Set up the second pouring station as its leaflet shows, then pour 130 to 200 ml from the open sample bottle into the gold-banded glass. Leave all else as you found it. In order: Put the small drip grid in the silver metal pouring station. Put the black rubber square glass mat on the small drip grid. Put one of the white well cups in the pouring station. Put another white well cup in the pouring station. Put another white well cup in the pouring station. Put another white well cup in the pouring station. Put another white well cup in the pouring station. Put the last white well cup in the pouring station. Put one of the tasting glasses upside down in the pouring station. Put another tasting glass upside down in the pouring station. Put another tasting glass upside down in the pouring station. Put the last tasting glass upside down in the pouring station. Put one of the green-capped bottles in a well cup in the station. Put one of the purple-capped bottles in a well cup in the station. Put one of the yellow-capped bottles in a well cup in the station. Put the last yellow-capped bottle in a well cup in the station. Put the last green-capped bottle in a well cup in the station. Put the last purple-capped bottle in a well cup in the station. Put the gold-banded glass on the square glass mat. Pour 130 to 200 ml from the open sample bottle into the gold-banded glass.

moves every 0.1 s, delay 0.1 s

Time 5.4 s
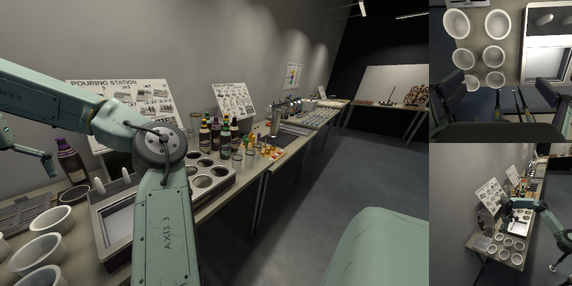C525 R392552308500600500576500565120e472533313 E459525

hold
R500498500
R500492500e500492500
R500484500e500484500
R500477500e500478500
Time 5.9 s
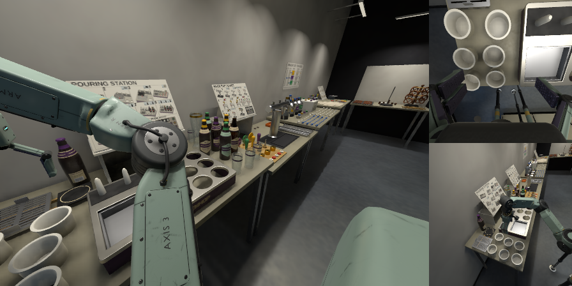C525 R392551308500600500576500565120e472534313 E459525

R500473500e499476498
R500475500e499477499
R500477500e499478500
R500478500e500477500
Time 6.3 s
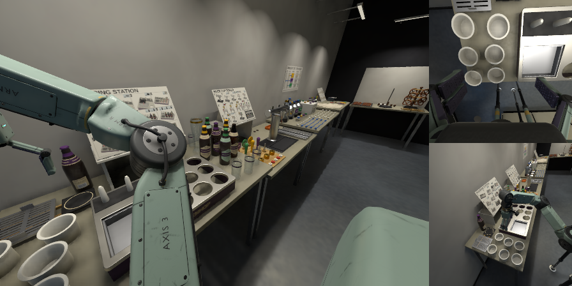C525 R392550308500600500576500565120e472533312 E459525

R500479500e500478500
R500478500e500478500
R500478500e500478500
R500480500e500479500
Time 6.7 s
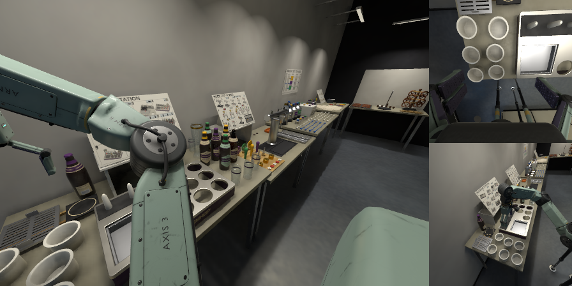C525 R392550308500600500576500565120e472533312 E459525

R500483500e501481501
R500489500e502485503
hold
hold
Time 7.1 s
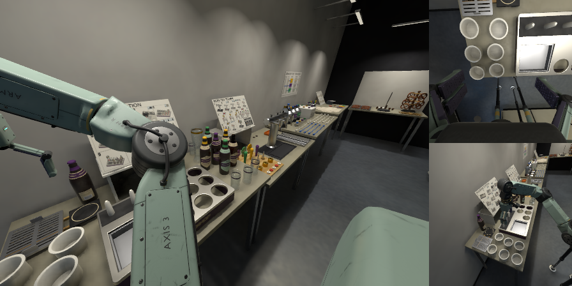C525 R392552308500600500576500565120e472534313 E459525

hold
hold
hold
E507502
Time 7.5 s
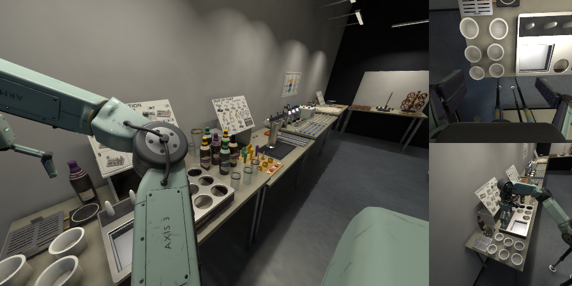C525 R392552308500600500576500565120e472533313 E459525

E529509
E561519
E594529
E616536
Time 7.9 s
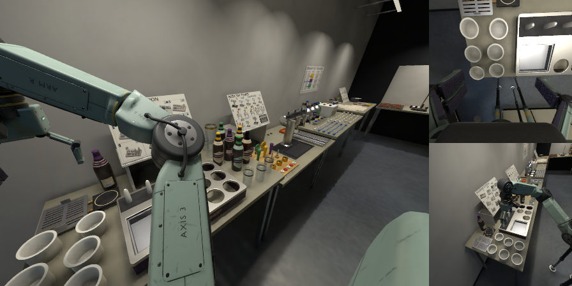C527 R405551322500600500584500554120e484532316 E467527

E621538
E606534
E575524
hold
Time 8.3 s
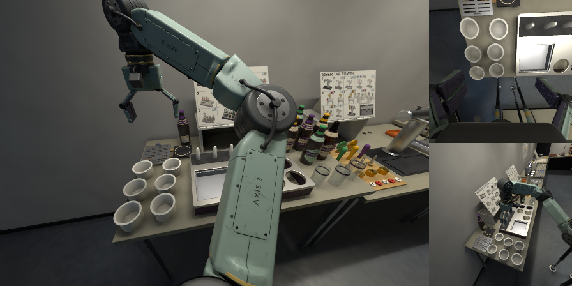C536 R459548356500600500600500510120e527529314 E494536

hold
hold
hold
hold
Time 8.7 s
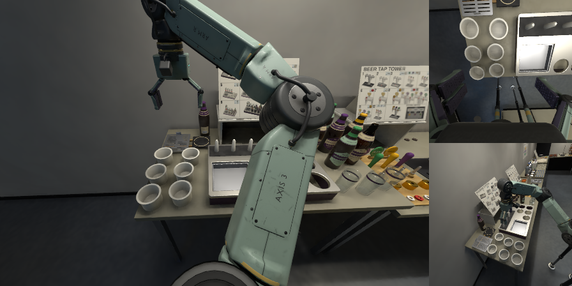C538 R471547360500600500600500500120e535528311 E500538

hold
hold
B505498500
B516492500
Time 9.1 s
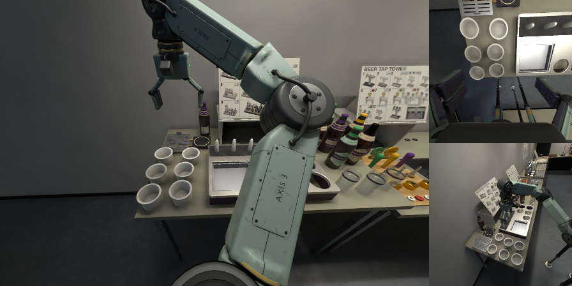C538 R472547360500600500600500500120e535528311 E500538

B531484500
B542478500
B546477500
B540480500
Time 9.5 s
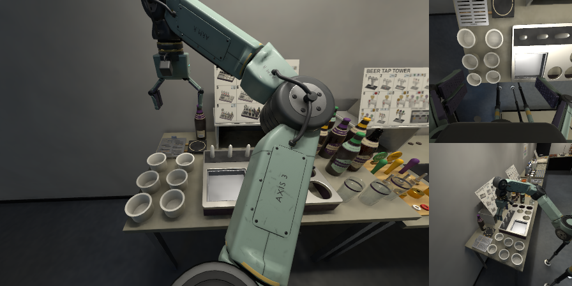C538 R472547360500600500600500500120e533528309 E500538

B529485500
B513493500
hold
hold
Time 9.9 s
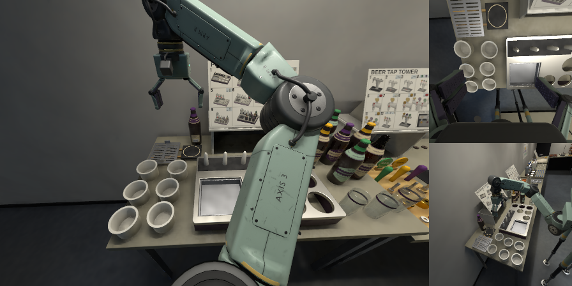C538 R472547360500600500600500500120e535528311 E500538

hold
hold
hold
hold
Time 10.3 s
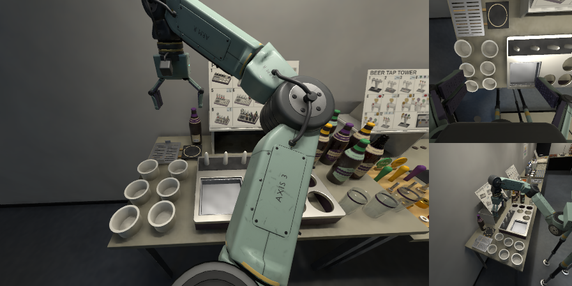C538 R472547360500600500600500500120e535528311 E500538

R493501505502504505460
R484504510505509512460
R474511514507516519460
R466517516507521524460e522531509
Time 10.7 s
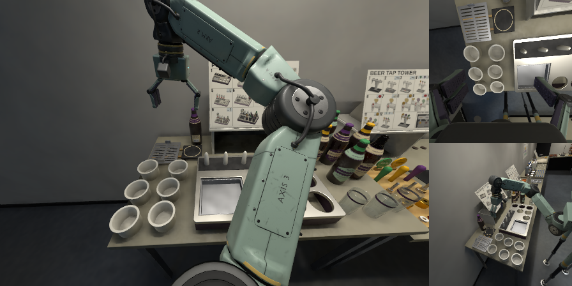C538 R467548363489599505599511491114e536529312 E500538

R460521518504526527460e520539513
R457524521499530526460e509542519
R457525521491532512460e481521522
R458526521484532498460
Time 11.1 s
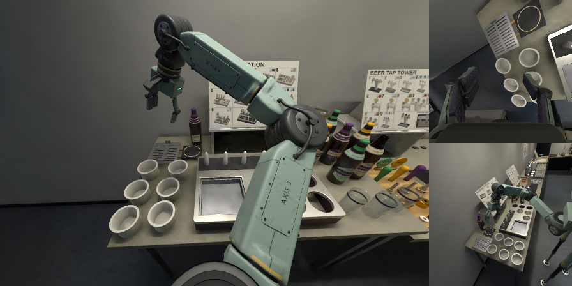C538 R451557371462591518579542455079e543543316 E500538

R463523518483533488460
R469521515485535484465
R475518513490537486500
R480518513495537491500
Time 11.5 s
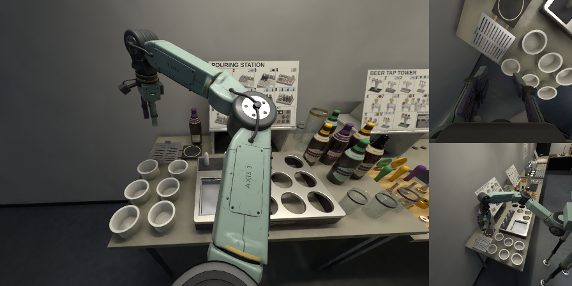C538 R437567378484598509552516416042e520539324 E500538

R486520510499534496500e476507507
R491522507501527499500e492514508
R496522504502519501500
R499518502502512501500
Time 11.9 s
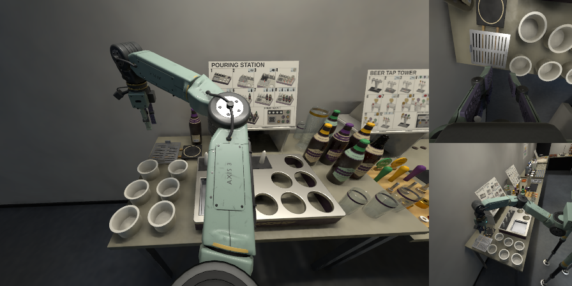C538 R431575382494599511511512401030e507540327 E500538

R501511500501506501500
hold
hold
hold
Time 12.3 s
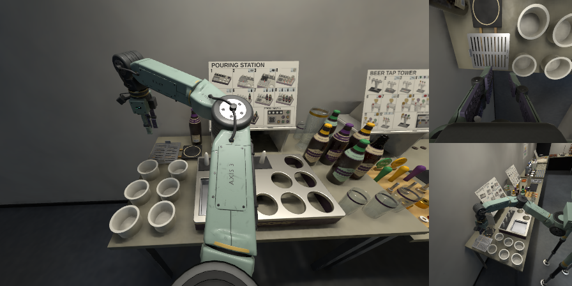C538 R431580382494599513503513401030e509542328 E500538

hold
R500499500
R500501500499500500500
R499515500498500498500
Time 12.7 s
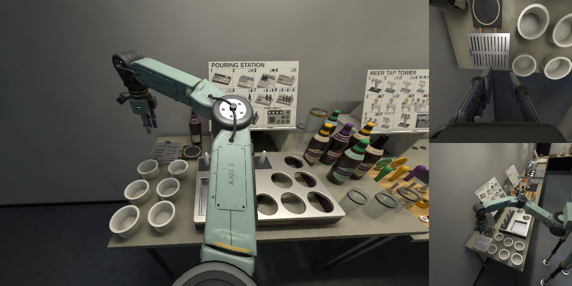C538 R431579382494599513503513401030e509542328 E500538

R499533500496500497500
R499549500494500497500
R500556500493500497500
R499554500494500498500
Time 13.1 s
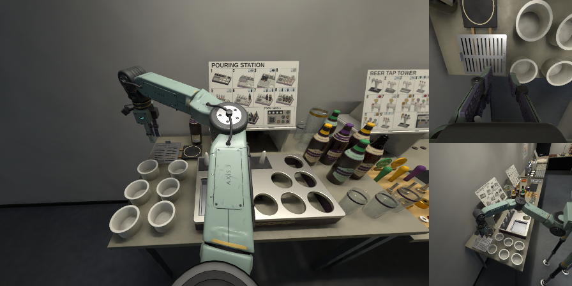C538 R431594382498600506504506400030e508547330 E500538

R499545501495500498500
R501534501
R501524501
R501513500
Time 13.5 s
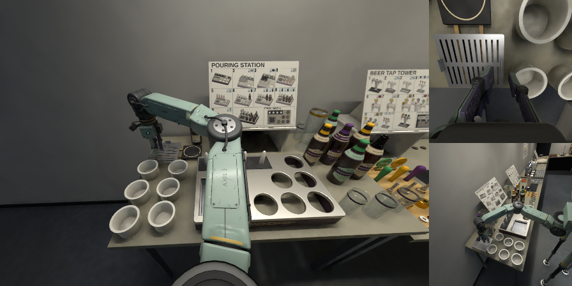C538 R431612382500600500504500400030e507557334 E500538

hold
R500500500
hold
R500501500
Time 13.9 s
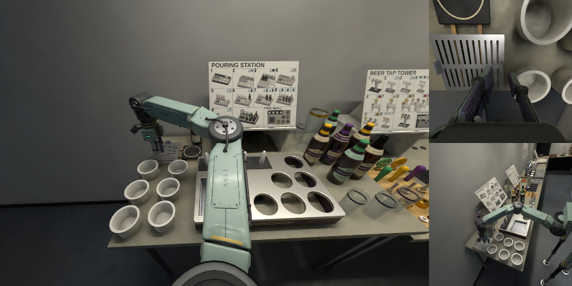C538 R431614382500600500504500400030e507559334 E500538

R500508500
R500516500
R501522500
R501524500
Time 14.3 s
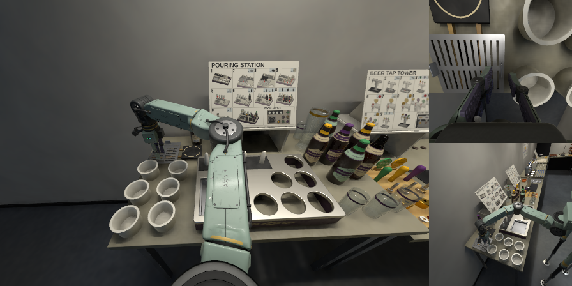C538 R431618382500600500504500400030e508560334 E500538

R500521500
R500516500
R500509499
hold
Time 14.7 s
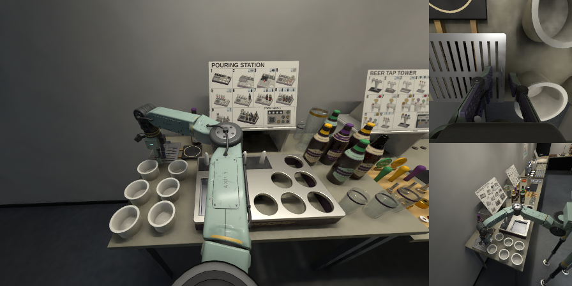C538 R431626382500600500504500400030e508564335 E500538

hold
R501500500500500500470
hold
hold
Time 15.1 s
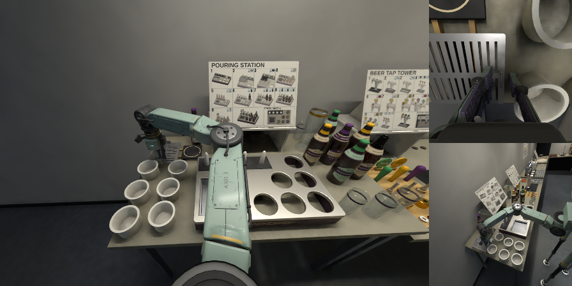C538 R431626382500600500504500400027e509564335 E500538

hold
hold
hold
hold
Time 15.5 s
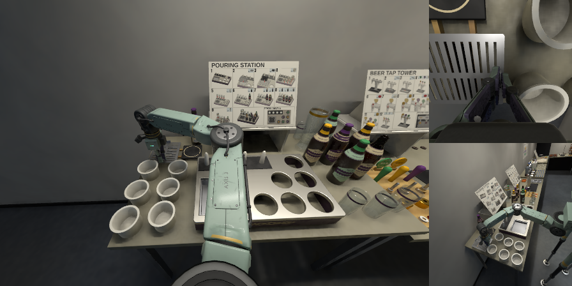C538 R431626382500600500504500400003e509564335 E500538

hold
hold
hold
R500498500
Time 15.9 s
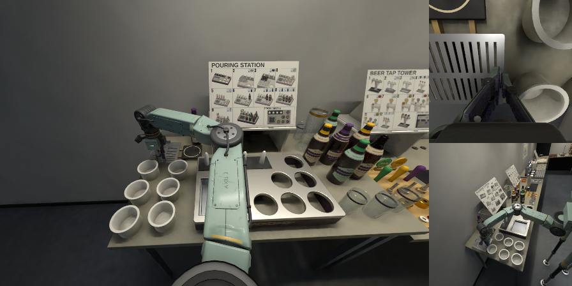C538 R431626382500600500504500400002e509564335 E500538

R500492500
R500484500
R499477500
R500474500
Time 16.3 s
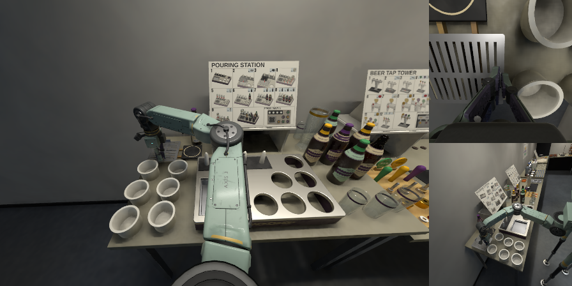C538 R432622382500600500504500400002e509563335 E500538

R500477500
R500483500
R499491501
R499496501
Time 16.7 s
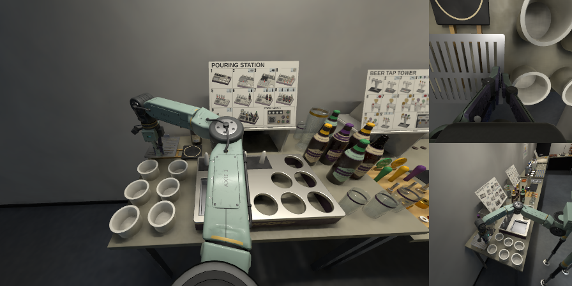C538 R432614382500600500504500400002e508559334 E500538

hold
hold
R505491495501501500500
R511482489501503500500
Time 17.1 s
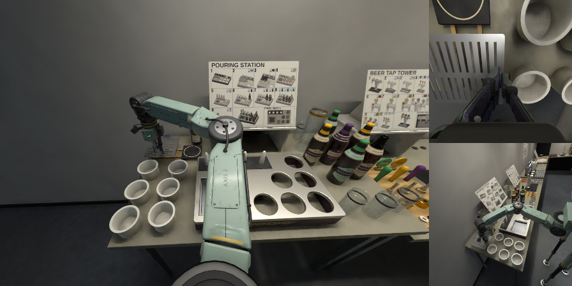C538 R431614382500600500504500400002e507559334 E500538

R519475481501509500500
R526473473500516499500
R533471465501525499500
R539471459501531498500
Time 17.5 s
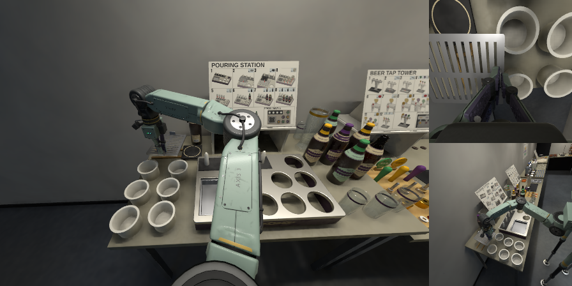C538 R440604373501600501487501401002e517552331 E500538

R542472456503536496500e542481477
R543475456505539495500e539485476
R545480455507541496500e543491474
R547486454506540499500e545491469
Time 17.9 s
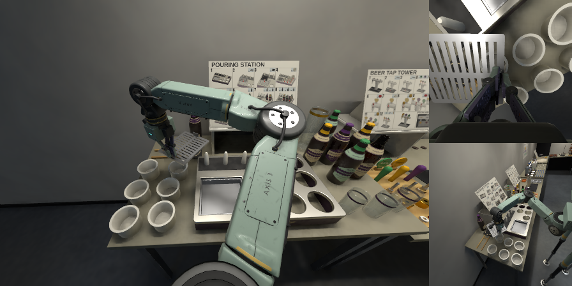C538 R457593355507600506439509422002e535543321 E500538

R548498455503540502500
R545510460500537505500e549508465
R540518465498533506500e546524471
R535522470496527505500
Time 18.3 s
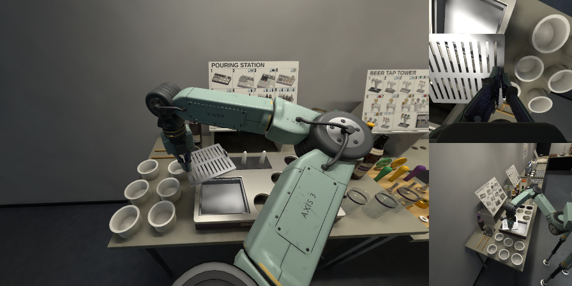C538 R476594337505600506406507466002e555542306 E500538

R527524478496520504500
R521525483497515503500
R515522489498510502500
R508517494499506501500
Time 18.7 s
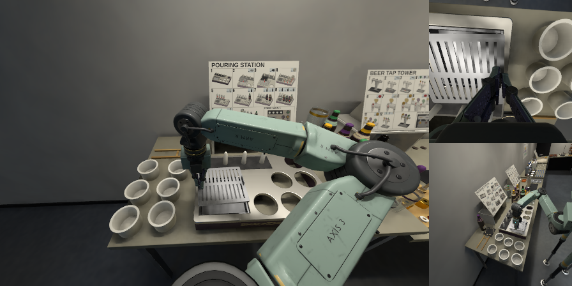C538 R487604328500600501400500493002e570551295 E500538

R503509498
R501503499
hold
R500499500
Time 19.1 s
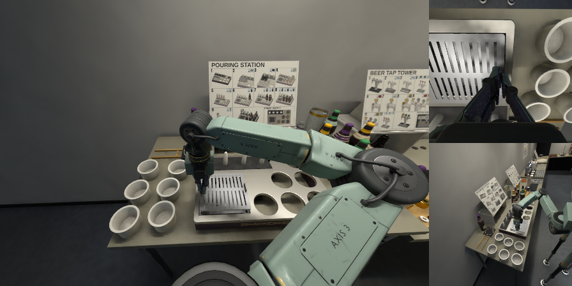C538 R488607327499600501400499496002e572553293 E500538

R499499500499500499500
R496499498496499499500
R493499497495499499500
R495503498496500500500
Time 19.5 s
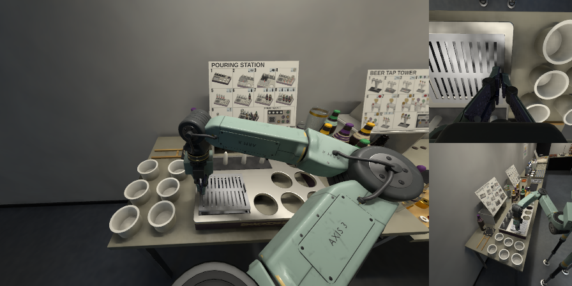C538 R487607327499600497400499495002e571553294 E500538

R498508499
R501509500
R501507500
R503504500
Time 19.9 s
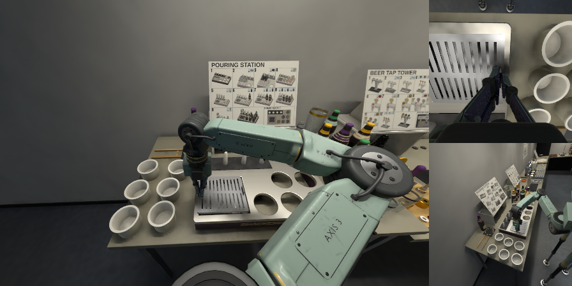C538 R486610326499600495400499496002e571554296 E500538

R505502500500500498500
R504503501500500496500
R501505502500500495500
R499504504
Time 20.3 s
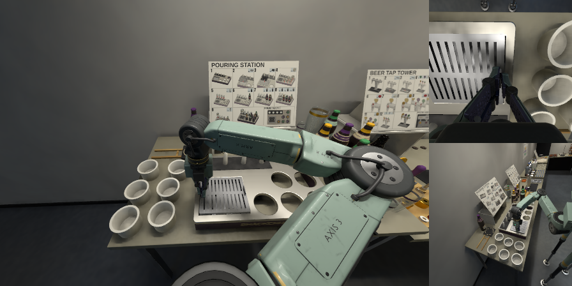C538 R488612327502600495400502496002e571555296 E500538

R499501506501500498500
R499501504502500499500
R499503502504499500500
R499504501504499500500
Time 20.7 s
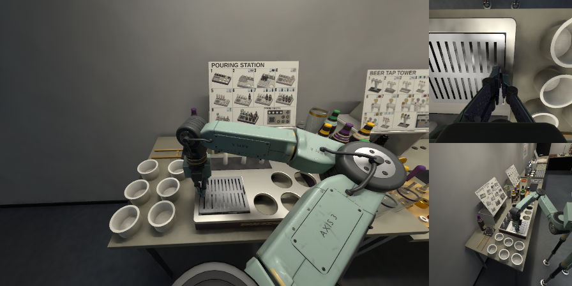C538 R487613328504600496400504496002e569554298 E500538

R499504501503500501519
hold
hold
R500500500
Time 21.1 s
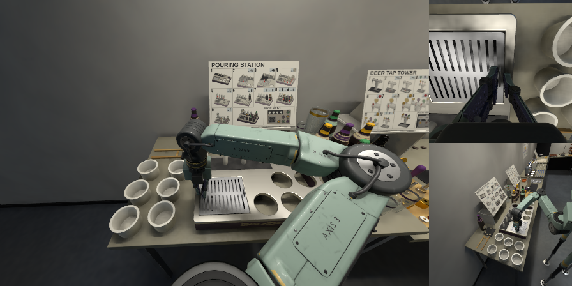C538 R487614328503600500400503496014e570554296 E500538

hold
hold
hold
hold
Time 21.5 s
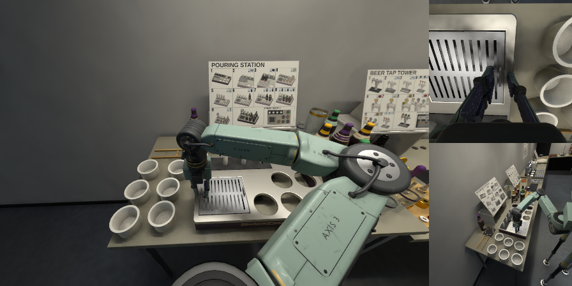C538 R487614328503600499400503496025e570554296 E500538

R499491504500493499500
R497483509500484499500
R493477519501474499500
R491476527501466499540
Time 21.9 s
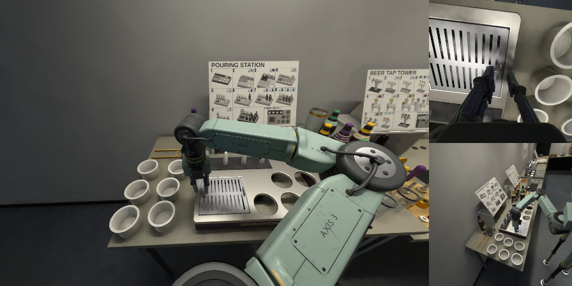C538 R486610330504600500402504480025e569553298 E500538

R490478532500461498540e482506524
R489481533500458498540
R487485533500458498540e481495518
R487487532500459499540e481490514
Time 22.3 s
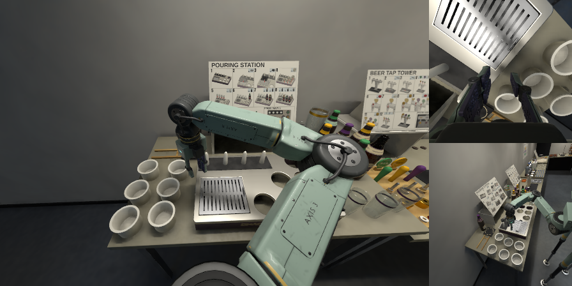C538 R482601343505600503428505431042e562555307 E500538

R487487534500457499540e481497516
R487489536500457500540
R487495541499457501540e479501517
R488500545498458502540e478501517
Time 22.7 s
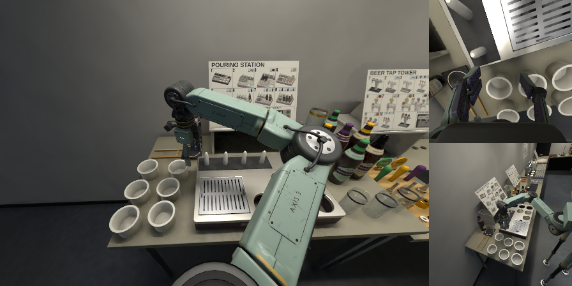C538 R477596358503600504481505402077e554554314 E500538

R489506546498459502538e478508518
R490511546499457503500
R492514542500457502500
R493513538501457501500
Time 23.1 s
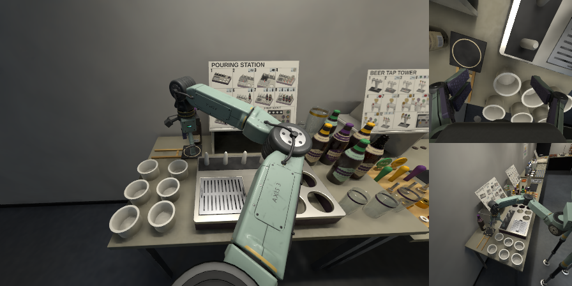C538 R472599377498600501540502408112e544557321 E500538

R493513535501458500500
R494514533502459500500
R494518533502458500500
R494521532502459499500
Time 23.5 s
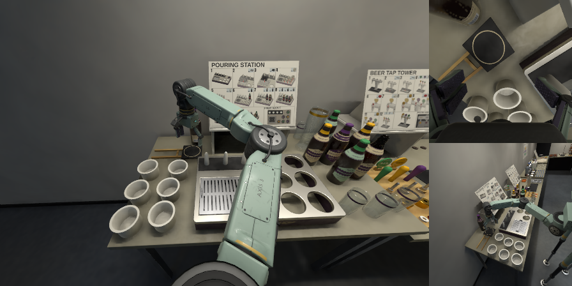C538 R469604391497600500585502448120e534562328 E500538

R494523526501464498500
R496524519501470498500
R499522512501478499500
R500518507501485499500
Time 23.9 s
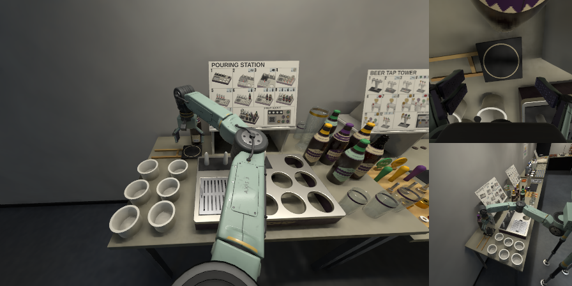C538 R468614401499600499600500494120e524567332 E500538

R500511503501492499500
hold
hold
hold
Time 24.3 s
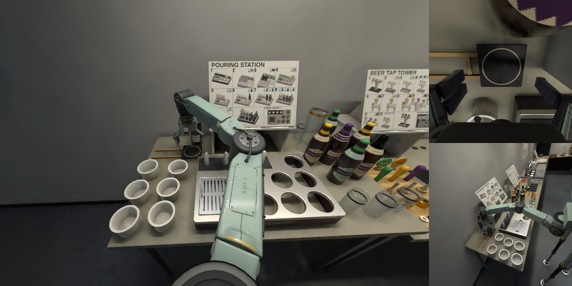C538 R467617402500600499600500504120e523569333 E500538

hold
R500510500
R500520501
R501526501
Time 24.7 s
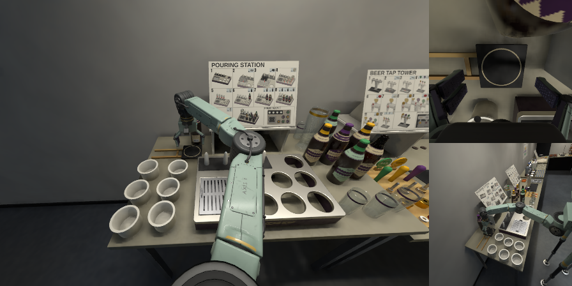C538 R467620402500600500600500504120e524570333 E500538

R501527501
R501525500
R499520500
R499511500
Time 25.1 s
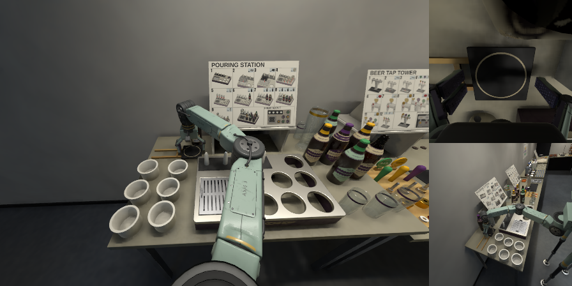C538 R468630403500600499600500504120e525575333 E500538

hold
R500500500
R500500500500499501481
hold
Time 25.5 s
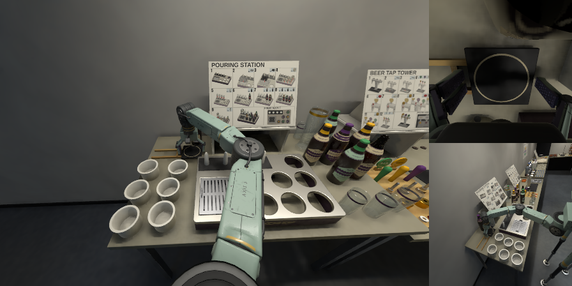C538 R468632403500600500600500504119e525577333 E500538

R500500500500500500500
hold
hold
hold
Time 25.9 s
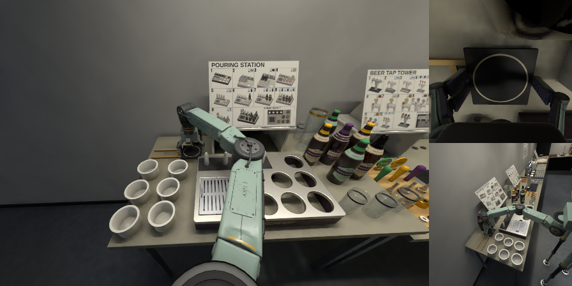C538 R468632403500600500600500504110e525577333 E500538

hold
hold
R500499500
R501492500
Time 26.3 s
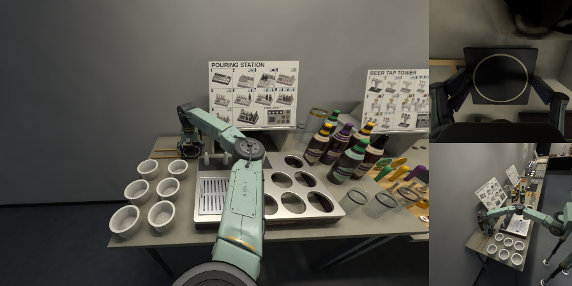C538 R468632403500600500600500504109e525577333 E500538

R501483500
R501475501
R500473501
R500476500
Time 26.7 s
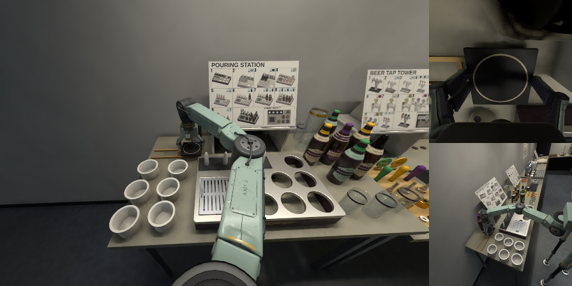C538 R468625403500600500600500504109e525574333 E500538

R501482500
R501489500
hold
hold
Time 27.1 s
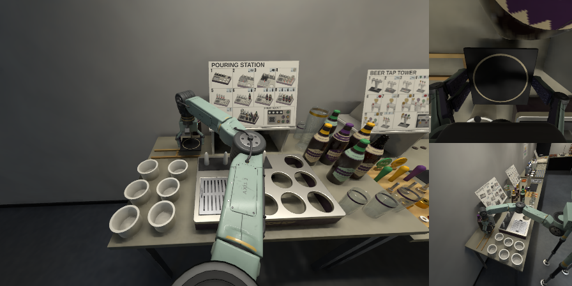C538 R468618403500600500600500504109e524570333 E500538

hold
R502491496
R504481491500501500500
R507471482500508500500
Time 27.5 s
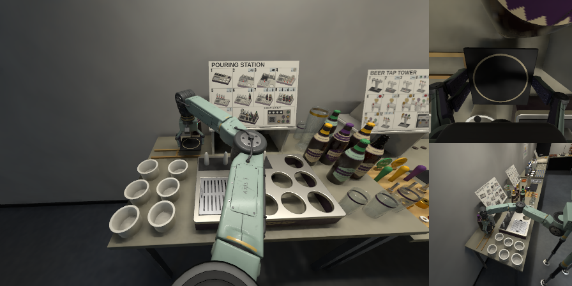C538 R469616402500600500600500504109e524569333 E500538

R510469474500517500500
R515465466501525499500e530472483
R518463459500532499500e533467478
R520465453500536499500
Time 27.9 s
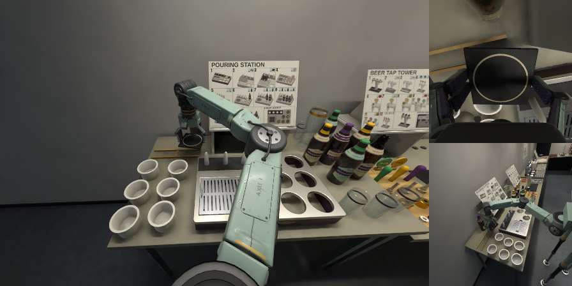C538 R473603390501600502597499478109e534561328 E500538

R521470449500538500500
R525479445500536500500
R529488443500534501500
R531500445499531502500
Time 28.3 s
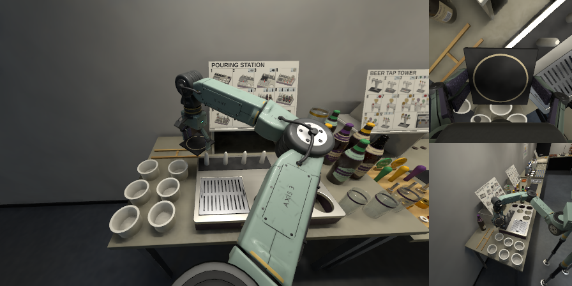C538 R483592369502600503574501432109e550551316 E500538

R531508446498530502500
R531515448498529502500
R530518451498529501500e536510458
R528520456498527501500
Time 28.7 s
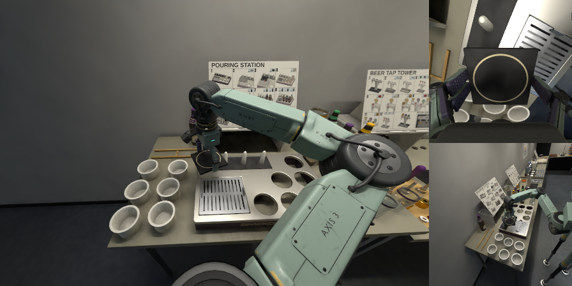C538 R495596347501600503538502408109e567549298 E500538

R524520462497522501500
R519520469498517501500
R515519475498514500500
R509517485499508500500
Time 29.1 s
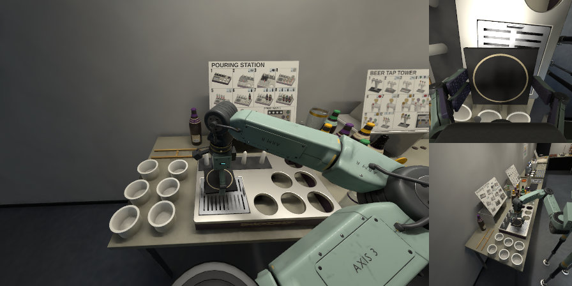C538 R505604332500600501509501400109e578553282 E500538

R506515491
R503509496
hold
R500499500500501500500
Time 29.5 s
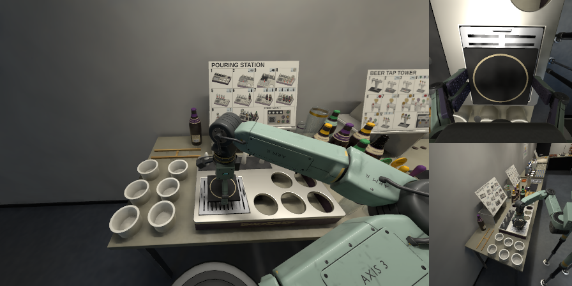C538 R507610328500600500505500400109e581556277 E500538

R500499500
hold
R500501500
R499508499500499501500
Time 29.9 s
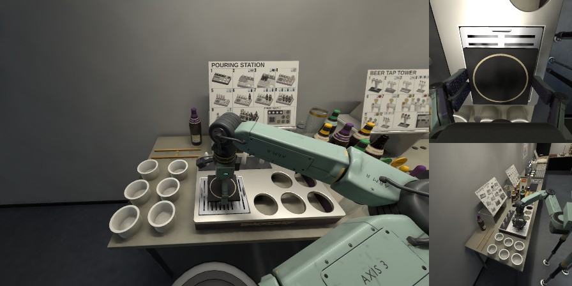C538 R507609328500600500504500400109e581555277 E500538

R499514498500499502500
R499516498
R499514498501500501500
R499512499
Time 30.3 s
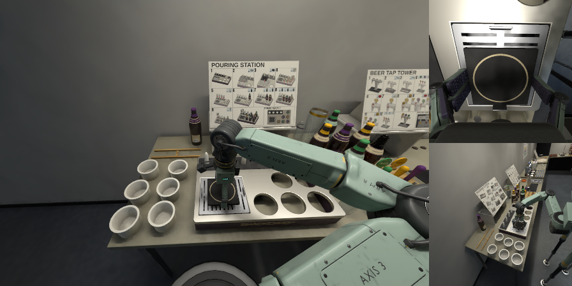C538 R507615328498600500505500400109e582558276 E500538

R500510500500500500514
R500506500
R500502500
hold
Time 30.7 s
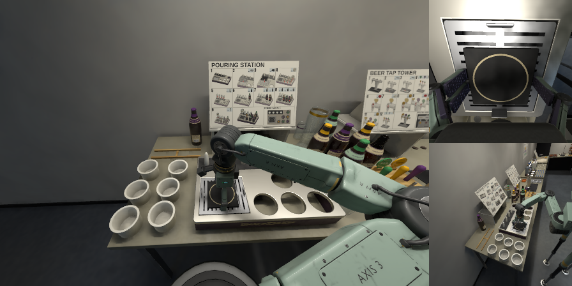C538 R506618328498600500505500400116e582560277 E500538

hold
hold
R495492503
R489484508500498500500
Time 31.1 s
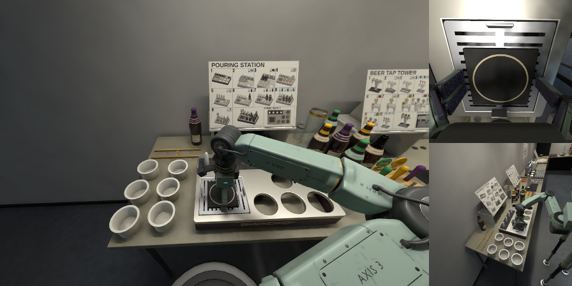C538 R506618328498600500505500400120e582560276 E500538

R477480516499493500500
R466480524499488499487
R456483529498481499500
R452486533498477499500
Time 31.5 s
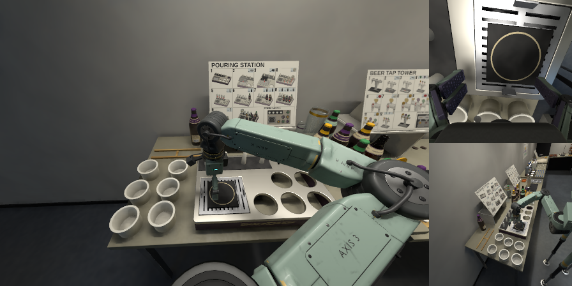C538 R495610335499600499517499401117e576556288 E500538

R450491535499479500500
R448493538501483501500
R449497537502486501500
R454501534503489500500
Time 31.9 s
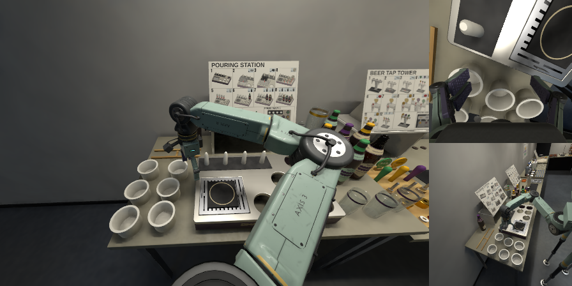C538 R474606350500600497544497410107e558554310 E500538

R460502530503492500500
R469503524502495500500
R479505517
R487507511502499501500
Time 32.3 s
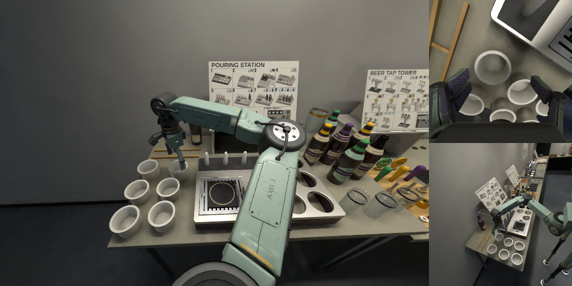C538 R459607362501600498554498416107e541554323 E500538

R493505506
R498502502
hold
hold
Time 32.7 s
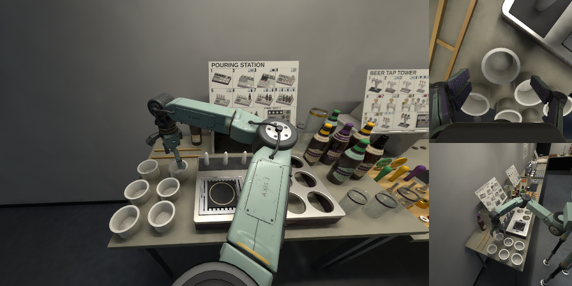C538 R456609364500600500554500416107e537555325 E500538

R502506501
R504512501
R505519502
R503523502
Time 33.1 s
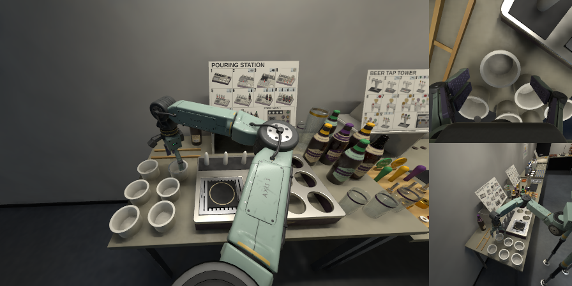C538 R457612364500600500554500416107e538557325 E500538

R501522500
R501517499
R500509500
hold
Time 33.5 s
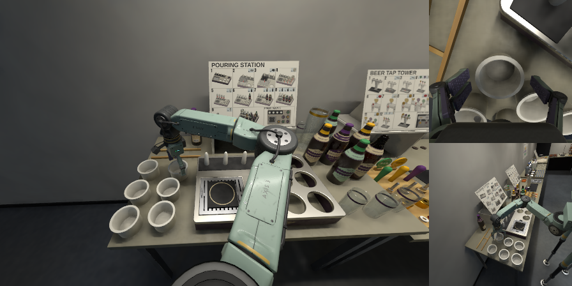C538 R458620364500600500554500416107e540561325 E500538

hold
R500500500500500500472
hold
hold
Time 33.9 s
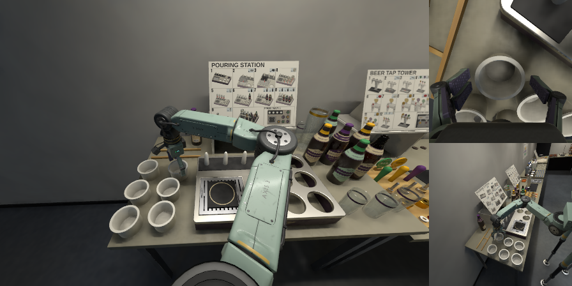C538 R458620364500600500554500416103e540561325 E500538

hold
hold
hold
hold
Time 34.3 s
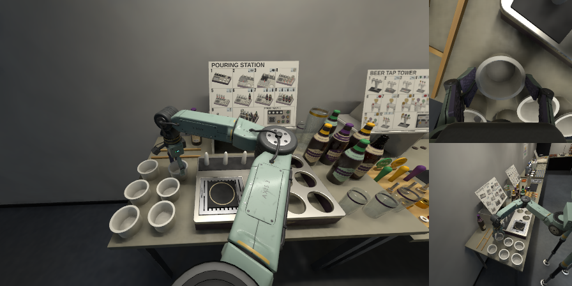C538 R458620364500600500554500416086e540561325 E500538

R500500500500500500491
R500498500
R500490500
R501481500
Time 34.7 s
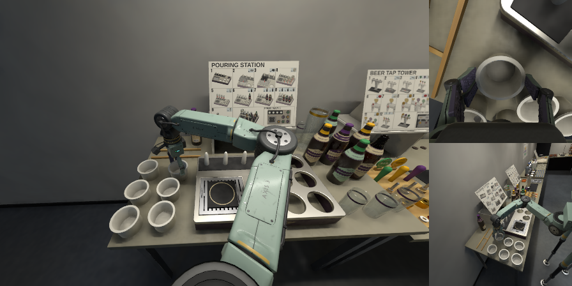C538 R458620364500600500554500416085e540561325 E500538

R501474501
R500471501
R500474501
R500481500
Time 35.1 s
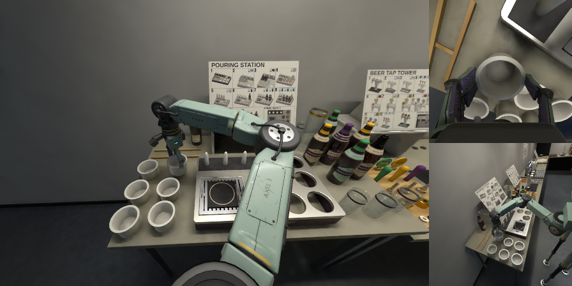C538 R458609364499600500554500416085e539556324 E500538

R501490500
hold
hold
hold
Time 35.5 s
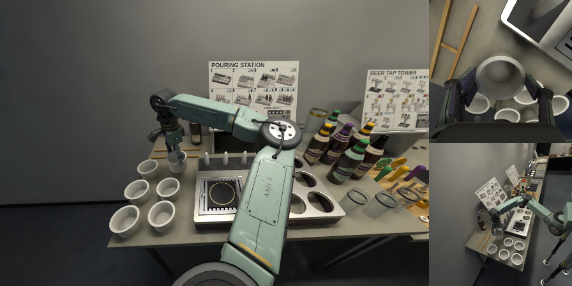C538 R458605365500600500554500416085e539554324 E500538

R507493495
R517486489
R531479481500501500500
R542477475499503500500
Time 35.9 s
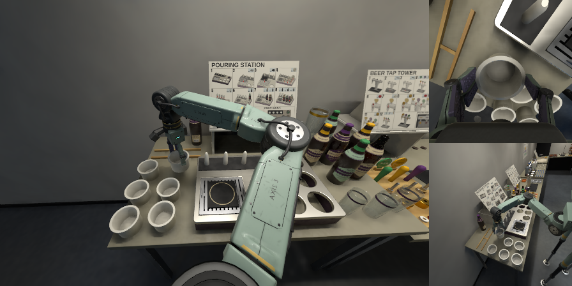C538 R463602361499600500554501416085e542553321 E500538

R550477473498507500500
R555480473497511500500
R561484477495515500500
R565489482494518500500
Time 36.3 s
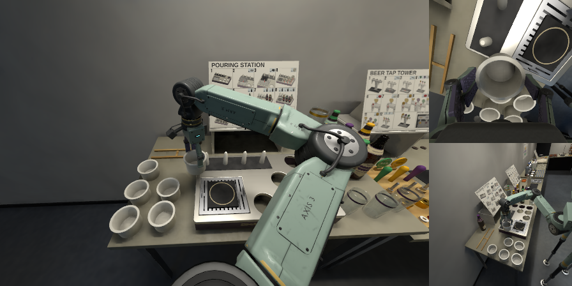C538 R484593350499600499544500410085e559549307 E500538

R567496490494522500500
R567501496494525499500
R567503500494527499500
R568503501494528498500
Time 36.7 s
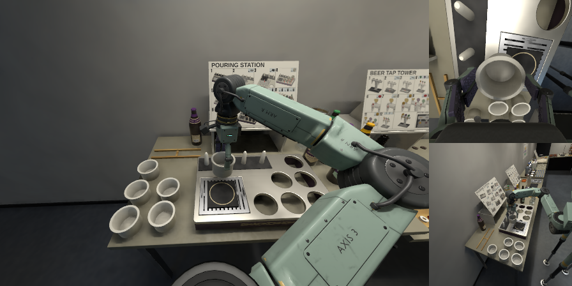C538 R512591347497600491512492401085e573551290 E500538

R566503500496528498500
R567503499498528497500
R567503498500527496500
R567502498502525496500e509497468
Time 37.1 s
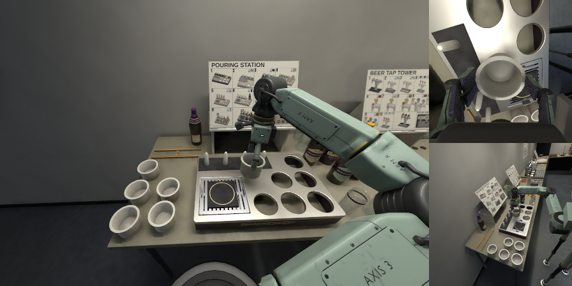C538 R539592346495599488473487405085e580552276 E500538

R568503499503522495500e507497470
R567504500504519496500
R568506500505517496500
R565507499505514497500
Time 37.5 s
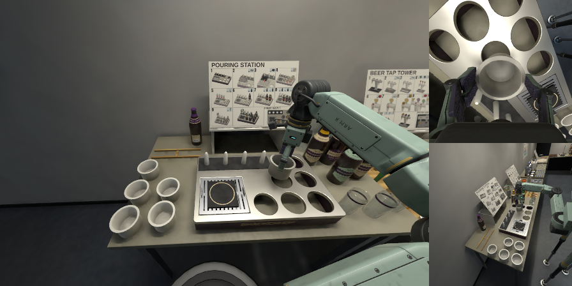C538 R567594346497600494444493417085e583552264 E500538

R557506499504511497500
R547506499503508498500
R533507499502504498500
R522508499
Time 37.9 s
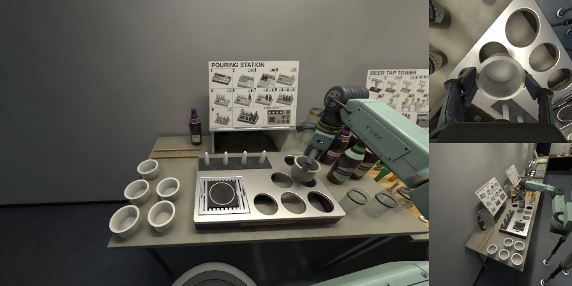C538 R590597345499600499432499426085e585554258 E500538

R510505500
R503502501
hold
hold
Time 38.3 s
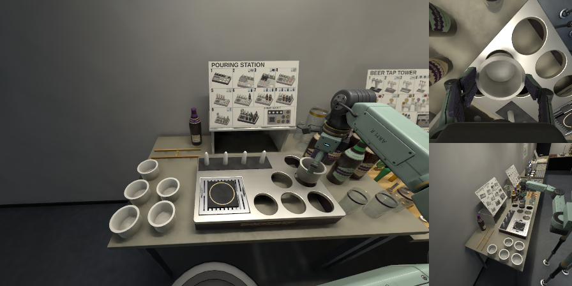C538 R594598345500600500432500426085e586556257 E500538

R501508500
R502516500
R502519500
R501517500
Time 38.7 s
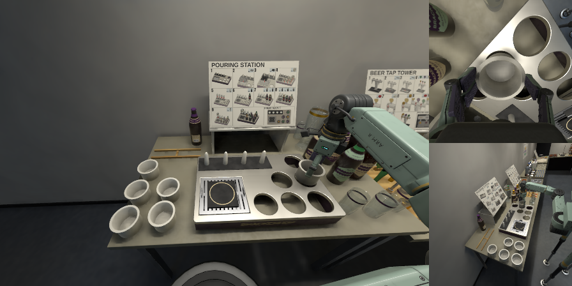C538 R594603345500600499432499426085e586557257 E500538

R500522500
R500528500
R500527500
R500520500501500500516
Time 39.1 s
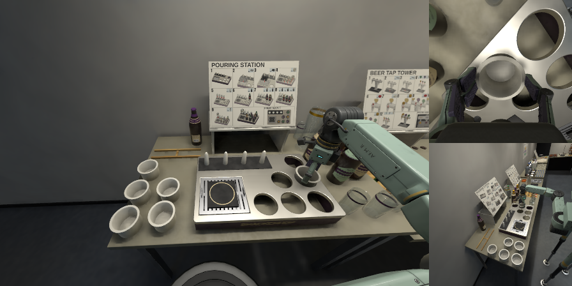C538 R594613345500600499432500426085e587562256 E500538

R499511500
R500503500500500500500
R500500500
hold
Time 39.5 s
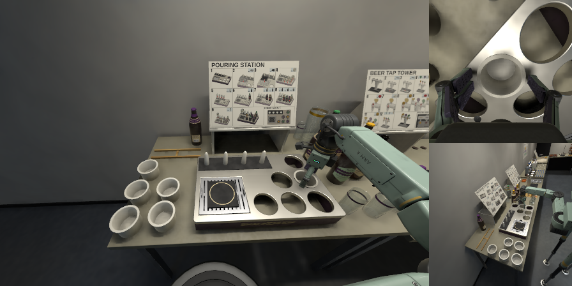C538 R594617345500600500432500426102e588565255 E500538

hold
hold
hold
R490493500
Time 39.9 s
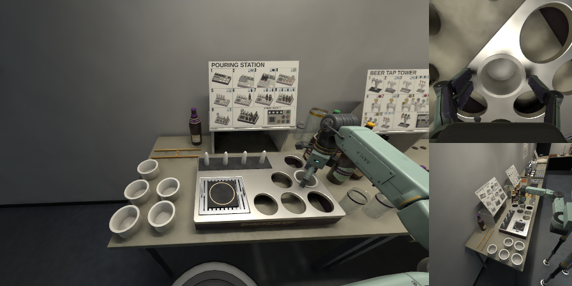C538 R594617345500600500432500426101e588565256 E500538

R478485500
R461479500499498500500
R448478501499496500505
R437478502498494500500
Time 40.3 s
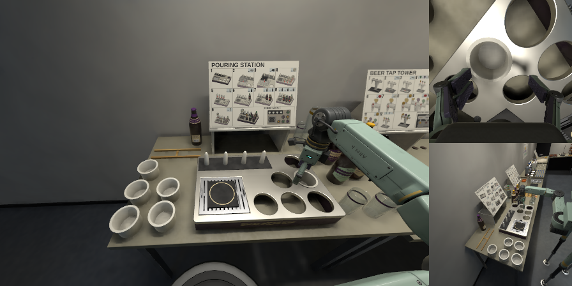C538 R582610345500600499434499425101e587561256 E500538

R435478501497493500500
R431478501496490500500
R433479501497487500500
R432481503498483501500
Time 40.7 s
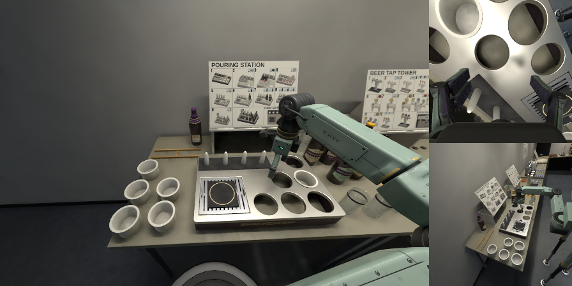C538 R555601346502600496443497418106e584554263 E500538

R433484504499480501500
R433487507501477501500
R432489509503473501500
R432493511504471501500
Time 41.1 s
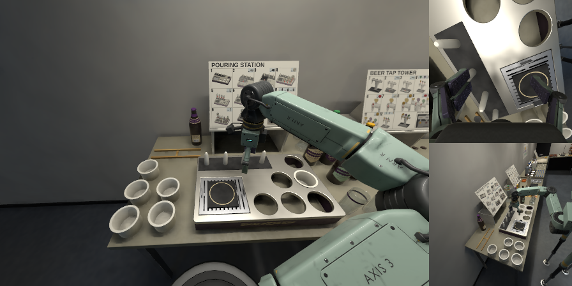C538 R528595348503600497470498405106e579549276 E500538

R431497512504469501500
R432502511503470501500
R433505510502471501500
R431508511501474501500
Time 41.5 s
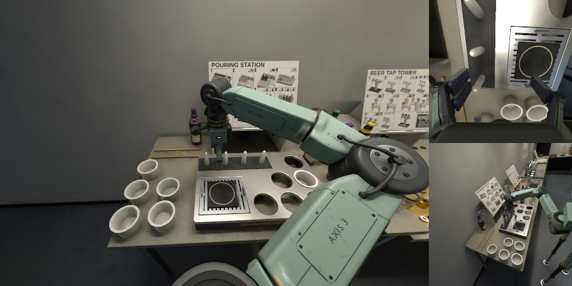C538 R499594352503600502513502401106e569548294 E500538

R431510511500478501500
R432511511499482501500
R432510511499485501500
R432511512498488501500
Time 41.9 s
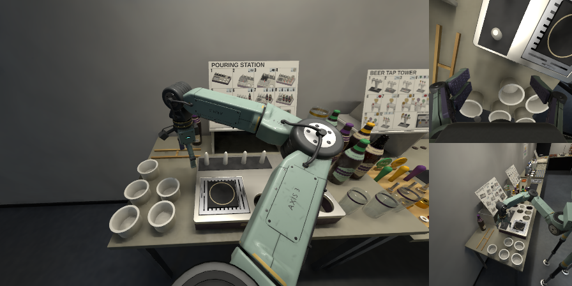C538 R470598357502600502543501410106e552549313 E500538

R434512512498490502500
R432513511
R434513510
R443513509501500500500
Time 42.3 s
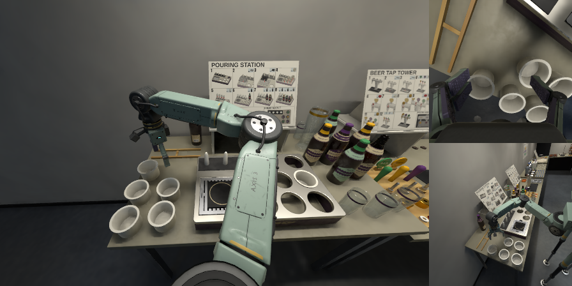C538 R442603361500600499554499416106e528552327 E500538

R453513508
R467512507
R477510505
R489507503
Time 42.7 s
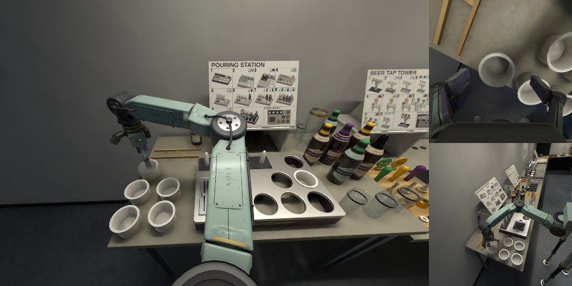C538 R424608364501600499554499416106e509554333 E500538

hold
hold
hold
R501512501
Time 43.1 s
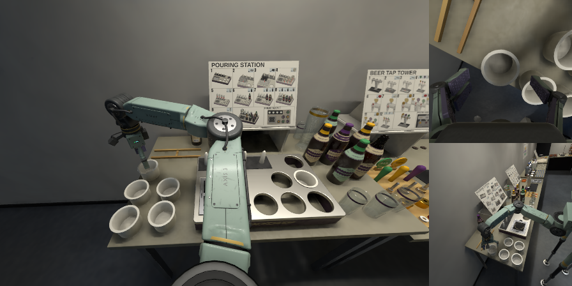C538 R422609364500600500554499416106e506555333 E500538

R502524501
R502528501
R501522501
R501512500
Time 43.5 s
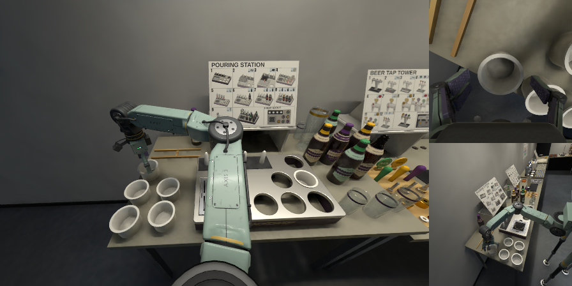C538 R423618365500600500553499415106e507559334 E500538

R501505500
hold
R500500500500500500472
hold
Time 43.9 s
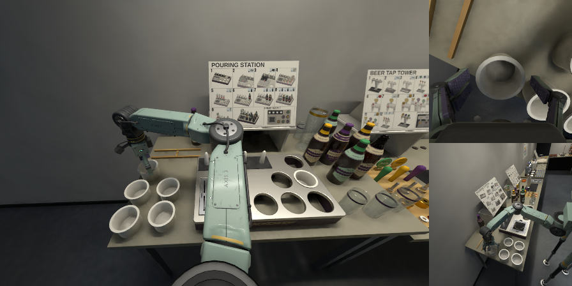C538 R423620365500600500553500415106e508561334 E500538

hold
hold
hold
hold
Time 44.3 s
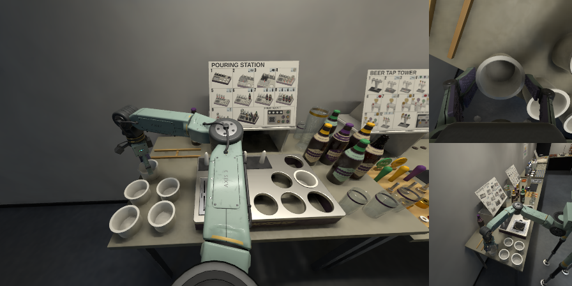C538 R423620365500600500553500415088e508561334 E500538

hold
hold
R500499500
R500490500
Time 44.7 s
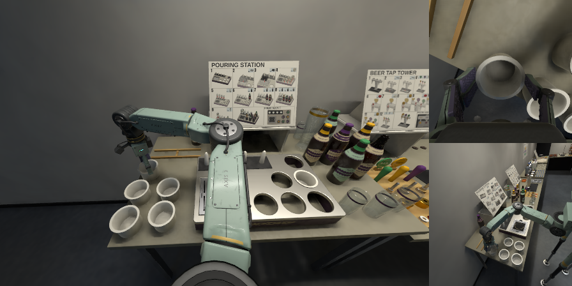C538 R423620365500600500553500415087e508561334 E500538

R499480500
R499473500
R500472500
R500476500
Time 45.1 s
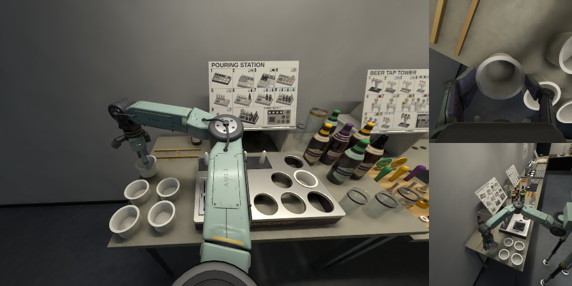C538 R423611365500600500553500416087e507557334 E500538

R500480500
R500489500
hold
hold
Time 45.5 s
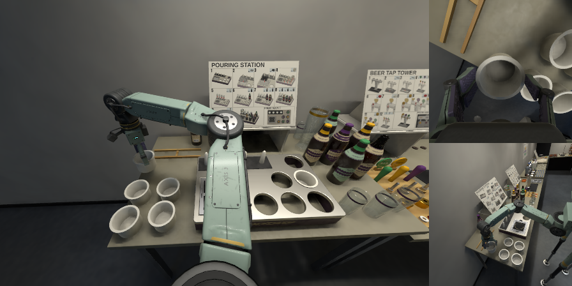C538 R423605365500600500553500415087e506554333 E500538

R508491501
R518482502
R534475503
R546475504500501501500
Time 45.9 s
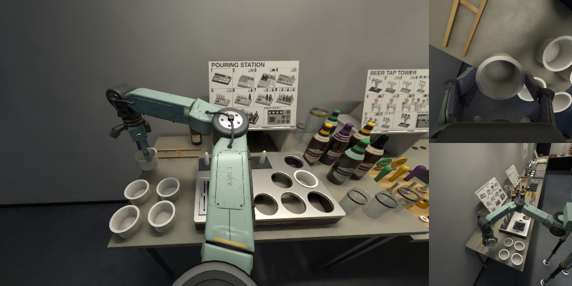C538 R428600365500600500553500415087e509552332 E500538

R556475503500504501500
R561477502500506501500
R562478502500507500500
R563478504500508500500
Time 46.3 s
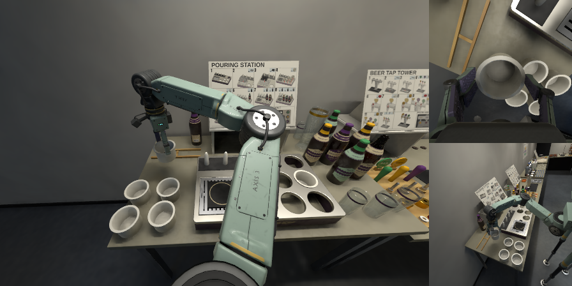C538 R451590367498600501548502413087e528548326 E500538

R564478505500510501500
R564480506500512502500
R565482505499514502500
R564484504499517502500
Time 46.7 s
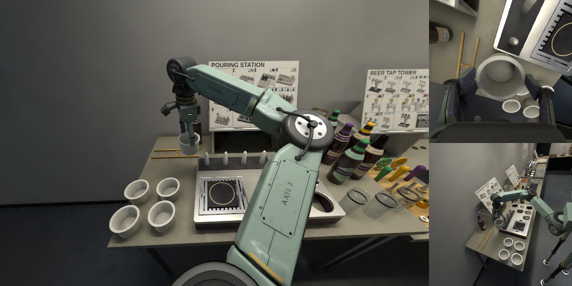C538 R477581369496600502535503406087e546545315 E500538

R564487503499520503500
R566491504498522502500
R566494503497523502500
R564497501497524502500
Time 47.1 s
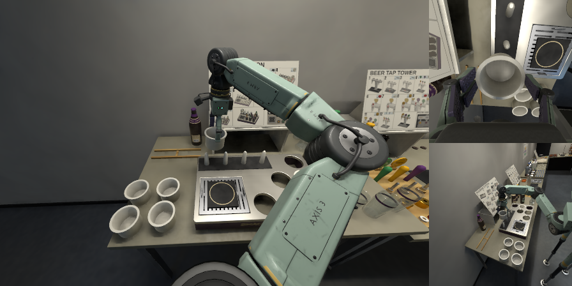C538 R505577370493600501506502400087e560545303 E500538

R564499500497524501500
R565500500496524499500
R565503500497523498500
R564506500498521498500
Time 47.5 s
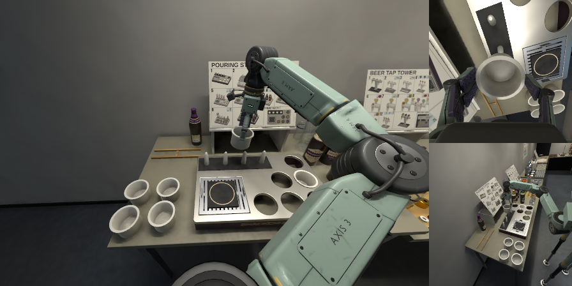C538 R532576370491600499472497404087e569546293 E500538

R565509499499519497500
R565511499499517497500
R563513501499515496500
R563515502500513496500
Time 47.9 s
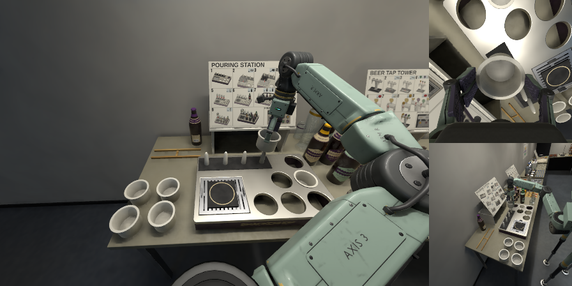C538 R559580369494600499446496416087e574547285 E500538

R560519503500510496500
R556523503500509497500
R549526503501507497500
R538527502501504497500
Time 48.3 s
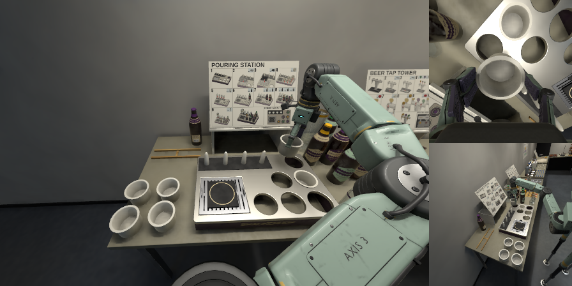C538 R584589370498600499434498425087e576551284 E500538

R523524501501502498500
R513521500
R506513500
hold
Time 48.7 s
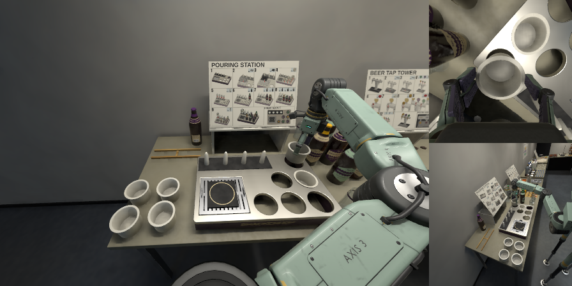C538 R593598370500600500432500427087e578556283 E500538

hold
hold
hold
R500507499499500500500
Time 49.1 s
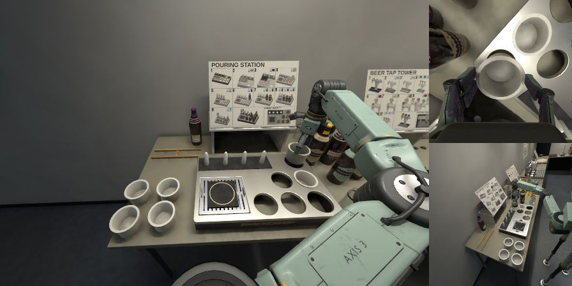C538 R593599370500600500432500427087e578557283 E500538

R501514499498500500500
R501518499
R501517500
R501521499
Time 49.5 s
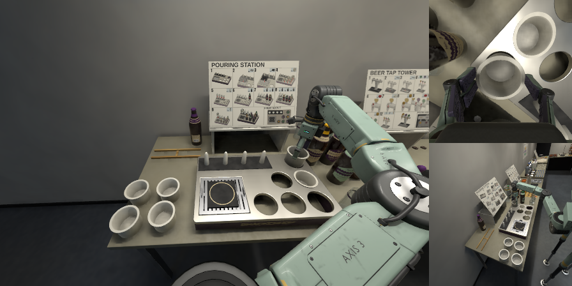C538 R593604370500600498432499427087e579559283 E500538

R501526498
R501527499
R501521500500500500515
R500513501
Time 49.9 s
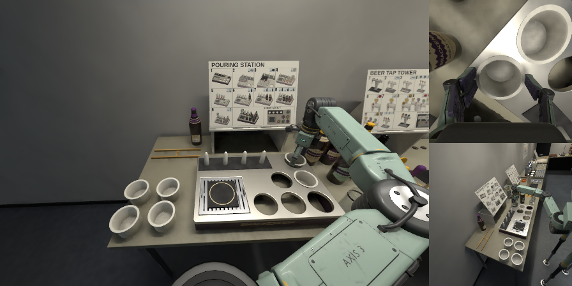C538 R594614370500600499432499427087e581563282 E500538

R500504500
hold
R500500500
hold
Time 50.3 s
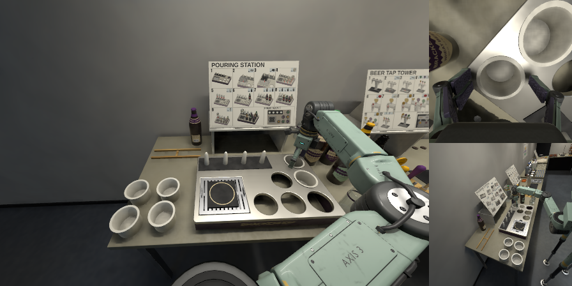C538 R594617370500600498432499427102e581565282 E500538

hold
hold
R488496499
R474492499
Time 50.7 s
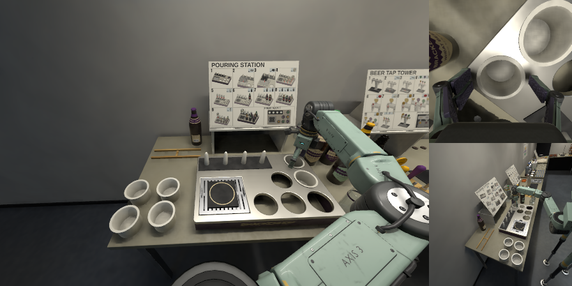C538 R593617370500600498432499427102e581565282 E500538

R456490498499498500500
R444491497499496500504
R436493497498491500500
R434495497497486500500
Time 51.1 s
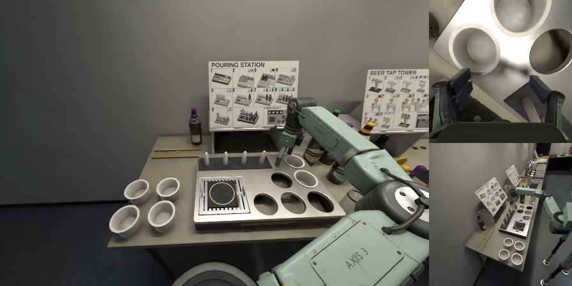C538 R574613369501600498435499424106e581562281 E500538

R430495498496482501500
R430495499495480501500
R431496498496478501500
R431497497497475501500
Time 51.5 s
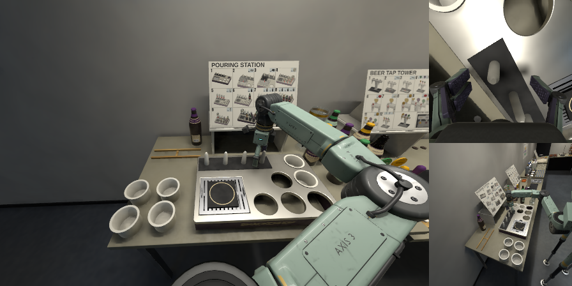C538 R546611368502600493457494410106e577560288 E500538

R430496495498474502500
R431495493500475502500
R430495492502475502500
R431496492503475502500
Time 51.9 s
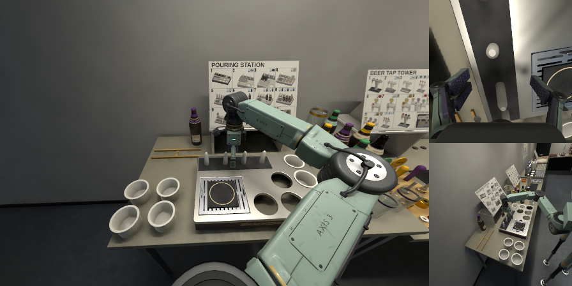C538 R516609366504600493492493401106e570558298 E500538

R431497489504475502500
R434498485504475502500
R437498481504475502500
R438498478503475502500
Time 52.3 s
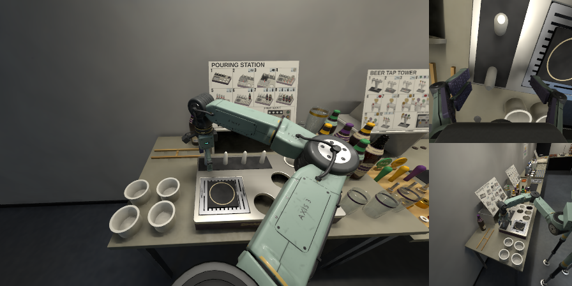C538 R488608361503600500529499404106e561557309 E500538

R436498475501476501500
R436498474499478501500
R436497473499481502500
R437497473499483502500
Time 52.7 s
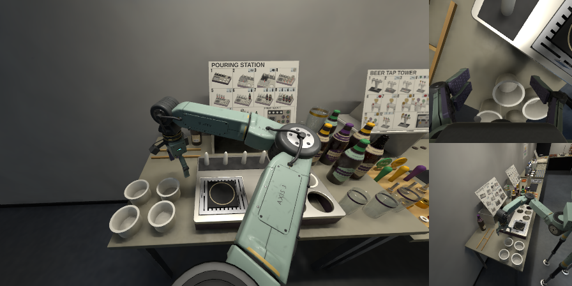C538 R462607350502600502559500419106e548556319 E500538

R438498474498486501500
R439500475498489501500
R446502478499494501500
R454503482
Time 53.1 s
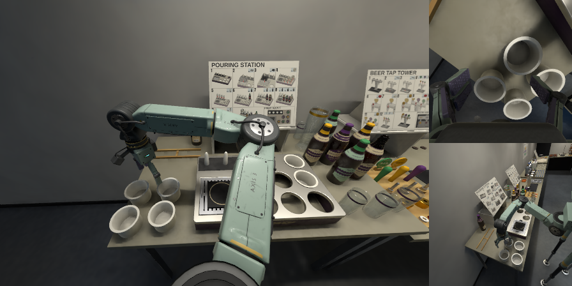C538 R436606340501600500573499432106e527555329 E500538

R467504488
R478505492
R489504496
R497502499
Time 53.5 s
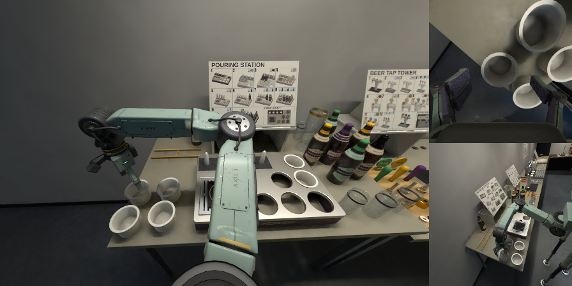C538 R423608335501600500573499432106e513554332 E500538

hold
hold
R501513500
R501526501
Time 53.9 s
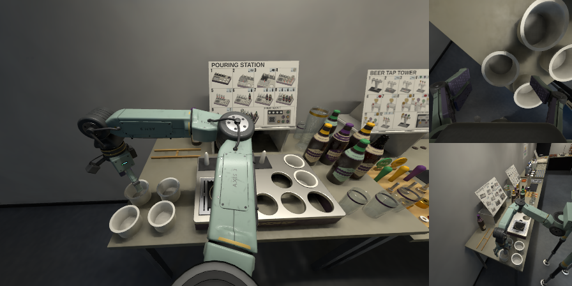C538 R423609335500600500573500432106e513555332 E500538

R501531501
R501525500
R500514499
hold
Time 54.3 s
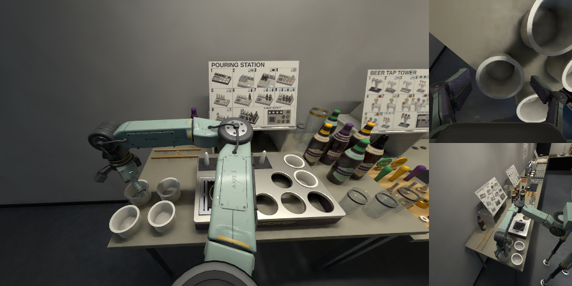C538 R423620335500600500573500432106e513559333 E500538

hold
R500500500500500500473
hold
hold
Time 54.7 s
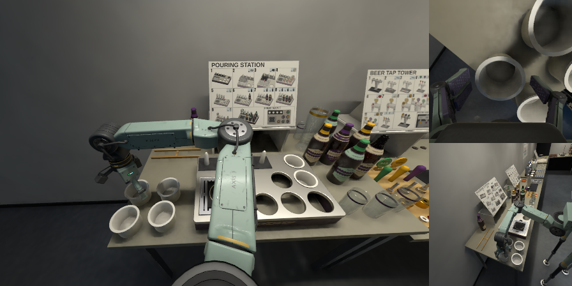C538 R423620335500600500573500432104e513560334 E500538

hold
hold
hold
hold
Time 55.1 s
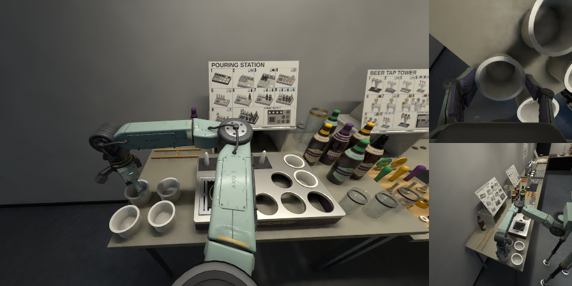C538 R423620335500600500573500432086e513560334 E500538

hold
R500498500500500500490
R500491500
R500481500
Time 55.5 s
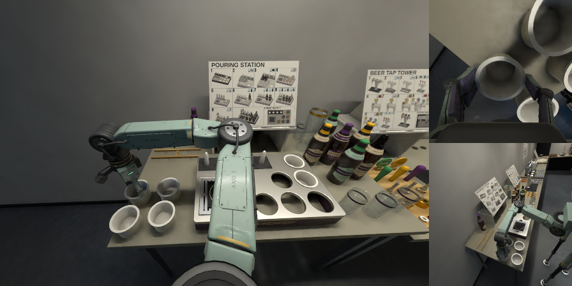C538 R423620335500600500573500432086e513560333 E500538

R500474500
R500472500
R500475500
R500481500
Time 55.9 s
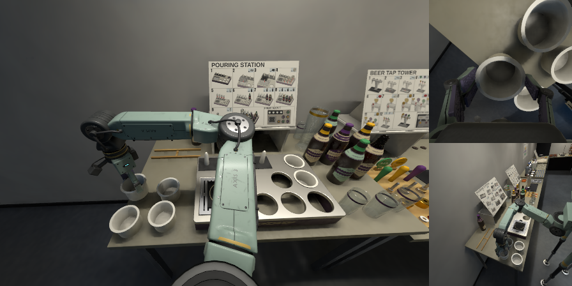C538 R423610335500600500573500432086e513555332 E500538

R499489500
R500496500
hold
R500500500
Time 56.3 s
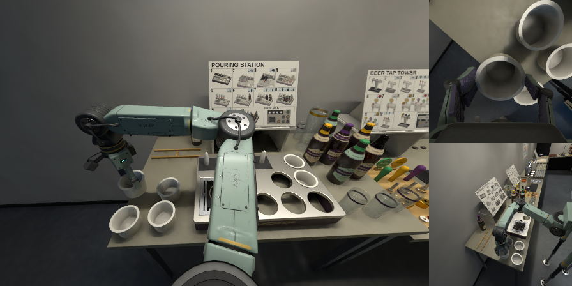C538 R423606335500600500573500432086e513553332 E500538

hold
hold
hold
hold
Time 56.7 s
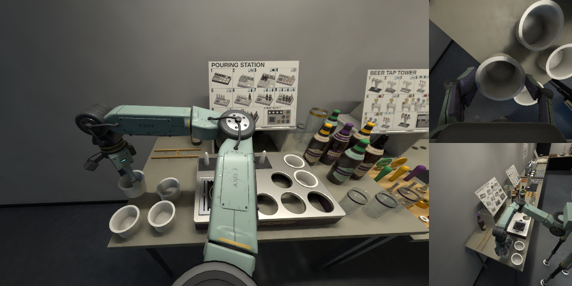C538 R423606335500600500573500432086e513553332 E500538

R500500499
hold
hold
hold
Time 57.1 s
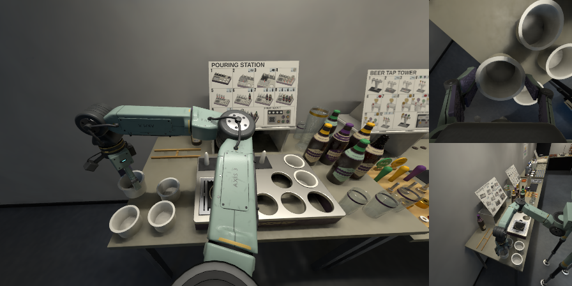C538 R423606335500600500573500432086e513553332 E500538

R510493501
R523486503
R541480505
R555480506500501500500
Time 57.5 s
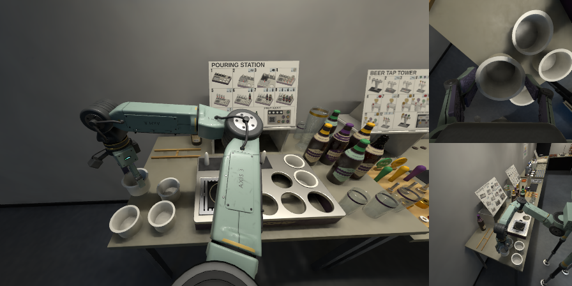C538 R429602335500600500573500432086e517552331 E500538

R564482506500504500500
R568484506500509499500
R570486506501515499500
R569487506501519499500
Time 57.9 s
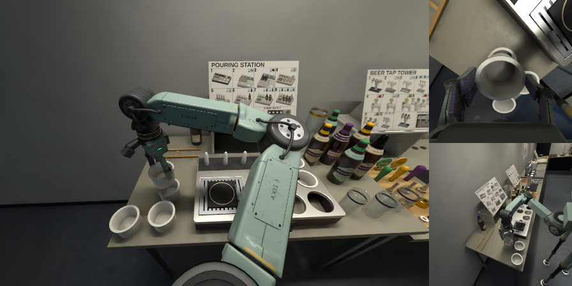C538 R456595338499600501567501426086e540551322 E500538

R568489506500524499500
R569491507500529499500
R568495506499533499500
R568499504498537499500
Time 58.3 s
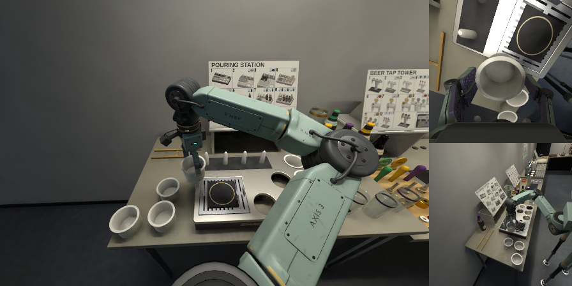C538 R484590340500600503536502407086e562551305 E500538

R570502503497538500500
R569504503497536500500
R569506504497534499500
R570507504498532499500
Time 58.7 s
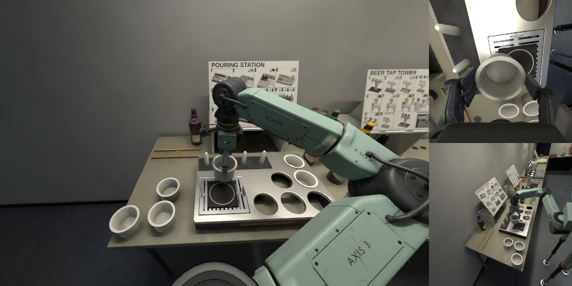C538 R513591342500600498484498401086e576552285 E500538

R570507503500529499500e513490454
R571506503501526499500e510490456
R569505503502522499500e508498465
R566506504502518499500
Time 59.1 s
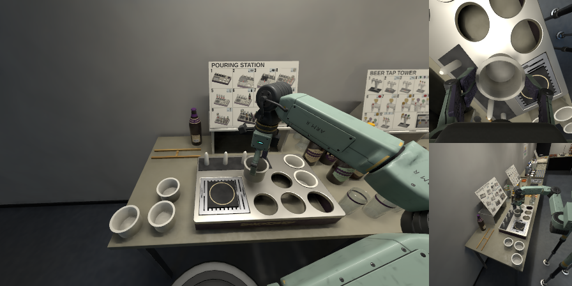C538 R542594343499600498446498416086e582551267 E500538

R558507503502513499500
R548507502501509499500
R534508502501504499500
R523508503
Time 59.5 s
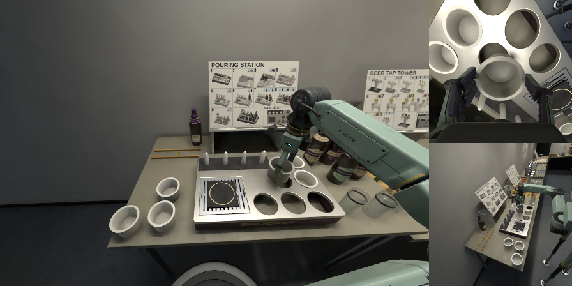C538 R565597344499600500432499427085e585554258 E500538

R511505502
hold
R500500500500500500500
hold
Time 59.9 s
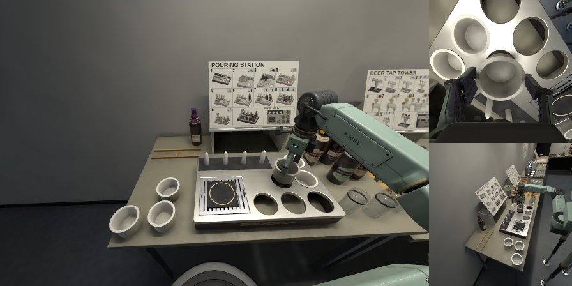C538 R569599344500600500432500427086e586555257 E500538

R500501501
R500506501
R500513500
R500517499
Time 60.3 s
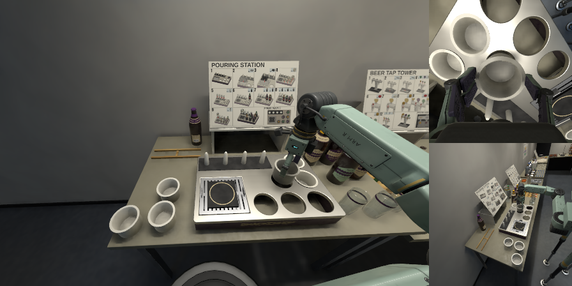C538 R569601344500600500432500427085e586556257 E500538

R500518499
R499523500
R499527501
R500526500
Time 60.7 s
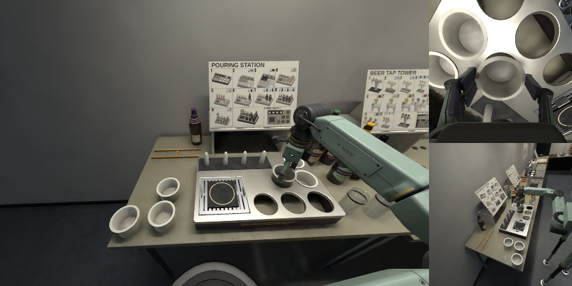C538 R569610344500600500432500427085e587560256 E500538

R500520500501500500516
R500512500
hold
hold
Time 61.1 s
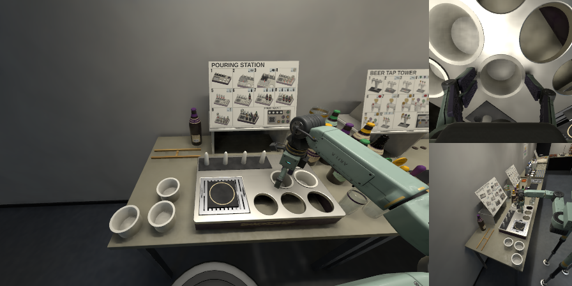C538 R569617344500600500432500427093e588564256 E500538

hold
hold
hold
hold
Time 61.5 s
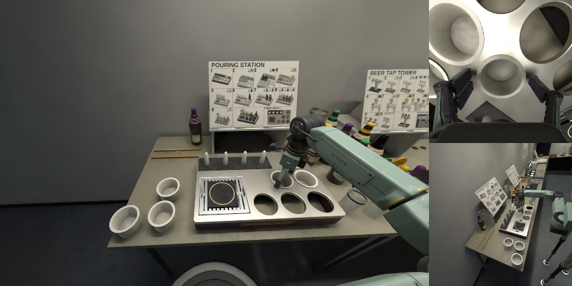C538 R569617344500600500432500427102e588564256 E500538

R489495499
R476489498499499500500
R459485497498492500500
R447486497496485500505
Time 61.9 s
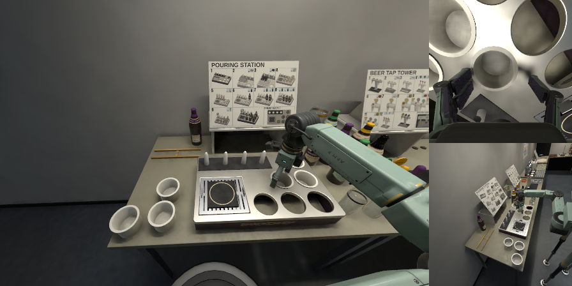C538 R563614344500600500433500426102e587563257 E500538

R438489496495478500500
R434490496495472501500
R434492495496469501500
R433492495498467501500
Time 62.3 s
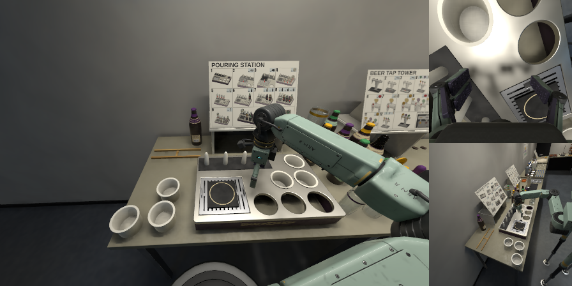C538 R537609342501600494462495408107e584558268 E500538

R432493496502466500500
R431493497505465500500
R432495497506465500500
R431497496505465500500
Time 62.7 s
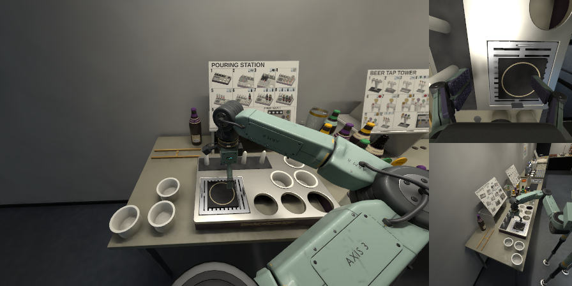C538 R509606340505600499510498401107e578556284 E500538

R428499495503465501500
R430501495500468502500
R431502496498472502500
R436503497497477502500
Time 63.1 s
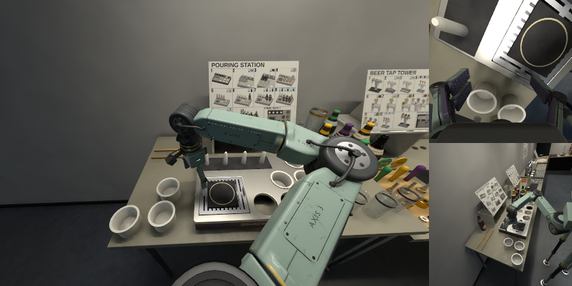C538 R479606338503600503556501417107e564555304 E500538

R443504497497483503500
R453505497498489503500
R467506498
R478507499
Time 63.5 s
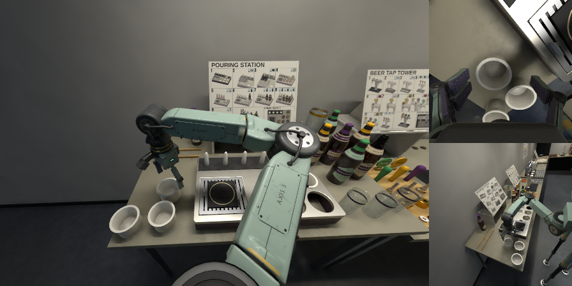C538 R457608337500600500573500432107e547555319 E500538

R490504501
R497502501500500500500
hold
hold
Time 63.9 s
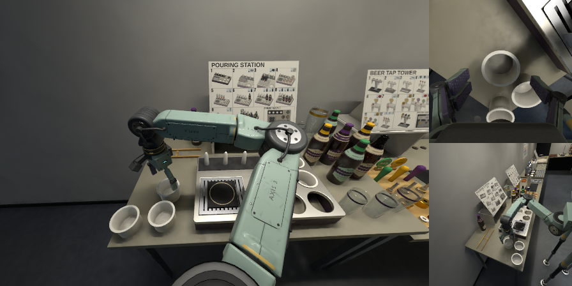C538 R453609337500600500573500432107e542556323 E500538

hold
hold
hold
R501499500
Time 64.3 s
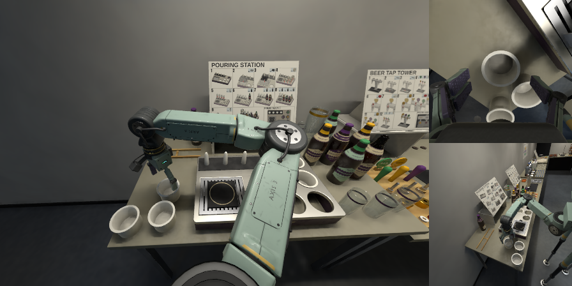C538 R453609337500600500573500432107e542556323 E500538

hold
hold
hold
R500513500
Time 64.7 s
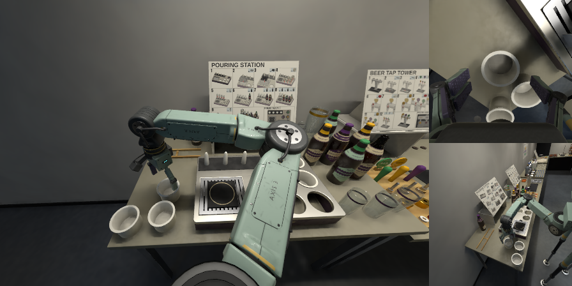C538 R453609337500600500573500432107e542556322 E500538

R501525500
R501528500
R500522500
R500513500
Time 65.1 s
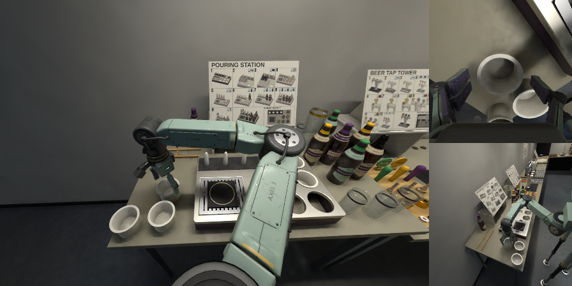C538 R453618337500600500573500432107e542559323 E500538

hold
R500500500
R500500500500500500472
hold
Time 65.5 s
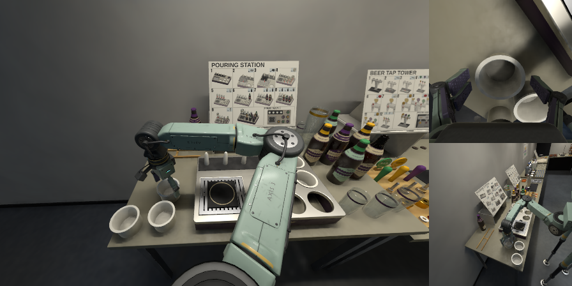C538 R453620337500600500573500432107e543561324 E500538

hold
hold
hold
hold
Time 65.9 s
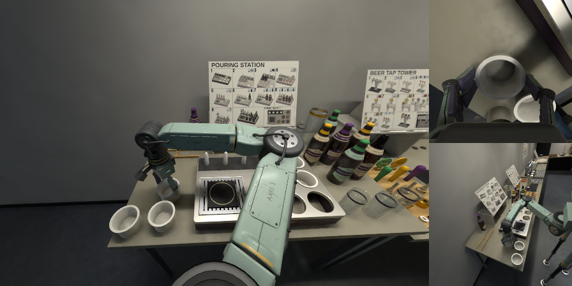C538 R453620337500600500573500432088e542561324 E500538

hold
hold
hold
hold
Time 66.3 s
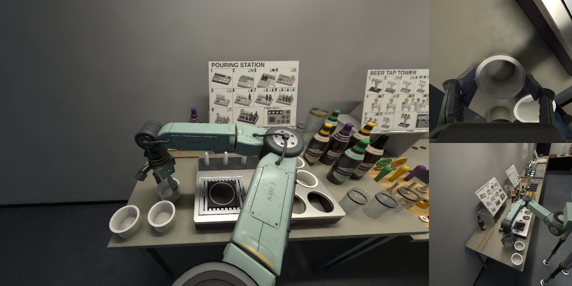C538 R453620337500600500573500432088e542561324 E500538

R500499500
R500490499
R500480499
R500473500
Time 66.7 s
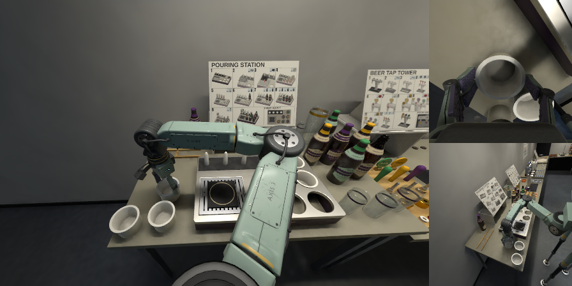C538 R453618337500600500573500432087e542560323 E500538

R500471501
R500474501
R500481500
R500491500
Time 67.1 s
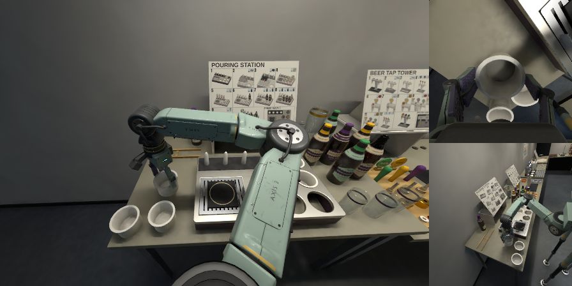C538 R453607337500600500573500432087e542555322 E500538

R500496500
hold
hold
R510493499
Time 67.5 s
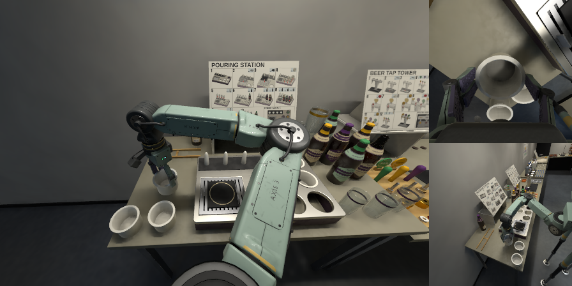C538 R453605337500600500573500432087e542554322 E500538

R522486497500501500500
R539481496500504500500
R552480495499508500500
R562479495498513499500
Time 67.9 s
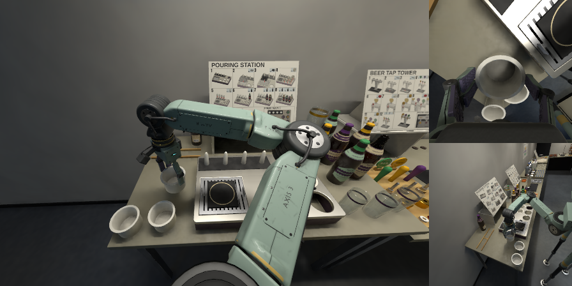C538 R465599336500600500571500429087e549553317 E500538

R564479493498517499500
R567480493497521498500
R567482493497524499500e536490444
R568486494497527499500e532484437
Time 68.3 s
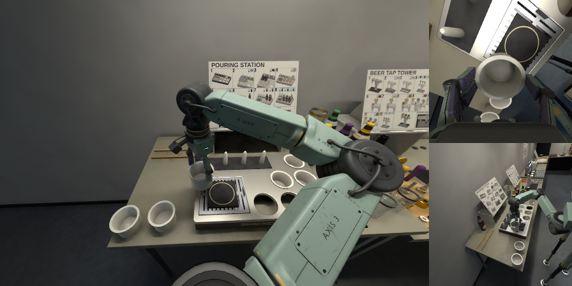C538 R491591333500600498550498414087e568552298 E500538

R568490493497530500500e527489438
R568497494496531500500
R569503496496532500500
R568507496497532500500
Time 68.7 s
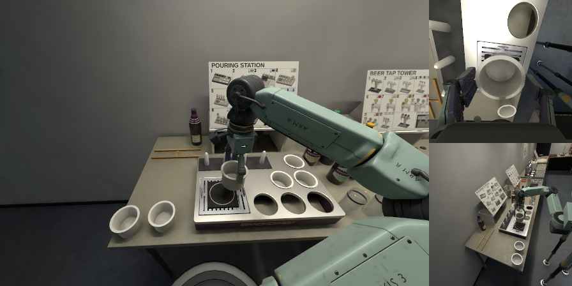C538 R520588330497600493510494401087e580550273 E500538

R568508495499531499500
R568509492500529498500e504494449
R567508491501526498500e498486451
R568508491502525497500
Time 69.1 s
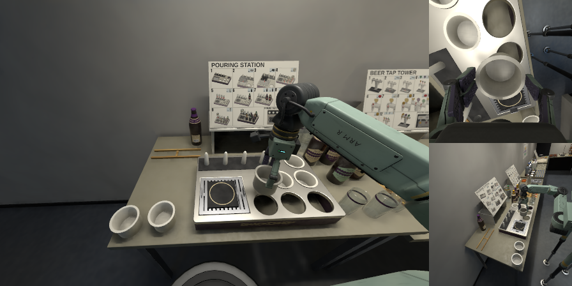C538 R548591328495600493467492406087e585551253 E500538

R568508491502522496500
R568509491502519496500
R566507491503516496500
R556507492503512497500
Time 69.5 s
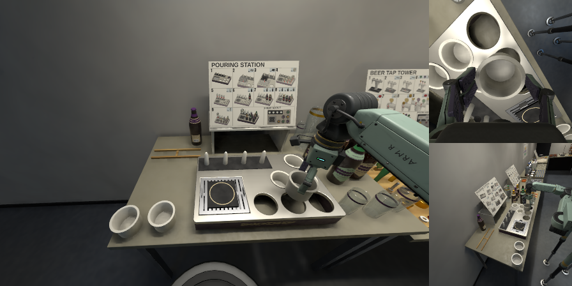C538 R576594324497600498440496420087e585551238 E500538

R545508492502508498500
R533509494501504498500
R521508497
R510506499
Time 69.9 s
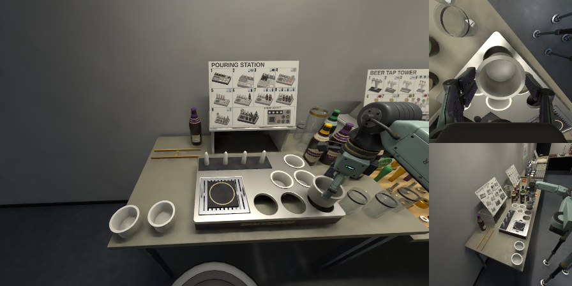C538 R594598320500600500432500427087e585555232 E500538

hold
R500500501500500500500
hold
hold
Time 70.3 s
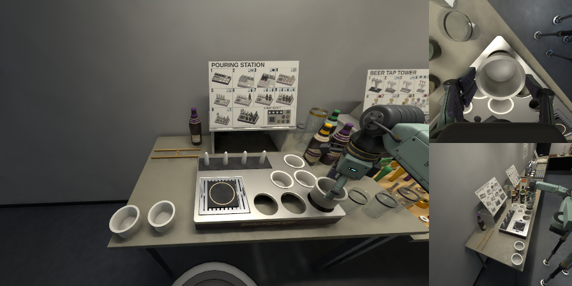C538 R595599320500600500432500427087e585556232 E500538

R500507499
R500514499
R500517499
R500517500
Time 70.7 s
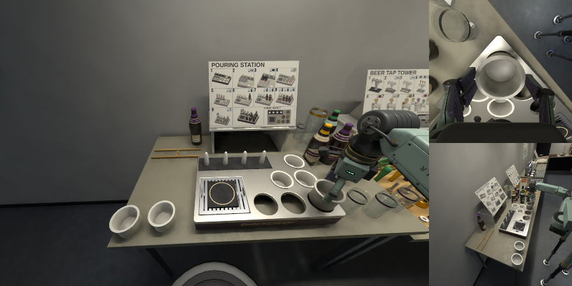C538 R595603320500600500432500427087e585557232 E500538

R499522500
R499527500
R499526500
R500520501500500500514
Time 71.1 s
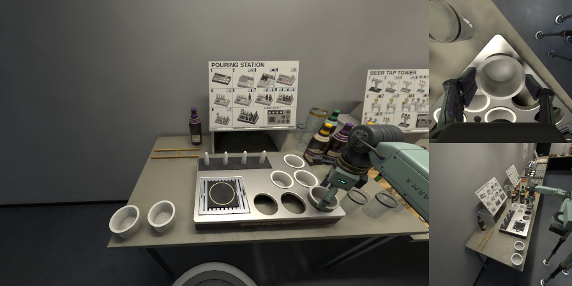C538 R595612320500600500432500427087e586561231 E500538

R501511500
R501504500
hold
hold
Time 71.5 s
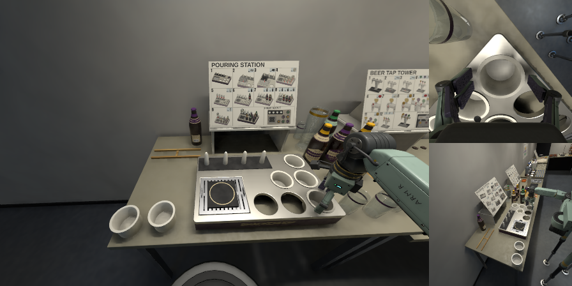C538 R595617320500600500432500427102e587564231 E500538

hold
hold
hold
R489495500
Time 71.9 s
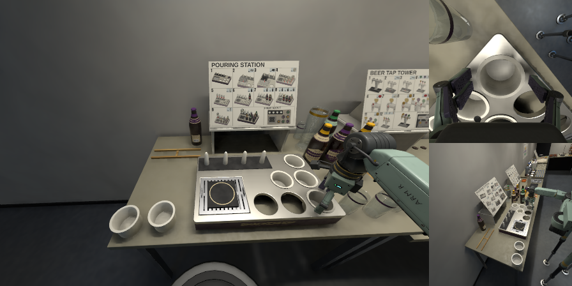C538 R595617320500600500432500427102e587564231 E500538

R477491500
R460488501
R447488501499497500505
R438489501497491500500
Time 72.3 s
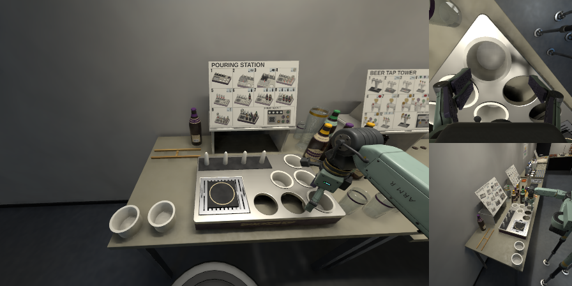C538 R583613320500600500432500426102e586562230 E500538

R434490500494484501500
R433492500493480501500
R434493500493478500500
R434492499494476499500
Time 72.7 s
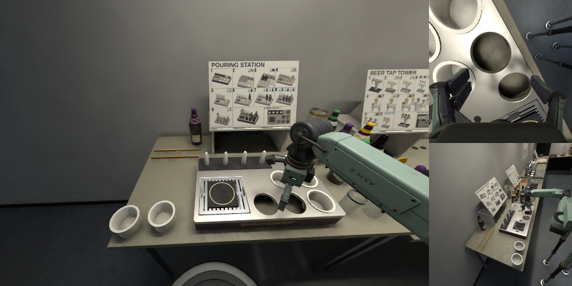C538 R556609321502600493451495413107e586556239 E500538

R433492499495476499500
R433491499498477498500
R433491499500478496500e486478548
R433493497502477497500
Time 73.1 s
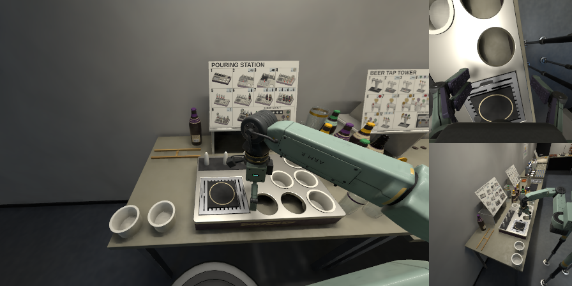C538 R528605320509599489482491402107e584550257 E500538

R431496494503474498500
R431499492503469501500
R431502491501466504500
R430504490499465507500e474517563
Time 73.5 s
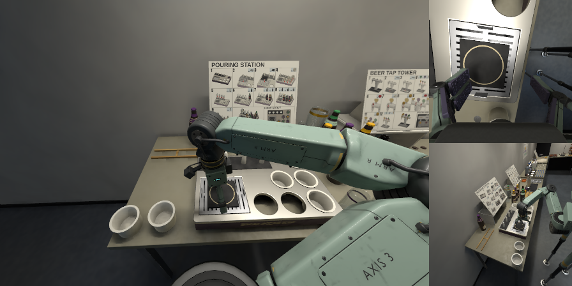C538 R500604318514599498521495402107e575543278 E500538

R430504489499466508500e469525566
R435505490499469509500e464519556
R439505491498473508500e462510547
R446504493498482506500
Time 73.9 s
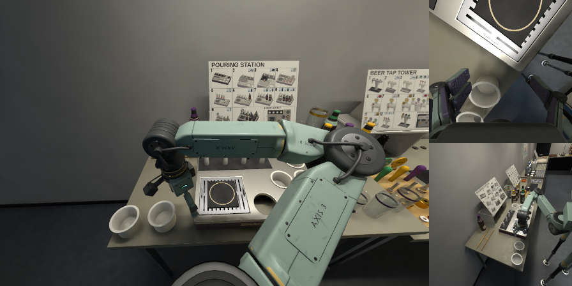C538 R473606313505600501563498423107e562549303 E500538

R455504495499490504500
R467506496
R479507498
R489504500
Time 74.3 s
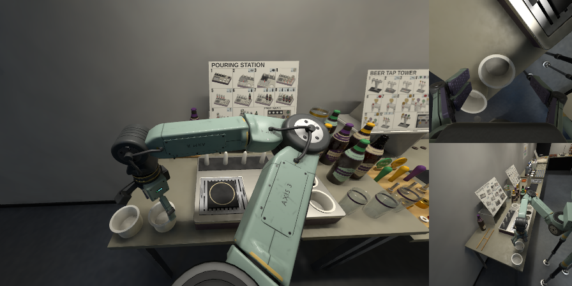C538 R456608311501600500573499432107e547548317 E500538

hold
hold
hold
R500513500
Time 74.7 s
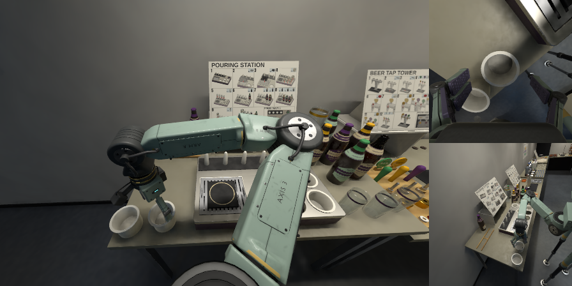C538 R454609311500600500573500432107e544548318 E500538

R500525500
R500528501
R500522501
R500513500
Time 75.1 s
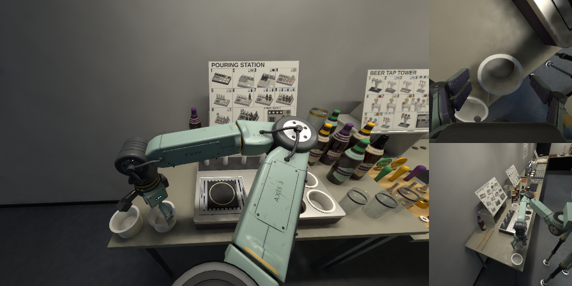C538 R454618311500600500573500432107e544551320 E500538

hold
hold
R501500500500500500472
hold
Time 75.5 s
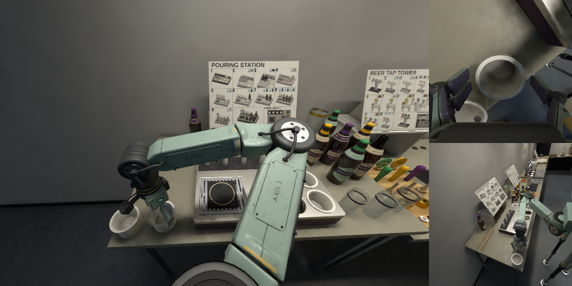C538 R454620311500600500573500432107e544553320 E500538

R500500500
hold
hold
hold
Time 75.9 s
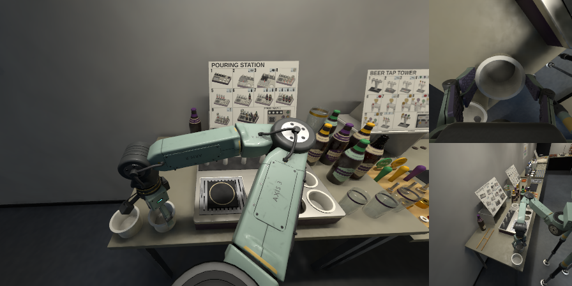C538 R454620311500600500573500432088e544553320 E500538

hold
hold
R500499500
R500491500
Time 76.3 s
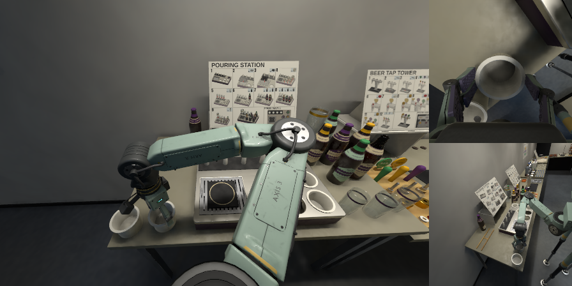C538 R454620311500600500573500432087e544553320 E500538

R500481500
R499474500
R499472499
R500474499
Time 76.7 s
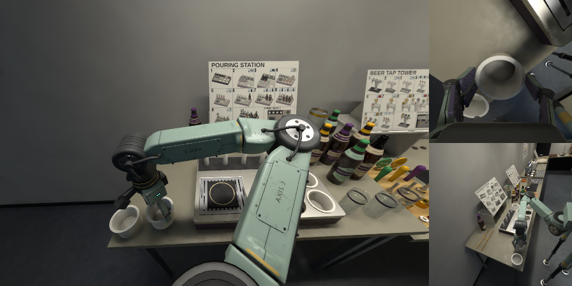C538 R454612311500600500573500432087e544550319 E500538

R500480499
R500489500
hold
hold
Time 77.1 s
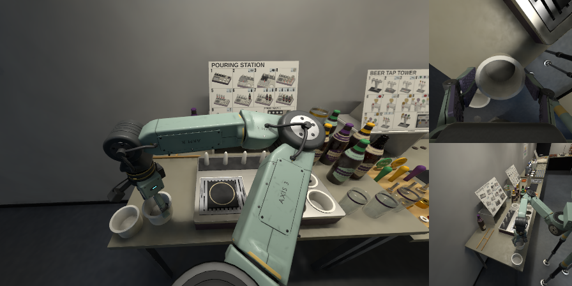C538 R454605311500600500573500432087e544547318 E500538

hold
R509493500
R519486500500501500500
R534482500499506500500
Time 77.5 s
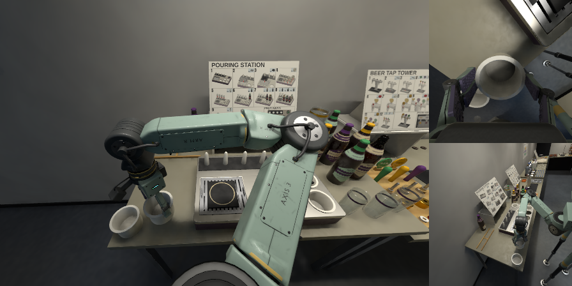C538 R457603311500600500573500432087e546547317 E500538

R546481501497513500500
R556480502496523500500
R561480501495530500500
R563483501495533499500
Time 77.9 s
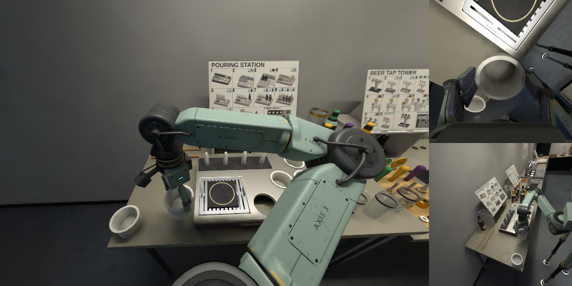C538 R476595311498600496555498416087e562549303 E500538

R562488503497533499500
R565493506500532498500
R567497508503530498500e526500427
R565502509504530497500e516491426
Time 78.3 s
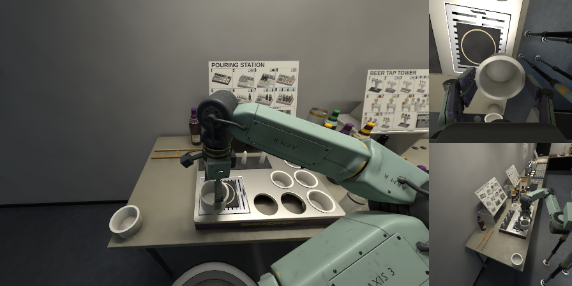C538 R503591313496600495512496401087e580553277 E500538

R563505509503532497500e510495435
R560507509502530497500e506502451
R555508509501527498500
R549509507500520498500
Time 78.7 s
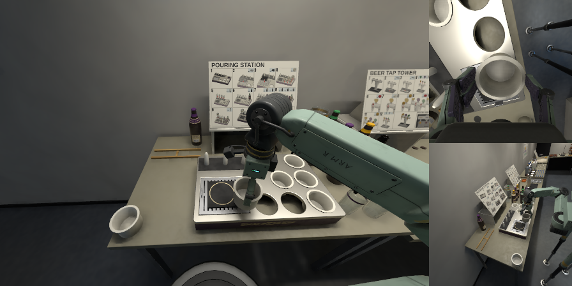C538 R528593316498600500469499405087e585552250 E500538

R540509506500513498500
R529511504500507498500
R517511503e499498490
R509508502e498494492
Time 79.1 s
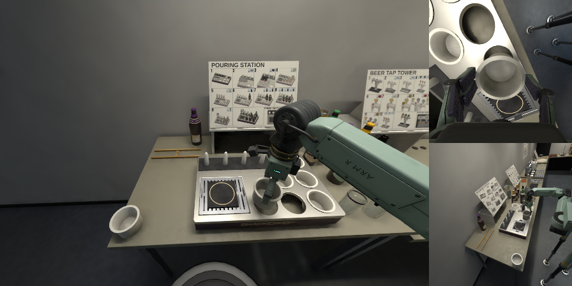C538 R543597318500600500453500412087e586556242 E500538

hold
R500500500
hold
hold
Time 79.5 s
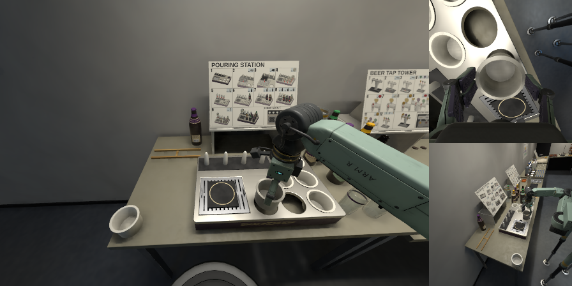C538 R545598319500600500453500412087e586554240 E500538

hold
R501508499
R502516498
R502518498
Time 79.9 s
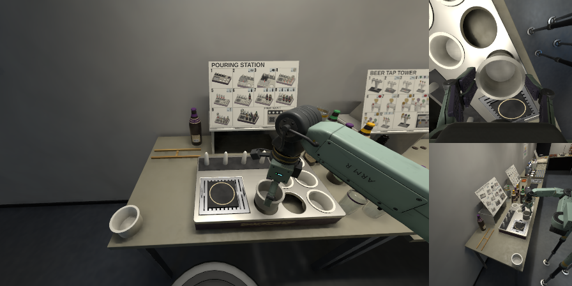C538 R545601318500600500453500412087e586555240 E500538

R501517499
R500522500
R500526500
R500525500
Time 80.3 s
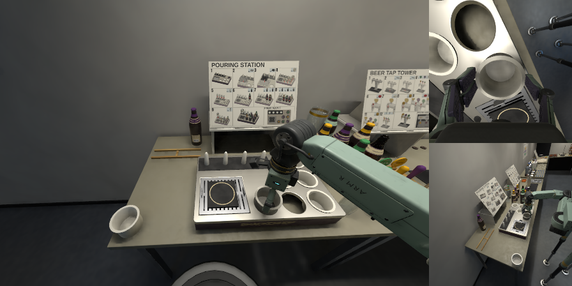C538 R545609318500600500453500412087e587559239 E500538

R500520499500500500514
R500513499
R501505500
hold
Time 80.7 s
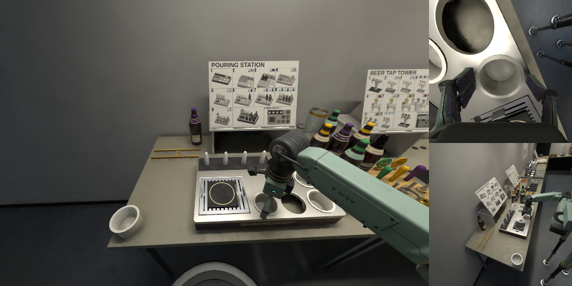C538 R545617318500600500453500412098e588563239 E500538

hold
hold
R491494500
R479488500
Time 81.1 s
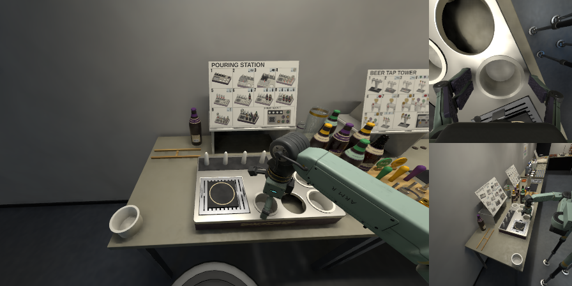C538 R545617318500600500453500412102e588563238 E500538

R463485499500499500500
R451485499500497500505
R442486500498493499500
R439487500497488498500
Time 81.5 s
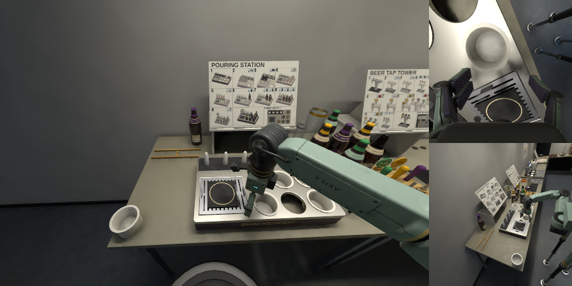C538 R529610318501600500456500410104e587557247 E500538

R436487498497483498500
R437488496497479498500
R437491495497475499500
R436495494498471500500e468502572
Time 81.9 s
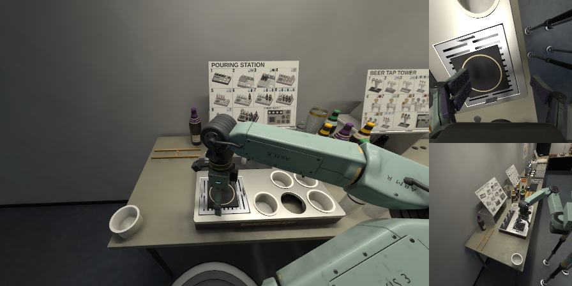C538 R503605317506600496480498402107e580547272 E500538

R436498493499466501500e464511572
R435499493500463503500
R435500493500464504500
R436502492501467504500
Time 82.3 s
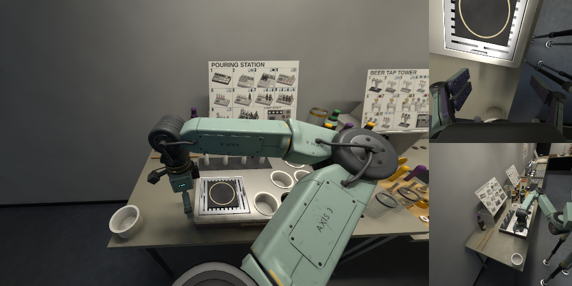C538 R476604314506600498529496404107e564548301 E500538

R435503491501470504500
R435503490500474504500
R436504490500479504500
R441505491500485503500
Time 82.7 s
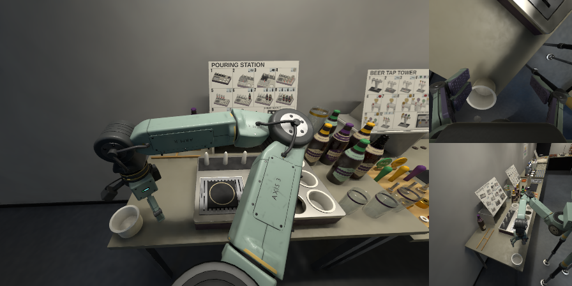C538 R449605310502600500565499424107e540547320 E500538

R448506492500491502500e445513524
R456506494500496501500e453518520
R469507497
R479507498500500501500
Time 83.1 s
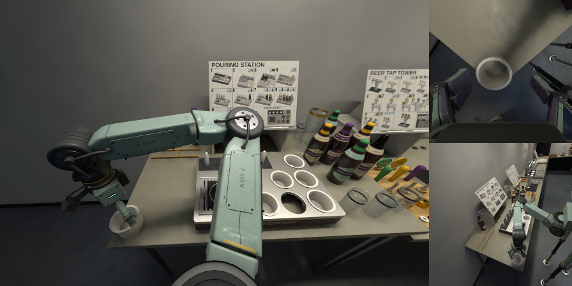C538 R428608306501600500573499432107e517550330 E500538

R491504500
R497502501
hold
hold
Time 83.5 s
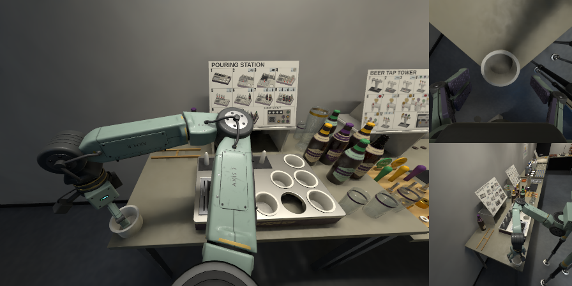C538 R424609306500600500573500432107e511551331 E500538

R501512500
R501523501
R501526502
R501523501
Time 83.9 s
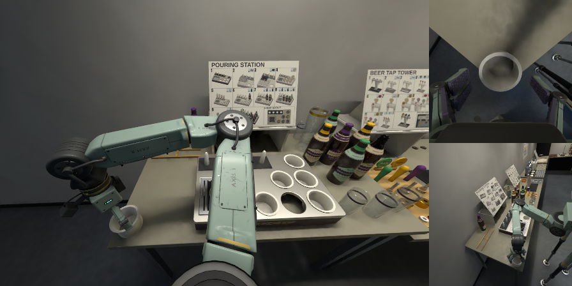C538 R425615307500600500573500432107e511553332 E500538

R501514500
hold
hold
R500499500500500500472
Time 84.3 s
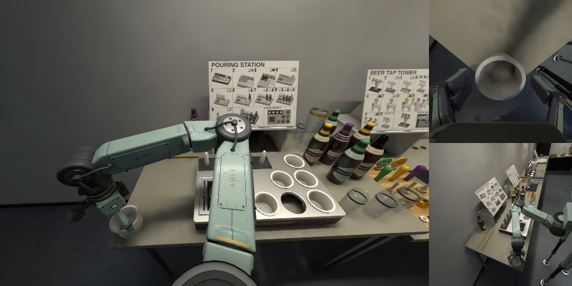C538 R425620307500600500573500432107e511556333 E500538

hold
R500500500
hold
hold
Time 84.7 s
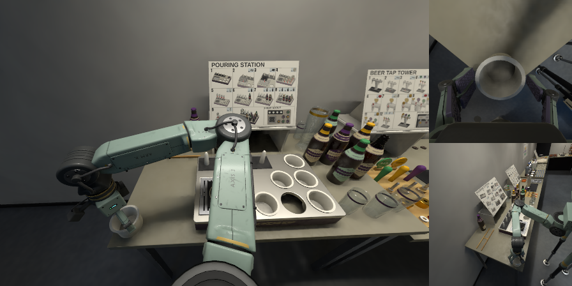C538 R425620307500600500573500432090e511556333 E500538

hold
hold
hold
R500499500
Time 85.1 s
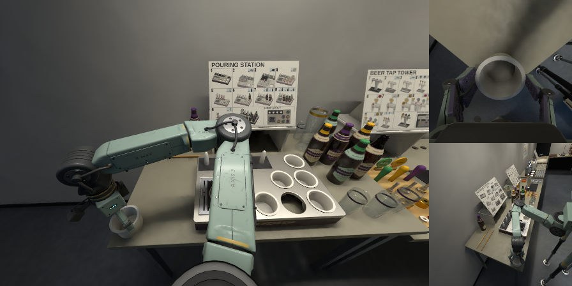C538 R425620307500600500573500432088e511556333 E500538

R501491499
R501480499
R500473500
R499471500
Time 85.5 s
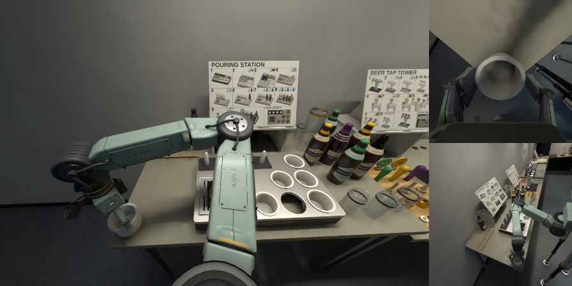C538 R425615307500600500573500432088e512554332 E500538

R499475500
R499480501
R500489501
hold
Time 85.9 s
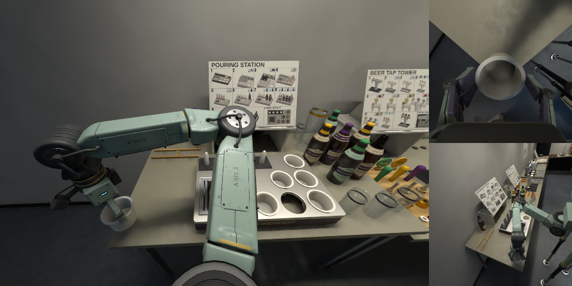C538 R425605307500600500573500432088e512550331 E500538

hold
hold
R511495500
R524489501
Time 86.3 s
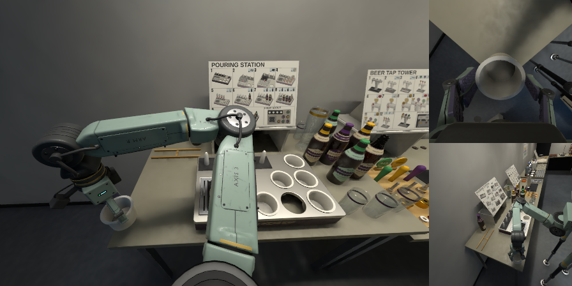C538 R425605307500600500573500432088e512549331 E500538

R541486502
R554486503500501500500
R563487503500505500500
R566488503500510500500
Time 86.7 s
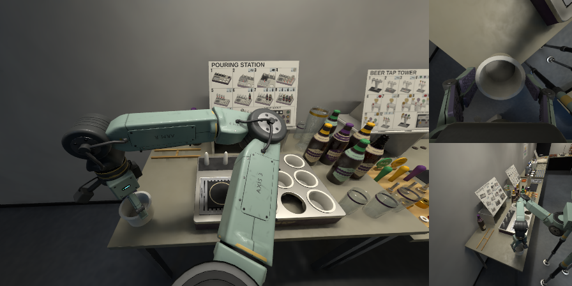C538 R444599308499600501573501431088e529550326 E500538

R569488504499516499500
R570489505499522499500
R570490505499528499500
R568491505498533499500
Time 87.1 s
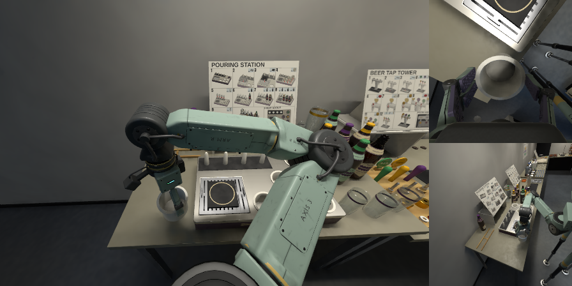C538 R472594309498600501553502415088e558554311 E500538

R569493506497537499500e550489420
R568495508496538498500e539475411
R569497507496537497500e528485420
R571499507497535497500e519496430
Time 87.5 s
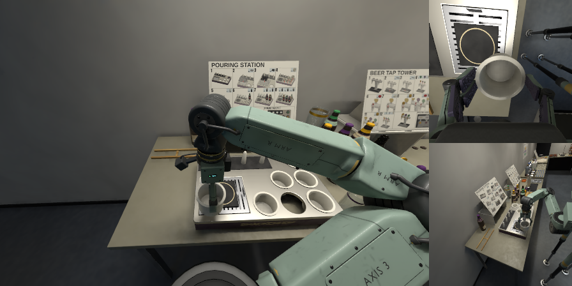C538 R501592312499600497503497400088e579552279 E500538

R571501507499532497500e510491432
R571502508500530497500e505492438
R568502507502527497500
R568503508503525498500
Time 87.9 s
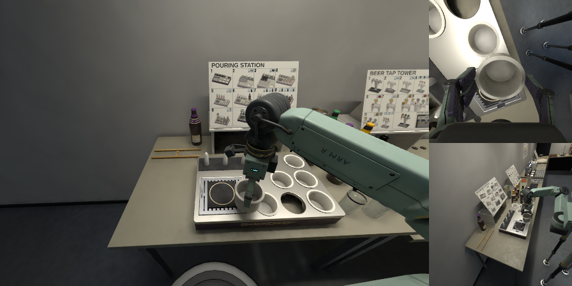C538 R530593315500600495459495409088e585550251 E500538

R567505509503521499500e500506465
R565506509503517499500e495495469
R556506508503511499500e496496479
R548506507502507499500e500504488
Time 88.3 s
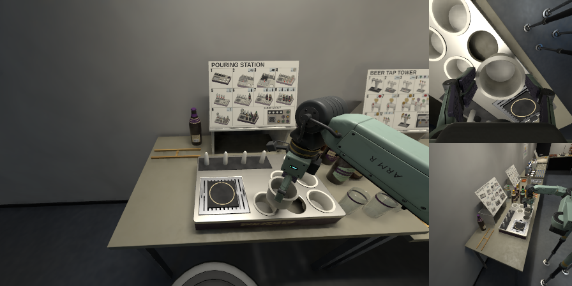C538 R557594318500600499435499424088e584552235 E500538

R534509505e502508495
R522510504
R510507502
hold
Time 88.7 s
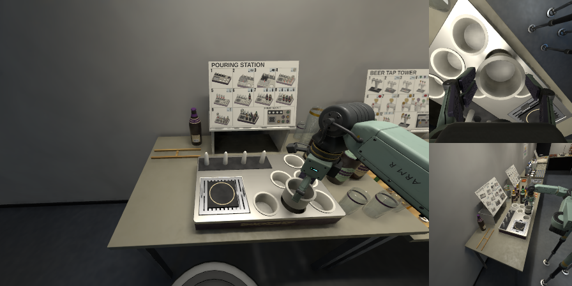C538 R570598319500600500432500427088e585554232 E500538

hold
hold
hold
hold
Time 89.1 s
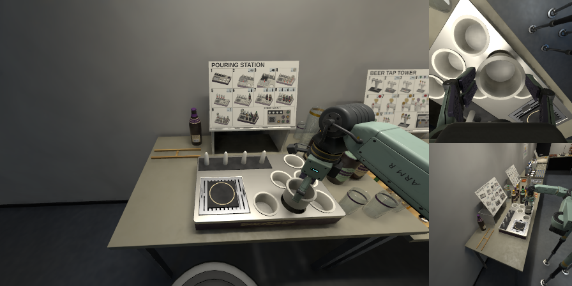C538 R570598319500600500432500427088e585554232 E500538

R501508499
R502515498
R501518498
R500518499
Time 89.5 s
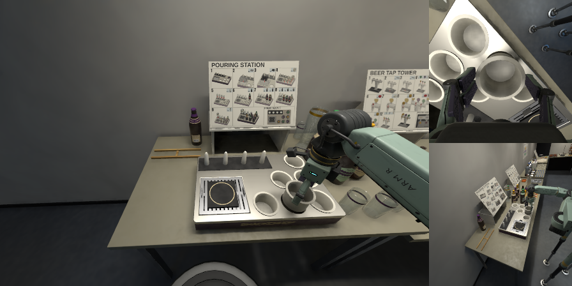C538 R571602319500600500432500427088e585556231 E500538

R500523500
R501527500
R500526500
R500521499500500500514
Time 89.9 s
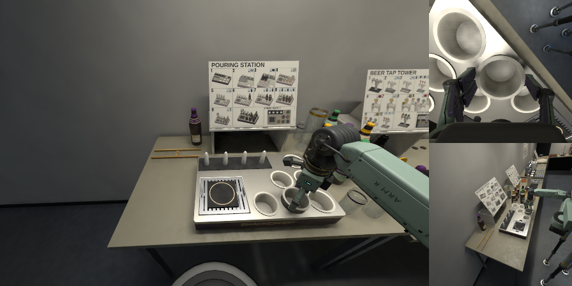C538 R571612319500600500432500427088e586561230 E500538

R500513499
R500505500
hold
hold
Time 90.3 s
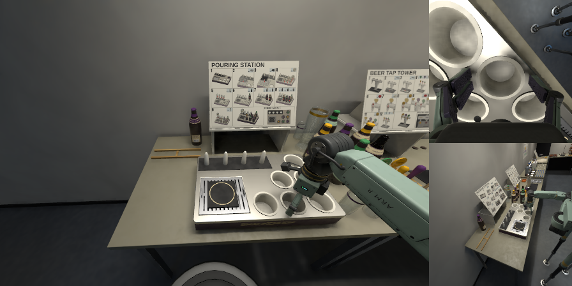C538 R571617319500600500432500427102e587563230 E500538

hold
R500490501
R500477501501500499500
R500464501503500497500
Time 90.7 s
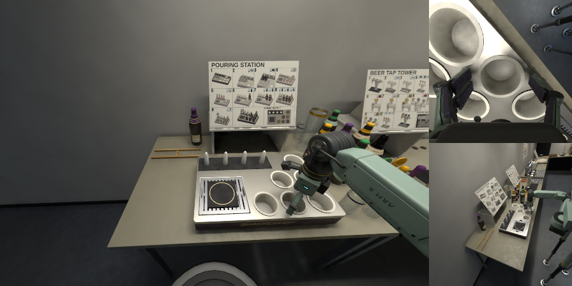C538 R571614319500600500432500427102e586563230 E500538

R501456501505500495500
R501448500509500491500
R501443499513500488500
R502444499513500488500
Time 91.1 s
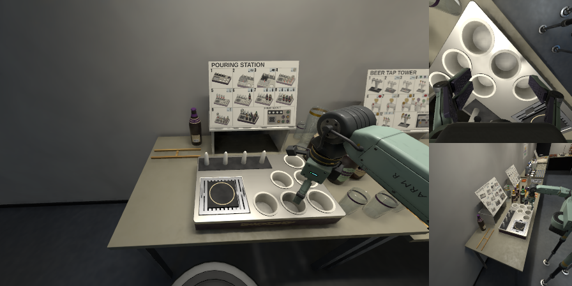C538 R571595319510599510433514427102e584554227 E500538

R502447501511500489500
R501456503507500493500
R500464503504500496500
R500471502e499493507
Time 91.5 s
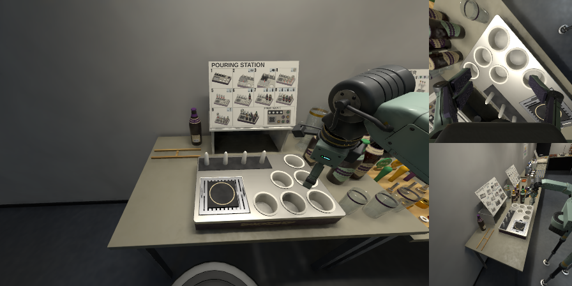C538 R571574319523594524436533431102e580546222 E500538

R500480500e501498507
R500489500e501499505
hold
hold
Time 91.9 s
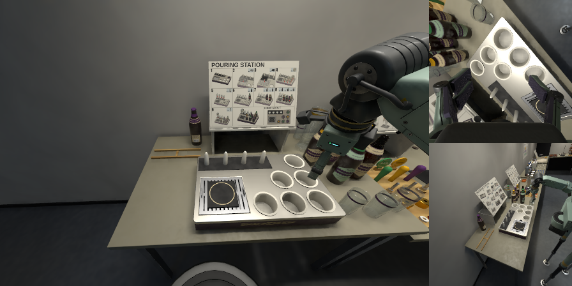C538 R571567320524594524436534431102e579544224 E500538

hold
hold
hold
Re504507505
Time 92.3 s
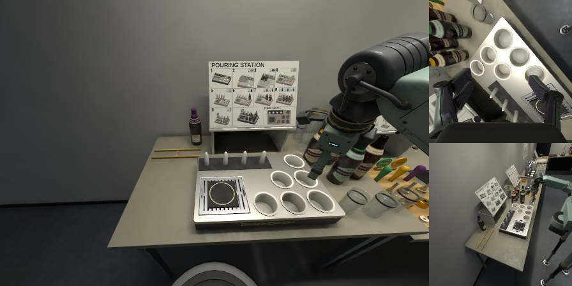C538 R571567320524594524436534431102e579544224 E500538

Re508514508
hold
hold
hold
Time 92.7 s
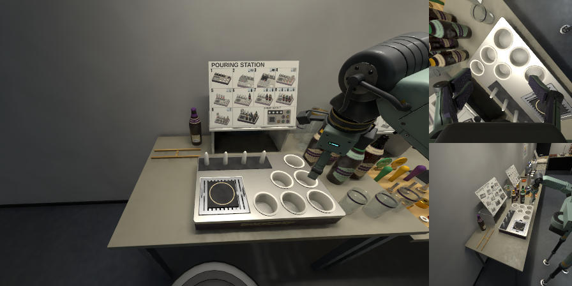C538 R571567319524594524436534431102e581548226 E500538

hold
B500499500
B501496500
B502492500
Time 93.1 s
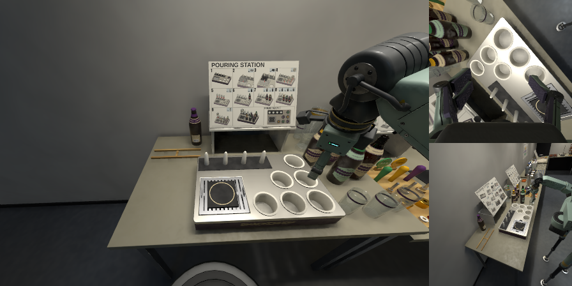C538 R571567320524594524436534431102e581547226 E500538

B503488500
B503484500
B504481500
R501500500 B505478500
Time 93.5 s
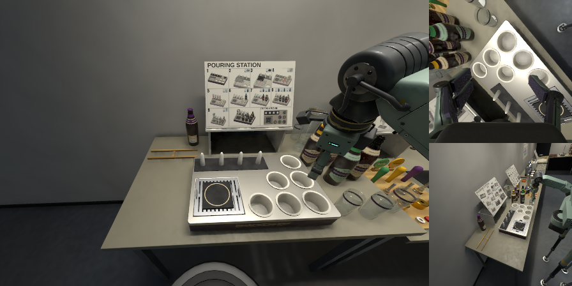C538 R571567320524594524436534431102e580547226 E500538

B507475500
B507471500
B508469499
B508466499
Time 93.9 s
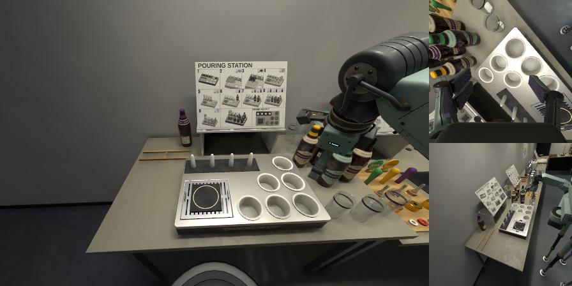C538 R571567320524594524436534431102e580547226 E500538

B509464500
B509461500
B510460500
B510458500
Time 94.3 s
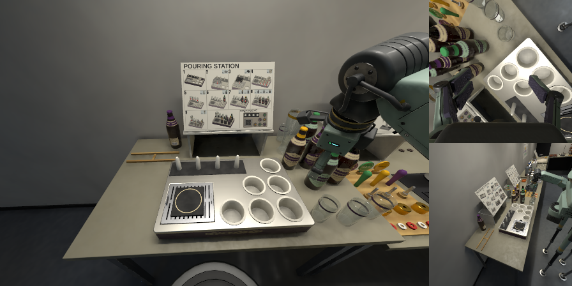C538 R571567320524594524436534431102e579547226 E500538

B511456500
B511454500
B511454500
B511454500
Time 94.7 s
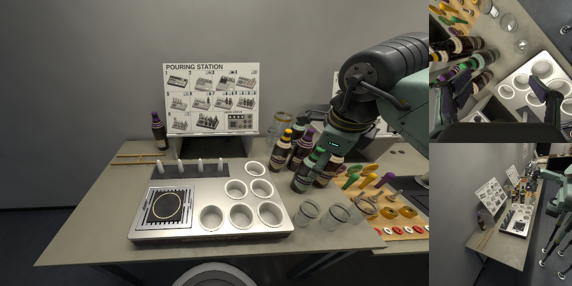C538 R571567320524594524436534431102e579547226 E500538

B511453499
B512452499
B511454500
B511455500
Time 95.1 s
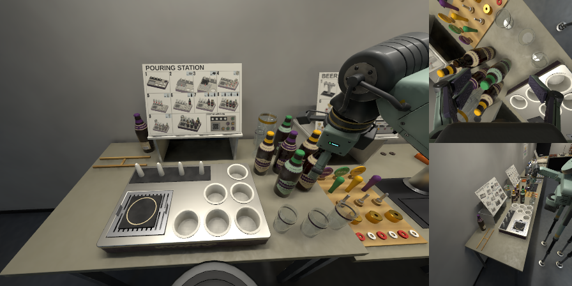C538 R571567320524594524436534431102e578547226 E500538

B511455500
B511456499
B510457500
B510459500
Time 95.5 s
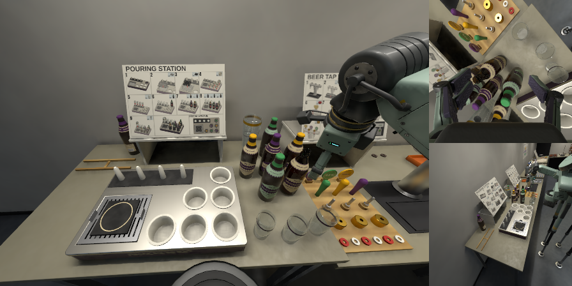C538 R571567320524594524436534431102e579547226 E500538

B509462500
B509464500
B508466500
B508469500
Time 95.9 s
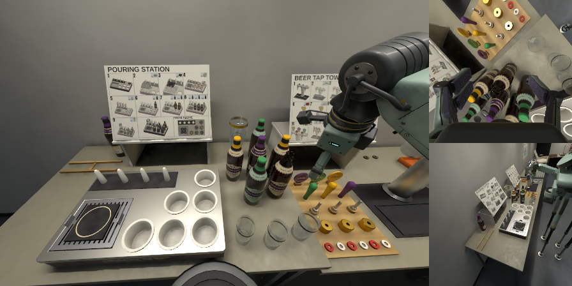C538 R571567320524594524436534431102e579547226 E500538

B507472499
B506475500
B505478500
B504481500
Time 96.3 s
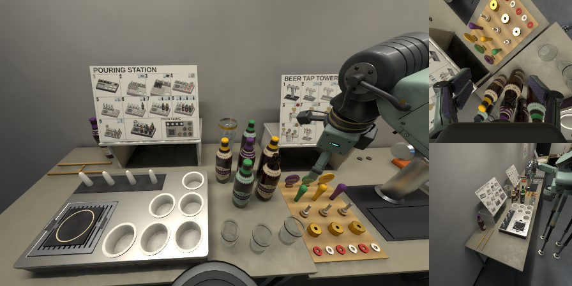C538 R571567320524594524436534431102e580547226 E500538

B504486499
B503490500
B502493500
hold
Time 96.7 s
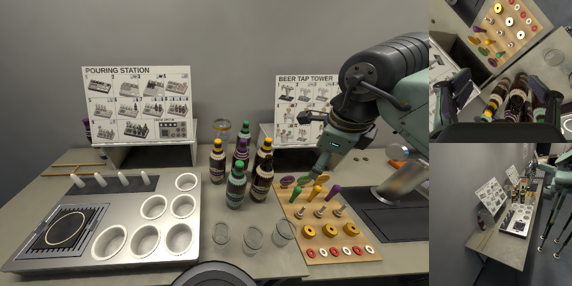C538 R571567320524594524436534431102e581547226 E500538

hold
hold
hold
hold
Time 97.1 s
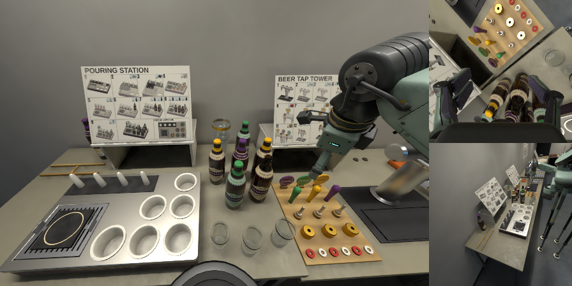C538 R571567320524594524436534431102e581547226 E500538

hold
E512500
E538500
E569500
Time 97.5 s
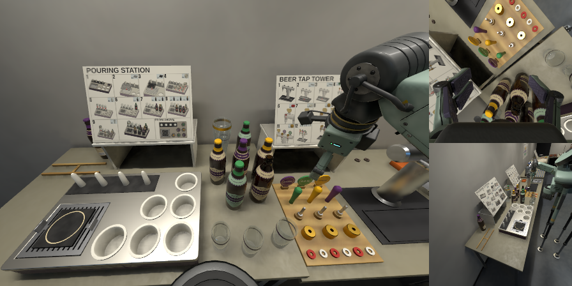C538 R573567318524594524435534432102e581547225 E501538

E589500
E589500
E566500
hold
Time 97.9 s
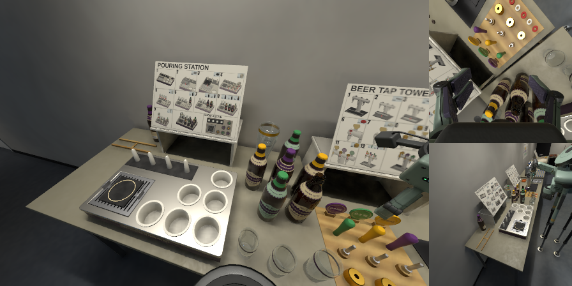C538 R599567288531594514416534458102e575547198 E521538

hold
hold
hold
hold
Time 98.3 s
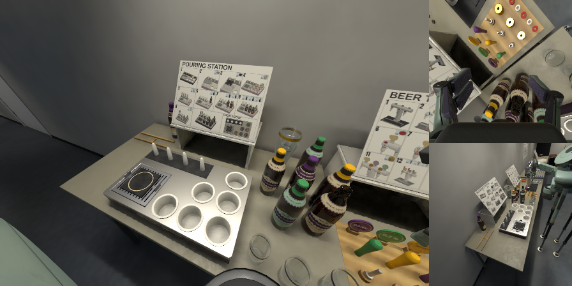C538 R604567279532594512412534466102e572547191 E526538

hold
R499496507503505501466
R497492517506512502500
R497493531510521503500
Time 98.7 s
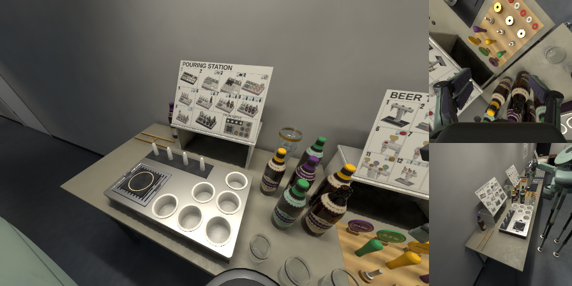C538 R603566281532594513411534471101e572547192 E526538

R497496541514528505500e513489526
R497499547517534507500e519497531
R497501549519536508500e519500532
R497502547519537508500e520506532
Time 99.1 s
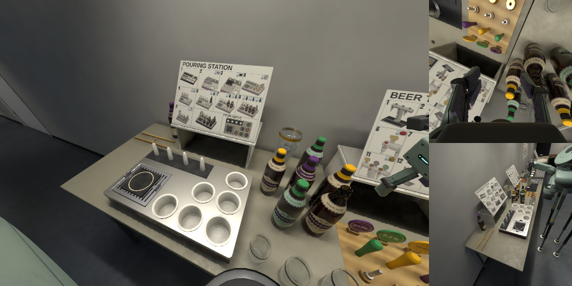C538 R602564298530594518405527517070e577542202 E526538

R496502545519537509500e516503530
R495502544519537511500e511498528
R493500544518537512500e513503532
R492499546517537514500e514504537
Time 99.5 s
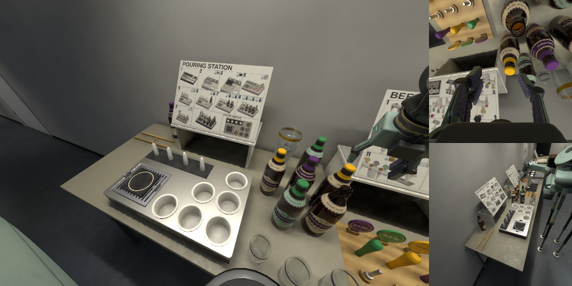C538 R600565317529592527427504568068e584542215 E526538

R492500549515537516500e509497540
R491499549511537517500e508498548
R489498549508538518500e507500555
R489499547505538518500e501495554
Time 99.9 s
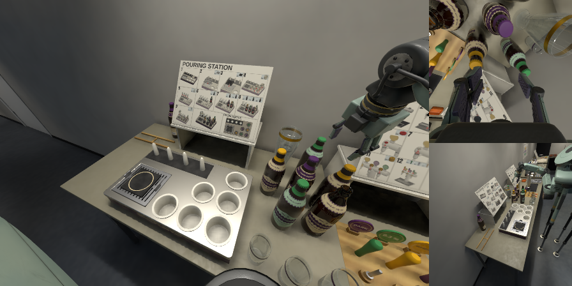C538 R597565337523593529474477594068e588542233 E526538

R492498541503538518500
R492496539502539518500
R494495538501539517500
R495496539501539516500
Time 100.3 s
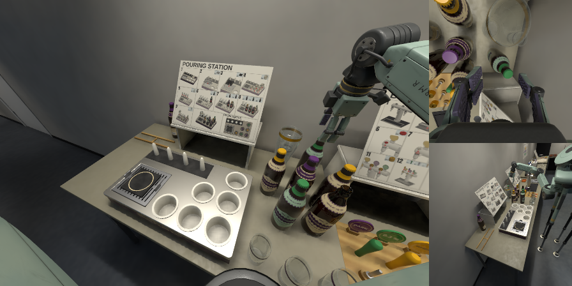C538 R593564355512597522534475591068e587539255 E526538

R496496541501539515500
R496497542501538514500
R495497544501537514500
R496499541501532511500
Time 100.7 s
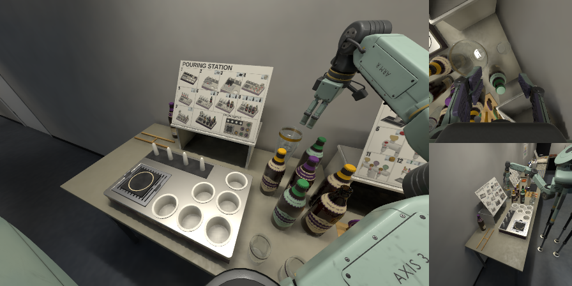C538 R591562372501598519581488557068e580537276 E526538

R497501537501527509500
R500505527501519506500
R501507519501512504500
R502506509501506501500
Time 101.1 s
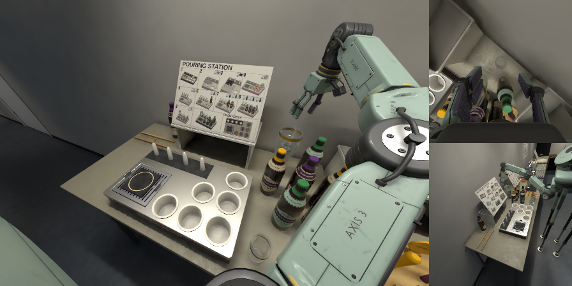C538 R590563386495598519597500526068e571539293 E526538

hold
hold
hold
R502504499500500501500
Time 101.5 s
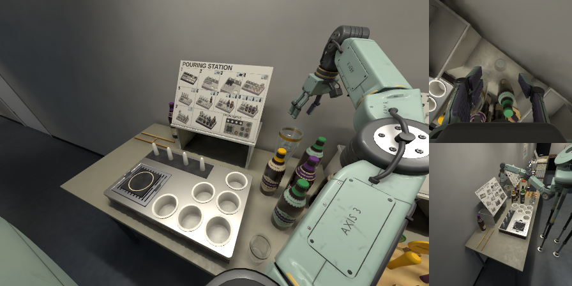C538 R590564387496598520597500522068e570540295 E526538

R503510499500501503500
R504522499501502510500
R504533500503504516500
R504538501505505520500
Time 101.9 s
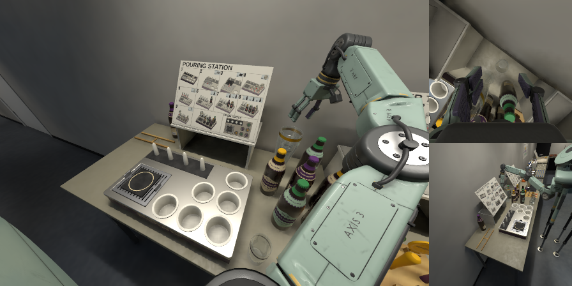C538 R591570387487597521598509520068e573542294 E526538

R502536501505504518500
R499533501499500503500
R496533500492497487500
R493533501487496479500
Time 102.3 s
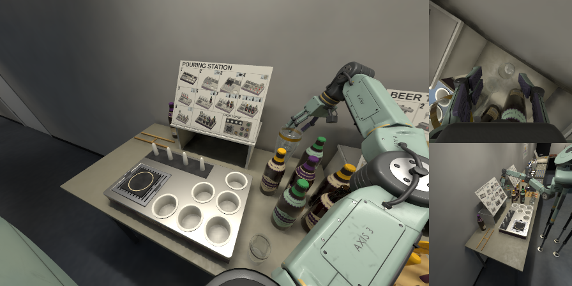C538 R592585387475594524596521517068e580553290 E526538

R495531500487497480500
R498526500491498487500
R500522499495499493500
R500513500
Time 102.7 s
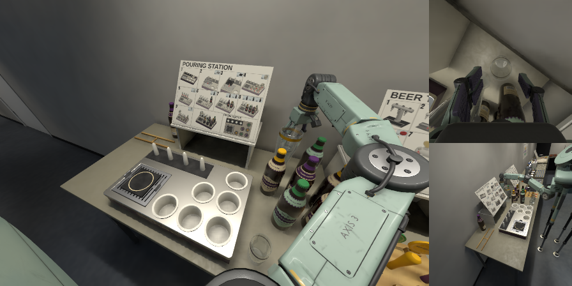C538 R590598387498600508598501520068e577552294 E526538

hold
hold
hold
R500509500
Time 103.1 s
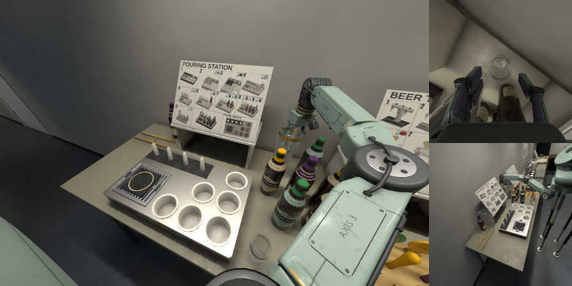C538 R590600387499600507598500520068e577553295 E526538

R500518501
R500526502
R500526502e505515501
R500524502
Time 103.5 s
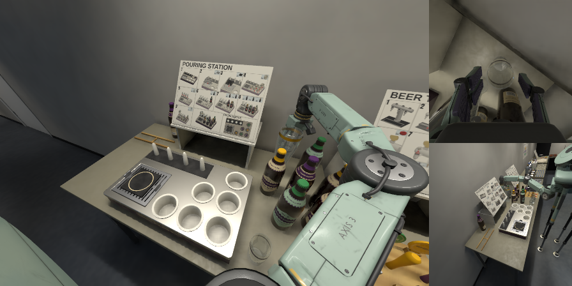C538 R590608388499600507598500520068e578556295 E526538

R500519502
R499510501
R500503500
hold
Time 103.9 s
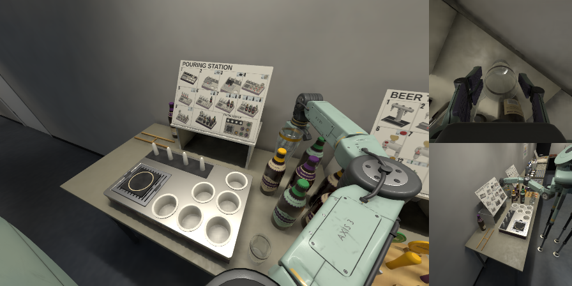C538 R590614389499600507598500520068e580561295 E526538

R500500500500500500475
hold
hold
hold
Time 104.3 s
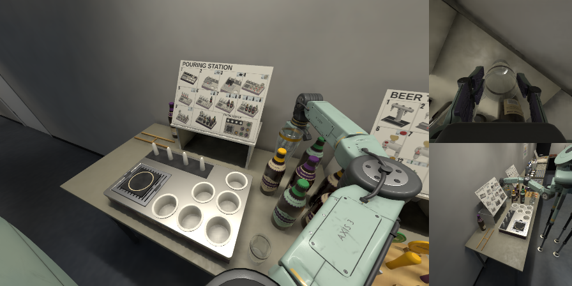C538 R590614389499600507598500520057e580561295 E526538

hold
hold
hold
hold
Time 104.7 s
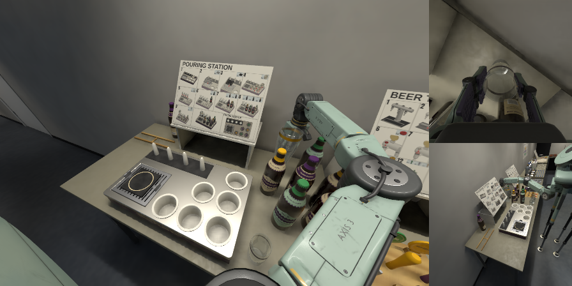C538 R590614389499600507598500520050e580560295 E526538

R500498500500500500490
R500490499
R500480499
R500472499
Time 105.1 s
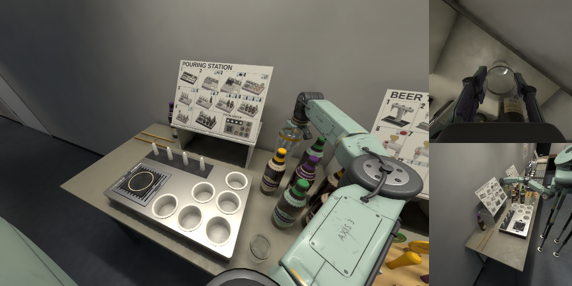C538 R590612388499600507598500520050e579560295 E526538

R500469500
R500474501
R500481501
R500491501
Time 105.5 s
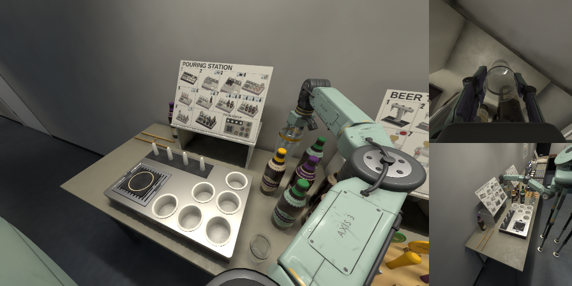C538 R590600388499600507598500520050e577555296 E526538

hold
hold
hold
hold
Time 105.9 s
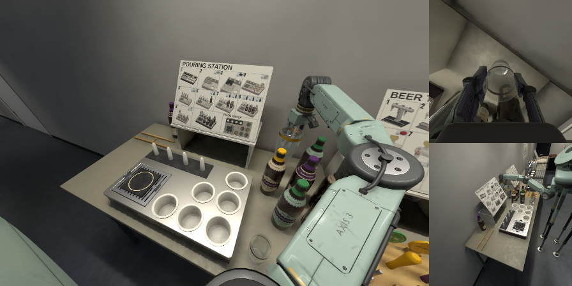C538 R590599389499600507598500520049e576554296 E526538

R499483500503495501500
R498465500507488502500
R497448497511481502500
R497442495513476503500
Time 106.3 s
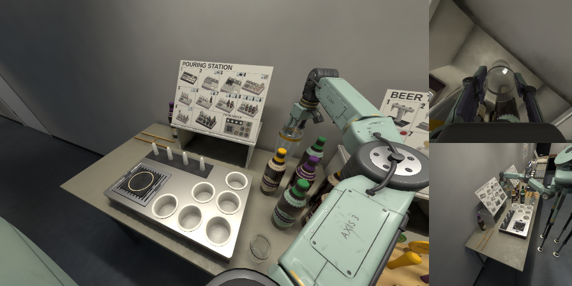C538 R590590389496599513595500530050e576551295 E526538

R494437493515472503500
R490438489516469502500
R483441483517467500500
R475444478518464499500
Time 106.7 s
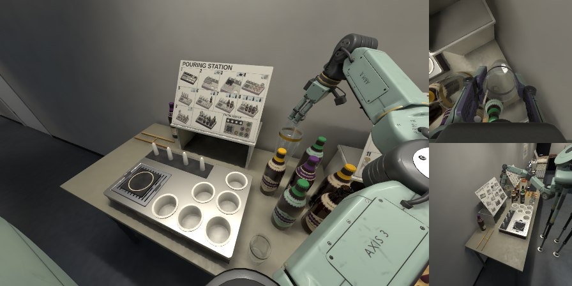C538 R586564385484594531575491566050e578544287 E526538

R466455472519463497500
R458467467518462496500e519510466
R452482462517461494500e520519468
R447493460515460492500e517521474
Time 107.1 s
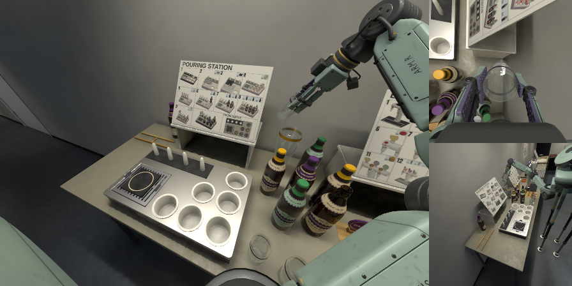C538 R571547373470585542531467589050e584543273 E526538

R445504460512461489500e513521483
R445509462509462488500
R444515467505462487500
R444519471502462487500
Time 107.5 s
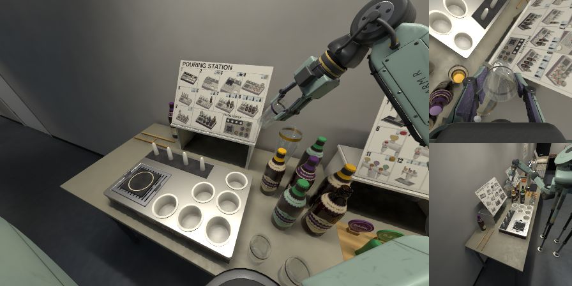C538 R549548356462584537474451584050e590551265 E526538

R440523475499461487500
R439524478496462488500
R437525482495461489500e483489536
R437525487495459491500e478489542
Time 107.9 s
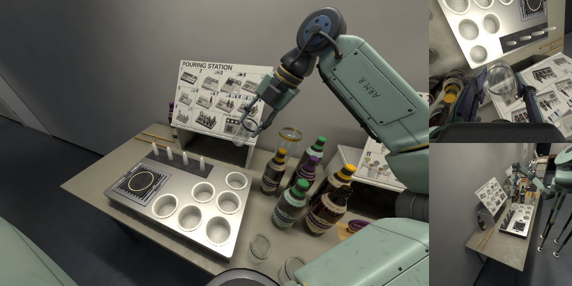C538 R524557346464592514426462556050e588553273 E526538

R438524492497459493500
R439523495498459494500
R437522497500458495500
R437521498502458496500e458494547
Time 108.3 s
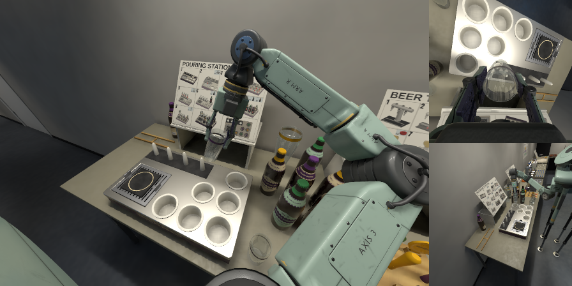C538 R498567343473596491404473505050e577550293 E526538

R437521499504458496500e455492542
R436519499506458496500e449496542
R435518499507460496500
R434517498507462496500
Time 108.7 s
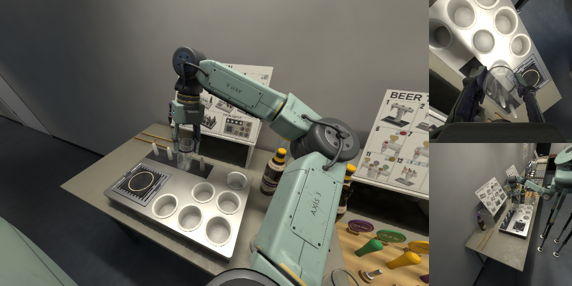C538 R472576343487598484417481447050e558548312 E526538

R434515497507466496500
R435514497507468496500
R438513498507471497500
R444513499507475497500
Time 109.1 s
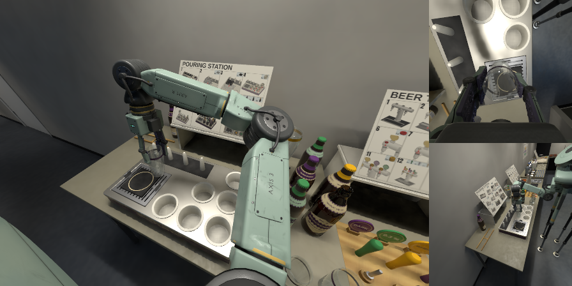C538 R445582341501599490452491413050e532548325 E526538

R455512500506481498500
R466512500505486498500
R478517500503492499500
R490521501
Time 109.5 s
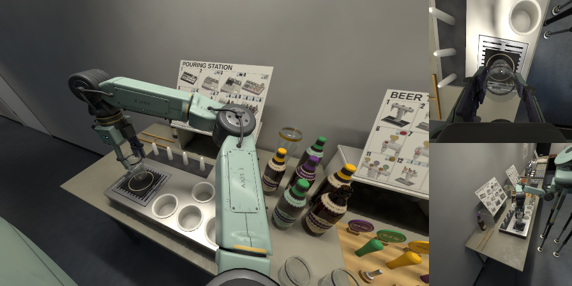C538 R427587341507600498477500403050e511548329 E526538

R498519501
R500513501500500501524
R501507500
hold
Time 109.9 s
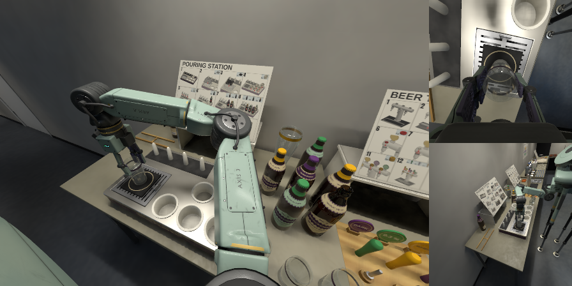C538 R426595341507600498478500402052e509551330 E526538

hold
hold
hold
hold
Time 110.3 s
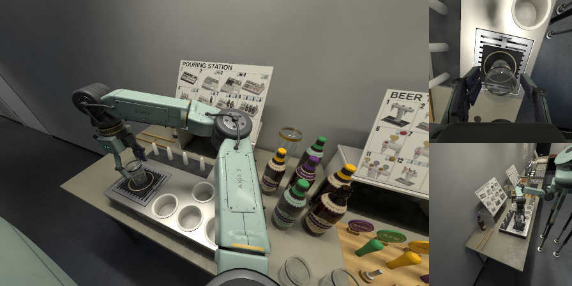C538 R426595341507600499478500402074e510552330 E526538

hold
R500488500502501501500
R500475498505501502500
R499468494511501505500
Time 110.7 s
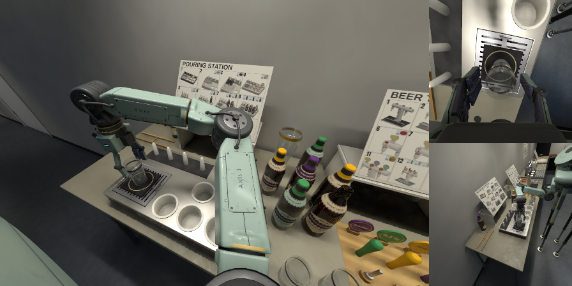C538 R426592341506600500477502403074e510551330 E526538

R498470491515500507500
R499478492511498508500
R500485496506496508500
R501491505504498508500
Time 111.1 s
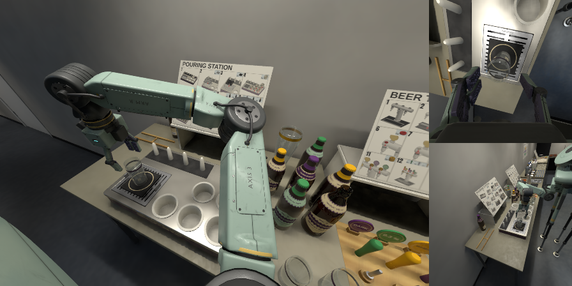C538 R426581338496599517478515404074e515543327 E526538

R500493511505500509500
R500490510505501507500e512503500
R500487506504501504500e506499499
R500490501503501502500
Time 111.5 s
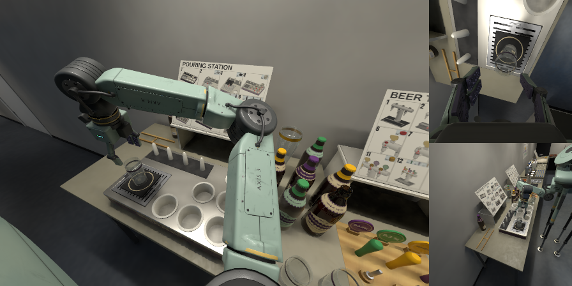C538 R426577341485596523476519405074e521544326 E526538

hold
R500500500
hold
hold
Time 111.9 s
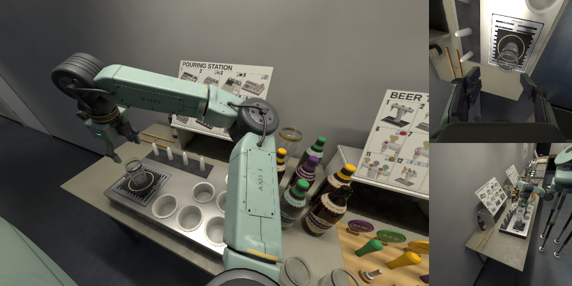C538 R426575341484596525475521405074e522543326 E526538

hold
B497501500
B489503500
B477505500
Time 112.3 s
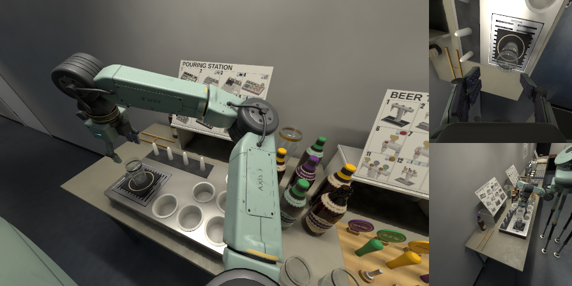C538 R426575341484596525475521405074e522543326 E526538

B464508501
B453510501
B445512501
B440513501
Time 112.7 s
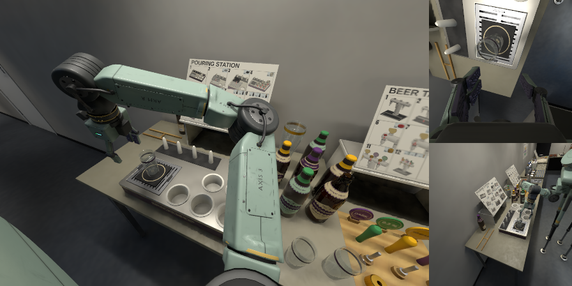C538 R426575341484596525475521405074e524543328 E526538

B435515501
B434515501
B435514501
B439513501
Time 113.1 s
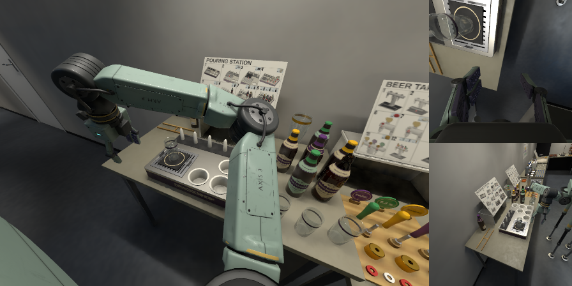C538 R426575341485596525475521405074e524543329 E526538

B445512501
B454510501
B465508501
B476505500
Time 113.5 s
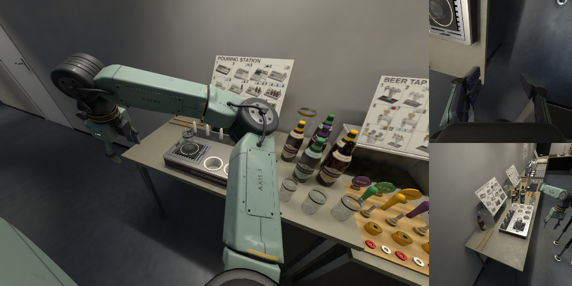C538 R426575341485596525475521405074e523543328 E526538

B488503500
hold
hold
hold
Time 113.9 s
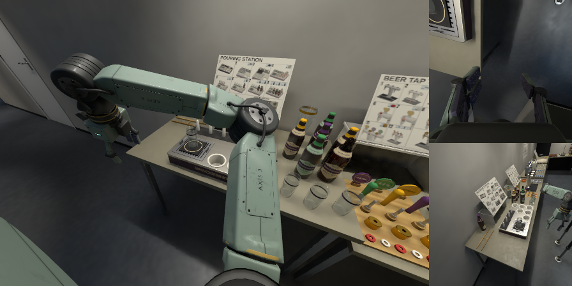C538 R426575341485596525475521405074e522543326 E526538

hold
hold
hold
R502491499501498502500
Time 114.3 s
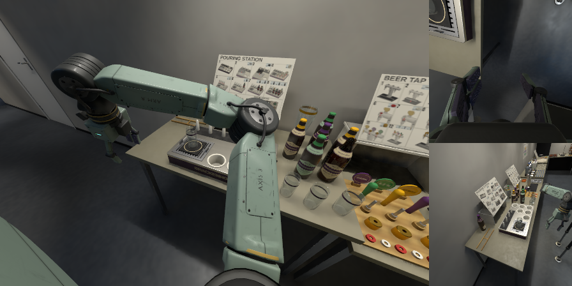C538 R426575341485596525475521405074e522543326 E526538

R506482499503495506500
R513481503508488514500
R519487507513481521500
R524493511518478525500
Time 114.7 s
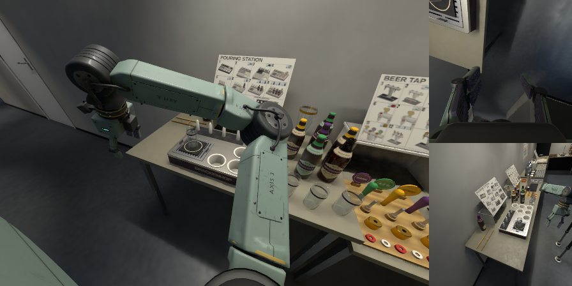C538 R429569342469590530484526405074e530545325 E526538

R526496513522478527500e570579487
R526499514525481527500
R525500514527484526500
R525500514530488526500
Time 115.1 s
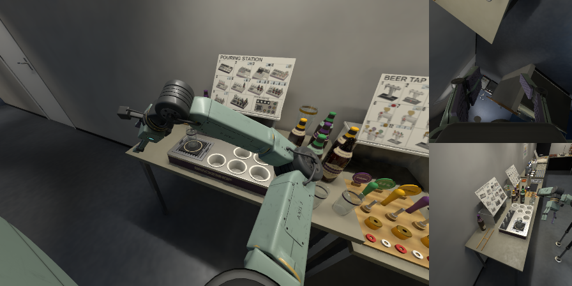C538 R440568347429559540496553415074e557574320 E526538

R525499513531492527500
R524499513530497527500
R524499514529502528500
R523500515526507529500e475590441
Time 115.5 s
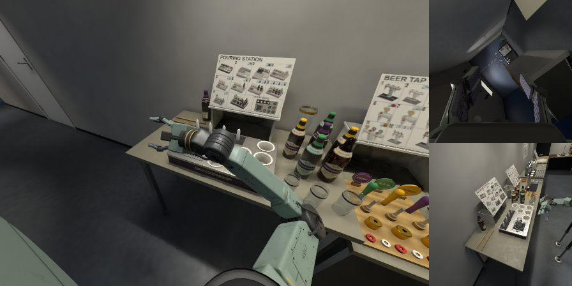C538 R450567353412508548477580445074e568617301 E526538

R523501515524510530500e465578442
R524501516520512532500e455566448
R525501517516515534500e454551458
R526503519511517536500
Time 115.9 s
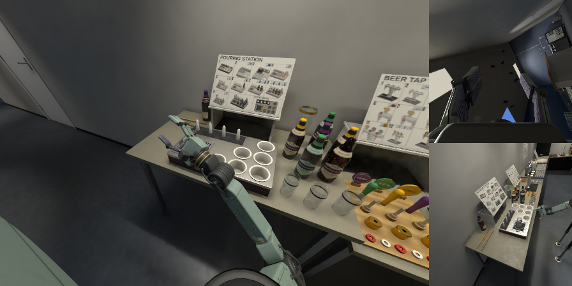C538 R461567359429454554436573478074e554650277 E526538

R524505519506516535500e438535477
R516509520500514531500e428530483
R508511520495512525500e428522487
R503513519492510521500e445512494
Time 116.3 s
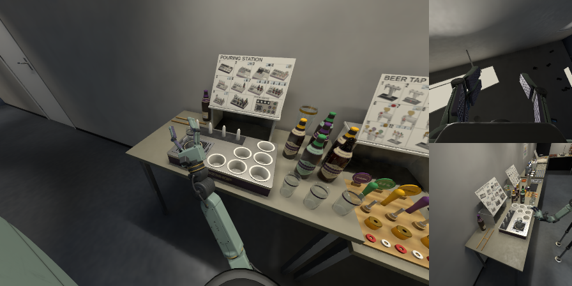C538 R469569367471427561407537500074e530664267 E526538

R501517518488510520500e465504500
R498522516482510518500e478501504
R493525513477508516500
R493530510471507514500
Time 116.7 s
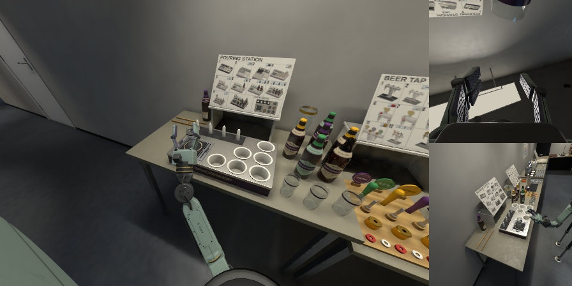C538 R470577374500437577401511510074e513668266 E526538

R497536507465505512500
R499538508463503510500
R502534511467501507500
R502526513475500504500
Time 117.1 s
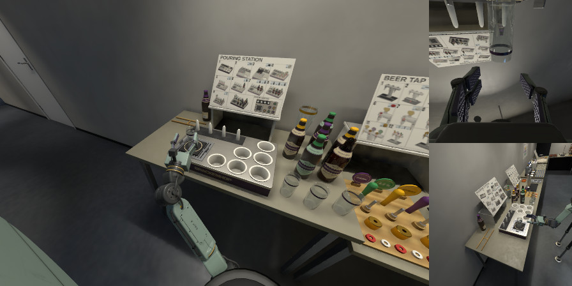C538 R469591378513480597401501514074e511666273 E526538

R503518515484500503500
R501510512492500502500
hold
R500501501
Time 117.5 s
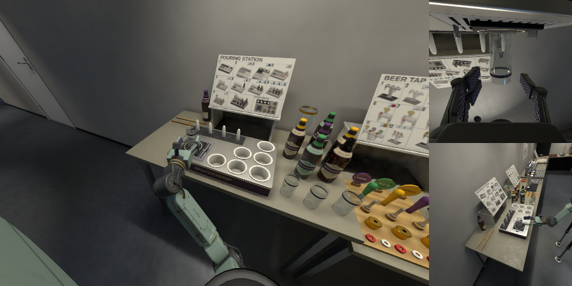C538 R470598383514500599401500514074e513662283 E526538

hold
hold
hold
hold
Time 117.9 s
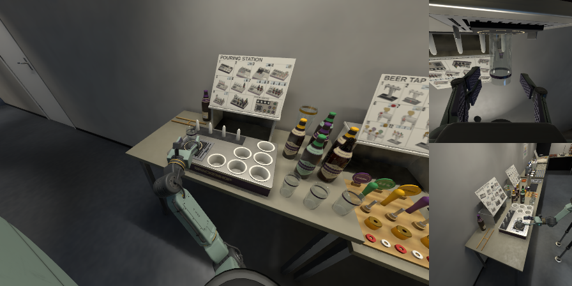C538 R470598383514500599401500514074e513662283 E526538

R501500501
hold
hold
hold
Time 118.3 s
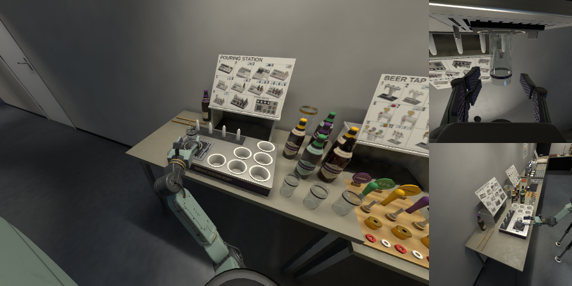C538 R470598383514500599401500514074e513662283 E526538

R501504508
R503509517
R504513522
R503513523
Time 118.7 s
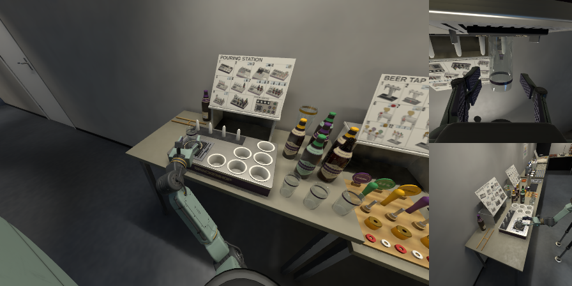C538 R471601388514500599401500514074e513661284 E526538

R502511520
R502509518
R501506510
hold
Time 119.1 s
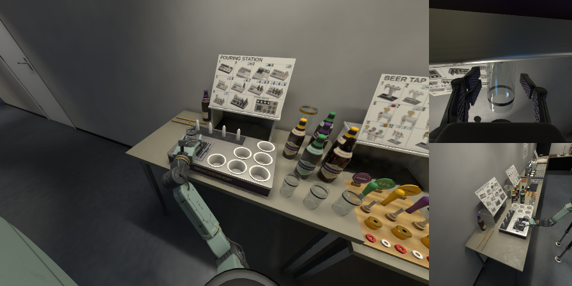C538 R472605396514500599401500514074e515661285 E526538

hold
R500500500500500499468
R500500500
hold
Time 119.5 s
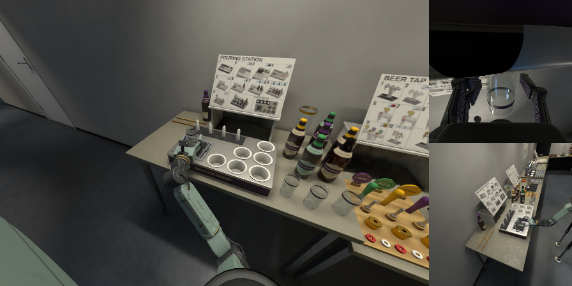C538 R472605396514500599401500514071e515660285 E526538

hold
hold
hold
hold
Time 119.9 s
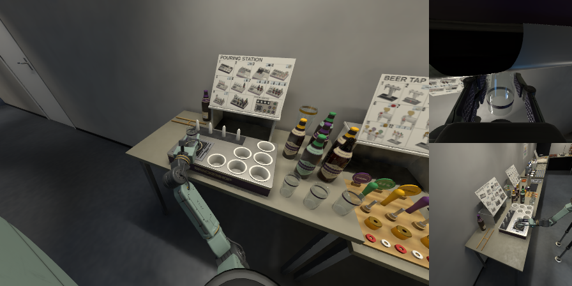C538 R472605396514500599401500514048e515660285 E526538

hold
R500498500500500500492
R500491499500500500504
R500483498
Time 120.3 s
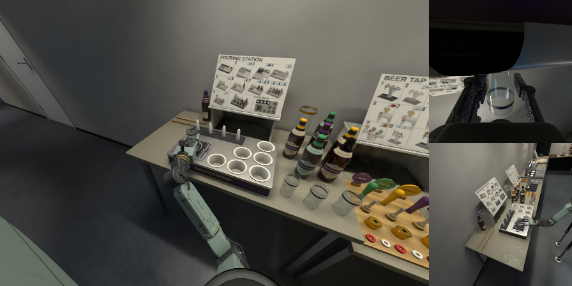C538 R472605396514500599401500514047e515660285 E526538

R500476498
R501473498
R500476498
R499482498
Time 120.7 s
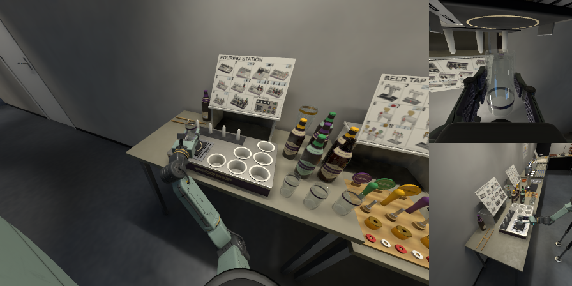C538 R472595395514500599401500514047e516657292 E526538

R499491499
hold
R500499500
hold
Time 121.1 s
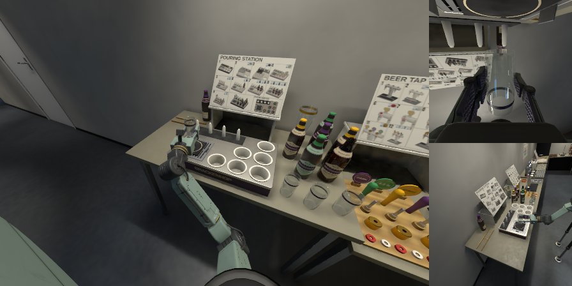C538 R471592395514500599401500514047e516654295 E526538

R500498500500500501500
R500491502499501507500
R500484505498503515500
R500480511497506525500
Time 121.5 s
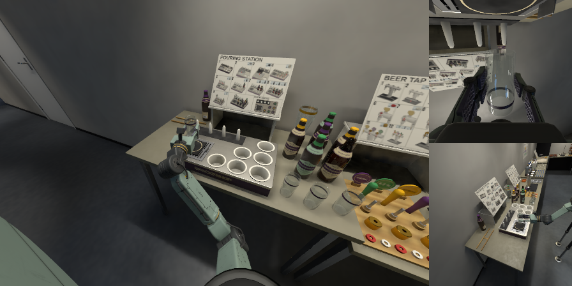C538 R471589395514502599401494515047e515653297 E526538

R501480517497508534500
R502483520497509538500
R503488520497509539500
R502491520498509540500
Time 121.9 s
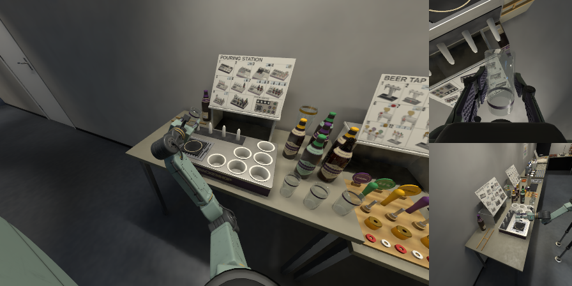C538 R472582402522515596418449527047e508643309 E526538

R501493520499508540500
R501494519499508540500
R502495518499507540500
R501496518500507541500
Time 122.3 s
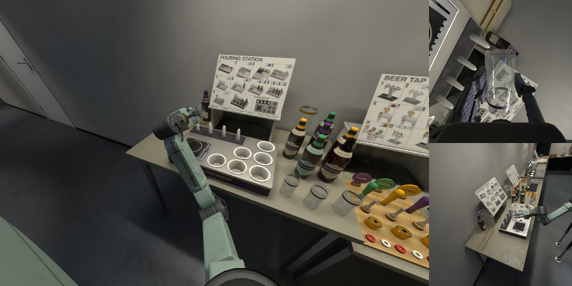C538 R473579411520531593463414536047e499635316 E526538

R500496519501506541500
R500496519501506540500
R500497519501506541500
R501498520501506540500
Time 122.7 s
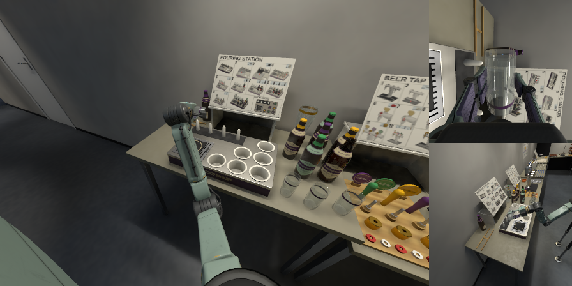C538 R473578419507539592521409536047e493630318 E526538

R501499521502507540500
R502499521502508541500e485497498
R501500521502509541500
R501500522502510540500
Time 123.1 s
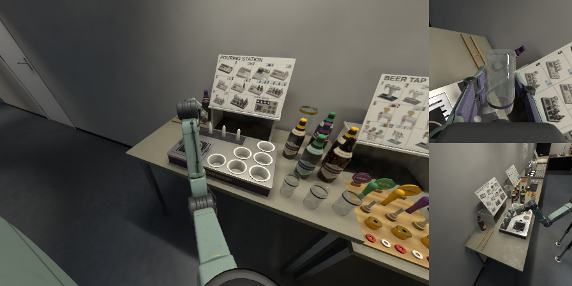C538 R473578428494537593571437530047e487628319 E526538

R502502523503510538500
R501506523503510535500
R499511521503509531500
R499512517502507521500
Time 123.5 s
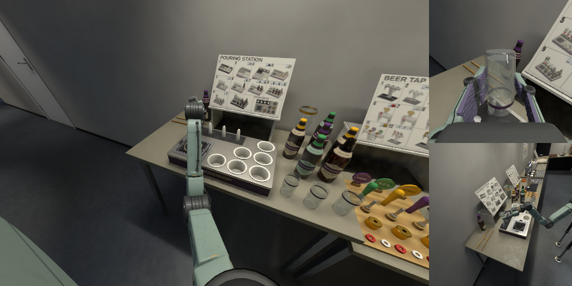C538 R473580437489530595597483516047e482627318 E526538

R499510513502504513500
R500506507501502507500
hold
hold
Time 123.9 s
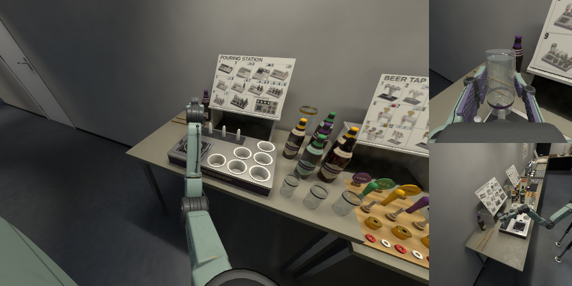C538 R473584442489526596599501511047e480628316 E526538

hold
R501509501
R501520501
R501529501
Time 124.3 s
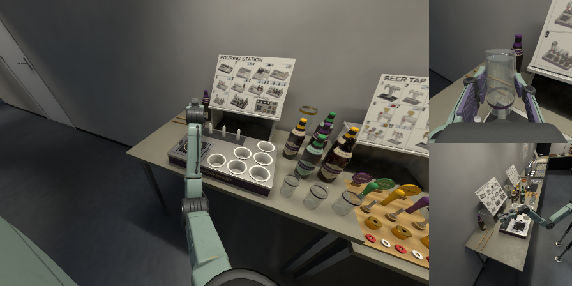C538 R473586442489526596599500511047e480629316 E526538

R500529500
R500527500
R500522499
R500519499
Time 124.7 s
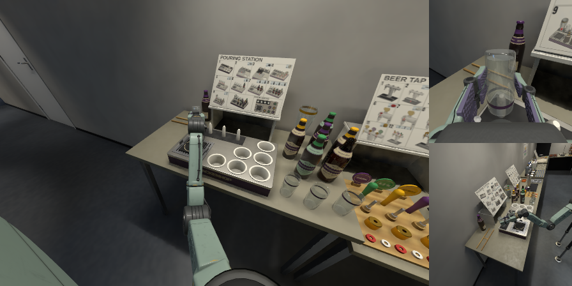C538 R473598442489526596599500511047e482635312 E526538

R500515499500500500515
R500509500
hold
R500501498500500499497e496502497
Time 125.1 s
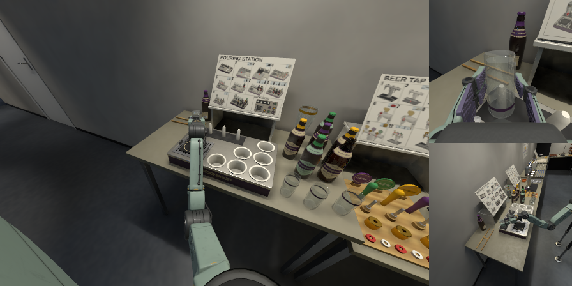C538 R473603442489526596599500511054e483639309 E526538

R501501494
R501502492
R502502492500500500504
R500502494
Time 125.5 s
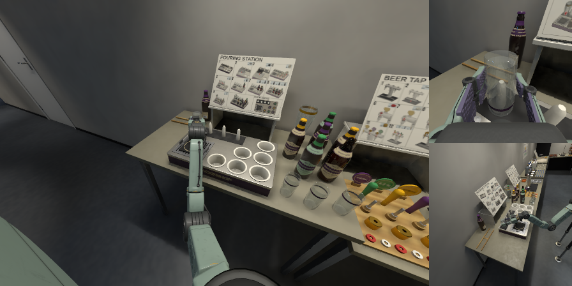C538 R474603440489526596599499511048e482640308 E526538

R500501498
hold
hold
hold
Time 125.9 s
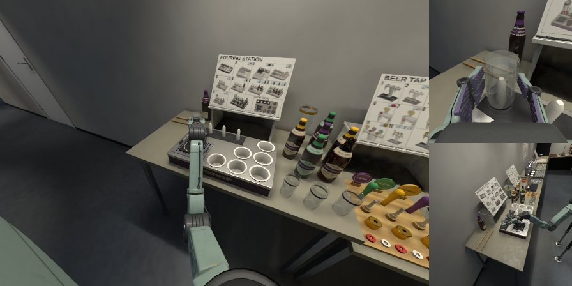C538 R474604439489526596599499511062e482641307 E526538

R501490488
R504479474500501501500
R509470461500501507500
R516469454499502513512
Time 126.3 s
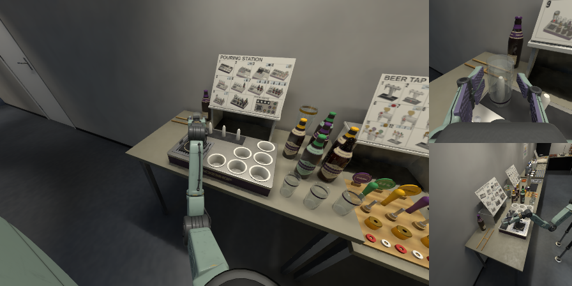C538 R475598432490526596599501510062e482642306 E526538

R525473452498502519500
R533478451498503525500
R541486453498503529500
R547492455498503532500e505511489
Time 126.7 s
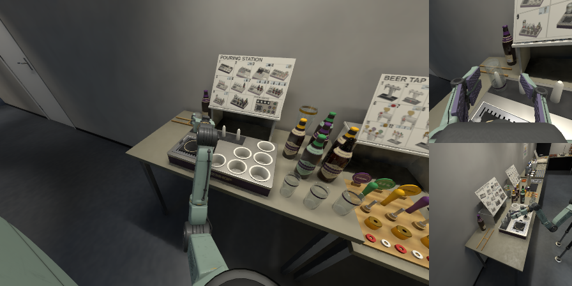C538 R486587411485523596595530507074e483646302 E526538

R550499458498504535500
R551502460499504538500
R552503462500503539500
R553502462501502539500
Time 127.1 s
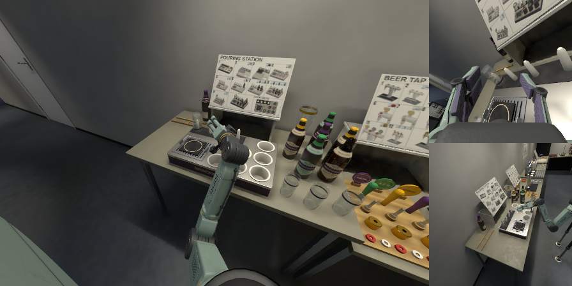C538 R506587394480516597568573502074e486651296 E526538

R556502460502501539500e513512487
R554502460503500537500e512510488
R555502458503499536500e514509489
R554502458503499534500e515507492
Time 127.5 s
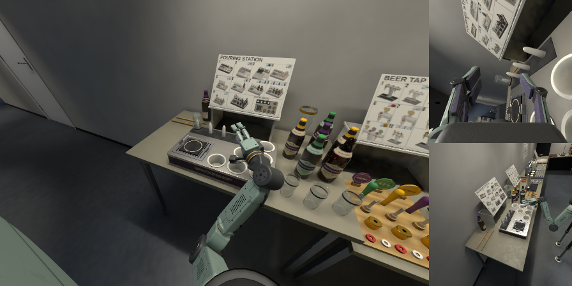C538 R529587377476500597520598505074e492656291 E526538

R553502459503498532500e514503498
R552502460502498532500e513500504
R553503460500500533500e513497508
R552505460499501534500e514496510
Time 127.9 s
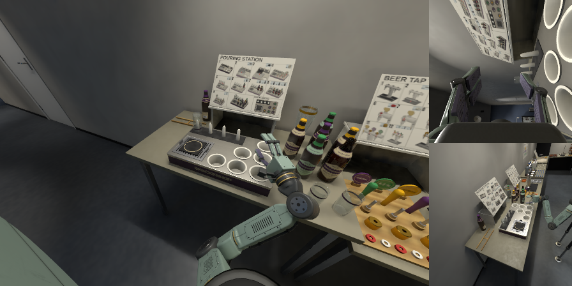C538 R550588360478486596474596508074e497658289 E526538

R554508459498503535500e515495511
R553510459496505535500e517495511
R551512458495507537500e519499503
R547514457495509536500e521506490
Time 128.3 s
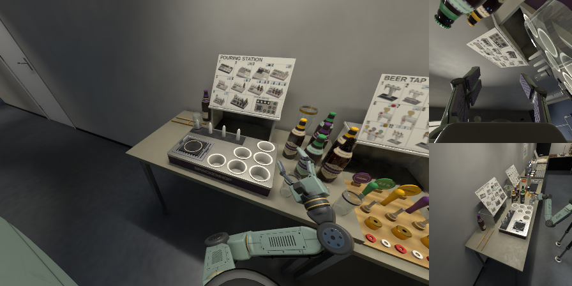C538 R572592343492482598431572507074e504656293 E526538

R545518455496510535500e519508486
R539522454496510532500e516513476
R529529455496510529500e506514473
R518533459497509525500
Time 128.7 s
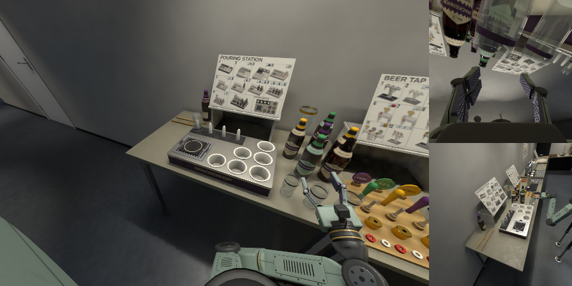C538 R589600324513489599406532515074e512659288 E526538

R506533469498508521500e483506490
R499530479498506517500e478505491
R496524489498505512500e479501496
R496518496498503508500
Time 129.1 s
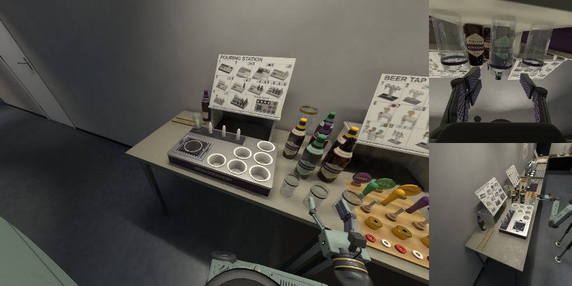C538 R592613312525497597403505525074e506663281 E526538

R497510501
R499504501
hold
hold
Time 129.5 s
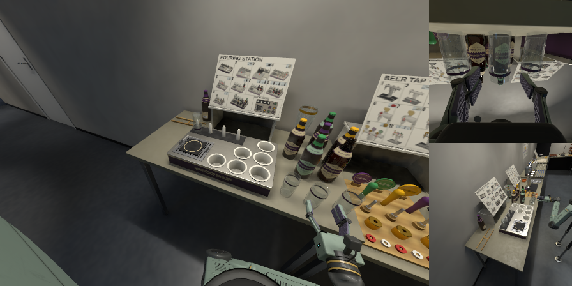C538 R591616311527500596404500527074e502662283 E526538

R503505509
R506511518
R507514523
R507514524
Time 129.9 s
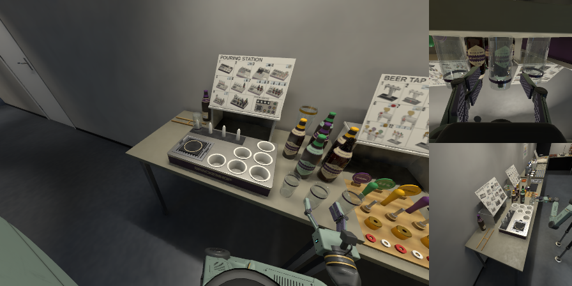C538 R592619316527500596404501527074e501661284 E526538

R506512522500501501500
R505511519
R503506511
hold
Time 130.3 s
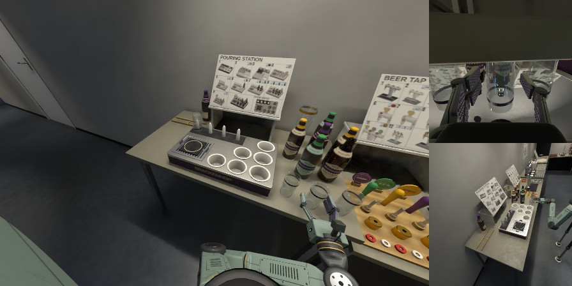C538 R595624325527500596404500527074e498659287 E526538

hold
R500500499500500500468
hold
hold
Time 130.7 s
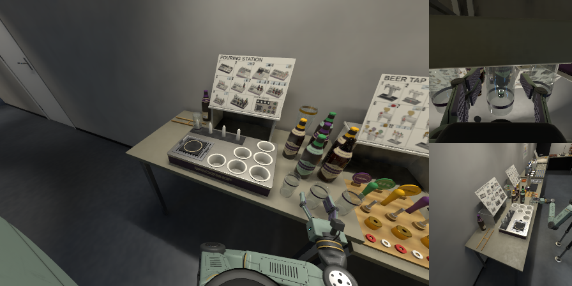C538 R595624325527500596404500527073e497659287 E526538

R500500500
hold
hold
hold
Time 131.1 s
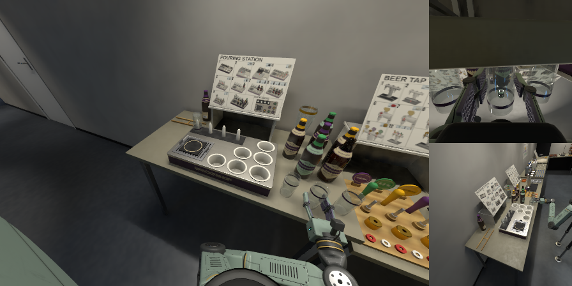C538 R595624325527500596404500527049e497659287 E526538

hold
hold
R500500500500500500490
R500498500
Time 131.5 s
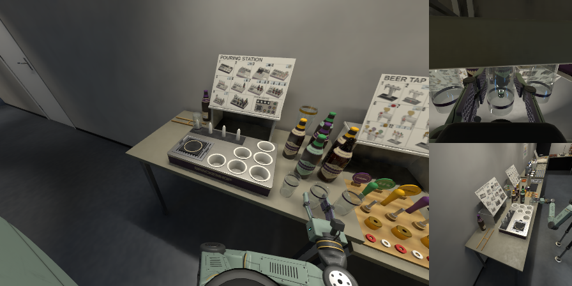C538 R595624325527500596404500527049e497659287 E526538

R500491499e505503495
R499482498
R499475498
R499473498
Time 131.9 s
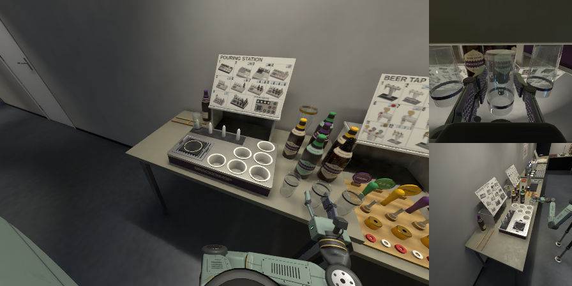C538 R595619324527500596404500527049e499660286 E526538

R500477498
R500482498
R500490499
hold
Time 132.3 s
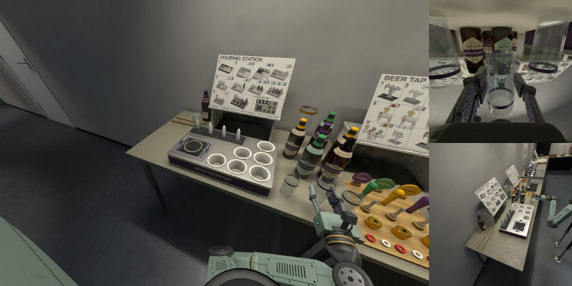C538 R595611324527500596404500527049e505661285 E526538

hold
hold
R499490505500498495500
R498480511499495490500
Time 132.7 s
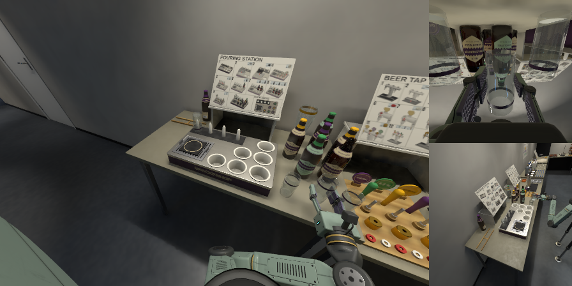C538 R595610324527500596404500527049e506661285 E526538

R495473523498492483500
R491470534499490477500
R484470545499489471500
R476473550498488467500
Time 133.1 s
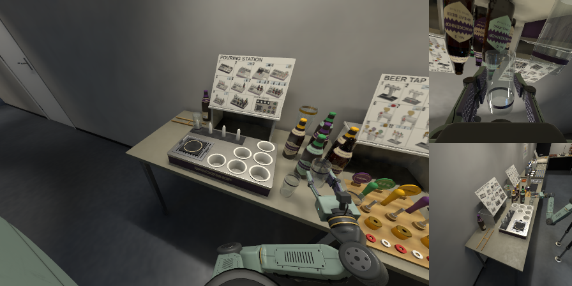C538 R592599335514497599405528514049e514660287 E526538

R469478550498488463500
R463481549498489460500
R459484546497492460500
R456486545495495460500
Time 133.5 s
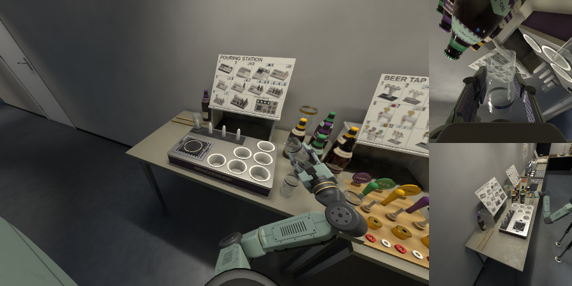C538 R579590356496499600432573498049e518656293 E526538

R455489543493498461500
R453491542492501462500e485494511
R452492541489504464500
R450493542486506466500
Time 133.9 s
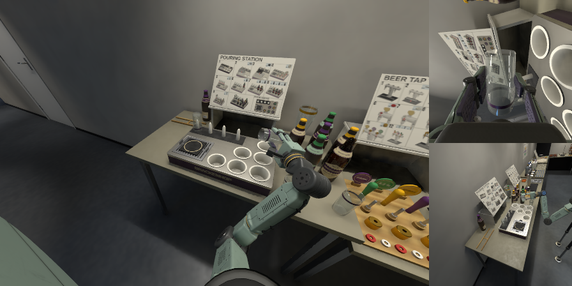C538 R560586374497513599480597487049e514654297 E526538

R450494541484506467500
R449493539483505466500
R448493539483502464500
R449493538483499463500
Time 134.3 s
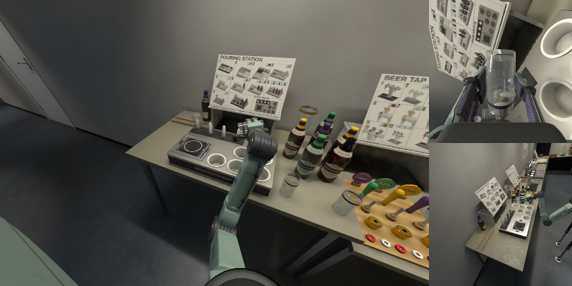C538 R539584391516533593526590464049e507647305 E526538

R451494538485496462500
R452494539488494462500
R450496541490493462500
R449497542492492464500
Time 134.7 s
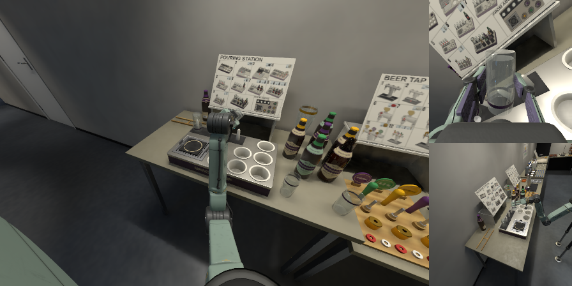C538 R519581408532538587569554451049e502639313 E526538

R453498540495492469500
R458499537496493473500
R464501534497493477500
R472502529499494482500
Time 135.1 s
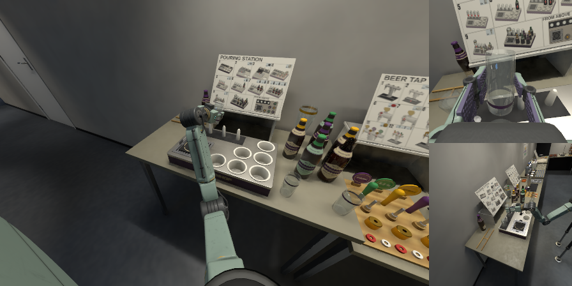C538 R501581424539531587588514455049e499633317 E526538

R483504524500496489500
R490506518500498495500
R496504510500499498500
hold
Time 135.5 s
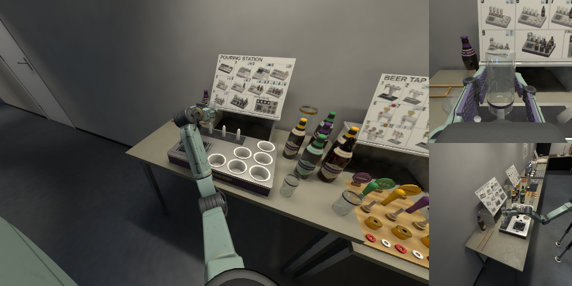C538 R494583433539526588591500459049e498630320 E526538

hold
hold
R500510500
R500520500
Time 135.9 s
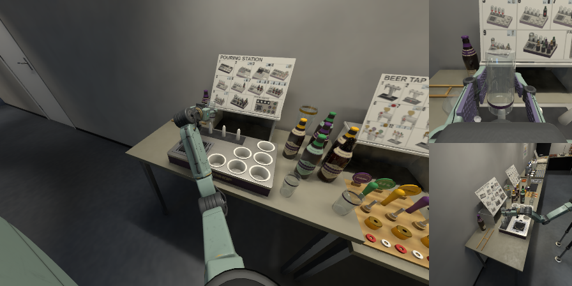C538 R494583433539526588591500460049e498630320 E526538

R500528500
R500530499
R499527499
R499522499
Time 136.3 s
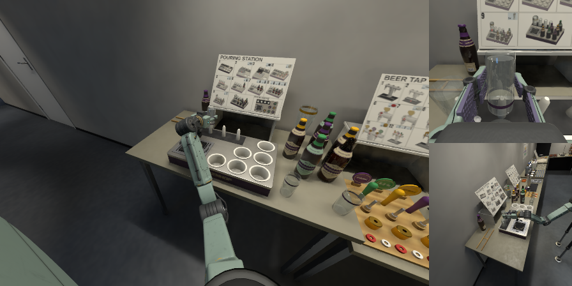C538 R494595433539526588591500460049e498635316 E526538

R500517500
R501515500500500500514
R500509500
R500505500
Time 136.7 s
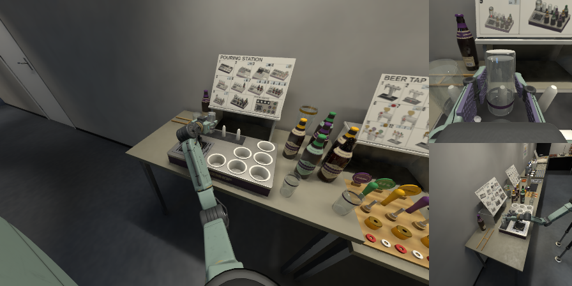C538 R494602433539526588591500459050e499639312 E526538

R499502498500500500497
R498501495
R496501493
R496502492499500500505
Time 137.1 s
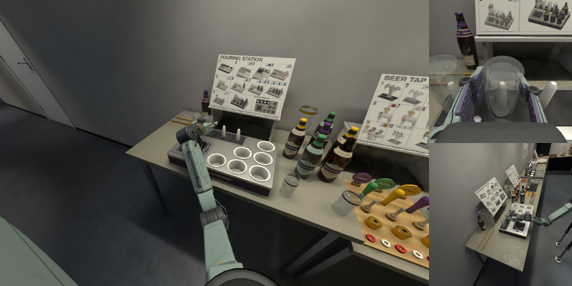C538 R493603432539525588591500459053e499641311 E526538

hold
R500501498500500500500
hold
hold
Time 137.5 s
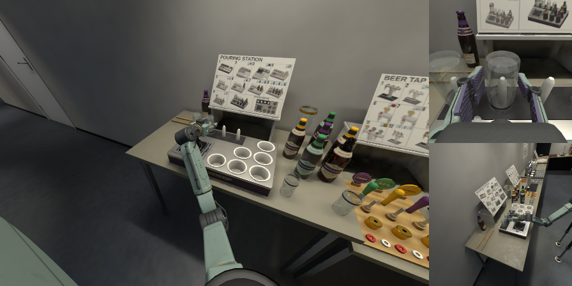C538 R493603430539526588591500460062e499642310 E526538

hold
hold
hold
R496489488
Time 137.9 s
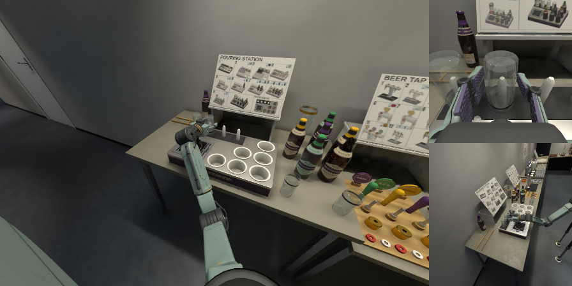C538 R493603430539526588591500460062e499642310 E526538

R493476475500500500512
R496465463
R504460457500500501500
R517460456504499506500
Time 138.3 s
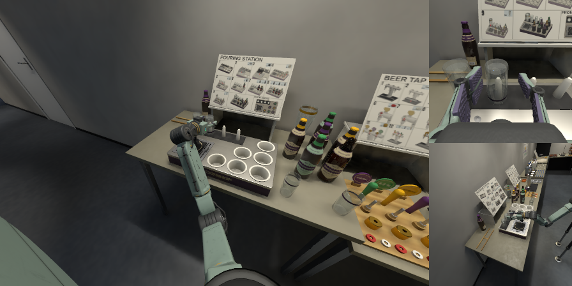C538 R491593419539526589592500460072e498642310 E526538

R528463458508498512500
R540467461512497517500
R547472466514497519500
R553477470516498522500
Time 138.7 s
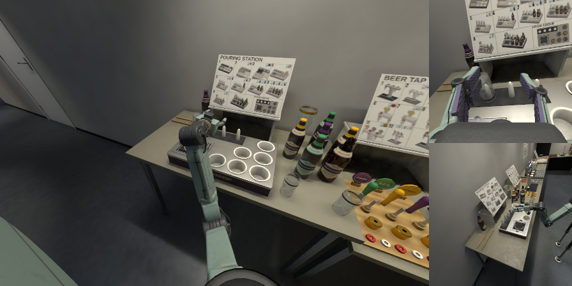C538 R504578402531520593591522465074e501645307 E526538

R558481473517498525500
R561484477519498526500
R562486480521499527500
R564488482522501528500
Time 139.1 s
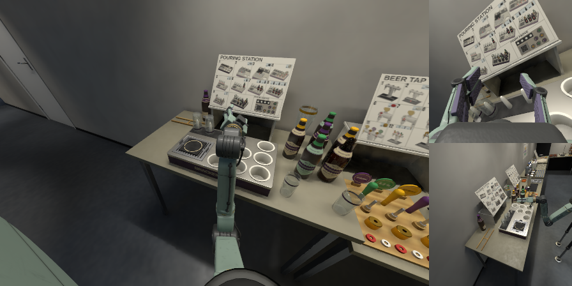C538 R528570391523506597577560478074e509651301 E526538

R565489481524503528500
R562491476525505527500
R556493470526506526500
R554494464527507524500
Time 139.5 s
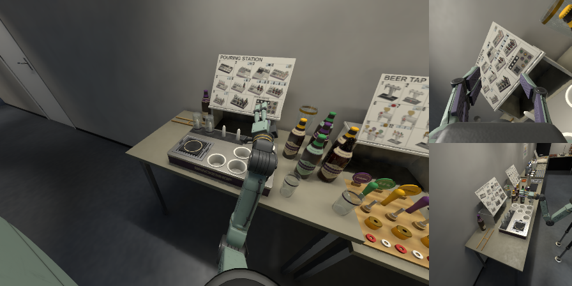C538 R554566382530483594546589502074e514657292 E526538

R554495460528508522500
R554498458528509521500
R553500456529510522500
R552504455530510524500
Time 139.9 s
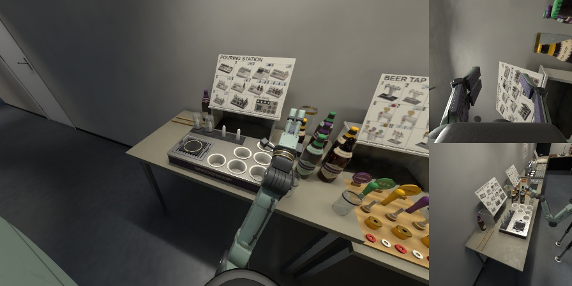C538 R576564365549461578518592535074e513663280 E526538

R550508456530509525500
R545515457530508527500
R541523457530508529500
R534533457529508530500e464495507
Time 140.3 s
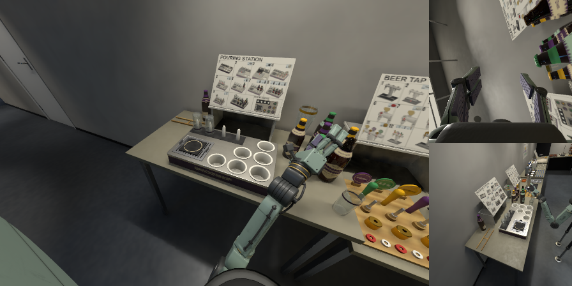C538 R596569346573455552493570571074e508665276 E526538

R527541460527508529500e456491512
R517548464525508528500e439482521
R508555467522507528500e421466534
R500559472519506526500e416452538
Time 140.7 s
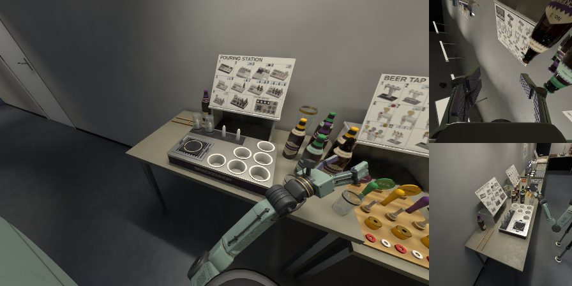C538 R606586329591472530480532593074e491662279 E526538

R497558476516506523500e427445536
R496552482513505520500e446448530
R497545486510504516500e463455525
R500533491506503510500e480472516
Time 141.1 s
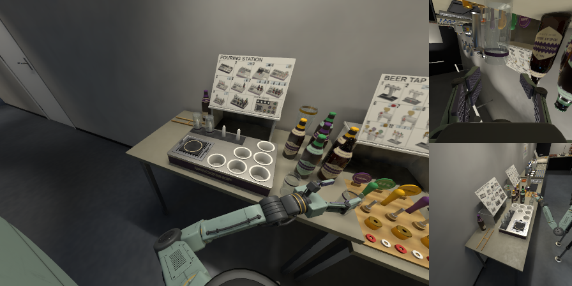C538 R605608319598494520481504598074e463644291 E526538

R503525495e492486508
R503514498e498495503
Re499498502
hold
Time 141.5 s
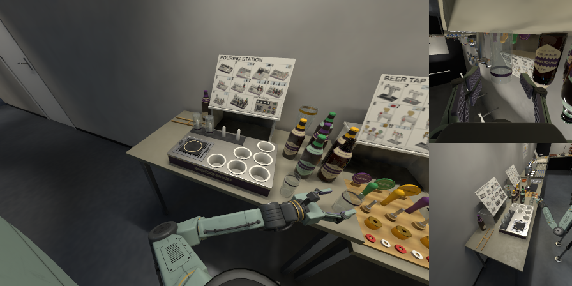C538 R606617317598500518482500598074e458637295 E526538

hold
R509505502e508502505
R519511504e517505510
R524514505e522506512
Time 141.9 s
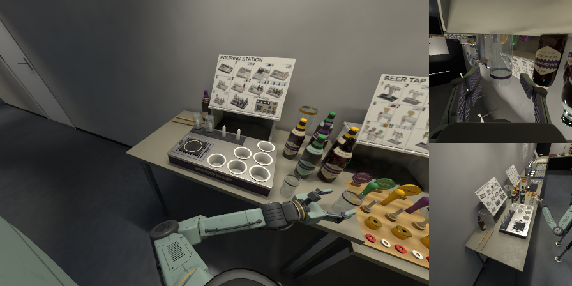C538 R608618318598500518482500598074e459637296 E526538

R524514505e522507510
R522512504e521508507
R519510503
R511506502
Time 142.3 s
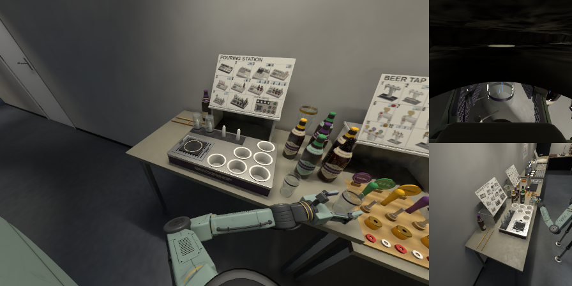C538 R618623320598500517483500598074e468640300 E526538

hold
hold
R500500500500500500468
hold
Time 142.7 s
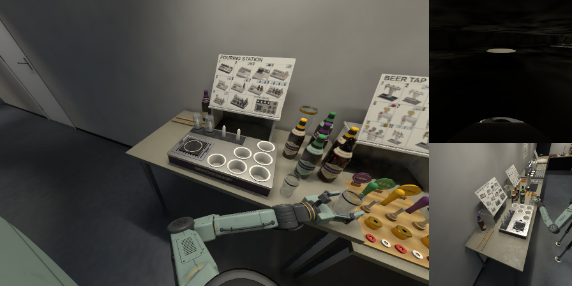C538 R620624320598500518482500598074e471641301 E526538

R500500500
hold
hold
hold
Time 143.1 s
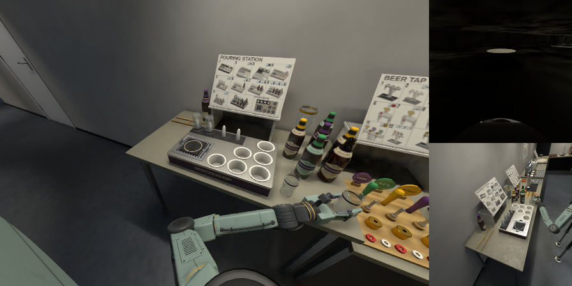C538 R620624320598500518482500598050e471641301 E526538

hold
hold
R500499500500500500493
R499492500500500500504
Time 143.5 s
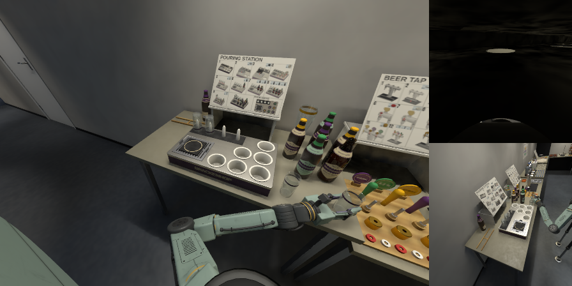C538 R620624320598500518482500598047e471641301 E526538

R498482500
R497475500
R498473499
R499476499
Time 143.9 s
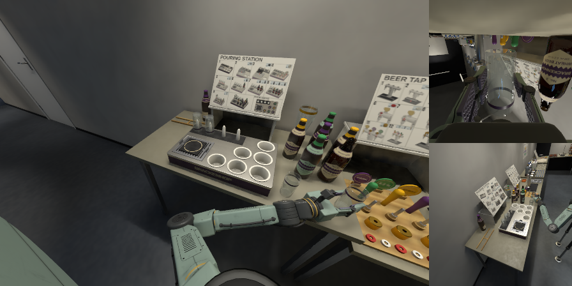C538 R619617320598500517483500598047e471638304 E526538

R499482499
R499490500
hold
hold
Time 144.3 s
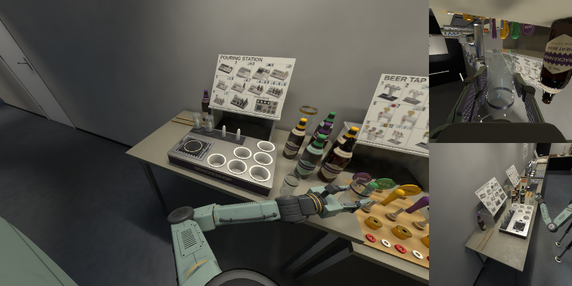C538 R619610320598500518482500598047e471635307 E526538

hold
R498489502495499498500
R495477505489498496500e505507496
R487467511481496493500e503511492
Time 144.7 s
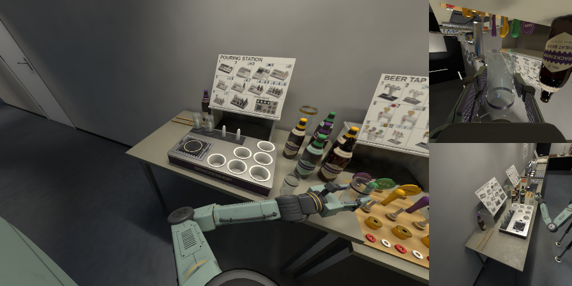C538 R618607320598499518482505598047e471635307 E526538

R479463519475494490500e501514487
R471463528469493487500e500518481
R466465535464492484500e503523476
R464472538462492483500e508526475
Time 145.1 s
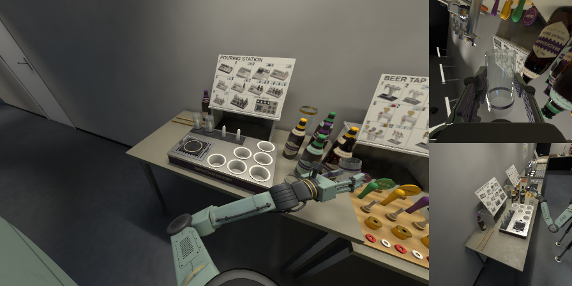C538 R609593329596494528478545586047e472640302 E526538

R465479538462492482500
R463485540462492482500
R462490542463492481500
R460492545463493481500
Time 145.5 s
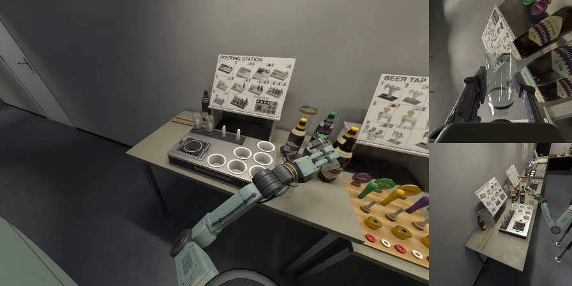C538 R593584346590490543487587547047e476650293 E526538

R459493547463494480500
R458494549464495480500
R457495550464495479500
R458496549465494479500
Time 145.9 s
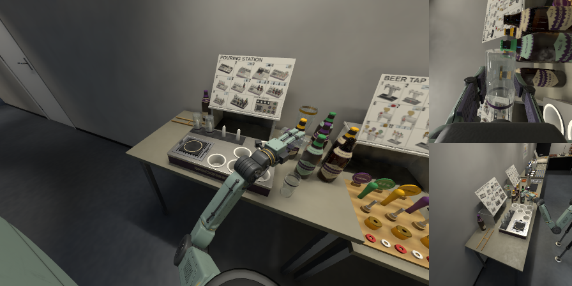C538 R576582366583492555513599495047e479653290 E526538

R461496547465494480500
R462497544464493480500
R463499541464492480500
R462501540464491480500
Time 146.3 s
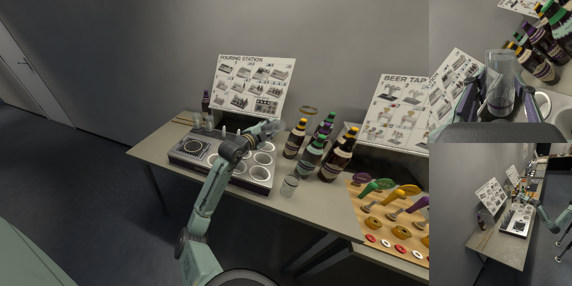C538 R559581385576500565542576450047e478649296 E526538

R461501541465491481500e491479520
R461501542466491482500
R463502540470492484500
R469503535476493487500
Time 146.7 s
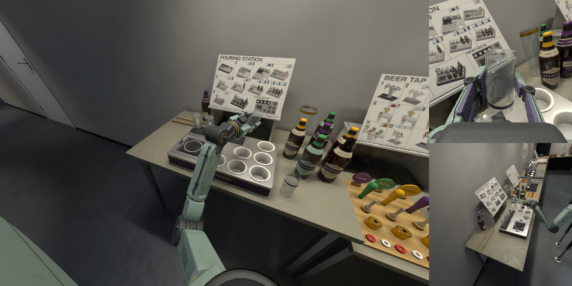C538 R543581403570514570564529429047e475641304 E526538

R475504529482494490500
R483505522487496493500
R491505514492497495500
R496503508496498497500
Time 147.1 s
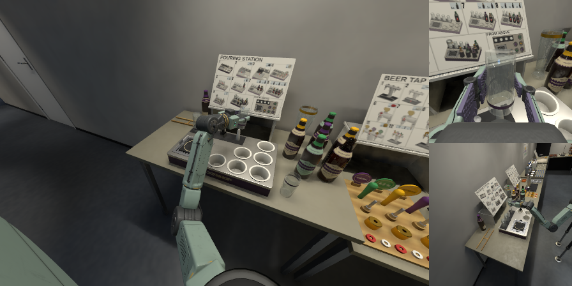C538 R534583414568523570571503430047e474634309 E526538

hold
hold
R501500499500500501500
hold
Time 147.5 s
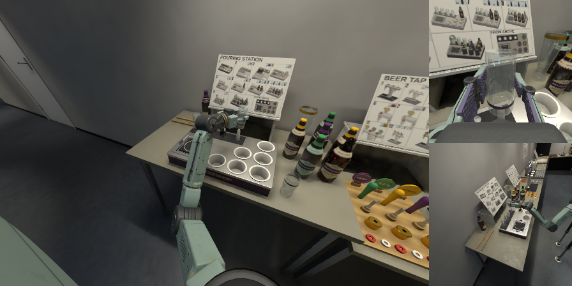C538 R533584415567523570572500431047e474633310 E526538

R500500500
R500501500
R500509500
R500518501
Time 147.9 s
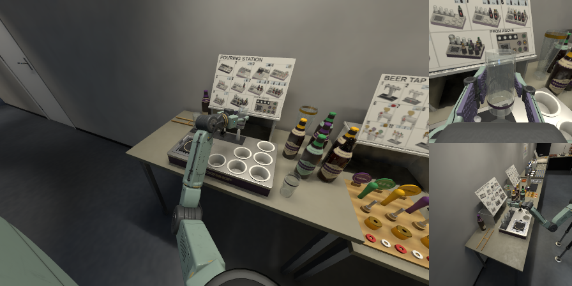C538 R534584415567524570572500431047e474633310 E526538

R500526501
R500529501e502515487
R500527501
R499521501
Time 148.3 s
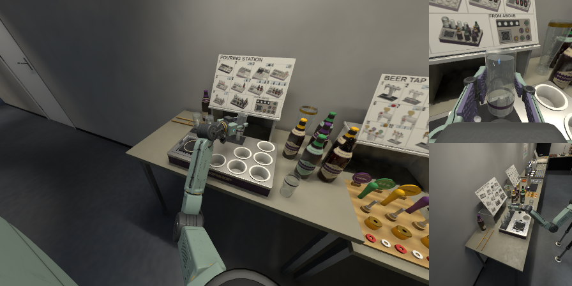C538 R534595415567523570572500431047e475639306 E526538

R500518500
R500516500500500500514
R500510500
R499504500
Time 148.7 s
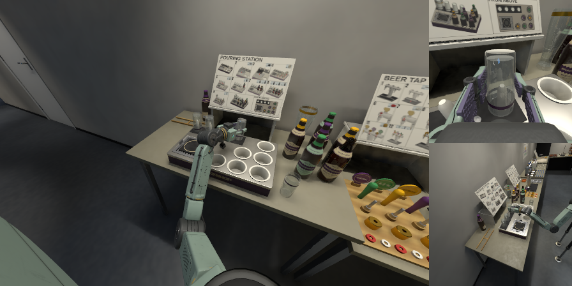C538 R534603416567523570572500431050e477643302 E526538

R498502498500500500496
R497502496
R495501494
R494501494500500500506
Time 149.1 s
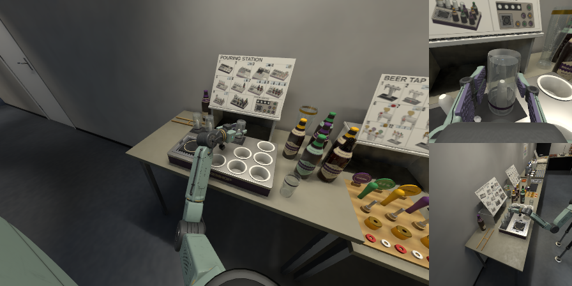C538 R533604414567523570572500431052e477644301 E526538

R496501496
hold
hold
hold
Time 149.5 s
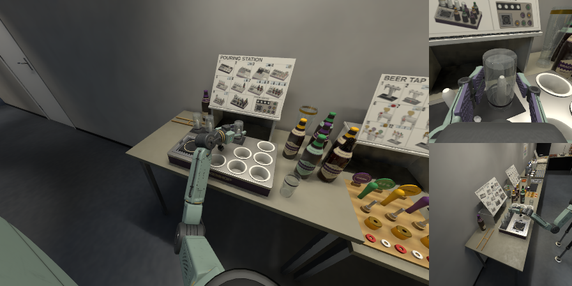C538 R531604413567523570572500431062e476645300 E526538

hold
hold
hold
hold
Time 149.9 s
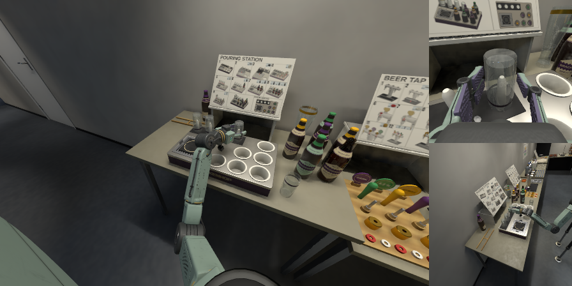C538 R531604413567523570572500431062e476645300 E526538

R491490490501501503500
R482479479504503508500
R475469468509506514500
R475466460513509520512e470486497
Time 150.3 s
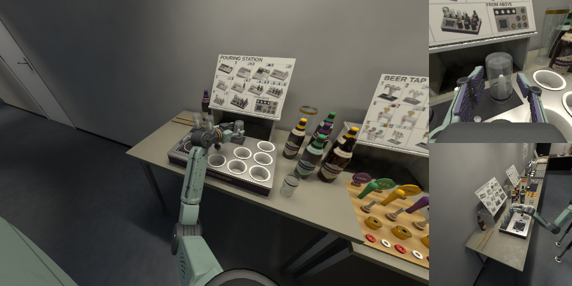C538 R527598408567525570570508429062e474644299 E526538

R482470455516511524500
R492478452520512527500
R510491458524513527500
R525501465527513528500
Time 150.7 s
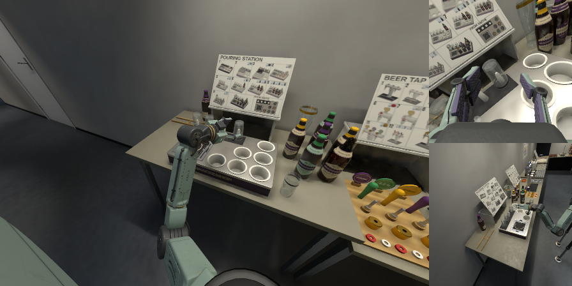C538 R521587389567531567550548428074e464640297 E526538

R535506474530512527500
R539506482533511526500e510515488
R540505488535509524500e513516487
R540503492536506523500
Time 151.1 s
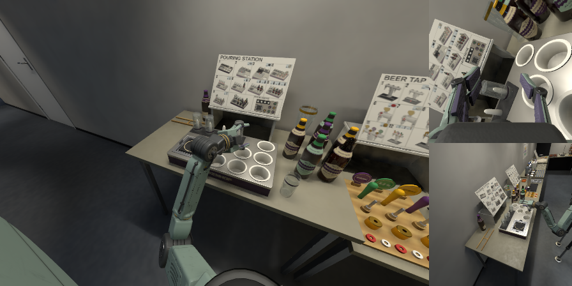C538 R535589379567526570513588454074e466645292 E526538

R540501494537502522500
R542499494537498522500
R541497492536494522500
R541496489534490523500
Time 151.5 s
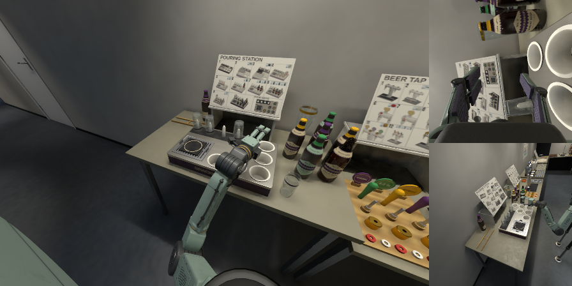C538 R552590377562508578481598505074e474653286 E526538

R541496485531486525500
R539495482526482527500
R536496476521479530500
R533498469517477532500
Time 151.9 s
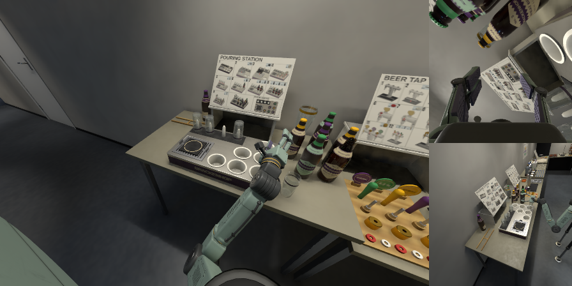C538 R569588370544493590442574534074e487659284 E526538

R527504460512477534500
R519511454506477535500
R510522447502478535500
R504532443499480533500e532505492
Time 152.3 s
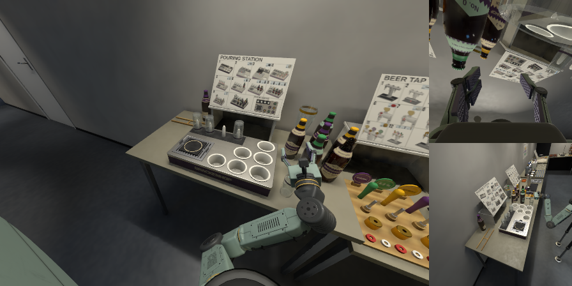C538 R579591353517494598407531518074e501657292 E526538

R498539445497485524500e524522460
R495540451497491514500e511529439
R492538460498495507500
R492533471
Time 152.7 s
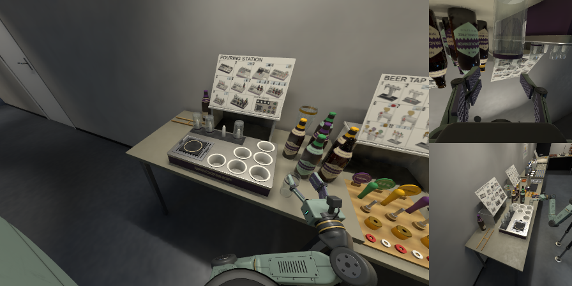C538 R579606330501499600400501501074e509664279 E526538

R493527486
R495523496
R497513502
R498506502
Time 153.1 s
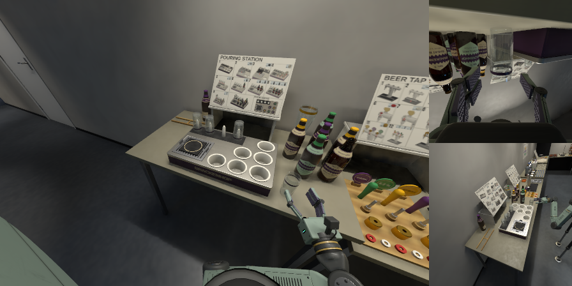C538 R576616324500499600400500500074e501665275 E526538

hold
hold
R500505509
R499510518
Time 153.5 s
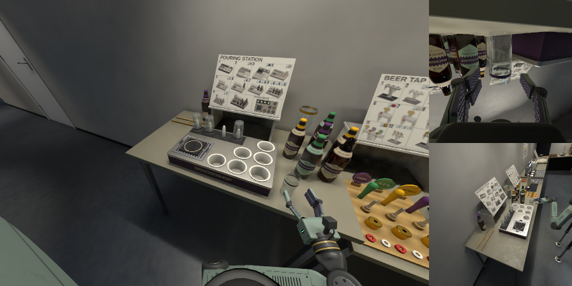C538 R576617325500500600400500500074e500665276 E526538

R499513524
R499513524
R499512522499500500500
R500510519
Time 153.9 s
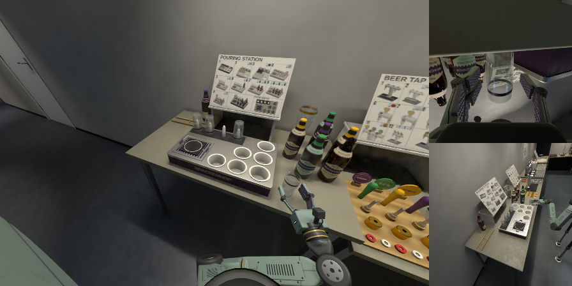C538 R576622334499499600400500499074e496663279 E526538

R500506511
R500502504
R500500500
R500500500500500500468
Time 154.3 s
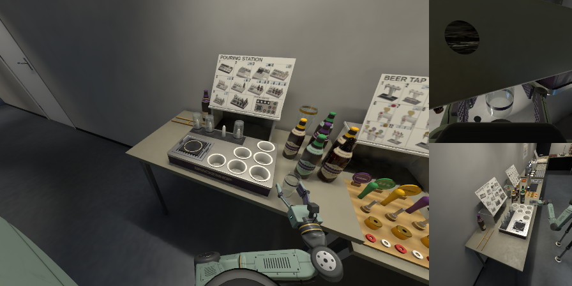C538 R576624338499500600400500499074e494662281 E526538

R500500500
hold
hold
hold
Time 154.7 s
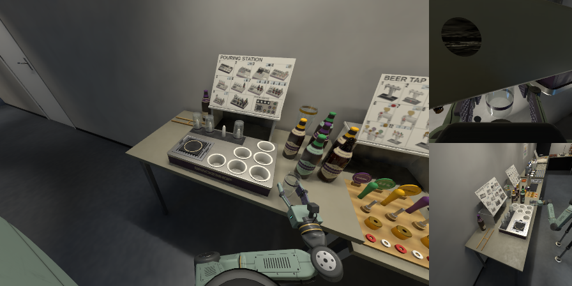C538 R576624338499500600400500499056e494662281 E526538

hold
hold
hold
hold
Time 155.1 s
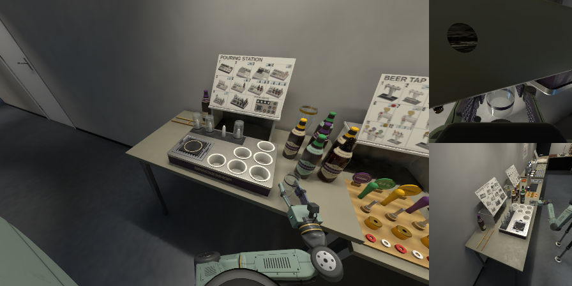C538 R576624338499500600400500499049e494662281 E526538

R500500500500500500490
R500498500e501501496
R500491499e505502495
R499482498e510503496
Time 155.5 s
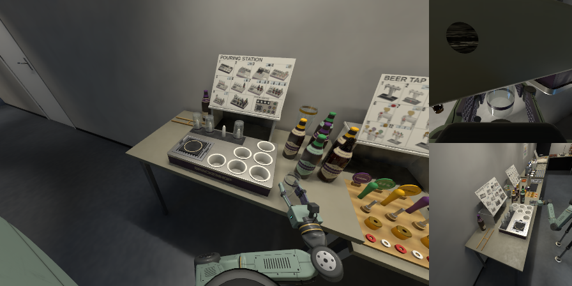C538 R576624338499500600400500499049e494662280 E526538

R500475497e515504497
R501473497e517504496
R501477498e515502498
R500483498e511501500
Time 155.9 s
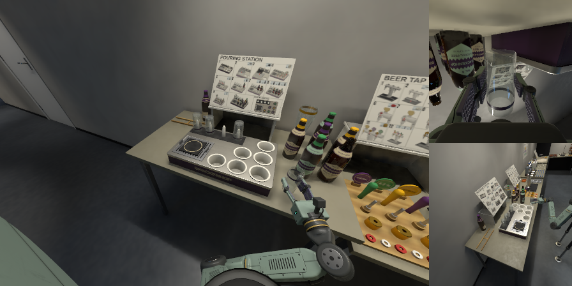C538 R576614337499501600400500499049e500664278 E526538

R500491499
R500496499
hold
hold
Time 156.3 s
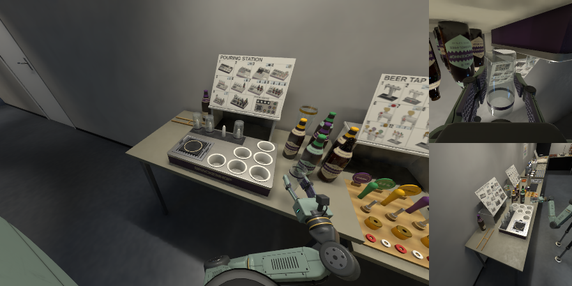C538 R576611337499500600400500499049e503664278 E526538

R496493507500500494500
R491486515499499487500
R483480526498498478500
R478477535498497470500
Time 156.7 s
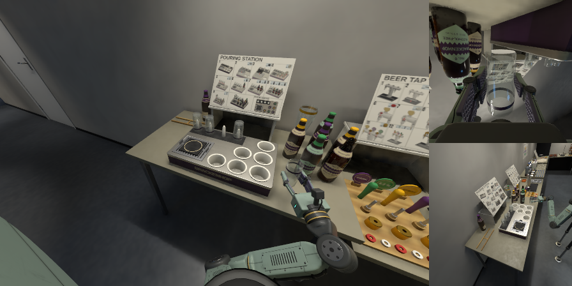C538 R573607341498502600401512498049e504664278 E526538

R475476541498497463500
R474477544498497458500
R475479542498497457500
R474480541498497457500
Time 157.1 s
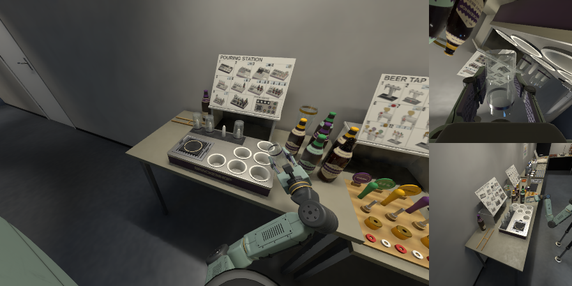C538 R563598358496507600422562492049e507661284 E526538

R472481542497498457500
R470480545497499456500e491486522
R466478547495499457500
R463477547494500457500
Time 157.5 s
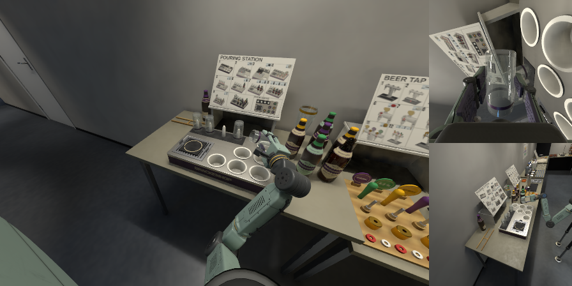C538 R552590376500514599472595486049e505656293 E526538

R461477544492500457500
R462479539490500458500
R463482535489500458500
R464486533489500458500
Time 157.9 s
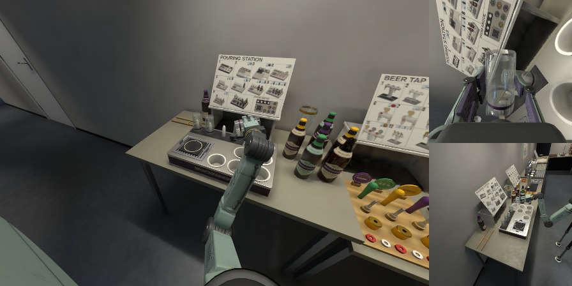C538 R536581394511524596531591474049e501648304 E526538

R464489531489499458500
R464491531489499458500
R465495532489499459500
R467500534490498461500
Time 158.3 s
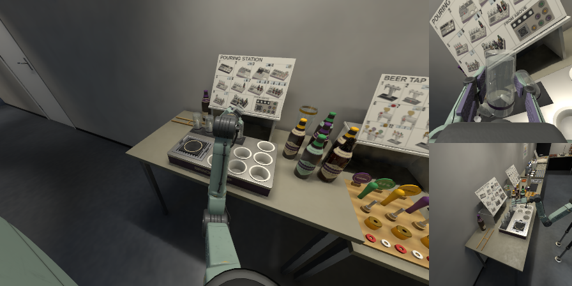C538 R522577407527528592576553461049e499641311 E526538

R475506534491498465500
R486513530493499473500
R495515525495499480500
R500514518497498488500
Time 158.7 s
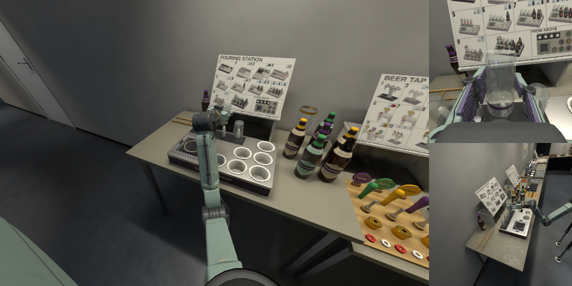C538 R513580421538525589591508459049e499638314 E526538

R503508509499499494500
R502503503
R500500500500500500500
hold
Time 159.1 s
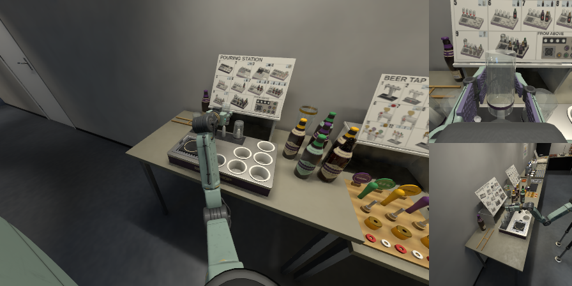C538 R513583424539523589591500460049e501639313 E526538

R500501500
R500509501
R501519501
R501528502
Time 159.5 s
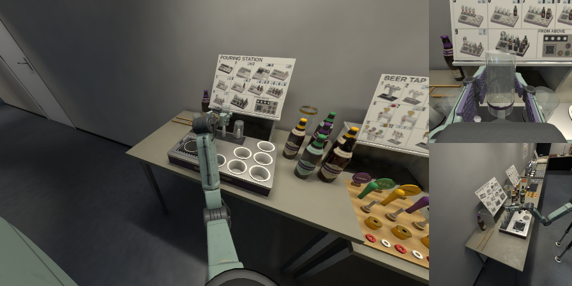C538 R513586424539523589591500460049e501639313 E526538

R500531501
R500528501
R500522500
R500518500
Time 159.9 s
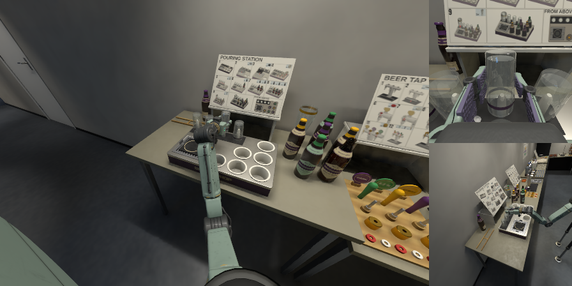C538 R514597425539523589591500460049e502645307 E526538

R500516500500500500514
R500509500
R499504499
R498501497500500500495
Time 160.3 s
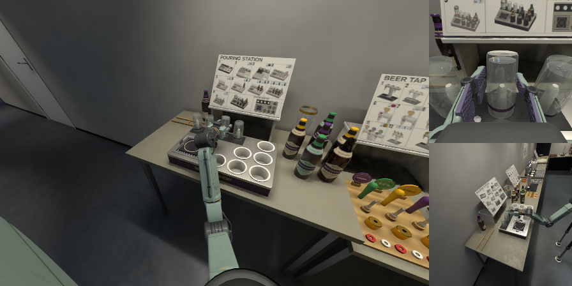C538 R514603425539523589591500460058e502648304 E526538

R497502495
R497502493
R497502493500500500507
R497501495
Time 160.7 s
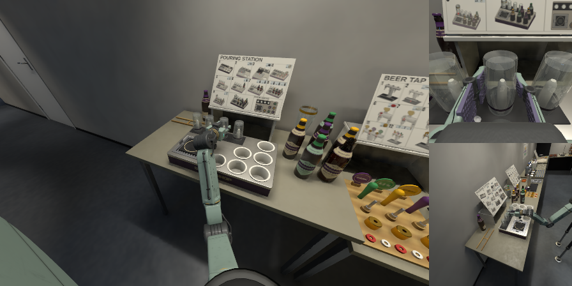C538 R512604423539523589591500460049e502650302 E526538

hold
R500500500
hold
hold
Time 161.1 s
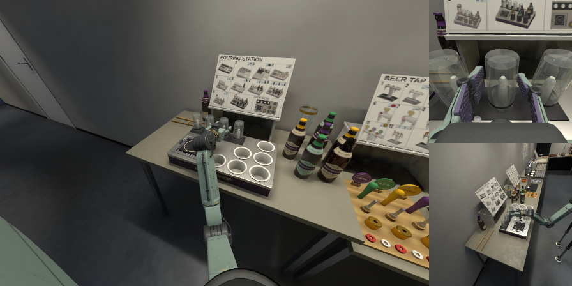C538 R512604422539523589591500460062e501650301 E526538

hold
hold
R495488487
R490476473
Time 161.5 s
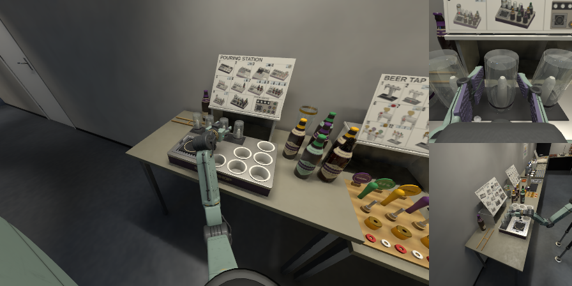C538 R512604421539523589591500460062e501650301 E526538

R485465462500502500500
R484461460500505499500
R482457458501509497500
R484457456501513497500
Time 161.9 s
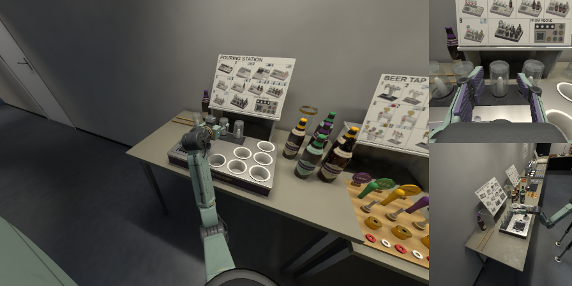C538 R506589406543522588590499456062e498649302 E526538

R485455455500517497500
R487455457499518498500
R491454458498517499500e472467523
R497452459498514500500e463465518
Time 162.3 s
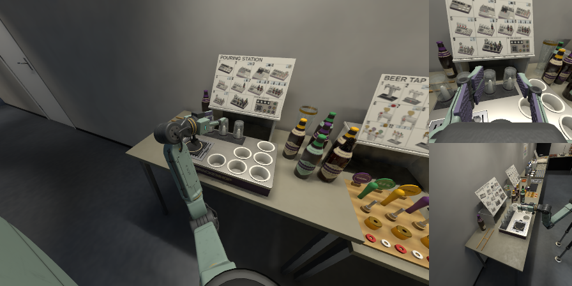C538 R500571388562520576578496437062e489641309 E526538

R506450463497506502500e454464510
R512448466497497504500e448460505
R516447469499488504500e448456501
R517448470501482503500e453450501
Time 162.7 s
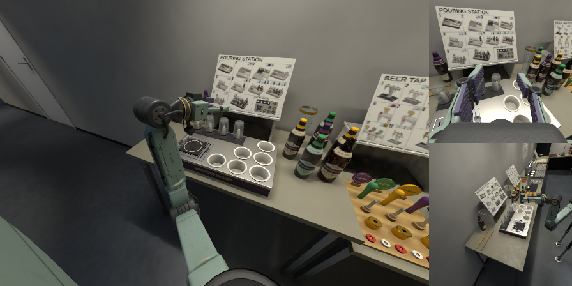C538 R503550373563525573576497435062e472626314 E526538

R517450471502481501500e456442499
R514455473503484500500e459438494
R510462473502489500500e460441487
R506471473501495500500e467452483
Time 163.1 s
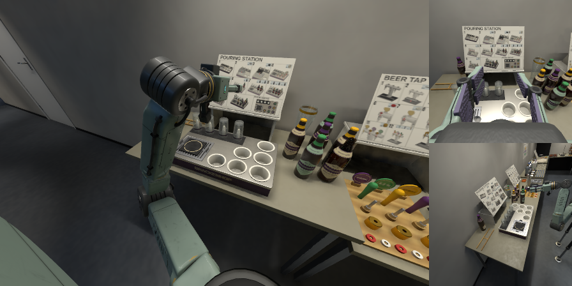C538 R509530361542524588590500457062e453602314 E526538

R502479477501498500500e480466487
R500485482e485477488
R500492489e491488492
Re497496497
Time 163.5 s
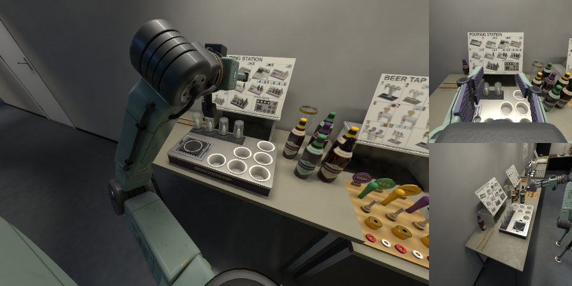C538 R510521352538524589592500461062e442585308 E526538

hold
hold
B501500500
B507502500
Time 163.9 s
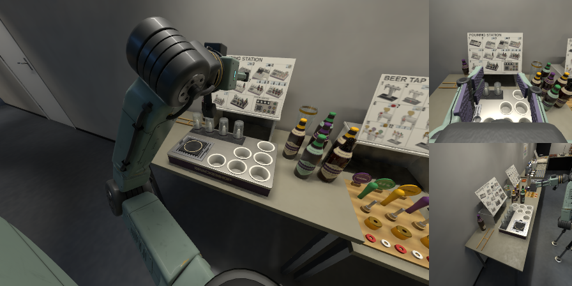C538 R510521352539523589592500460062e442585307 E526538

B518506500
B531511500
B543515500
B552518500
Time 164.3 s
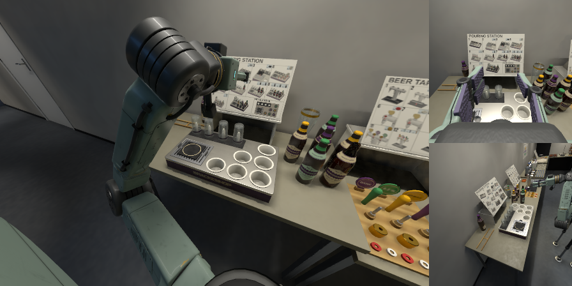C538 R510521352539523589592500460062e441585305 E526538

B558521500
B560522500
B560521500
B557520500
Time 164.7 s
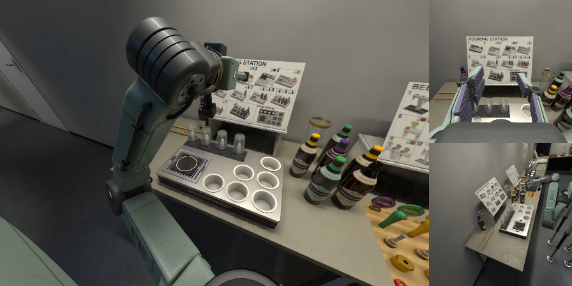C538 R510522352539523589592500460062e441585304 E526538

B553518500
B544515500
B534512500
B521508500
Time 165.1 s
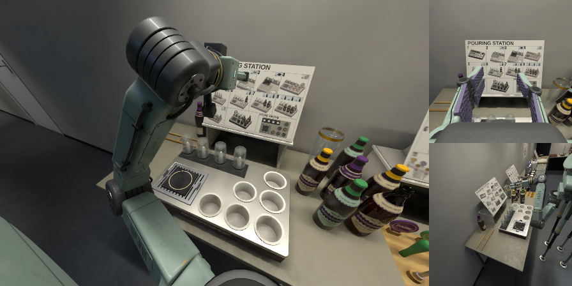C538 R510522352539524589592500460062e441585305 E526538

hold
hold
hold
hold
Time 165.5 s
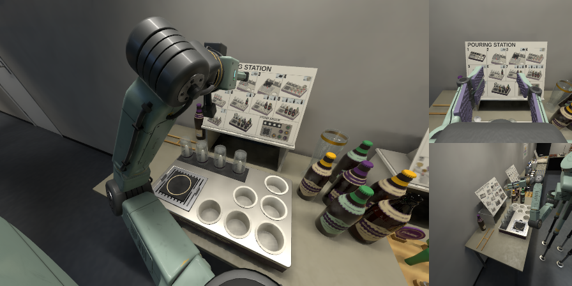C538 R510521352539523589592500460062e442585308 E526538

hold
hold
R502500499500500500493
R510501499
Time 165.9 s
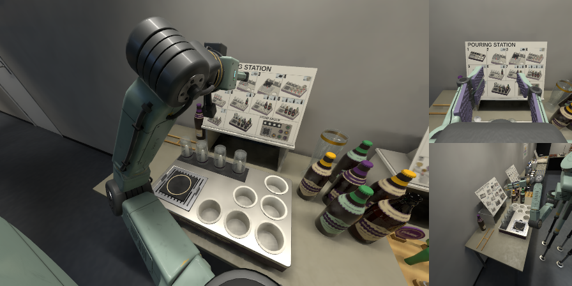C538 R510521352539523589592500460062e442585307 E526538

R522503498
R539508499498504503500
R552513501495508505500
R560517503492512508500e526482522
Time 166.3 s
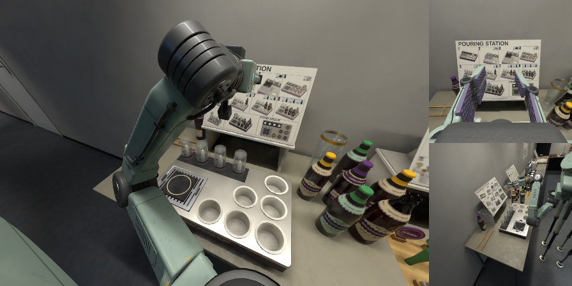C538 R522524351541526587590502457055e445582311 E526538

R563520503491515510500e529483522
R565521502489518512500e534485524
R566523503488520513500e539486524
R566521503488522514500e544484523
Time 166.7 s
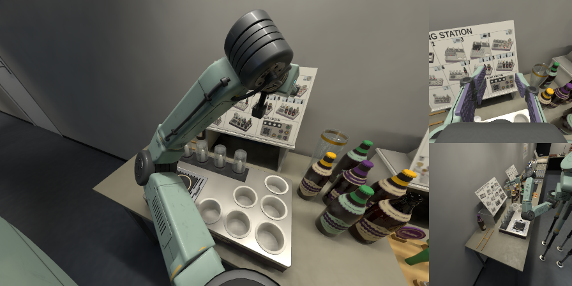C538 R549532352554545571577507437055e458575320 E526538

R566520503487523513500e548487522
R566521503488523513500e551489520
R564523503490522512500e550492516
R563523502492520511500e552493513
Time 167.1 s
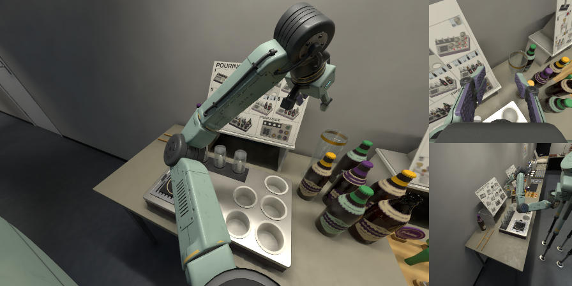C538 R576541354561567543552507415055e477569329 E526538

R563523501493518510500e554493510
R564524501494516510500e555491506
R564525502495515509500e555490502
R563525502495513508500e559493499
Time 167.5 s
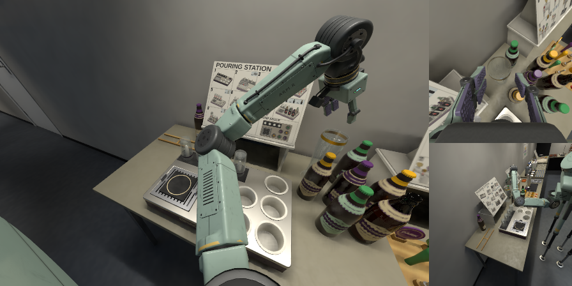C538 R603551354557580519528503404055e500565334 E526538

R558525502496510507500e557495496
R551526501498508506500e549498494
R542525501499506504500e536500493
R529521502e523504496
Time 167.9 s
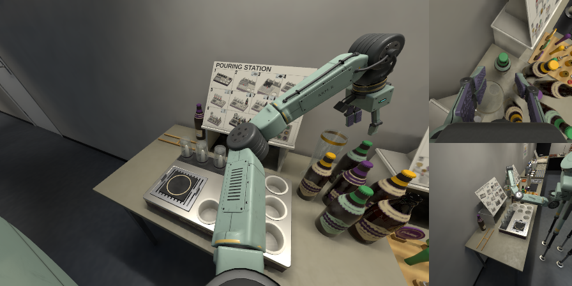C538 R626562355550586507513500401055e523563332 E526538

R518517502
R509510501
R502504501500500500500
hold
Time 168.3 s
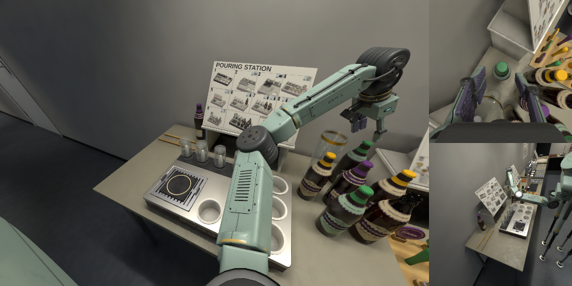C538 R633568355550587506512500401055e530565331 E526538

hold
hold
hold
hold
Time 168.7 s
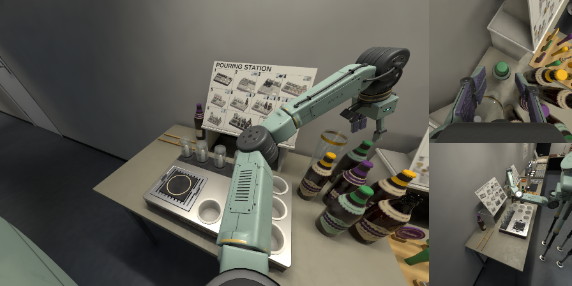C538 R633568355550587505511500401055e530564331 E526538

hold
hold
R505509499
R511517498
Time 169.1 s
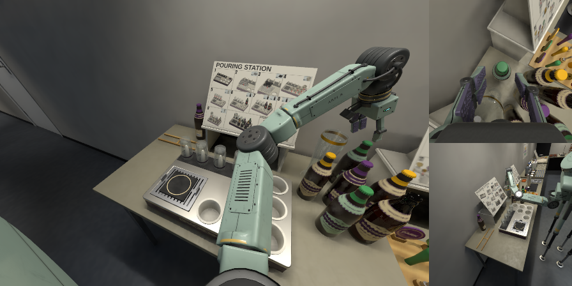C538 R633568355550587506511500401055e530565331 E526538

R515524498
R514525499
R512522501
R510516501
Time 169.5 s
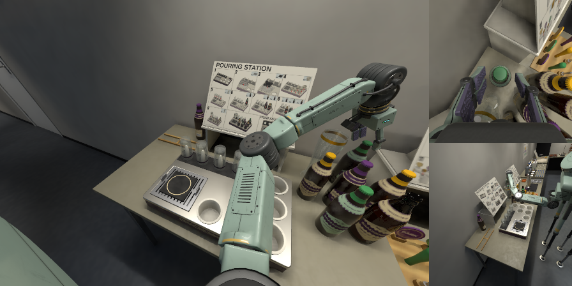C538 R639578354549587505511500401055e533569331 E526538

R506510501
hold
hold
R500499500500500500463
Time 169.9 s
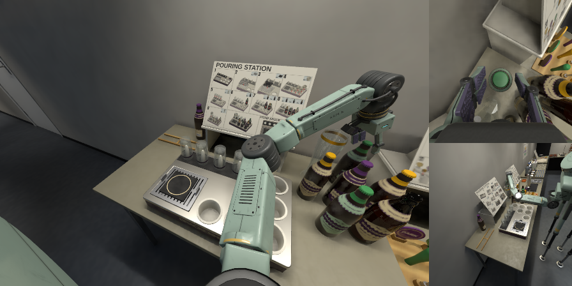C538 R641581355549587505511500401055e534572330 E526538

hold
hold
hold
hold
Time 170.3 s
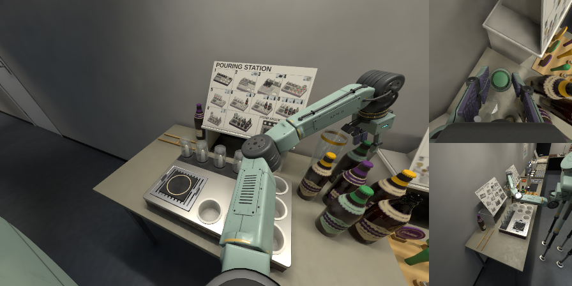C538 R641581355549587505511500401038e535572330 E526538

hold
hold
hold
hold
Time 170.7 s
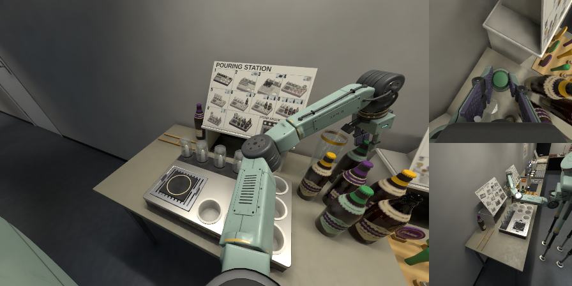C538 R641581355549587505511500401028e535572330 E526538

hold
R500499500
R500491500
R500480500e502484497
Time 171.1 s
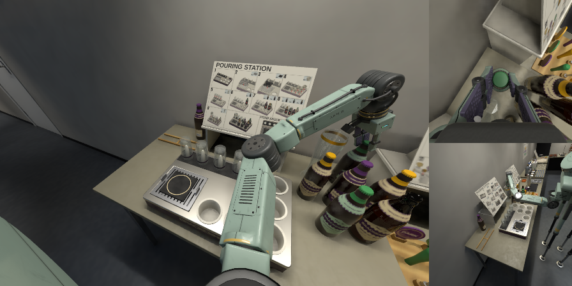C538 R641581355549587505511500401028e534572330 E526538

R500469499
R498463499
R499468499501500499500
R500477500
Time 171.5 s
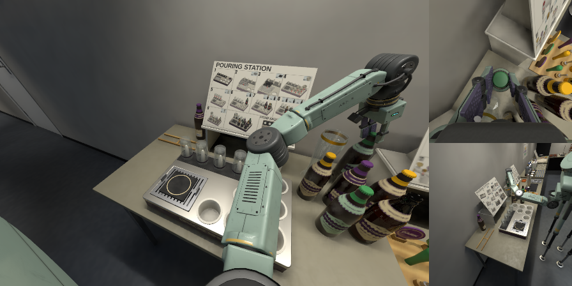C538 R641570355549587505511499401028e537564328 E526538

R500487501
hold
hold
hold
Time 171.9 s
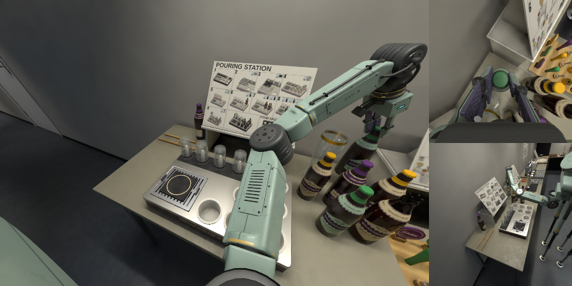C538 R641566355549587506511500401028e538561327 E526538

hold
hold
R499496498
hold
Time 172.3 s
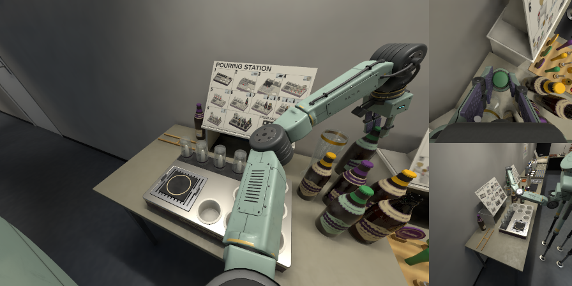C538 R641566355549587506511500401028e538561327 E526538

hold
hold
R499486499
R498472497
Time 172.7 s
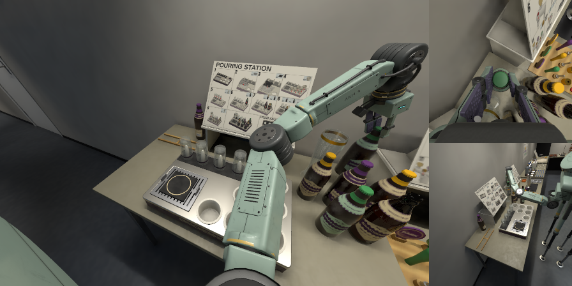C538 R641566355549587506511500401028e538561327 E526538

R498457493
R496449490
R494441485e507462481
R489437481e504459479
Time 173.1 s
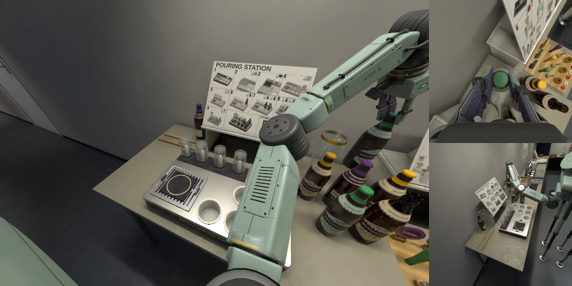C538 R640549352549587505511499401028e542551322 E526538

R482438477501501499500e498464482
R474445474501502499500e490472488
R464456472501502499500e478482499
R455465470e467491507
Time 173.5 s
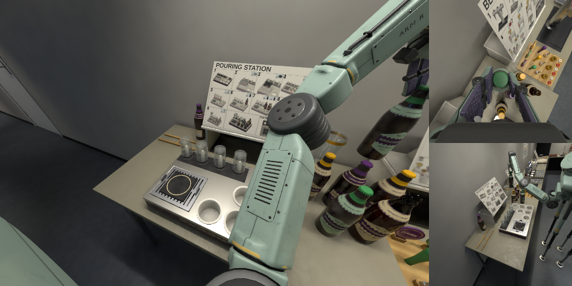C538 R632525342550587505509500400028e542536315 E526538

R448478469e459501516
R443489468500499500500e454508519
R439500472500497500500e448512519
R438508475500496500500e437508514
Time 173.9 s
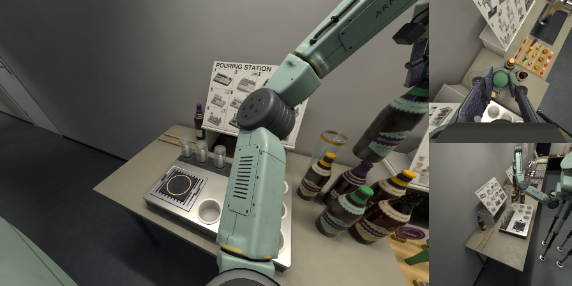C538 R610518329550586506510501401028e527536321 E526538

R437516479499495501500e428506508
R439521485499495501500e427507502
R447526496e435513499
R454530508e440516496
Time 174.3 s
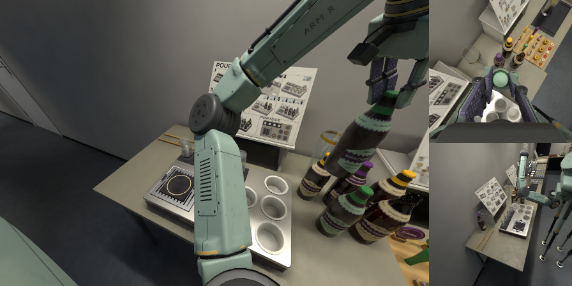C538 R586525321550586509517500401028e499540325 E526538

R459533521e447523496
R460534529500502501500e448523492
R462535530500503501500e455528493
R466535526500503500500e461525491
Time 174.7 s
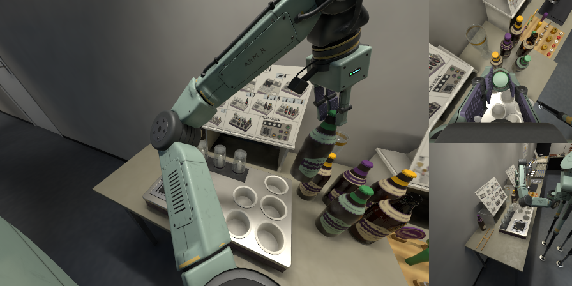C538 R569540330550586508515501401028e476548323 E526538

R477533517499503500500e468520490
R485531511e477519493
R492525505e487516497
R496520502500501500500e492514499
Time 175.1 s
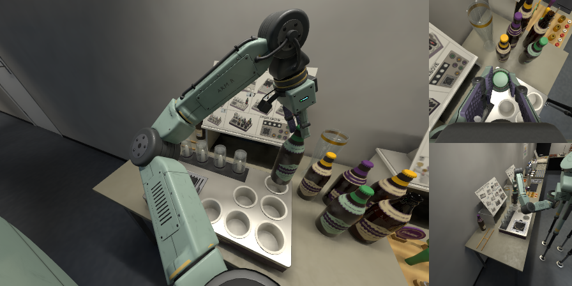C538 R560555337550586506512500401028e462559320 E526538

R498510500
hold
hold
R499504499
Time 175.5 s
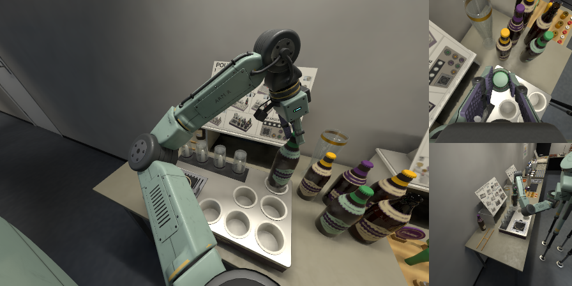C538 R560559337550587506511500401028e460563320 E526538

R499510499
R499515499
R499515499
R499521499e494513498
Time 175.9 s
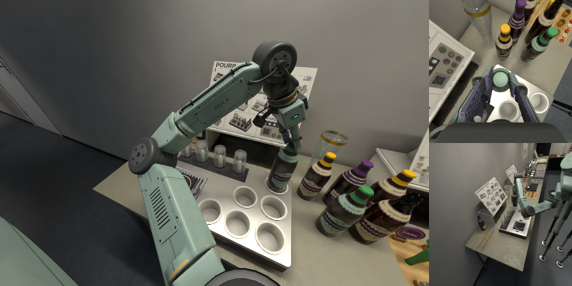C538 R560565337550586506511500401028e459566320 E526538

R499526500e492516497
R499527500
R500522499500500501527
R500512499
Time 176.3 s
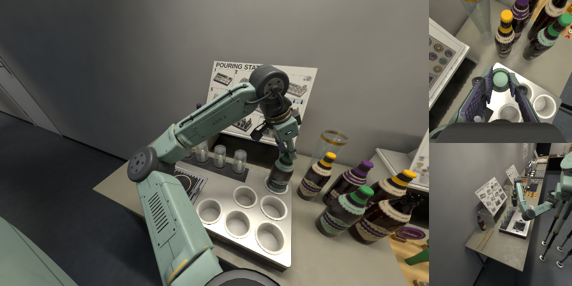C538 R560576337550586506511500401028e456573319 E526538

hold
R500502500
hold
hold
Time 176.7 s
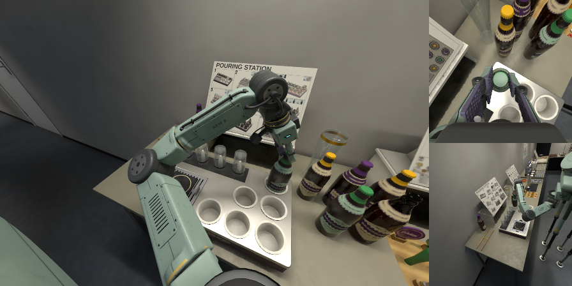C538 R560577337550586506512501401028e456575319 E526538

hold
hold
hold
hold
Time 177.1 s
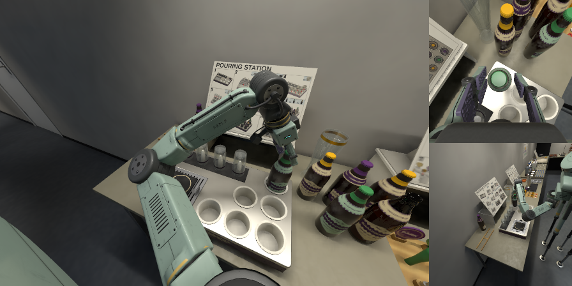C538 R560578337549587506511500401055e456575319 E526538

hold
hold
hold
hold
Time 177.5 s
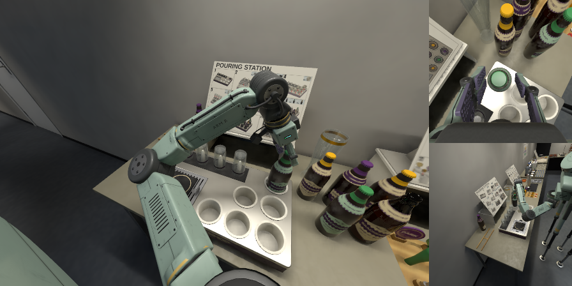C538 R560578337549587506511500401055e456575319 E526538

hold
R500501500
hold
hold
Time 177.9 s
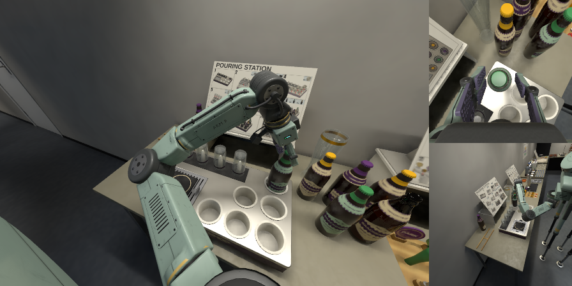C538 R560578337549587506511500401055e456575319 E526538

hold
R493488502
R485476505
R472470514500498500500e489487491
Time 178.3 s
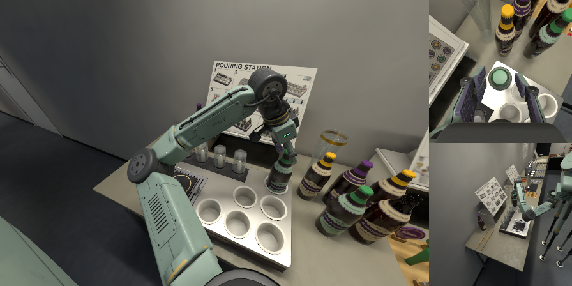C538 R558575338549587506512500401055e456575319 E526538

R462471523500496500500e486487488
R453477532500492500500e482493485
R450486537500488500500e481498484
R448492541501484500500e480498482
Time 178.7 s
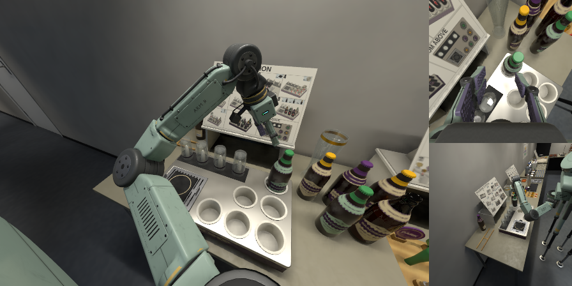C538 R542564348549587510520500402055e450570315 E526538

R449495542501481500500e481498482
R449495543501478500500e484497484
R449495544501476499500e487496486
R449495546501475499500e489495487
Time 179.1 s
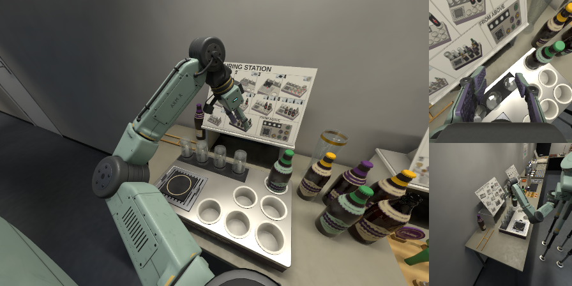C538 R520562366545586524546500411055e443570308 E526538

R449497546502475498500e491495489
R449497547502474498500e492493489
R449497547502474498500e495494492
R449498547503474498500e499493497
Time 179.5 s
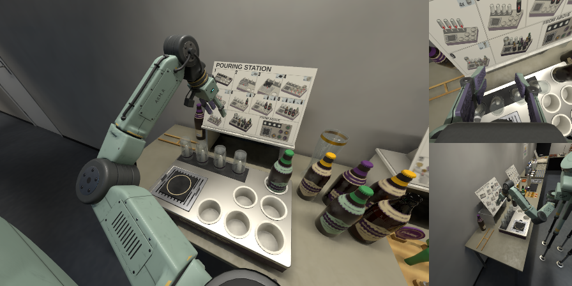C538 R499560385537584539574499433055e439567303 E526538

R451500548504475498500e501493500
R454501551504475499500e506492505
R460501554504477499500e513490512
R472505558504480500500
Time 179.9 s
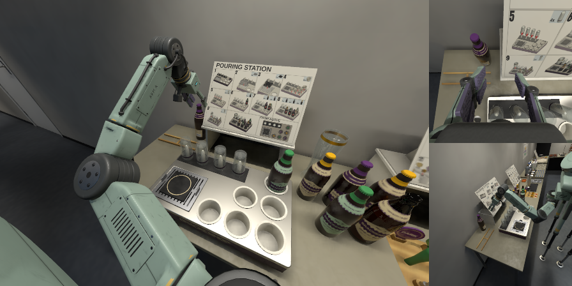C538 R479560405523582553593499462055e440564303 E526538

R485510557504483501500
R498514551504487501500
R505517540503491501500
R506518529502495501500
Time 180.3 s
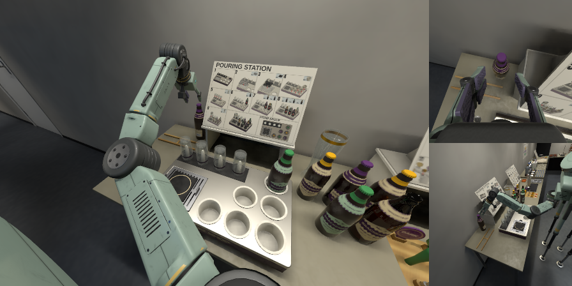C538 R473564427511580559598499482055e450561313 E526538

R505516519
R504510510
R502503504
R501499501501500500500
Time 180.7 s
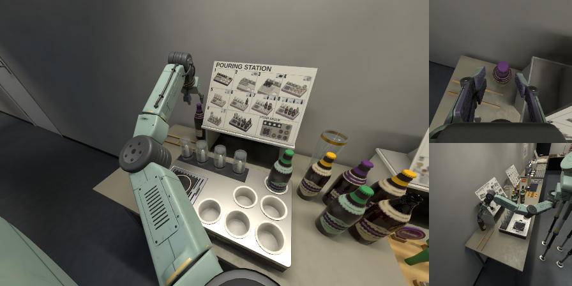C538 R475570434509579560599500485055e456563317 E526538

hold
R501501501
R504507506e503500502
R506514512e507502505
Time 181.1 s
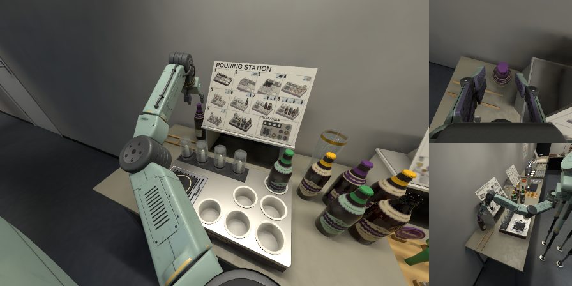C538 R475570434509579561599500485055e456563318 E526538

R505519516
R504522518
R502520515
R502515512
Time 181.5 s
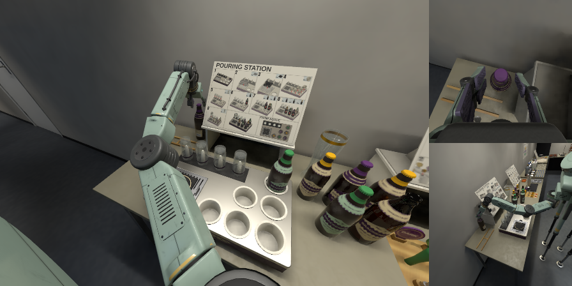C538 R477578441509579561599500485055e460565321 E526538

R501507506
R501502502
hold
R499500500500500500463
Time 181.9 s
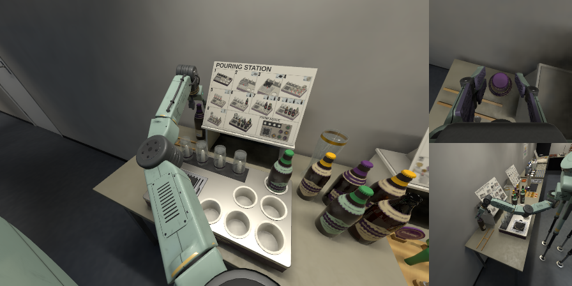C538 R478581443509579561599500485055e463567323 E526538

hold
hold
hold
hold
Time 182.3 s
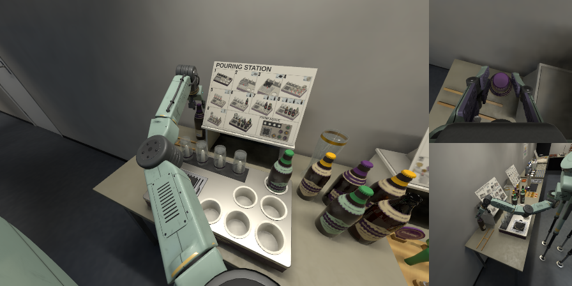C538 R477581443509579561599500485037e463567323 E526538

hold
hold
hold
hold
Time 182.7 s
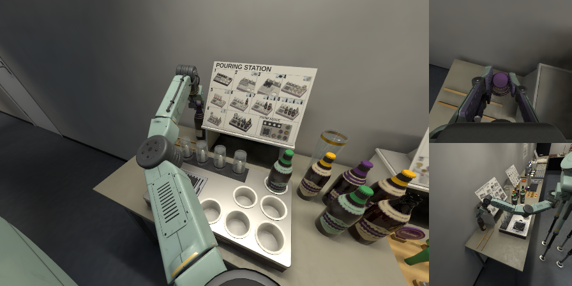C538 R478581443509579561599500485028e463567323 E526538

hold
R500499500
R500490500
R500480500
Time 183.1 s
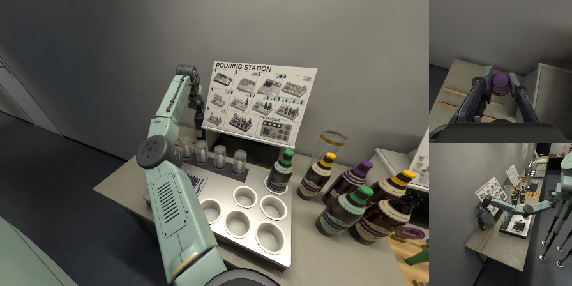C538 R478581443509579561599500485028e463567322 E526538

R501468500501500500500
R502463498
R500468498
R500477498
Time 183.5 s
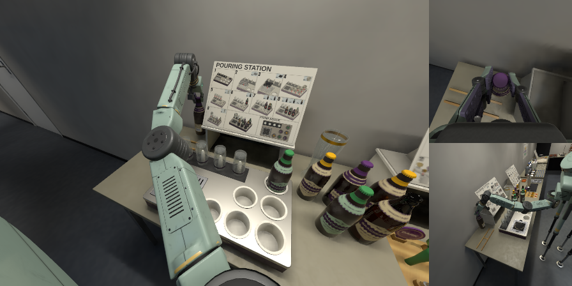C538 R478570443509579560599500485028e468560324 E526538

R500487499
hold
hold
hold
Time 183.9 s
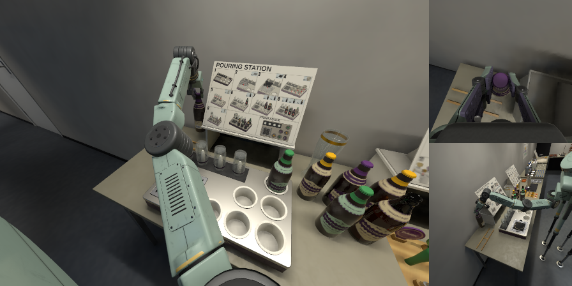C538 R478566443509579561599500485028e470557324 E526538

R498489493
R495480484
R492471472e474492483
R490467463e467491477
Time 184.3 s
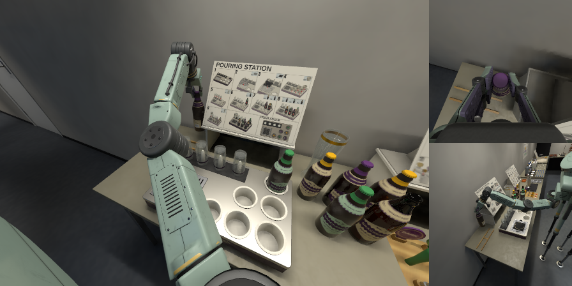C538 R476561439509579561599500485028e468556322 E526538

R489464455501503500500e464491475
R488460449501506500500e465491472
R489460445500510500500e469491471
R491460443500514500500e473491472
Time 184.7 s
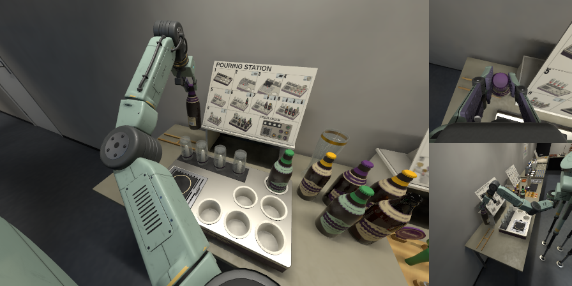C538 R472547420512578561598500480028e453553312 E526538

R494462443500518500500e477492473
R497465443500520500500e482493478
R506469441500521500500e484496479
R516473438500522500500e485499481
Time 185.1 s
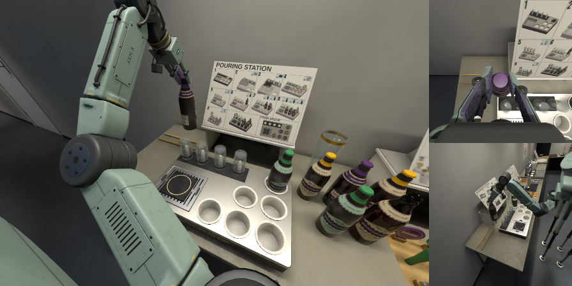C538 R470533397527579556590500456028e444550301 E526538

R526480438500522500500e485500480
R534487441500522500500e486499480
R539493442500523500500e486497477
R541498444500523500500e488501482
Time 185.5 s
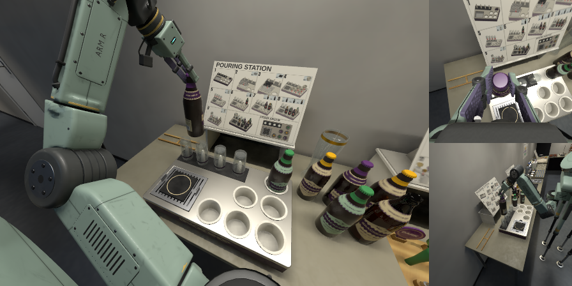C538 R482526372542579545573501431028e437549293 E526538

R541503443500525500500e488502481
R539507445500527500500e491506488
R541513447500530500500e496515502
R544519450500532500500e500523514
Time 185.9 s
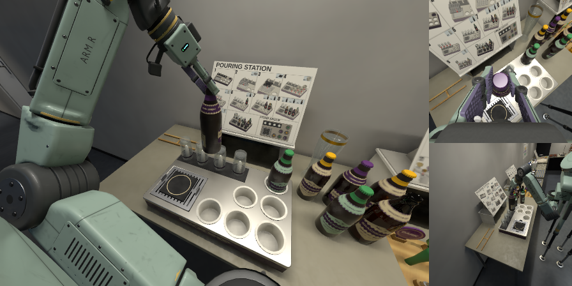C538 R498529349555579528544501410028e432550286 E526538

R544526456500530500500e503527520
R541530461499528500500e505528521
R536533469499524500500e506527520
R531533477499520500500e506527518
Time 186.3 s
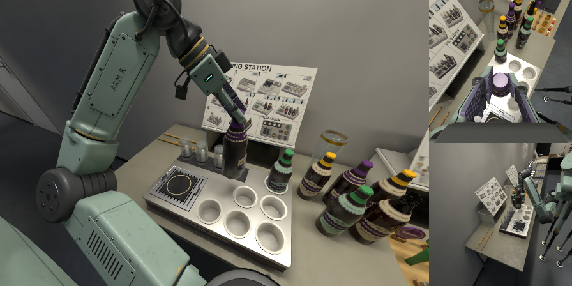C538 R516541332561579503505501400028e433561293 E526538

R525531483500514499500e505526514
R518528488500510500500e504524511
R510522494e502518506
R505517497499502500500e499514501
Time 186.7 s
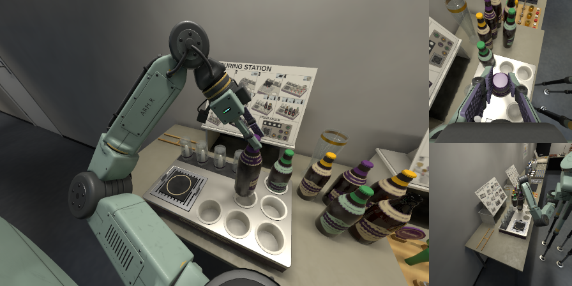C538 R526555325561579492486501401028e435572299 E526538

R501509499e498507498
Re499501499
R499497500
hold
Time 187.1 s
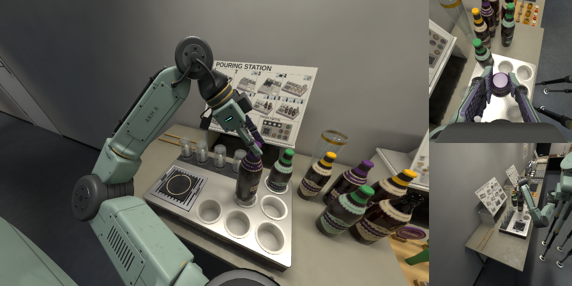C538 R527559325561579491486500401028e435575299 E526538

R499500500
R499504500
R500510500
R499515500
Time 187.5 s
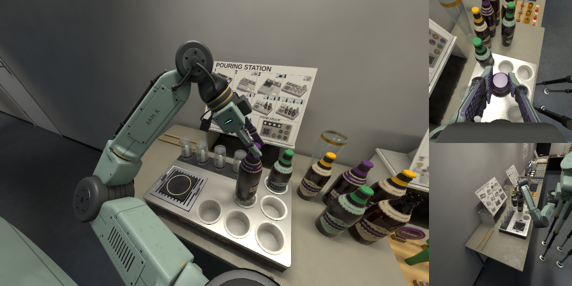C538 R527561325561579492486501401028e434576299 E526538

R499518501e496513496
R499523501e496518494
R500528500e495523493
R500527500e497523494
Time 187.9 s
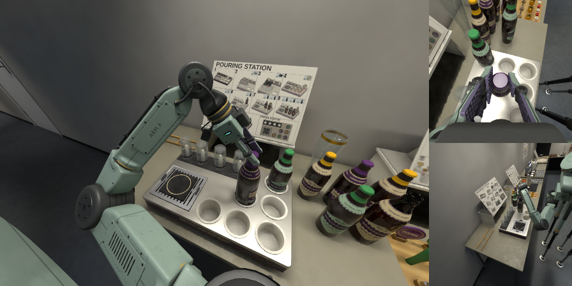C538 R527570325561579492486501401028e433582297 E526538

R500523500499500500527e498516494
R500513500
R499504499
hold
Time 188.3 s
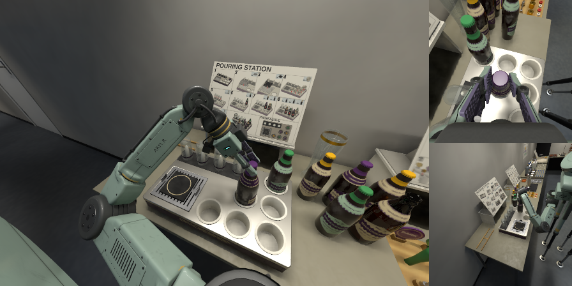C538 R527579325561579491486500401035e432591295 E526538

hold
hold
hold
hold
R498487501
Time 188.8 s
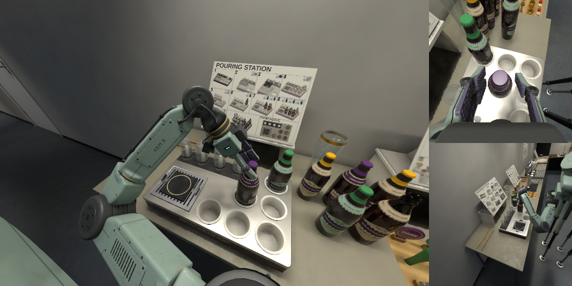C538 R527579325561579491486500401055e432590295 E526538

R498473503501500500500
R508466504502496500500
R522465505503490500500e506460509
R540471505505484501500e509451509
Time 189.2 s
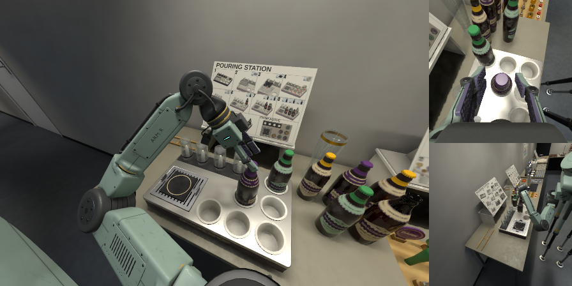C538 R528569326561579493488501401055e434584297 E526538

R553478505505478502500e513445509
R559487504504474503500e520438509
R561492504503472504500e529429507
R562495504499472504500e546437518
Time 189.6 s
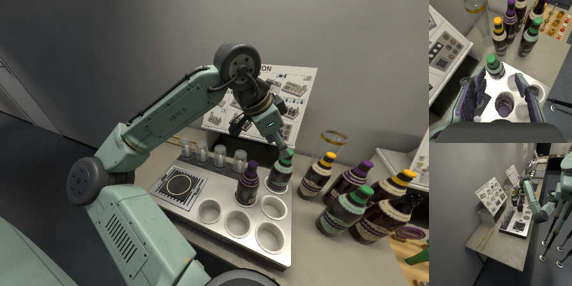C538 R547560328557581515517507402055e439560301 E526538

R562498504495473504500e563459535
R559503505494478502500e568486545
R555509505494484500500e566504544
R547515506495489499500e556517537
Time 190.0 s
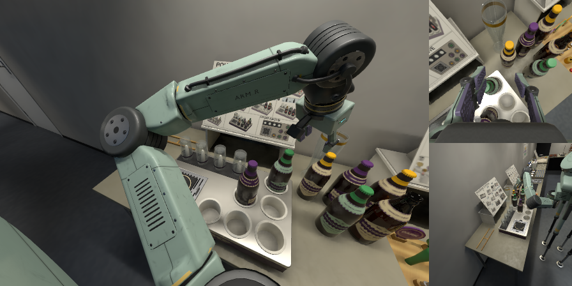C538 R572558330543585530550505414055e463541313 E526538

R536519507497494499500e540518525
R524519507499497499500e523513514
R513515506
R505509504
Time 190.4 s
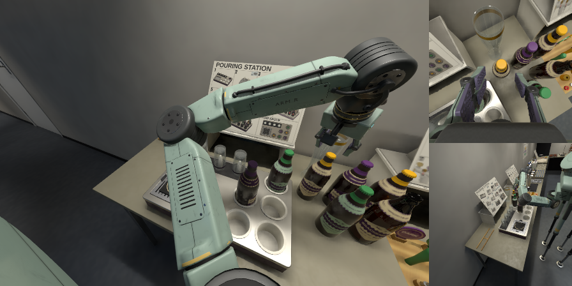C538 R588565333540587530559500420055e481547325 E526538

hold
hold
R500500500
R501502500
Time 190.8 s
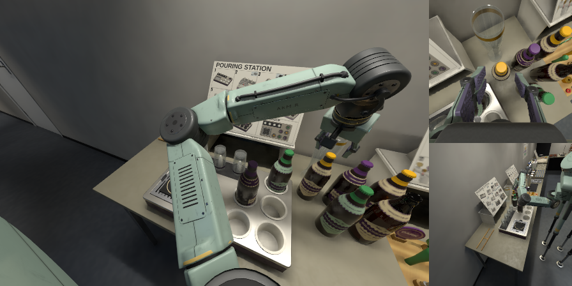C538 R590567334540587530560500420055e482548325 E526538

R505509503
R510518505
R512523507
R511524507
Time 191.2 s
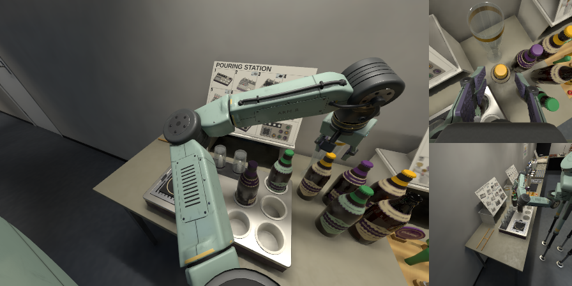C538 R592572335540587530560500420055e483550326 E526538

R509521506
R507517505e503504502
R505510503e501501501
hold
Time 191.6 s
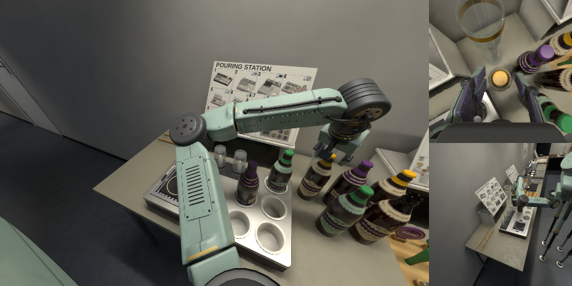C538 R596581338540587530560500420055e485553328 E526538

hold
R500499500500500500463
hold
hold
hold
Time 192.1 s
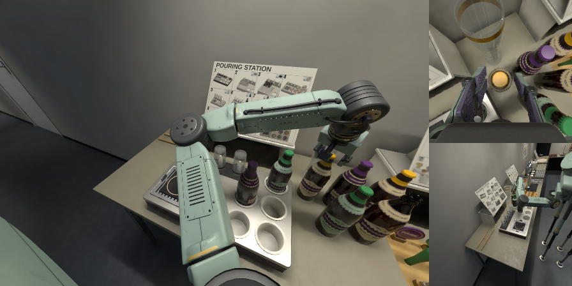C538 R596581338540587530560500420049e485554328 E526538

hold
hold
hold
hold
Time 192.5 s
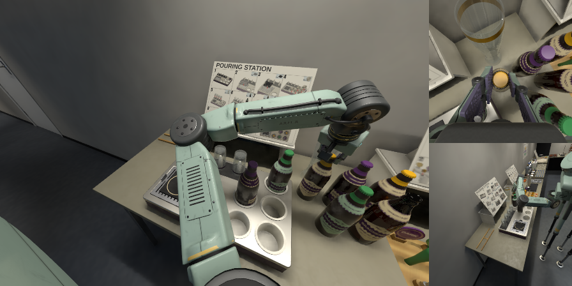C538 R596581338540587530560500420028e485554328 E526538

hold
hold
R500499500
R500491500
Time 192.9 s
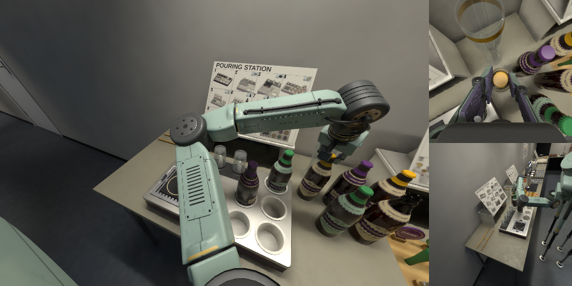C538 R596581338540587530560500420028e485554328 E526538

R500481500
R500470500
R499466500
R499470500
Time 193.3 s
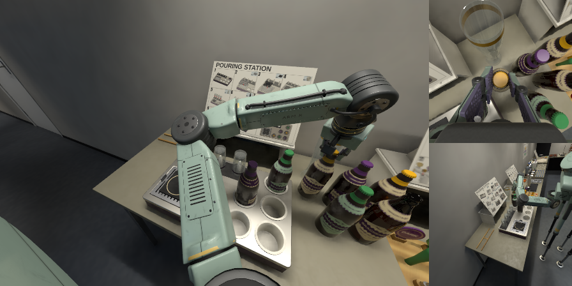C538 R596575338539587529559500420028e487551328 E526538

R499478500e501490496
R499488500e499493497
R499493500e498497498
Re499499499
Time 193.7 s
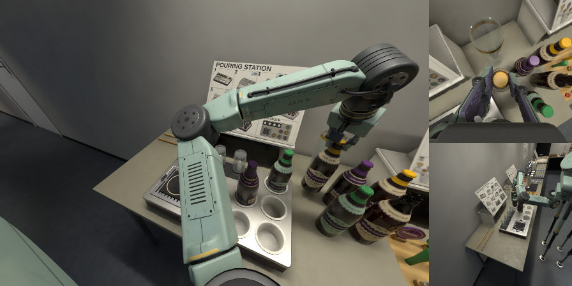C538 R596566338540587529560500420028e488547327 E526538

hold
R499496499
R495491494
R489486488500501500500
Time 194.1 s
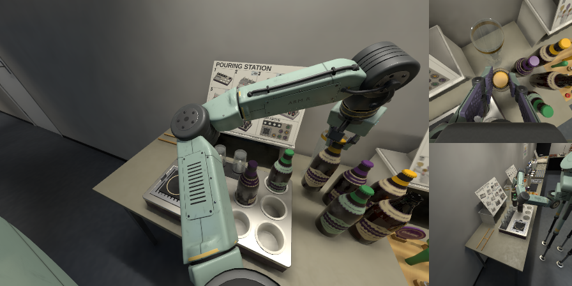C538 R596566338540587530560500420028e488546326 E526538

R480483480501507499500
R473483474501513499500e476506496
R466483467500521500500e472513497
R461483463500526500500e472521498
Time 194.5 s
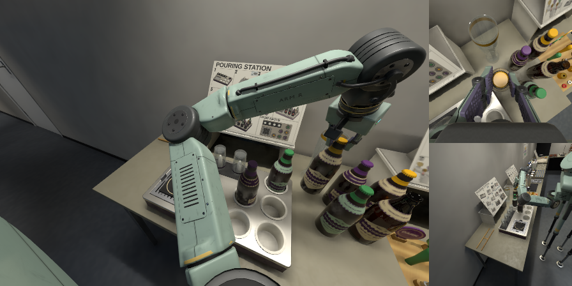C538 R589560330543586526552500414028e482547325 E526538

R454486465500525500500e470526497
R449489471500521500500e469525494
R448493480500515501500e469523492
R452499489500510500500e464518485
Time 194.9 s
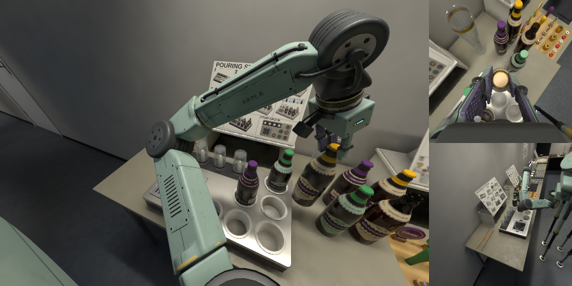C538 R570555317549586511520500402028e469557323 E526538

R460503496e462511480
R466505500500502500500e468512482
R476506501e480513489
R486507501e488512494
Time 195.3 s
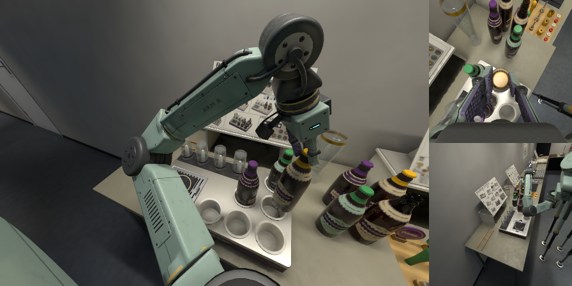C538 R553556314550586506512501401028e455563317 E526538

R494503500e494505497
hold
R499498500
hold
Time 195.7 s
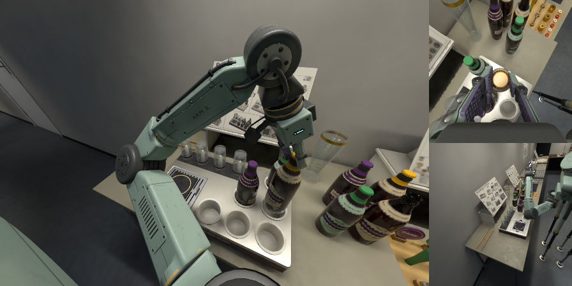C538 R549559314550587506511500401028e452567315 E526538

R500498500
hold
R499501499
R498507498
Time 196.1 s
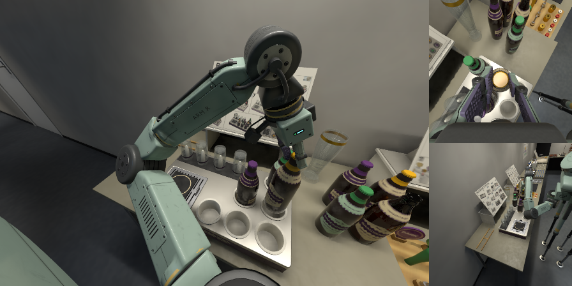C538 R550559314550587506511500401028e452567315 E526538

R498512498
R499515498
R499520499
R499525500e493518496
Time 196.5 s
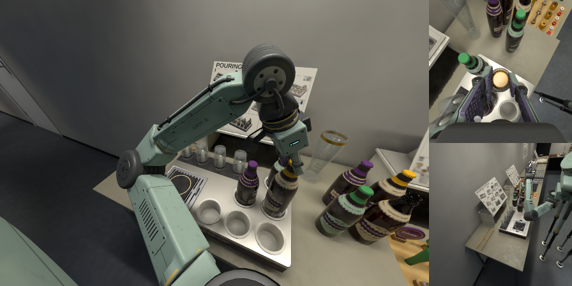C538 R549566314550586506511501401028e451571315 E526538

R499526500
R500523500
R500517499499500500527
R499508500
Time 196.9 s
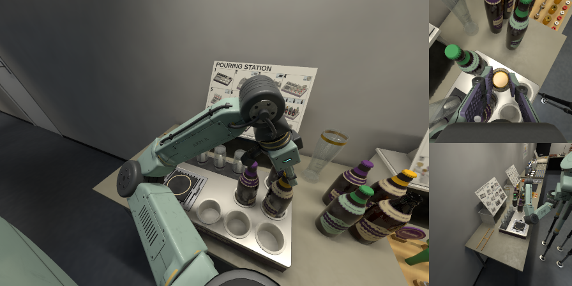C538 R550577314550586506511501401028e449579314 E526538

hold
R500501500500500501500
hold
hold
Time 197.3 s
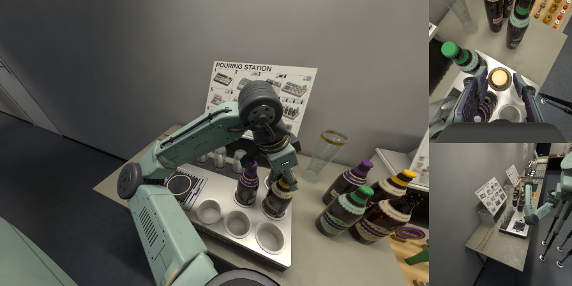C538 R549578314550586506511500401052e448581314 E526538

hold
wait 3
R498492500499500500500
R497483501498500501500
R498474500494501503500
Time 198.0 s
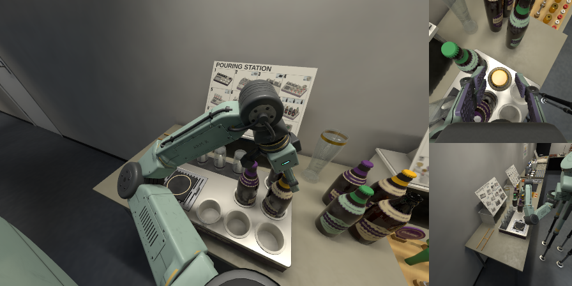C538 R549577314550587506512500401055e449581314 E526538

R501469499493502504500e507461502
R502469499499501501500e498460493
R502473499506499497500e493472489
R501478499506499496500
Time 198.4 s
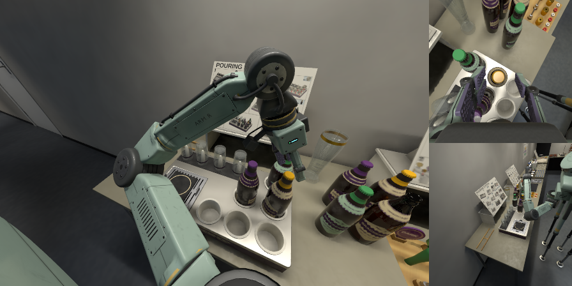C538 R549565314546589500510494401055e450567314 E526538

R501484500503499498500
R501492501
hold
R500500500
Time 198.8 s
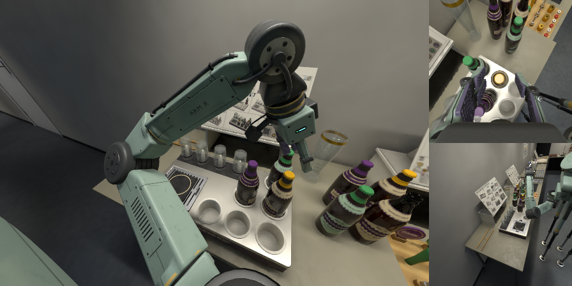C538 R549558314549587506512500401055e450562312 E526538

hold
B499500500
B498498500
B496494500
B494489500
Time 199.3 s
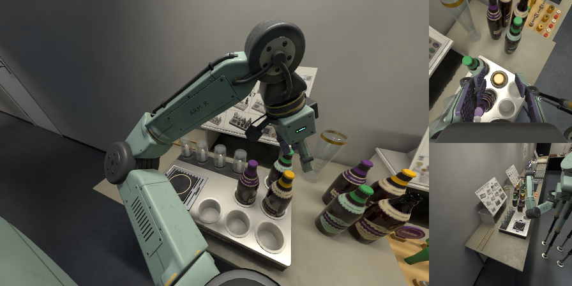C538 R550558314549587505511500401055e450562312 E526538

B491484500
B488479500
B485475500
B483472500
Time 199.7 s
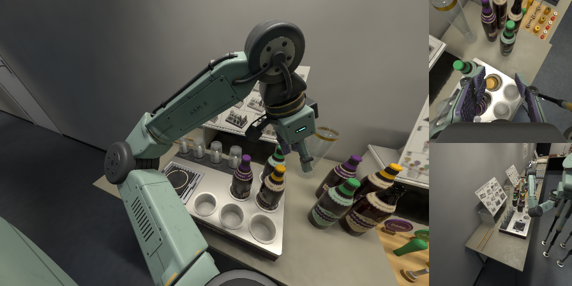C538 R550558314550587505511500401055e449562313 E526538

B481469500
B479465500
B477462500
B476460500
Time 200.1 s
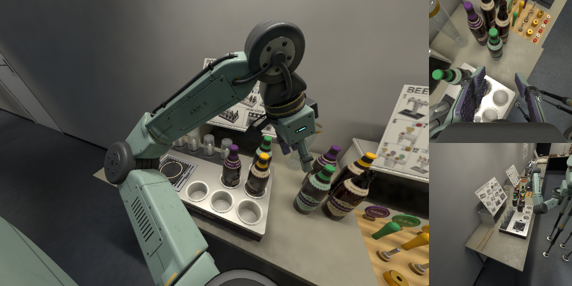C538 R550558314549587505511500401055e448562314 E526538

B475458500
B475457500
B474455500
B473454500
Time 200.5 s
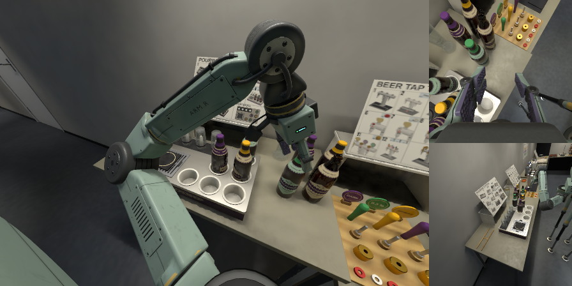C538 R550558314549587506511500401055e448562315 E526538

B472454500
B473456500
B474456500
B475457500
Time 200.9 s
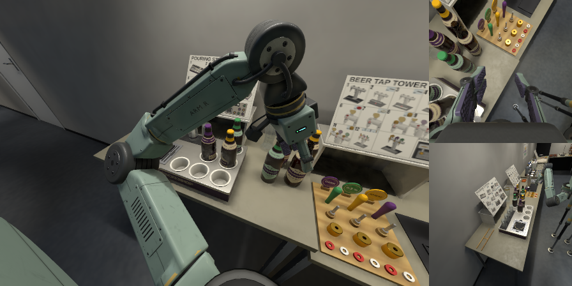C538 R550558314549587506512500401055e448562315 E526538

B475459499
B476461499
B479464500
B481466500
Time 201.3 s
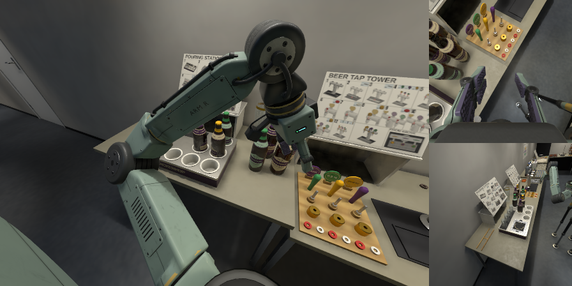C538 R550558314549587506512500401055e448562314 E526538

B482470500
B484474500
B487479500
B490482500
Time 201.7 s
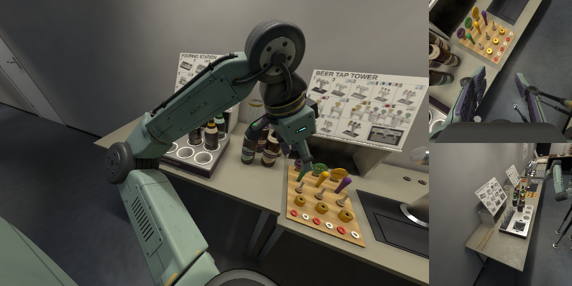C538 R550558314549587506512500401055e449562314 E526538

B492487500
B495491500
hold
hold
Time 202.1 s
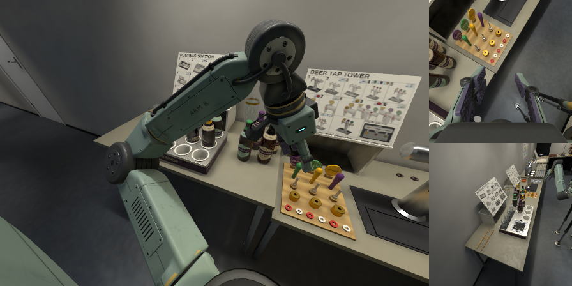C538 R550558314549587506512500401055e449562313 E526538

hold
hold
hold
hold
hold
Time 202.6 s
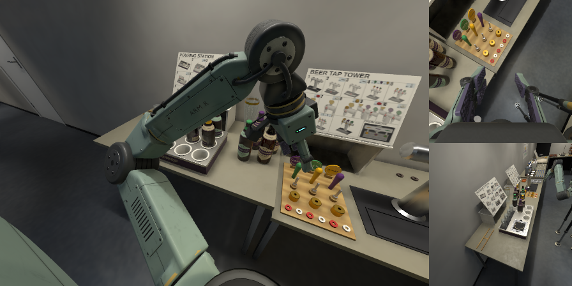C538 R550558314549587506511500401055e450562312 E526538

R502497509
R505495520500499500500
R509497535500496500500
R513501546500492500500e511494507
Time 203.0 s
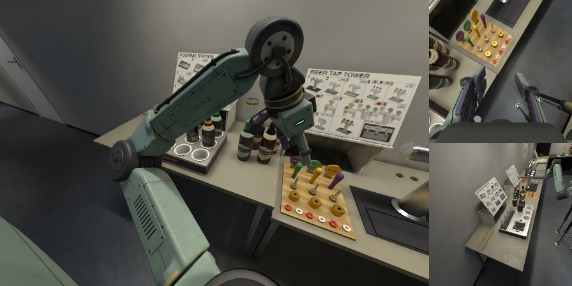C538 R551556319549587506512500401055e451562313 E526538

R516503556500488500500e512492507
R518504559500485500500e515490508
R519504561500483500500e519489510
R520503562500481500500e522487510
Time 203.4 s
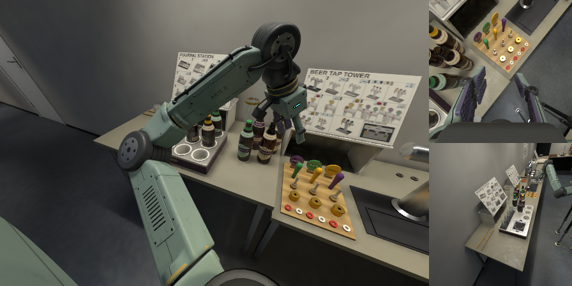C538 R558558342547587513529498404055e457559317 E526538

R520503563500480500500e525486510
R519503563501480500500e527486510
R518504563502478500500e531486511
R518506562502477500500e532487510
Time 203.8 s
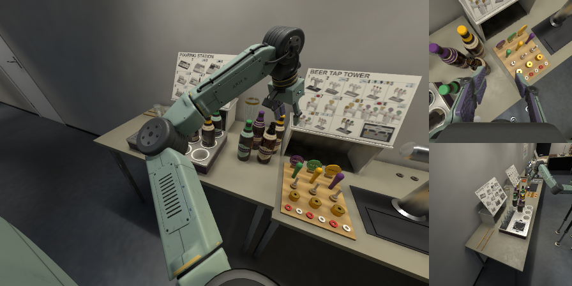C538 R566559369541588524554498416055e468553322 E526538

R517508559503479500500e532490509
R516509554503482500500e532495509
R515509546503487499500e531499509
R514510539502492499500e528502508
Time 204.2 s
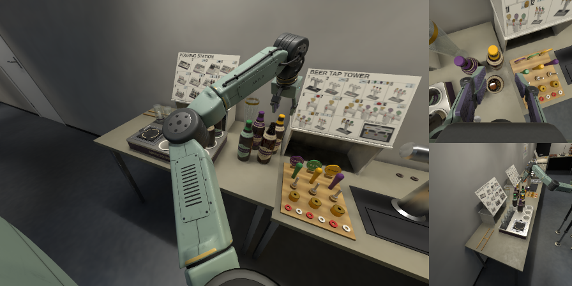C538 R573563392532587536575499434055e482549326 E526538

R510511528e520504506
R508510518
R504506509
hold
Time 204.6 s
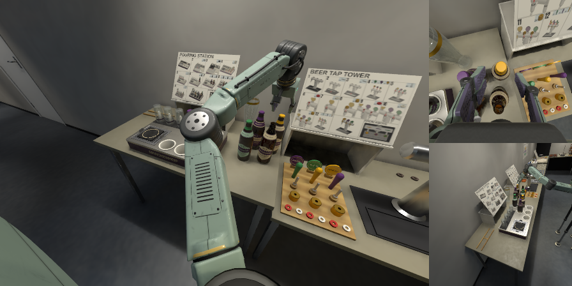C538 R577567403531587538578499438055e492550329 E526538

R500500500
hold
R501502501
R504509503
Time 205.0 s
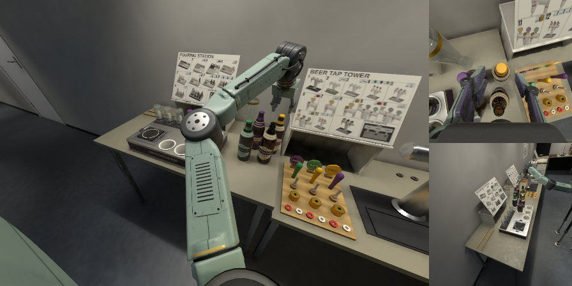C538 R577567403531587539578500438055e492551329 E526538

R507518505
R509525508
R509526510
R508521509
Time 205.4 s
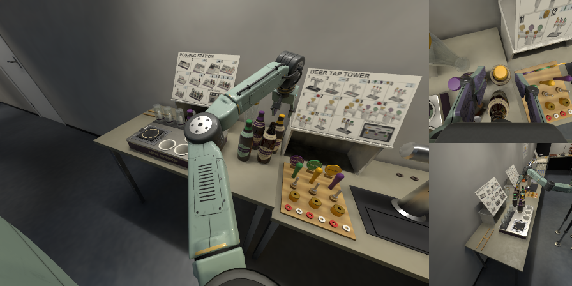C538 R580575406531587539578500438055e493554330 E526538

R506517507e504504502
R503509504e502501501
hold
hold
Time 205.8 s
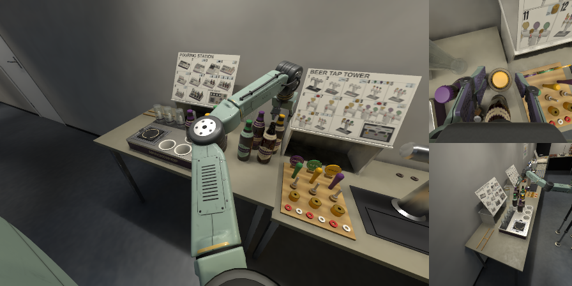C538 R582581408531587539578500438055e495557331 E526538

R500500500500500500463
hold
hold
hold
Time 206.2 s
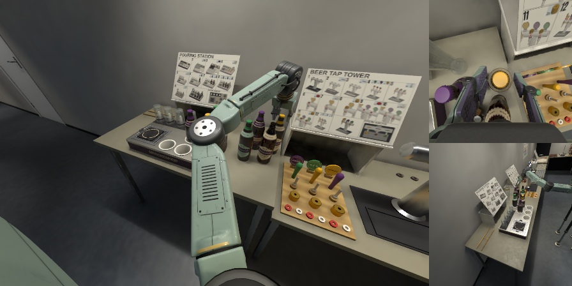C538 R582581408531587539578500438047e495557331 E526538

hold
hold
hold
hold
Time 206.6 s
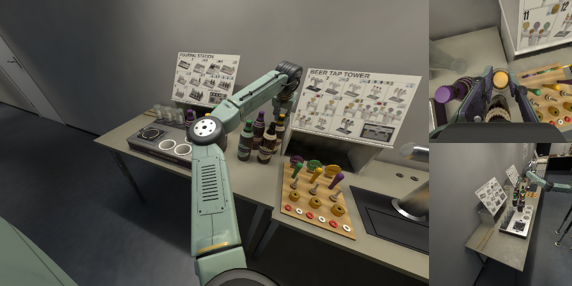C538 R582581408531587539578499438028e495557331 E526538

hold
hold
R500498499
R500490499
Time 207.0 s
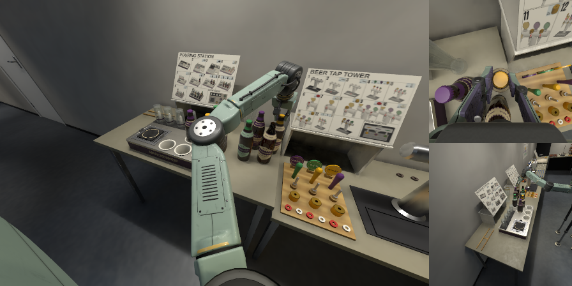C538 R582581408531587539578499438028e495557331 E526538

R500480498
R500470499
R499465498
R498469499
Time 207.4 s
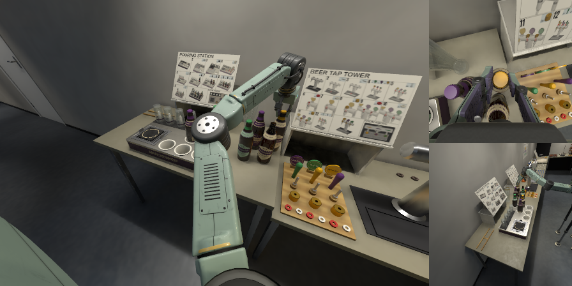C538 R582573408531587538578499438028e498555331 E526538

R499476499
R500487500
hold
R499497499
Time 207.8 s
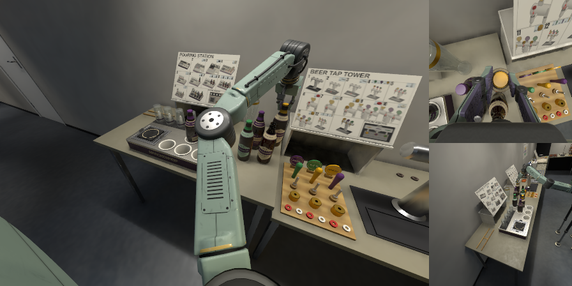C538 R582566408531587539578500438028e500551330 E526538

hold
R500496498
R504492491e499493498
R508487482e497490496
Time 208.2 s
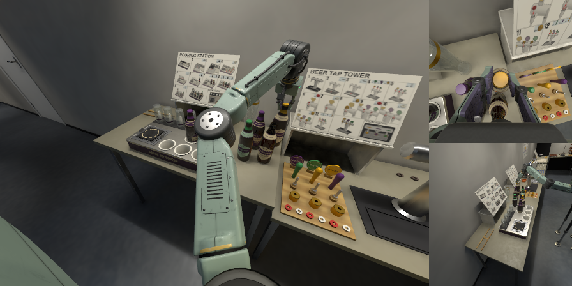C538 R582566407531587539578500438028e500551330 E526538

R513484467e494490496
R515485456e491490495
R511485446e485489494
R502486442e482499497
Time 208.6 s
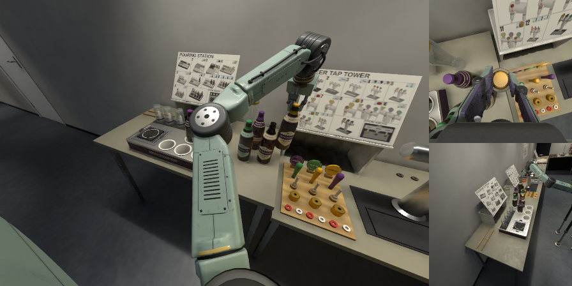C538 R587561393531587539578500438028e498547328 E526538

R487486445500500500500
R473487453500499500500
R456488465500497500500
R443488473499496500500e451501485
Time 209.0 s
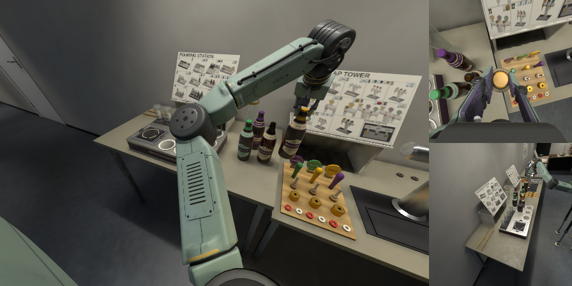C538 R581556371531586540579500439028e487546326 E526538

R433490483499495500500e448503481
R429491489500494500500e445501474
R429492496500491500500e449501471
R429493501500489500500e455503471
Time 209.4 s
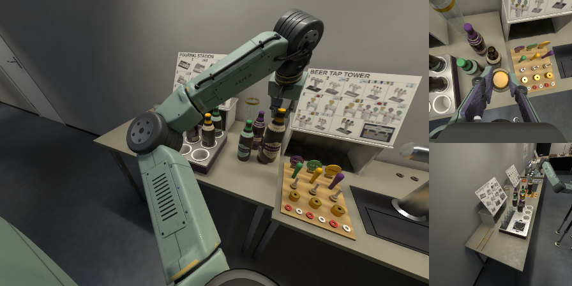C538 R554553365528586542583500445028e466548318 E526538

R429495506500486500500e460506472
R431497510500484500500e465506473
R431498515500482500500e471505475
R431499519500481500500e475504476
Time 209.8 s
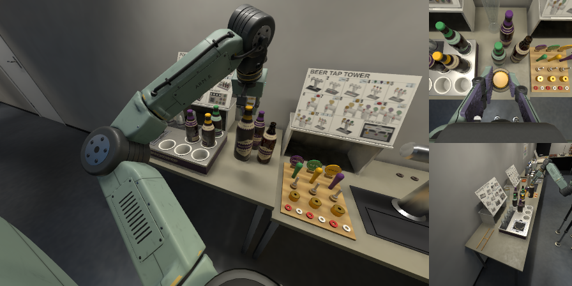C538 R525552368519587546593500463028e449550307 E526538

R433499521500482500500e479505479
R433500522500483500500e483503481
R431500524500483500500e485504483
R432500524500485500500e488503486
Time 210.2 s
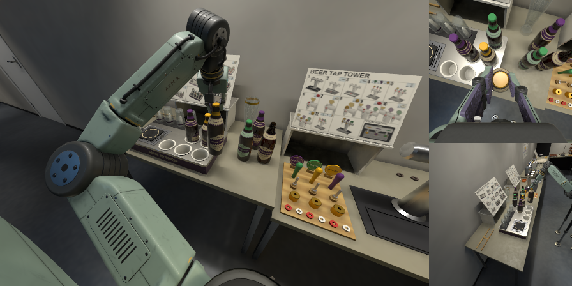C538 R497553377506587549599500488028e440552298 E526538

R433500524500488500500e490504488
R435501523501490500500e492504490
R438501523501492500500e495504494
R439501524500494500500e498502498
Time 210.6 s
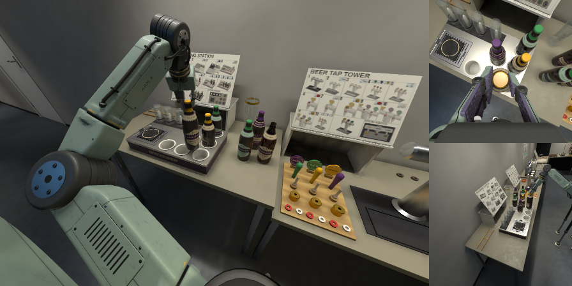C538 R470554387498587550600500505028e435553293 E526538

R444501522500496500500e500501501
R448502519501496500500e501501503
R457502516e502501503
R465502514e503500504
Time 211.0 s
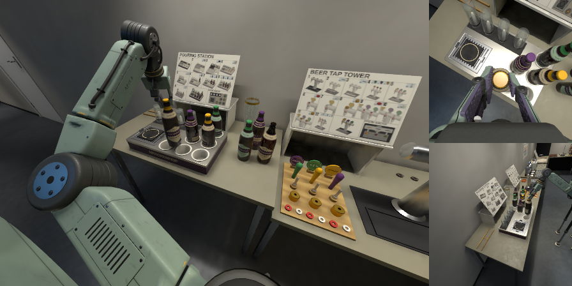C538 R446557396495587549599500511028e435555293 E526538

R476502510e502500503
R484503506e501501502
R493501503e501500501
hold
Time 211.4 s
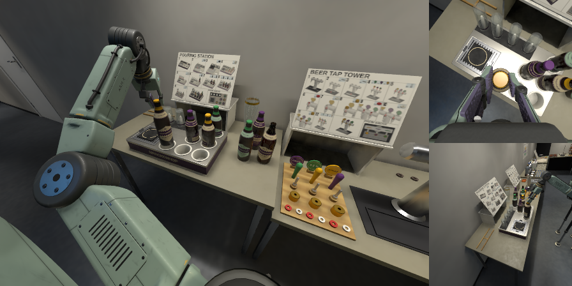C538 R437559400495587550599500511028e436555294 E526538

hold
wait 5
R500496499
hold
hold
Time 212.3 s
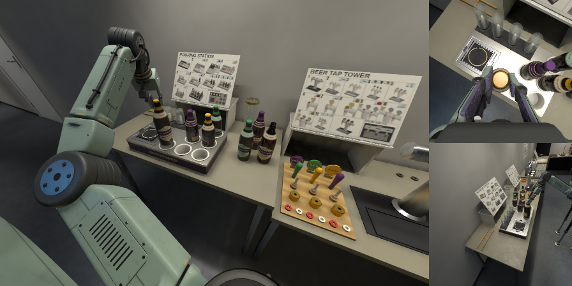C538 R437559401495587549599500511028e436555295 E526538

hold
R499504498
R498510498
R498515499
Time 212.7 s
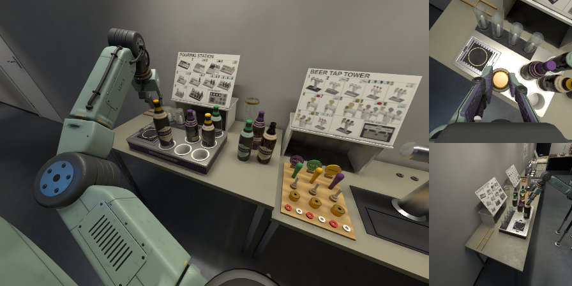C538 R436560400495587550599500511028e435556294 E526538

R499516500
R500522499
R500527499e492516494
R500527498499500500500e493515494
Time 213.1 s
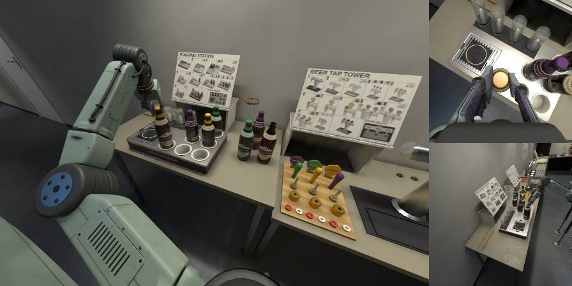C538 R436570400494586550599500511028e433562293 E526538

R501522499499500500527e495512494
R501513499
hold
hold
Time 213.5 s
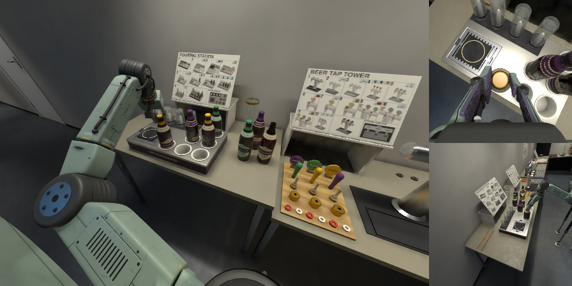C538 R436577401494587550599500511035e430567291 E526538

hold
hold
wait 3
R499501500
hold
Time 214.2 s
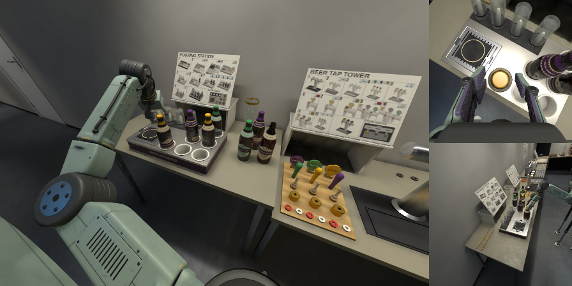C538 R436578401494587549599500511055e430567291 E526538

hold
hold
R504487496
R510474491
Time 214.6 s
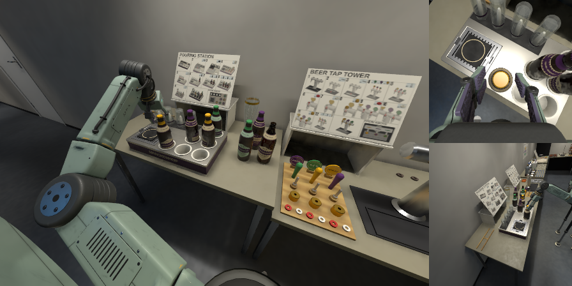C538 R436578400494587549599500511055e430567291 E526538

R526466487500504500500
R543469486499508500500e505483502
R558477489498513501500e508485507
R565487492498517501500e510491512
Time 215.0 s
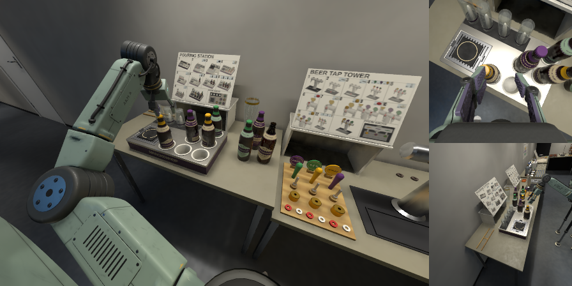C538 R449565395498587549600500504055e432562291 E526538

R569495494497520501500e512497516
R569497494497521501500e514498519
R572499494498521500500e515501520
R572502493500521499500e515503520
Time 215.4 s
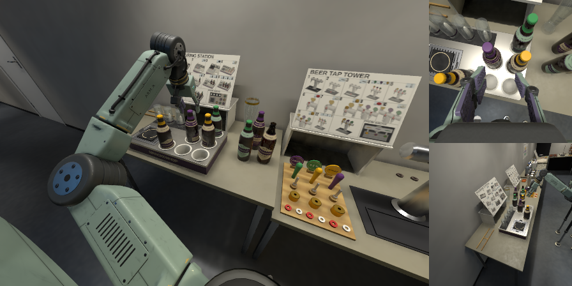C538 R477562392509589545597502476055e436559297 E526538

R570504492501520498500e515506520
R569503492501520497500e516507520
R568504493501519497500e519506522
R567505494501516498500e521503521
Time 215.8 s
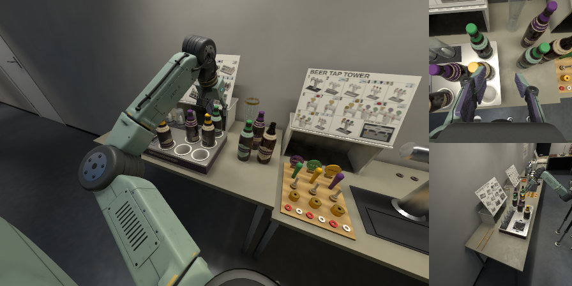C538 R506563389524588541586500449055e443561305 E526538

R559506496501511499500
R549506498501506499500
R535507501
R523508502500501499500
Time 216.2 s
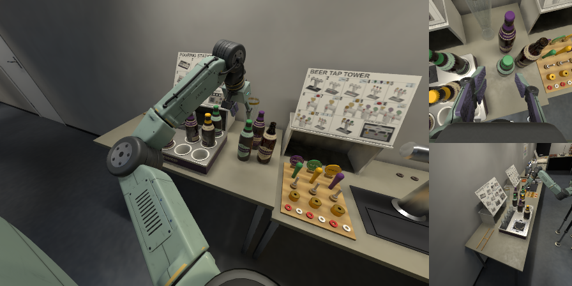C538 R530566388531587539578500438055e452561314 E526538

R510505502
R504502501
hold
hold
R503509503
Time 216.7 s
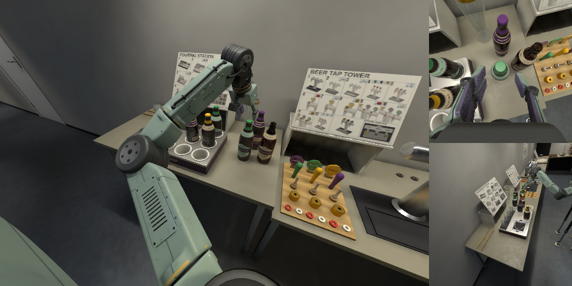C538 R534568388531587539578500438055e455562317 E526538

R506517507
R509523511e503508504
R510523511
R509521510
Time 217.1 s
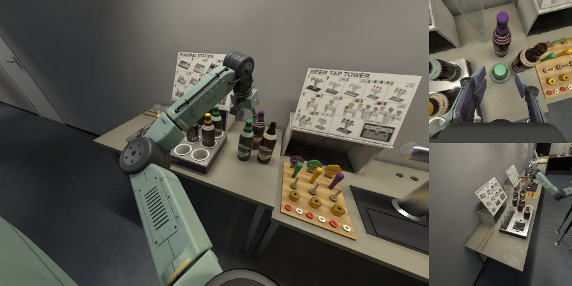C538 R536573391531587538578500438055e456565318 E526538

R507517508
R503509504
hold
hold
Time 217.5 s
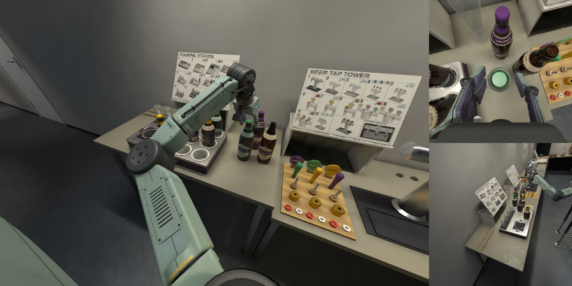C538 R539581394531587538578500437055e457568319 E526538

R500500500501500500463
hold
R500500500500500500500
hold
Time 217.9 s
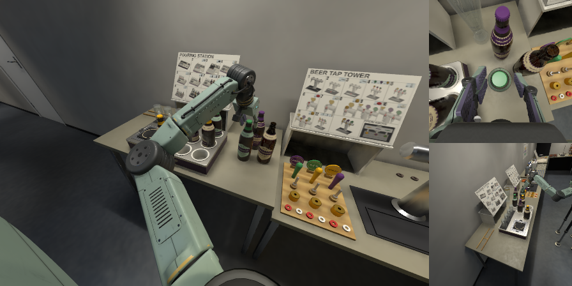C538 R539581394531586539578500437049e457568319 E526538

hold
hold
hold
hold
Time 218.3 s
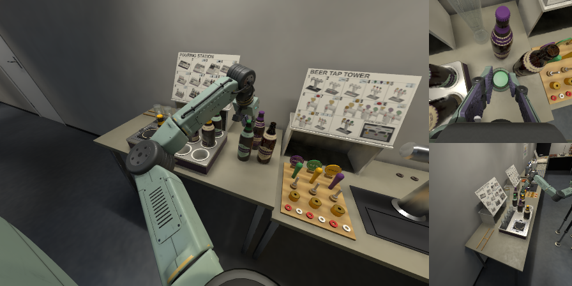C538 R539581394531587539578500438029e457568319 E526538

hold
hold
R500498500
R500490500
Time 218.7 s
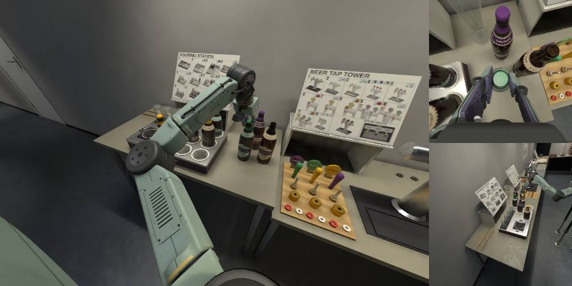C538 R539581394531587539578500438028e457568319 E526538

R500479500
R500468500
R500463499e507479500
R500469499e505482499
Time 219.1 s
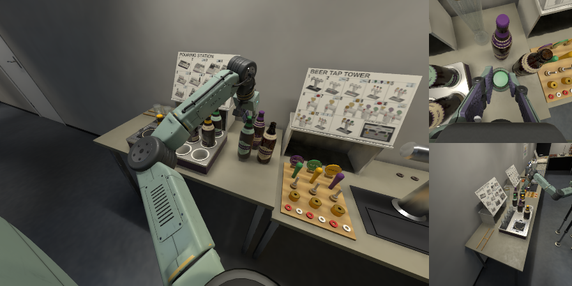C538 R539574394531587538578500437028e459565320 E526538

R499476500e504487499
R499488499e501494499
Re500497499
hold
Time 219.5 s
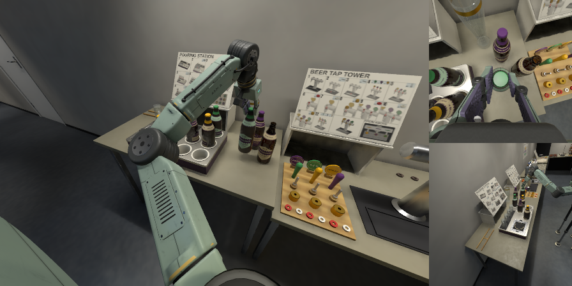C538 R539565394531587538578500437028e461559320 E526538

hold
R493492497
R484487493
R471484488501499500500
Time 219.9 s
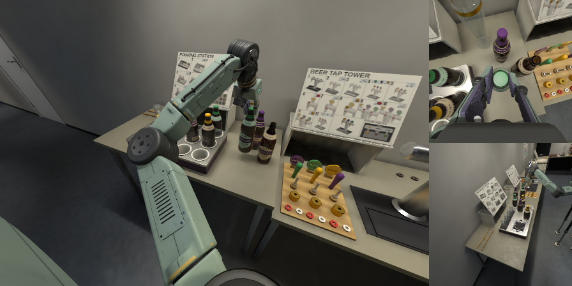C538 R538565394531587539578500437028e461559319 E526538

R461485484501498500500
R452485480500495500500e469499476
R446485477500493500500e466498471
R442485477500490500500e466497467
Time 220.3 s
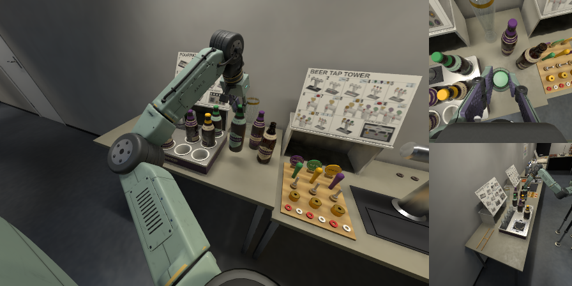C538 R523559388530587540580500440028e451559313 E526538

R439486478500487500500e468499466
R436489485500484500500e473498468
R435492493500482500500e477499470
R436497504500481500500e483500476
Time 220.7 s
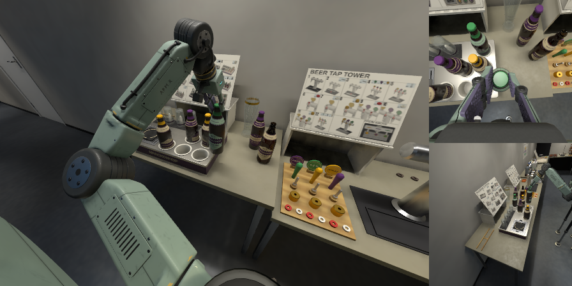C538 R499555380522587545589500455028e438558299 E526538

R440499512500482500500e489501484
R447501516500486500500e493500489
R454503517500489500500e496500493
R461503515501493500500e497502496
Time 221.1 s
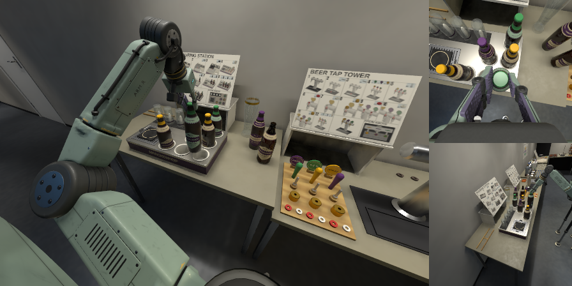C538 R474555384511587548598500478028e433558292 E526538

R468503512e498503498
R479504508500499500500e499503500
R487505505e499503499
R495502502e499502499
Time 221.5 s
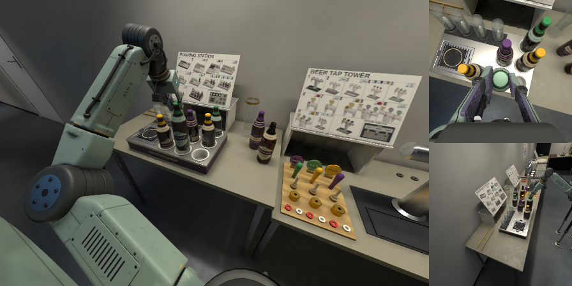C538 R460558389508587549599500485028e432560291 E526538

Re499500498
hold
hold
hold
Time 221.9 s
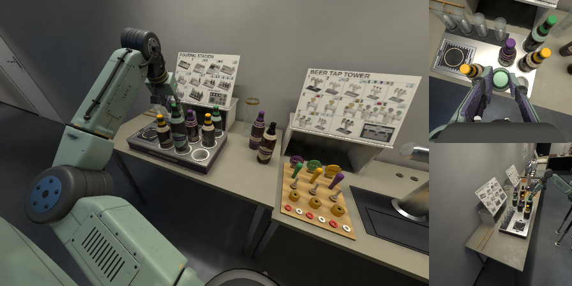C538 R458559390508587549599500485028e432560291 E526538

hold
hold
R501496499
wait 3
R501503500
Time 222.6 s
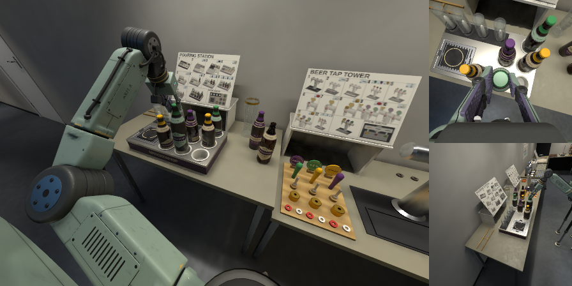C538 R459559390507587549599500485028e432560291 E526538

R502510501
R501515500
R500517498
R500521498
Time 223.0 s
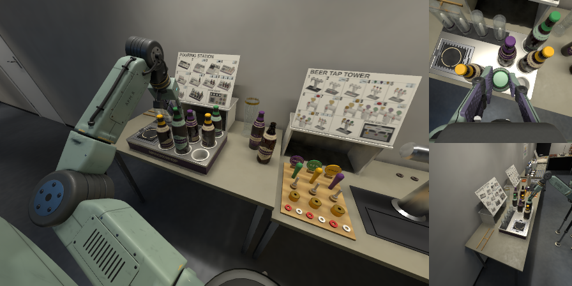C538 R459564390507587549599500485028e431563291 E526538

R500525499e494517494
R500526499e494516493
R501523499500500500527e496514496
R500514499e497508496
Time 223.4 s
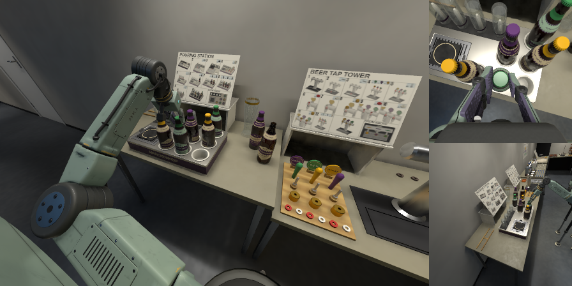C538 R459576390507587550599500485029e428570288 E526538

R501505499e499501498
Re500502500
hold
hold
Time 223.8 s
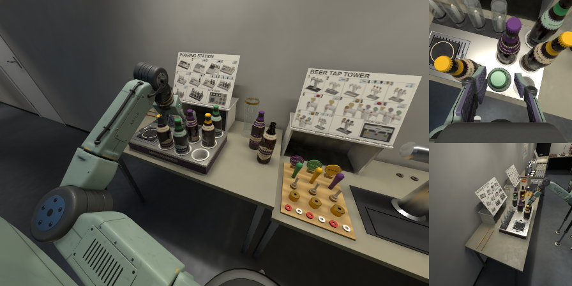C538 R459578390507586550599500485055e428573288 E526538

hold
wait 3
R499501500
hold
hold
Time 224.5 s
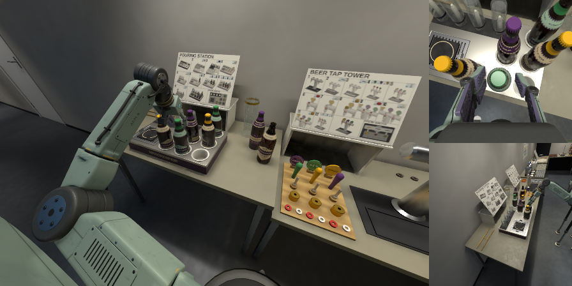C538 R459578390507587550599500485055e428573288 E526538

hold
R501487496
R504473493
R514464492500501500500e506476505
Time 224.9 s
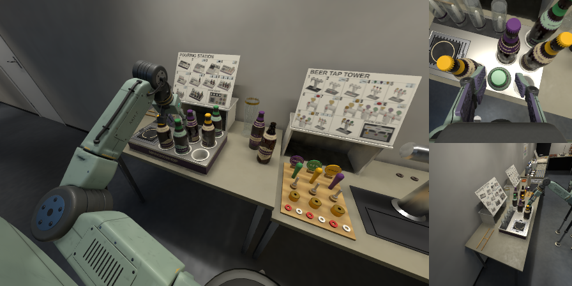C538 R459575389507587550599500485055e428572288 E526538

R526465494500502500500e509476509
R542476501500504500500e514480517
R555486507500505500500e518483522
R563492512500507500500
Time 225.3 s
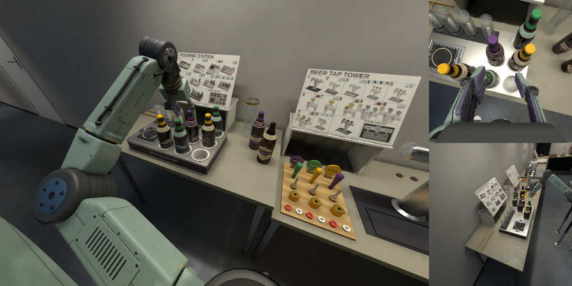C538 R473563388509587549598500481055e432563292 E526538

R565494513500507500500
R567498514500507499500
R564502514500506499500e529493529
R563503516500506499500e532492528
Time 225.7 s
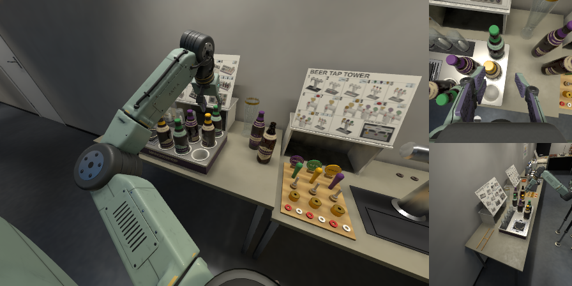C538 R500561393514587548596500472055e442559304 E526538

R564502518501506500500e536492528
R565503519501506500500e541493529
R563504519501505500500e542494526
R562505517501504500500e543495524
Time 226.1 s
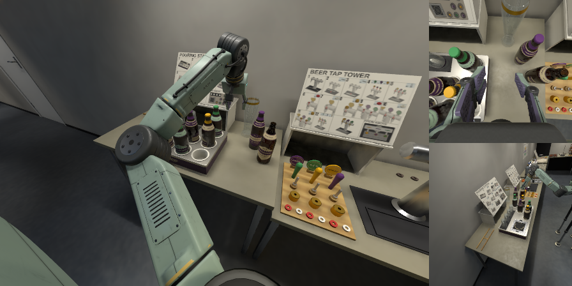C538 R527562401518587546593500464055e458555316 E526538

R560505516501504500500e543497521
R553506515e540498517
R542507513e535498513
R530508511
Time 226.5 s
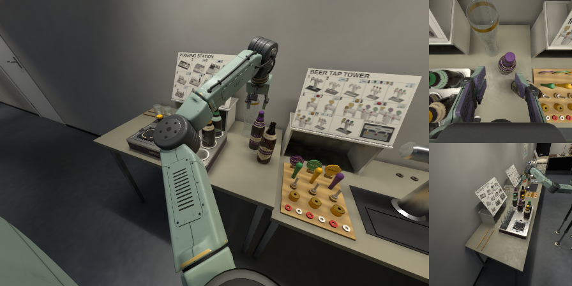C538 R550565407520587545592500460055e476553325 E526538

R519508509
R508506505
hold
R499500500
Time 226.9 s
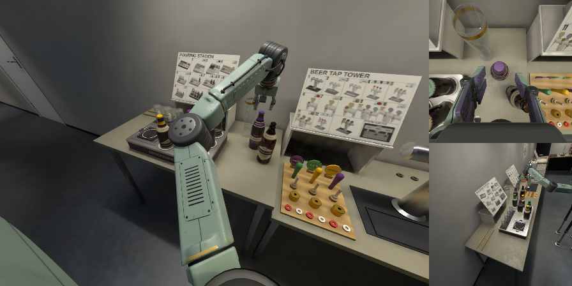C538 R557567410520587546592500460055e484554328 E526538

hold
hold
hold
R501509505
R503518510
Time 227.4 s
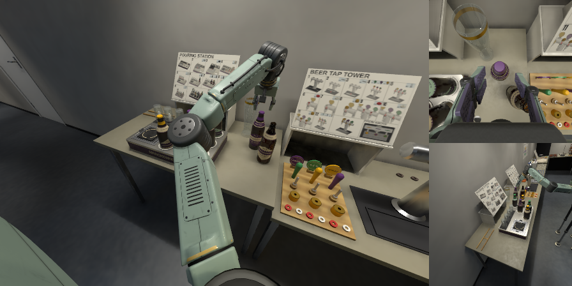C538 R557567410520586546592500460055e484554328 E526538

R504525514
R504525514
R504522513
R504518510e506506504
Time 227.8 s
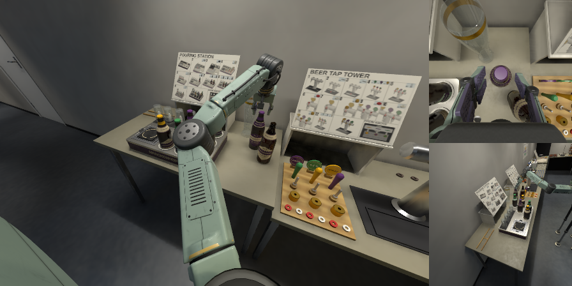C538 R559577416520587546592500460055e486559330 E526538

R503510506500500500500e503502501
hold
hold
R500500499500500500463
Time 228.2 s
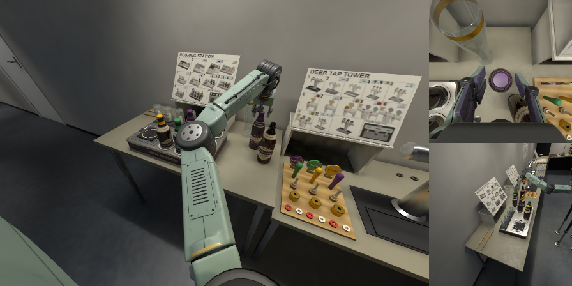C538 R560581418520587546592500460055e487561331 E526538

hold
R499500500
hold
hold
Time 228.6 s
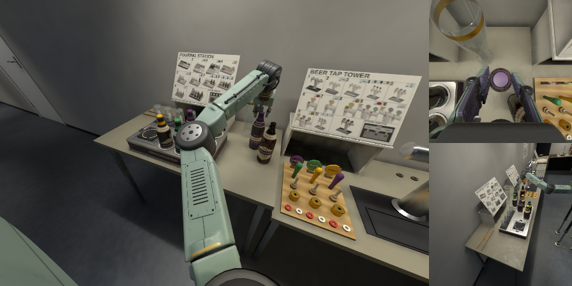C538 R559581418520587546592500460038e487561331 E526538

hold
hold
hold
hold
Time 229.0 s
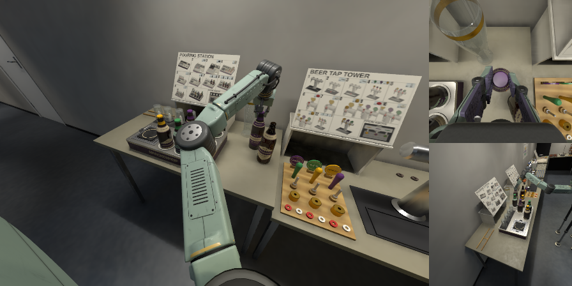C538 R560581418520587546592500460028e487561331 E526538

hold
R500499500
R500491500
R500481500
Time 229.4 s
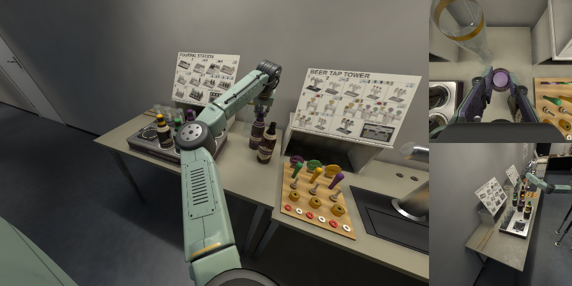C538 R559581418520587546592500460028e487561331 E526538

R501469500
R501464498
R500468498
R500476498
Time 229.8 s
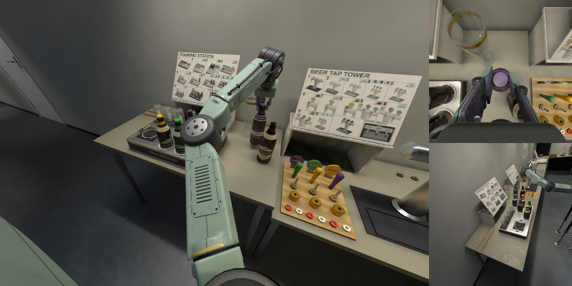C538 R559570418520587545592500460028e491556330 E526538

R500486499
Re499495498
hold
hold
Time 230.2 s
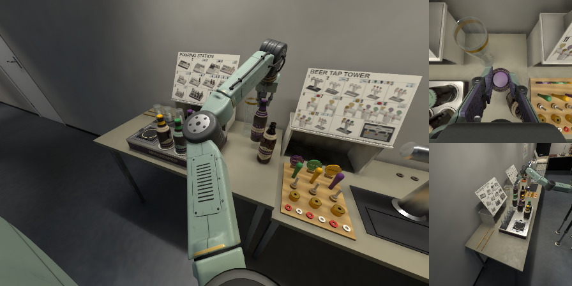C538 R560566418520587546592500460028e493553330 E526538

hold
hold
R493493494
R485488488
R473484480
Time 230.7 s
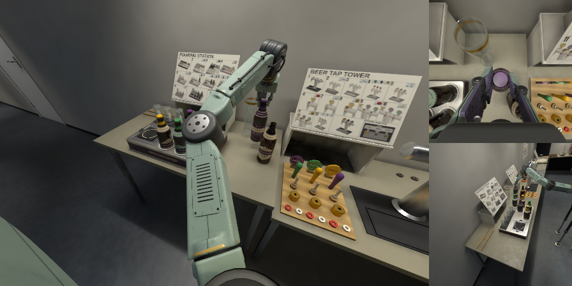C538 R559566417520587546592500460028e491552329 E526538

R464484473e458497487
R453486467e448499482
R448487463e445501477
R446488461e447503474
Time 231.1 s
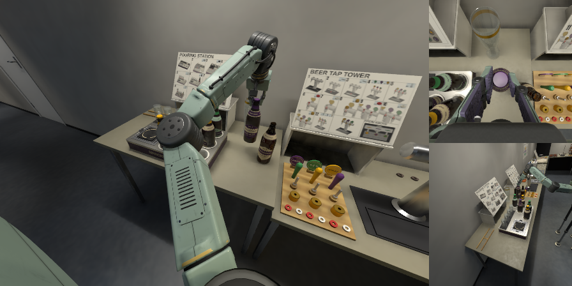C538 R545561407520586546592500460028e475552324 E526538

R447489460e450506472
R446490461e453507470
R444491464e456508468
R441493470e460509467
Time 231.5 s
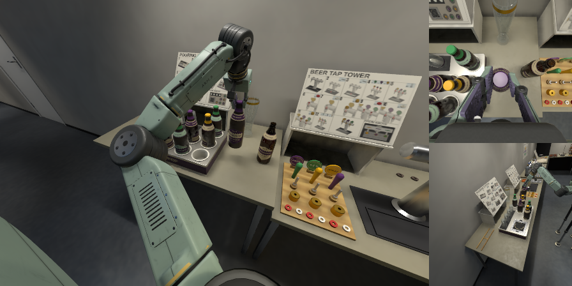C538 R523557391520586546592500460028e454554313 E526538

R440496477e465513469
R443499485e471513472
R448500491e477511476
R456501495e483510481
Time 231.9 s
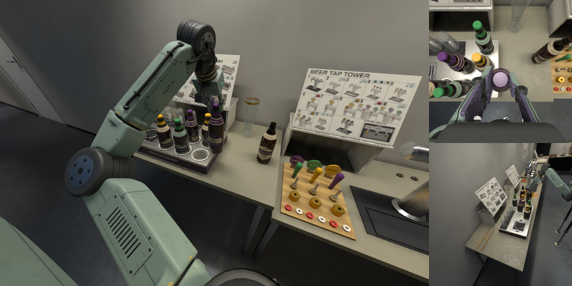C538 R498556381520587546592500460028e439559300 E526538

R463503496e486510484
R474504497e491509490
R484504498e494506493
R492502499e497503496
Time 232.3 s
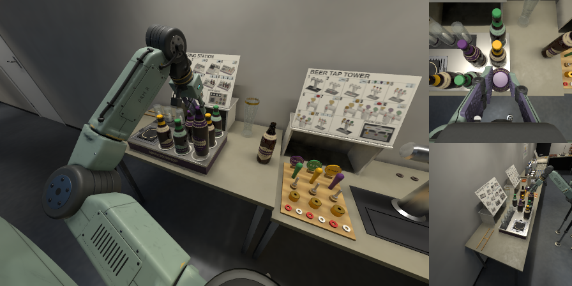C538 R483558380520587546592500460028e433563294 E526538

Re499501499
hold
hold
R501504501
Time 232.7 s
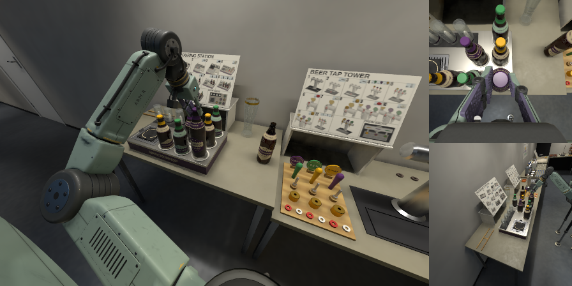C538 R481559379520587546592500460028e432565293 E526538

R501510503
R501515502e497510498
R500516500e496510496
R499521499e495515495
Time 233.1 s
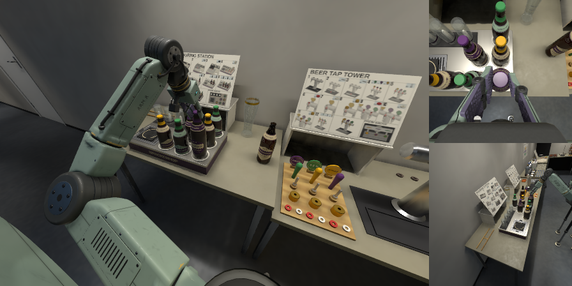C538 R481564381520587546592500460028e432568293 E526538

R499526499e494520494
R500525499e495519495
R501522499499500500527e496514495
R500512499
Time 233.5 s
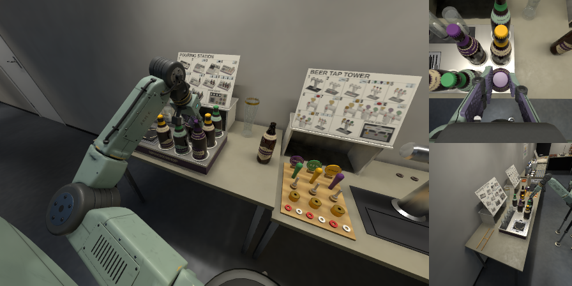C538 R481575381520586546592500460028e429575291 E526538

R499503499
hold
hold
hold
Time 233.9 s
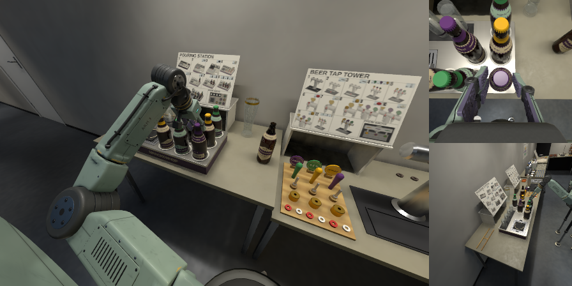C538 R481577381520587546592500460050e429576291 E526538

hold
hold
R505492502500500500530
R512482505501500500500
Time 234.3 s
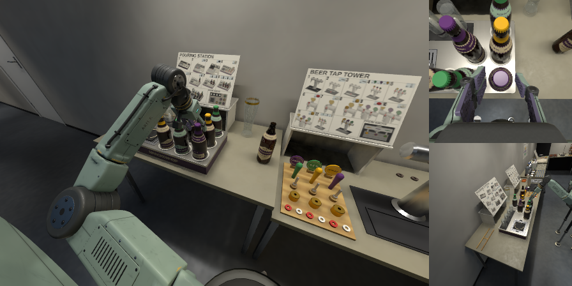C538 R481577381520587545592500460055e429576291 E526538

R526477513505501500500
R539479522509501501500e515485520
R549482531512501501500e519487524
R552487535514501501500e522493527
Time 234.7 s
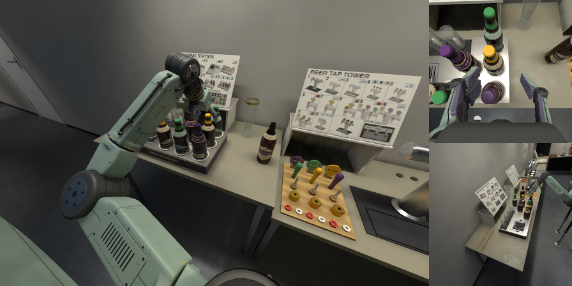C538 R494569387520583552591504459080e434571297 E526538

R553498537514501499500e522502526
R550510536513500496500e519511522
R545524535512499492500
R541534534511499490500
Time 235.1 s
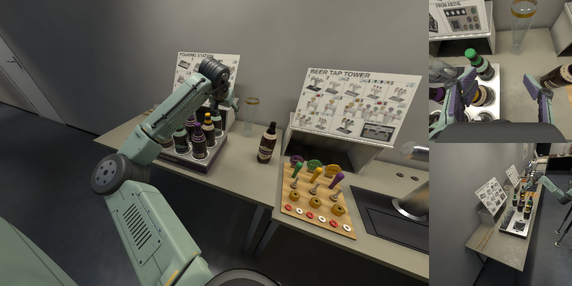C538 R515568403522571566591509460085e443569308 E526538

R539538533512499489500
R541539533513500489500e516545512
R541539531513501490500e516543509
R537536529513501492500e519541508
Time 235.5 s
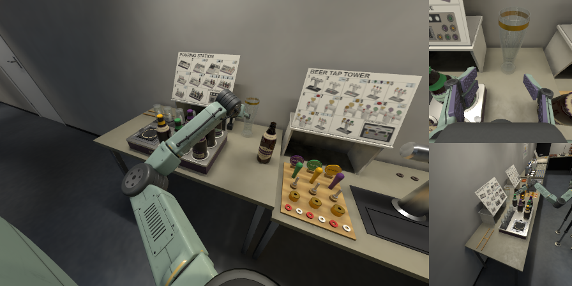C538 R532585416531556577592501461085e450586315 E526538

R531532528511501494500e520534508
R526527527508501496500
R517519522
R510513517
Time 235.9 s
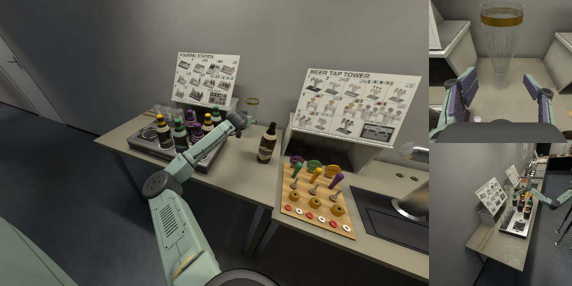C538 R544597428536543583592500460085e458599319 E526538

R504507509501500500500
R501503503
hold
hold
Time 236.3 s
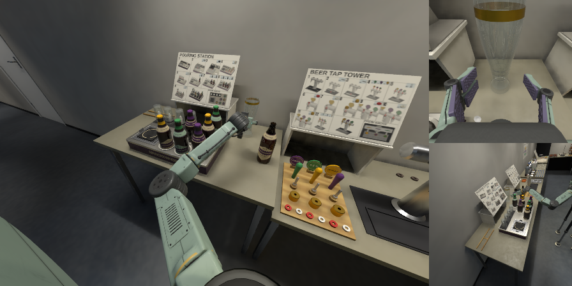C538 R546599431536542583592500460085e462601320 E526538

R504505510
R508510520
R511513526
R511513526e520497511
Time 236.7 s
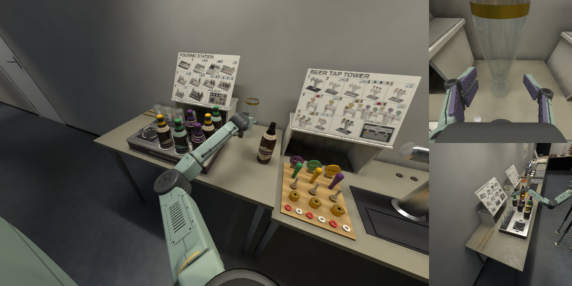C538 R548602437536542583592500460085e465601322 E526538

R510512526e520496510
R510513526e522497510
R509511523e521497509
R508509518e517496507
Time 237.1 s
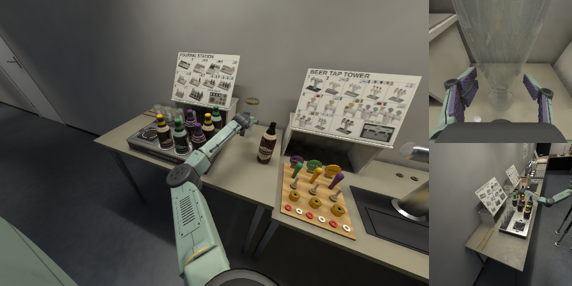C538 R553607447537543583591500460085e474599327 E526538

R504504510e510498504
hold
hold
R500500500500500500467
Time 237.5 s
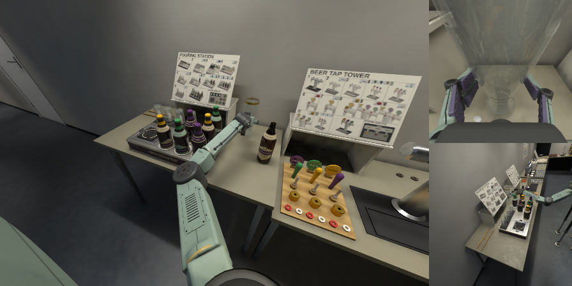C538 R554609451536542583592500460085e479599329 E526538

hold
hold
hold
hold
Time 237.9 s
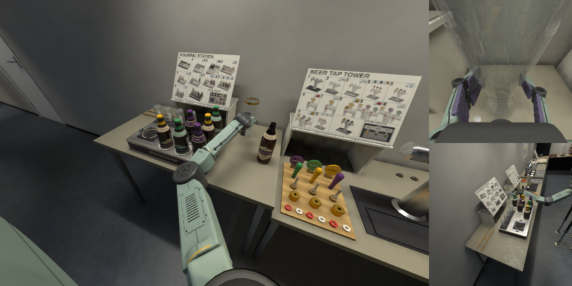C538 R554609451536542583592500460068e479599329 E526538

hold
hold
hold
R500499500
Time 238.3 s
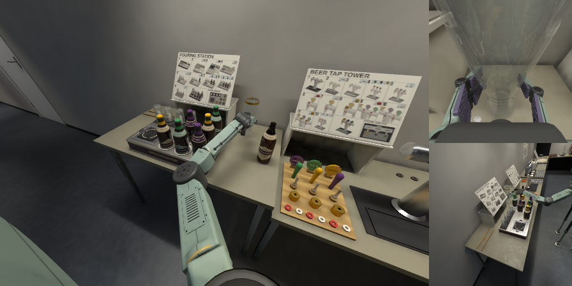C538 R554609451536542583592500460066e479599329 E526538

R499493498
R499485496
R499477496
R499474495
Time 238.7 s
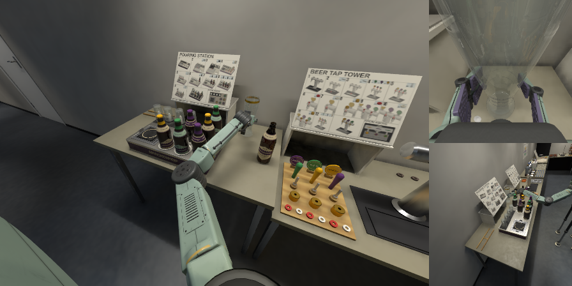C538 R554605450536543583592500460066e478598328 E526538

R499478496
R499483497
R499490498
hold
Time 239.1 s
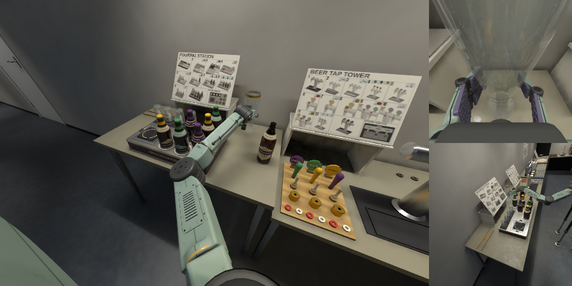C538 R554597449536543583592500460066e477594329 E526538

hold
hold
R498488499e497491500
R495475499e497485501
R488461497e493479500
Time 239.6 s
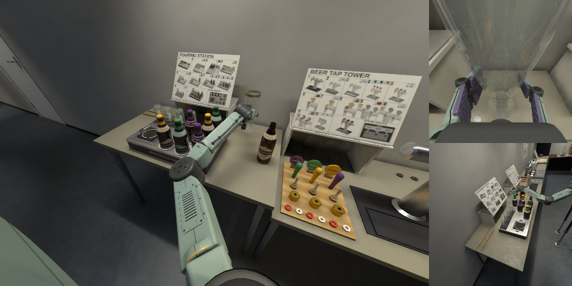C538 R553596448536543583592500460066e477593329 E526538

R482454495e489476498
R474449492501498500500e484476495
R467444490501496499500e482474494
R463444489501496499500e481473492
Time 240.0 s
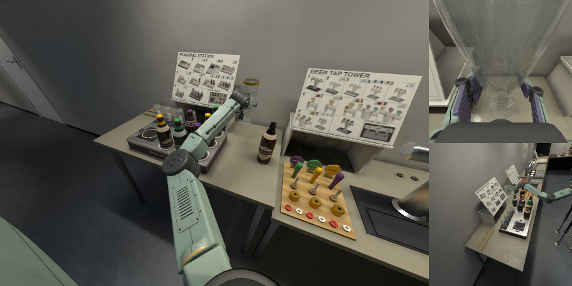C538 R546579447536543583592500461066e473583328 E526538

R461447490500496499500e483475491
R457449490500495500500e483474490
R455452490500495500500e483476488
R450456489501495500500e480479486
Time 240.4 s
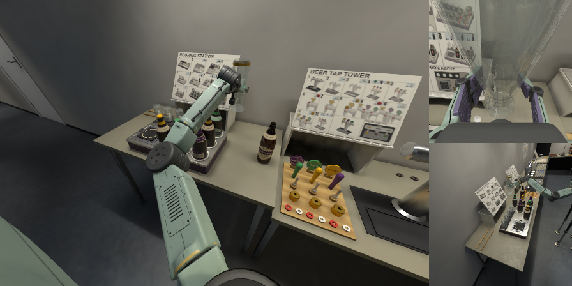C538 R530557442531542585594499467066e465573324 E526538

R446465490501495500500e479486485
R442475493501495500500e478491484
R438486495500495500500e478497484
R435498496500495500500e477504484
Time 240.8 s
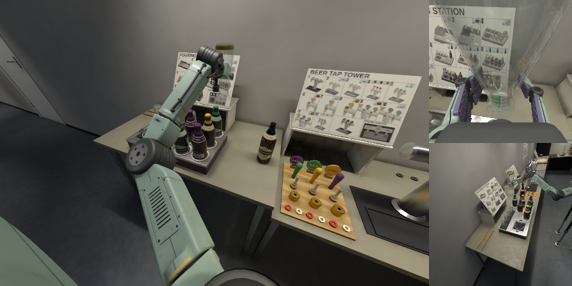C538 R508542438524542588596500473066e456566318 E526538

R435507495500495501500e475509481
R434515493500495501500e474513480
R435516492500494500500e475513479
R437516492500493500500
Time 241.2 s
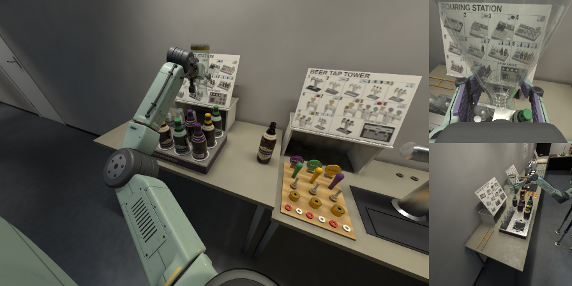C538 R480544436518542589598501480066e446569311 E526538

R437517492500492501500
R439519492500492500500
R439521492500491500500e484513482
R440522491500491500500e485512482
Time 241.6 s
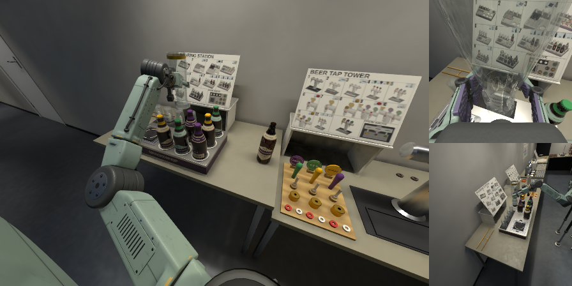C538 R454552433508542590600501491066e438576303 E526538

R440522490500492500500e487513483
R441525491499492499500e490514485
R443527492500492499500e491515485
R450528493500494500500e493515487
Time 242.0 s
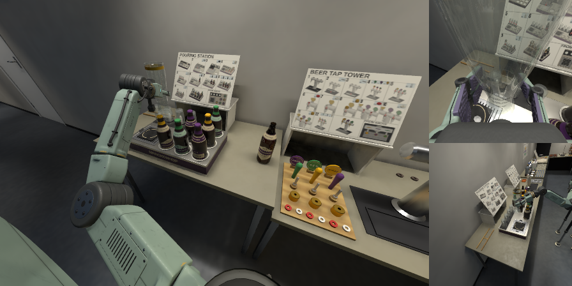C538 R429562430497542590600500503066e432581296 E526538

R456528493500495500500e495515491
R465528495500496500500e497515494
R474527496e497513495
R485524498e498511496
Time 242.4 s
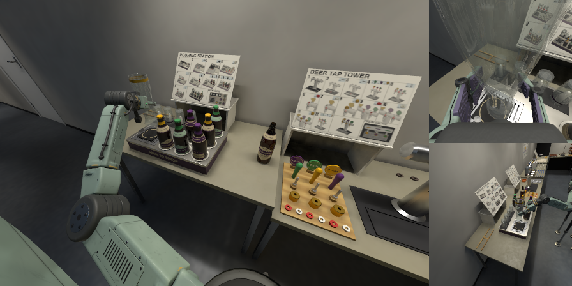C538 R410574427491542590599500510066e430588292 E526538

R493519499
R498511499
hold
hold
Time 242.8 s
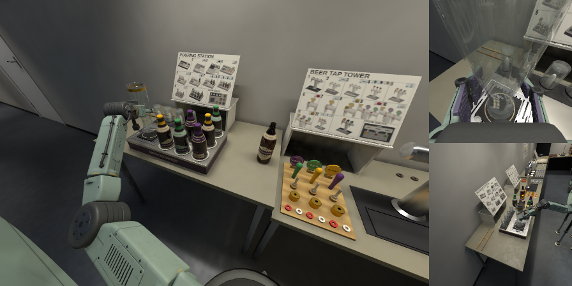C538 R406583427490542590599500511066e430592290 E526538

hold
hold
hold
R500508501
R500516502
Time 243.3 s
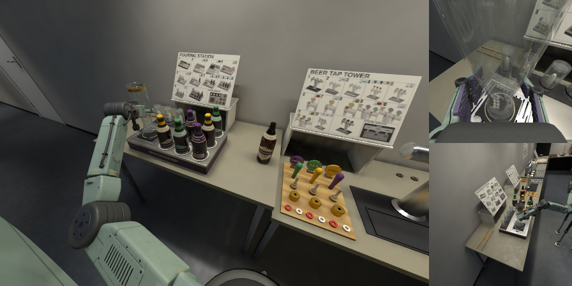C538 R406583427490542590599500511066e430592290 E526538

R500518502
R500513501500500500524
hold
R500502499
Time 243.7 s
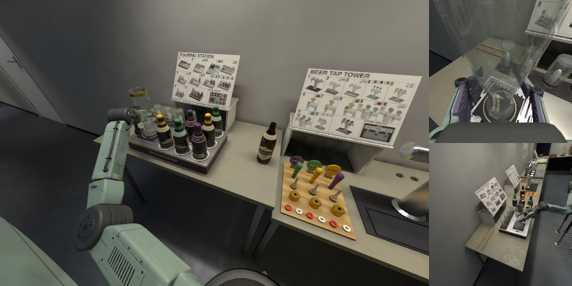C538 R406589428490542590599500511068e431596290 E526538

hold
hold
hold
hold
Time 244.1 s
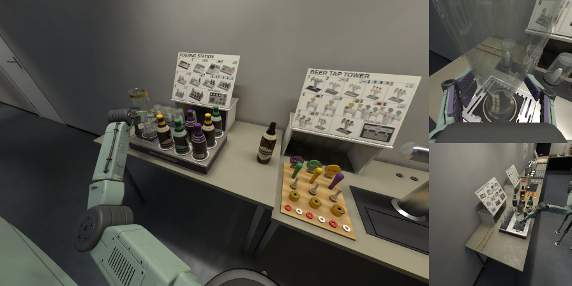C538 R406590428490542590599500511090e430597290 E526538

hold
R503487488
R507473474500500500510e488495481
R513460462e484492472
R520457457500502500500e484490470
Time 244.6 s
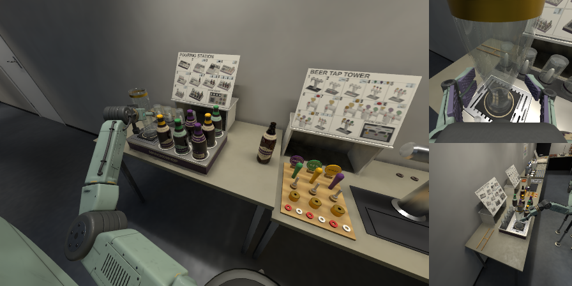C538 R408582421490542590599500511092e428596286 E526538

R530460459499505499500e487489474
R540464461499508499500e490491478
R551473467499510499500e493494483
R559482473498511500500
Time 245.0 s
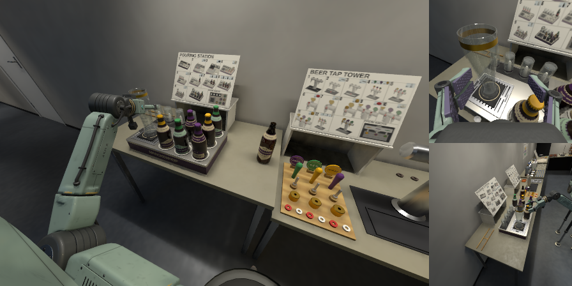C538 R421566404496542591600500504100e423592275 E526538

R564491480498512500500
R568496484499514501500e501502502
R568501489499516501500e502503505
R569504491499517502500e504503510
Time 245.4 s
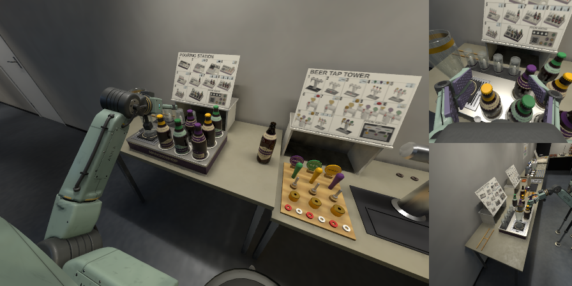C538 R448563396511543589599501487100e422593273 E526538

R568507490499518502500e505504512
R571508488500519503500e506505513
R570508488500519503500e506505514
R568510489500519502500e508506517
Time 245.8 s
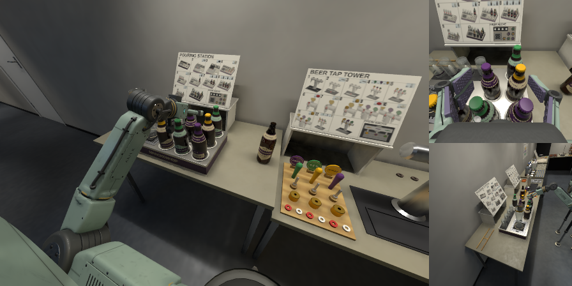C538 R476565391531545584593505463100e423594277 E526538

R569514487499519501500e510508519
R566517485499518500500e511511518
R562523483499516499500e512518516
R559531481499516498500e512525511
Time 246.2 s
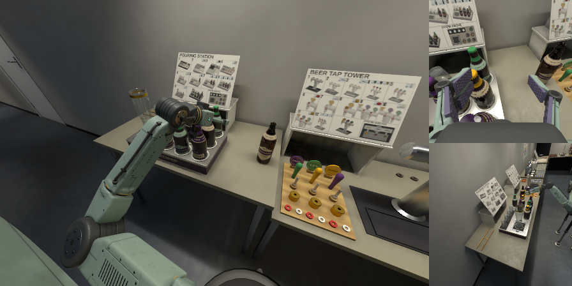C538 R504572385551546573580506440100e427597284 E526538

R555537480499515497500e512530506
R551541480499513497500e513533503
R549543482500511497500e515535502
R546542485500510497500e517534502
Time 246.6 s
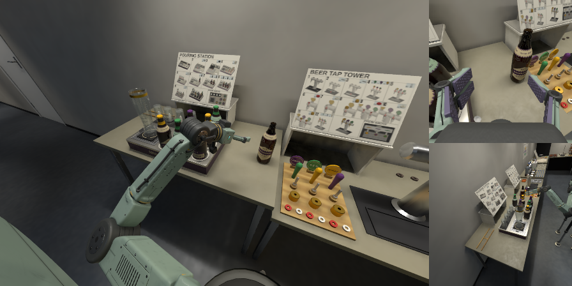C538 R527587377566545561567503426100e432609287 E526538

R542537492499507497500e517527505
R538532499499505498500
R528523505500503499500
R521516507
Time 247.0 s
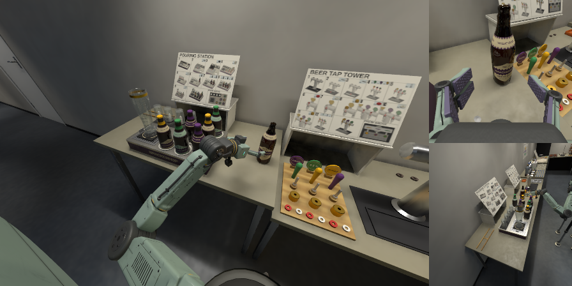C538 R544602375573542554560500420100e440621289 E526538

R511508505
hold
hold
hold
hold
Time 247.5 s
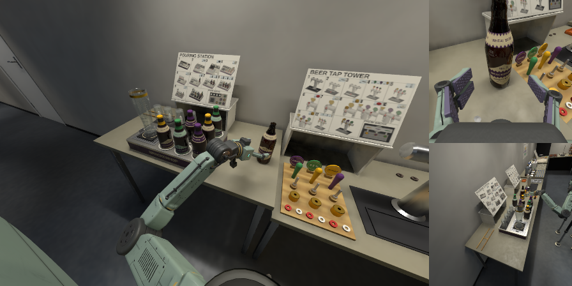C538 R548605376573542554559500419100e443623292 E526538

R508504507
R517509513
R523514517
R524515519e515500518
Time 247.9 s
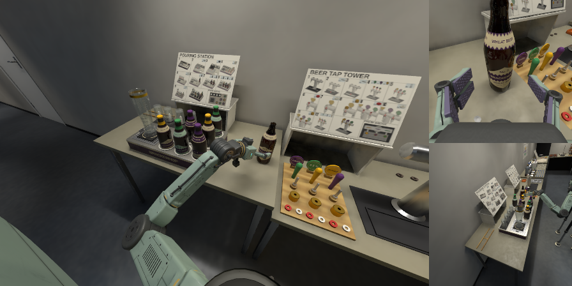C538 R552608380573542553559500419100e445623295 E526538

R525515521
R524515521
R520512517
R516508512
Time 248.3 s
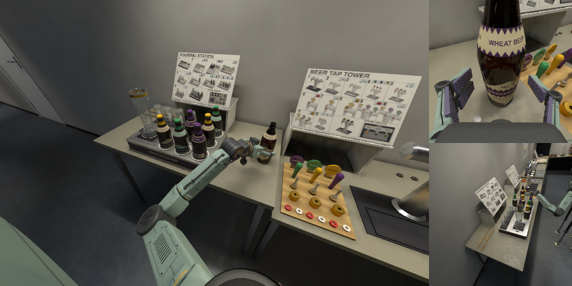C538 R563614388573542553559500419100e452623302 E526538

R509504507
hold
hold
R499500499500500500460
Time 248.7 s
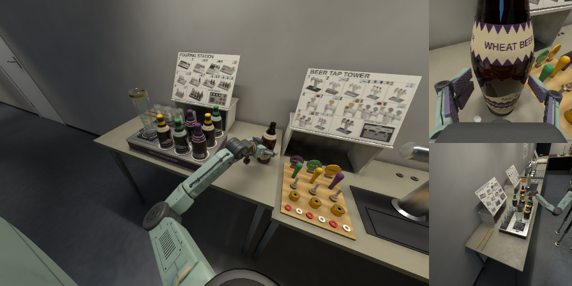C538 R566615391573542554559500419100e456624305 E526538

R500500500499500500460
R500500500499500500460
R500500500500500500460
R500500500501500500465
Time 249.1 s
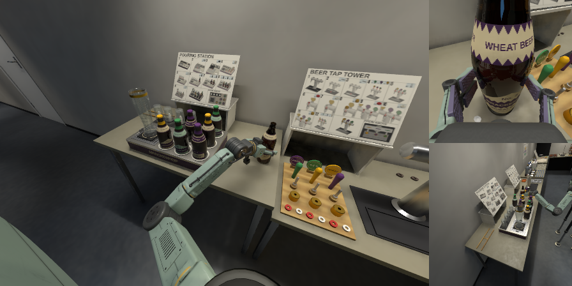C538 R566615391573543553559500419084e456624305 E526538

hold
hold
hold
hold
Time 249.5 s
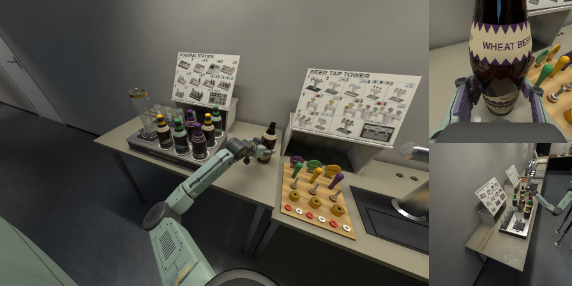C538 R566615391573542553559500419065e456624305 E526538

hold
R499499500
R498493499
R497485498
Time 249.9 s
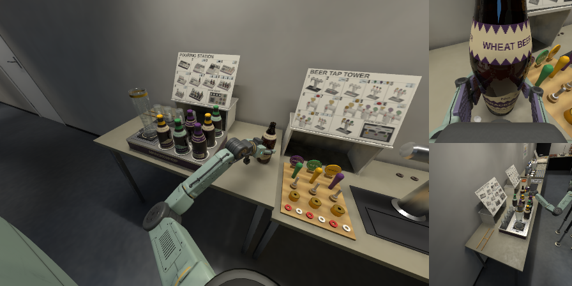C538 R566615391573542553559500419065e456624305 E526538

R497476497e495486505
R496474496
R496477496
R497483497
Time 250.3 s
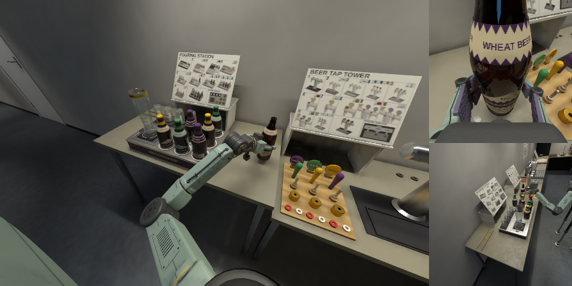C538 R564607390573543553559500419065e454620307 E526538

R499489498
R499495499
hold
hold
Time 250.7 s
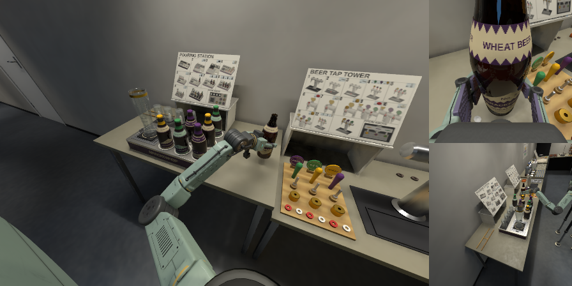C538 R564604389573542553559500419065e454618307 E526538

hold
R495488501
R490478503
R480468507499498499500
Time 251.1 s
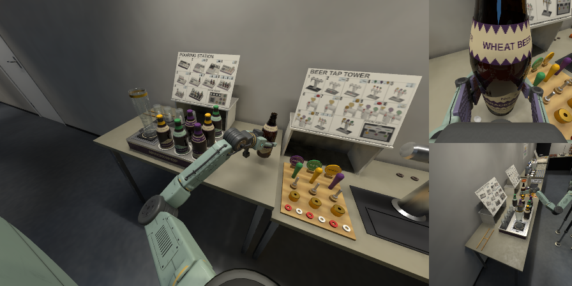C538 R563602389573542554559500419065e454617307 E526538

R471464511499495498500e488479500
R460459516499492497500e484477497
R453455518499491496500e484477496
R448454520498490496500e485478495
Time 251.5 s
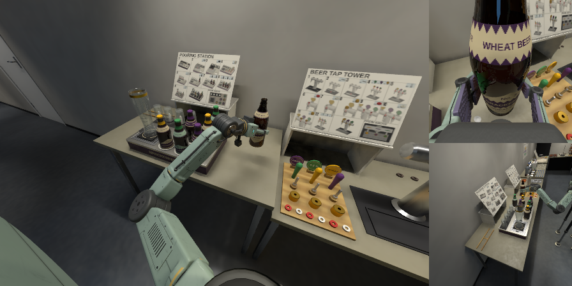C538 R549587395570541558565497424065e449609308 E526538

R448455520498488495500e486477495
R448456520498487494500e488479495
R448458519497487493500e489480495
R448458519497487492500e491479496
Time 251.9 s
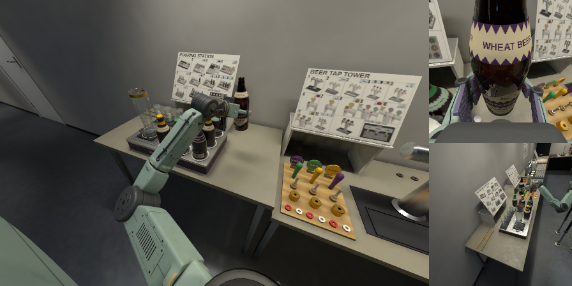C538 R528569403562539568576488436065e443600306 E526538

R447458520496486492500e492476497
R446460522496484491500e493476497
R445465524496482491500e495477498
R441473525496481491500e495479497
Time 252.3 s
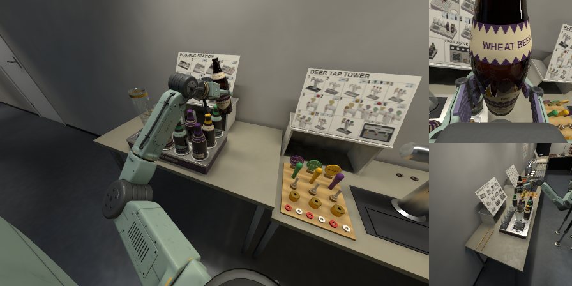C538 R505553412551537577586475455065e440590305 E526538

R438483524496480492500e495483496
R434491523497480493500e494488494
R435498521497481494500e495492494
R438506517498483495500e495498494
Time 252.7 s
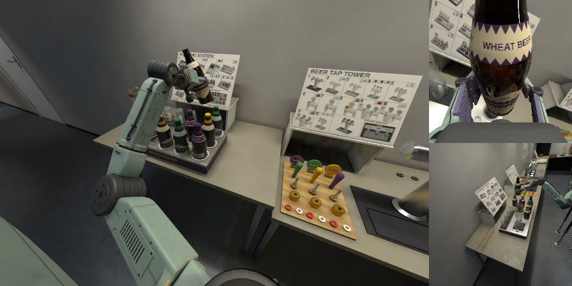C538 R479547423533537587591463481065e438582303 E526538

R441514514498486497500e495504493
R451521509499490498500e495511493
R459525506499492497500e495515492
R472522502500496490500e496519493
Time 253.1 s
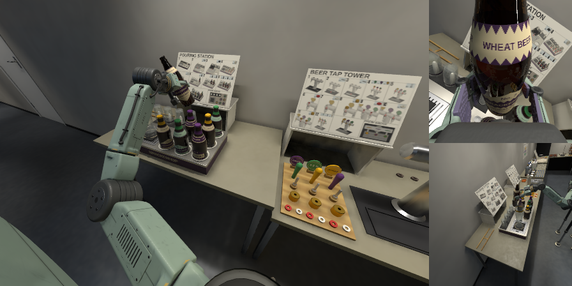C538 R456554428518538591591458500065e436584301 E526538

R482517499500498481500e499524495
R486511498501499474500e501525497
R488506498501500472500e503522499
R488502498501500473500e503518499
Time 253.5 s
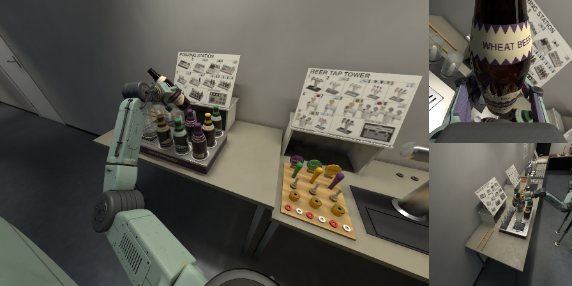C538 R448561429526532591575434502065e436593299 E526538

R490498499501500475500e503513500
R495494499501500477500
R500491499501500479500
R502491499501500482500
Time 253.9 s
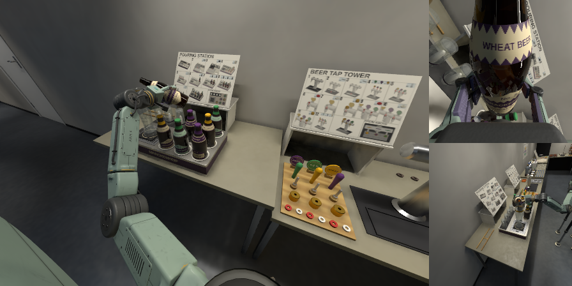C538 R445561428536520591547411501065e437599299 E526538

R500491499501500485500
R499493499501500490500
R499497499500500496500
hold
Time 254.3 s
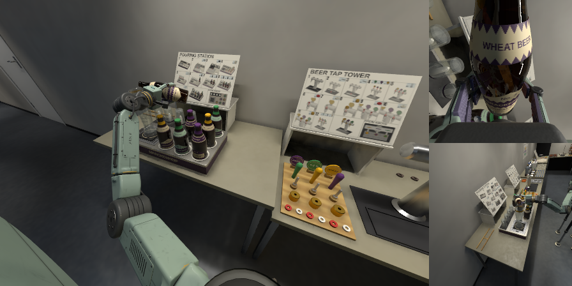C538 R445558428539513591530405501065e439602300 E526538

hold
hold
hold
R501497499
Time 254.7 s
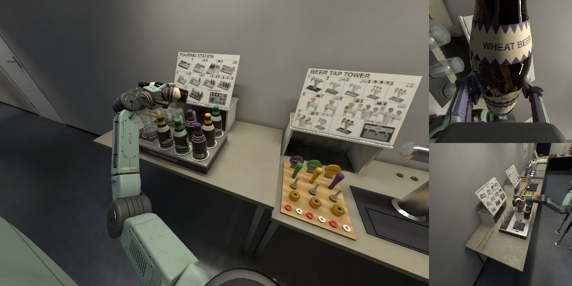C538 R445558428539513591530404501065e439602300 E526538

hold
hold
hold
hold
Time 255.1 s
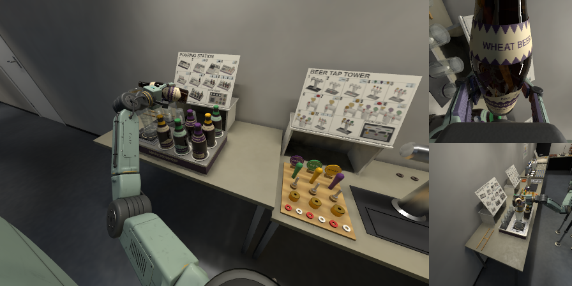C538 R445558428539513591530405501065e439602300 E526538

hold
hold
hold
hold
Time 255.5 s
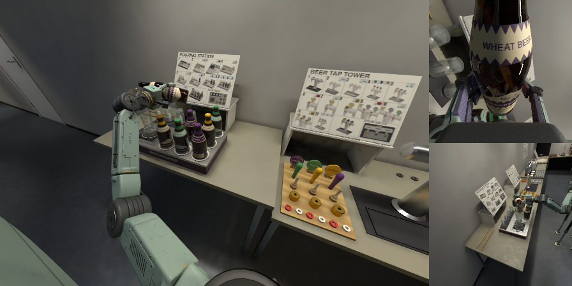C538 R445558428539513591530405501065e439602300 E526538

R502490498501500493500
R504483498501500487500
R504481498501500486500
R503484499501500488500
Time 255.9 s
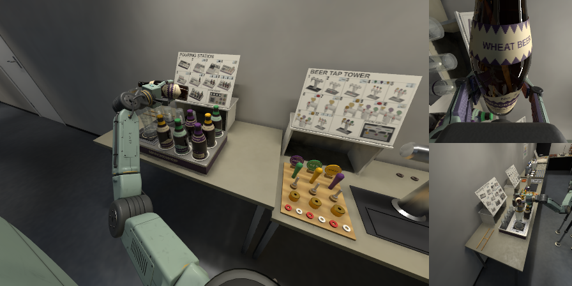C538 R446554428540508591518402500065e439602300 E526538

R501488499500500491500
R501491500500500494500
R500494500501500496500
R500496499
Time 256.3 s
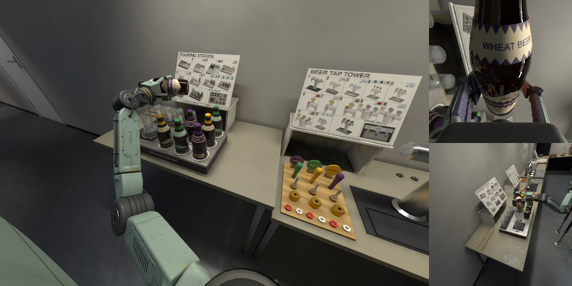C538 R447550428540503591506400500065e440602301 E526538

hold
R500497499
R500497500500500499500
R500497500
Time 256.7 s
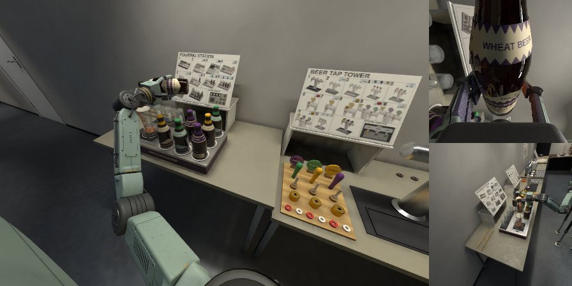C538 R446550428540502591505400500065e440603302 E526538

R500497500
hold
hold
R500497499500500499500
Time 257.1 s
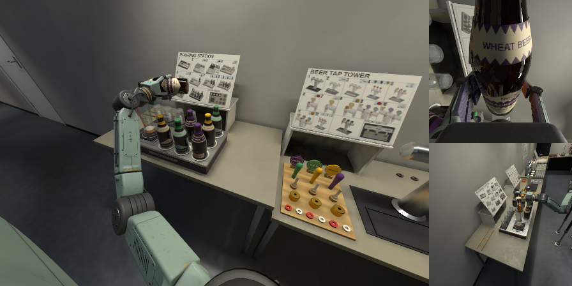C538 R446550428540502591504400500065e441602302 E526538

hold
R500497500
hold
R500497499501500499500
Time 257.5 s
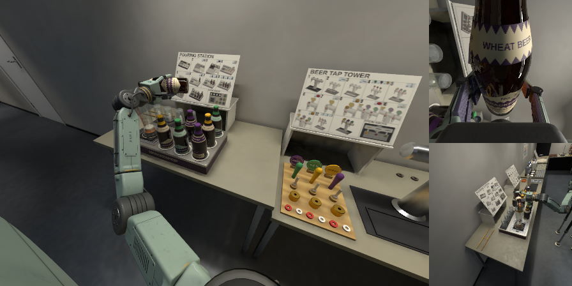C538 R446549428541502591504400500065e441602302 E526538

Re497499497
R500497499500500499500
hold
hold
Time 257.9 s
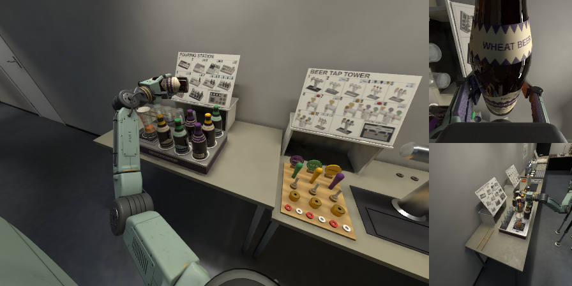C538 R446549428541501591502400500065e440602301 E526538

R500498500
R500497499500500499500
R500497499
hold
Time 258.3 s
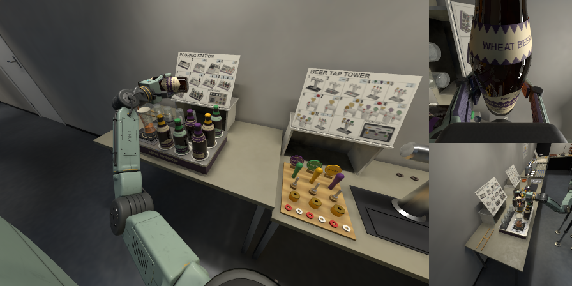C538 R446548428541501591501400500065e440601301 E526538

hold
R500497500501500499500
hold
hold
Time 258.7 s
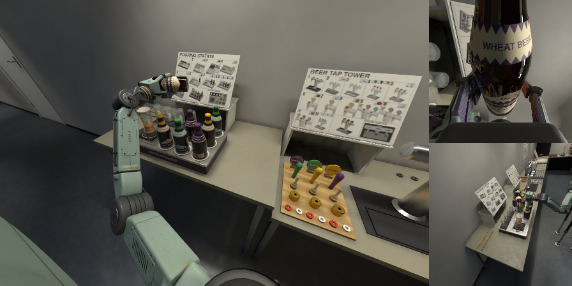C538 R446548428541500591501400500065e440602302 E526538

R500497499
R500497499500500499500
hold
hold
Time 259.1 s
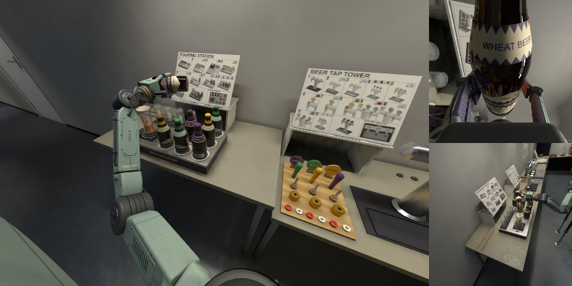C538 R446548428541500591500400500065e440602302 E526538

R499498500
R499497499500500499500
R500497499
hold
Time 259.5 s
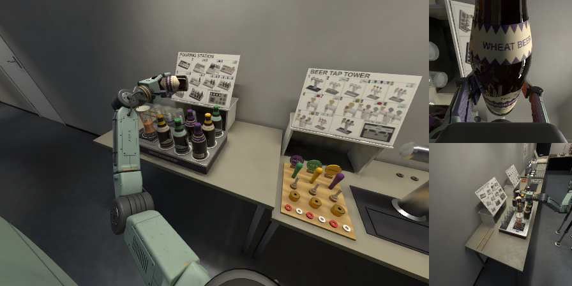C538 R446548428541500591499400500065e440601302 E526538

hold
R500498500501500499500
hold
R500497499500500499500
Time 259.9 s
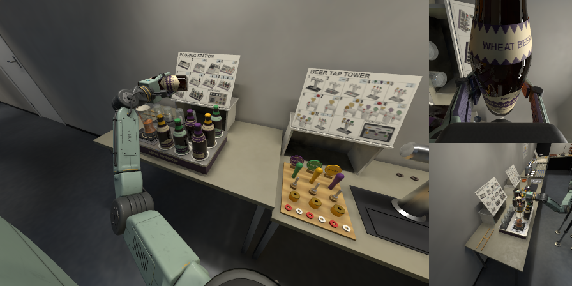C538 R446548428541499591498400500065e440602302 E526538

hold
R500497499
R500498500
R500498500500500499500
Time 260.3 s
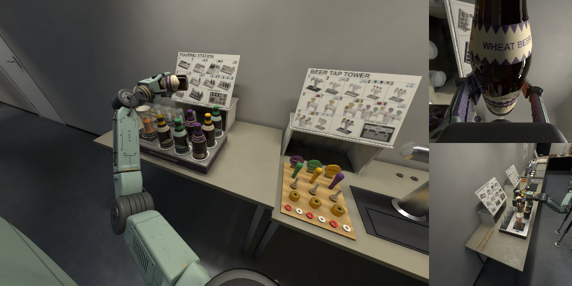C538 R446547428541499591497400500065e440602302 E526538

R500497500
R500497500501500499500
hold
hold
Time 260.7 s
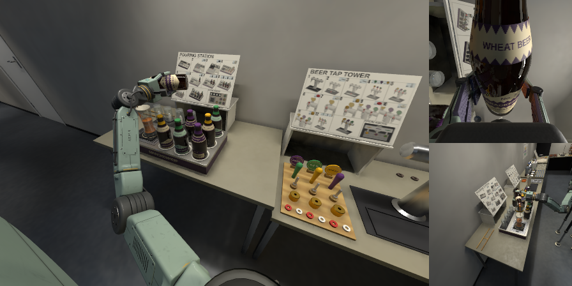C538 R446547428541498591496400500065e440601302 E526538

R500497499500500499500
R500498499500500500500
R501503499500500504500
R501510500500500510500
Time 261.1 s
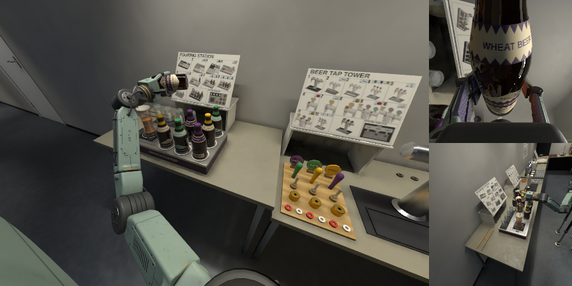C538 R446547428541498591496400500065e441602302 E526538

R500516500500500514500
R499519500500500517500
R497519500499500518500
R496516500499500516500
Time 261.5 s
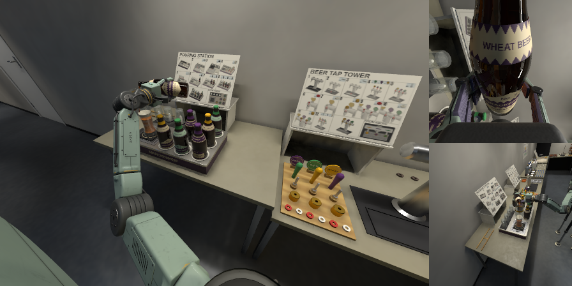C538 R446554428540507591517402500065e440602301 E526538

R497508500500500510500
hold
R500499499
hold
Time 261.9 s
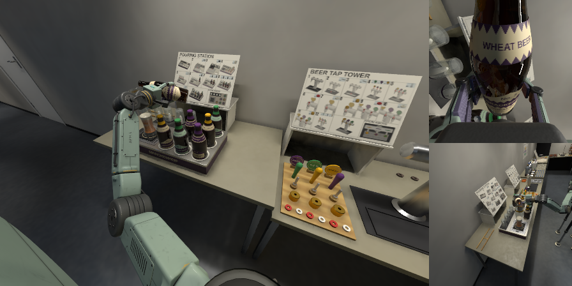C538 R445558429539513591530404501065e439602300 E526538

hold
hold
hold
hold
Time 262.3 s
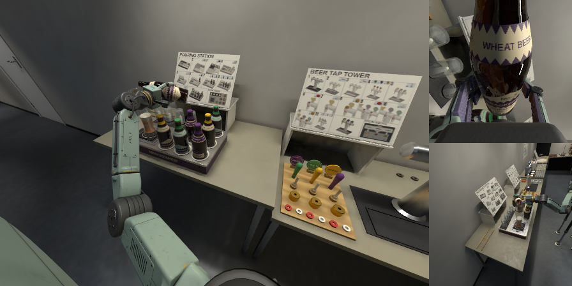C538 R445558428539512591529404501065e439602300 E526538

hold
hold
hold
hold
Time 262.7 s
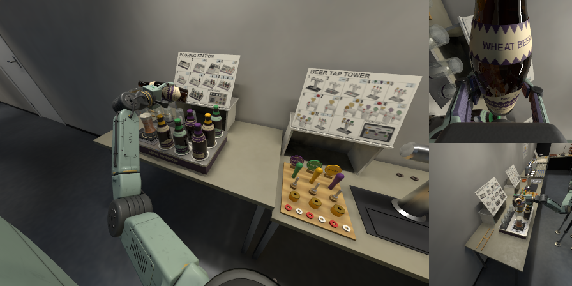C538 R445558428539512591529404501065e439602300 E526538

hold
hold
R501502500500500509500
R502506499500500519500e494490497
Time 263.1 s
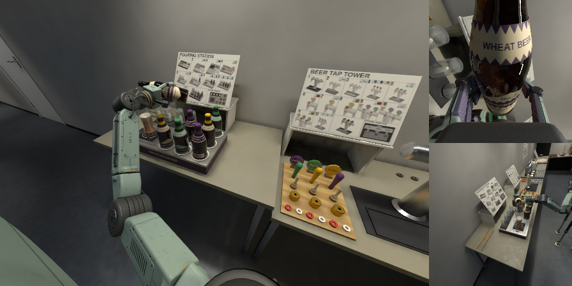C538 R445558428539513591530405501065e439602300 E526538

R503506499500500526500e492486495
R503505498499500528500
R509500499499500528500
R513495499499500529500
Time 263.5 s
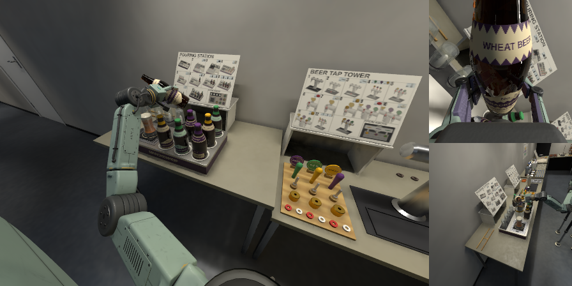C538 R446561428531527591563423502065e437597299 E526538

R514490500500500530500
R512486499500500528500e497474501
R517481498500500518500e499475503
R526474496500501508500e502478505
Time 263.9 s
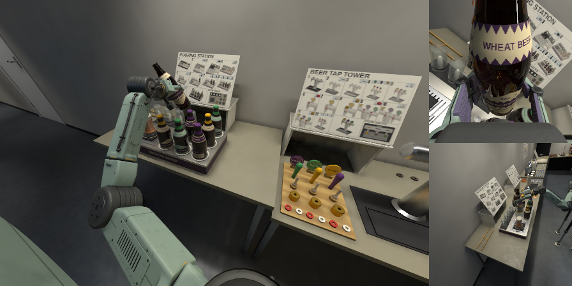C538 R452557428517538591589455502065e435589299 E526538

R539471492501506502500e505484508
R551473487502511502500e504488506
R559482482502514503500
R567490479502516504500
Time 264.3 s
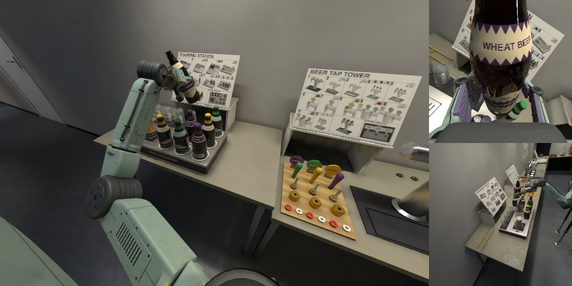C538 R469546425524538589591460492065e437581302 E526538

R568499478503518504500e505511505
R567509477504520505500e505514505
R563520477505520506500e504520503
R561528477505519507500e506524504
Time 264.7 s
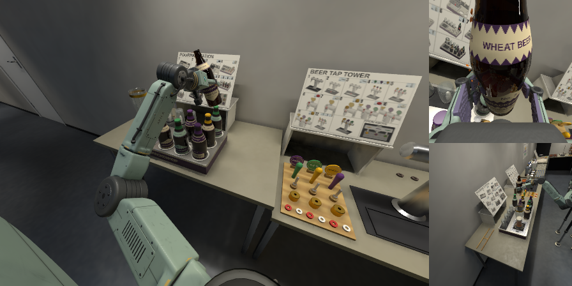C538 R497548415544536582589468467065e439584304 E526538

R557534478505517508500e506525503
R555537479505515509500e507523503
R554541481504514509500e509523504
R553543482504514509500e511523505
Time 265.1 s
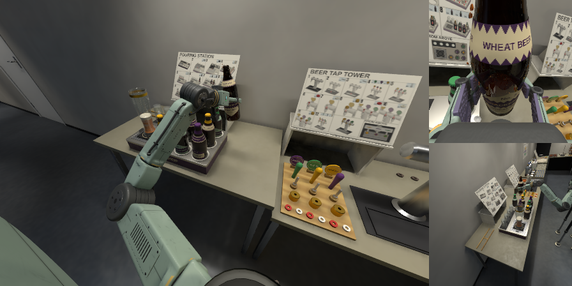C538 R521563406557537574582482446065e441594305 E526538

R552544481504514508500e512522505
R550542480503513507500e511521504
R550541480503512506500e514520506
R552543480502512505500e515521506
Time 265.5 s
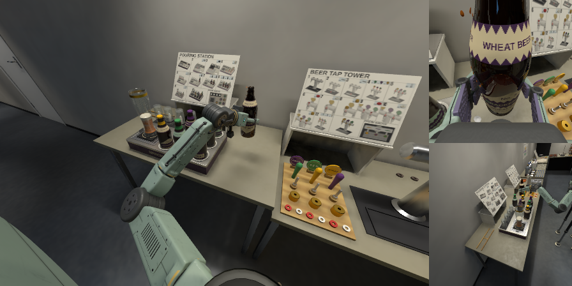C538 R543581399566540564571494430065e446604307 E526538

R548543483502511503500e516521505
R540541485502509502500
R530539487501506502500
R522537490500504501500
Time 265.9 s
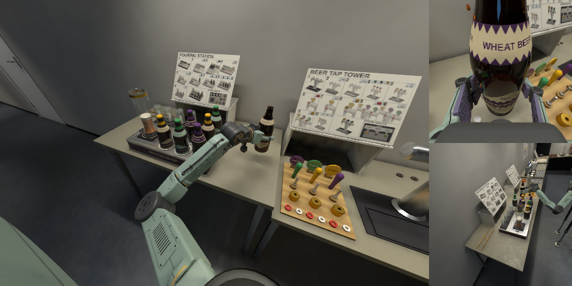C538 R561599392572541555561500421065e452613309 E526538

R512531496
R504526499e502513494
R500519500
R499514500500500501534
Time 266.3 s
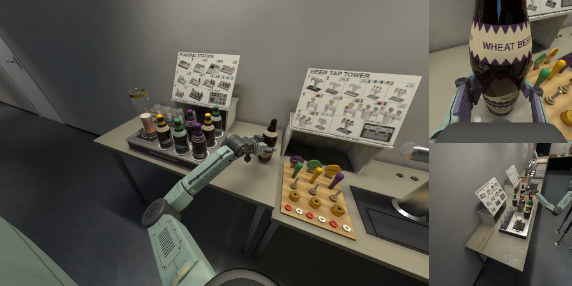C538 R566612390574542553559500419065e455621307 E526538

R499507500
R499501500
hold
hold
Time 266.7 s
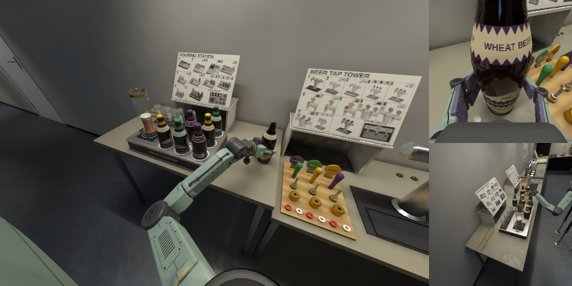C538 R566615391573542553559500419080e455623306 E526538

hold
hold
hold
hold
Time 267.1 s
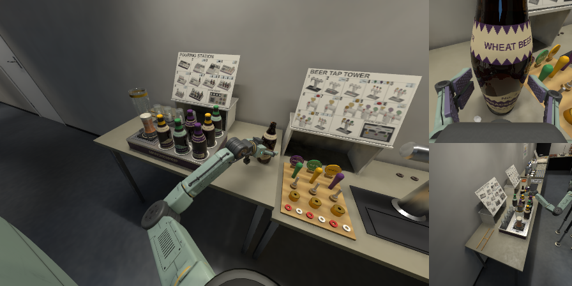C538 R566615391573542553559500419099e455622306 E526538

hold
hold
hold
R500501501
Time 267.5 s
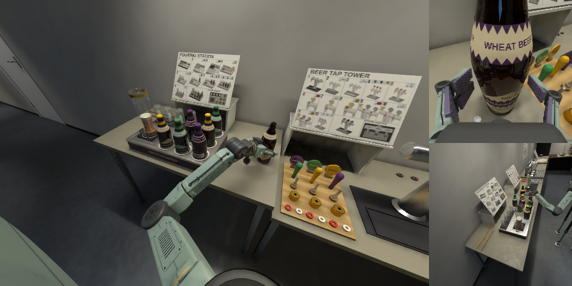C538 R566615391573542553559500419099e455622306 E526538

hold
hold
hold
R490495493
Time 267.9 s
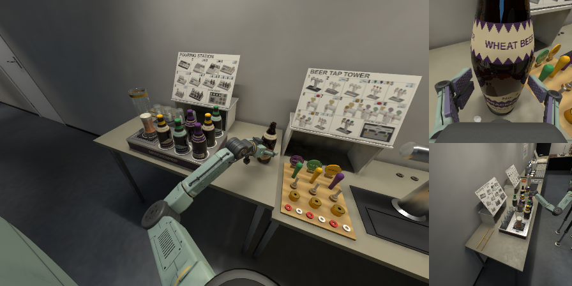C538 R566615391573543553559500419099e455622306 E526538

R479489486
R470479481
R469471478e476489483
R472467480500500500500e478484487
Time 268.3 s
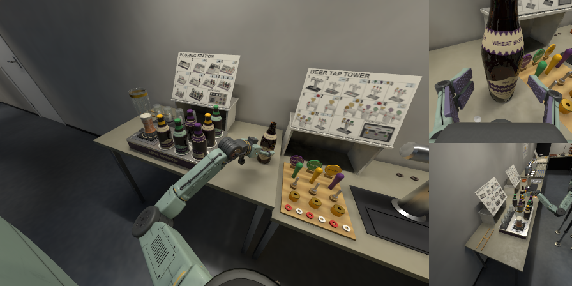C538 R557609385573542554559500419099e450622301 E526538

R478468484e482483491
R484473488
R489478491
R494488495
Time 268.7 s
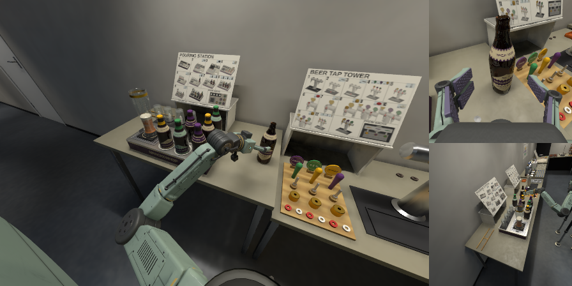C538 R548597379573542554559500420099e442616297 E526538

hold
hold
hold
hold
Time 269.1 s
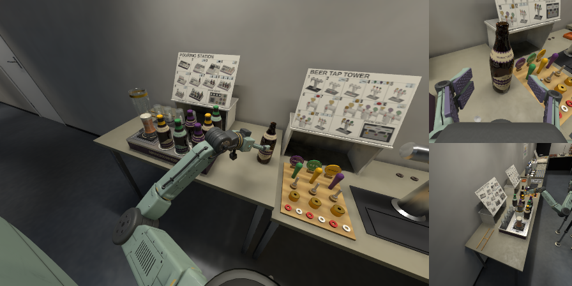C538 R547595378573542554559500419099e441615296 E526538

hold
hold
hold
hold
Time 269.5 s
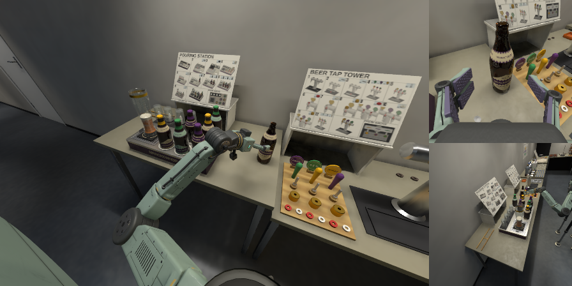C538 R547595378573542554559500419099e441615296 E526538

hold
hold
hold
hold
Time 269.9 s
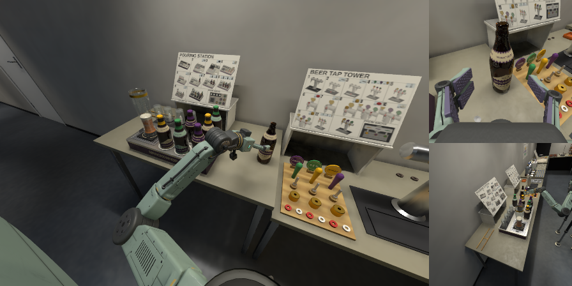C538 R547595378573542554559500419099e441615296 E526538

hold
hold
hold
hold
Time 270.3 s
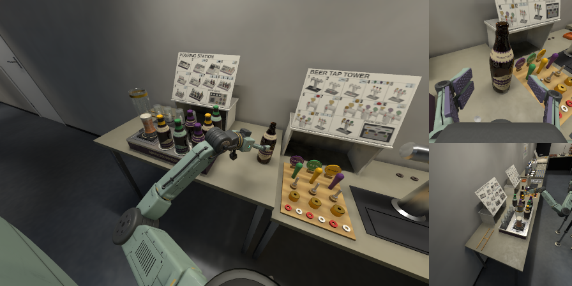C538 R547595378573542554559500419099e441615296 E526538

done
